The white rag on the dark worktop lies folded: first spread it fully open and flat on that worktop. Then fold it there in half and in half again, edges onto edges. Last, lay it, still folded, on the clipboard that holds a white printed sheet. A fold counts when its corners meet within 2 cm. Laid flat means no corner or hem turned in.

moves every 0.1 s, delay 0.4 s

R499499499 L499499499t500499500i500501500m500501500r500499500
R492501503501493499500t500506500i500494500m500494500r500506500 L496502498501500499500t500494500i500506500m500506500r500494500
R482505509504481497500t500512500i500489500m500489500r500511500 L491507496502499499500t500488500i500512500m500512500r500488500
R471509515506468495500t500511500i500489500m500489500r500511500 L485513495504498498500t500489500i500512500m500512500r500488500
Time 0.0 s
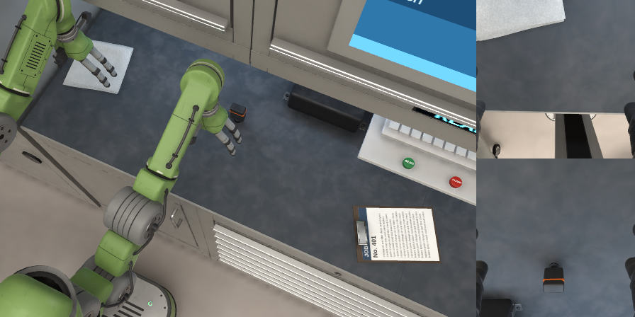C569 R484760364500600500409500542126t518426647i518574647m482574647r482426647e448725301 L399760414500600500591500458126t518574647i518426647m482426647r482574647e363723350

R462511520508459494500t500509499i500490499m500490499r500511499e490512501 L480517495505497497500t500491500i500511500m500511500r500489500e486525487
R458512524509454494500t500506500i500489500m500489500r500511500e489504498 L478519494505497497500t500494500i500511500m500511500r500489500e484524484
R457513524510453493500t500505500i500489500m500489500r500511500e489501497 L478519493505497498500t500495500i500511500m500511500r500489500e485522483
R459514524510453493500t500506500i500488500m500488500r500512500e489502495 L479519493505497498500t500495500i500511500m500511500r500489500e485523483
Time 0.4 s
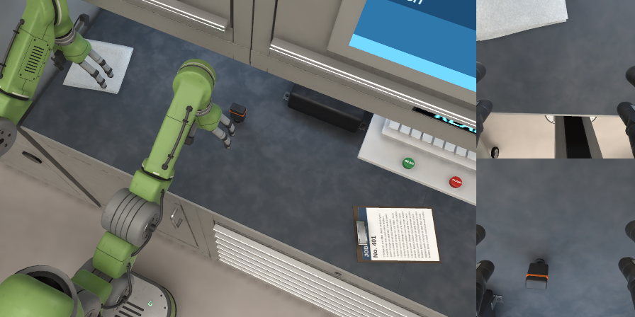C569 R478763368503600505401502515110t518437647i518563647m482563647r482437647e444730300 L396763413502600503592500460110t518563647i518437647m482437647r482563647e360728347

R460514524510453493500t500507500i500489500m500489500r500511500 L480517492505497497500t500493500i500511500m500511500r500489500
R459514524509455491500t500508500i500489500m500489500r500511500 L480515489504497498500t500492500i500511500m500511500r500489500
R459514525508459488500t500508500i500488500m500488500r500512500 L479512486503499499500t500491500i500512500m500512500r500488500
R458515525508461485500t500508500i500488500m500488500r500512500 L477511484t500491500i500512500m500512500r500488500
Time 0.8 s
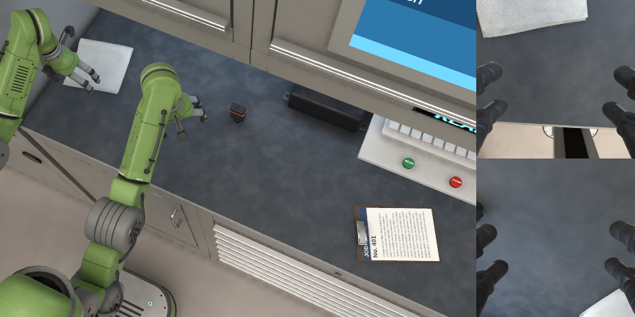C569 R460768380503598520415514448090t518444647i518550647m482550647r482450647e435732297 L387772411506599512593499464089t518556647i518450647m482450647r482550647e353739339

R457515525508462484500t500509500i500489500m500489500r500511500 L476509482501500500500t500491500i500511500m500511500r500489500
R457515525508463483500t500509500i500495500m500495500r500505500 L477508480t500492500i500505500m500505500r500495500
R457515526508463483500t500511500i500496500m500496500r500504500 L477507479t500489500i500504500m500504500r500496500
R458515526508463483500t500501500 L478507479500500500500t500499499i500503499m500503499r500497499
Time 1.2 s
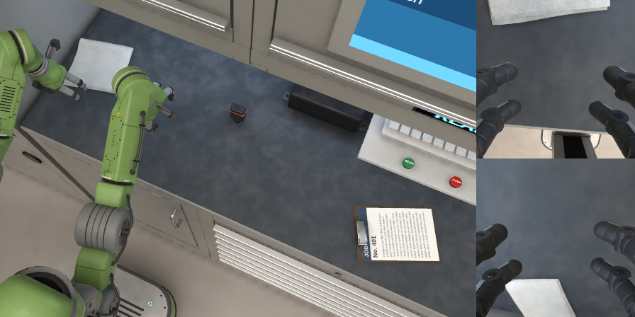C569 R442775392503594533467532411066t518454647i518537647m482537647r482464647e428737297 L377778406508598517594498466065t518545647i518464647m482464647r482536647e346747329

R459515526508462483500t500508498i500484496m500484496r500516496 L478507480t500491498i500516496m500516496r500484496
R459515525508462483500t500503500i500499500m500499500r500501500 L480507479500500500500t500497500i500501500m500501500r500499500
R459514526508463483500t500505500 L481507480t500496501
R458512526508467483500t500503501 L484507481498500501500t500498501
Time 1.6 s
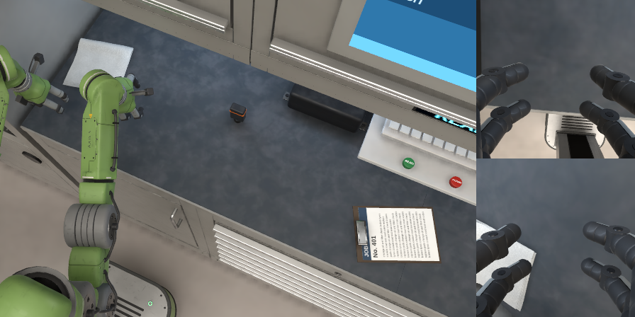C569 R423782404504589545528542414049t518465647i518530647m482530647r482470647e421742300 L367781397509598519594498466048t518534647i518470647m482470647r482530647e340753319

R458509526508473484500t500502500 L488507484496500502500
R458507527507477484500m500501500 L490507485495500503500
R458506527507478484500e478515523 L492506486494500503500e499499499
R457505527507479484500 L494506486494500503500e500499498
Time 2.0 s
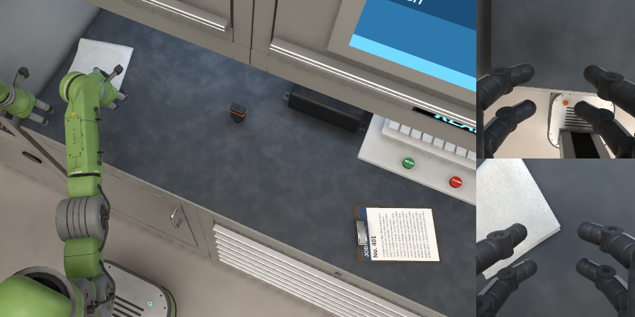C569 R404788416499584555578535448042t518470646i518528647m482528647r482472647e414744306 L359784389509598519594498466042t518530647i518472647m482472647r482528647e336758311

R457505526507479484500 L495506486494500503500e500499498
R463503522506481486500 L496506487495500502500e500500498
R473503516505486489500 L497505490496500501500e500500498
R484501510504491494500 L498503494498500501500e500500500
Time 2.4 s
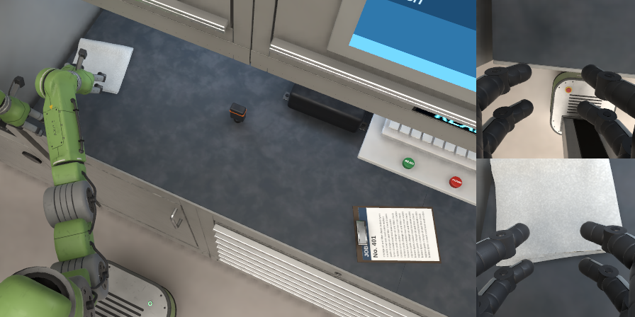C569 R385791429499579562597516480042t518471646i518529647m482529647r482471647e405746315 L355787383505599511594499466041t518529647i518472647m482472647r482528647e335758308

R495499503502496498500 Le501500501
hold
hold
L501499498
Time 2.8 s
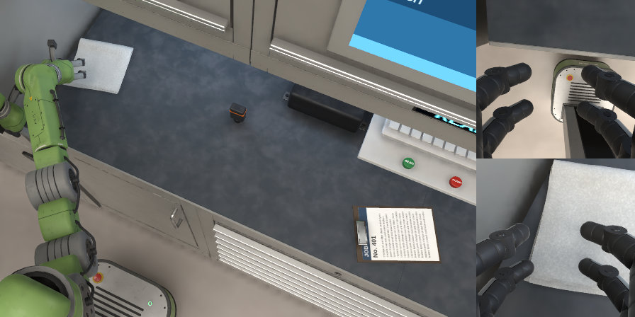C569 R372793437498575567600500503042t518471646i518529647m482529647r482471647e398740322 L353790379503600506594499466041t518529647i518472647m482472647r482528647e335759307

hold
hold
R501498497
hold
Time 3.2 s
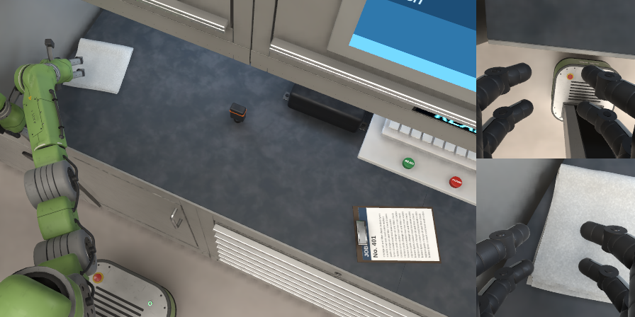C569 R372793438498574567600500504042t518471646i518529647m482529647r482471647e398740322 L353790379503600505594499466041t518529647i518472647m482472647r482528647e335759307

hold
hold
hold
R501504498
R501511498
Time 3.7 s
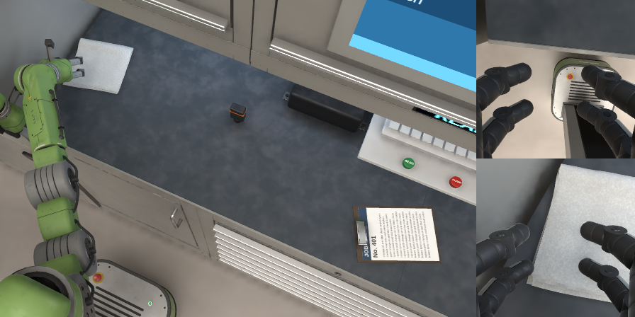C569 R372792437498574567600500504042t518471646i518529647m482529647r482471647e398740322 L353790379503600505594499466041t518529647i518472647m482472647r482528647e335759307

R501517498
R501518498
R502515498
R502511498
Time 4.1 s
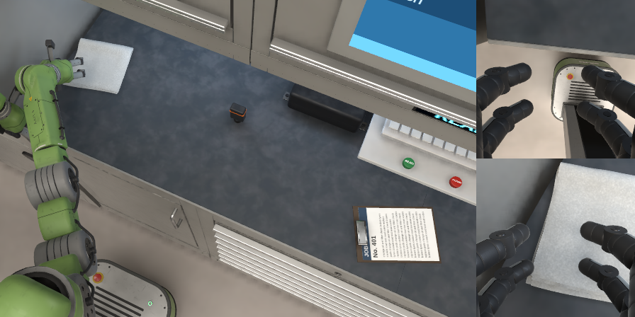C569 R372795437498574567600500504042t518471646i518529647m482529647r482471647e398741322 L353790379503600505594499466041t518529647i518472647m482472647r482528647e335759307

R501505498
hold
hold
hold
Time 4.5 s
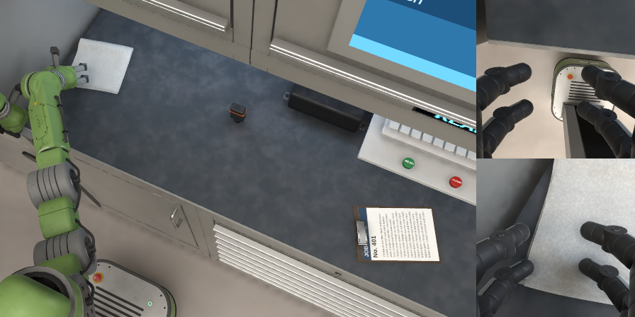C569 R373802437498574567600500503042t518471646i518529647m482529647r482471647e398744322 L353790379503600505594499466041t518529647i518472647m482472647r482528647e335759307

Rt500502500i500497500m500497500r500503500
Rt500505500i500495500m500495500r500505500
Ri500495500r500505500
Rt500504500i500495500m500495500r500506500
Rt500504500i500495500m500494500r500506500
Rt500504500i500495500m500494500r500506500
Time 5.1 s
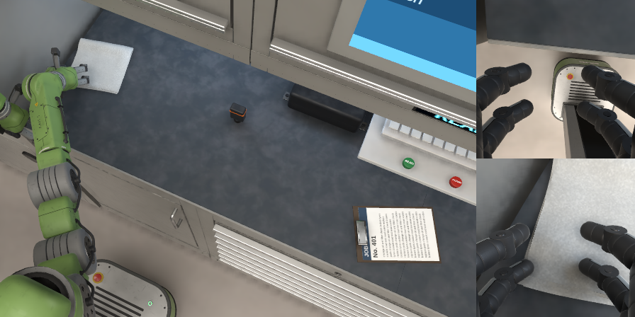C569 R373802437498574567600500504040t518472646i518528647m482529647r482472647e398744322 L353790379503600505594499466041t518529647i518472647m482472647r482528647e335759307

Rt500504501i500495500m500494500r500506500
Rt500504500i500495499m500494499r500507499
R501501498t500505500i500495500m500493499r500507499
Rt500506500i500495500m500493499r500507499
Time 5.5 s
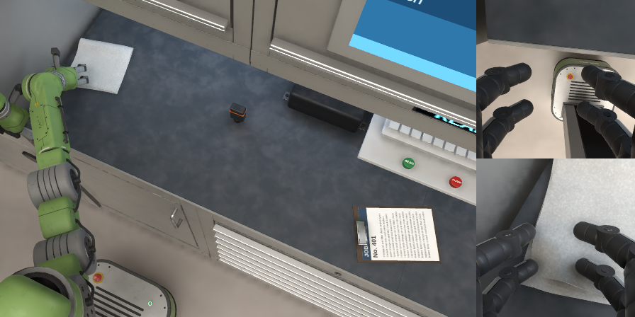C569 R373802437498574567600500504028t518478646i518522647m482525647r482477647e398744322 L353790379503600505594499466041t518529647i518472647m482472647r482528647e335759307

Rt500505500i500496500r500506500
Rt500505500i500495500m500495500r500506500
R501501498t500505500i500495500m500495500r500507499
Rt500505500i500495500m500494500r500508499
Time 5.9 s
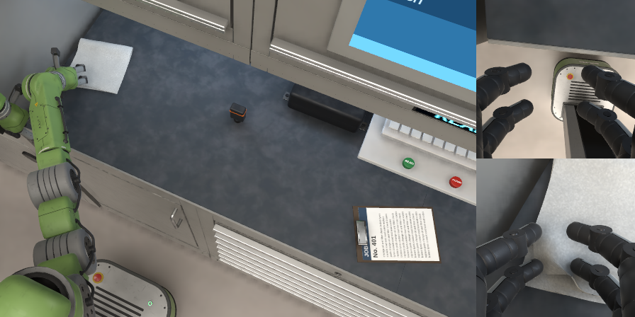C569 R373802437498574567600500504017t518483647i518516647m482519647r482481647e398744322 L353790379503600505594499466041t518529647i518472647m482472647r482528647e335759307

Rt500505500i500495500m500494500r500508499
Rt500505500i500495500m500493499r500508499
Rt500505500i500495500m500493499r500507499
Rt500506500i500494500m500493499r500508499
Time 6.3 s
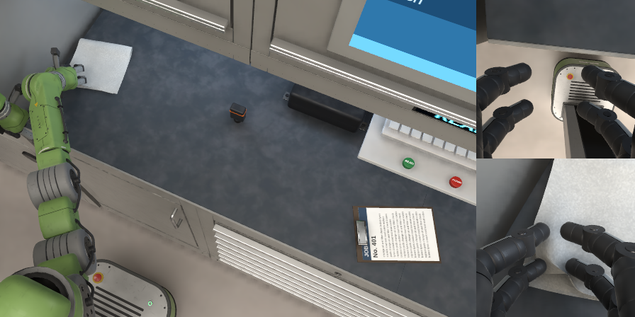C569 R372802437497574567600500504005t518490647i518511647m482516647r482484648e398744322 L353790379503600505594499466041t518529647i518472647m482472647r482528647e335759307

Rt500506499i500493499m500493499r500503499
Rm500492499
Ri500493496m500494497r500507497
Rt500509496i500487494m500489495r500513495
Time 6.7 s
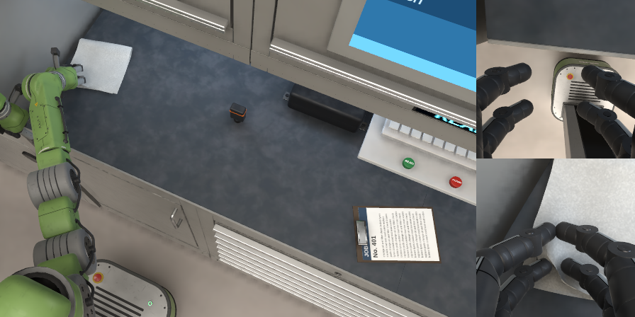C569 R372802437497574567600500504000t518494648i518507648m482511648r482489648e398744322 L353790379503600505594499466041t518529647i518472647m482472647r482528647e335759307

Rt500510496i500486494m500489495r500514495
Rt500510495m500489495r500513495
hold
hold
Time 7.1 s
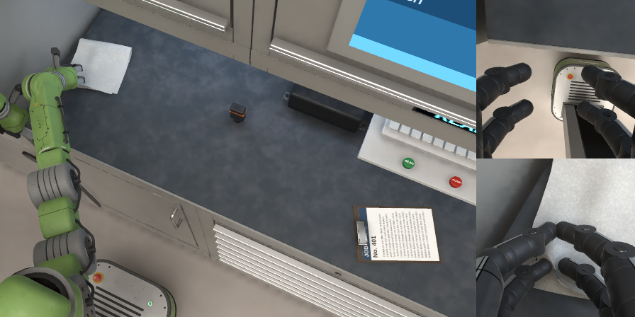C569 R373802437498574567600500504000t518495648i518507648m482509648r482490648e398744322 L353790379503600505594499466041t518529647i518472647m482472647r482528647e335759307

Rt500509496i500486494
hold
hold
hold
hold
Rt500512494i500481491m500484493r500516493
Rt500516491i500475487m500478489r500521489
Rt500517491i500475486r500522489
Rr500521489
hold
Rm500478489
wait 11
R503491497
R507480496499501500500 L501499500
R513470496499503502500 L503497504500499500500
R518468494498505505500 L506494510500497500500
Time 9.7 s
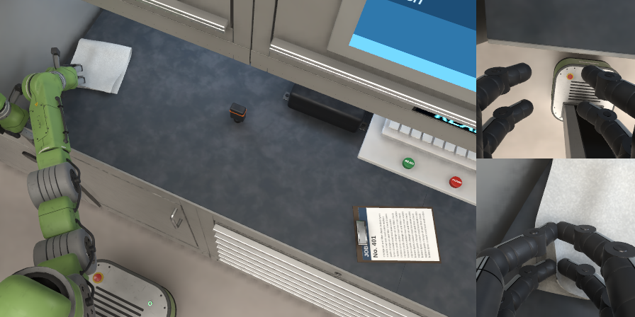C569 R373802437498574567600500504000t518497647i518507648m482508647r482493647e398744322 L353790379503600505594499466041t518529647i518472647m482472647r482528647e335759307

R524469494496510510500 L511491521501495499500
R529471493495514513500 L515489531502494499500
R530475493494515514500 L516491536503494499500e510495533
R529478494494514515500 L516495537504494499500e510495532
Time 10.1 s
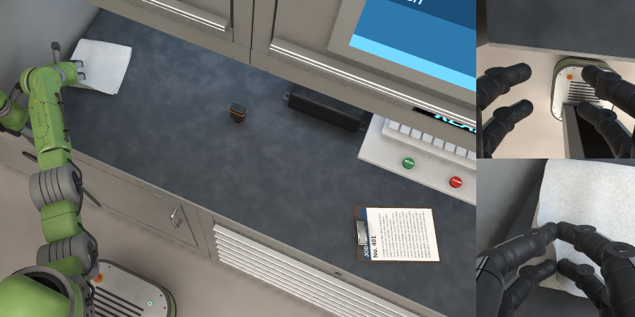C569 R377791436498575566600503500000t518497647i518507648m482508647r482493647e401742320 L354789382503600505595499468041t518529647i518472647m482472647r482528647e336757310

R523484494497512513500 L515499537504496499500e510496529
R517491494500511511500 L514503537504499499500e509496527
R514495494501510510500e505503498 L513506537505500499500e509499527
R513495495501509509500e508505496 L512508536505500499500e505501515
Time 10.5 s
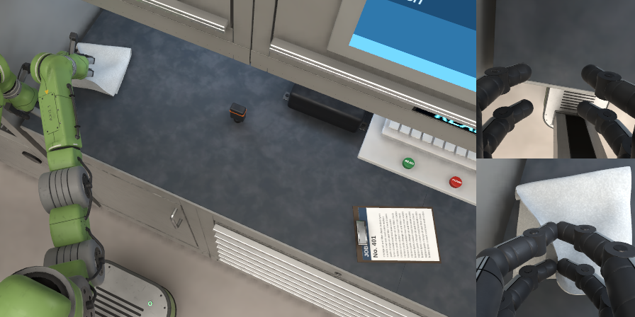C569 R390781433495579561595523478000t518497647i518507648m482508647r482493647e408739319 L361786397503600508597499477041t518529647i518472647m482472647r482528647e340755324

R513497496501509509500 L512509537505500499500
R513498496501509510500 L512509538505500499500
R513499496501509510500 L512510538505500500500
R512498496501508509500 L512510536505500500500
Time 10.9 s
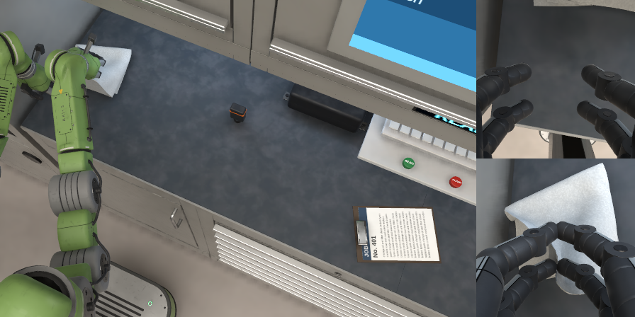C569 R396778431492578562586537465000t518497647i518507648m482508647r482493647e412742317 L366789414504599512597499478041t518529647i518472647m482472647r482528647e344752336

R510498496501507507500 L510507528
R507498496501505505500 L507504519504500499500
L504502509
R501499497500501501500 Le502509505
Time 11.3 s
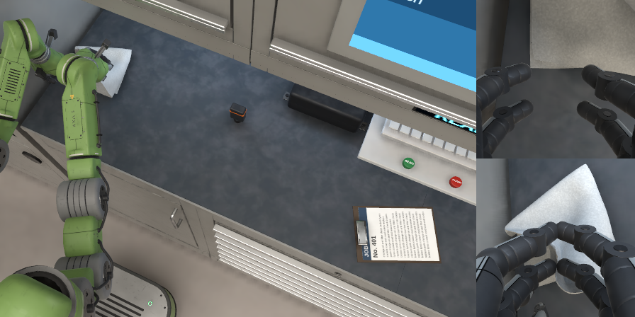C569 R401778431489575565574550455000t518497647i518507648m482508647r482493647e415746314 L371793431503599517598500478041t518529647i518472647m482472647r482528647e348750348

R501499498 L500499499
hold
hold
hold
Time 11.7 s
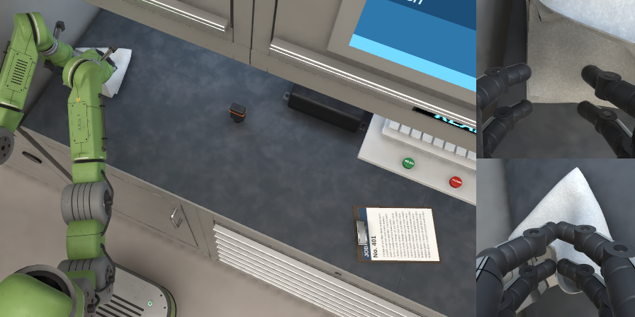C569 R403777430488574566569554452000t518497647i518507648m482508647r482493647e416747313 L373795437504598519598500478041t518529647i518472647m482472647r482528647e349750352

L501499497
L501498497
L501498497
Le502502504
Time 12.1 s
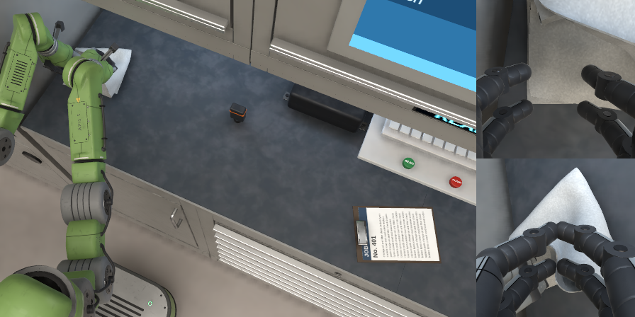C569 R403777430488575566569554451000t518497647i518507648m482508647r482493647e416747313 L373795437504598520598500478041t518529647i518472647m482472647r482528647e349751352

hold
hold
hold
hold
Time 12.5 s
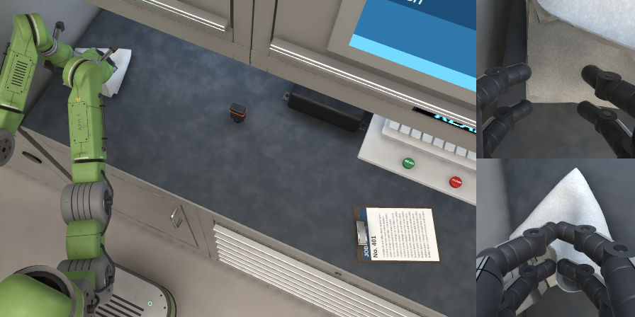C569 R403777430489574566569554451000t518497647i518507648m482508647r482493647e416747313 L373795437504598520598500478041t518529647i518472647m482472647r482528647e349751352

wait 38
L501504499
L501510500
L502516500
L502518501
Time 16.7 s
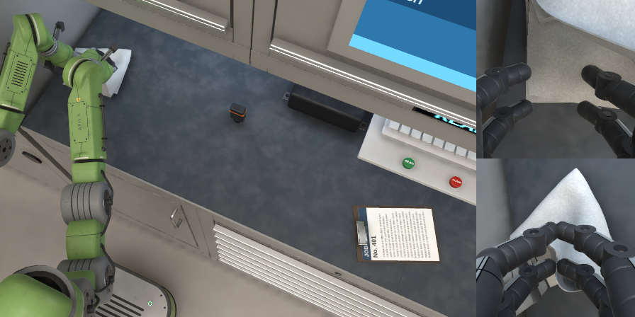C569 R403777430489575566569554451000t518497647i518507648m482508647r482493647e416747313 L373795437504598520598500478041t518529647i518472647m482472647r482528647e349751352

L501516500500501500500
L501511499
hold
L501501498
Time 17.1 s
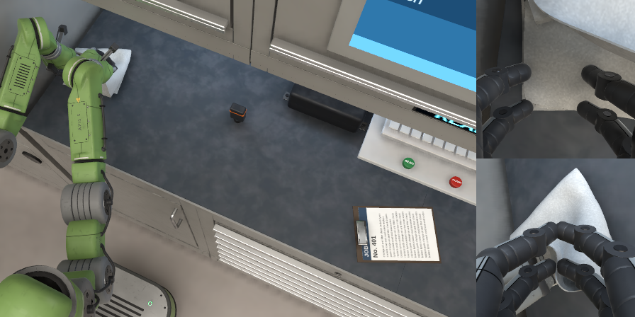C569 R403777430489575566569554451000t518497647i518507648m482508647r482493647e416747313 L374801437504598520598500478041t518529647i518472647m482472647r482528647e349754352

Lr500501500
hold
Lr500502501
L500501498t500499500i500501500m500501500
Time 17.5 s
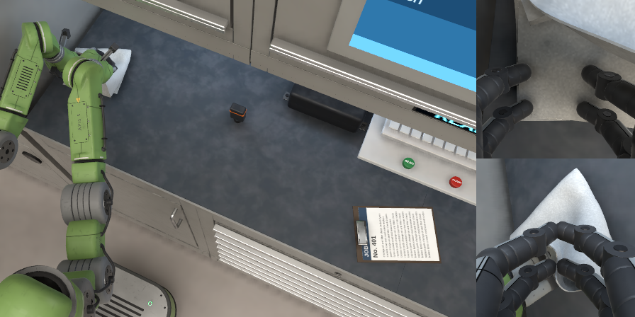C569 R403777430489574566569554451000t518497647i518507648m482508647r482493647e416747313 L374804438505598520597500477041t518529647i518472647m482471647r482528646e349755352

Lt500494500i500505500m500505500r500496501
hold
Lt500494500i500505500m500505500r500495500
Lt500494500i500505500m500505500r500495500
Lt500494500i500505500m500505500r500494500
Lt500494500i500505500m500506500
Lt500494500i500505500m500506500r500494500
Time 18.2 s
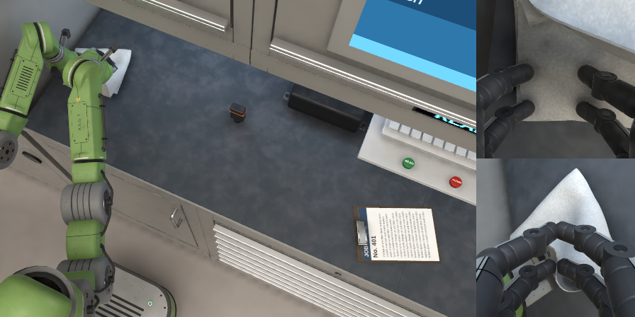C569 R403777430489574566569554451000t518497647i518507648m482508647r482493647e416747313 L374804438505598520597500477032t518524647i518476647m482475647r482527647e349755352

L499502499t500494500i500505500m500506500r500494500
Lt500494500i500505500m500506500r500498500
Lt500494500i500505500m500507499r500499499
Lt500494500i500505500m500507499
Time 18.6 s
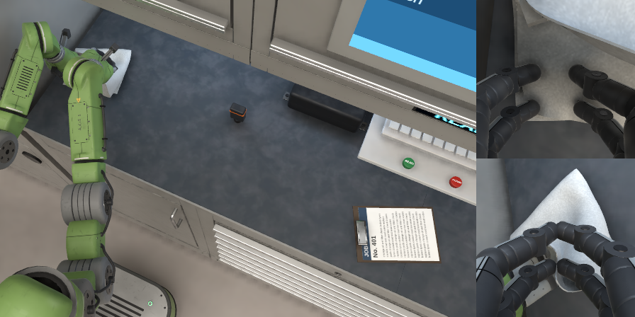C569 R403777430488574566569554451000t518497647i518507648m482508647r482493647e416747313 L374804438505598520597500477019t518516647i518481647m482479647r482525647e349755352

Lt500494500i500505500m500507499
Lt500494500i500505500m500507500r500499500
Lt500494500i500506500r500499500
Li500506499m500507499
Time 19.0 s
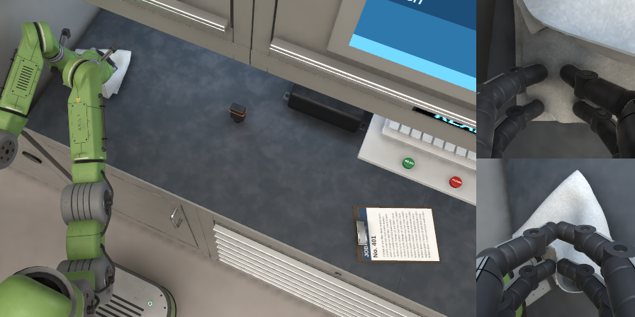C569 R403777430488574566569554451000t518497647i518507648m482508647r482493647e416747313 L374804438505598520597500477006t518509647i518487647m482484647r482525647e349755352

Li500507499m500502499r500499500
Li500508499
Li500509499r500499500
R501499498 Lt500495497i500507497m500506498r500497499
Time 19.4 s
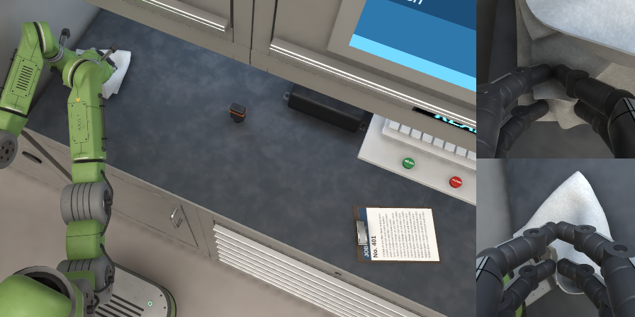C569 R403777430488574566569554451000t518497647i518507648m482508647r482493647e416747313 L374804438504598520597500477000t518503648i518490648m482487648r482526647e349755352

Lt500491495i500511494m500511496r500492498
Lt500490495i500512493m500512496r500491498
hold
hold
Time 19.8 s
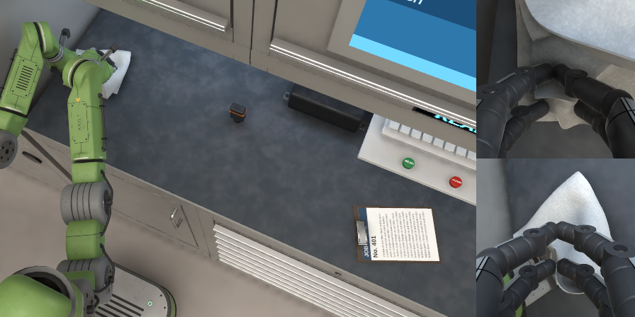C569 R403777430489574566569554451000t518497647i518507648m482508647r482493647e416747313 L374804438504598520597500477000t518504649i518492649m482487647r482525646e349755352

hold
hold
hold
hold
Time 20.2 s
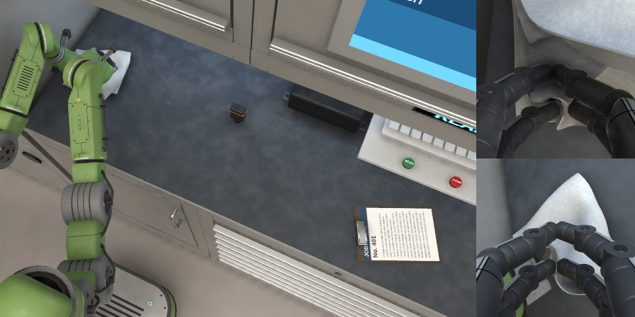C569 R403777430489574566569554451000t518497647i518507648m482508647r482493647e416747313 L374804438505598519597500477000t518503648i518492648m482498644r482519645e349755352

hold
hold
Lt500488494i500518492m500506497r500492498
Lt500484492i500523488m500511494r500486495
Lt500483491i500524488m500511494r500486495
hold
hold
Li500524487
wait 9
R503496497499508504500 L500493497503500499500
R506492495498517508500 L501486496507500498500
R509487493497524512500 L502479495510500498500
R512485491496530514500 L504474494511500498500
R516483488496532515500 L505471492511500497500
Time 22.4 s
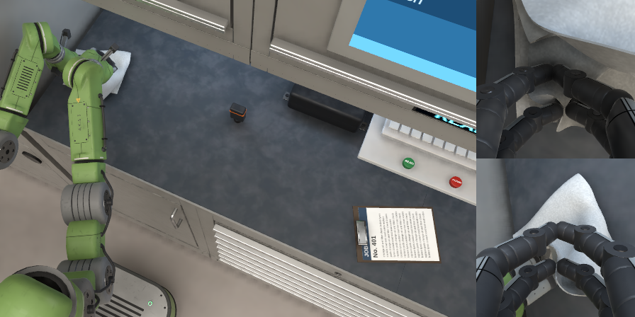C569 R403777430489575566568554450000t518497647i518507648m482508647r482493647e416747313 L374804438505598520597500477000t518502647i518492648m482500643r482517644e349756351

R520482486498532516500 L506469491511500497500
R527481481504531516500 L509466489511502496500
R535479476509530516500 L512463486511504495500
R539477473511530516500 L514460484511504494500
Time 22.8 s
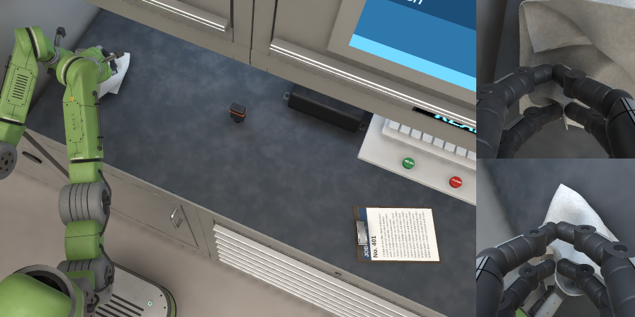C569 R408772427500577564533561427000t518497647i518507648m482508647r482493647e415745312 L375795436508594534597500477000t518502647i518492648m482500643r482516644e348760343

R541476472511530515500 L515459483512504494500
R540477473510530515500 L514460483511504494500
R540476474511530516500 L514460485511504494500
R537474477512529517500 L515460487511504495500
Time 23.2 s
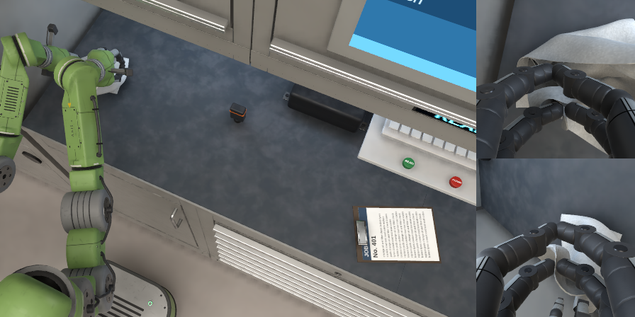C569 R421763419512573568482568429000t518497647i518507648m482508647r482493647e419750304 L380779432516585549596497473000t518502647i518492648m482500643r482516644e347762336

R534472479513526518500e508499491 L517460489511503496500
R531470482515523521500 L519459491512502496500
R528468485518521523500 L520458493512502497500
R526466486519519523500 L521459494512502498500
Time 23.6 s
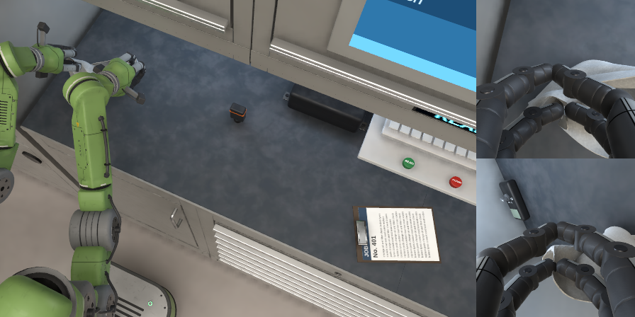C569 R438753408526565571439568460000t518497647i518507648m482508647r482493647e422754298 L386761426527574562594494467000t518502647i518492648m482500643r482516644e347763331

R525466487519519523500 L521459494511502498500
R524466488519519523500 L520459494512503498500
R523467488519518522500 L519460495512502497500
R518473490516515519500e505500500 L515467496509501498500e512496506
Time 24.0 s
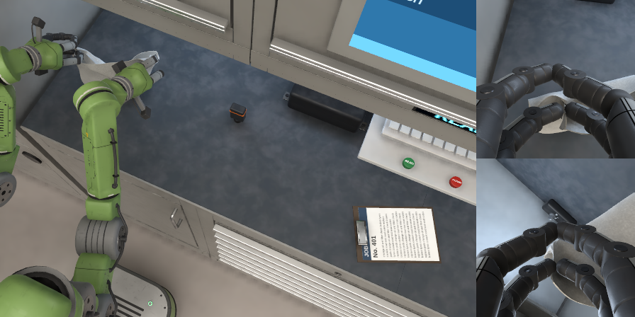C569 R452739401531557576412548500000t518497647i518507648m482508647r482493647e426754295 L395743423532560573593496463000t518502647i518492648m482500643r482516644e351761330

R513480492511511513500 L511476497507501499500
R507489495505506507500 L506488498504501499500
L501496498
hold
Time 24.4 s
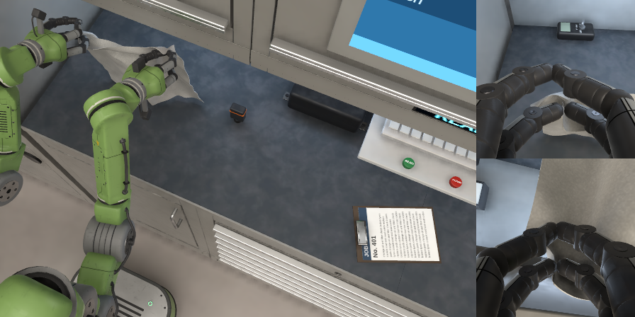C569 R462724396535545582407511534000t518497647i518507648m482508647r482493647e430754295 L404725421536546581591499460000t518502647i518492648m482500643r482516644e356757332

hold
hold
hold
R499500499 L499499499
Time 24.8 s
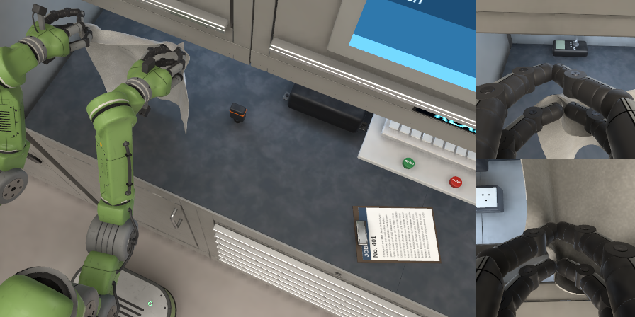C569 R465720395537543582409499542000t518497647i518507648m482508647r482493647e431753296 L406721421537542583591500459000t518502647i518492648m482500643r482516644e358757332

hold
hold
R499499499 L499500499
hold
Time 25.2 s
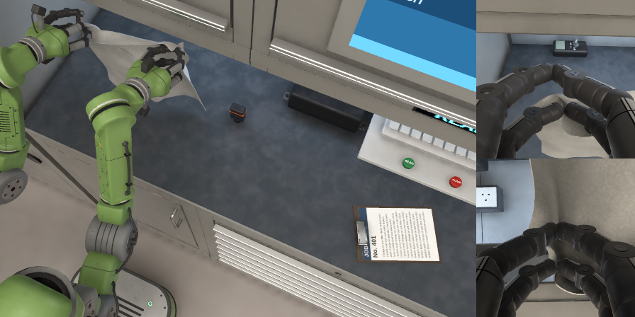C569 R465720395538543582409500542000t518497647i518507648m482508647r482493647e431754296 L406721421538542583591500459000t518502647i518492648m482500643r482516644e357757332

L499499499
hold
hold
hold
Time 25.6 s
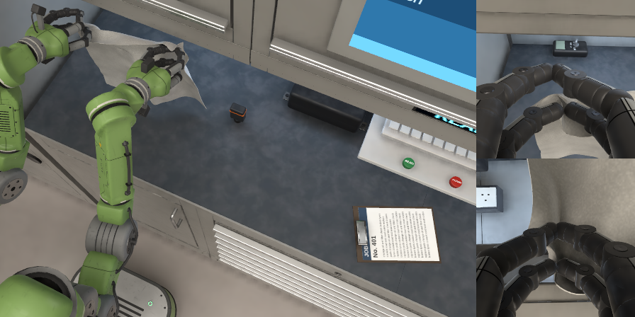C569 R465721395538543582409500542000t518497647i518507648m482508647r482493647e431754296 L406721421538542583591500459000t518502647i518492648m482500643r482516644e357757332

hold
hold
hold
hold
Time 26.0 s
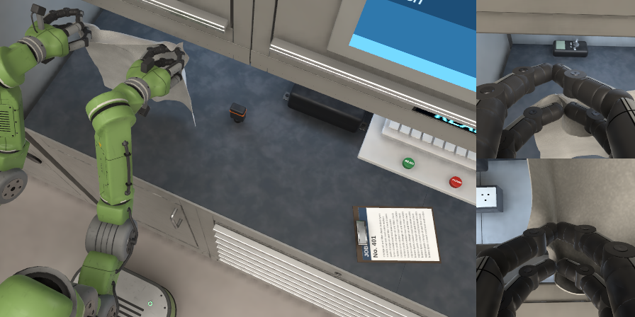C569 R465721395538543582409500542000t518497647i518507648m482508647r482493647e431754296 L406721421538542583591500459000t518502647i518492648m482500643r482516644e357757332

hold
hold
hold
hold
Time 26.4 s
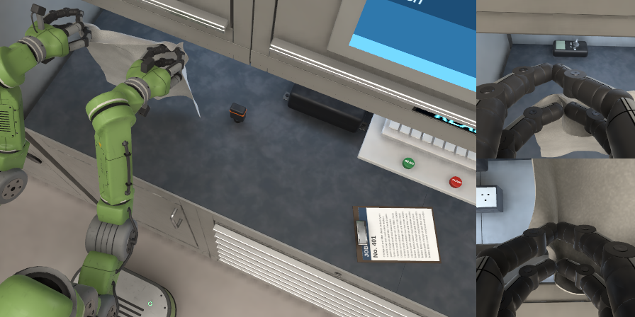C569 R465721395538543582409500542000t518497647i518507648m482508647r482493647e431754296 L406721421538542583591500459000t518502647i518492648m482500643r482516644e357757332

hold
hold
hold
hold
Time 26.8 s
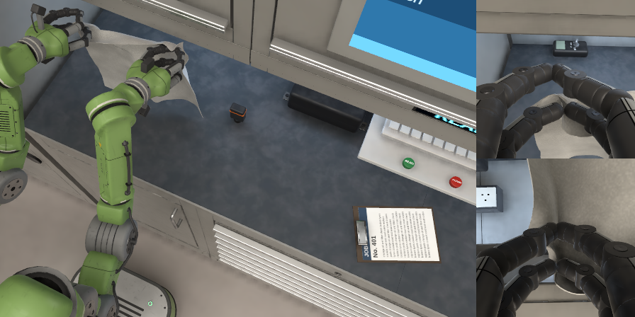C569 R465721395538543582409500542000t518497647i518507648m482508647r482493647e431754296 L406721421538542583591500459000t518502647i518492648m482500643r482516644e357757332

hold
hold
hold
hold
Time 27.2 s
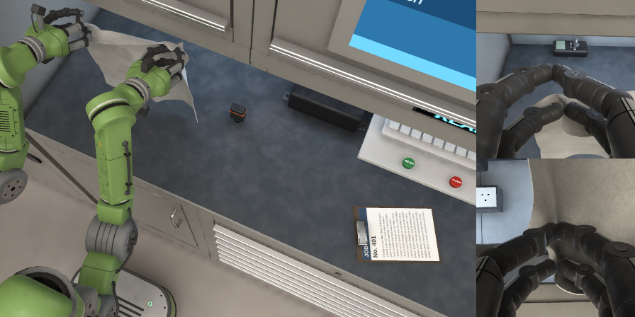C569 R465721395538543582409500542000t518497647i518507648m482508647r482493647e431754296 L406721421538542583591500459000t518502647i518492648m482500643r482516644e357757332

hold
hold
R497508492498500501500 L495508493498500501500
R495517484495500502500 L491518487495500502500
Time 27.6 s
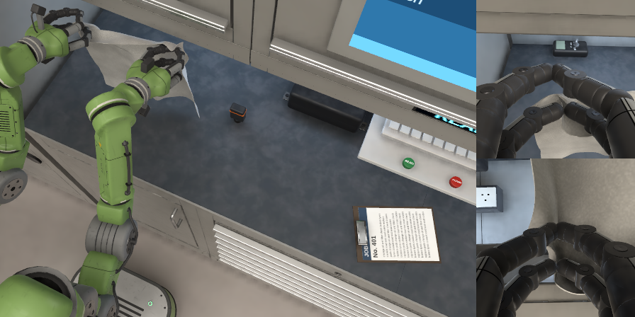C569 R465721395538543582409500542000t518497647i518507648m482508647r482493647e431754296 L406721421538542583591500459000t518502647i518492648m482500643r482516644e357757332

R493525477493500503500 L488526481492500503500
R491530472492500504500 L486529476491500504500
R489532470491500504500 L486531473490500505500
R488532471491500504500 L487531471491500504500
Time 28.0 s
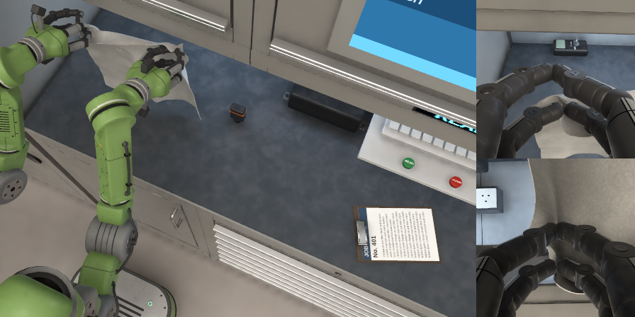C569 R464724393537545581409500542000t518497647i518507648m482508647r482493647e430755293 L405724419537544582591500459000t518502647i518492648m482500643r482516644e356759330

R488532471491500504500 L487532471491500504500
R487533471491500504500 L487533471491500504500
R487532471492501504500 L487532471491500504500
R487531470492501504500 L487531470491500504500
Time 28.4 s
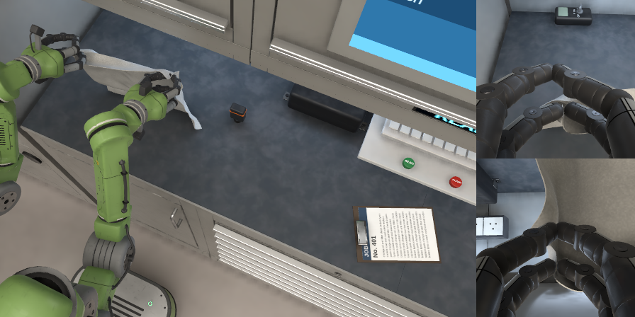C569 R460737381534556575409500541000t518497647i518507648m482508647r482493647e428761283 L399737409534556575591500458000t518502647i518492648m482500643r482516644e351764322

R486532470491500504500 L487532470492500504500
R486532470491500504500 L487532470491500504500
R487532470489500505500 L486532470489500505500
R487531471487500506500e496497479 L487531471487500506500
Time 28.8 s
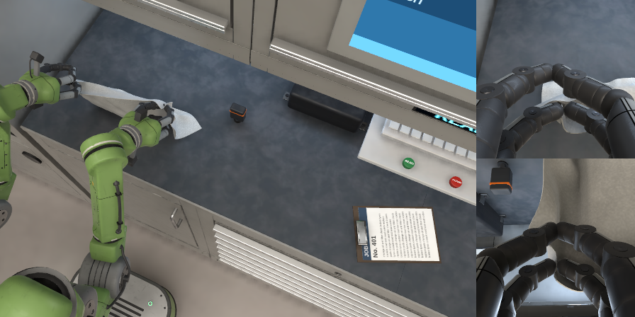C569 R454751369531566568409500542000t518497647i518507648m482508647r482493647e425766272 L393751396531567568591500458000t518502647i518492648m482500643r482516644e344768312

R487531471486500506500e497494480 L487531471486500507500e493495490
R487532471486500506500 L487531470486500507500
R487531471486500506500 L487532470487500506500
R487530471486500506500e498502487 L487531471486500506500e493500491
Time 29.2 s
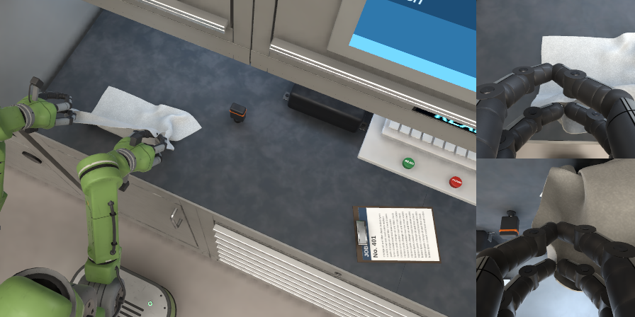C569 R448765355526577558409500541000t518497647i518507648m482508647r482493647e423768261 L387765383527578557591500458000t518502647i518492648m482500643r482516644e337770302

R487533472487500506500 L488533473486500506500
R489536476488500506500 L489535476488500506500
R492539481490500504500 L491539480491500505500e487499482
R493540485493501503500e499504493 L493540485493500503500e487503483
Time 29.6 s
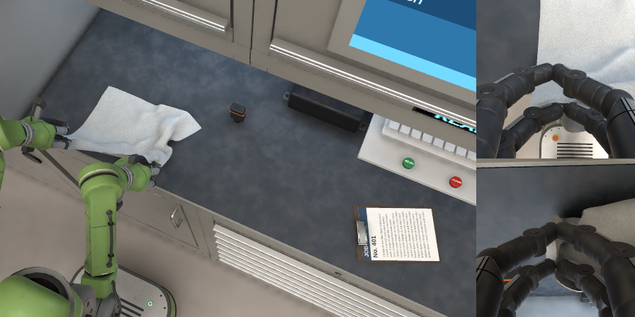C569 R442779342519589541409500541000t518497647i518507648m482508647r482493647e421767253 L381779370519589541591500458000t518502647i518492648m482500643r482516644e333771296

R495534489496501502500 L495534489495500501500
R497524493498500501500 L497524493497500501500
R498512497 L499512497
hold
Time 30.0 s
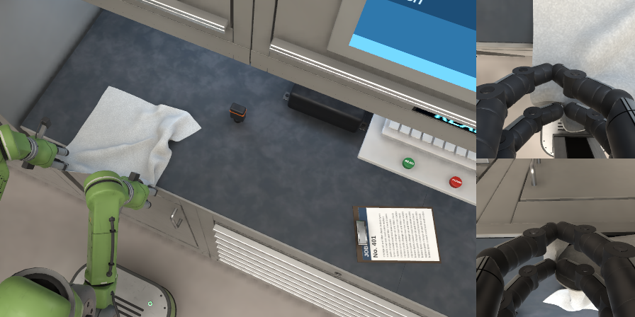C569 R438796333512596526409500541000t518497647i518507648m482508647r482493647e421770247 L376796360511596526591500458000t518502647i518492648m482500643r482516644e328772289

R500500499
L499499499
hold
hold
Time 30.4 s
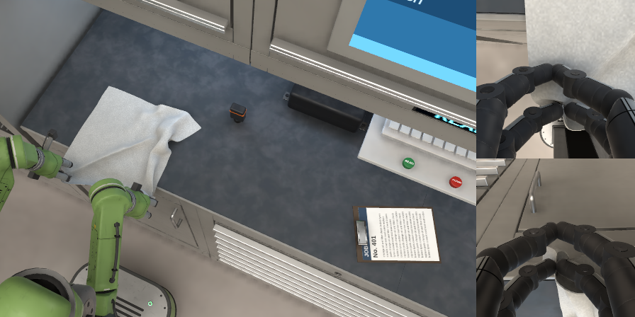C569 R436805330511597523409500542000t518497647i518507648m482508647r482493647e420772245 L375805358510597522591500459000t518502647i518492648m482500643r482516644e327775288

hold
hold
hold
hold
hold
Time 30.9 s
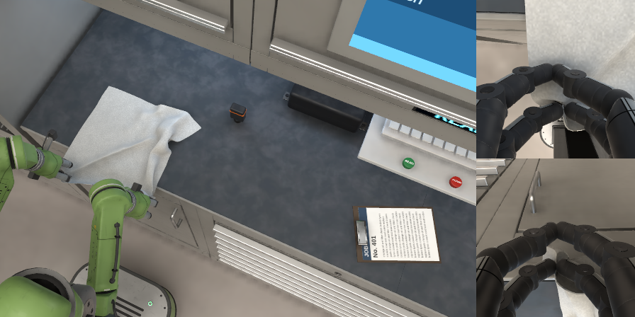C569 R436805330511597523409500542000t518497647i518507648m482508647r482493647e420772245 L375805358510597522591500459000t518502647i518492648m482500643r482516644e327774287

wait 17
R500498499t500514492i500478488m500482490r500519490 L500499499t500487493i500521489m500508496r500489496
R499498498t500501496i500492494m500494495r500506495 L499498498t500500497i500508495m500496500r500496499
R499497497t500485499i500511498m500511499r500489499 L498497497t500516499i500491498m500481503r500505501
R499496497t500481499i500519499m500517500r500482500 L498497497t500520499i500483499m500476503r500509502
R499496497t500483501m500519501r500481501 L499496497t500518500m500479503r500511502
R499496498m500511501r500489501 L499496497r500506502
R499496499m500504500 L500496498m500496501r500502501
R499495499 L500495499
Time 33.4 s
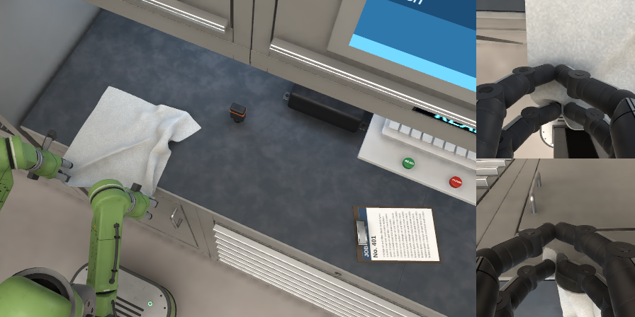C569 R436804329511597523409500542005t518488646i518509646m482511645r482489645e420772244 L375804357510597522591500459005t518511646i518490646m482490644r482517645e326774287

R499495499m500499500 L500495500
R500493500 L499493500
R501481501 L500481500
R502468503 L501467503
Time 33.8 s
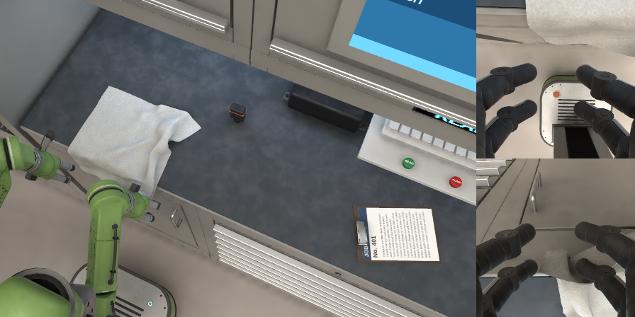C569 R436802329511597523409500542033t518475647i518525647m482526646r482475647e420771244 L375802356510597522591500459033t518525646i518476646m482475647r482525647e326773287

R505464512e503489525 L505464512501500500500
R511468523502500499500 L510468523503500499500
R517482537504500498500e503496519 L516482535505500498500e521499529
R521497546506500498500 L520496544506500497500
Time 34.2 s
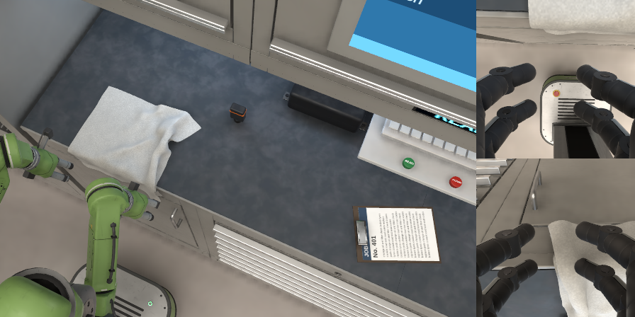C569 R436796329511597523409500542034t518475647i518525647m482525646r482475647e421767247 L375796357510597522591500459033t518525646i518475646m482475647r482525647e328769289

R523503551507500497500 L522503549507500497500
R523505551507500497500 L522505549507500496500
R522506549508500497500 L521505548508500496500
R522505548508500497500 L521505547508501496500
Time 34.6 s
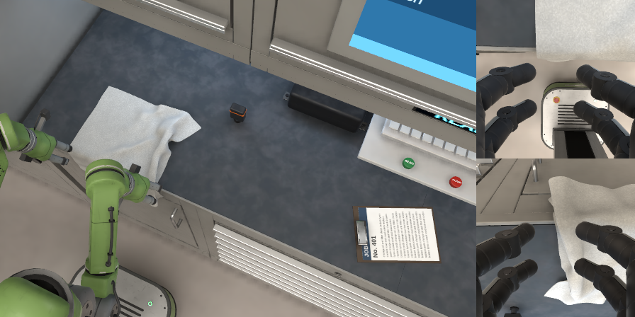C569 R442786341512595527409500541034t518475647i518525647m482525646r482475647e423764261 L380785368512596527591500459033t518525646i518475646m482475647r482525647e336767301

R522505548508500497500 L521505546508501496500
R522505549508500496500 L521505547508500496500
R522506550509500496500 L522505548509500496500
R521506548509500497500 L521505547508500496500
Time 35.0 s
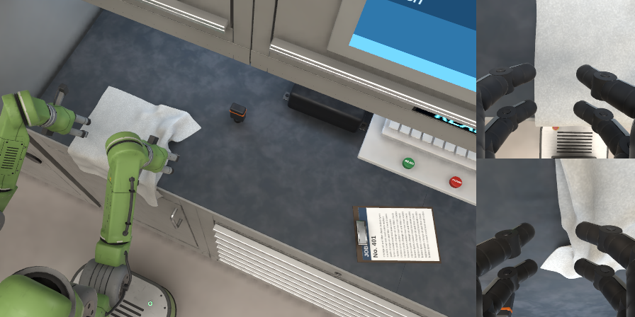C569 R452788364516592535409500542034t518475647i518525647m482525646r482475647e427767278 L390787391516592535591500458033t518525646i518475646m482475647r482525647e345770315

R518504538507500498500 L517504538507500496500
R512502526505500498500 L512503525506500497500
R505501513 L506501511
Re501512505 L501499502
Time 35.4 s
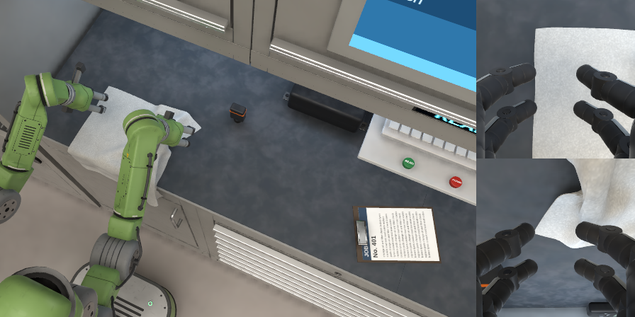C569 R462791386520587544409500542034t518475647i518525647m482525646r482475647e432767292 L400790412520587544591500458033t518525646i518475646m482475647r482525647e352769327

R499499498502500500500e501512503 Le500500501
R499499499e501507502 Le501504502
hold
hold
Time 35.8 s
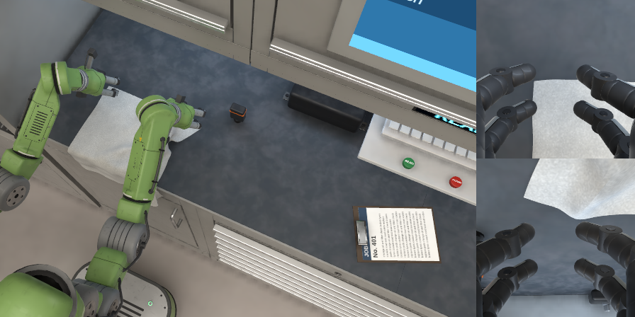C569 R467792397522585548409500542034t518475647i518525647m482525646r482475647e434767297 L404791422522584549591500458033t518525646i518475646m482475647r482525647e354769330

hold
hold
R499504498501503499500t500506500i500495500m500496500r500505500 L500504498t500496500i500505500m500505500r500495500
R498509498501507499500 L500510499501500499500
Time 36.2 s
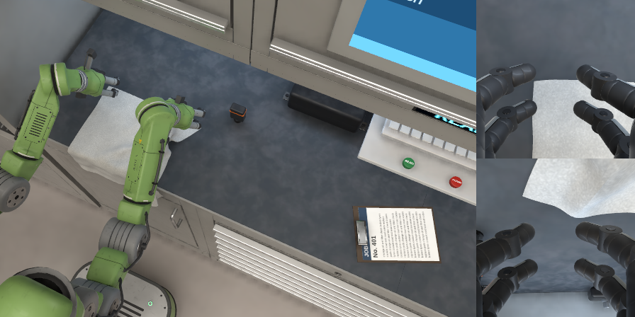C569 R467792396522584549409500542034t518475647i518525647m482525646r482475647e434769297 L404791422523584550591500458033t518525646i518475646m482475647r482525647e354770331

R498514498501511499500t500505500i500495500m500496500r500505500 L500515500m500506500r500494500
R498517499501514499500t500502500i500496500m500496500r500504500 L500518501i500501500m500501499r500499499
R498519499501515499500t500505498i500493498m500494498r500507498 L500520500501500499500t500494498i500510497m500511496r500489496
R498518498502514499500t500501500i500498500m500499500r500502500 L500518500502500499500t500499500i500502500m500502500r500498500
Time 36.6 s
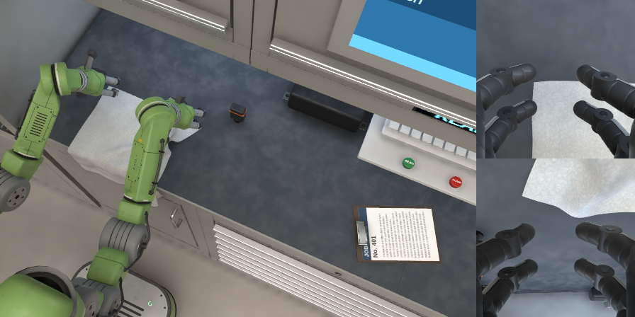C569 R467793396524584549411500545029t518478647i518523647m482523646r482477647e433770296 L404793422523584550591500458029t518523646i518477646m482477647r482523647e353771330

R498514498502511499500m500499500 L500515500t500497500i500506499m500506499r500494499
R498509498501508499500i500502501m500501501 L500510499t500490496i500515494m500515494r500485494
R499505499500505499500t500499500 L500505499501500500500t500500501i500501500m500501500r500499500
Li500494502m500494502r500507502
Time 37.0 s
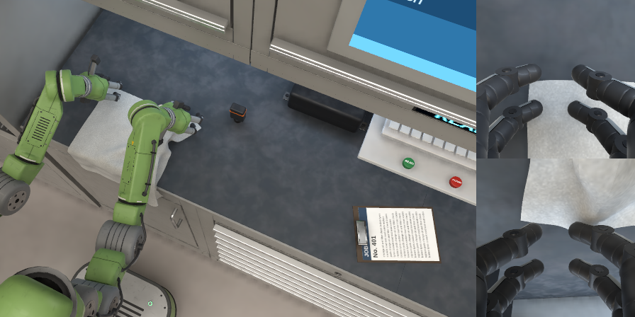C569 R467801396535583544422500562017t518484646i518517646m482518645r482483646e430773296 L405801423524583551591499458018t518518645i518484645m482484645r482516645e352775328

Rt501499500i500503501 Lm500489504r500511504
Lm500488504r500509503
Lm500488505r500510504
Ri500504502 Lm500487505r500511504
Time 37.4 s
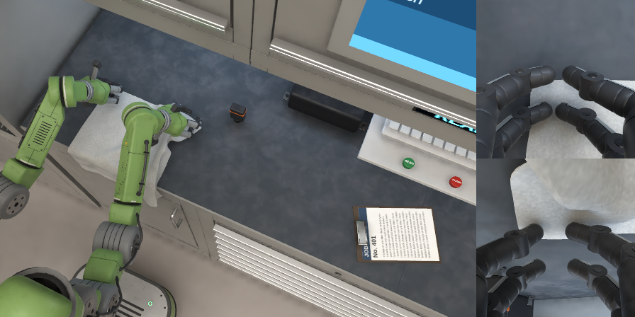C569 R466803396541581541429500570018t518482646i518516646m482519646r482482647e429773297 L404804423524582552591500458007t518514645i518491644m482490643r482509643e352776327

R502506502500498501500 L501505503m500486505r500512504
R505506505500497500500i500505502 L503507507m500486504r500512503
R508507509499497500500 L505508511500500500500m500486504r500511503
R510507513500496500500i500505502 L506509515m500487504
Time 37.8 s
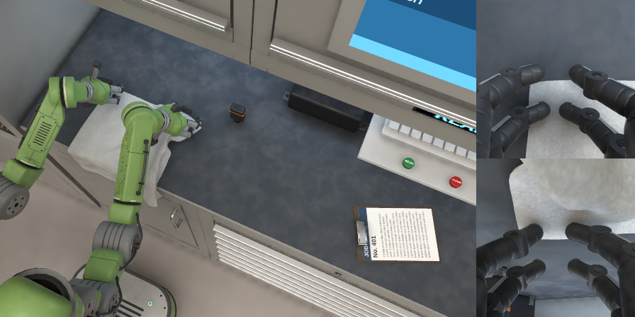C569 R466803396541581541429500570018t518482646i518516646m482519646r482482647e429773297 L405803423524582552591500458019t518518647i518483646m482487645r482512644e352775327

R512508515500495500500t500498501 L507510518r500509503
R512508515500495500500i500505502 L507510518m500488504
R512509515500495500500t500498502 L506511517501499500500
R512509515500495499500 L506511518r500505502
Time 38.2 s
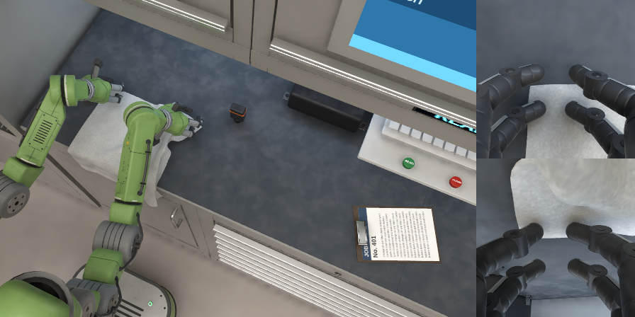C569 R468803398539582543426500567018t519483646i518517646m482519646r482482647e430772299 L406803425524582553591500458019t518518647i518483646m482483646r482518646e354774331

R512509515500495500500t500497502i500506502 L507511518r500504502
R512510515500495500500i500505502 L507511518m500492503r500503502
R512510516500495499500t500496502 L507511518500500499500m500493502r500502502
R512510516500495499500t500495502 L507511518m500494502r500502502
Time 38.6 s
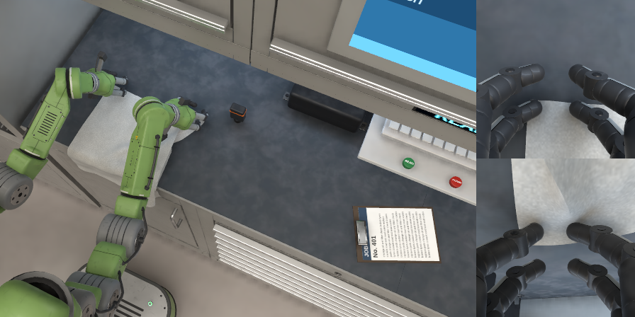C569 R471803403536581546422500562018t519483646i518517646m482519646r482482647e433769303 L408803431524581553591500459019t518518647i518483646m482480647r482521647e356771335

R513509515501495500500 L506512518m500495502r500501501
R513510515501495500500 L506512518m500497502r500501501
R512510515500495500500t500495501 L506511518r500500501
R512510515500495500500i500503502 L507511517501500500500m500498502
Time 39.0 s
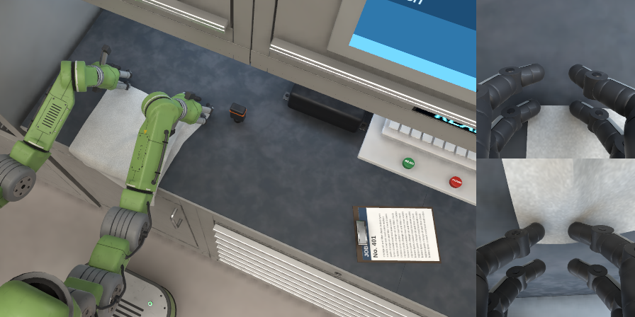C569 R475803408533581548417500556019t519484647i518519646m482519646r482482647e436767307 L411803437524581553591500459019t518518647i518483646m482478647r482521648e359768340

R513510515500495499500t500494501 L507511517r500500501
R513510515500495499500 L507512517m500498502
R512511515500495500500i500502502 L507512517r500501501
R512511514501495500500t500499501i500500501m500499500r500501500 L507511516m500497502
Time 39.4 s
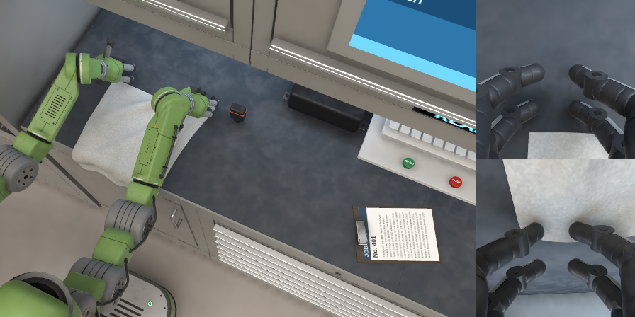C569 R479803413529581551414499550021t519483646i518519647m482519646r482482647e439763310 L413803443524581554591500459019t518518647i518483646m482479647r482520647e361764345

R511511512501496499500t500504499i500494498m500494498r500507498 L506511514r500502501
R509510509t500508498i500488496m500489497r500512496 L504511511m500497501r500502500
R506510506t500508497i500486495m500488496r500512495 L503511507
R503509503500499500500t500505499i500490497m500494498r500506498 L502511504
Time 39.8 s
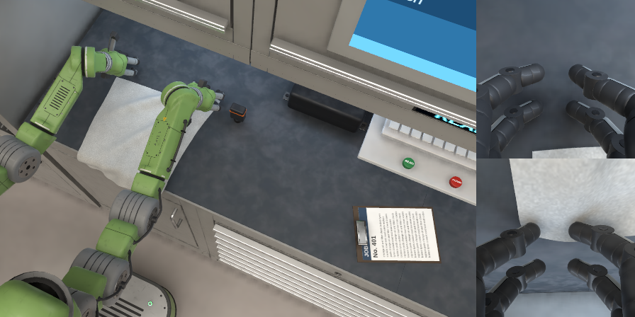C569 R483803419525581553410499544023t519480646i518519647m482519646r482482647e443759314 L416803449524580554591500459019t518518647i518483646m482481647r482518647e363759350

Rt500501500i500496499m500499500r500500501 Lm500496502r500503501
Rt500499502i500500501m500503502r500497502
R500508502i500501502m500504502r500497502
Rt500498502i500502502m500504502r500497502 Lm500496503r500504502
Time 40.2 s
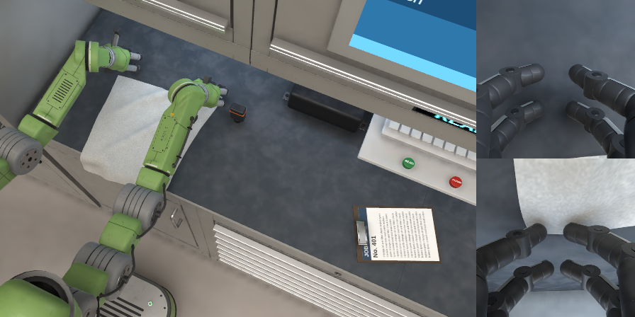C569 R485804422525580554409500542007t518487644i518511644m482508643r482493643e444758316 L417803452524580554591500459019t518518647i518483646m482482646r482517646e364757352

hold
Rr500498501 Lm500495503r500504502
Lr500504502
Rm500501500
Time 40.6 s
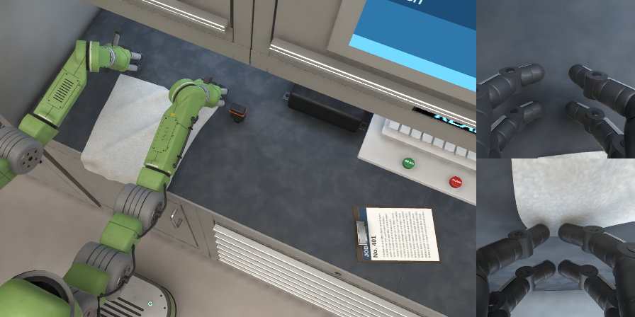C569 R485803421525580555409500541006t518488644i518510644m482511645r482491645e444758316 L417803452524580555591500459019t518518647i518483646m482482646r482517646e364757352

Ri500503502 L501501502t500497500i500502500m500500501r500499501
Rt500497502i500504502m500502501 L500498500t500495498i500506498m500506498r500495498
Rr500499501 L499495495t500488495i500516494m500517493r500483493
Rr500499500 L499492482499498500500t500484493i500523490m500525488r500476489
Rr500499500 L500491470498495500500t500504502i500496502m500496502r500504502
L501496463497494501500t500508504i500490505r500509504
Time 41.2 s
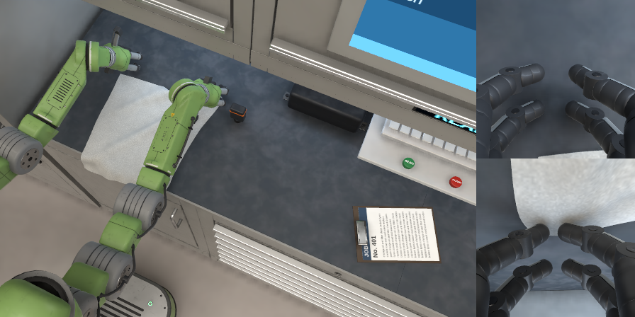C569 R485803422525580555409500541006t518488644i518510644m482513646r482489646e444758316 L417803452524581554591500459017t518517647i518483646m482482647r482518647e364757352

L502502465496494502500t500507503
L502511475497496501500
L501516486498498501500
L500515495499499501500
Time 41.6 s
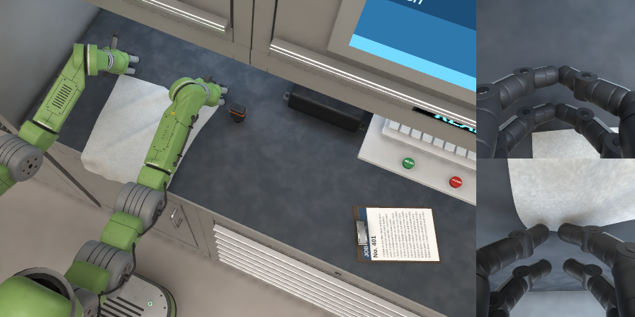C569 R485803422525580555409500541006t518488645i518510644m482514647r482488646e444758316 L417800443522581554593499463002t518511645i518493644m482492644r482508644e363763344

L500512498
L500512498
hold
Lr500501501
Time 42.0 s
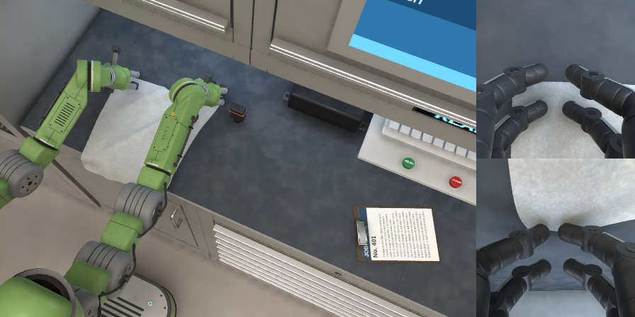C569 R485803422525580555409500541006t518488645i518510644m482514647r482488646e444758316 L417803434518583553595500468013t518515646i518486647m482485646r482515646e363767339

hold
L500512499
L500512501
L501511505499501500500m500499502r500501502
R500509501 L502511509
L503510513500501499500r500502502
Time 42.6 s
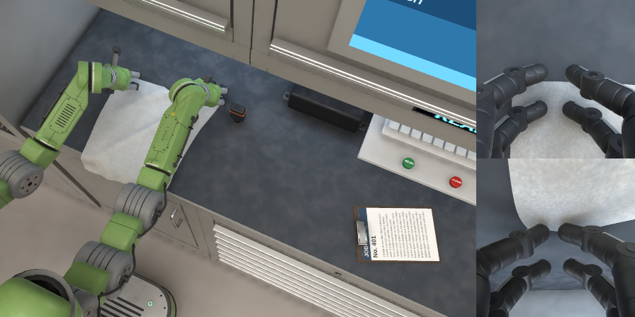C569 R485803422525580555409500541006t518488645i518510645m482514647r482488646e444758316 L417803434518583553595500468014t518515646i518486647m482485646r482514646e363766339

L503510515501502499500
R501510502 L502510515501502499500r500504502
L502510514501502500500m500496503r500505502
R501510502499500500500t500497502i500503502 L502510515501502500500m500494503r500505503
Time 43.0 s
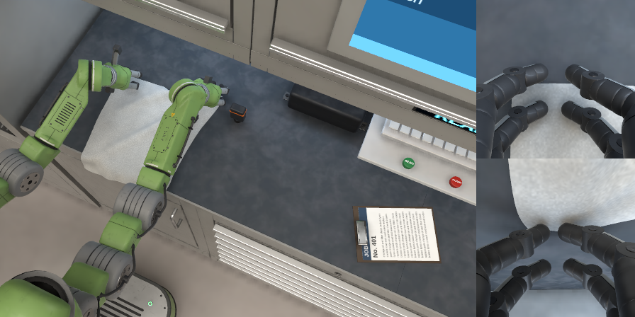C569 R485803422525580555409500541006t518488645i518510645m482514647r482488646e444757316 L418803436519583552594500467014t518515646i518486647m482487646r482513646e364765342

L503510515502502500500r500506503
R501510503 L503510515502502500500m500492504
L502511515501502500500m500492504r500506503
R502509503m500499500 L502511516501502499500m500491503r500506503
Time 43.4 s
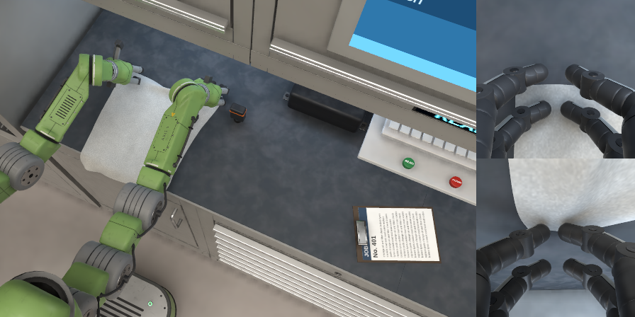C569 R485803422525580555409500541006t518488645i518510645m482514647r482488646e444757316 L419803440521583552593499464014t518515646i518486647m482489645r482513646e365762345

R502509504 L502511516501502499500m500490503
L502511515r500506502
Rt500498501r500501500 L501511513501501500500m500489503
R501510503 L501511510
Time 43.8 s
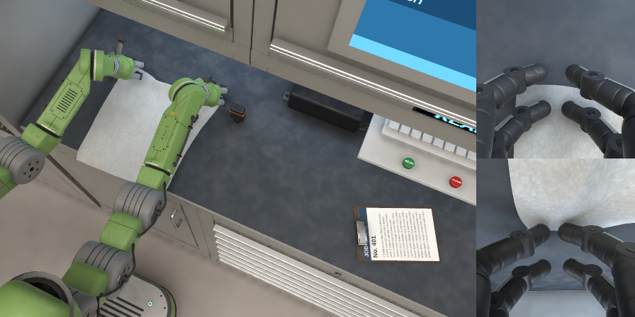C569 R485803422525580555409500542006t518488645i518510645m482514647r482488646e444757317 L420803445523582553592499461014t518515646i518486647m482489646r482514646e366759349

Lm500488504
hold
Lm500487504
Lr500505503
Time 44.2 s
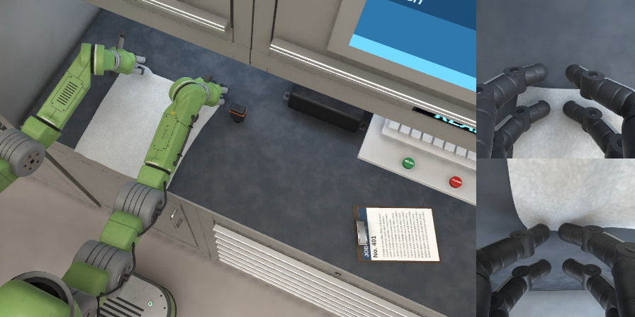C569 R486803422525580554409500542006t518488645i518510645m482513647r482488646e444756317 L421803449525581553591498459014t518515646i518486647m482488646r482515646e366757351

R501507503 L499508504m500486504
R501500502 L499501503
R500490499 L498492501m500486504
R498479494i500502501 L496481495
R493472485499497499500t500496500i500505500m500504500r500494500 L493472485500498499500m500499500r500498499
R488476473493487497500t500495500i500506500m500505500 L489476472497489495500m500509498r500496498
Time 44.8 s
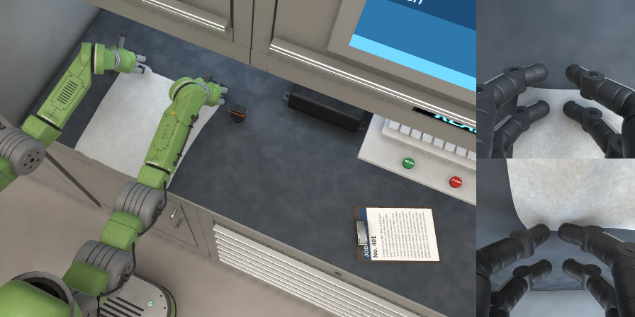C569 R486803422525580554409500542006t518488645i518510645m482513647r482489646e444756317 L421803450525581553591499459014t518515646i518486647m482485647r482516647e366757351

R486484464488479495500m500504500 L486485463494480492500m500510497r500496498
R485492460486475495500 L485494458491477491500m500508497
R485498459484474495500 L485499458490476490500
R484500461484473495500 L485501460490475490500
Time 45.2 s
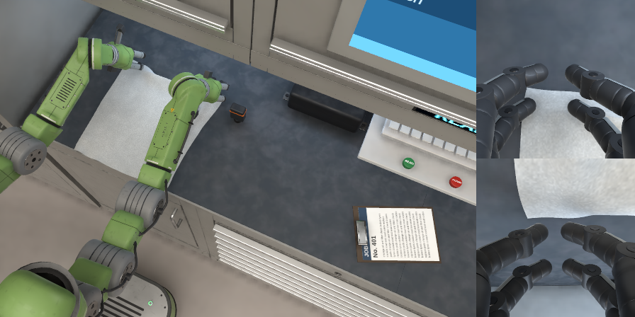C569 R484796420523581553407502538014t518485646i518514646m482515647r482486646e443758313 L420796448524581553593497462014t518515646i518486647m482475650r482519649e364760347

R483500461484473495500r500499500 L484500460490475490500m500501500
R483499459484473495500 L483499458490475490500
R482498457484473495500 L483499456490475491500
R481498457483473494500 L483499456490475491500
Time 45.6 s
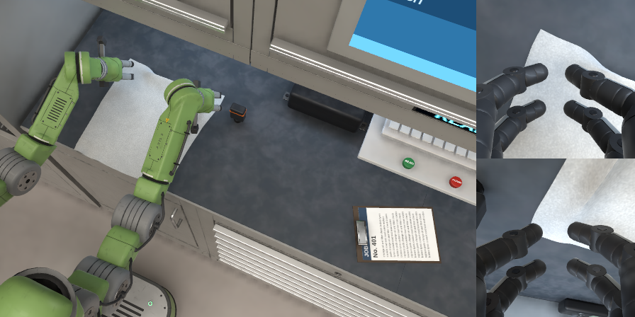C569 R477793402513590542401514500020t518482646i518518646m482518647r482483646e442759306 L413793429519584551598480497014t518515646i518485647m482484646r482516647e360767336

R481499458483473494500 L483499457490475490500
R482499459483474495500e489484485 L483499458490475490500e494504491
R482500459484474495500 L484500458490475490500
R481500458484473495500 L483500457490475490500
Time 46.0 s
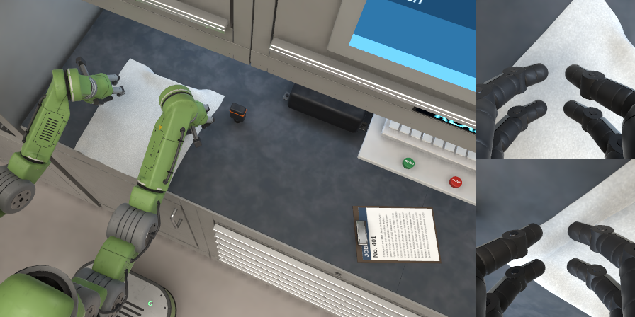C569 R470793384507597525411517458021t518482646i518518646m482518647r482482646e439758299 L406793411514588545588468536014t518515646i518485647m482485646r482516647e355772325

R482500460484475495500 L484500459490477491500
R486498468487480496500 L488499468492482493500
R490499478491486497500e493497492 L491500478494487495500
R495500489495493499500e497501498 L496500489
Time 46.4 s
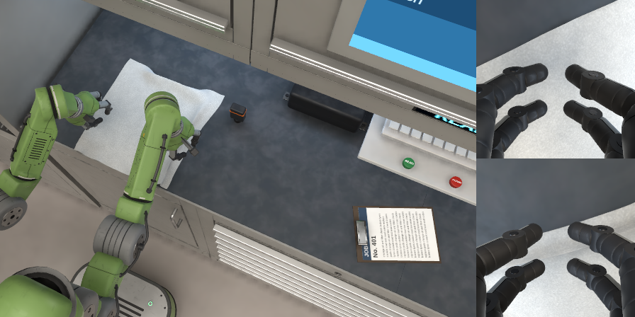C569 R462793366510599506436511424021t518482646i518518646m482518647r482482646e433753290 L398793393513592538562463569014t518515646i518485647m482485646r482516647e349776316

Re499499503 Le499495498
hold
R500500499499500500500
L499500498
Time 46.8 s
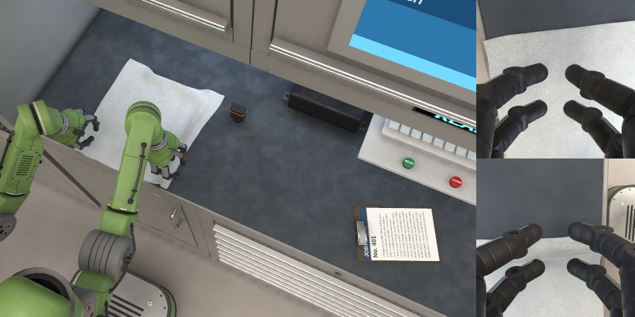C569 R457792353516599494458501409021t518482646i518518646m482518647r482482646e429751285 L393793380514594532540465585014t518515646i518485647m482485646r482516647e345778311

hold
R499500498
Ri500499500m500499500
R500504501m500498500r500501500 L501503501
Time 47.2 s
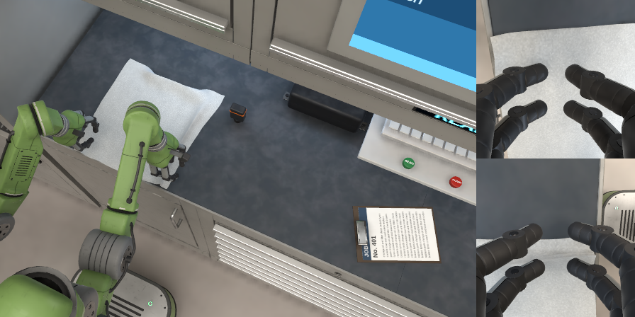C569 R457792354516598492458499409021t518482646i518518646m482518647r482482646e429750286 L394793380514594531540466585014t518515646i518485647m482485646r482516647e345776310

R501509503t500508497i500487495m500486495r500513495 L502508503500499500500
R502514504t500502500i500497500m500498500r500502500 L502512505
R503517505t500505498i500491497m500491497r500508497 L502516506
R503518506501500500500t500496502i500505502m500505502r500495502e502517505 L503517507500500499500e500504501
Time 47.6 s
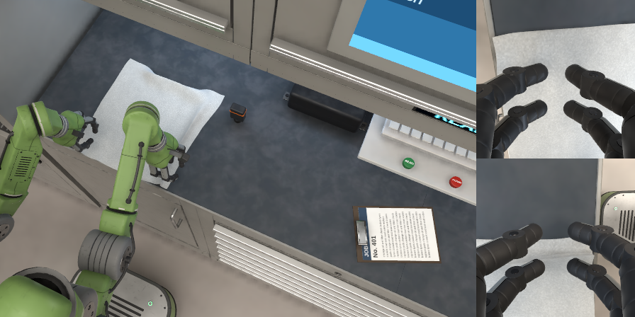C569 R457792353516598492458499409020t518482646i518518646m482518647r482482646e429750286 L393793380514594531540466585014t518515646i518485647m482485646r482516647e345777310

R502519506t501500500i500499500m500499500r500501500e501511503 L503517507e500507502
R502516504t500508497i500489496m500489495r500512496 L502515505
R502512503t500516493i500477489m500477488r500523489 L502511503
R501507501t500498502i500505502m500506502r500495502 L501506502
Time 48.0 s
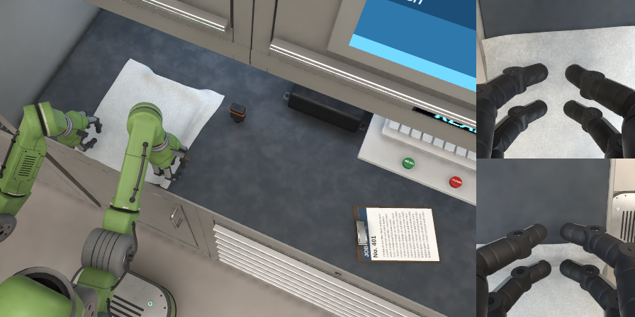C569 R458799356516598492458499409008t518486645i518510644m482510645r482489644e430756288 L395799383514594531539466585014t518515646i518485647m482485646r482516647e345779311

Rm500510504
Rm500512504r500489504
R500502500m500512504r500489504 Li500498501
Rm500512505r500489505 Lm500499501
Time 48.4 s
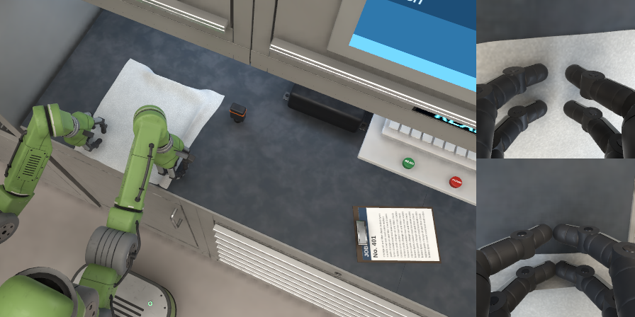C569 R459806358516598492458499409000t518492643i518503642m482505642r482494642e431758289 L396805385514594531539466586013t518515646i518486646m482485646r482516647e345781312

R500503499m500512505r500489505
R500505498m500512505 L500504500i500497501m500499501
R500505497m500513504r500488504 L499504499
R502506495m500514505 L498504499
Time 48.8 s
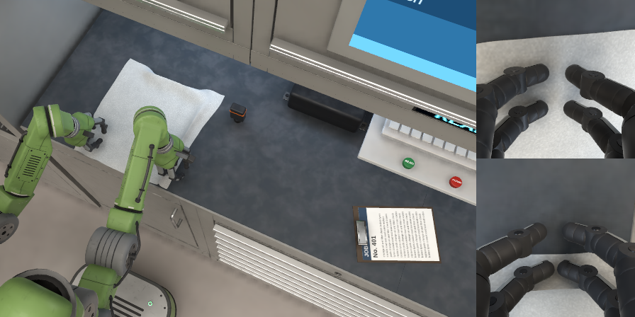C569 R459805358516599493458500409013t518485647i518514646m482510644r482489644e431758289 L396805385514594531539466585013t518515646i518486646m482486646r482516647e345781312

R504506492r500488504 L497503498m500498501
R506506490m500514505r500488504 L495503496i500495502m500497502
R507506488m500515504r500489503 L494503495m500496502
R507507487r500490503 L494502495i500493502m500494502
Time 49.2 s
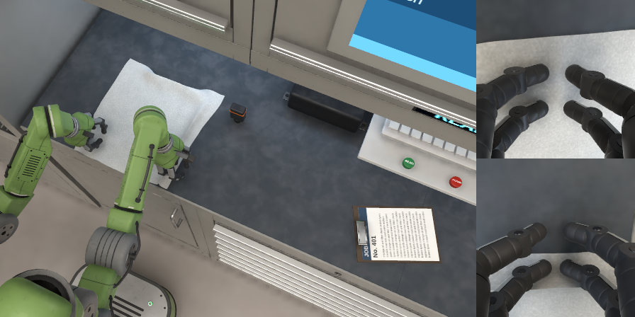C569 R459805358515599494459501409013t518485647i518514646m482512645r482488646e431758289 L396805385515594531539466585012t518515646i518487646m482487646r482516647e345781311

R507507487 L494502494
R507507486m500513504r500494503 L494502494i500491503m500492502
R508507486r500496502 L494502494i500490503
R508508487m500511503r500499501 L495502494i500490504m500491503
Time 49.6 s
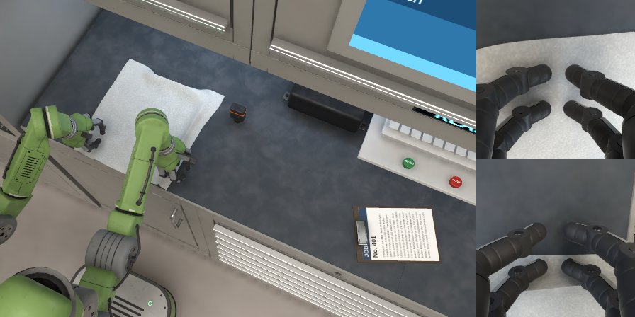C569 R461805356515599494459501409013t518485647i518514646m482514646r482482647e431758286 L394805384515594531539465585010t518515646i518489645m482489646r482516647e344782310

R507508488r500501501 L495503495i500489504m500491503
R505508489m500510503r500502501 L496503495i500489504m500490503
R504508491r500504500 Li500488504
Rm500509503r500505500 Li500487504m500489503
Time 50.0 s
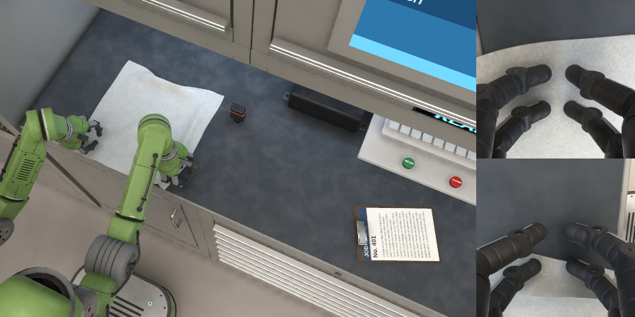C569 R463804352515599495459501409013t518485647i518514646m482517647r482478648e431759283 L392805383515594532539465585011t518515646i518488645m482488646r482516647e342782308

Rm500507502r500506499
Rr500508499 Li500486503m500489503
Rm500506502r500509499 Li500486503
Rm500505501r500510498 Li500485503m500488503
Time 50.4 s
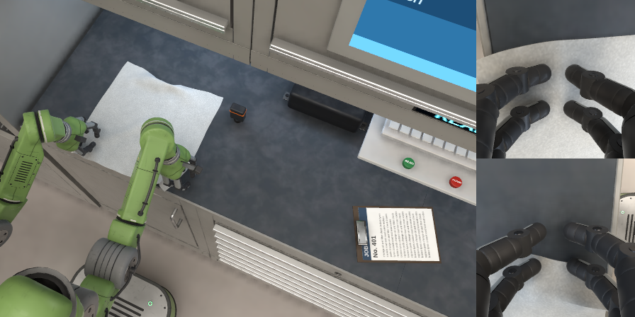C569 R464804350515599495459502409013t518485647i518514646m482518648r482478648e431759282 L391805382515594532539465585011t518515646i518488646m482487646r482516647e341782307

R501508492r500511497 L498503496i500485504
R501508490m500504501r500512497 L497504494
R499508488m500503501r500512497 L496504492m500488503
R498508487r500512497 L495504490i500486504
R497507486m500504502r500512497 L495505489
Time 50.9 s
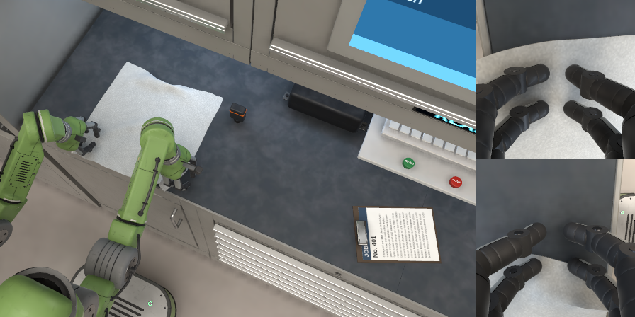C569 R464804350515599495459502409013t518485647i518514646m482519648r482479648e431759282 L391805382515594532539465585013t518515646i518486646m482486646r482516647e341782307

R497507486r500513497 L495505489i500485504
R497507488m500505502r500512497 L496505490m500488504
R498507490 L497505492i500485505
L497505494
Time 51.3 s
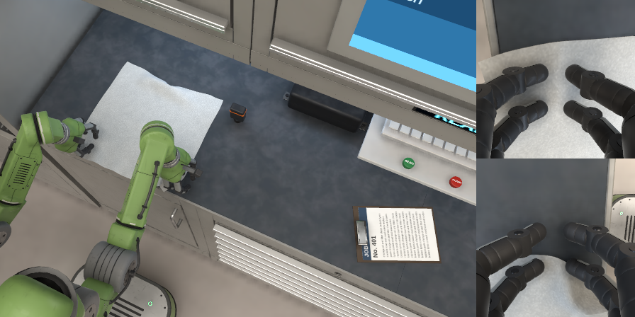C569 R464805348516599495458502409013t518485647i518514646m482516647r482482647e430759279 L390805380515594532539465585013t518515646i518486646m482485646r482516647e340783305

R499506494m500509503r500507498 L498505495i500484505
Rr500506498
Rm500510503
Rm500511503r500504499 Li500483504
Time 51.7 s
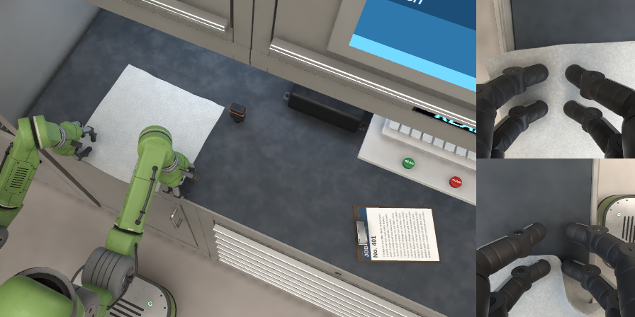C569 R463805345516599494458501409013t518485647i518514646m482512646r482488646e429760277 L389805378515594532539465585013t518515646i518486646m482486646r482516647e339783304

hold
Rm500512504r500502500 Lm500487503
Rm500512504 Li500482503
Rm500513504r500501500 Li500482503
Rr500500501
Rt500499500i500502500m500515504r500498500 Li500482504
R499501495t500495500i500506501m500520504r500493501
R500496495m500521504r500492501
R502488496i500504500m500519503r500492501
R503481497r500496500 Lm500486503
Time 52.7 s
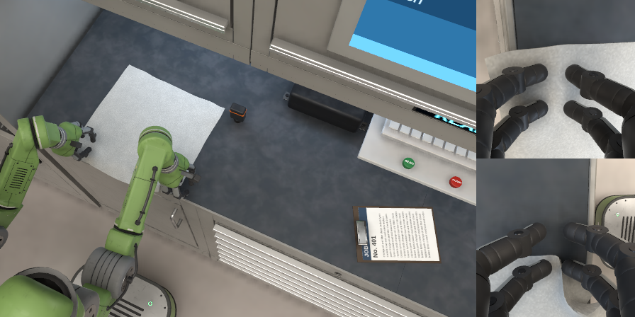C569 R463805345515599494458501409013t518485647i518514646m482513646r482488646e429759277 L388805378515594532539465585014t518515646i518485646m482486647r482516647e339783303

R503477498m500493498r500499500
R502477497m500487498
R502481498m500487498 Li500483505
R501486499
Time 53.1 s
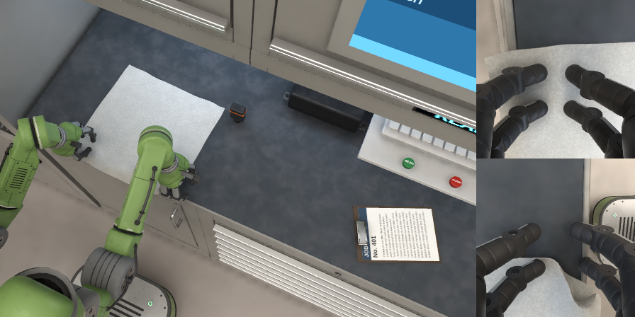C569 R464802343515599493458500409023t518480647i518520647m482533649r482480647e430756277 L389805378514594532539465585014t518515646i518485646m482485647r482516647e339783304

R500492499m500497499 Lm500487504
hold
hold
Lm500488503
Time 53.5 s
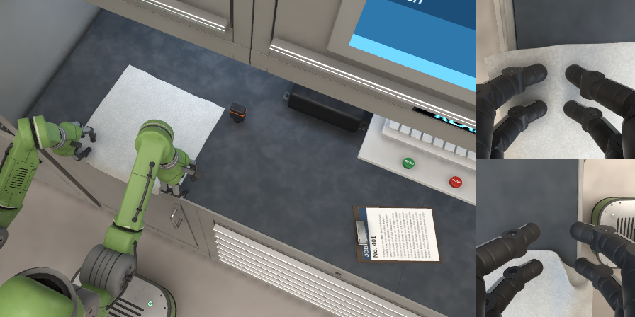C569 R465793343516599493459500409024t518480647i518520646m482522647r482480647e430754278 L389804378514594532539465585014t518515646i518485646m482485646r482516647e339783304

hold
R498500501502500500500t500505500i500496500m500495500r500504500
R495502507505500500500i500495500r500505500 Li500483504m500489503
R492505514509499500500
R490507520513498500500t500505498i500493498m500493498r500507498
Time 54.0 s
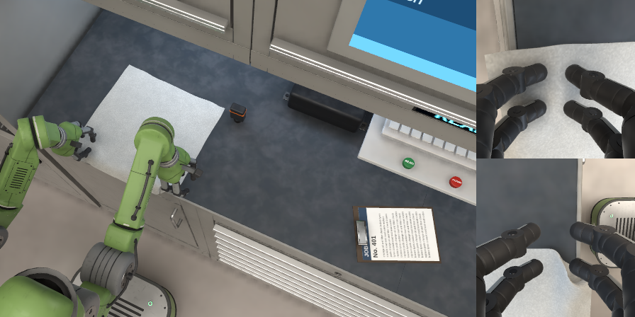C569 R465792343516599493458500409024t518480647i518520646m482520647r482480647e431754278 L389804378514594532539465585014t518515646i518485647m482484647r482516647e339783304

R488508524515499500500t500501500i500499500m500499500r500501500
R487508525515499501500t500499500
R488509524515499501500t500498501
R490512521514499500500
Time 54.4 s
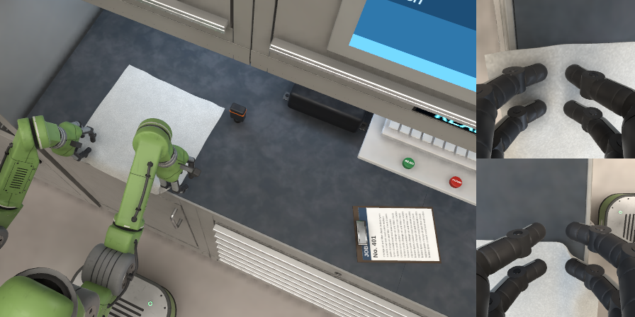C569 R463793348516599502459509409014t518485647i518516646m482515647r482485647e430761278 L389804378514594532539465585014t518515646i518485647m482484647r482516647e339783304

R492514515511499500500 Li500483503
R495516508 Lm500490502
R498515502503500500500
R499512500 Lm500490503
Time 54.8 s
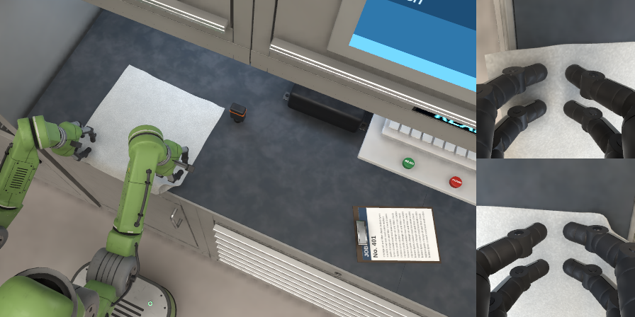C569 R458798359515596524461528412013t518485646i518515646m482514647r482485646e429771278 L389804378514594532539465585014t518515646i518485647m482484647r482516647e339783304

R499508499
R499504499
Li500483504
Rm500502501
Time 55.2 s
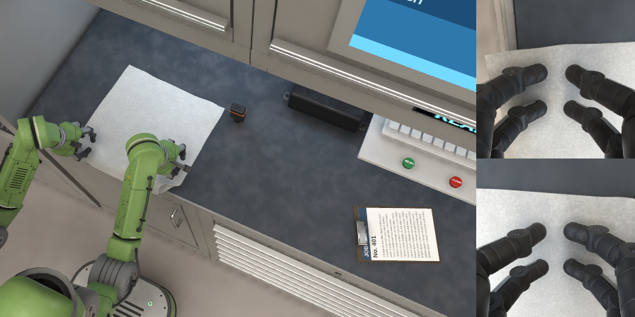C569 R457804363515594531461534414014t518485647i518515646m482515647r482485646e428776275 L388805378514594532539465585014t518515646i518485646m482485646r482516647e339783304

Ri500502502m500503501
R499503499i500503502
R499503497
R497503494m500504502
R496503491i500505502
R495502488m500506502
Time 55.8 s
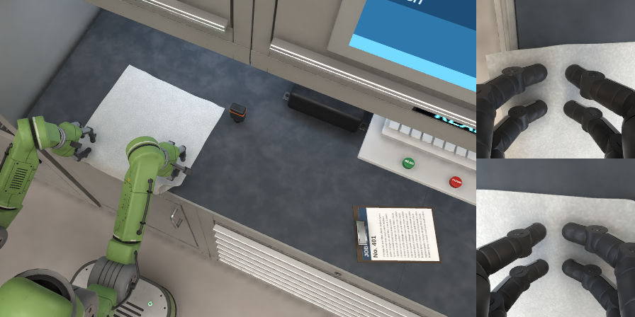C569 R456805363515594531461535415012t518485647i518513646m482513646r482485646e428776275 L388805378514594532539465585014t518515646i518485646m482485647r482516647e339783304

R495502487i500508503m500507503
R496502489i500508503m500508503
R496502491i500509503m500509503
R497503493i500509503
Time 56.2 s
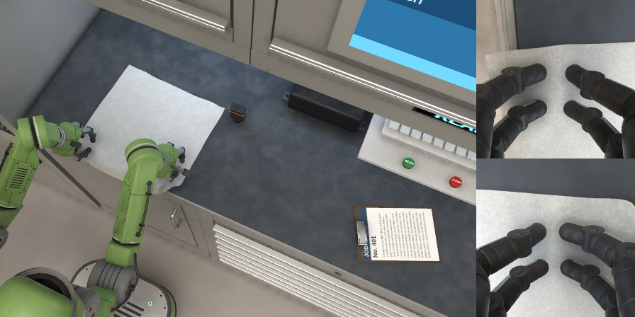C569 R456805361515594532461535415010t518485647i518511645m482511645r482485646e427777272 L388804378514594532539465585015t518515646i518484646m482485647r482516647e339783304

R498503495i500510503m500509503
Rm500510503
Ri500511503 Li500484505
Ri500512503m500511503
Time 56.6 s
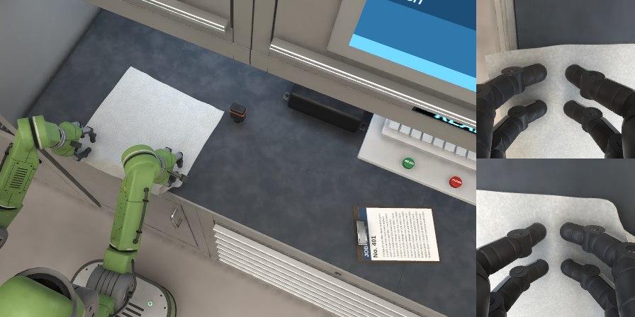C569 R454805357515594532461535415011t518485647i518512646m482512646r482485646e426777269 L388804378514594532539465585015t518515646i518485646m482485647r482516647e339783304

hold
R499504497i500512503m500512503
R499505498i500512503 L499507497i500484504
R500505500m500512503 L499507498
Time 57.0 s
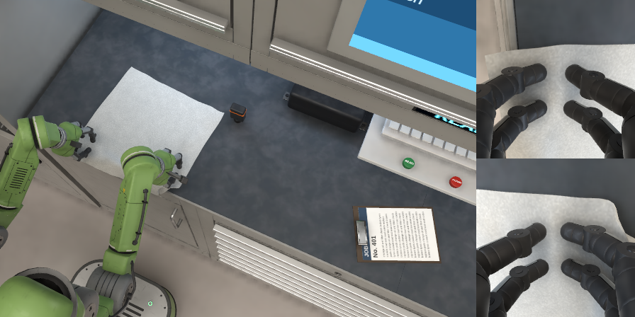C569 R454805357515594532461535415011t518485647i518513646m482513646r482485646e426777269 L388804378514594532539465585015t518515646i518485647m482484647r482516647e339783304

R502505502i500512503 L500507500m500491502
R503505505i500512503m500511503 L501507502
R504506508 L502507504
R505507510i500508502 L502508505i500486503
R506508511i500505502m500504502 L503508506m500494502
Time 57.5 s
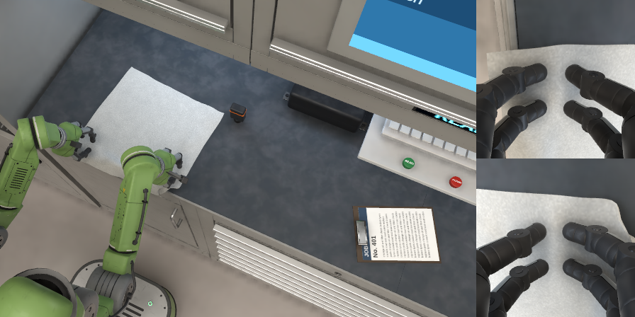C569 R454805358515593532461536415014t518485647i518515646m482515646r482485646e426777270 L388804378514594532539465585015t518515646i518485647m482484647r482516647e339783304

R507510513i500501501m500500501 L503509507i500489503m500496501
R507511514i500497501m500497500 L504509509i500491503
R508511515500500500500i500493501m500494500 L504510510i500493503m500499501
R508511516i500490500m500493499 L504510511i500495503m500502501
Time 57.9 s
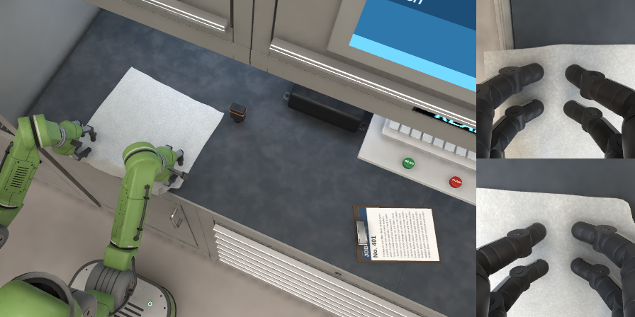C569 R455803360514594532461535415023t518485647i518524648m482524648r482485646e427776274 L389804379514594532539465585018t518515646i518481647m482481647r482516647e340782306

R508511516i500487500m500493498 L505511511i500498502m500504500
R508511515t500501500i500494499 L505511512i500502502m500505499
R508509515t500504499i500493498m500491497r500506498 L504512512i500507502m500505498
R507508513t500505498i500491496m500489496r500510496 L504513511i500511501
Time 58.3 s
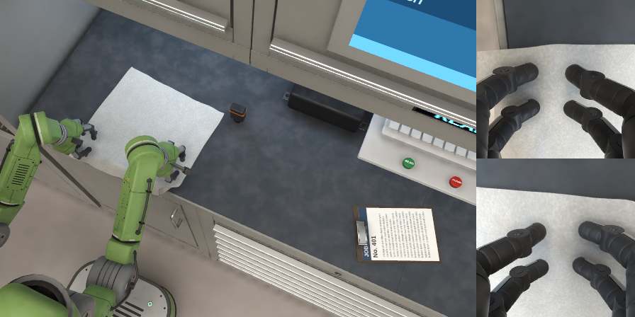C569 R457803363514594531461534414025t518485647i518526648m482521648r482485646e429775279 L389803380514594531539466586023t518515646i518476648m482478648r482516647e342782308

R507508510t500502500i500494498m500492498r500507498 L504514511i500516501
R505507507t500501500i500499499m500498500r500502500 L503514510i500520500
Ri500502501m500501501r500499501 Li500523499m500501500
R502503504t500499501i500503501 Li500523498
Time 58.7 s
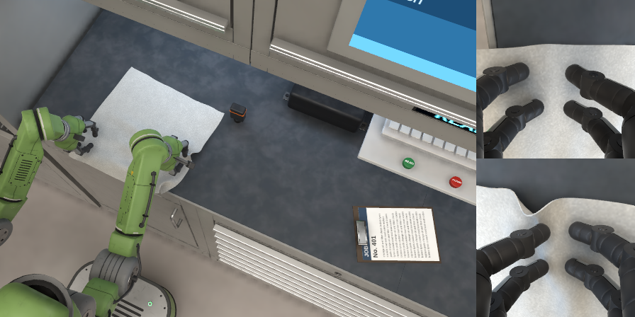C569 R459804368515594532461535415012t518489645i518517646m482513646r482488646e430775282 L390803382513594530538467586031t518515646i518468648m482483647r482516647e343781310

Rt500498501m500502501r500498501 Li500517497
Ri500503501 L501507504i500510498
Li500502499
Li500493501
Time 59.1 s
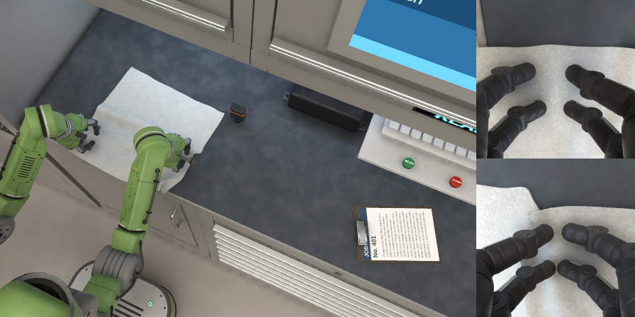C569 R460805370514594532461535415006t518491645i518514644m482509645r482492645e430775282 L391804383512595530539467586016t518515646i518483648m482485647r482516647e344781310

Ri500502502m500501501r500499501 Li500490501
Lm500498502
Rt500498501 Li500493501m500498503
R501503500m500501500 Li500493501
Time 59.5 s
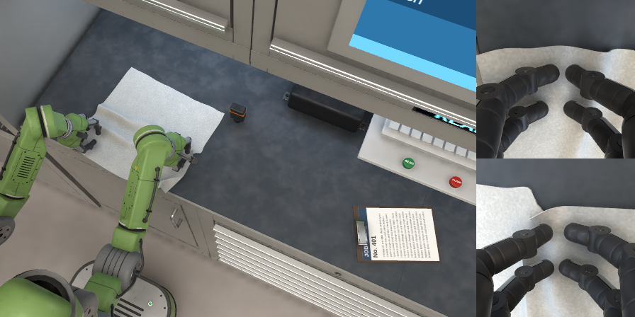C569 R460805370515594531461535415008t518490645i518515644m482510646r482490646e430775282 L391805384514594531539466586004t518515646i518495646m482486645r482516647e343782310

R501496500 Li500493501
R500487499 L500505501m500497502
R499478495 Li500494502
R498475489499500499500t500496500i500499500m500503500r500496500 Lm500497502
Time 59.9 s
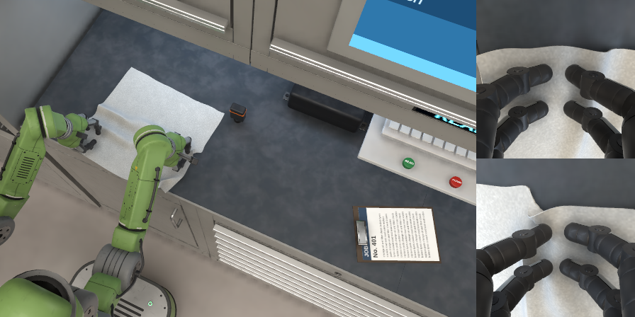C569 R460805370515594531461535415010t518489646i518515645m482511646r482489646e430774282 L391805384515594531539466585011t518515646i518488646m482486646r482516647e343782310

R495481477498501497500i500498500
R493490466496501494500 Li500494502
R493496460495501493500 Lm500497503
R493500460496501494500 Li500494503
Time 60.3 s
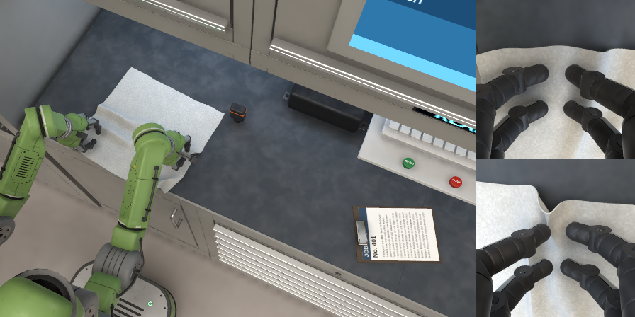C569 R460798368515594531461535415012t518489646i518517646m482512646r482489646e430772282 L392805385515594531539466585013t518515646i518486646m482485646r482516647e343782310

R495508470497501495500
R497516481497501497500
R498520491
R500520498 Li500493502m500496502
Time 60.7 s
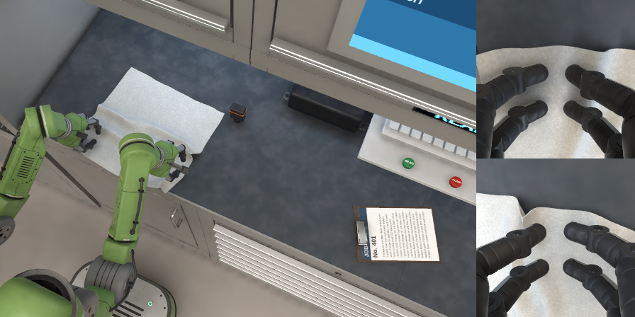C569 R458794354523593527463534414014t518485646i518515646m482514646r482485646e426772269 L392805385515594531539466585013t518515646i518486646m482485646r482516647e343782310

R500518501
R500512501 Lm500496502
R500506500 Lm500496502
Rm500501501
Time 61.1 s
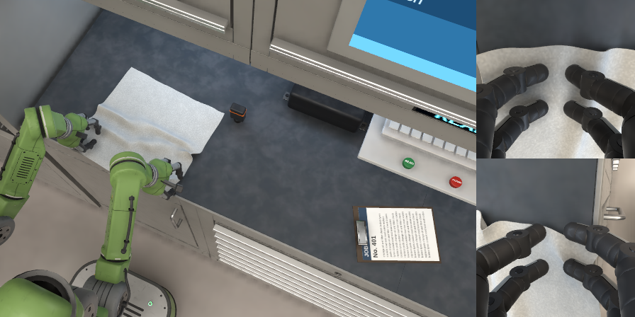C569 R456800346526593525463533413014t518485646i518515646m482514646r482485646e424776263 L391805384515594531539465585013t518515646i518486646m482486647r482516647e343782310

Li500493503
Lm500495502
Rm500503502 Li500492503
R500503501
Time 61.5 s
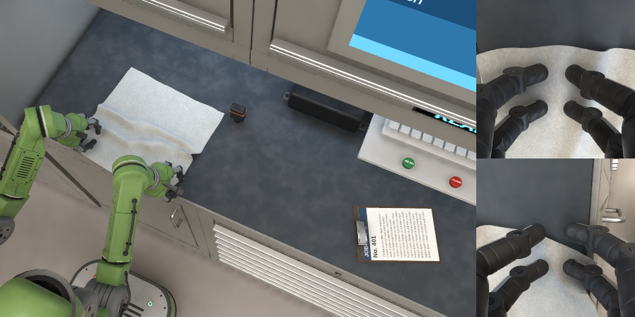C569 R456804346526593524463533413014t518485646i518515646m482513645r482485647e424777263 L391805384515594531539465585013t518515646i518486646m482486647r482516647e343782310

hold
R502503500m500504502
R504503499
R506503498 Li500491502m500495501
R508503497499500499500m500506502
R508503496m500506503
R508503496m500507503 Li500491503m500495502
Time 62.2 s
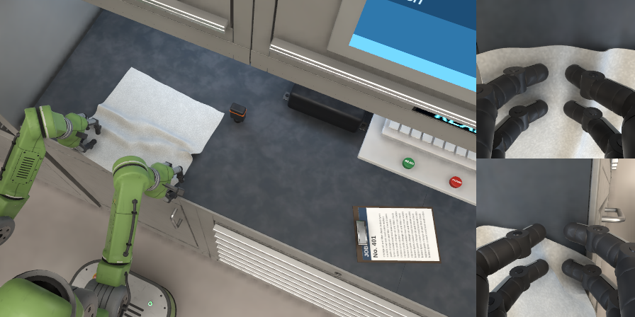C569 R457804346526593525463533413014t518485646i518515646m482513646r482485646e424777262 L391805384515594531539465585013t518515646i518486647m482485647r482516647e343782310

R509502496m500508503 Lm500495502
R509502496
R509503496m500509503
R508503496
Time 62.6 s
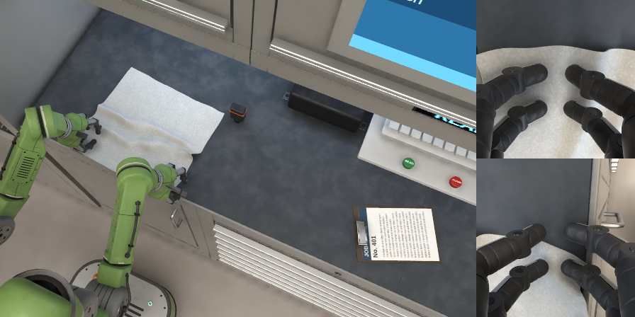C569 R459804344526593524463533413014t518485646i518515646m482512646r482485647e424777262 L392805385515594531539465585014t518515646i518485646m482485646r482516647e343782310

R506503496m500510503
R505503497m500510504
R504503498m500511504 Li500491504
Lm500495503
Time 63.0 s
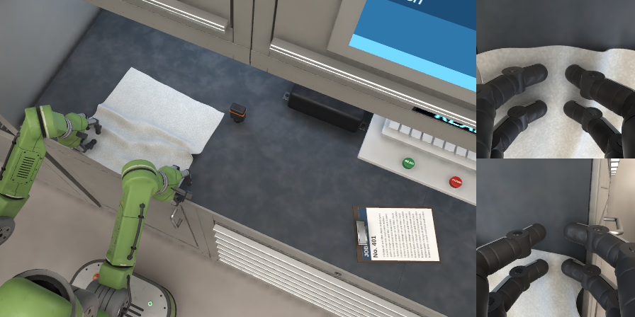C569 R463804343526593524463533413014t518485646i518515646m482513646r482485647e424777261 L392805385515594531539465585014t518515646i518485646m482485646r482516647e343782310

Rm500511504
Rm500512504
R501502499 L499505500
R501493499 L499497500
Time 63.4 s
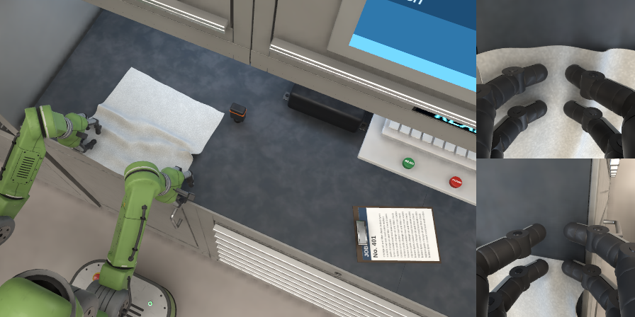C569 R464804342526593524463533413014t518485646i518515646m482513646r482485647e424777261 L392804385515594532539465585014t518515646i518485647m482485647r482516647e343782310

R501483499m500512503 L500486500
R501471501 L500472501m500499500
R500464503501502500500m500495498 L501464503501501500500i500503498m500503498
R501470511504509503500m500491497 L505470509503508503500i500507497m500504498
R504480521507516507500 L511479517506517507500i500507497
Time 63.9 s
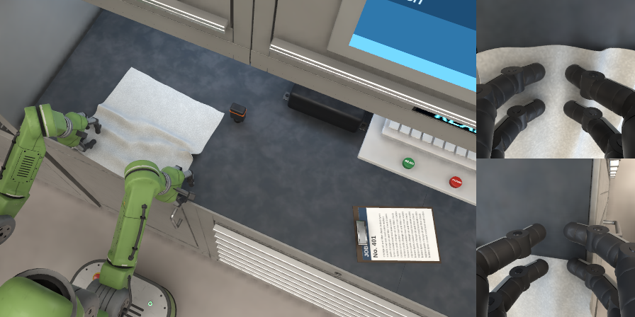C569 R464801343527593524463533413014t518485646i518515646m482523650r482485647e425776262 L392802385514594531539466586020t518515646i518479649m482481649r482516647e344781311

R508490530510522510500 L515490524508522509500
R510497535512525511500 L518496529509525510500
R510500537513526511500m500499500 L519499531510526510500
R509500536513526510500 L518499530510527509500
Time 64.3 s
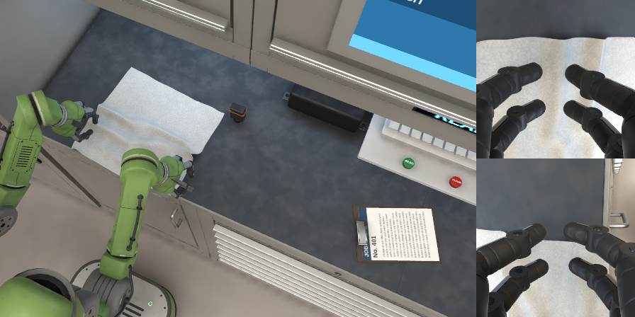C569 R465788348525593526451535421014t518485646i518515646m482517647r482485647e428770270 L394790389514593534551464578016t518515646i518483647m482484647r482516647e348774317

R508500535513526510500 L518499529510527509500
R507500535513526511500 L518499529510527510500
R508500536514526511500 L518499529510527510500
R509500537514526510500 L518500530511527509500
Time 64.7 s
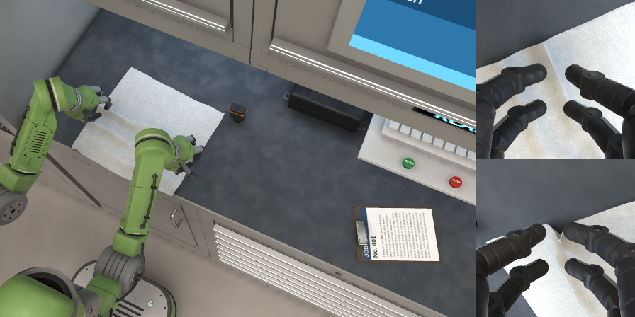C569 R470788364521592533420536453014t518485646i518515646m482516647r482485647e433772283 L403789403514591540582467547015t518515646i518484647m482484647r482516647e354771324

R508501537513526511500 L518500531511527509500
R508501536513526511500 L518500531510527509500
R508501536514526510500 L517500530510527509500
R507502534513525510500 L516502528510525509500
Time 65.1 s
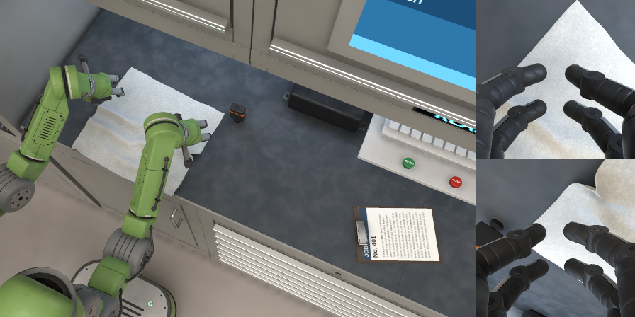C569 R474788381522588541404526494014t518485646i518515646m482515647r482485647e437773293 L411789417518587546597477506015t518515646i518484647m482484647r482516647e359767331

R506507528511520508500 L514507524508520507500
R505513522508514506500 L511512519506515504500
R504519515505507503500 L507517513504508502500
R503521509 L504520508
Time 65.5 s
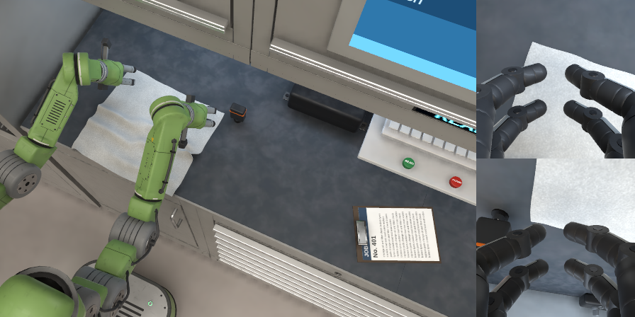C569 R478789397525584548407508535014t518485646i518515646m482515647r482485647e439771302 L419789431524584550594494465015t518515646i518484647m482484647r482516647e363763339

R502522506 L502523505
R502522505 L502522505
R501517503 L501518504
R500513502 L501512503
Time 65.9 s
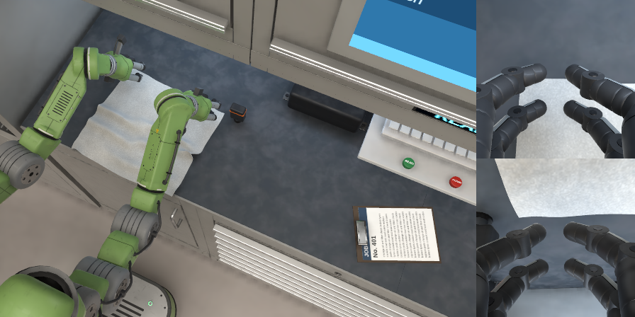C569 R480796405527582550412500548014t518485646i518515646m482515647r482485647e439771305 L423796438527582550588501452015t518515646i518484647m482484647r482516647e364762343

R500506501 L500506500
Rt501500501i500501501
R501506500
Ri500502501 Lr500499500
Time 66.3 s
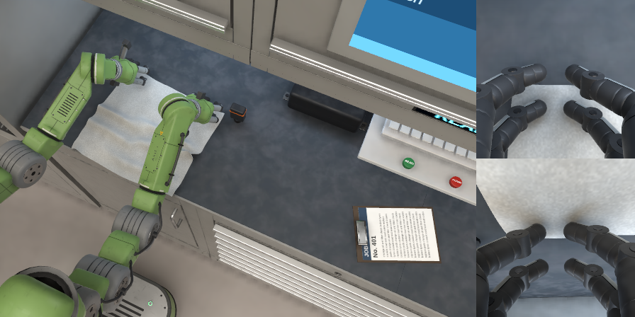C569 R481803407527582551412500547013t518485646i518514646m482515647r482485647e439772305 L424803440527582551588500453015t518515646i518484647m482485647r482515647e365763344

Ri500501501 L500507500m500501500
R500507503i500501501 L500507502
R501507506 L499508504
R502507509500499500500 L499509507500499500500
R502507513i500502502 L500509510
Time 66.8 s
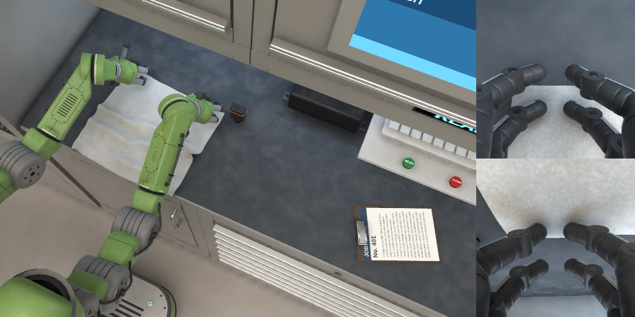C569 R481803407527582551412500547013t518486646i518515646m482515647r482485647e439772305 L424803440527581551588500453015t518515646i518484647m482485647r482515647e365763344

R502508514501499500500 L499509512500499500500
R502508514501498500500 L499509512500498500500m500498501
R503508513i500504502 L498510511
R503508513500499500500t499498502 L498510512501499500500m500496502
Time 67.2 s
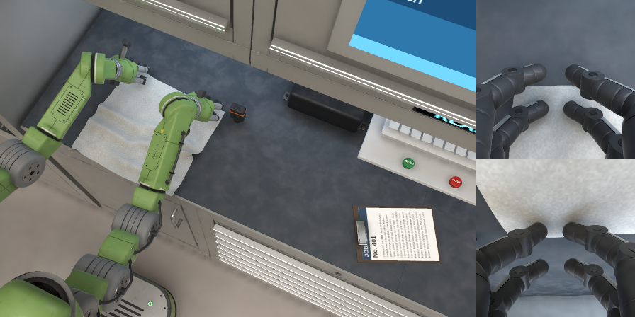C569 R482803410527582551412500547012t519486646i518514646m482515647r482485647e440769308 L424803441527581551588500453015t518515646i518484647m482487646r482515646e366761346

R503508513500499500500i500505502 L498510512501499500500m500495502
R503509514501498499500i500506502 L498510512501498501500m500494502
R503509514t500497501 L498511513501498501500r500499501
R502509514500499500500 L498511513m500493503r500499502
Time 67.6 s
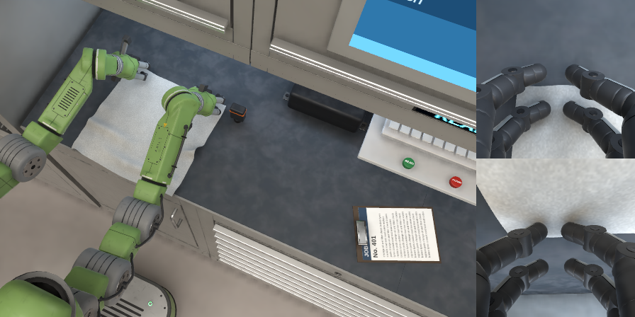C569 R483803415526581552411500545011t519486646i518513646m482515647r482485647e442766311 L424803445527581552589499455015t518515646i518484647m482488645r482515646e366759349

R502509514500499500500i500506502 L498511512501499500500m500493503
R502509514500498500500 L498511512501498500500m500493503
R502509512 L497512511m500493503
R502509509501499500500 L497512510m500493503
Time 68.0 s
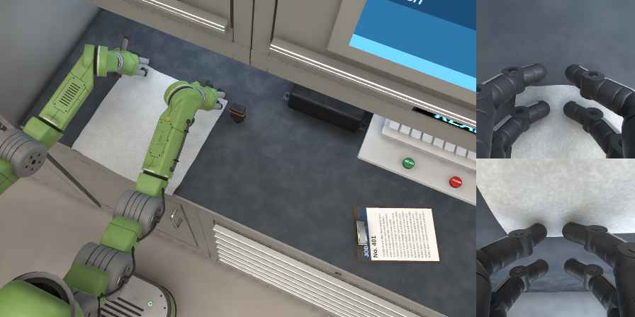C569 R484803420526581553410500544013t518485647i518514646m482515647r482485647e443762315 L424803449526581553590499456015t518515646i518484647m482487646r482516646e367757351

R501509506t500499500 Lm500492503
R501509504500500500500
Rt501499500 L498512504
Ri500505502 Lr500498501
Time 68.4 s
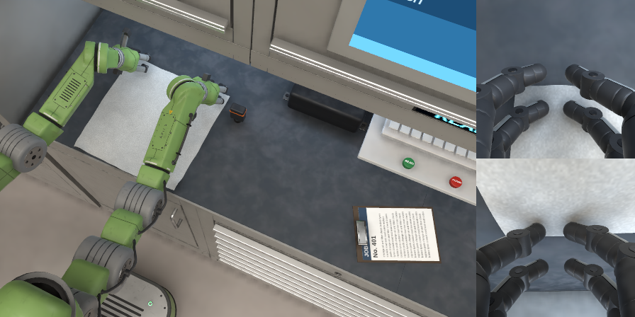C569 R484803423525580554409500542014t518485647i518515647m482515647r482485647e444759318 L424803452526580554591499458015t518515646i518484647m482486646r482515647e368755353

R500508503t501496501i500509502m500503500r500497500 L498511504t500503500i500497500m500488502r500502501
R499502501t500493500i500511501m500505500r500495500 L497504503t500505500i500496500m500485502r500505501
R498493499t500492501i500512501 L496496501i500496500m500484502
R496481496t500493500i500511501 L496484496m500486502r500505501
R494472490500499499500t500499500i500504500m500501500 L494473489500498500500m500491501
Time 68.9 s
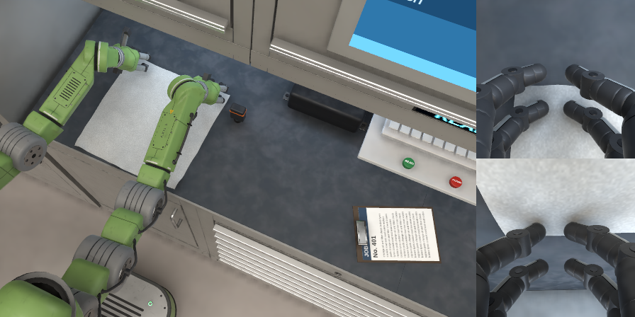C569 R485803424525580554409500542014t519485646i518515646m482515647r482485647e444759318 L424803452526580554591499458015t518515646i518484647m482486646r482515647e368755353

R489473479498493496500t500502500i500496500 L490472478499493496500m500504499r500501499
R486479469496487492500t500503500i500494499 L487479468496487492500m500509498
R483489462494481489500i500494499 L485489461494481489500r500499499
R481497459492477487500 L483497458492477488500m500505499
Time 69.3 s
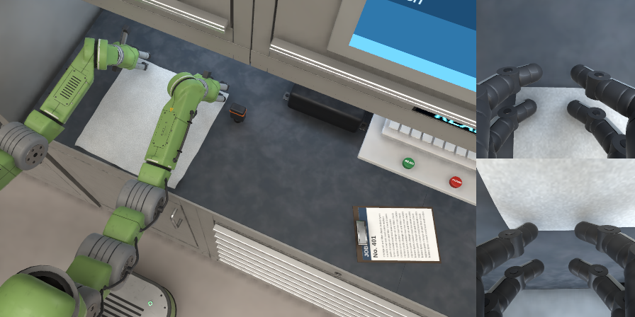C569 R484799424525581554409500542034t519477647i518527647m482520647r482480647e443761316 L423799453525581554591499458023t518520646i518480647m482471648r482520648e367756351

R480502459491476486500 L481502458491476487500
R480502459491476486500 L481502458491475487500
R479501458490476486500 L480501456491475487500m500501500
R478500457491476486500 L480500455491475487500
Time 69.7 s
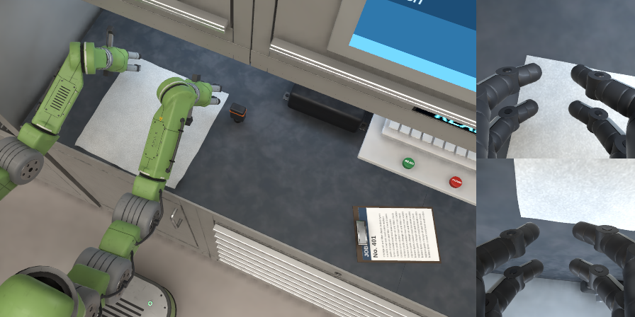C569 R477791410523581554403515520025t519480647i518521647m482520647r482480647e439769306 L417792438524581554597485480024t518520646i518480647m482478647r482520647e361765340

R478500456491475486500 L480500455491475486500
R479500456490475486500 L480500455491475486500
R479501457490476486500 L480500455491476487500
R479501457491476487500 L481501456491476487500
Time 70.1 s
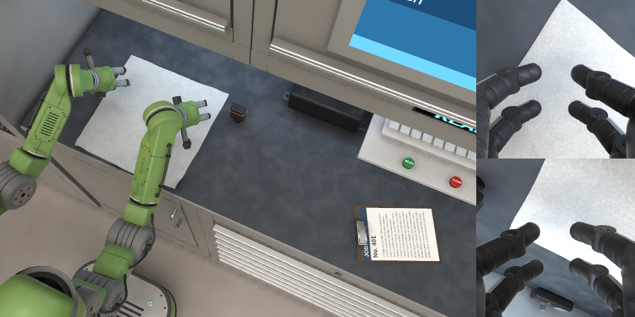C569 R469792392522583552408535482024t519480647i518520646m482520647r482480647e434777292 L408792420521583552592465518024t518520646i518480647m482480646r482520647e355773327

R479501457491476487500 L481501456491475487500
R479501458491476487500 L481500457491476487500
R483500466492480489500 L484500465493480489500
R488500475494486492500 L488500474494486493500
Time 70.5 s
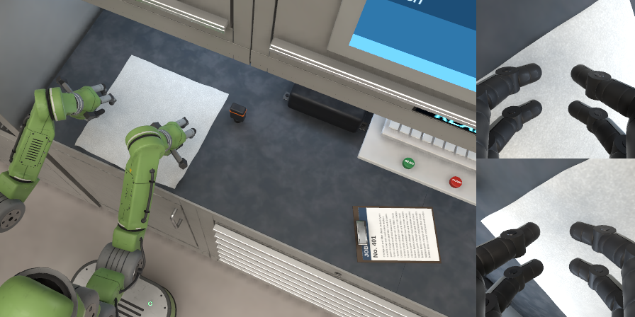C569 R459792373521585549430548447024t519480647i518520646m482520647r482480647e428780278 L400792401520584550570452553024t518520646i518480647m482480646r482520647e347779314

R494501487496493496500 L494501486496492496500
hold
hold
R499500499500500500500
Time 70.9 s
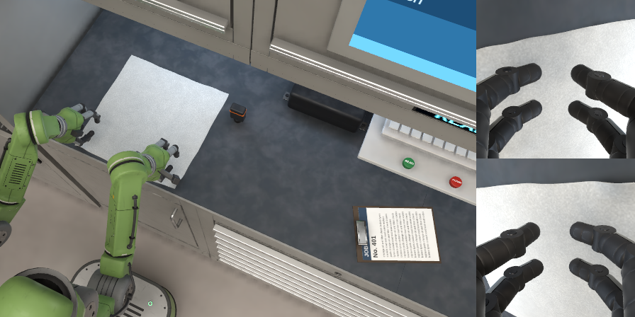C569 R452792357521586546460551424024t519480647i518520646m482520647r482480647e424781265 L392792384520586547540449576024t518520646i518480647m482480646r482520647e340781304

hold
R499499498
hold
hold
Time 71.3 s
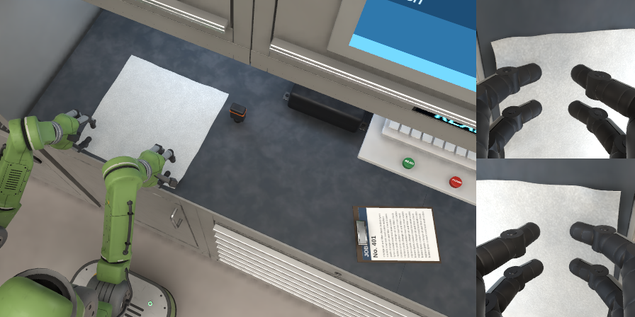C569 R451792356521587545464550421024t519480647i518520646m482520647r482480647e424781265 L392793383520587546536450579024t518520646i518480647m482480646r482520647e339781304

R501505500499499500500e500495497 L500504500499500501500e499495499
R501510501498499501500e500496497 L501509500498500501500
R502515501497500501500e501500500 L501514500497501501500
R503517501497500502500e501504504 L501517501496501501500e501502501
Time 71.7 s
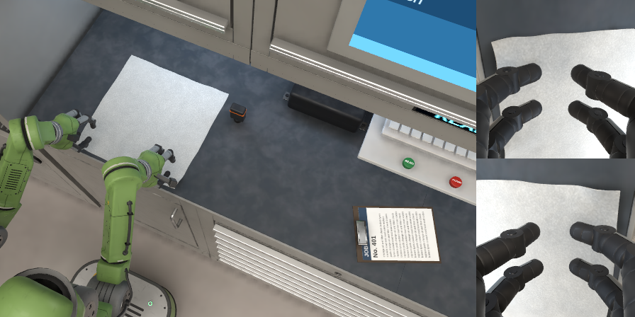C569 R451792355521587545464550421024t519480647i518520646m482520647r482480647e424781265 L392793382520587546536450579024t518520646i518480647m482480646r482520647e339781304

R503517501497500502500e501502502 L502516502496500501500e503501504
R502517502496500502500e502503504 L502516501496500502500e502500503
R502514501497500501500e501501505 L501514500e502502503
R501510500498500501500e501502503 L500510500498500501500e500502501
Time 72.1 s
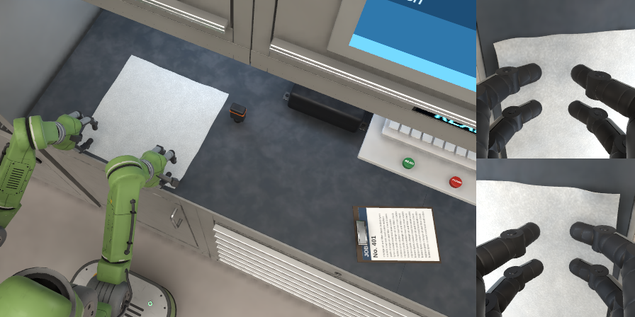C569 R451798356520589542464546419024t519480647i518520646m482520647r482480647e424780265 L392798383519589542537454581024t518520646i518480647m482480646r482520647e339781304

R500505499e501501501 Le501501502
Re500501500 Le501501501
Ri500503502m500503501 Li500497501
Lm500497501
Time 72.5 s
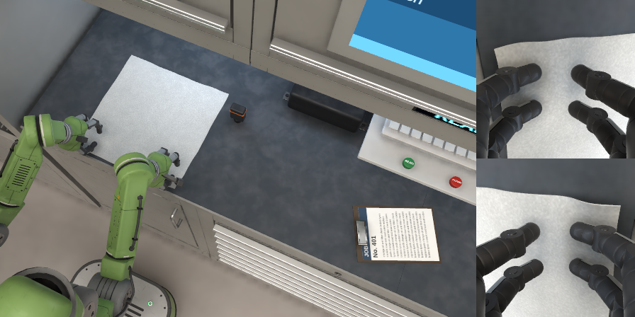C569 R452804357517591538463541417024t519480647i518520646m482519646r482480647e425781266 L393804383517591538538459583023t518520646i518481646m482480646r482520647e340781305

Ri500504502m500504502 L500503500
R500503498i500504502m500504502 L499503498i500496502m500497502
R500503496i500505502m500505502 L497503496
R499503493 L496503494i500495502m500495502
R498502490i500507503m500507502 L494502492i500493502
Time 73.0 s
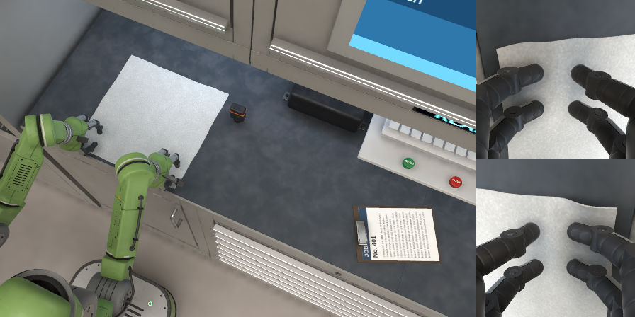C569 R452804356517591537462541417022t519480647i518518646m482518646r482480647e425781267 L393804383517591537538459583022t518520646i518482646m482482646r482520647e340781306

R498502488i500508503m500508502 L493502490m500492502
R497502487i500510503m500509502 L492502489i500491503
R497502487m500510502 L493502490i500490503m500490503
R497502488i500511503m500511503 L493502490i500489503
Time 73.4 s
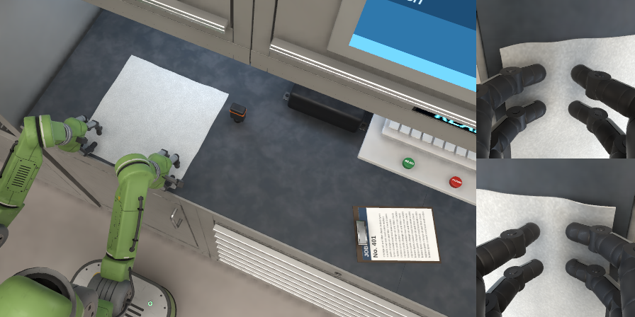C569 R452805355517591537462541417020t519480647i518516645m482516646r482480647e424781264 L392804382517591537538459583020t518520646i518484646m482484646r482520647e339781304

R497503488i500512503 L493503490m500490503
R497503488m500511503 L493503491i500489502m500489502
R497503490i500513502 L494503492i500488502
R497503492m500512502 L495503493m500488502
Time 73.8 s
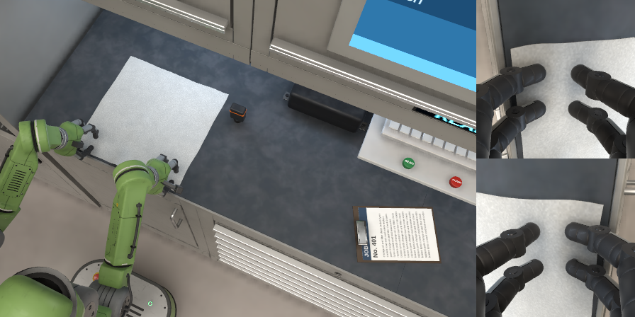C569 R451804351517591538462541417021t519480647i518516646m482517646r482480647e423782260 L390804379517591538538459583021t518520646i518483646m482483646r482520647e337782301

Ri500513502 L497503494i500488503m500488503
R498504495i500513503 L498503496i500488503m500488503
Rm500512503 Li500487503m500488503
Ri500513503 Lm500487503
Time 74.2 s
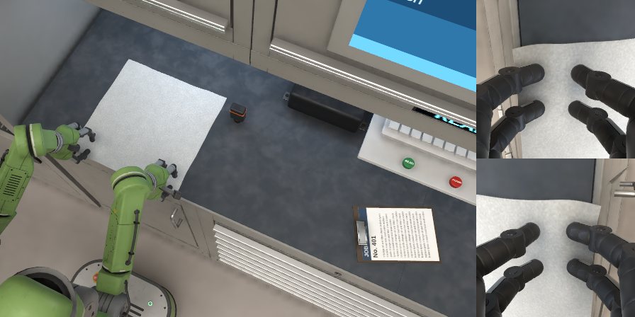C569 R451804348517591538463542417022t519480647i518518646m482518646r482480647e423782257 L388804376517591538538459583022t518520646i518482646m482482646r482520647e335782298

R498503496t500497500i500516503m500515503r500497500 L498503497t500503501i500484503m500484503r500503500
R498499496t500492500i500523502m500522502r500491500 L498499496t500509500i500477502m500477502r500508500
R497494495t500488500i500530500m500528501r500487500 L499494494t500512500i500470500m500470500r500513500
R495490492i500529499m500527500 L498490490i500472499m500472499r500510500
R494488489m500520499 L497488488t500505500i500482499m500479498
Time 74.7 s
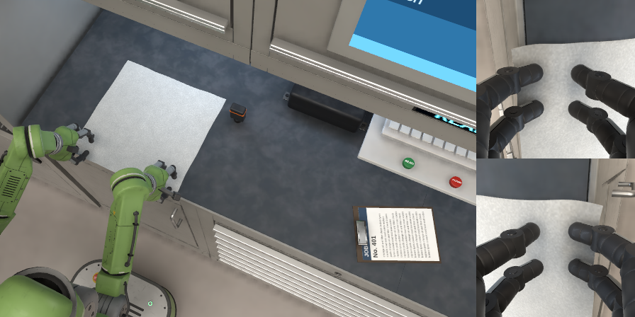C569 R451804347517591538463542417023t519480647i518519646m482519646r482480647e422782257 L387804376517591538538459583023t518520646i518481646m482481646r482520647e335782298

R493493487i500496500m500497499 L496492486i500506500m500505500
R493502486i500486501m500487500 L494502485i500514500m500514500
R495510490i500485500m500486500 L495511490i500514500m500515501
R498515495 L498516495m500509500
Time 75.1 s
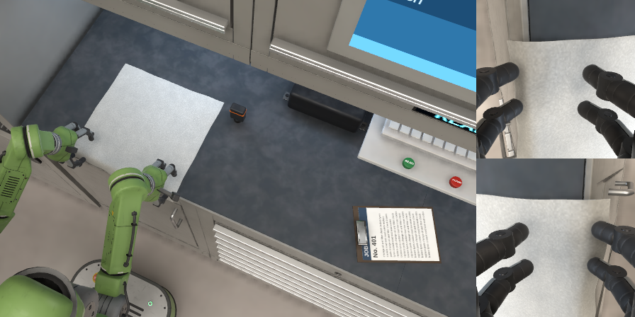C569 R449801345517591537462541417063t519468647i518547647m482545647r482468647e422780256 L387801373516591537538459583062t518532647i518454647m482454647r482532647e334781297

R499518498i500495500 L500517498
R500517500i500498500m500498500 L500517500i500502500
R500514500 L500514500
R499510499 L499509499
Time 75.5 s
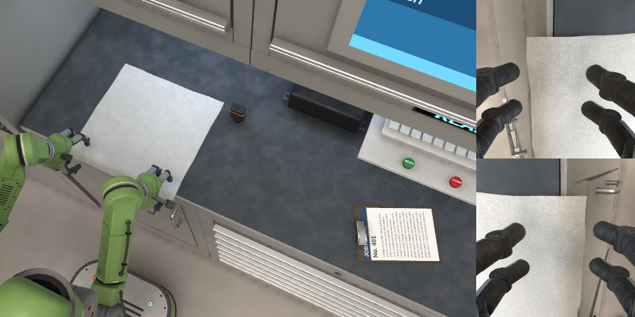C569 R447803340517591537462541417053t519467647i518536647m482536647r482467647e421782251 L385803369516591537538459583052t518533647i518465647m482464647r482533647e331782293

L499504498
hold
R500503500
Rr500502500 L500503500t500498500
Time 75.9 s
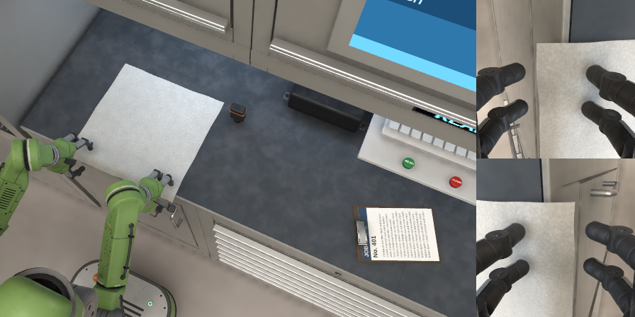C569 R447809341517591537462541417050t519468647i518533647m482533647r482467646e420783249 L385809369516591537538459583050t518533647i518467647m482467647r482533647e330784292

R500503499500500500500t499501500r500502500 L499503500500500500500r500498500
R500501497503500499500 L498501499503500498500
R501499496507500497500r500503500 L496498498507500497500r500498500
R502498495511500495500t500502500r500502500 L494498498511500495500t500498500
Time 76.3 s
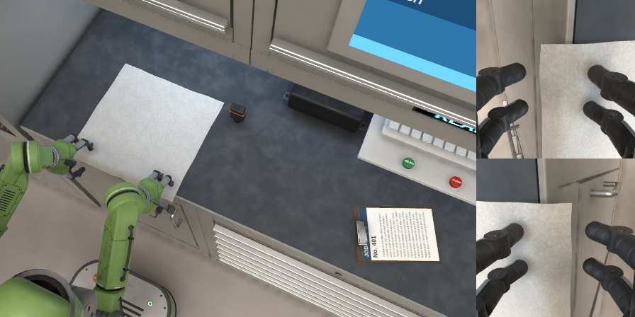C569 R447809340517591538462542417051t519466647i518533647m482533647r482466646e420784248 L385809368517591538538459583051t518534647i518467647m482467647r482534647e329784291

R503497494514500493500r500501500 L493498498515500494500
R503500494516500493500t501500500r500499500 L493500499516500493500t500500499r500501500
R504503496517500493500 L494503500516500492500t500501500r500501500
R504503499517500492500 L497503502516500492500
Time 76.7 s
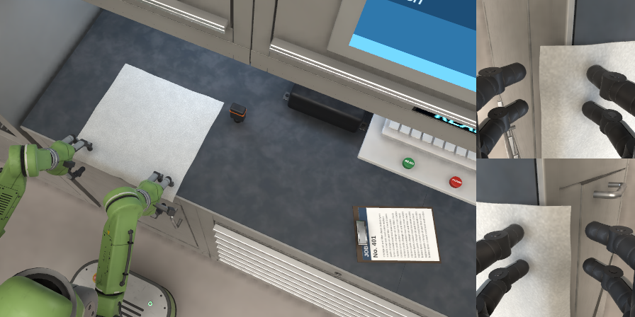C569 R448809340520587545464549421050t518467647i518533647m482533647r482467647e419785241 L384809369520587545537451579050t518533647i518467647m482467647r482533647e324785285

R503502502516500493500 L500502504516500493500
R502501503513500495500 L501501504513500494500
R501500503509500496500 L501500503509500496500
R500500502505499497500 L500500501505500498500
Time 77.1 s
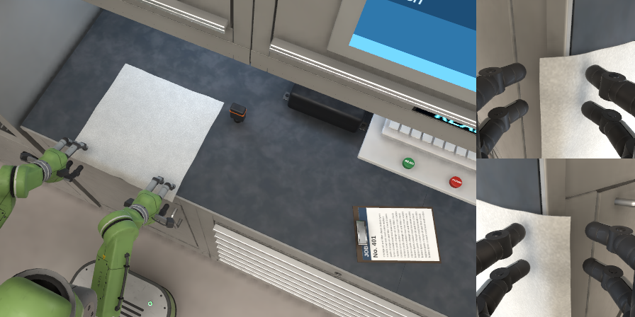C569 R450809339529572563470570435050t519467647i518533647m482533647r482467647e416785225 L382809369529572563530431566050t518533646i518467647m482467647r482533647e313785274

R500500500 L500500500
hold
hold
hold
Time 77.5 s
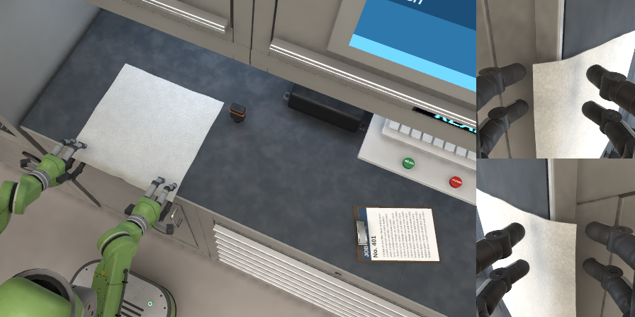C569 R450809340534558574476581447050t519467647i518533647m482533647r482467647e415784219 L382809371534558574524419553050t518533647i518467647m482467647r482533647e308785270

hold
R501500501 L500500501
R501501501
hold
L500501500
hold
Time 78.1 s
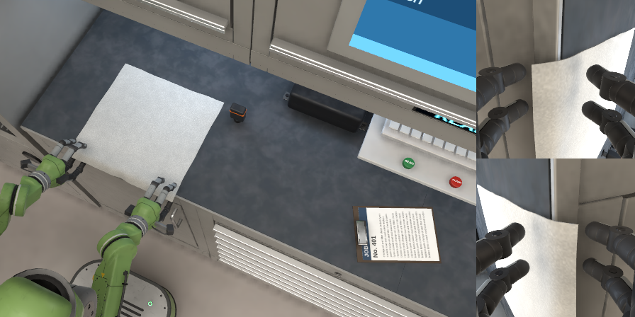C569 R450809340534557575477582448050t519467647i518533647m482533647r482467647e415784219 L382809371534558574524418552050t518533647i518467647m482467647r482533647e308785270

L500500500
R499498499t500505500i500495500m500495500r500505500 L500498499t500495500i500505500m500505500r500495500
R499496498 L499496498
R499495497t500505500i500495500m500494500r500505500 L498495496t500495500i500505500m500505500r500495500
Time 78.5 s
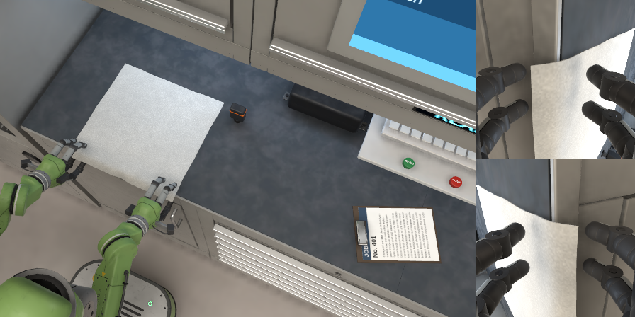C569 R451809340534557575477582448050t519467647i518533647m482533647r482467647e415784219 L382809371534558574524418552050t518533647i518467647m482467647r482533647e308785270

R498495496t500505500i500495500m500494500r500505500 L498495496t500494500i500505500m500505500r500495500
R498496497t500505500i500495500m500494500r500505500 L499496497t500494500i500505500m500505500r500495500
Rt500505500i500495500m500494500r500505500 Lt500494500i500505500m500505500r500495500
Rt500505500i500495500m500494500r500505500 Lt500494500i500505500m500505500r500495500
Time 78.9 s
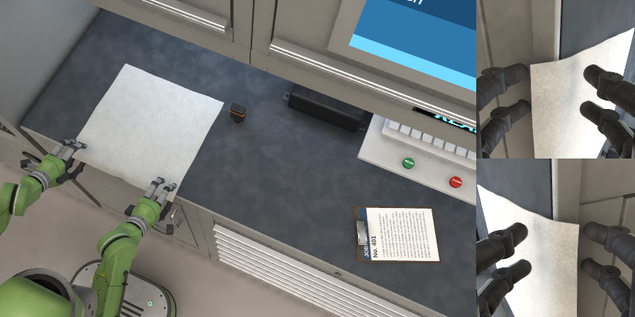C569 R450808340534557575477582447042t519471647i518529647m482529647r482471647e415783218 L382808371534558574524418553042t518529647i518471647m482471647r482529647e308784270

R500500500t500505500i500495500m500494500r500505500 Lt500494500i500505500m500505500r500495500
Rt500505500i500495500m500494500r500505500 Lt500494500i500505500m500505500r500495500
Rt500505500i500495500m500494500r500505500 Lt500494500i500505500m500505500r500495500
Rt500505500i500495500m500494500r500505500 Lt500495500i500505500m500505500r500495500
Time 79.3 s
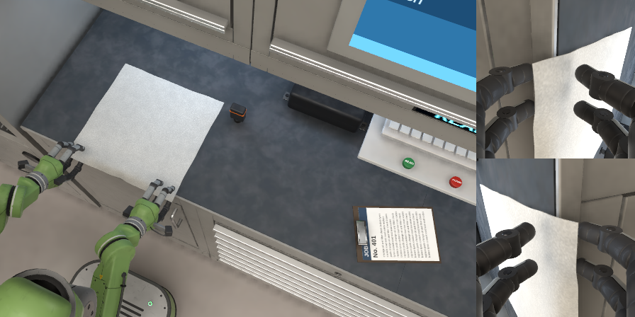C569 R450807339534557575477582448031t519477647i518524647m482522647r482476647e415783217 L382807369534558574524418552030t518522647i518476647m482476647r482524647e307784269

Rt500505500i500495500m500494500r500505500 Lt500495500i500505500m500505500r500495500
Rt500505500i500495500m500494500r500505500 Lt500495500i500505500m500505500r500495500
Rt500505500i500495500m500494500r500505500 Lt500495500i500505500m500506500r500495500
Rt500505500i500495500m500494500r500505500 Lt500495500i500505500m500506500r500495500
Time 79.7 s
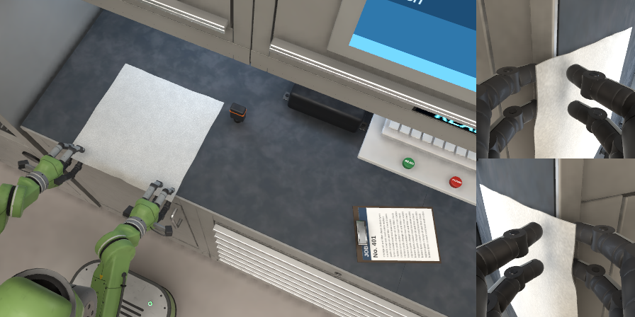C569 R450807339534557575477582447018t519484647i518518647m482515647r482482647e415783217 L382807370534558574524418552016t518514647i518482647m482482647r482518647e307784269

Rt500505500i500495500m500499499r500505500 Lt500494500i500505500m500506500r500495500
Rt500505500i500495500r500505500 Lt500494500i500506500m500506500r500495500
Rt500505500i500495500r500505500 Lt500494500i500506500m500506500r500495500
Rt500506500i500497500r500505500 Li500508499m500506500r500494500
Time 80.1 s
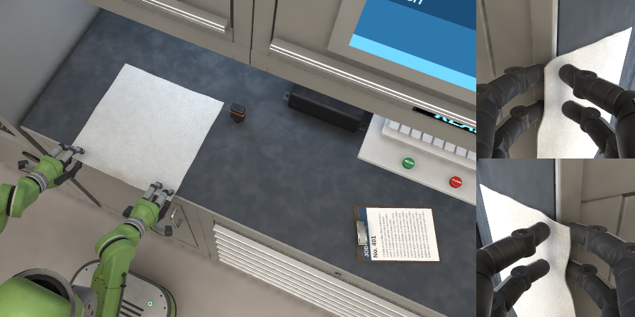C569 R450807339534557575477582447006t519490647i518512647m482509647r482488647e415783217 L382807370534558574524418552004t518508647i518488647m482488647r482512647e307784269

Rt500507499i500499499r500506500 Lt500497498i500504498m500501499r500493499
Rt500503499r500506500 Lr500492499
Rt500508496i500489496m500493497r500507496 Lt500488495i500515494m500514494r500487494
Rt500519490i500472486m500475488r500523486 Lt500487495i500517493m500517493r500487493
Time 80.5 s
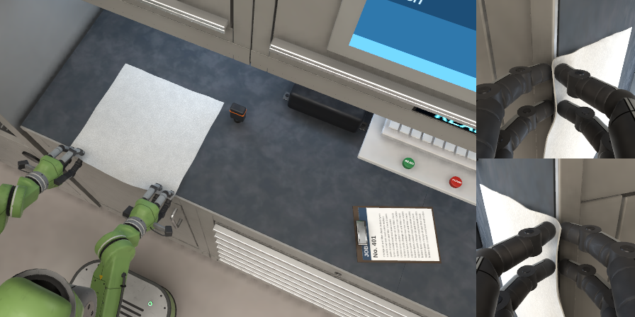C569 R450807338534557575477582448000t519493648i518510648m482510647r482493647e415783217 L382807369534558574524418552000t518505649i518489649m482493648r482509648e307784269

Rt500522487i500468482m500471484r500527482 Lm500518493
Rt500517491i500475488m500478489r500521488 Lt500489495i500515494m500514494r500490494
Rt499513493i500480491m500483492r500516491
Rt499512495i500483493m500486494r500513493 Lr500489495
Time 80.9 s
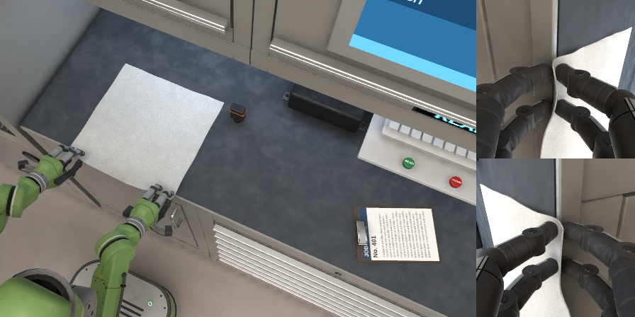C569 R450807339534557575477582447000t519496648i518511648m482511647r482495647e415783217 L382807370534558574524418552000t518505648i518490648m482491648r482506648e307784269

Rt500511495i500484493m500487495r500513494
Ri500485494m500488495r500512494
Rt500509496i500487495m500490496r500510495
hold
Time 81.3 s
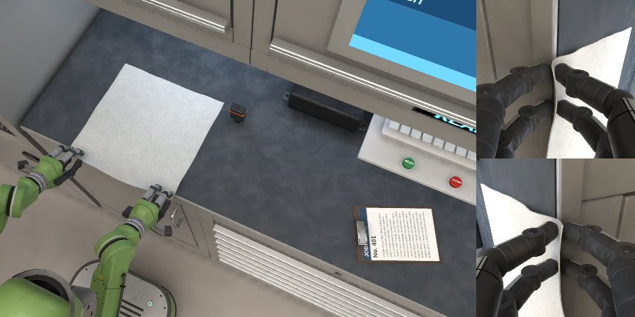C569 R450807338534557575477582448000t519496647i518510648m482510647r482495647e415783217 L382807369534558574524418552000t518505648i518490648m482493648r482508647e307784269

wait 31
R501488501501501500500 L501488502501500499500
R501475502502501500500 L502474503502500499500
R501463504502500499500 L502462504502500499500m500513495r500488495
R501456504502500499500t500510496i500485494m500489496r500512495 L501457503502500499500t500488495i500516494m500515494r500486494
R501452503502500499500t500511495i500484493m500487495r500513494 L501453503503500499500t500488494i500517493m500516493r500485493
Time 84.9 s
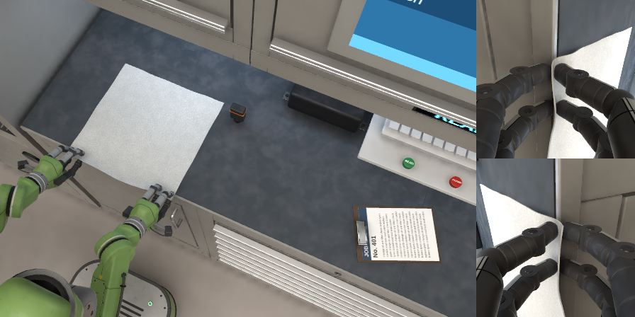C569 R450805339534557575477582448000t519496648i518511648m482510647r482494647e415783217 L382805369534557575524418552000t518505648i518490648m482493648r482508648e307784269

R501452502502501499500t500512494i500482492m500486494r500514493 L502452503503500499500t500487494i500518492m500517492r500484492
R501452501i500481491m500485493r500516492 L501451502t500486493i500519491m500518491r500482491
R501452501t500513494i500479491m500484493r500517492 L501452501i500521490m500519490r500481490
R501452500t500514493i500478490m500482492r500518491 L500452500t500485492i500522489m500521489r500480490
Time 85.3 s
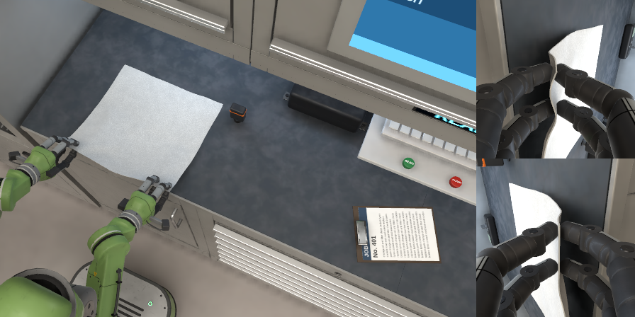C569 R450787340535554577478584451000t519496648i518511648m482510647r482494647e416783223 L382787371535554577523416549000t518504648i518491648m482494648r482508648e311784273

R500453500t500515492i500477489m500481491r500519490 L500452499t501484491i500523488r500479489
R499452498t500516492i500476488m500480490r500521489 L499452498t501483491i500524488m500523488r500477488
R499452497t500517491i500475487m500479489r500522488 L499453497i500525487m500524487
R498452495 L498453495499500500500
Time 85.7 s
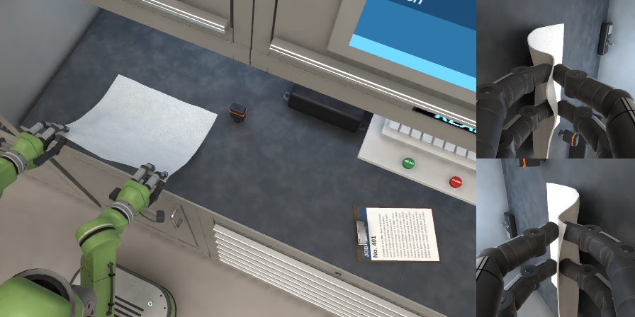C569 R451766340536553577478585452000t518496648i518510648m482510647r482494647e418782234 L383766372535553577522415548000t518503648i518491648m482494648r482508648e319782282

R497452492499500501500 L496452492
R496453490m500479490 L495452490499500501500
R495454489499500501500i500476488 L495454490499500501500
R495460490e503473524 L495459490499500500500e519473517
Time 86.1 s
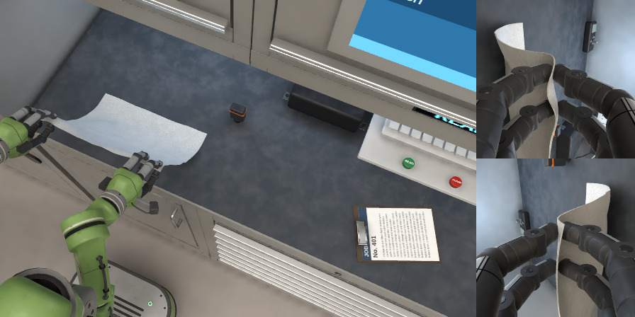C569 R450745339536553577478585452000t518497647i518510648m482509646r482495647e421775248 L382745370535553577522415548000t518503648i518491648m482494648r482508647e329775291

R496471491t501515492m500480490r500521488e504488534 L496470491t500483491e524487522
R498502497 L499502497501500499500
R500531502501500499500 L501532502502500499500
R501535502502500499500 L501535502
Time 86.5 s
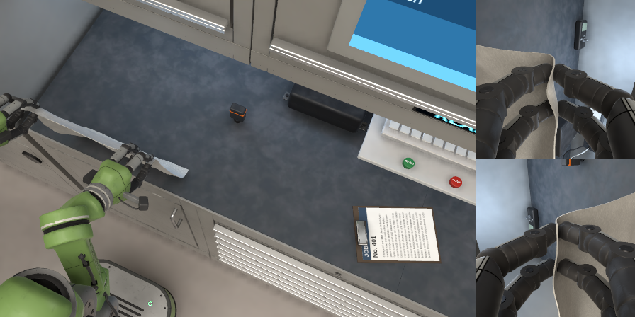C569 R448726335535555576476583450000t518497647i518510648m482509646r482494647e422761257 L380726366535555576523417550000t518503648i518491648m482494648r482508647e336761298

R500526500r500521489 L500526500
R500514499 L499514499500500500500
R499504499500500500500
L500500499
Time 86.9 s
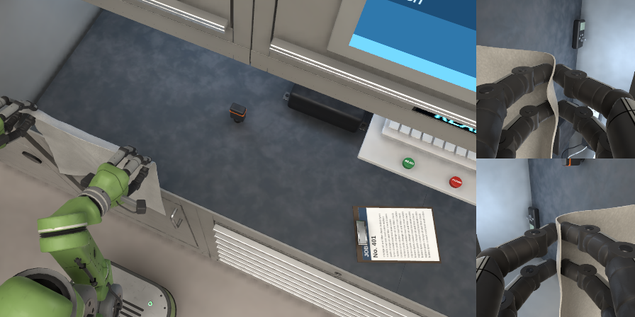C569 R448733335535553577477585452000t518498647i518509647m482509646r482495647e422772260 L380733366535553577522415548000t518503648i518491648m482494648r482508647e338772299

hold
hold
hold
R500500499
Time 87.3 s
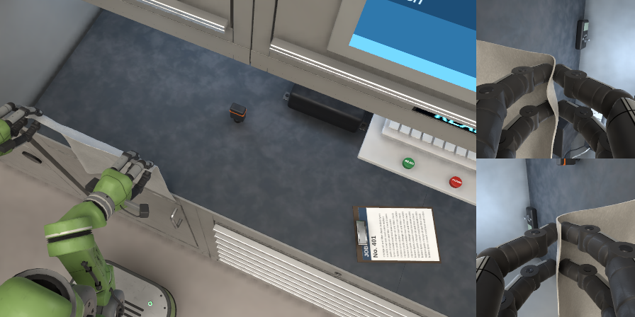C569 R448737335535553577477585452000t518498647i518509647m482510647r482495647e422775259 L380737366535553577522415548000t518503648i518491648m482494648r482508647e336775298

hold
hold
hold
hold
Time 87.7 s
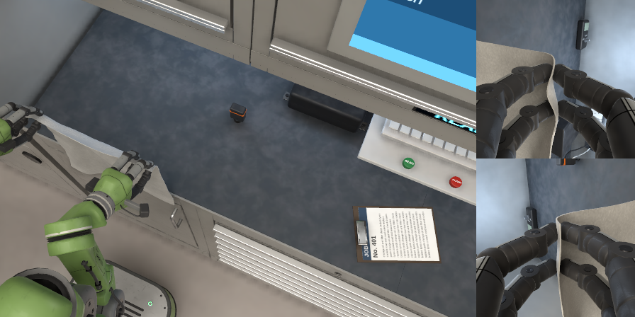C569 R448737335535553577477585452000t518498647i518509647m482510647r482495647e422775259 L380737366535553577522415548000t518503648i518491648m482494648r482508647e336774298

hold
hold
hold
hold
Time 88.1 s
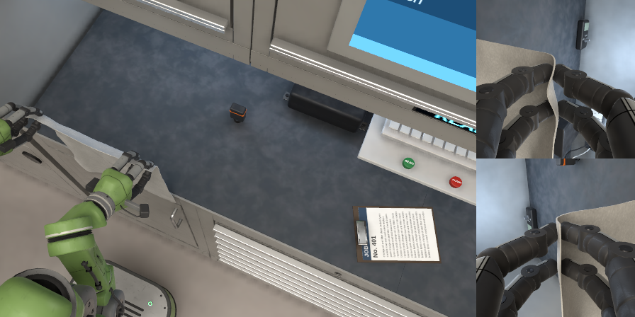C569 R448737335535553577477585452000t518498647i518509647m482510647r482495647e422775259 L380737366535553577522415548000t518503648i518491648m482494648r482508647e336774298

Rm500478489
hold
hold
hold
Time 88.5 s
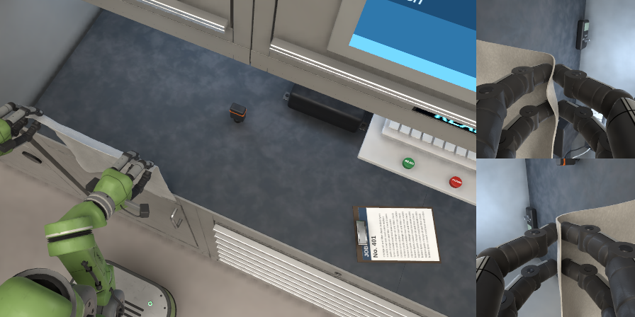C569 R448737335535553577477585452000t518498647i518509647m482511647r482495646e422775259 L380737366535553577522415548000t518503648i518491648m482494648r482508647e336774298

hold
R505502510 L504503510501500499500
R510506522501500499500 L510506522
R514509532502500499500 L515509532501500499500
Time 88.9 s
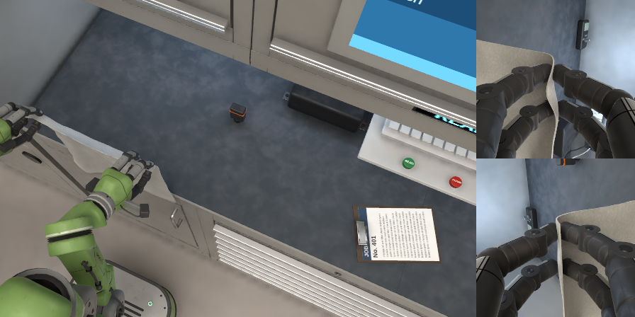C569 R448737335535553577477585452000t518498647i518509647m482511647r482496646e422775259 L380737366535553577522415548000t518503648i518491648m482494648r482508647e336774298

R517512539502499499500 L518512538502500499500
R518514540 L518514540m500523487
R517516538501500499500 L517516539502500500500
R516518536 L517518537
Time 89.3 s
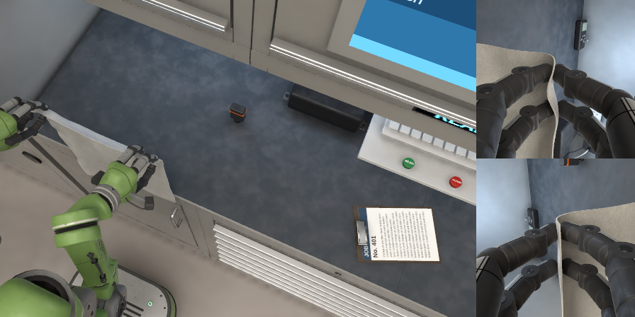C569 R452739343536552578478586453000t518498647i518509647m482511647r482496646e424777265 L384739374536552578521414547000t518503648i518491648m482494648r482508647e341777303

R516520535 L516520535501500499500
R516522535 L516522534
R516523536 L516523535
R515524535 L516524535
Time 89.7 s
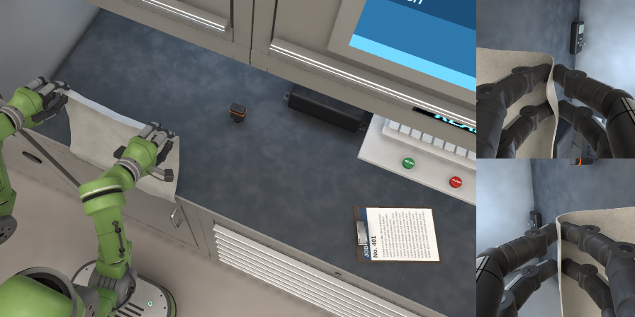C569 R460746361536551578479586454000t518498647i518509647m482511647r482496646e427781274 L392746392536550579522414546000t518502647i518491648m482494648r482508647e345781312

R515525534 L516525535
R515526533 L515525533
R514525532 L514525531
R511521525 L511520525
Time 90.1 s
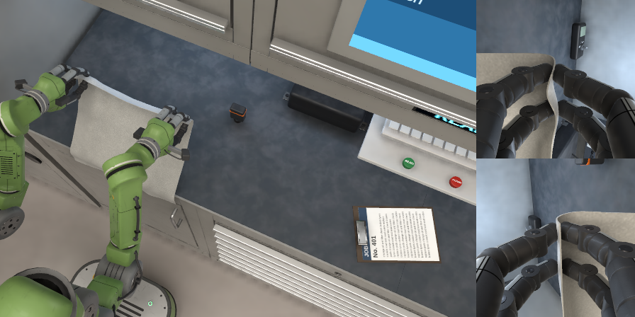C569 R467757377536551578479586454000t518498647i518509647m482511647r482495646e430783280 L400757408536550578521414546000t518502647i518491648m482494648r482508647e348783317

R508515517 L508514517
R504507508 L504507508
L501502501
hold
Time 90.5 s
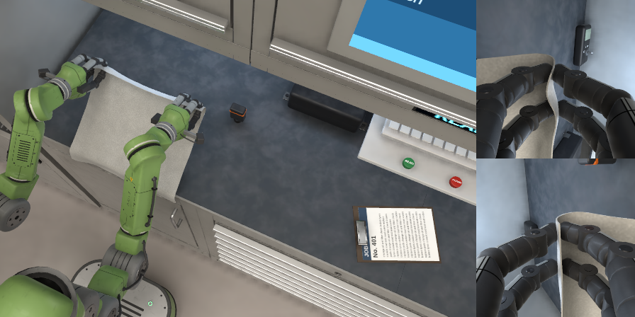C569 R474767391536551578479586454000t518498647i518509647m482511647r482495646e432783285 L406767422536550578521414546000t518502647i518491648m482494648r482508647e350783322

hold
hold
hold
hold
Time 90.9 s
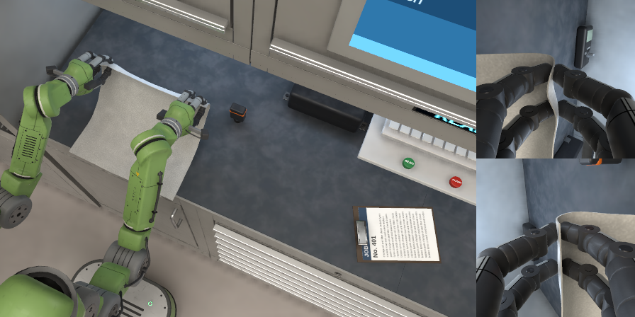C569 R475769393536550578479586454000t518498647i518509647m482511647r482495646e432783285 L407769425536550579521413545000t518502647i518491648m482494648r482508647e350783323

hold
R499499499
hold
hold
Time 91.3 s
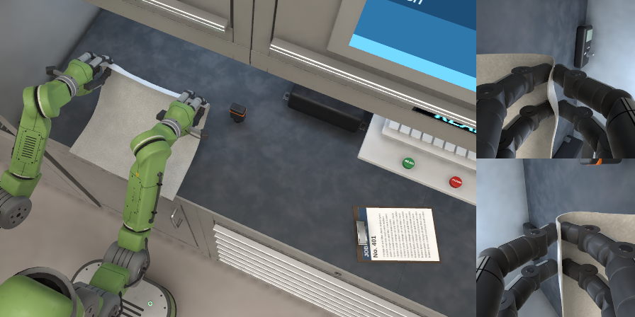C569 R475770393536550578479586454000t518498647i518509647m482511647r482495646e432783285 L407769425536550579521413545000t518502647i518491648m482494648r482508647e350783323

hold
hold
Li500525487
hold
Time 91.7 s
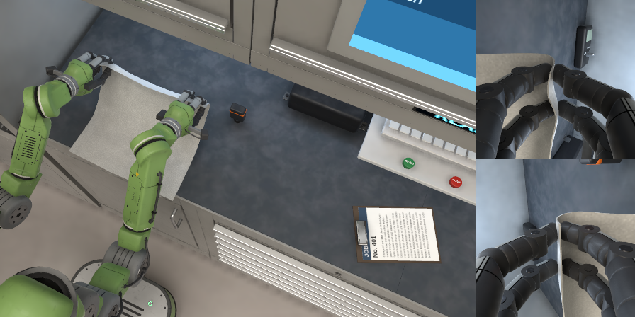C569 R475769393536550578479586454000t518498647i518509647m482511647r482495646e432783285 L407769424536550579521413545000t518502647i518491648m482494647r482508647e350783323

hold
hold
hold
hold
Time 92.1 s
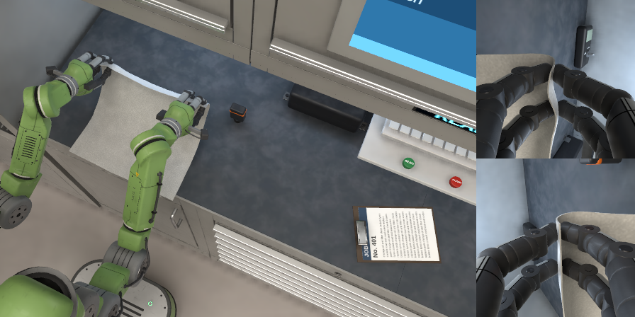C569 R475770393536550578479586454000t518498647i518509647m482511647r482495646e432783285 L407769425536550579521413545000t518502647i518491648m482494647r482508647e350783323

hold
hold
hold
hold
hold
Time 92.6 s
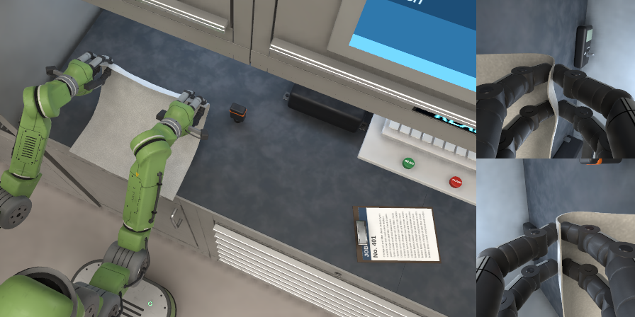C569 R475769393536550578479586454000t518498647i518509647m482511647r482495646e432783285 L407769425536550579521413545000t518502647i518491648m482494647r482508647e350783323

hold
hold
hold
hold
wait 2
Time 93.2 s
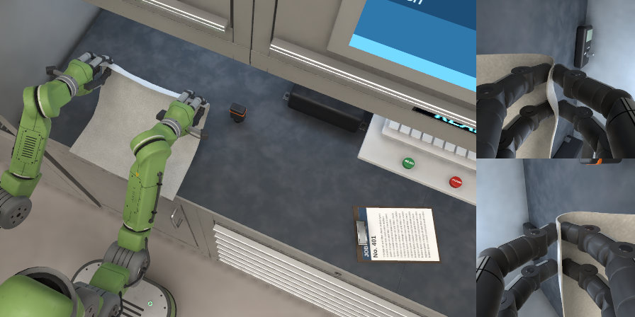C569 R475769393536550578479586454000t518498647i518509647m482511647r482495646e432783285 L407769425536550579521413545000t518502647i518491648m482494647r482508647e350783323

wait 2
R494497488 L494497488499500500500
R488495475499500501500 L488495475498500501500
R483498464497500501500 L483498464497500502500
R480503458495500502500 L481503458495499502500
R481515459493500503500 L481514458493499503500
R483524463492500504500 L483524462491500504500
R484530465491500504500 L484530465490500504500
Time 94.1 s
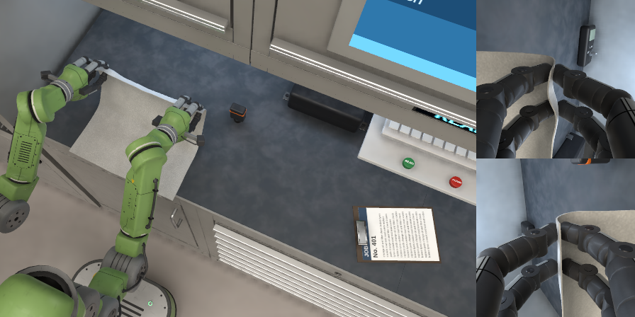C569 R471769385536552578478585453000t518498647i518509647m482511647r482495646e430785279 L403769416536552577522415547000t518502647i518491648m482494647r482508647e347785317

R484531466490500505500 L485531466490500504500
R485531468489500505500 L486530468490500505500
R487530470489500505500 L486530470490500505500
R488530473489500505500 L487530472489500505500
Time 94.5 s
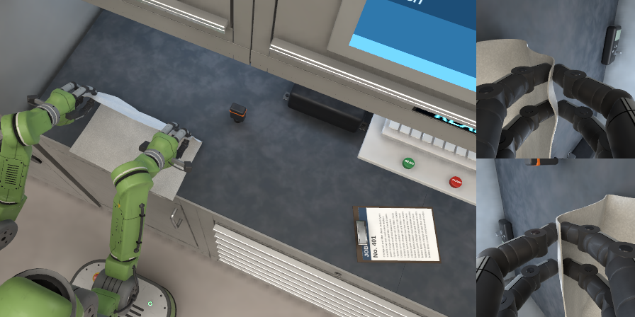C569 R463778367533562572474579444000t518498647i518509647m482511648r482495646e425788266 L395778398532562571526422557000t518502647i518491648m482494647r482508647e340788306

R489530476489500505500 L489530475489500505500
R490528480490500504500 L491528480490500504500
R492524484492500503500 L493526484492500504500
R495518490496500502500 L495523490
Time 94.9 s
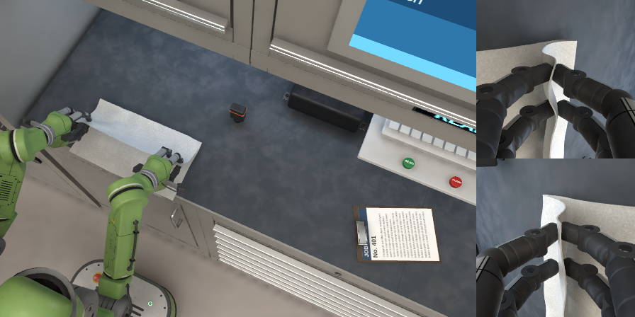C569 R457791354528574561469567433000t518498647i518509647m482511648r482495646e422789256 L389791385528574561531433568000t518502647i518491648m482494647r482507647e334789297

R498512494 L497518495
R498506495 L497511495
R497502493 L497506493m500523488
R496500493 L496505491
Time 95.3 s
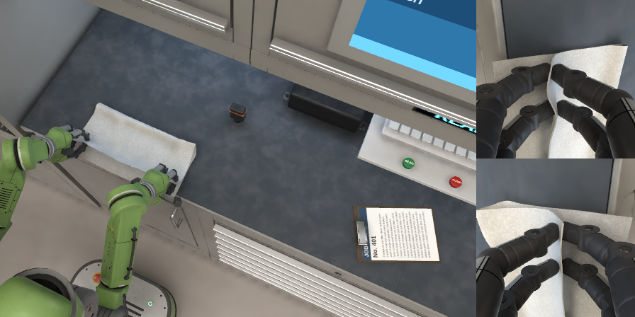C569 R453802347524582553466558426000t518498647i518509647m482511648r482496646e421790250 L386803378523582553534442574000t518502647i518491648m482494647r482507647e330790292

R496500492 L495505490
R496499492502500499500 L495503489501500499500
R496498491505500498500 L495501489504500497500
R496497491510500495500 L495498489509500495500i500522488
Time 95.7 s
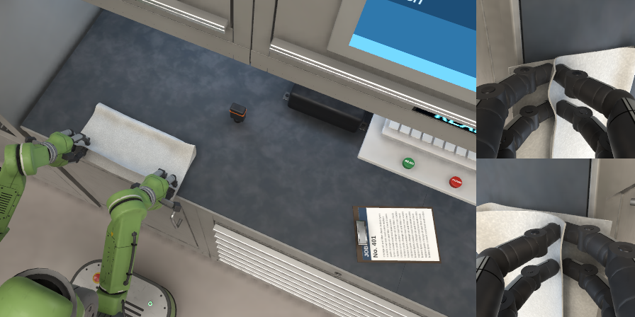C569 R453804345524582553466558426000t518498647i518509647m482511648r482495646e420790247 L385805377524581553534442574000t518504648i518493647m482495647r482507647e328790290

R496496492515500493500 L495494490513500494500
R496496493514500494500 L496491492513500493500
R497496495510500496500 L498493494511500495500
R499498498506500497500 L500496497506500497500
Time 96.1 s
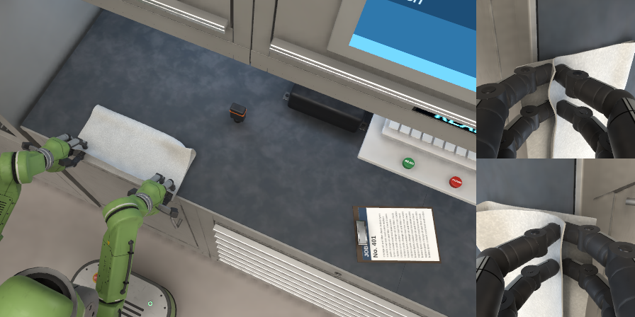C569 R451804342527576559468565431000t518498647i518509647m482511648r482495646e418790238 L383805373527576559532435569000t518504648i518493647m482495648r482507647e322790283

hold
hold
R500501500
hold
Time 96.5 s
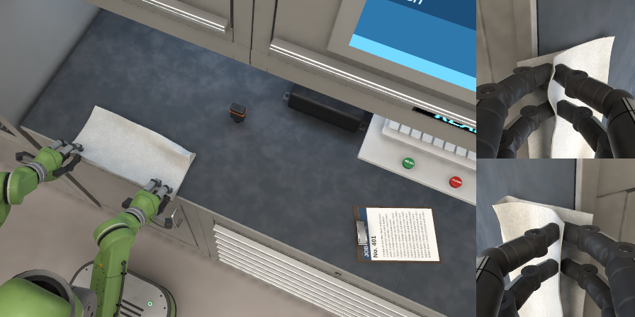C569 R450802340532564570473577442000t518498647i518509647m482511647r482495647e416788226 L382801371532565570527424559000t518504648i518492648m482495648r482507647e314789275

hold
hold
hold
hold
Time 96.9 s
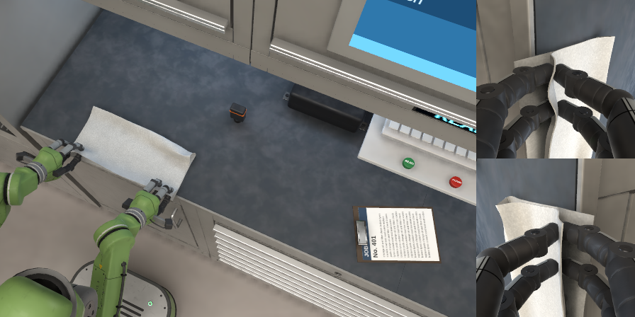C569 R450802340532564570473577442000t518498647i518509647m482511647r482495647e416788226 L383802371532564569527424559000t518504648i518492648m482495648r482507647e314789275

hold
hold
hold
hold
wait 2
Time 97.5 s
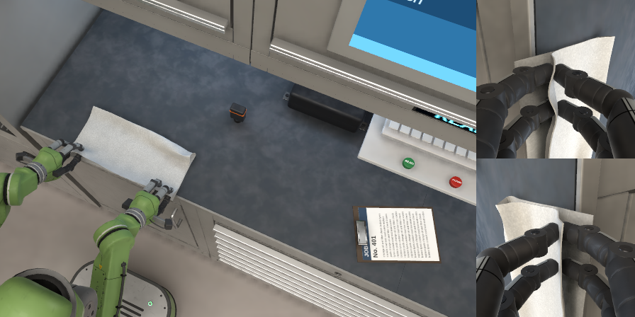C569 R450802340532564570473577442000t518498647i518509647m482511647r482495647e416788226 L383801371532564570527424559000t518503648i518492648m482495647r482507647e314789275

hold
hold
hold
hold
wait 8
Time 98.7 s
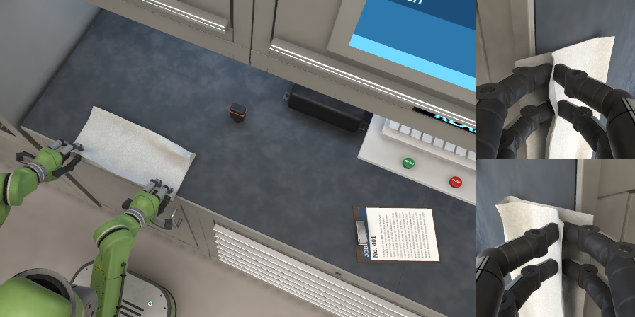C569 R450802340532564570473577442000t518498647i518509647m482511647r482495647e416788226 L383801371532564570527424559000t518503648i518492648m482495647r482507647e314789275

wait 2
R500499499t500510494i500481490m500482491r500516491 L499500499t500487493i500519490m500517490r500482490
R500499498t500495498i500497496m500497496r500499497 Lt500503497i500502496m500500496r500498496
R499499497t501479500i500514499m500512499r500482500 L498500498t500520499i500485499m500483499r500515499
R499499496t501476501i500519500m500517500r500477501 L498500497t500523499i500481499m500478500r500520500
R498499495t500479501i500520501m500518501r500479502 L497500495501500500500t500521500i500481501m500479501r500520501
R496500492501499500500t500491500i500510500m500510500r500489500 L496500493502500500500t500509500i500490500m500489500r500511500
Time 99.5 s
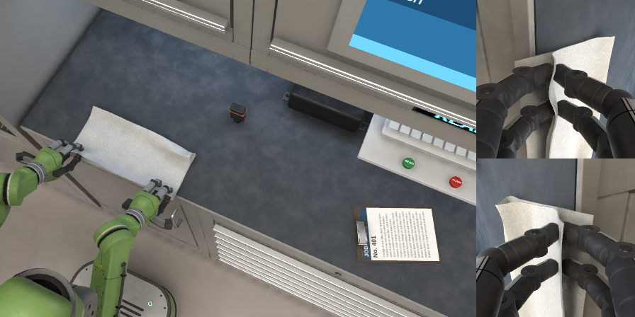C569 R450802340532564570473577442000t518497646i518509647m482511647r482495646e416788225 L382802371532564570527424559000t518504648i518491648m482494647r482507647e314788275

R494500486503499499500m500503500 L494500487503500499500r500504500
R492501481504500498500t500501500r500499500 L492501481504500498500
R491504480504500498500 L491504479505500498500
R491507482504500498500 L492507482504500498500
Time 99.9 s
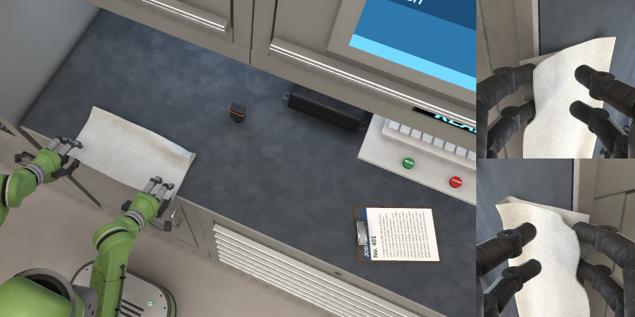C569 R450802338532564570474577442038t518472647i518527647m482526647r482474647e416787222 L381802369532564570527423558038t518528646i518474647m482473647r482526647e311787273

R495514489503500499500 L495514490502500498500
R499519497 L499520497
R501518501 L501519501
R501514502 L501513502
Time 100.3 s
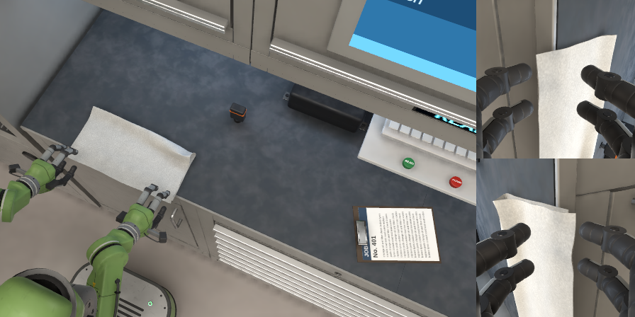C569 R446803331533559573476581446040t518472647i518528646m482528647r482472647e417781208 L378803362533559574525419553041t518529647i518472646m482472646r482528647e298782267

R500507501 L500507501
hold
hold
R500500500
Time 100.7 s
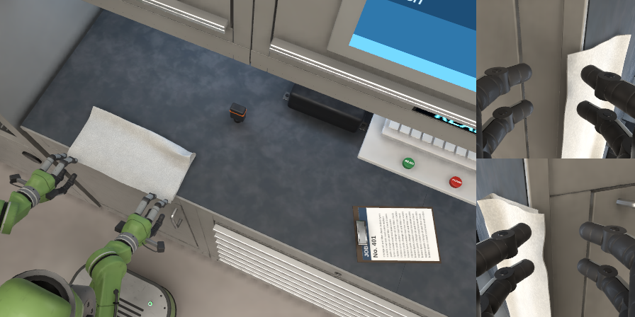C569 R445810329534558574476582447040t518472647i518528646m482528647r482472647e417780206 L377810360534557574524418552041t518529647i518472646m482472646r482528647e296782266

R501500502t500497500i500503500m500503500r500498500 L501499502t500503500i500497500m500497500r500503500
R505499511t500495500i500505500m500505500r500495500 L505498510t500504500i500495500m500495500r500505500
R509497519 L509497518501501500500
R509497521r500497500 L510497520
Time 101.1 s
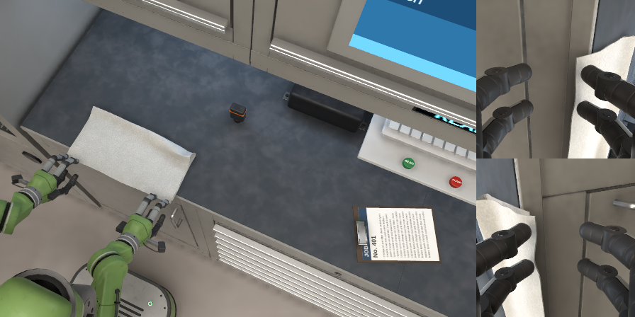C569 R445811329534558575476582448040t518472647i518528646m482528647r482472647e417780206 L377811360534557574524418552041t518529647i518472646m482472646r482528647e296782266

R507498517500501500500 L508498517
R504503509 L504503509
R501508502 L501507502
R500508499 L500508498
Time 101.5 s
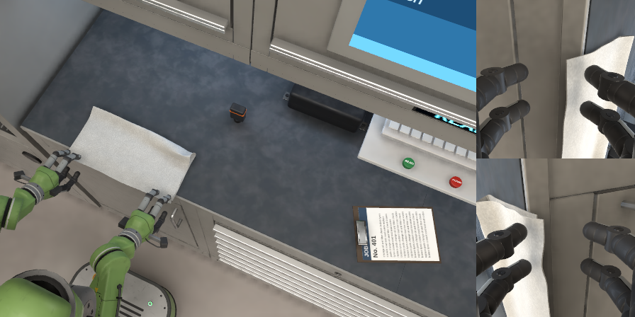C569 R448810334534558575476582448048t518468647i518532646m482532647r482468647e415784214 L380810365535557575524418551048t518532647i518468646m482467646r482532647e303785267

R499505499 L500505499
R500503500 L500503501
R501502502 L501501502
R502501504 L502501504
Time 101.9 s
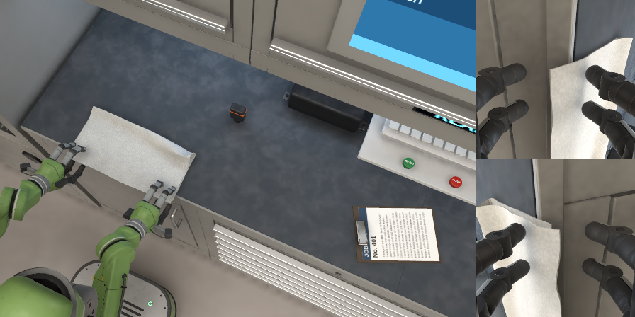C569 R449812338534558574476582448049t518467647i518533646m482533647r482467647e415786216 L382812369535557575524418552049t518532647i518467646m482467646r482533647e305786268

R503501506 L502501506t501500500
R503501506 L502501506
R502501506 L502500505
L502500503
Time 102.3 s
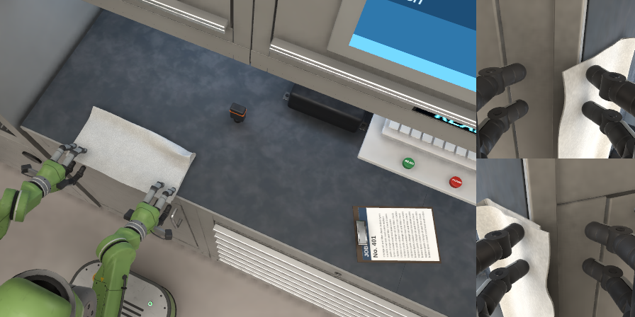C569 R449813338534557574476582448050t518466647i518533646m482533647r482467647e415786217 L382813369535557575524418551050t518533647i518467646m482467646r482533647e306787269

R501499501 L501499502
R500493500t500501499 L500493500
R500487501 L500487500
R500490500 L501489500
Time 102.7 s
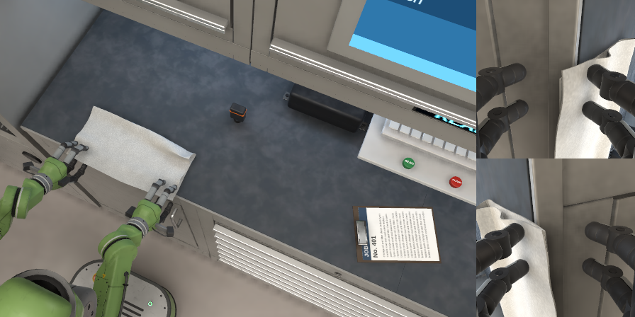C569 R450813340534557574476582448050t518466647i518533646m482533647r482467647e415787219 L382813371535557575524418551050t519533647i518467646m482467646r482533647e308787270

hold
Rt500500501
hold
R500499500t500502500i500498500m500497500r500503500 Lt499497500i500502500m500502500r500497500
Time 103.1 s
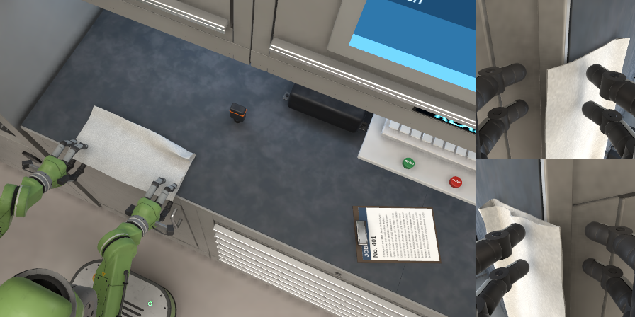C569 R450810341534557574476582448049t518467646i518533646m482533647r482467647e415787219 L383809371535557575524418551050t519533647i518467646m482467646r482533647e308787270

R499497499t500505500i500496500m500495500r500505500 L499498498t499495500i500505500m500505500r500495500
R499495497t500505500i500495500r500505500 L498495497t500495500
R498494496t500505500i500496500m500495500r500505500 L498494496t500495500i500505500m500505500r500495500
R498494497t500505500i500496500m500495500r500506500 L498495497t500495500i500505500m500505500r500495500
Rt500505500i500496500m500495500r500506500 L499497498t500495500i500505500r500495500
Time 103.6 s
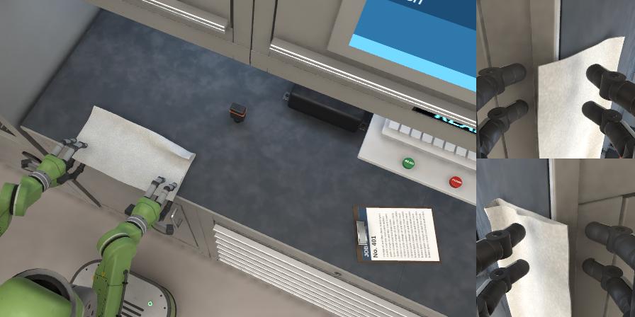C569 R450809340534558574476582448048t518468646i518532646m482531647r482468647e415787219 L383809371535557575524418551048t518532647i518468646m482468646r482532647e308787270

Rt500505500i500496500m500495500r500505500 Lt500495500i500504500m500504500r500495500
R500500500t500505500i500496500m500495500r500506500 Lt500495500i500504500m500504500r500495500
Rt500505500i500496500m500495500r500506500 Lt500495500i500504500m500504500r500495500
Rt500505500i500496500m500495500r500506500 Lt500495500i500504500m500504500r500495500
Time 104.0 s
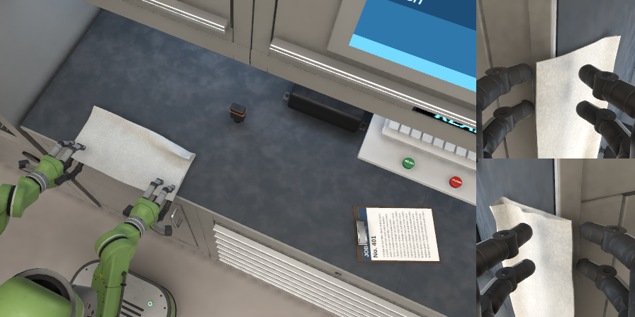C569 R450807339534557574476582448036t518475647i518527646m482525647r482474647e415786218 L382807370535557575524418551035t518525647i518474646m482474646r482526647e307787269

Rt500505500i500496500m500495500r500506500 L500499500t500495500i500504500m500504500r500495500
Rt500505500i500496500m500495500r500506500 Lt500495500i500504500m500504500r500495500
Rt500505500i500496500m500495500r500506500 Lt500495500i500504500m500504500r500495500
Rt500505500i500496500m500495500r500506499 Lt500495500i500504500m500504500r500495500
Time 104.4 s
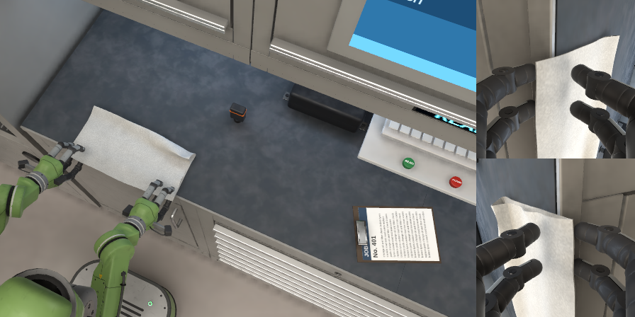C569 R450807339534558574476582448025t518481647i518522646m482520647r482481647e415786218 L382807370535557575524418552024t518519647i518479646m482478646r482520647e307787269

Rt500505500i500496500m500495500r500506499 Lt500495500i500504500m500504500r500495500
Rt500505500i500496500m500495500r500505500 Lt500495500i500504500m500504500r500495500
Rt500505500i500496500m500495500r500504500 Lt500495500i500504500m500504500r500495500
Rt500505500i500496500m500499500r500505500 Lt500495500i500504500m500504500r500495500
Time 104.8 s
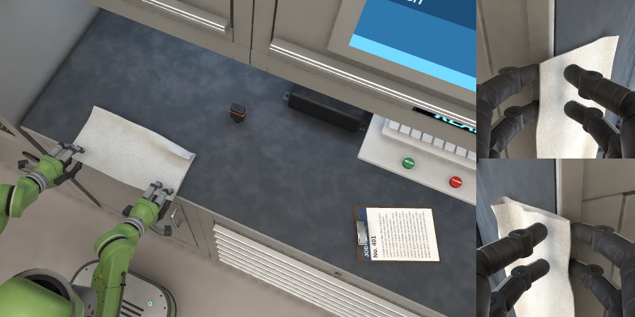C569 R450807339534557574476582448014t518488647i518518646m482514647r482488647e415786218 L382807370535557575524418551013t518512647i518483646m482483646r482515647e307787270

Rt500505500i500496500r500506499 Lt500495500i500504500m500504500r500495500
Rt500505500i500495500m500500499r500507499 Lt500494500i500505500m500504500r500495500
Rt500505499i500495500r500507499 Li500506500m500505500r500494500
Rt500502499i500494499 Lt500497499i500507499m500506500r500493499
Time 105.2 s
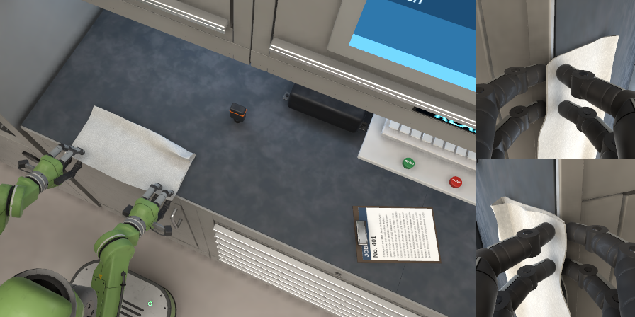C569 R450807339534558574476582448003t518494647i518513646m482510647r482492647e415786218 L382807370535557575524418551003t518506647i518488646m482487646r482509647e307787270

Ri500492499r500502499 Li500504499m500507499
Ri500492499 Lm500509499r500496498
Rt500510496i500488495m500488495r500512494 Lt500489495i500513494m500513494r500486493
R501495502 L501495502499500501500t500487494i500516493m500515493r500484492
R503485506499499500500 L503485506498500501500t500489495i500513495m500512494r500486494
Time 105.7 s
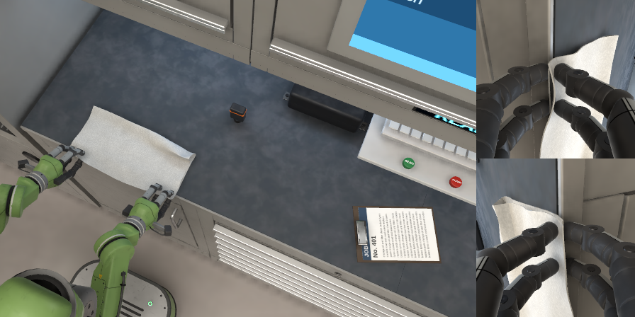C569 R450806339534557574476582448001t518495648i518512648m482514648r482495648e415786218 L382806370535557575524418551001t518505649i518489648m482489648r482506649e307787270

R505474510498499501500 L505473510498499501500r500486494
R506463514497500501500m500490496 L507465514497499502500
R507461516496500501500t500508496i500485494m500489496r500513494 L508462513496500502500t500488495i500515494m500514494r500485493
R508461519496500502500t500509495i500484493m500487495r500515493 L510461510495500502500t500487494i500516493m500516493r500483492
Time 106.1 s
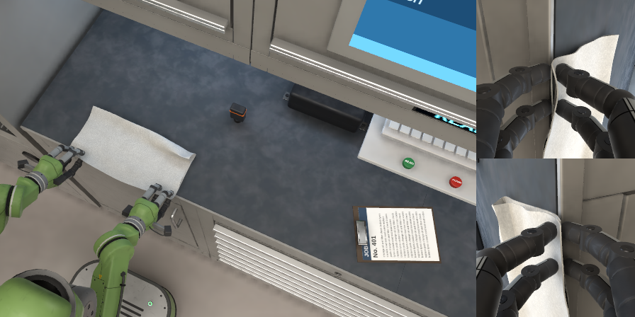C569 R450805339534558574476582447000t518496648i518512648m482512647r482496647e415787220 L382805370534558574525419552000t518505648i518489648m482490648r482506648e309787271

R510464522494497499500i500483492m500486494r500516492 L512464506493497500500i500518492m500517492r500482491
R513467525492493495500t500511495i500482492m500484494r500517492 L512471502488493495500t500486493i500519491m500518491r500481490
R514472529491490492500t500512494i500481491m500483493r500518491 L511477498485490491500t500485492i500520490m500520490r500479489
R515476532491488491500i500479491m500482492r500519490 L512480496484489490500t500484492i500521490m500521490r500478489
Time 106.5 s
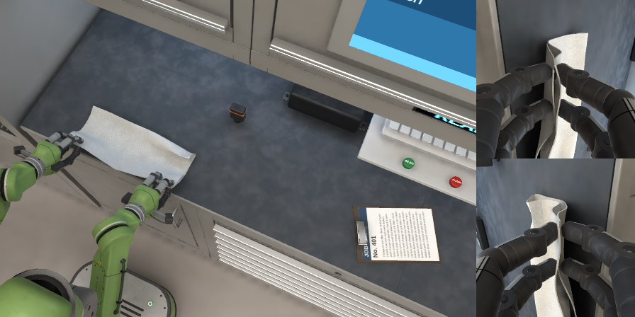C569 R453790345533562572475579444000t518497647i518513648m482512647r482496647e418790238 L385790375532562571526422556000t518505648i518489648m482490648r482506648e322789283

R516479533491487491500t500513493i500478490m500480491r500521489 L512482494484488490500t500483491i500523489m500522489r500477488
R517480533491488491500t500514492i500477489m500479490r500522488 L513483493484488490500i500524488m500524488r500476487
R516479533491488491500t500515492i500476488m500478489r500523487 L514484492484489489500t500482490i500525487m500525487r500475486
R516479533491487490500t500516491i500475487m500477488r500524486 L514485491484489489500t500481489i500526486m500526486r500474485
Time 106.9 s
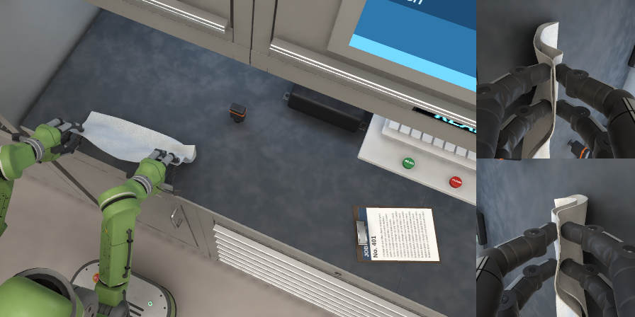C569 R458777357530568567488573432000t518497647i518512648m482512647r482496647e425786264 L390778375531571563512432572000t518504648i518489648m482490648r482506648e335786297

R515480535491487490500t500517491i500473486m500476488r500525485 L515486491484489489500t500480489i500527486m500527485r500472484
R512482536491487490500 L516487491484489489500
R508485534491487490500 L517488490483488490500r500473484
R503489528492486490500 L518489489481487492500
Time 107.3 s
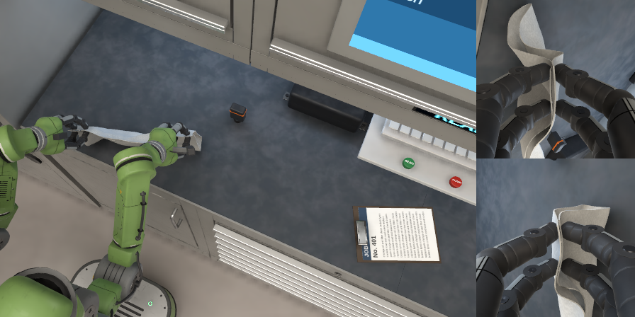C569 R466769372527573563511562422000t518497647i518512648m482512647r482497647e432775284 L397771372533580550489451586000t518504648i518489648m482490648r482506648e343779306

R501492523493485491500 L519490488479488493500
R499494520494485491500 L520491488478488494500
R497495519494485491500 L521493488478488494500
R496497519494485492500 L522495488479487494500
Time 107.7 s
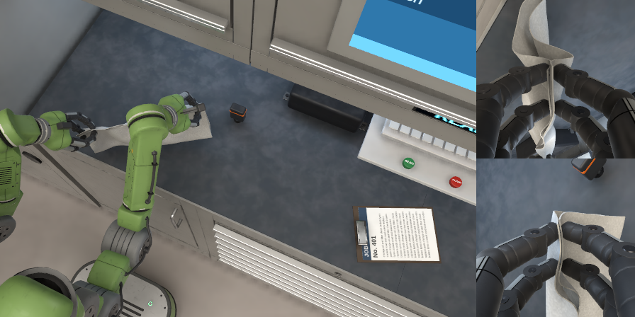C569 R471762388525578557535547419000t518498647i518512648m482512647r482497647e437763300 L404766368537586535466477591000t518504648i518489648m482490648r482505648e348771311

R496497519494485492500 L522496488479487494500
R496497520494485492500 L522496488478488494500
R494497520494485492500e499480515 L523496487478488493500
R494497520494485491500e498479515 L523497487478487493500
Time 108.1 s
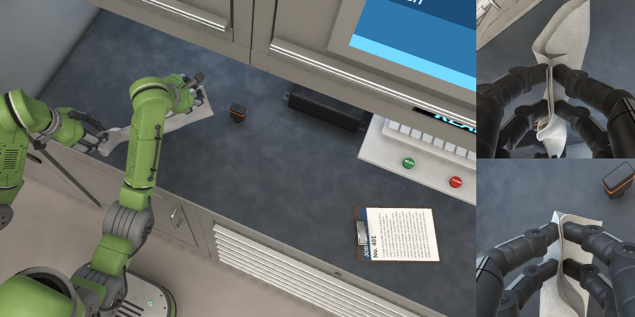C569 R470759397523581553558532426000t518498647i518512648m482512647r482497647e438756307 L414763363540591514448510585000t518504648i518489648m482490648r482505648e351759315

R494497519494485491500e498479515 L522497487478487494500
R494497519494485492500e498479516 L521497487478488494500e510511513
R494496517495487493500 L519497489481489494500
R495497513496490494500 L515498491485491495500
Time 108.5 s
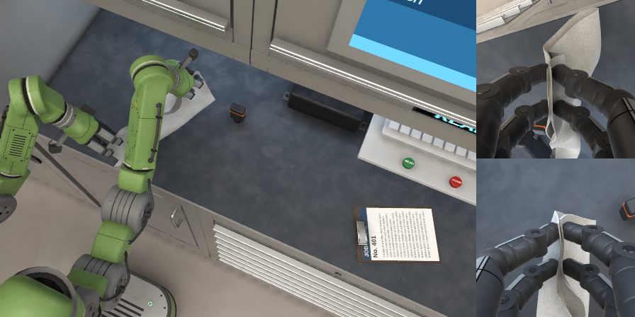C569 R469759407521584550577517439000t518498647i518512648m482512647r482497647e438747314 L425762357547588492435540565000t518504648i518489647m482490648r482505648e356757320

R497498507498493496500 L509499494491495497500
L503499496496498498500m500527486
L500499497
hold
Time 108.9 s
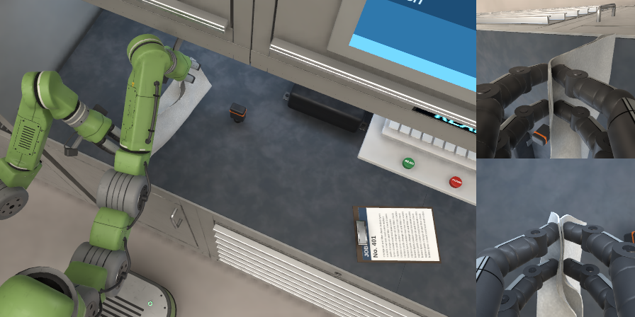C569 R467758415521586546589502455000t518498647i518512648m482512647r482497647e437739320 L434760352556579476430561537000t518504648i518489647m482490648r482505647e360762324

R500499499
hold
hold
hold
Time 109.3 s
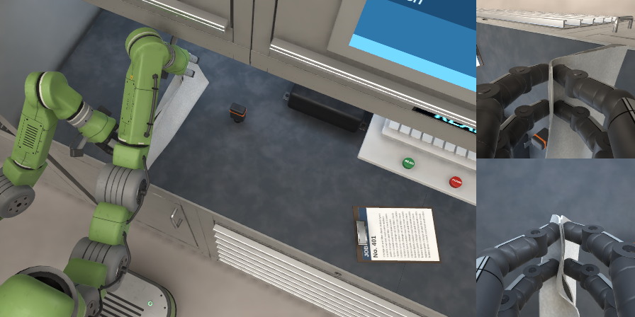C569 R466758416521586546591500459000t518498647i518512648m482512647r482497647e437739320 L436760350558577473430564531000t518504648i518489647m482490648r482505647e360764325

hold
hold
hold
hold
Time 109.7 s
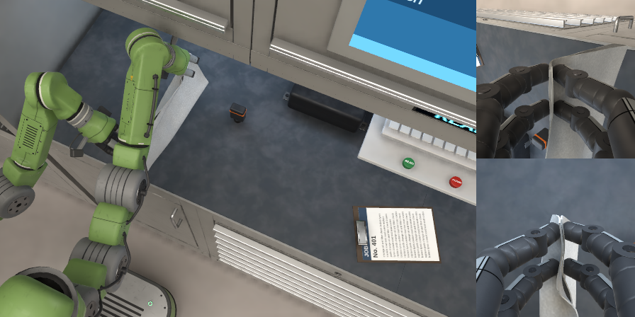C569 R466758416521586546591500459000t518498647i518512648m482512647r482497647e437739320 L436760351558576473430564531000t518504648i518489647m482490648r482505647e360764325

hold
hold
hold
hold
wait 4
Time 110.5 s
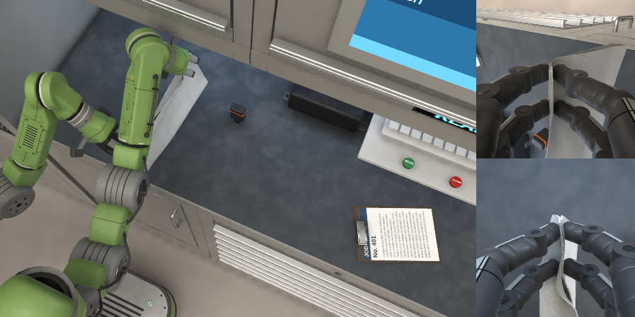C569 R466758416521586546591500459000t518498647i518512648m482512647r482497647e437739320 L436760351558576473430564531000t518504648i518489647m482490648r482505647e360764325

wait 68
R497507499 L496506499
R493516500 L492512500
R489523501 L488518501e488508492
R486526502501501500500e497506499 L485522502501500500500e486510491
R480528505502501499500 L479525505
R475529508503500498500 L474527508500500499500
R472528510503500498500 L472527510499500498500
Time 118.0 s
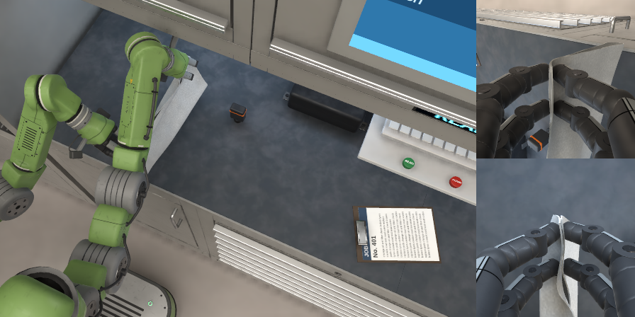C569 R464764417521586546591500459000t518498647i518512648m482512647r482497647e436742319 L433765351559576473430564531000t518504648i518489647m482490648r482505647e357767323

R471526511503500498500 L472527512
R471525512 L472526512
R471524512502500498500 L471526511499500500500
R470523511502500497500 L471525511
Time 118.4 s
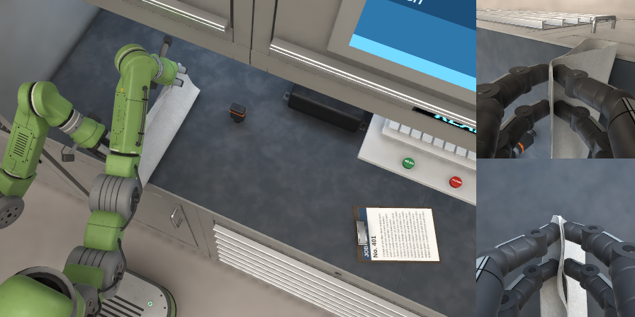C569 R454777421523585548591499458000t518498647i518512648m482512647r482497647e430748318 L423777355560575473431566531000t518504648i518489647m482490648r482505647e349773319

R470523511502500498500 L471525511500500499500
R473520510502500498500 L473522511
R475517510502500498500 L475519510
R477516509502500498500 L477518509
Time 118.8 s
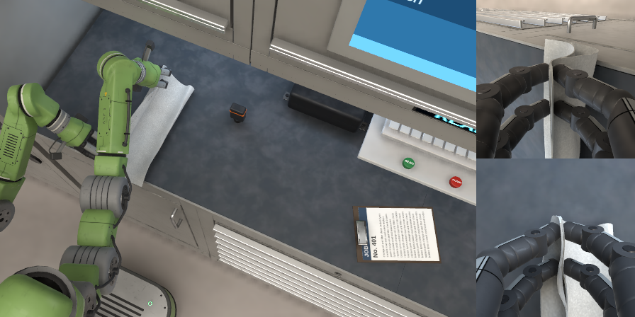C569 R441788426526583550591497458000t518498647i518512648m482512647r482497647e423751319 L410788361561575472432567531000t518504648i518489647m482490648r482505647e342777316

R478515508502500499500 L479516509
R482511507502500499500 L482512507
R487508504 L487509504
R494505501501500500500 L494505502
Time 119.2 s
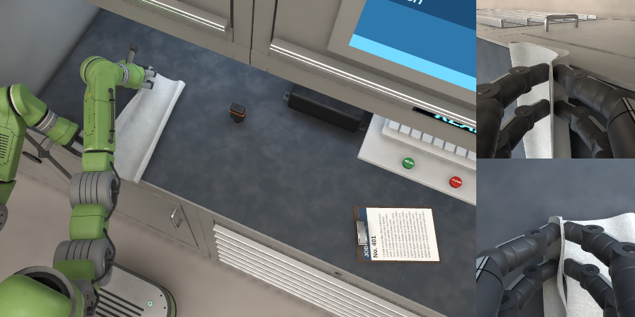C569 R430797431528581551590495457000t518498647i518512648m482512647r482497647e417751322 L399798366562574472433567531000t518504648i518489647m482490648r482505647e338779314

hold
hold
R502500498
hold
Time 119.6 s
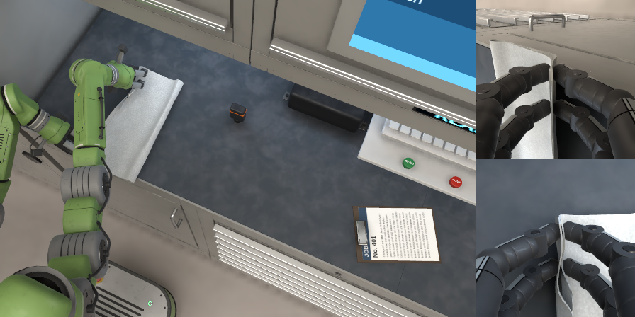C569 R423800434530580552590495457000t518498647i518512648m482512647r482497647e413750324 L393802369562574472433567531000t518504648i518489647m482490648r482505647e337779314

hold
L500498498
hold
L501499498
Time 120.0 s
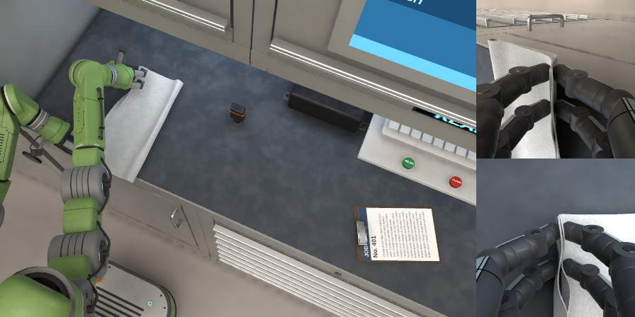C569 R423800434529580552590495457000t518498647i518512648m482512647r482497647e413750324 L393802369561574473432567531000t518504648i518489647m482490648r482505647e337779314

hold
hold
hold
R501500499t500513492i500477488m500479489r500521487 L499499499t500484491i500524488m500523488r500477487
R500500499t500499497i500490494m500492495r500505495 L498498499t500498496i500509494m500509494r500493494
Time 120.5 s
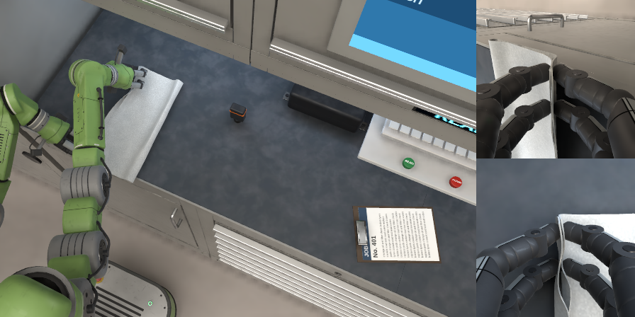C569 R423800434529580552590495457000t518498647i518512648m482512647r482497647e413750324 L393802368561574473432567531000t518504648i518489647m482490648r482505647e337779314

R499500499t500484500i500506498m500506499r500486499 L498498500t500514498i500493498m500492498r500512498
R498498500t500480500i500513499m500512500r500480500 L497498500t500519499i500486499m500486499r500519499
R494496500t500480501i500516501m500514502r500479501 L493497502501501502500t500520500i500484501m500484500r500520500
R490494498t500491500i500510501m500509501r500488501 L488497503503502504500t500510501i500490501m500490501r500512501
R486493494501501501500i500503500r500496500 L481496502506504506500t500502500m500497500r500504500
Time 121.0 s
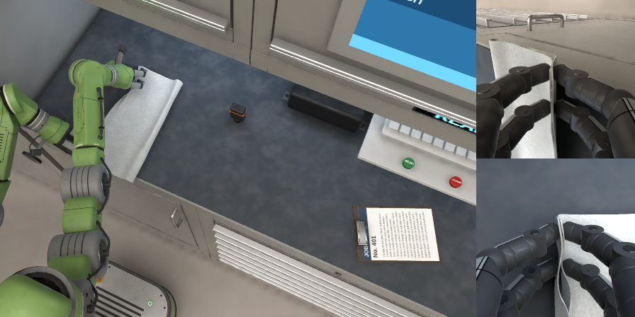C569 R423801434529580552590495457000t518495646i518511646m482512646r482495646e413750325 L392801369561574473433567531000t518506647i518490646m482490647r482506647e336779314

R484490488502504503500 L478495501509506508500
R493488474506510509500t500501500 L485495497515512507500t500499500i500501500m500501500r500499500
R505487459509516515500m500499500 L494495493520518506500
R512487452511518518500 L499494489522520506500
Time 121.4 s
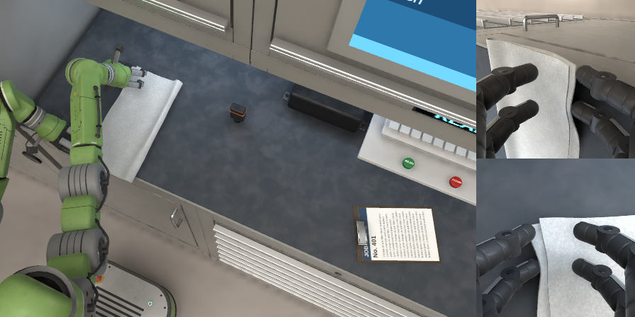C569 R420799435529580552590495457033t518475646i518524646m482524647r482476647e411749324 L388801370558577474431564534034t518525647i518476646m482475646r482525646e336775314

R513487451511519518500 L500494487523520506500
R512489452510520518500 L500496488523520505500
R510489453510519518500 L501497489522520505500
R508492453510519517500 L501498489522520506500
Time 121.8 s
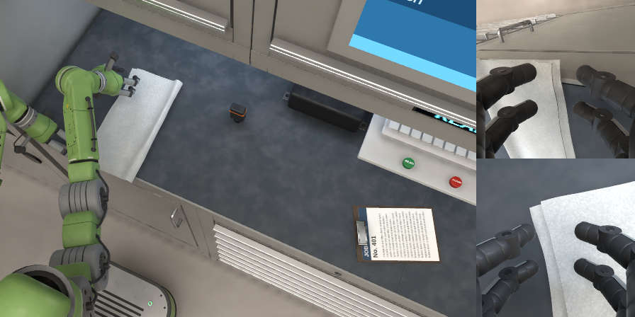C569 R417794422526579556580515442032t518476646i518524646m482524646r482476646e413763309 L382799369546587484435545561032t518524646i518476646m482476646r482524646e335771308

R506495452510519516500 L502499489522520506500
R502498450509519515500 L504500488522519508500
R499502449508518513500 L505501488523518509500
R497505448508517512500 L506502489523517509500
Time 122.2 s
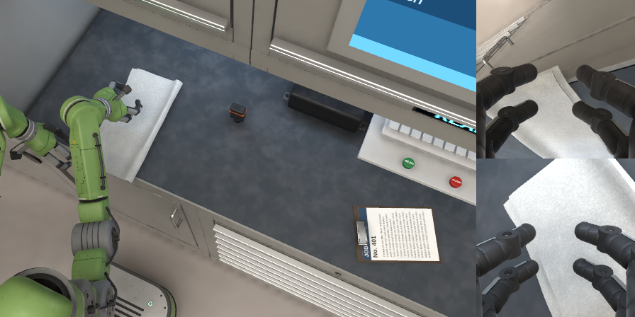C569 R422789401521575563554545428032t518476646i518524646m482524646r482476646e417775290 L382798365536593503456514589032t518524647i518477646m482476646r482524646e333773297

R495507448508517512500 L506503489523517509500
R494508449508518512500 L506504489523518510500
R494508449508518512500 L506505490522518510500
R494508449508518512500 L506506491522518509500
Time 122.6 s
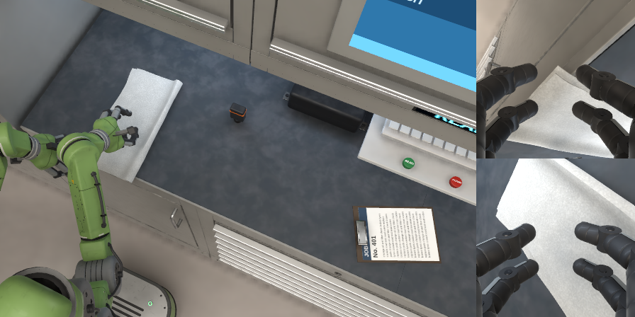C569 R422789380523570567522564426032t518476646i518524646m482524646r482476646e419782268 L383798361529592526485478596031t518524647i518477646m482476646r482524646e327777287

R494510452508517511500 L505507492522516508500
R494518464507511507500 L504511493520511505500
R495527478506506503500 L504515494517506500500
R495533488505503500500 L504518495514503496500
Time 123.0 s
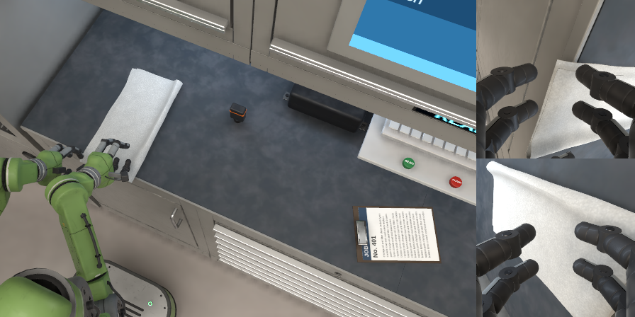C569 R420791357528566570490574433032t518476646i518524646m482524646r482476646e424785246 L386800358526583549515447583031t518524647i518477646m482476646r482524646e315778280

R495533494504501498500 L503519497512501495500
R496527497503500498500 L501516499509500495500
R498520497502500499500 L501512499506500496500
R499511497 L501506499
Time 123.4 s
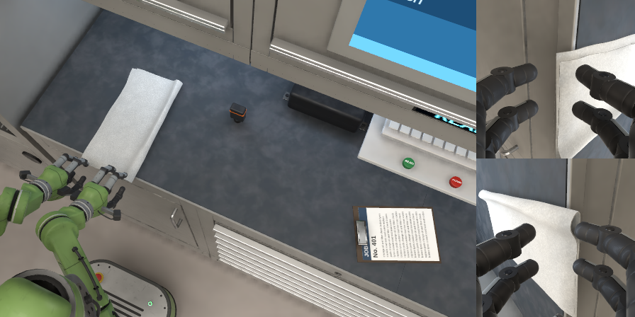C569 R417800344533561572474579444032t518476646i518524646m482524646r482476646e432786234 L388804355530568567529427562031t518524647i518477646m482476646r482524646e301779279

hold
hold
hold
hold
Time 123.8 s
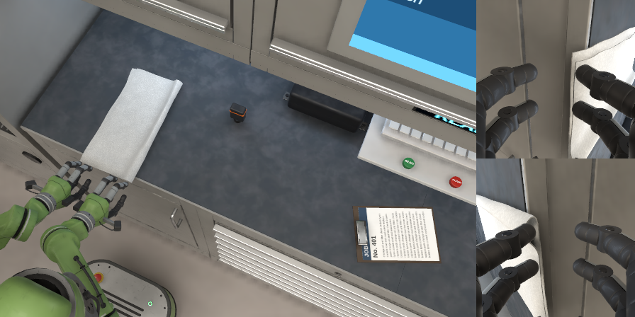C569 R416811342535557574476582448032t518476646i518524646m482524646r482476646e435787232 L388811355534558574525418552031t518524647i518477646m482476646r482524646e296779280

hold
L499501500
hold
L500500500
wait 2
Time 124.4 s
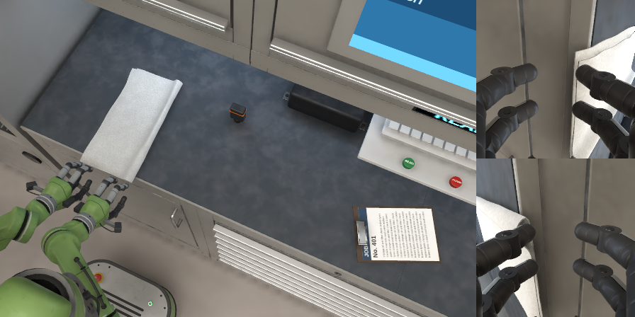C569 R416811342535558574476582448032t518476646i518524646m482524646r482476646e435787232 L388811355534558574524418552031t518524647i518477646m482476646r482524646e296779280

R501499503501499500500t500496500i500503500m500504500r500497500 L506497508t500503500i500496500m500497500r500503500
R502498505t500491500i500509500m500510500r500491500 L512494517501500500500t500509500i500491500m500491500r500509500
R503497506t500489500i500511500m500512500r500489500 L514495520t500511500i500488500m500488500r500512500
R502497506r500491500 L512497519
R502497507 L507505511t500504500
R502497507 L502511503
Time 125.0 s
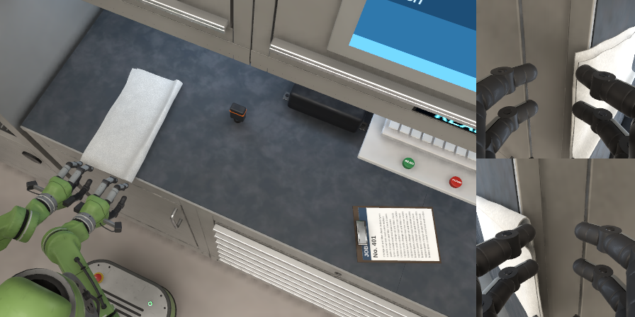C569 R416811343534557575476582448035t518474646i518525646m482525647r482474646e434787231 L390810357534557574524418552035t518526647i518475646m482475646r482525646e300781279

R502497507 L499512499
R502497506 L499508499
R502497506 L499504500
R502497507 L498501501
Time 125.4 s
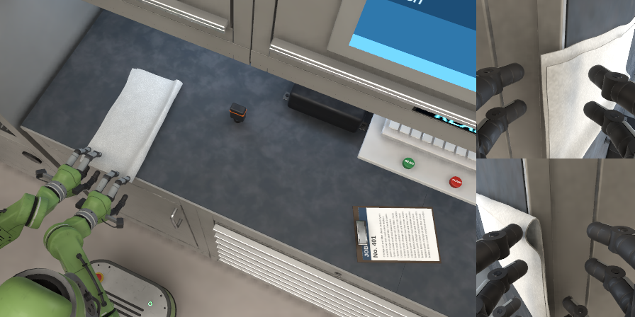C569 R417810346534557575476582448054t518465646i518535646m482535646r482465646e432787233 L394811364534557575525418552055t518535647i518465646m482465646r482535646e306783280

R502498507 L496500501
R502499506 L495500502r500500501
R502500506 L495501502
R502500506 L495500502
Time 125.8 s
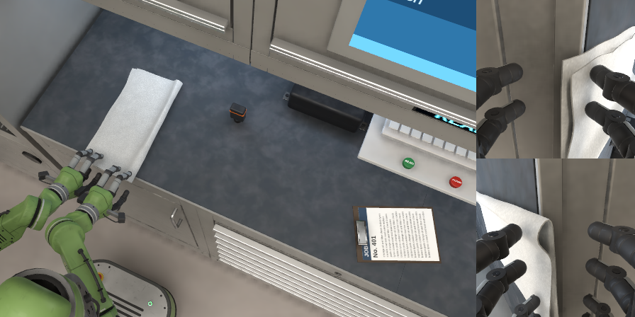C569 R418808349534557575477582448055t518465646i518535646m482536646r482464646e430788235 L394813364534557575524418551056t518537647i518464646m482464646r482536646e306784279

R502499506 Lr500499500
R501499505 L499499500
R501500504 L501493501t500498500
R501500503 L502487502
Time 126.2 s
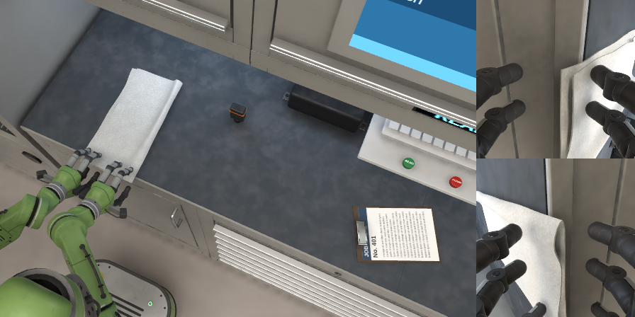C569 R419808352534557575476582448055t518465646i518535646m482536646r482464646e429788237 L392814365534557575524418551056t518537647i518464646m482464646r482537647e305783278

R501499502 L504487504t500499500
L504491504t500501500
L502495503t500501500
hold
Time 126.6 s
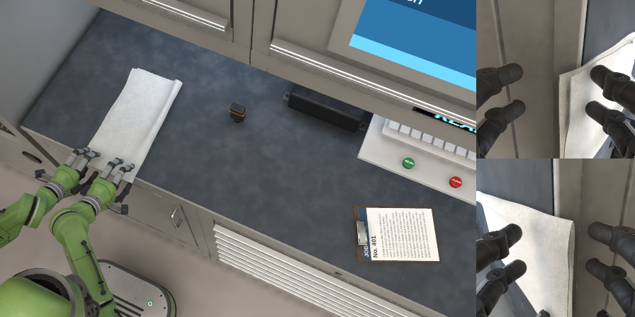C569 R420808354534557575476582448055t518465646i518535646m482536646r482464646e428789238 L392812365534557575524418552055t518536647i518464646m482464646r482536647e306783278

R500500500
hold
Rt500502500i500498500m500497500r500503500 L500499499t500497500i500502500m500503500r500497500
R499498498t500504500i500496500m500495500r500505500 L500498498t500495500i500505500m500505500r500495500
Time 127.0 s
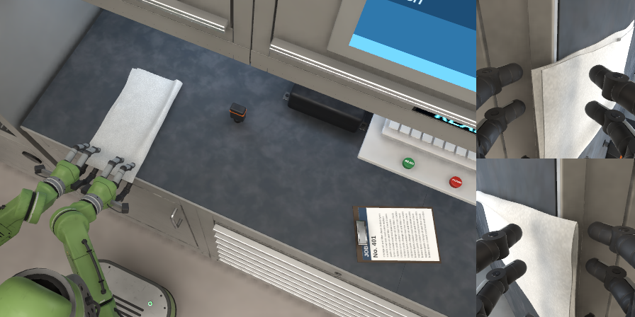C569 R420808355534557575476582448055t518465646i518535646m482536646r482464646e428789238 L393808367534557575524418552055t518536647i518464646m482464646r482536647e308783279

R499497496t500505500 L499497496t500495500r500495500
R499496495t500505500i500496500m500495500r500505500 L498496495t500495500i500505500m500505500r500495500
R498496496t500504500i500496500m500495500r500505500 L498496496t500495500i500505500m500505500r500495500
R498498497t500504500i500496500m500495500r500505500 L499497498t500495500i500505500m500505500r500494500
Rt500504500i500496500m500495500r500505500 Lt500495500i500505500m500505500r500494500
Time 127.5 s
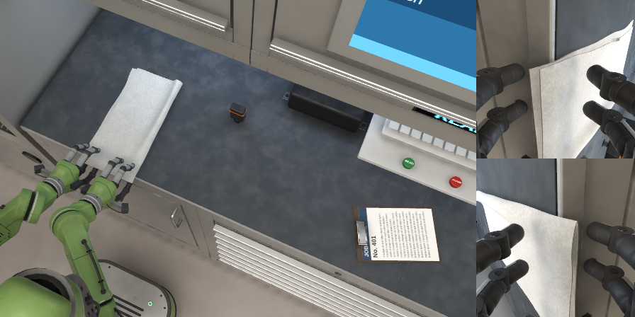C569 R420808354534557575476582448048t518468646i518532646m482532646r482468646e428789238 L393808366534557575524418552048t518532647i518468646m482468646r482533647e307783279

Rt500504500i500496500m500495500r500505500 Lt500495500i500504500m500505500r500494500
Rt500504500i500496500m500495500r500505500 Lt500495500i500504500m500504500r500494500
Rt500504500i500496500m500495500r500505500 Lt500495500i500504500m500504500r500494500
Rt500504500i500496500m500495500r500505500 Lt500495500i500504500m500504500r500494500
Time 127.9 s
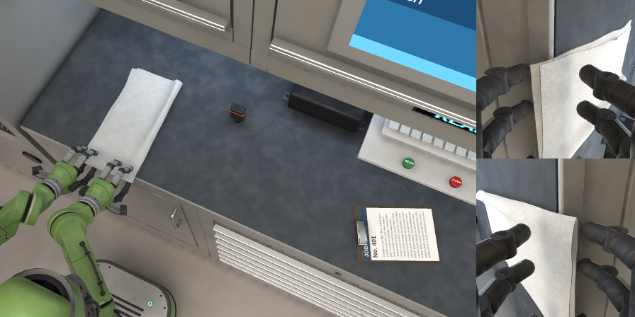C569 R419807353534557575476582448039t518473646i518528646m482527646r482473646e428788238 L392807365534557575524418552036t518526647i518473646m482473646r482526647e306782278

Rt500504500i500496500m500495500r500505500 Lt500495500i500504500m500504500r500494500
Rt500504500i500496500m500495500r500505500 Lt500495500i500504500m500504500r500494500
Rt500504500i500496500m500495500r500505500 Lt500495500i500504500m500504500r500494500
Rt500504500i500496500m500495500r500505500 Lt500495500i500504500m500504500r500494500
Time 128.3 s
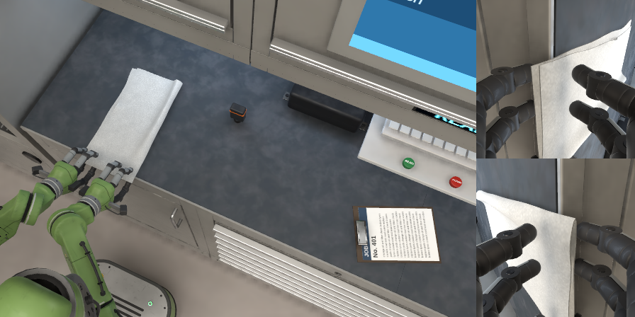C569 R419807353534557575476582448029t518478646i518524646m482521646r482479646e428788238 L392807365534557575524418552025t518519647i518478646m482478646r482519647e306783278

Rt500504500i500496500m500495500r500505500 Lt500495500i500504500m500504500r500494500
Rt500504500i500496500m500495500r500505500 Lt500495500i500504500m500504500r500494499
Rt500504500i500496500m500495500r500505500 Lt500495500i500504500m500504500r500494499
Rt500504500i500496500m500495500r500505500 Lt500495500i500504500m500504500r500494500
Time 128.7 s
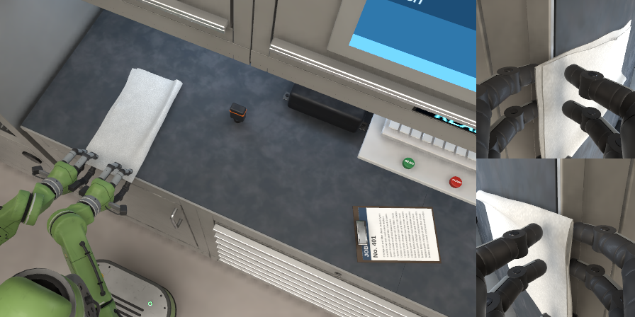C569 R419807353534557575476582448020t518483646i518519646m482515647r482485646e428788238 L392807365534557575524418552014t518513647i518482646m482483646r482513647e306783278

Rt500504500i500496500m500495500r500505500 Lt500495500i500504500m500505500
Rt500504501i500496501m500500499r500505500 Lt500495500i500504500m500505500r500495500
Rt500504500i500496500m500500499r500506499 L500500499t500494499i500505500m500506499r500494499
Rt500505500i500495500r500507499 Li500506500m500507499
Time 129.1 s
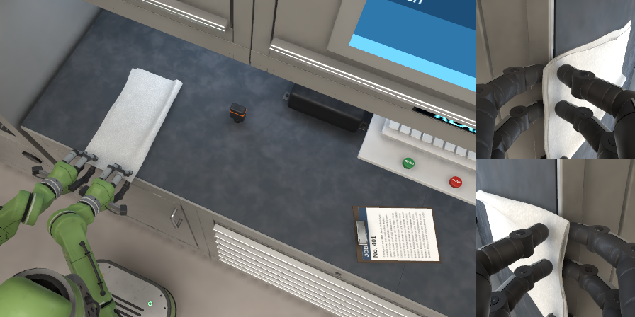C569 R419807353534557575476582448010t518488646i518514646m482510647r482491647e428788238 L392807365534557575524418552004t518507647i518487646m482487647r482506647e306783278

Rt500505500i500495500 Lt500497499i500507499m500508499r500496498
Rt500506500i500499500r500506500 Li500504498m500504498r500495498
Rt500507499i500500499m500498499r500505499 Lt500484492i500521489m500522489r500477488
Rt500509495i500487494m500488495r500512494 Lt500473484i500536478m500536477r500462475
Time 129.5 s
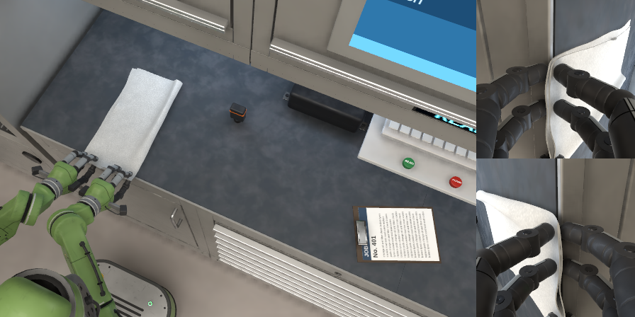C569 R419807353534557575476582448002t518493647i518511647m482512647r482494647e428788238 L392806365534557575524418551001t518505648i518488648m482487648r482506648e306782278

Rt500510495i500483494m500485494r500514493 Lt500466477i500544468m500544467r500454464
Rt500510495i500482494m500484494r500515493 Lt500469479i500541471m500542471r500458468
Rt500509496i500486495m500487495r500512494 Lt500473483i500536477m500537476r500463474
Rt500509496i500487495m500488496r500512495 Lt500477487i500531483m500531482r500468480
R501499500 L500500500t500481490i500525487m500526487r500474485
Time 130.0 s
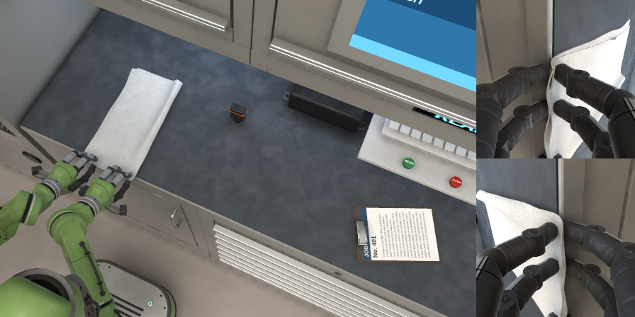C569 R419806353534557575477582448001t518495648i518512647m482513647r482496648e428788238 L392806365534557575524418551000t518504648i518489647m482489648r482505648e306782278

R501489501 L500491500t500486493i500519492m500520491r500480490
R501477502501500500500 L501479501500500499500t500490496i500513495m500513495r500486494
R502466503r500512494 L501467502501500499500t500491496i500512495m500512495r500487494
R502459502501500499500t500510495i500486494m500487494r500514493 L501458503501500499500t500490495i500513494m500514494r500485493
R501455502502500499500t500511495i500484494m500485494r500515493 L501456502501499499500t500489494i500515493m500515493r500484492
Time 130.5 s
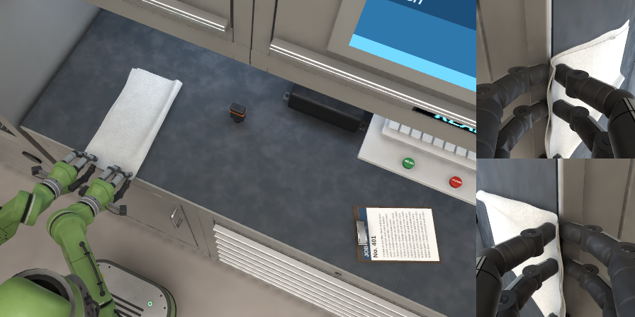C569 R419806353534557575476582448001t518494648i518511648m482512647r482496648e428788238 L392806365534557575524418551000t518504648i518489647m482489648r482505648e306782279

R501455502t500512494i500483493m500484493r500516492 L501455502502499499500t500488494i500516493m500516493r500483491
R502456502t500513494i500482492m500483493r500517491 L501455502t500487494i500518493m500518492r500481491
R501455501t500514493i500481491m500482492r500519490e494497513 L500455501i500519492r500480490e517491510
R501456500i500479490m500480491r500520489e489492525 L500456500t500485493i500520491m500520491r500479489e509494506
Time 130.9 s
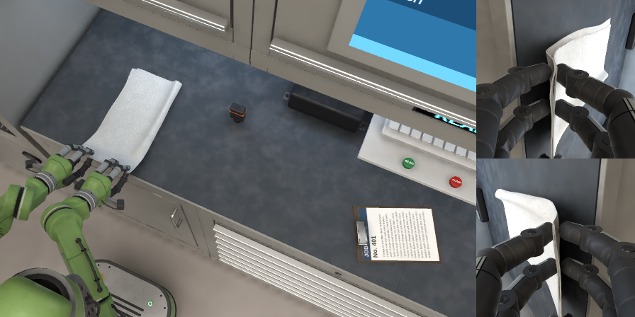C569 R420790354534556576477583449000t518494648i518511647m482512647r482496648e426787243 L393790366535556575523417551000t518504648i518488647m482489648r482505648e310781281

R500455500500501499500t500515492i500478489m500479490r500521488 L500456500t500484492i500522490m500521490r500478488
R500456499t500516492i500477489m500478490r500522488 L499456500t500484491i500523489m500523489r500477487
R500456497t500517491i500476488m500477489r500523487 L498455498t500483491i500524488m500524488r500475486
R499456495t500518490i500474487m500475487r500525485 L498455496t500482490i500525487m500525487r500474485
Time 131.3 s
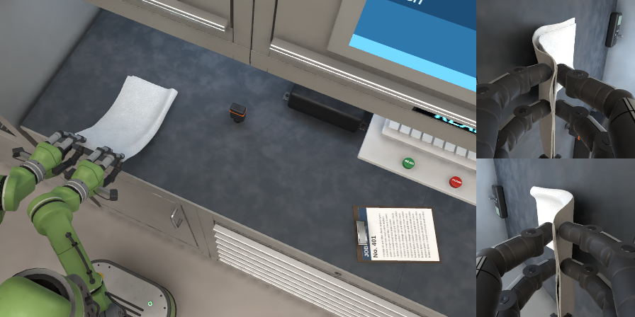C569 R420771355534554577477584451000t518494648i518511647m482512647r482496648e422783252 L393771367535554576522416549000t518504648i518489647m482489648r482505648e317778285

R498455493t500519490i500473486m500474487r500526485 L497456494i500526486m500526486r500473484
R497455492499500500500 L496456492499500501500t500481489
R497456490 L495456490t500481490
R496457489 L494457490
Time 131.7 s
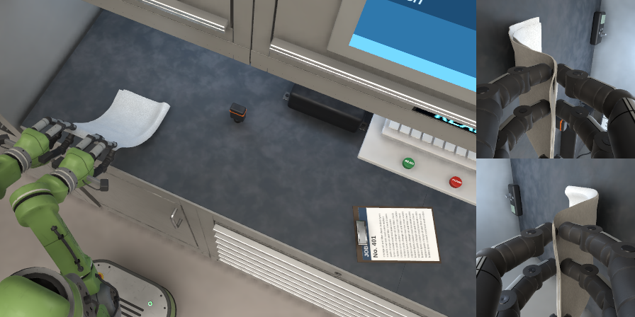C569 R420752354534554577477584451000t518494648i518510647m482511647r482496648e417776263 L393752366535554576522416550000t518504648i518489647m482489647r482505648e327772291

R496458489500501500500e490470514 L494459490e537486520
R497466490e490477515 L495466491e546495523
R500476494500500500500e494490509 L498475495499500500500e534491517
R501487497 L499487498
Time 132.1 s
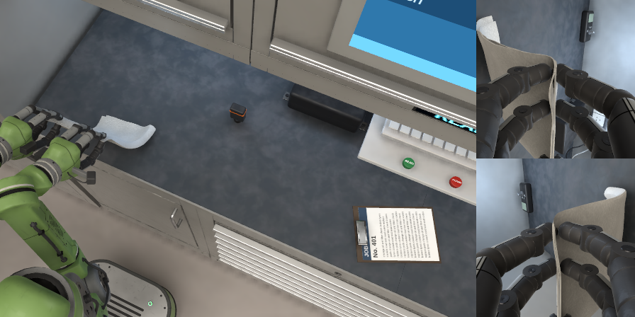C569 R418732351534555576477583450000t518495648i518510647m482511647r482496648e413763270 L391732363535555576523417551000t518504647i518489647m482489647r482504648e333760295

hold
hold
hold
hold
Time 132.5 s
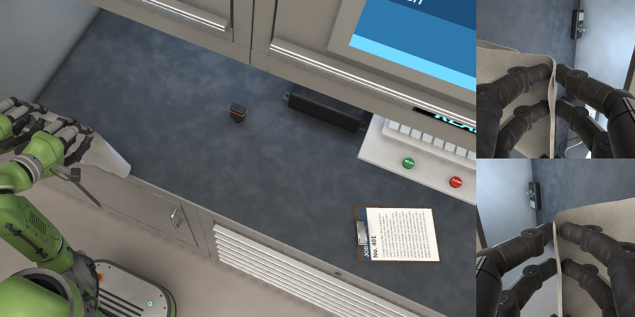C569 R417719348534555576477583450000t518495648i518510647m482511647r482496648e409755275 L390719360536556575523417551000t518504648i518489647m482489647r482504648e347757302

L499500500
hold
hold
hold
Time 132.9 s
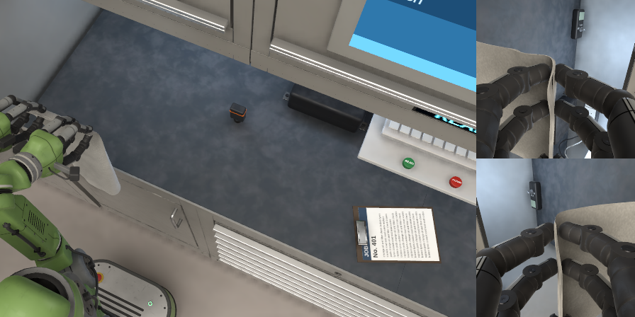C569 R417719347534556576477583449000t518495648i518510647m482511647r482496648e409755275 L390719359535556575523417551000t518504648i518489647m482489647r482504648e347757302

hold
hold
hold
hold
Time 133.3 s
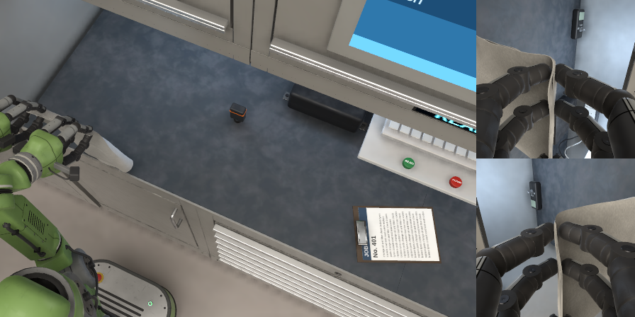C569 R417719348534556576477583449000t518495648i518510647m482511647r482496648e409755275 L390719360535556575523417551000t518504648i518489647m482489647r482504648e347757302

R501500499
hold
hold
hold
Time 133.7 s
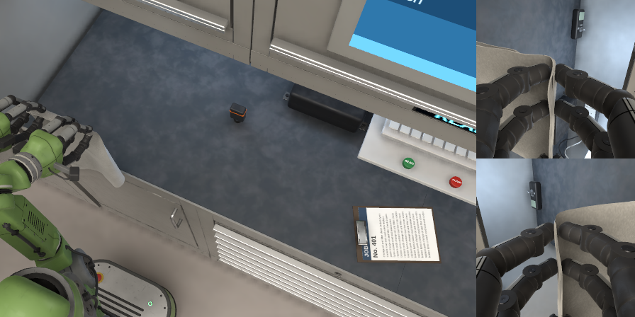C569 R417719347534556576477583449000t518495648i518510647m482511647r482496648e409755275 L390719360535556575523417551000t518504648i518489647m482489647r482504648e347757302

hold
hold
hold
hold
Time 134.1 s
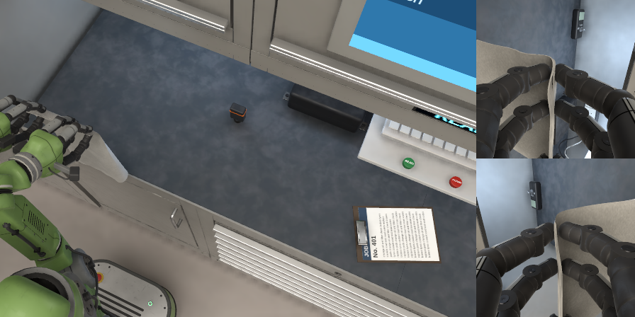C569 R417719347534556576477583449000t518495648i518510647m482511647r482496648e409755275 L390719360535556575523417551000t518504648i518489647m482489647r482504648e347757302

hold
hold
hold
hold
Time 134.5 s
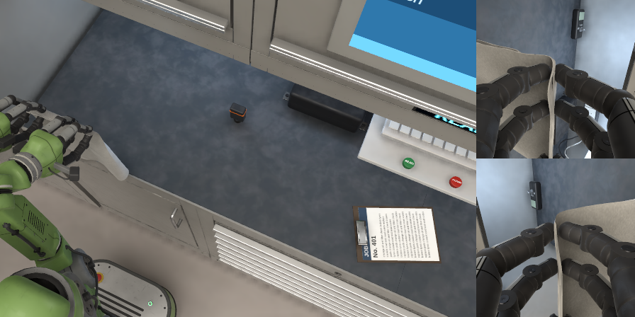C569 R417719347534556576477583449000t518495648i518510647m482511647r482496648e409755275 L390719360535556575523417551000t518504648i518489647m482489647r482504648e347757302

hold
hold
hold
hold
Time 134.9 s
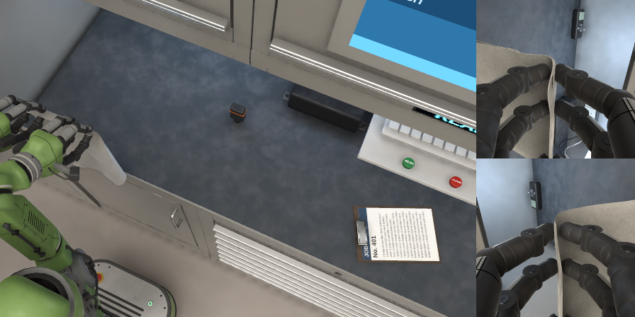C569 R417719347534556576477583449000t518495648i518510647m482511647r482496648e409755275 L390719360535556575523417551000t518504648i518489647m482489647r482504648e347757302

hold
hold
hold
hold
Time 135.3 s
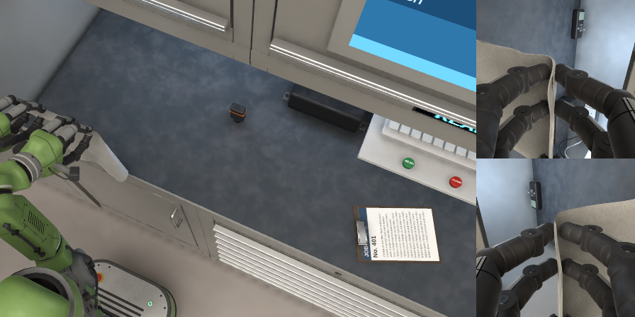C569 R417719347534556576477583449000t518495648i518510647m482511647r482496648e409755275 L390719360535556575523417551000t518504648i518489647m482489647r482504648e347757302

hold
hold
hold
hold
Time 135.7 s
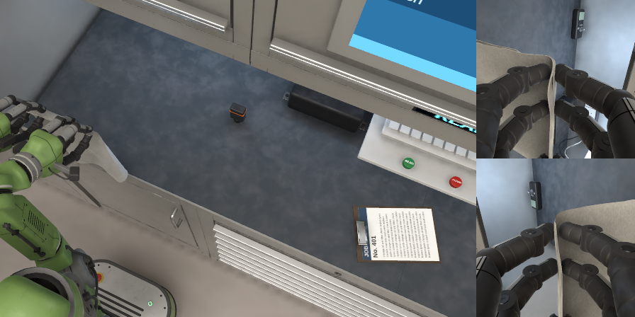C569 R417719347534556576477583449000t518495648i518510647m482511647r482496648e409755275 L390719360535556575523417551000t518504648i518489647m482489647r482504648e347757302

hold
hold
hold
hold
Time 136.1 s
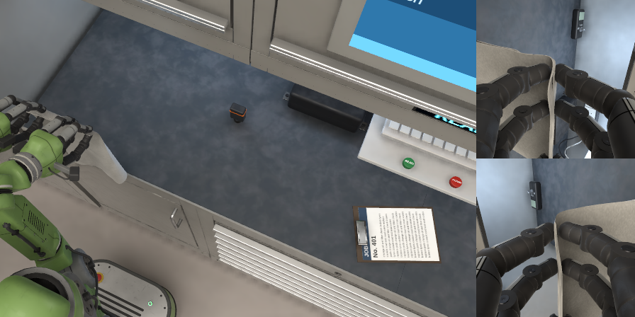C569 R417719347534556576477583449000t518495648i518510647m482511647r482496648e409755275 L390719360535556575523417551000t518504648i518489647m482489647r482504648e347757302

hold
hold
hold
hold
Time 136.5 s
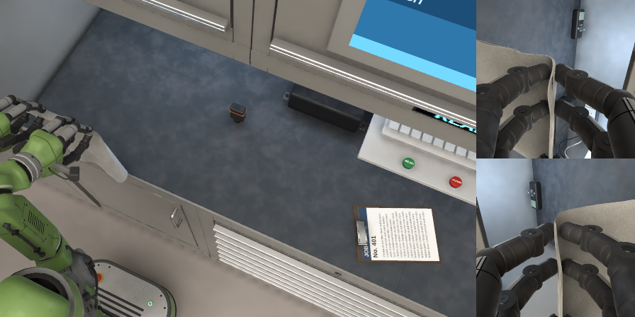C569 R417719347534556576477583449000t518495648i518510647m482511647r482496648e409755275 L390719360535556575523417551000t518504648i518489647m482489647r482504648e347757302

hold
hold
hold
R500501497 L498501498
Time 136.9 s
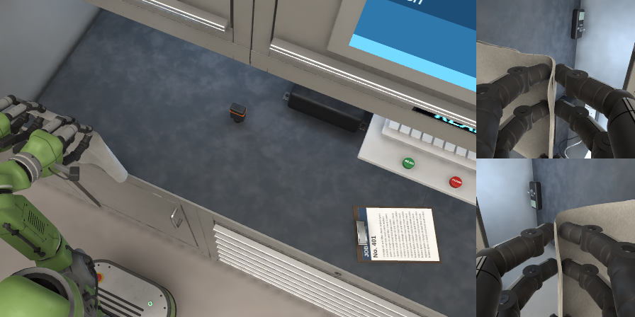C569 R417719347534556576477583449000t518495648i518510647m482511647r482496648e409755275 L390719360535556575523417551000t518504648i518489647m482489647r482504648e347757302

R498501494500501500500 L496502496501499501500
R497501491e499502497 L495502493
R497503490 L495503492
R497507491 L495507492
R498512493499501499500 L496512494501499501500
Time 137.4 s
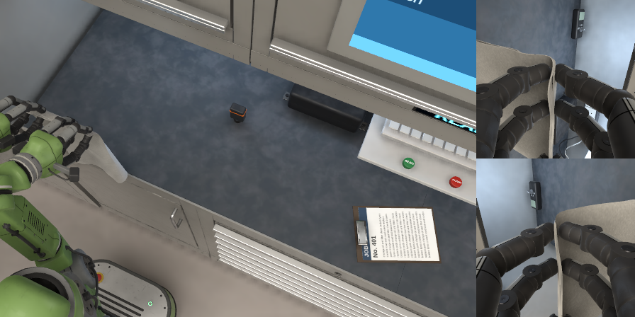C569 R416719347534556576477583449000t518495648i518510647m482511647r482496648e409755274 L389719359535556575523417551000t518504648i518489647m482489647r482504648e347757301

R499518496 L498518497
R501522499 L499522500
R502527501 L500527502
R502529502 L500529503
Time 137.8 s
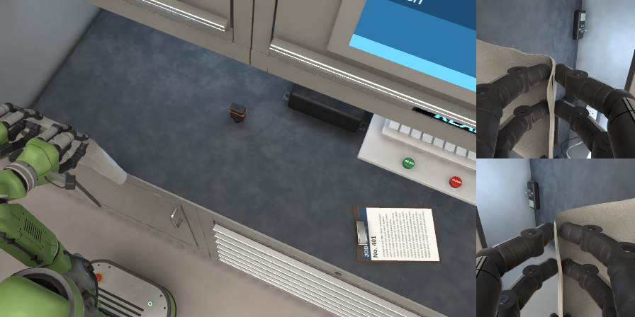C569 R415722343534556575477583449000t518495648i518510647m482511647r482496648e409758271 L388722356534555576523417550000t518504648i518489647m482489647r482505648e344760299

R502525501 L500525502
R502518500 L499518501
R501510499 L499510500
R501504499 L499504500
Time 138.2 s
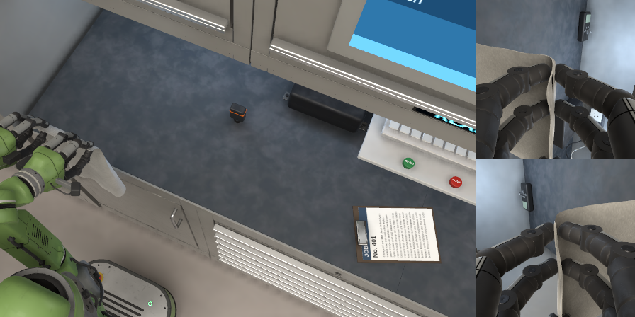C569 R415733344535556575477583449000t518495648i518510647m482511647r482496648e411767268 L388733356534555576523417550000t518504648i518489647m482489647r482505648e342770298

hold
hold
hold
hold
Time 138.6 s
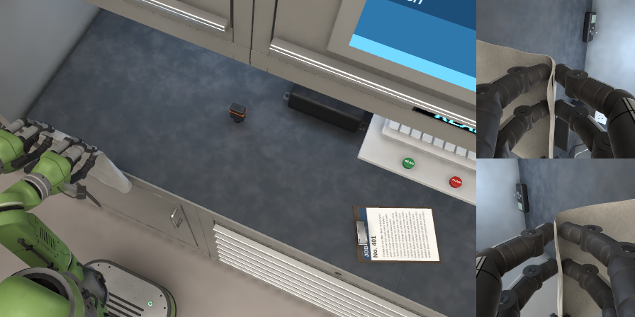C569 R415738344535556575477583449000t518495648i518510647m482511647r482496648e412771267 L388738356534555576523417550000t518504648i518489647m482489647r482505648e340774298

hold
hold
hold
hold
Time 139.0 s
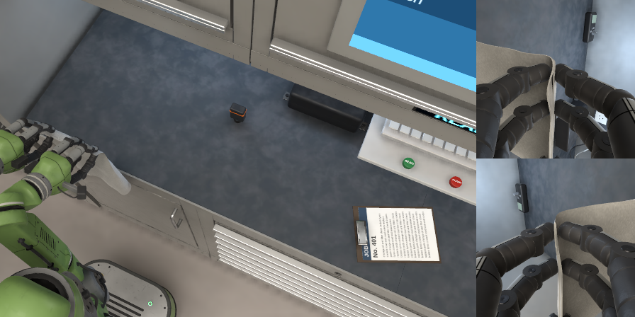C569 R415738344535556575477583449000t518495648i518510647m482511647r482496648e412771267 L388738356534556576523417550000t518504648i518489647m482489647r482505648e340774298

hold
hold
hold
hold
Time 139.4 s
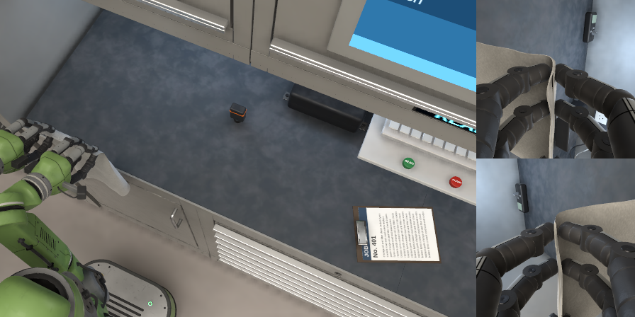C569 R415738344535556575477583449000t518495648i518510647m482511647r482496648e412771267 L388738356534556576523417551000t518504648i518489647m482490647r482505648e340774298

hold
hold
hold
hold
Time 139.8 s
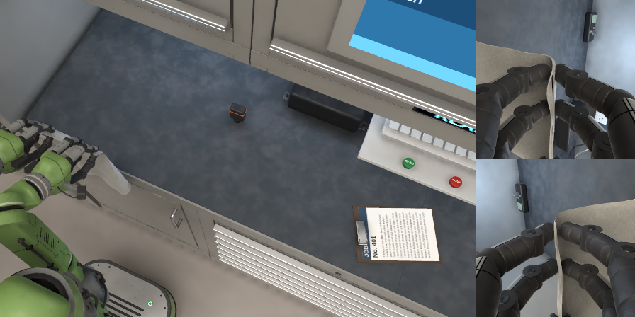C569 R415738344535556575477583449000t518495648i518510647m482511647r482496648e412771267 L388738356534556576523417551000t518504648i518489647m482490647r482505648e340774298

hold
Lm500525487
hold
hold
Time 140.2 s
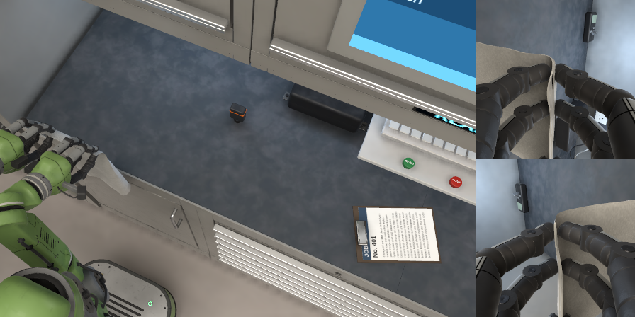C569 R415738344535556575477583449000t518495648i518510647m482511647r482496648e412771267 L388738356534556576523417551000t518504648i518489647m482490647r482504648e340774298

hold
R505503508501500500500 L503503510
R510506519 L507506520501500500500
R515508528502500499500 L512508529502500499500
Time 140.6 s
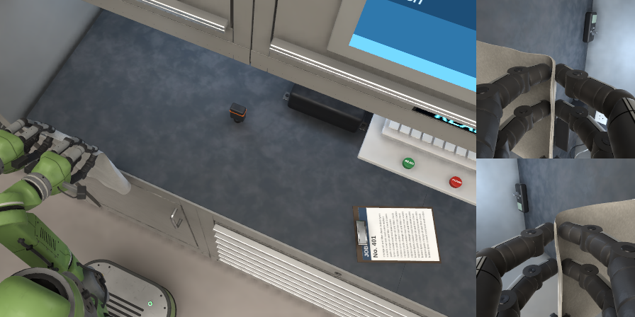C569 R415738344535556575477583449000t518495648i518510647m482511647r482496648e412771267 L388738356534556576523417551000t518504648i518489647m482490647r482504648e340774298

R518510534503500498500 L515509535502500499500
R518511536 L516510537502500499500
R518511535502500499500 L515512537503500499500
R517513534503500499500 L514514535
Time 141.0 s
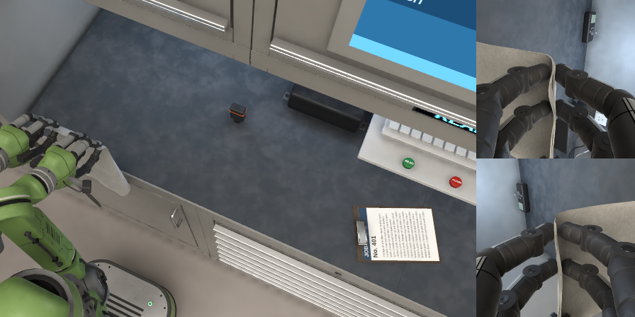C569 R418740351535555576477584450000t518495648i518510647m482511647r482496648e412773272 L391740363535555576523416550000t518504648i518489647m482490647r482504648e345777301

R516516532 L513516533502499499500
R516519531502500499500 L513519532
R516521531 L513521532
R516522531 L513521532502500499500
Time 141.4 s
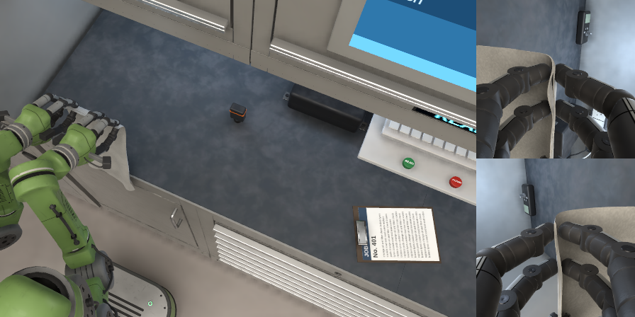C569 R426745367535553577478585452000t518495648i518510647m482511647r482496648e414777279 L399745380536552577522415548000t518503647i518489647m482490647r482504648e350781309

R516523531502501499500 L513522532
R515524530 L513523532
R515524529 L512524531
R515524528 L512525529
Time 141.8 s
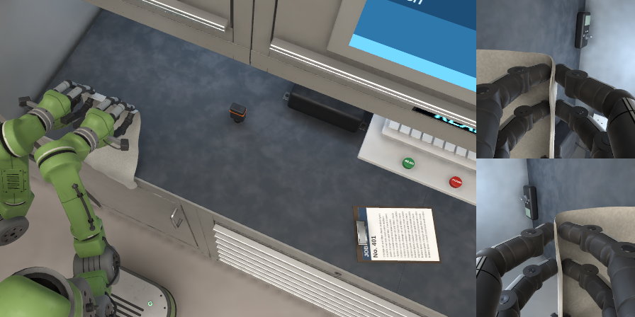C569 R432754382535552578479586453000t518495648i518510647m482511647r482496648e417780283 L405754394536551578521414547000t518503647i518489647m482490647r482504648e351784313

R514525527 L511525528
R511522522 L508521523
R509516515 L506515517
R505508506 L502507508
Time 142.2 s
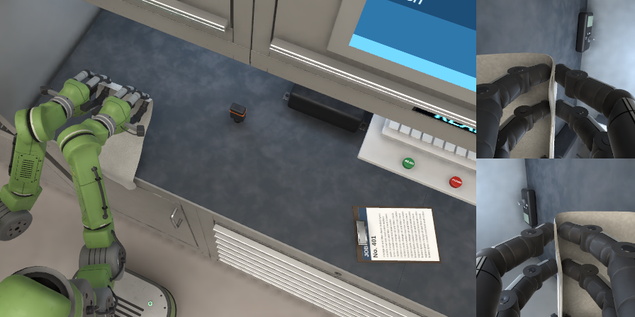C569 R439764395536550578479586454000t518495648i518510647m482511647r482496648e419781287 L412764407536551578521414546000t518503647i518489647m482490647r482504648e352785317

R502503500 L499502502
hold
hold
hold
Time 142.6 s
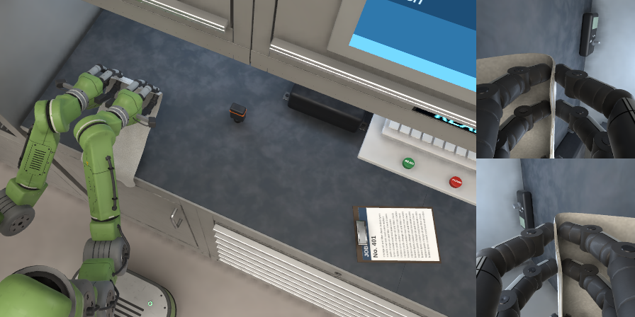C569 R442771403536550578479586454000t518495648i518510647m482511647r482496648e420782289 L415771415536551578521414546000t518503647i518489647m482490647r482504648e353785319

hold
L499501500
hold
hold
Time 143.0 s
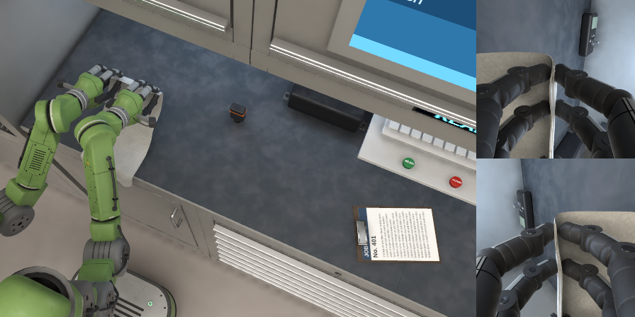C569 R442770402536550579479587454000t518495648i518510647m482511647r482496648e420782289 L415770415536550579521414546000t518503647i518489647m482490647r482504648e352785319

hold
hold
hold
hold
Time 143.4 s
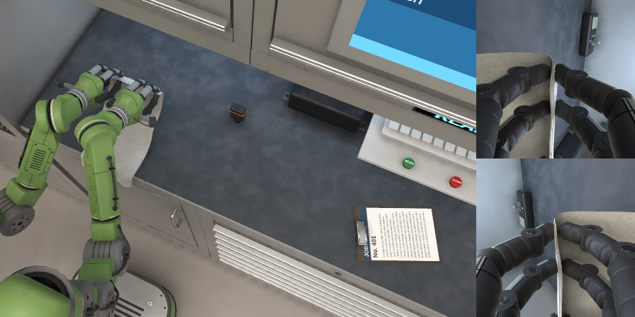C569 R442771403536550579479587454000t518495648i518510647m482511647r482496648e420782289 L415771415536550578521414546000t518503647i518489647m482490647r482504648e352785319

hold
hold
hold
hold
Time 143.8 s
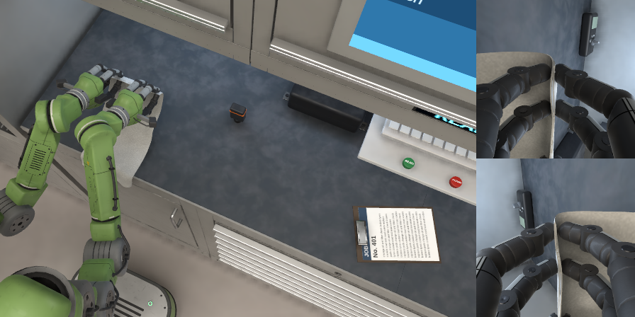C569 R442771403536550579479587454000t518495648i518510647m482511647r482496648e420782289 L415771415536550579521414546000t518503647i518489647m482490647r482504648e352785319

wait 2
R502503501 L499504502
R504507504 L501507505
R505510506 L502509507
R505512508 L503511508
R505513508 L503512509
R505513508 L503513509
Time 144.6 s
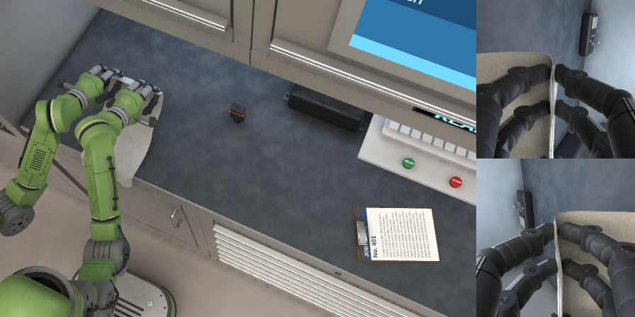C569 R442771403536550579479587454000t518495648i518510647m482511647r482496648e421782289 L415772416536550579521414546000t518503647i518489647m482490647r482504648e353785319

R505513508 L503513509
R505512508501499501500 L503512509
R505513507 L503512508
R504512507 L503512508501500500500
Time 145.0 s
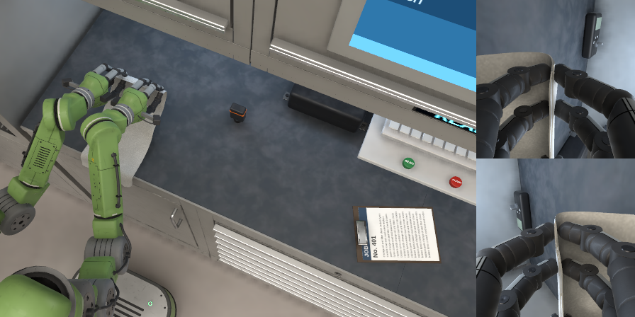C569 R444776407536550578479586454000t518495648i518510647m482511647r482496648e421782290 L417776420536550579521414546000t518503647i518489647m482490647r482504648e353785320

R504510506 L502509507
R503508504 L502506505
L500504502
hold
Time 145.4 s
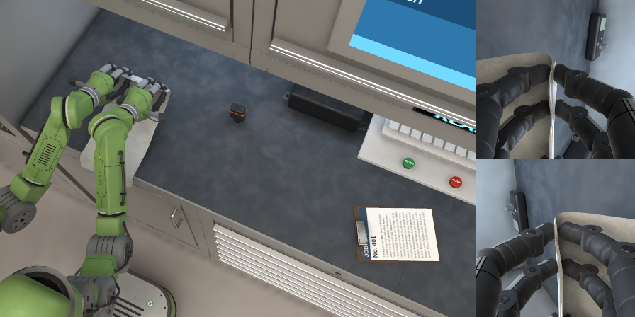C569 R446781411535550579479587455000t518495648i518510647m482511647r482496648e422782292 L419782423536550579521414546000t518503647i518489647m482490647r482504648e353785321

R500501499 L499501499
R500501499 L499501499
hold
hold
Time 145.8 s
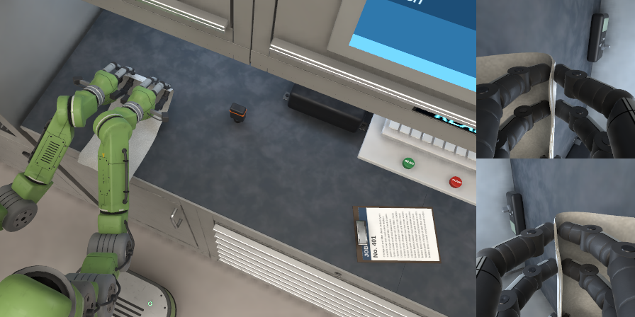C569 R447784413535550579479587455000t518495648i518510647m482511647r482496648e422782292 L420784426536550579521413545000t518503647i518489647m482490647r482504648e354785321

hold
hold
hold
hold
hold
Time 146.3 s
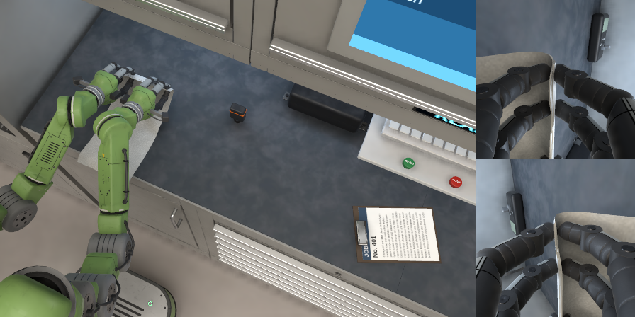C569 R447784413535550579479587455000t518495648i518510647m482511647r482496648e422782292 L420784425536550579521413545000t518503647i518489647m482490647r482504648e354785321

hold
hold
hold
hold
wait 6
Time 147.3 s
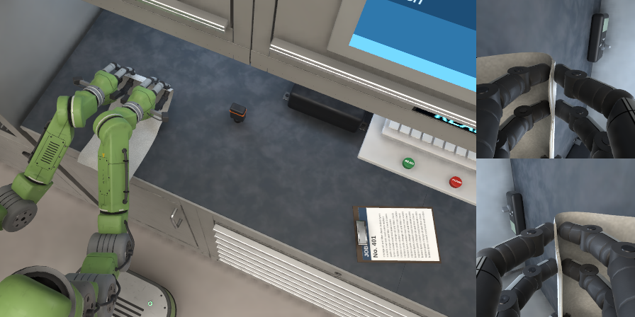C569 R447784413535550579479587455000t518495648i518510647m482511647r482496648e422782292 L420784425536550579521413545000t518503647i518489647m482490647r482504648e354785321

hold
hold
hold
hold
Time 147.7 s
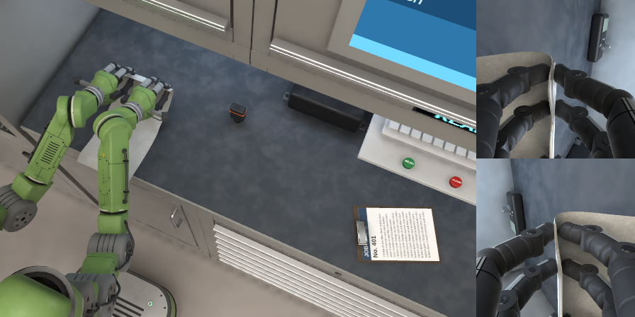C569 R447784413535550579479587455000t518495648i518510647m482511647r482496648e422782292 L420784425536550579521413545000t518502647i518488647m482490647r482504648e354785321

hold
hold
hold
hold
Lt500483490
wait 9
R497495493 L496495493
R494490487499501500500 L493490487
R491485481 L491486481499499500500
R489483476499500500500 L489483476
R487485472499500501500 L487483472499500500500
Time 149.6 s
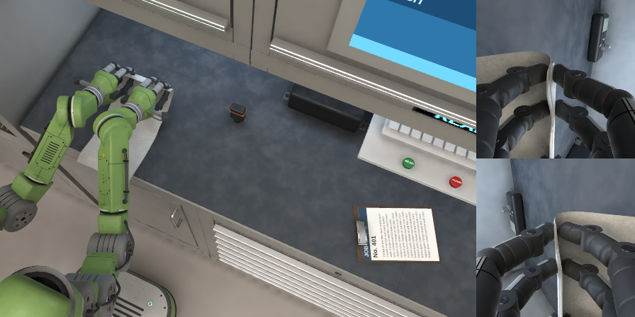C569 R446783412535550579479587455000t518495648i518510647m482511647r482496648e422782292 L419783425536550579521413545000t518502647i518488647m482490647r482504648e353785321

R485487470498501501500 L486487470498500501500
R484492468 L485493468
R483499467498500501500 L484498466498500501500
R483507466497500501500 L484506466497500501500
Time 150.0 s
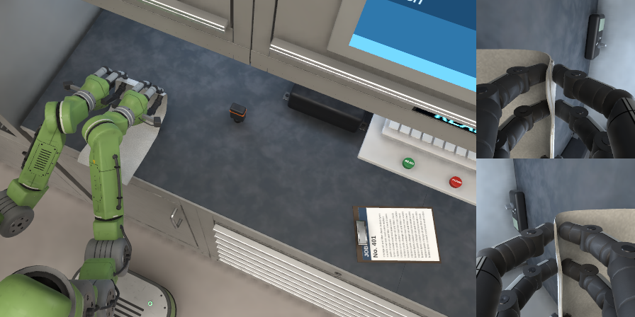C569 R442776403535551578479586453000t518495648i518510647m482511647r482496648e421783287 L415776415535551579521414546000t518502647i518488647m482490647r482504648e351787316

R484513467497500501500 L485513467497500501500
R484518468497500502500 L485518468497500501500
R485520470496500502500 L486519470496500502500
R487520472496500502500 L487520472496500502500
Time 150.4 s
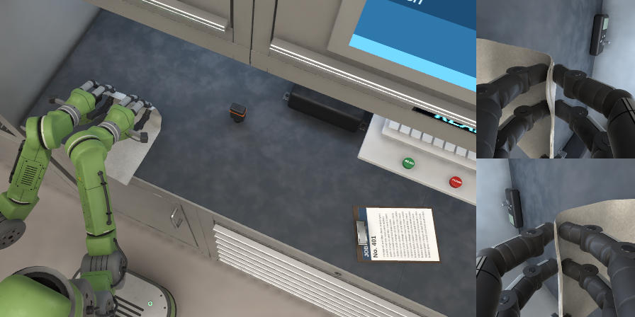C569 R435775389535554576478584451000t518495648i518510647m482511647r482496648e419785278 L408775401535554577522416549000t518502647i518488647m482490647r482504648e345789308

R488520474497500502500 L489520474497500501500
R489520476498501501500 L490519477498500501500
R490519478498500501500 L490519478498500501500
R490518479498500501500 L491519478498500501500
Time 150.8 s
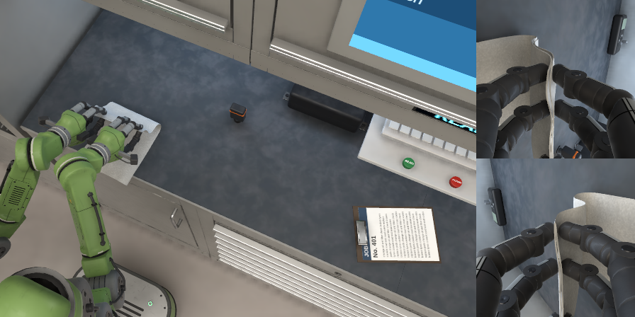C569 R428783376534558574476581447000t518495648i518511647m482511647r482496648e419788266 L402783388534558574524419553000t518502647i518488647m482490647r482504648e336791298

R490519479498500501500 L491519479498500501500
R490520479497500501500 L490519479498500501500
R491518480 L491517480498500501500
R493514483498500501500 L493514483498500501500
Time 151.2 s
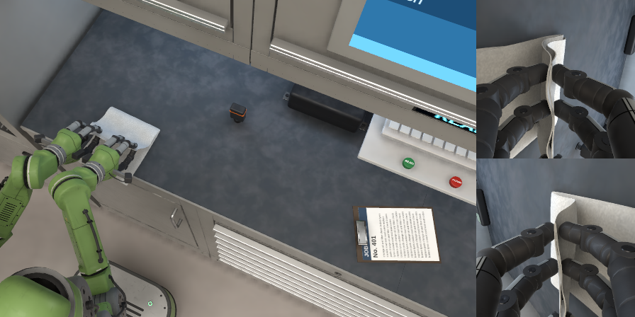C569 R424791366533561572474579445000t518495648i518511647m482511647r482496648e421790256 L397792378533561572525421555000t518502647i518488647m482490647r482504648e326792289

R495510488 L495510488
R498505494 L497505494499500500500
L499502498
R500500500
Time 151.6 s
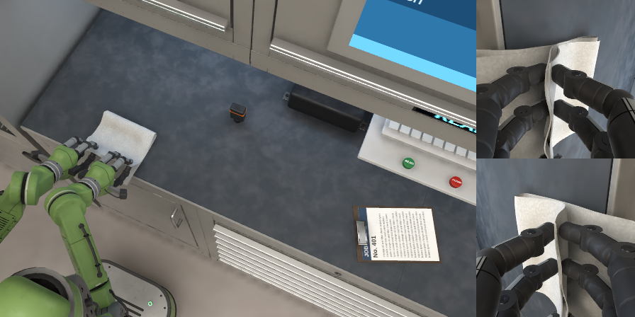C569 R420799358532564570473577442000t518495648i518511647m482511647r482496648e423790248 L394799370532563571526423558000t518502647i518488647m482490647r482504648e317791283

hold
hold
hold
hold
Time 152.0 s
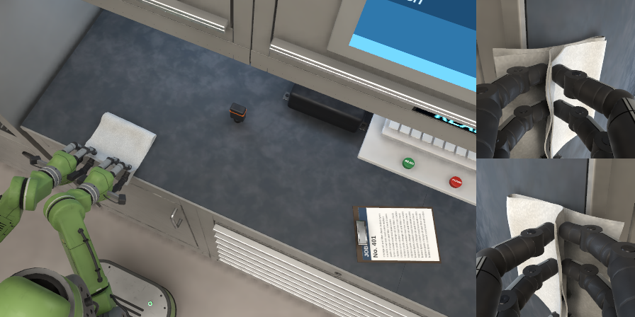C569 R419801356532564570473577442000t518495648i518511647m482511647r482496648e424790246 L393801368532564570526423559000t518502647i518488647m482490647r482504648e316790283

hold
hold
hold
hold
hold
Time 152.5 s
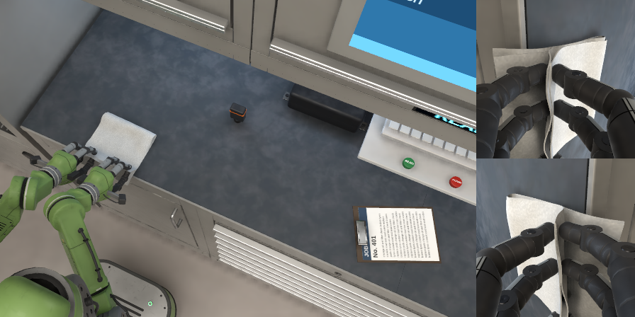C569 R419801357532564570473577442000t518495648i518511647m482511647r482496648e424790247 L393801368532564570526423559000t518502646i518488647m482490647r482504648e316790283

hold
hold
hold
hold
hold
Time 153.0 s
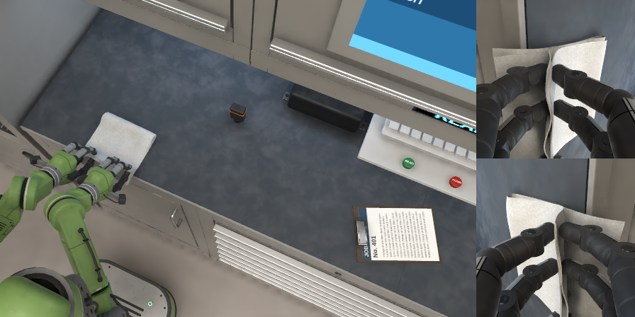C569 R419801357532564570473577442000t518495648i518511647m482511647r482496648e424790247 L393801368532564570526423559000t518502646i518488647m482490647r482504648e316790283

hold
hold
hold
hold
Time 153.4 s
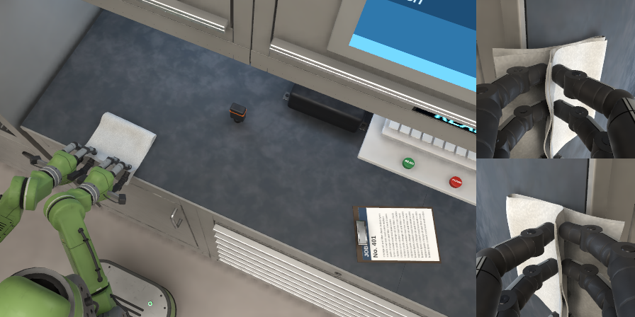C569 R419801357532564570473577442000t518495648i518511647m482511647r482496648e424790247 L393801368532564570526423559000t518502646i518488647m482490647r482504648e316790283

hold
hold
hold
hold
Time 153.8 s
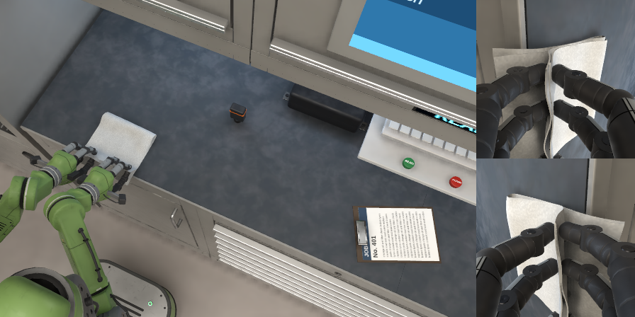C569 R419801357532564570473577442000t518495648i518511647m482511647r482496648e424790247 L393801368532564570526423559000t518502646i518488647m482490647r482504648e316790283

hold
hold
hold
hold
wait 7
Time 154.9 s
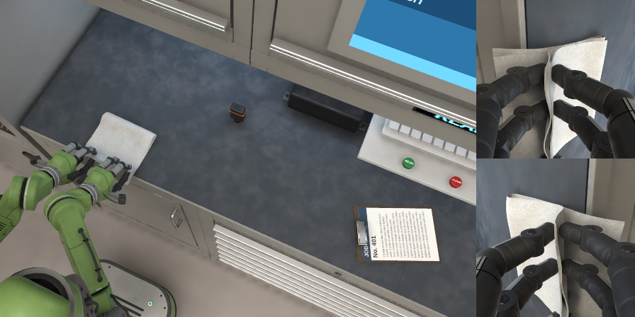C569 R419801357532564570473577442000t518495648i518511647m482511647r482496648e424790247 L393801368532564570526423559000t518502646i518488647m482489647r482504648e316790283

hold
hold
hold
hold
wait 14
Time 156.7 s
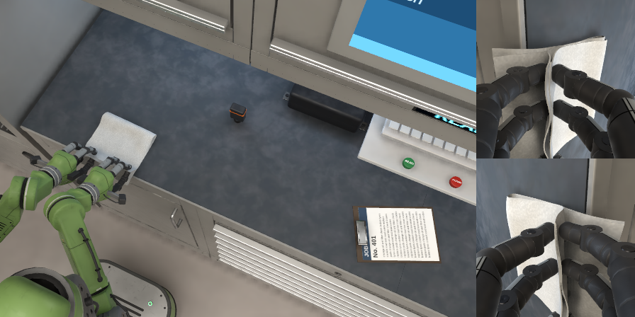C569 R419801357532564570473577442000t518495648i518511647m482511647r482496648e424790247 L393801368532564570526423558000t518502646i518488647m482489647r482504648e316790283

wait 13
R498500497 L498500498
R496500496 L497500497
R495500495 L496499496
R496500495 L496499496500501501500
R497500497
L499500499500500500500
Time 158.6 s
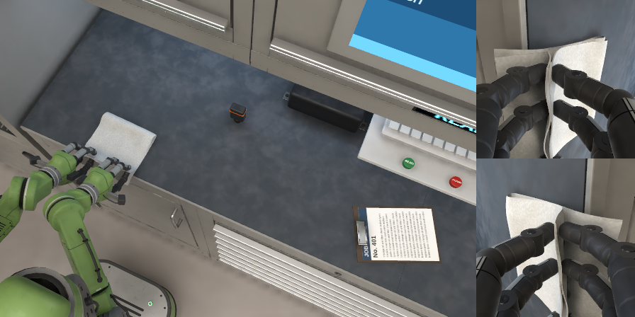C569 R418801356532564570473577442000t518495648i518511647m482511647r482496648e424790246 L392801368532564570526423559000t518502646i518488647m482489647r482504647e315790282

hold
hold
R500500499
L500499499
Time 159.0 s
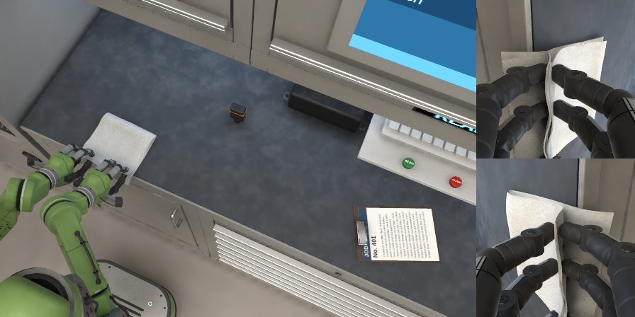C569 R417801355532564570473577442000t518495648i518511647m482511647r482496648e424790246 L391801367532564570527423558000t518502646i518488647m482489647r482504647e314790281

hold
Rt500517491i500475487m500476488r500524486 Lt500485492i500525487m500524488r500476486
Rt500505495i500488493m500488494r500509493 Lt500498496i500513493m500511493r500491493
R500499498t500488498i500506498m500506498r500488498 L499499498t500515500i500495498m500494498r500512498
R499499497t500480499i500515499m500515499r500479499 L499499497t500523500i500486499m500485499r500522499
R498499494t500479501i500518501m500517501r500478500 L498499494t500522501i500483501m500483501r500523501
R495500488502499500500t500489501i500513501m500512501r500485501 L495499488502500499500t500512500i500488501m500488501r500515501
R492501483504499499500i500505500m500504500r500494500 L492500482504500498500t500503500i500496500m500496500r500505500
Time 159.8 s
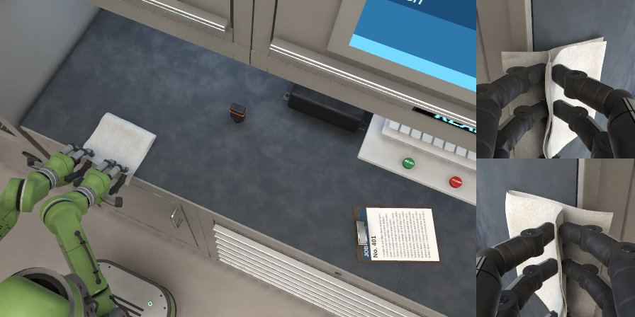C569 R417801355532564570473577442001t518493647i518510646m482511647r482495647e425790245 L391801367532564570527423558000t518504646i518488647m482489646r482505647e314790281

R491501479504500498500t500501500i500501500m500501500r500499500 L491501478504500498500
R491501479504500498500 L491502479504500498500
R493501484503500499500 L492502483504500498500
R496501490502500499500e506500496 L495501489e481489501
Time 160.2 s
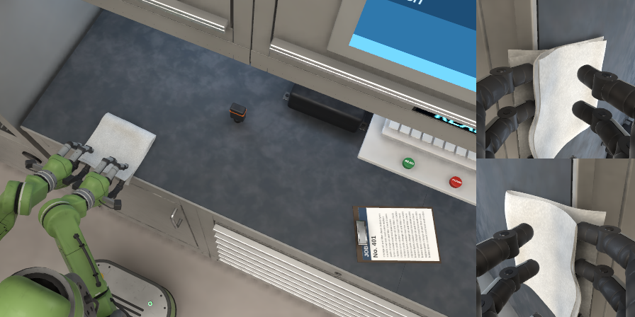C569 R416801351532563571474578443037t518473647i518526646m482526646r482474646e427790241 L390801363532563571526422557037t518527646i518474647m482474646r482526647e307788279

R498501496
hold
L500501500
hold
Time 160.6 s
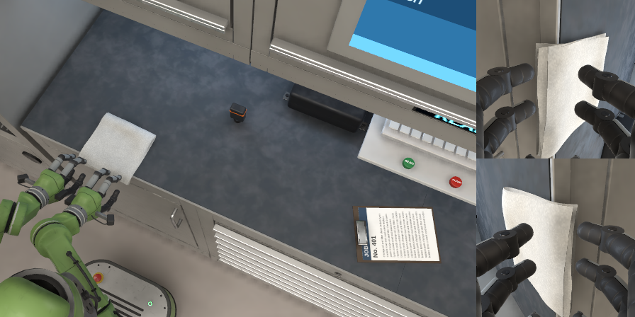C569 R412801343533558574476581447036t518474647i518526646m482526646r482473646e433789237 L386801355534558574524418552036t518526646i518474646m482474646r482526646e296783279

hold
hold
Le500504500
R499501500t500497500i500503500m500503500r500498500 L499499500
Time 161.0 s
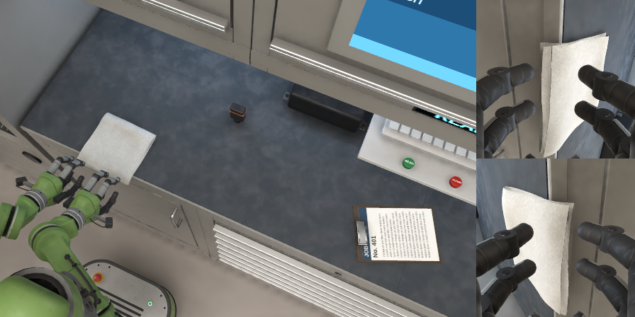C569 R412801343534558574476582447036t518474647i518526646m482526646r482473646e433789237 L386801355534558574524418552036t518526646i518474646m482474646r482526646e296783279

R495504502t500491500i500508500m500508500r500492500 L494497503499500501500
R490509504t500490500i500510500m500510500r500490500 L487495508497501502500
R484514507 L479494512496501503500
R481517508 L474493513495500503500
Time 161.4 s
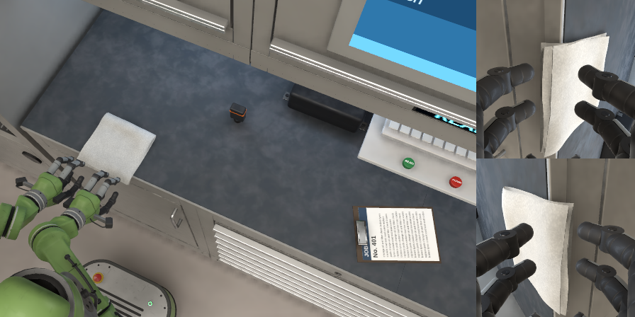C569 R412802343534558574476582447037t518473647i518527646m482527646r482473646e433790237 L385801355534558574524418552036t518526646i518474646m482474646r482526646e296784278

R482516509500501500500 L475492513495500503500
R485512509t500499500 L477493513495501503500
R489509509 L480494511496501503500
R493506510 L483494510496500502500
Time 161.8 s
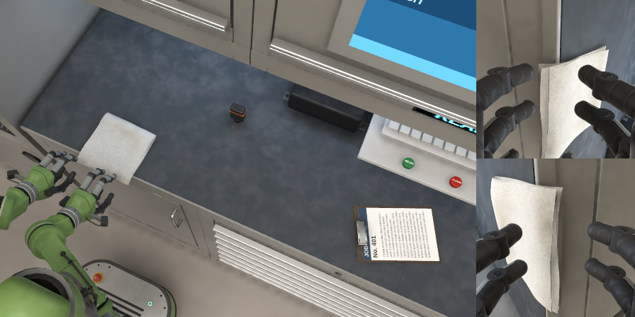C569 R406807346534558574476582448056t518464647i518536646m482536646r482464646e431792241 L377799360532563570527422557036t518526646i518474646m482474646r482526646e301782268

R497503511 L485495508496500502500
R500500512 L486496507497500502500
R503498513 L489497506498500502500
R505496514 L491497505498500502500
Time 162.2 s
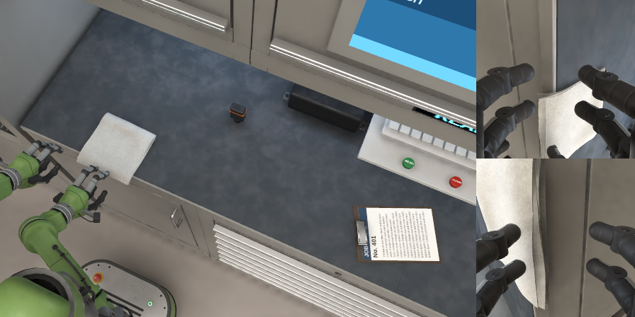C569 R400812350535557574476582448057t518463647i518536646m482536646r482464646e427793246 L368796364531569566531428562036t518526646i518474646m482474646r482526646e313783263

R507496514 L491497504498500501500
R507496514 L492498504498500501500
R506496511 L494498504
R504497507 L495499502499500501500e506504507
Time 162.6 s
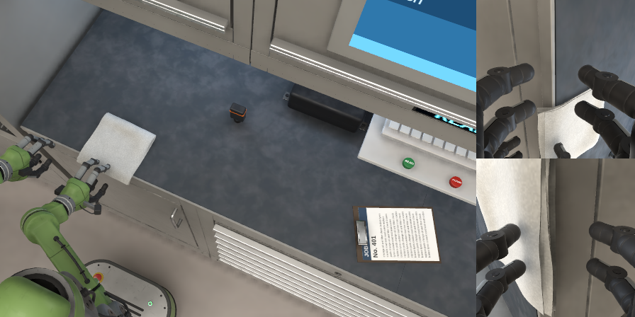C569 R401811356535558574476582448057t518463647i518536646m482536646r482464646e424793249 L363795367529572563533431564036t518526646i518474646m482474646r482526646e320784264

R502498503e499498501 L497499501e503505505
hold
hold
hold
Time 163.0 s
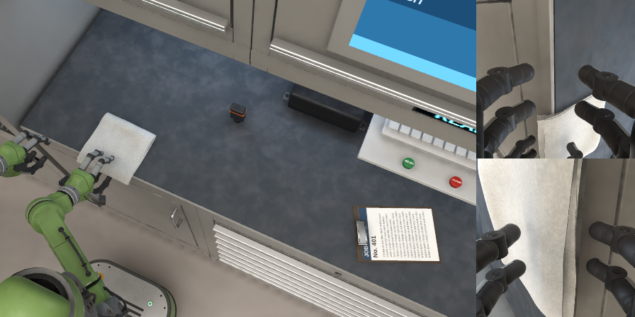C569 R404810361534558574476582448057t518463647i518536646m482536646r482464646e422793252 L360794369528574561534433566036t518526646i518474646m482474646r482526646e324785266

R500499500
hold
R500499500t500505500i500495500m500495500r500505500
R500497499501499500500
R499495498t500505500r500505500
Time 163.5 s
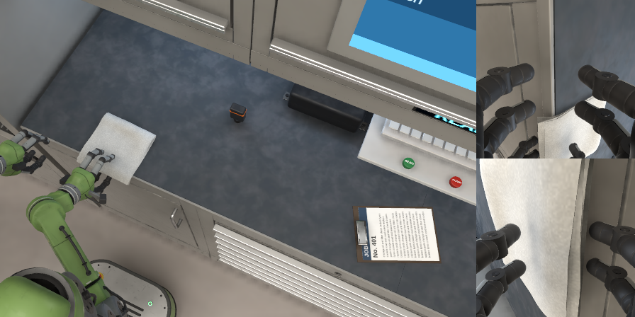C569 R404809362534558574476582448057t518463647i518536646m482536646r482464646e422792252 L360794369528574561534433566036t518526646i518474646m482474646r482526646e324786267

R499495497t500505500i500495500m500495500r500505500
R499495497t500505500i500495500m500495500r500505500
R499495497t500505500r500505500
R499496498t500505500i500496500m500495500r500505500
R500498498t500505500i500496500m500495500r500505500
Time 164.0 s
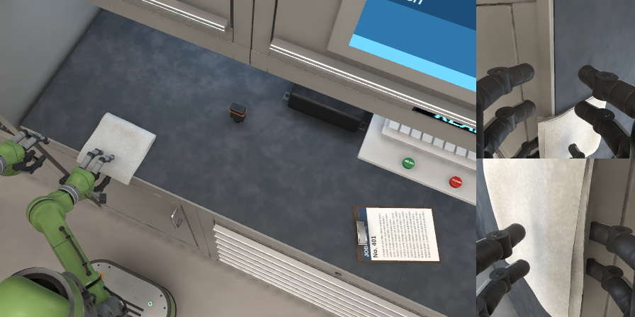C569 R404808361534557575476582448048t518468647i518532646m482532646r482468646e422792252 L360794369528574561534433566036t518526646i518474646m482474646r482526646e324786267

R500499498t500505500i500496500r500505500
R500499499t500505500i500496500m500496500r500505500
Rt500505500i500496500m500496500r500505500
Rt500505500i500496500m500496500r500505500
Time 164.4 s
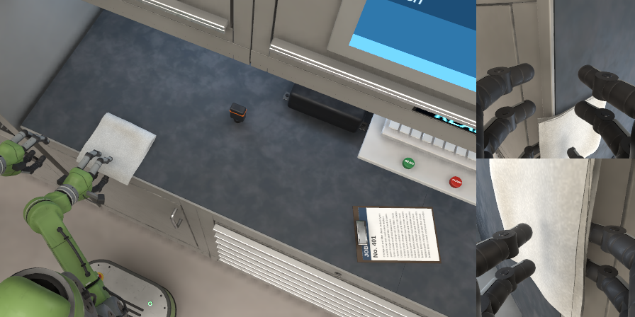C569 R403806361534557575476582448036t518475647i518527646m482526646r482474646e422792252 L360794369528574561534433566036t518526646i518474646m482474646r482526646e324786267

Rt500505500i500496500m500496500r500505500
Rt500505500i500496500m500496500r500505500
Rt500505500i500496500m500496500r500505500
Rt500505500i500496500m500496500r500505500
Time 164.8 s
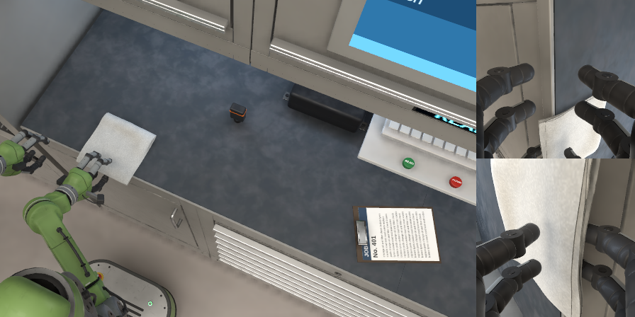C569 R403806360534557575476582448025t518481647i518522646m482522646r482480646e422792252 L360794369528574561534433566036t518526646i518474646m482474646r482526646e324786267

Rt500505500i500496500m500496500r500505500
Rt500505500i500496500m500496500r500505500
Rt500505500i500496500m500496500r500505500
Rt500505500i500496500m500495500r500505500
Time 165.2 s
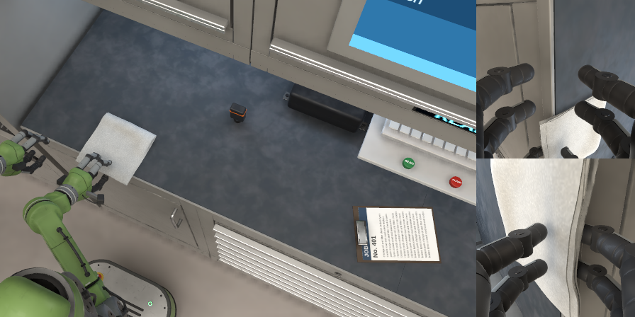C569 R403806360534557575476582448014t518487647i518518646m482517646r482486647e422792252 L360794369528574561534433566036t518526646i518474646m482474646r482526646e324786267

Rt500506500i500495500m500495500r500505500
Rt500507499i500494500m500495500r500506500
Rt500503498i500493499m500493499r500507499
Ri500497499m500498499r500508499
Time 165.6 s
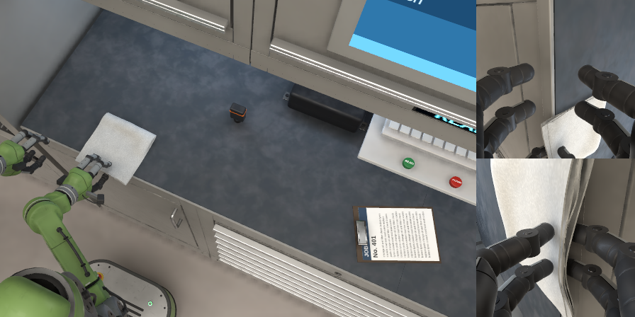C569 R403806360534557575476582448005t518493647i518514647m482513647r482491647e422792252 L360794369528574561534433566036t518526646i518474646m482474646r482526646e324786267

Rt500511495i500487495m500488495r500513494
Rm500487494
Rt500512496i500486495m500485494r500513493
Rt500510496i500488495m500487495r500511494
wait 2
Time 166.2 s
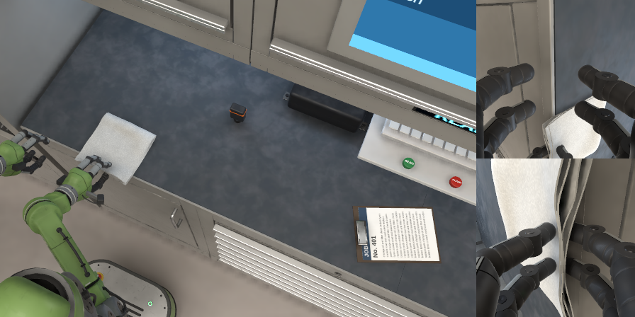C569 R403806360534557575476582448003t518495648i518513648m482513648r482493648e422792252 L360794369528574561534433566036t518526646i518474646m482474646r482526646e324786267

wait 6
R500499499
R500497499
R501490500t500511496i500487495m500487495r500513495
R502481502t500512495i500486494m500486494r500514494
R503473504t500513494i500485494m500485494r500515493
R503467505i500483493m500484493r500517492
R505464505501501499500t500514493i500482492m500483492r500518491
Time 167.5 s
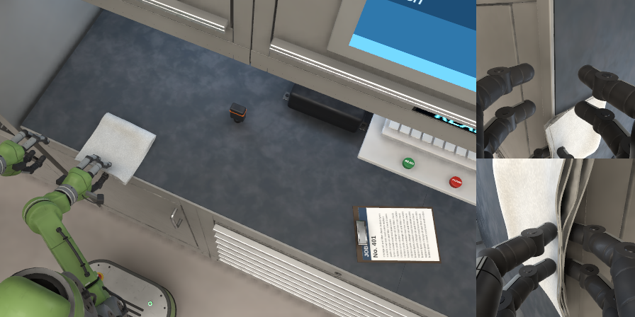C569 R403804360534557575476582448002t518495648i518513648m482511647r482493648e422792252 L360794369528574561534433566036t518526646i518474646m482474646r482526646e324786267

R508464505t500515492i500480491m500482491r500519490
R511462506501501499500t500516492i500479490m500480491r500521489
R516459507501502499500t500516491i500478489m500479490r500522488
R520458508501503500500t500517491i500477489m500478490r500523488
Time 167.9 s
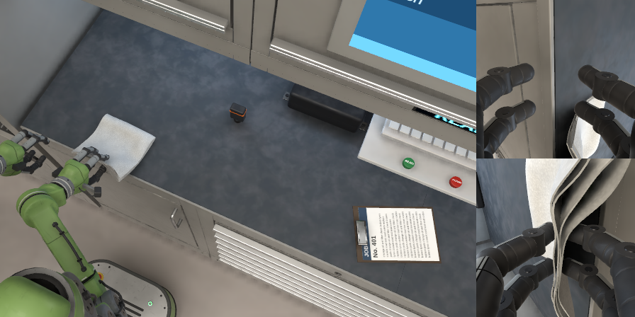C569 R405791362534557575476582449002t518495648i518513648m482511647r482493648e419791257 L360794369528574561534433566036t518526646i518474646m482474646r482526646e324786267

R523458508502503499500t500518490i500476488m500477488r500524486
R527461506502504499500t500519490i500475488m500476488r500525486
R532464503501504499500t500519489i500474487m500475487r500526485
R541471496501506499500
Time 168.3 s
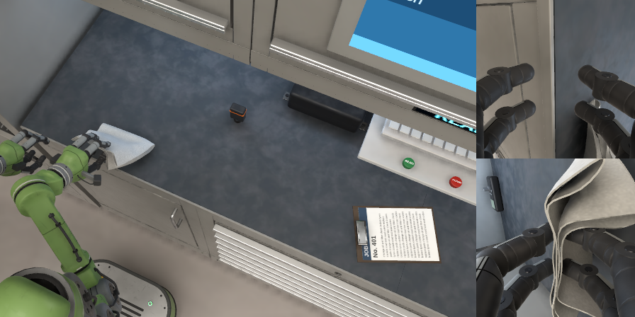C569 R412773366536555575476583450001t518496648i518513647m482511647r482493648e415787265 L360794369528574561534433566036t518526646i518474646m482474646r482526646e324786267

R548478490502509499500
R553487484502510499500
R555495480501510498500
R556498478501510498500
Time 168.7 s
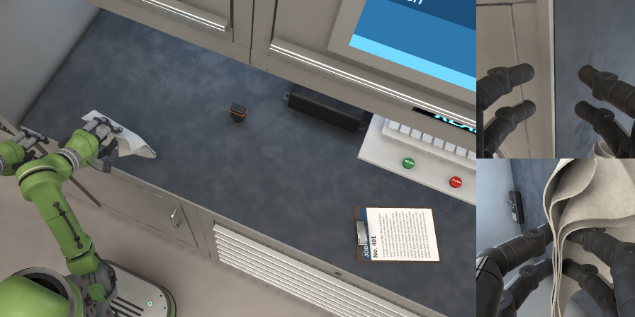C569 R426758367542554573474584453001t518496648i518513647m482511647r482493648e415783273 L359794369528574561534433566036t518526646i518474646m482474646r482526646e324786267

R555498479501510499500
R556498479501510499500
R555499479501510499500
R556499479501510498500
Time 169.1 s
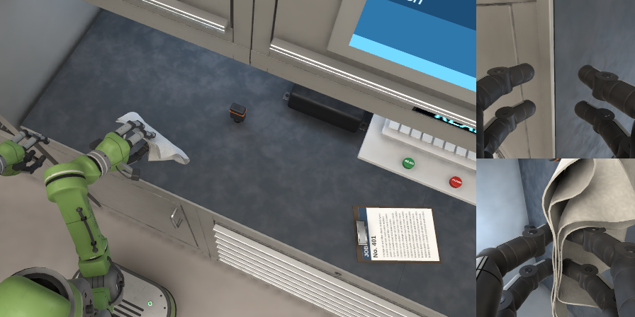C569 R450755359552551568469586459001t518496648i518513647m482511647r482493648e420784270 L360794369528574561534433566036t518526646i518474646m482474646r482526646e324786267

R556498479501510498500
R556498479501510499500
R555498480501510499500
R555499480501511498500
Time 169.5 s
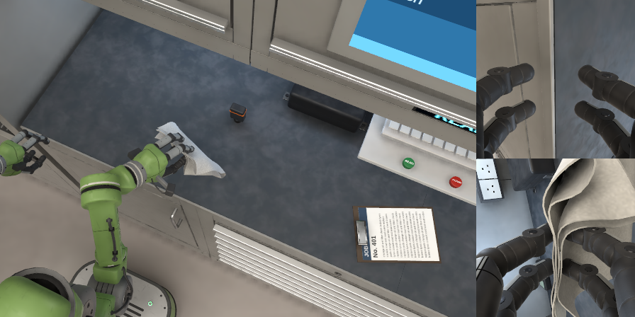C569 R475754350562550561465587465001t518496648i518513647m482511647r482493648e425785268 L360794369528574561534433566036t518526646i518474646m482474646r482526646e324786267

R555499480501511498500
R554499481501510498500
R552500482501510498500
R551501483501511497500
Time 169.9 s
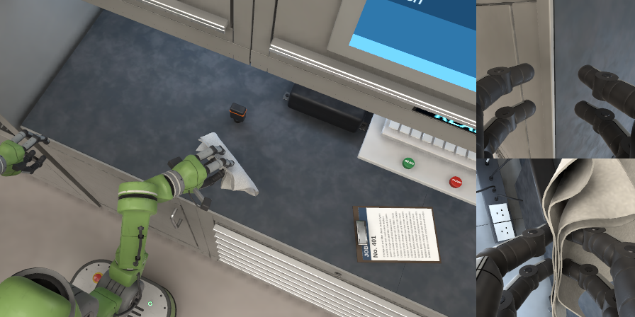C569 R500753341571548551461588471001t518496648i518513647m482511647r482493648e431784269 L360794369528574561534433566036t518526646i518474646m482474646r482526646e324786267

R551500483501511497500
R551501483501511497500
R552501484501511497500
R551501484501511497500
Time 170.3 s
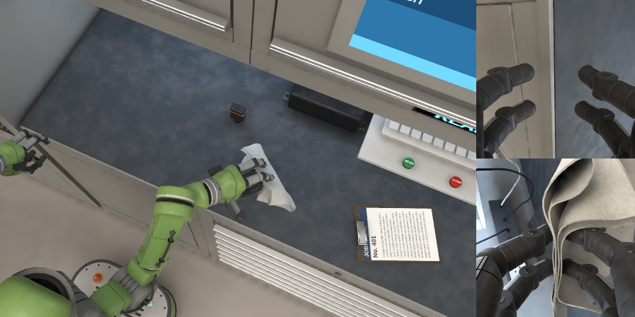C569 R524753333579546541460589478001t518496648i518513647m482511647r482493648e440783272 L360794369528574561534433566036t518526646i518474646m482474646r482526646e324786267

R551500484501511497500
R551500484501511497500
R551501484501511497500
R551501484501510496500
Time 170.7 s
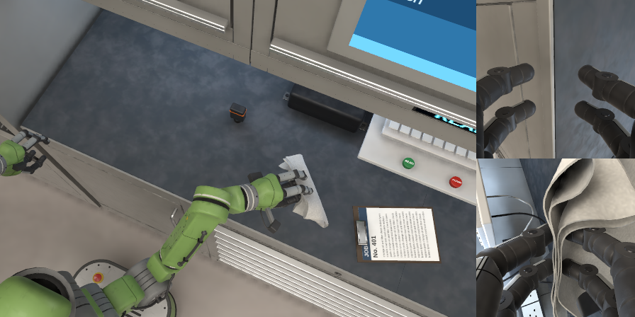C569 R547754325586542528460591486001t518496648i518513647m482511647r482493648e449781274 L360794369528574561534433566036t518526646i518474646m482474646r482526646e324786267

R551500484501510496500
R550500484501511497500
R549500485501510497500
R539500489501508497500
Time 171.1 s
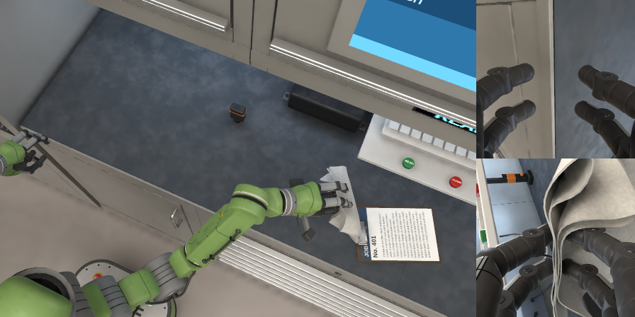C569 R571754318591539514462592493001t518496648i518513647m482511647r482493648e461776277 L360794369528574561534433566036t518526646i518474646m482474646r482526646e324786267

R527500492501506498500
R513499496
R502498499500501499500
hold
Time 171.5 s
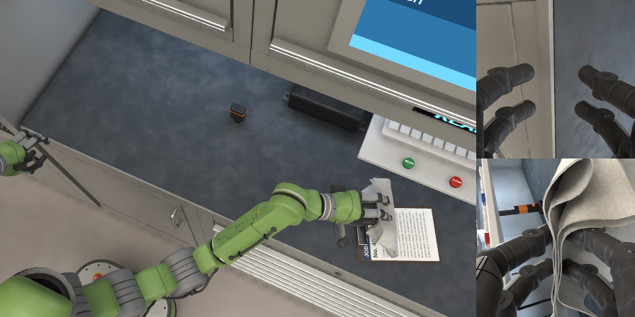C569 R592755310594535501465594499001t518496648i518513647m482511647r482493648e472769279 L360794369528574561534433566036t518526646i518474646m482474646r482526646e324786267

R498499501
hold
hold
hold
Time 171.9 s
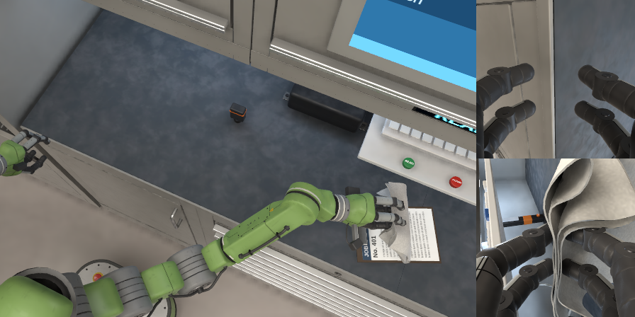C569 R596755309594534498466594500001t518496648i518513647m482511647r482493648e475767279 L360794369528574561534433566036t518526646i518474646m482474646r482526646e324786267

hold
hold
hold
hold
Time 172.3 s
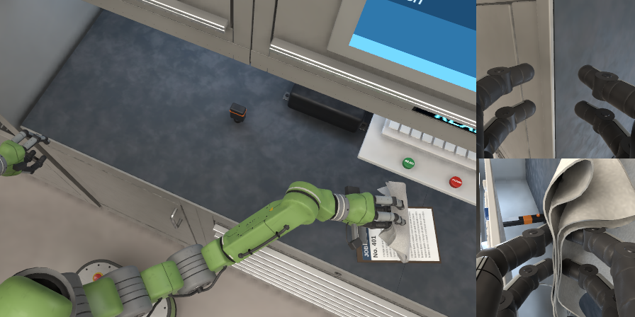C569 R596755310594534498466594500001t518496648i518513647m482511647r482493648e475767280 L360794369528574561534433566036t518526646i518474646m482474646r482526646e324786267

hold
hold
hold
hold
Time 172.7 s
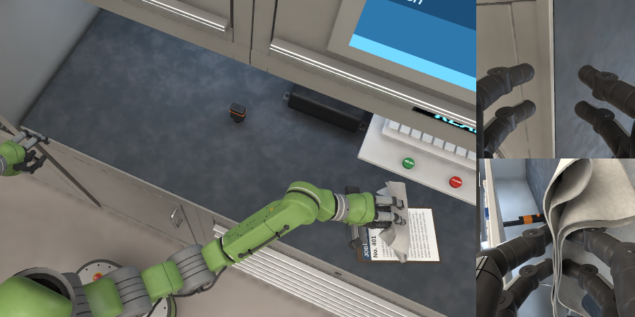C569 R596755310594534498466594500001t518496648i518513647m482511647r482493648e475767280 L360794369528574561534433566036t518526646i518474646m482474646r482526646e324786267

hold
hold
hold
hold
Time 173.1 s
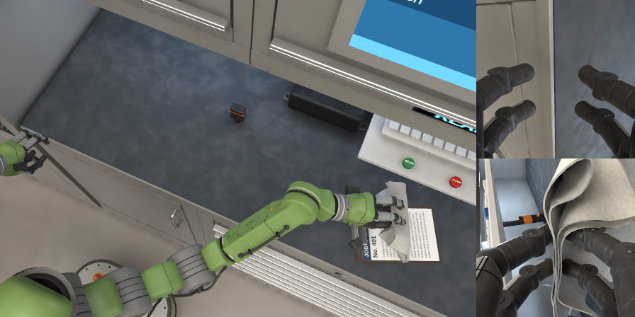C569 R596755310594534498466594500001t518496648i518513647m482511647r482493648e475767280 L360794369528574561534433566036t518526646i518474646m482474646r482526646e324786267

hold
hold
hold
hold
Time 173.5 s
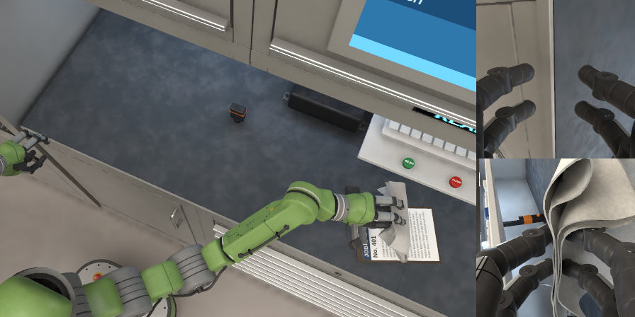C569 R596755310594534498466594500001t518496648i518513647m482511647r482493648e475767280 L360794369528574561534433566036t518526646i518474646m482474646r482526646e324786267

hold
hold
hold
hold
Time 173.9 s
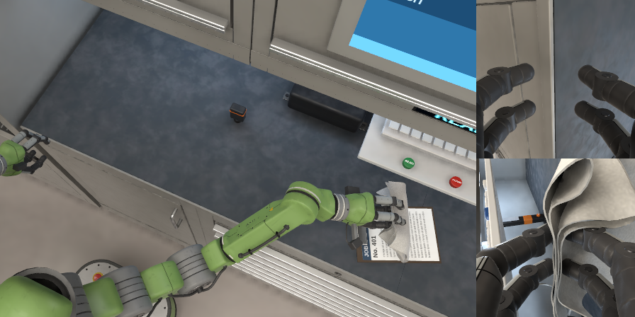C569 R596755310594534498466594500001t518496648i518513647m482511647r482493648e475767280 L360794369528574561534433566036t518526646i518474646m482474646r482526646e324786267

hold
hold
R508501499
R519503500500500498500
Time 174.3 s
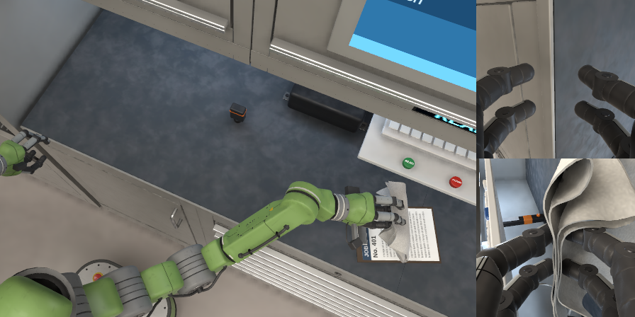C569 R596755310594534498466594500001t518496648i518513647m482511647r482493648e475767280 L360794369528574561534433566036t518526646i518474646m482474646r482526646e324786267

R528505500
R533508501501499498500
R536508501501499497500
R536508500501500496500
R533510500501500496500
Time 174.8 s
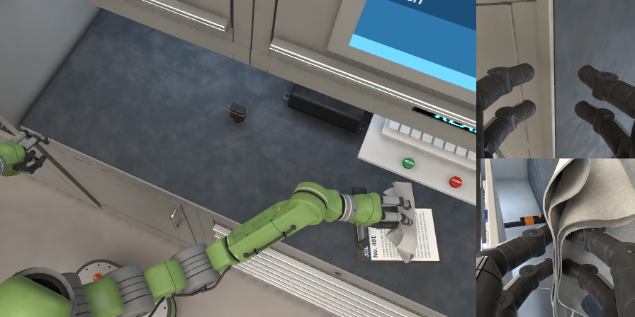C569 R604756310594533498467594500001t518496648i518513647m482511647r482493648e479763280 L360794369528574561534433566036t518526646i518474646m482474646r482526646e324786267

R530514500500499497500
R521519499500499497500
R510523500
R499526501
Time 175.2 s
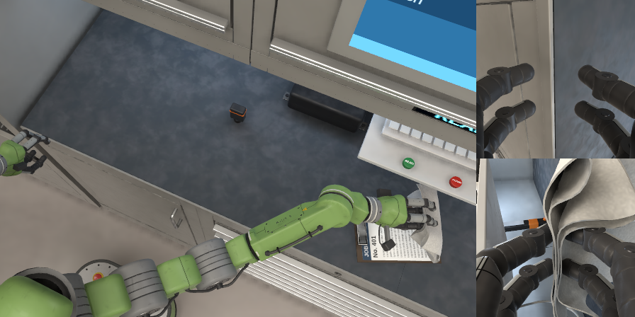C569 R620761310596528498472596501001t518496648i518513647m482511647r482493648e489752281 L360794369528574561534433566036t518526646i518474646m482474646r482526646e324786267

R493523500500500502500
R487520499500500506500
R481515499501500510500
R478516500500500511500
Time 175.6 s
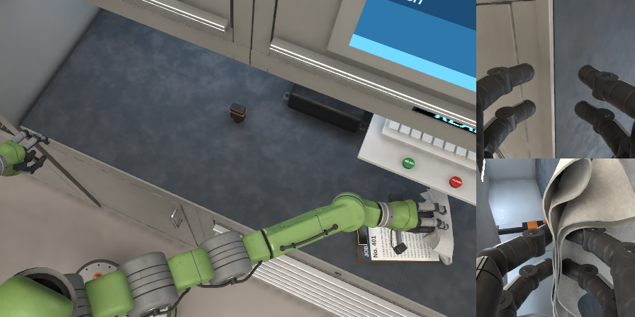C569 R627771310597526499474597500001t518496648i518513647m482511647r482493648e495741282 L360794369528574561534433566036t518526646i518474646m482474646r482526646e324786266

R478514500500499511500
R479514499500500511500
R480514499500500511500
R482513500500500513500
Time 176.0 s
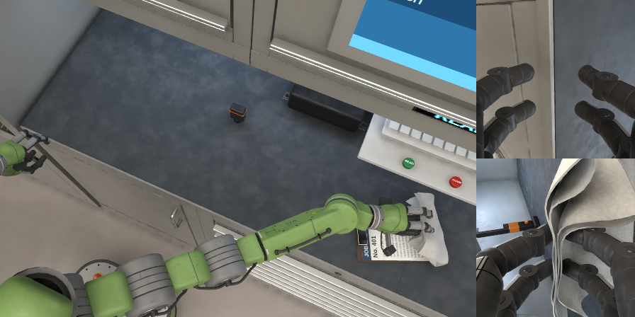C569 R620780310593538499462593501001t518496648i518513647m482511647r482493648e490751281 L360794369528574561534433566036t518526646i518474646m482474646r482526646e324786267

R483513499500500515500
R484512499500500515500
R484513499500500515500
R484511500501500515500e506491502
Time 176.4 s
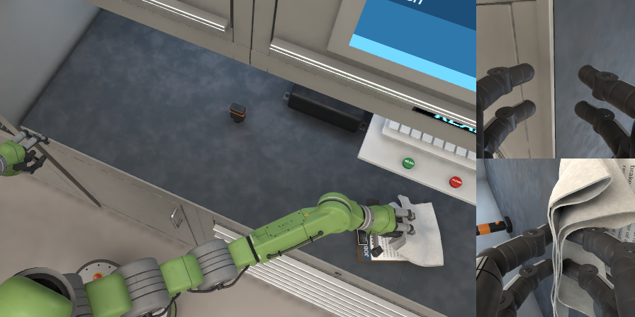C569 R611787310584554499446584500001t518496647i518513647m482511647r482493647e487756281 L360794369528574561534433566036t518526646i518474646m482474646r482526646e324786267

R484512499501500515500e507490502
R487509499500500512500e506489502
R491505500500500509500e505489502
R494503500 Le499498499
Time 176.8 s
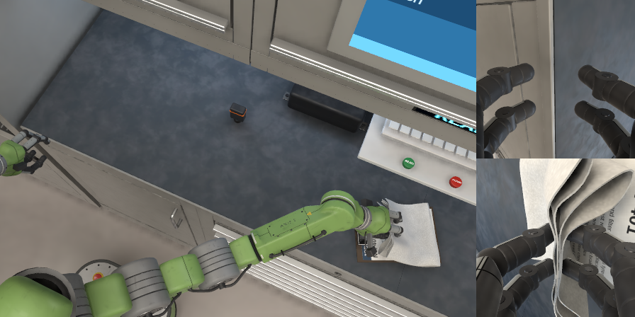C569 R604794310571571500429571501001t518496647i518513647m482511647r482493647e489753281 L360794369528574561534433566036t518526646i518474646m482474646r482526646e324786267

hold
R498498499
hold
hold
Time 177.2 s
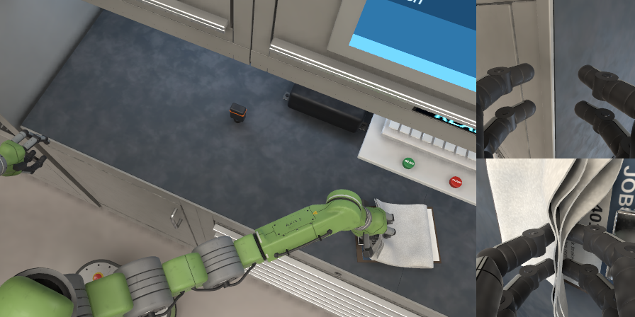C569 R600798310560580500420560501001t518496647i518513647m482511647r482493647e491750281 L360794369528574561534433566036t518526646i518474646m482474646r482526646e324787267

hold
R498498499
R497497499
hold
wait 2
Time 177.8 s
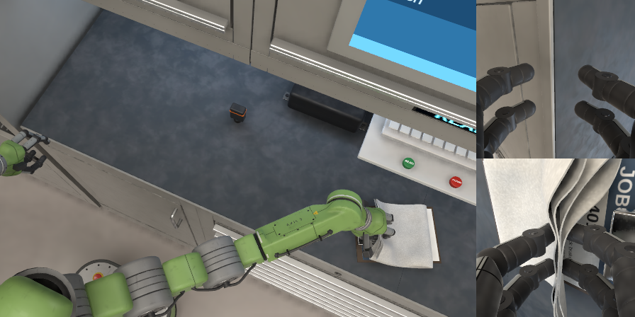C569 R600797310560580500420560501001t518496647i518513647m482511647r482493647e491749281 L360794369528574561534433566036t518526646i518474646m482474646r482526646e324786267

R498498500t501517491i500475488m500477488r500523487
R497498500t501505495i500487493m500488494r500511493
R496498499t501488499i500503498m500505499r500492498
R495498499t500481500i500511500m500513500r500483500
R494498499t500481500i500513500m500515500r500482500
R492499499t500489500i500510501m500511501r500487501
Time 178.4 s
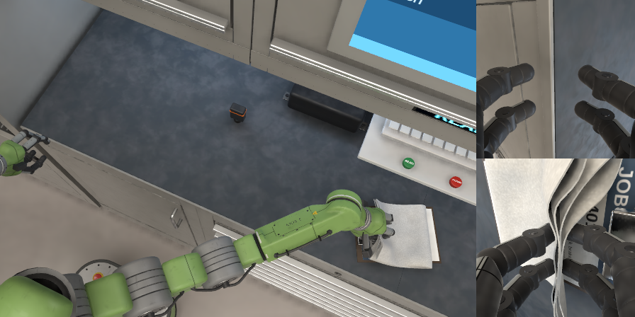C569 R600797310560580500420560501001t518496647i518513647m482511647r482493647e490750281 L360794369528574561534433566036t518526646i518474646m482474646r482526646e324786267

R487498500499500499500t500497500i500504500m500504500r500495500
R481496500499501498500r500499500
R478496499t500501500m500499500r500501500
R478494499500500499500
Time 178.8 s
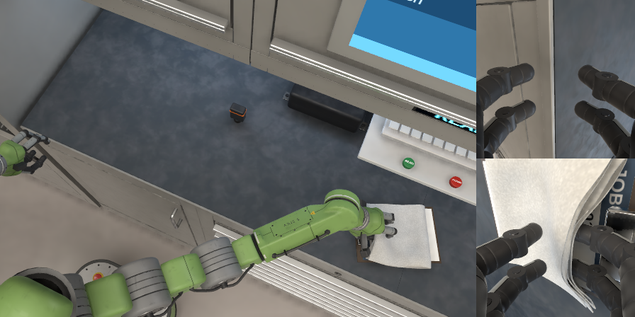C569 R598797310560580500420560501030t518476647i518522646m482523646r482478647e489753281 L360794369528574561534433566036t518526646i518474646m482474646r482526646e324786267

R475490500500499499500
R470484500500498499500
R465477499500497499500
R461472500500496499500
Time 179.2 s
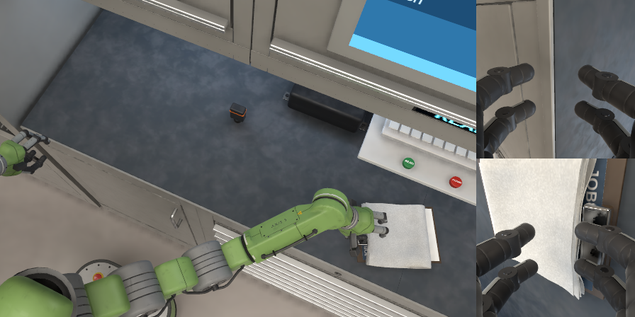C569 R591796310562579499421562501033t518476647i518524647m482524647r482475647e481762280 L360794369528574561534433566036t518526646i518474646m482474646r482526646e324786267

R460470500499496500500
R460470500499496500500
R461470500500496500500
R462472500500496501500
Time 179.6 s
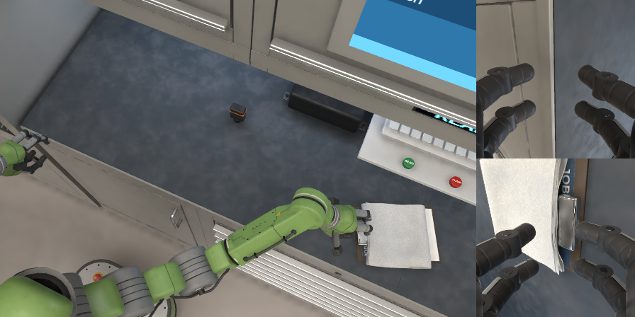C569 R577788310564577502423564498032t518476647i518524647m482524647r482476647e472770278 L360794369528574561534433566036t518526646i518474646m482474646r482526646e324786267

R469476499500496501500
R478482500
R488491500499499500500
hold
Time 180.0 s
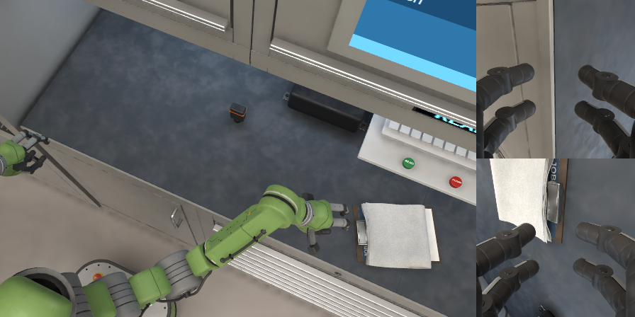C569 R560775311564576506424565493032t518476647i518524647m482524647r482476647e464773277 L360794369528574561534433566036t518526646i518474646m482474646r482526646e324786267

R499499499
hold
hold
hold
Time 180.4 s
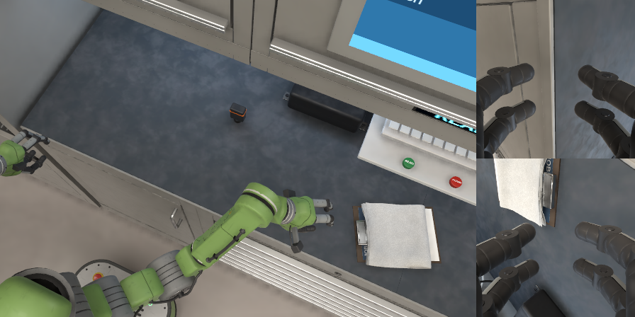C569 R552769311564576508424565490032t518476647i518524647m482524647r482476647e462773277 L360794369528574561534433566036t518526646i518474646m482474646r482526646e324786267

hold
hold
hold
hold
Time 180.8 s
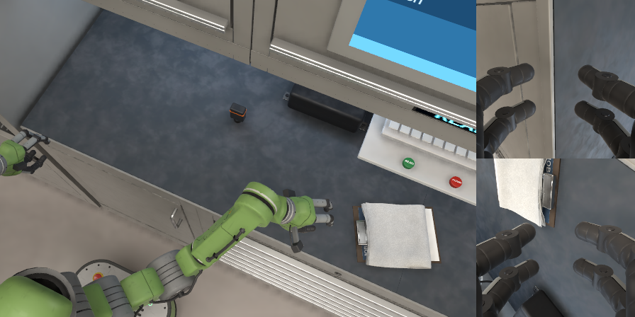C569 R552769311564577508424564490032t518476647i518524647m482524647r482476647e463772277 L360794369528574561534433566036t518526646i518474646m482474646r482526646e324786267

hold
hold
hold
hold
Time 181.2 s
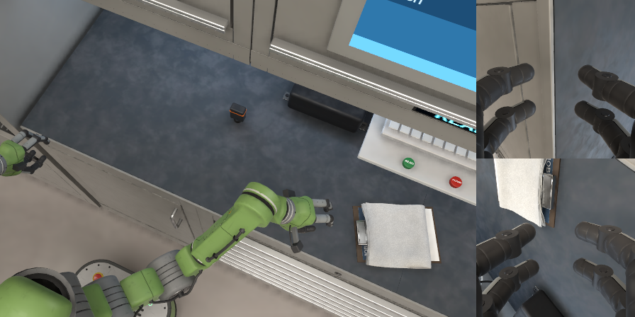C569 R552769311564577508424564490032t518476647i518524647m482524647r482476647e463772277 L360794369528574561534433566036t518526646i518474646m482474646r482526646e324786267

hold
hold
hold
hold
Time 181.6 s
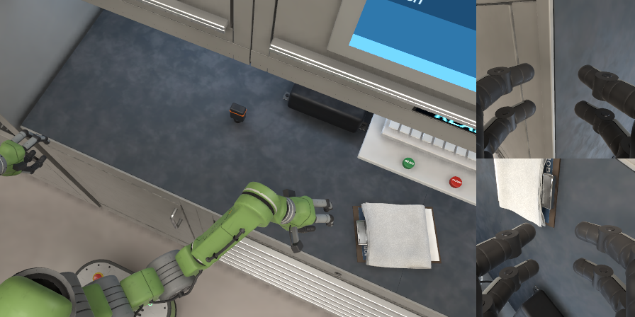C569 R552769311564577508424564490032t518476647i518524647m482524647r482476647e463772277 L360794369528574561534433566036t518526646i518474646m482474646r482526646e324786267

done
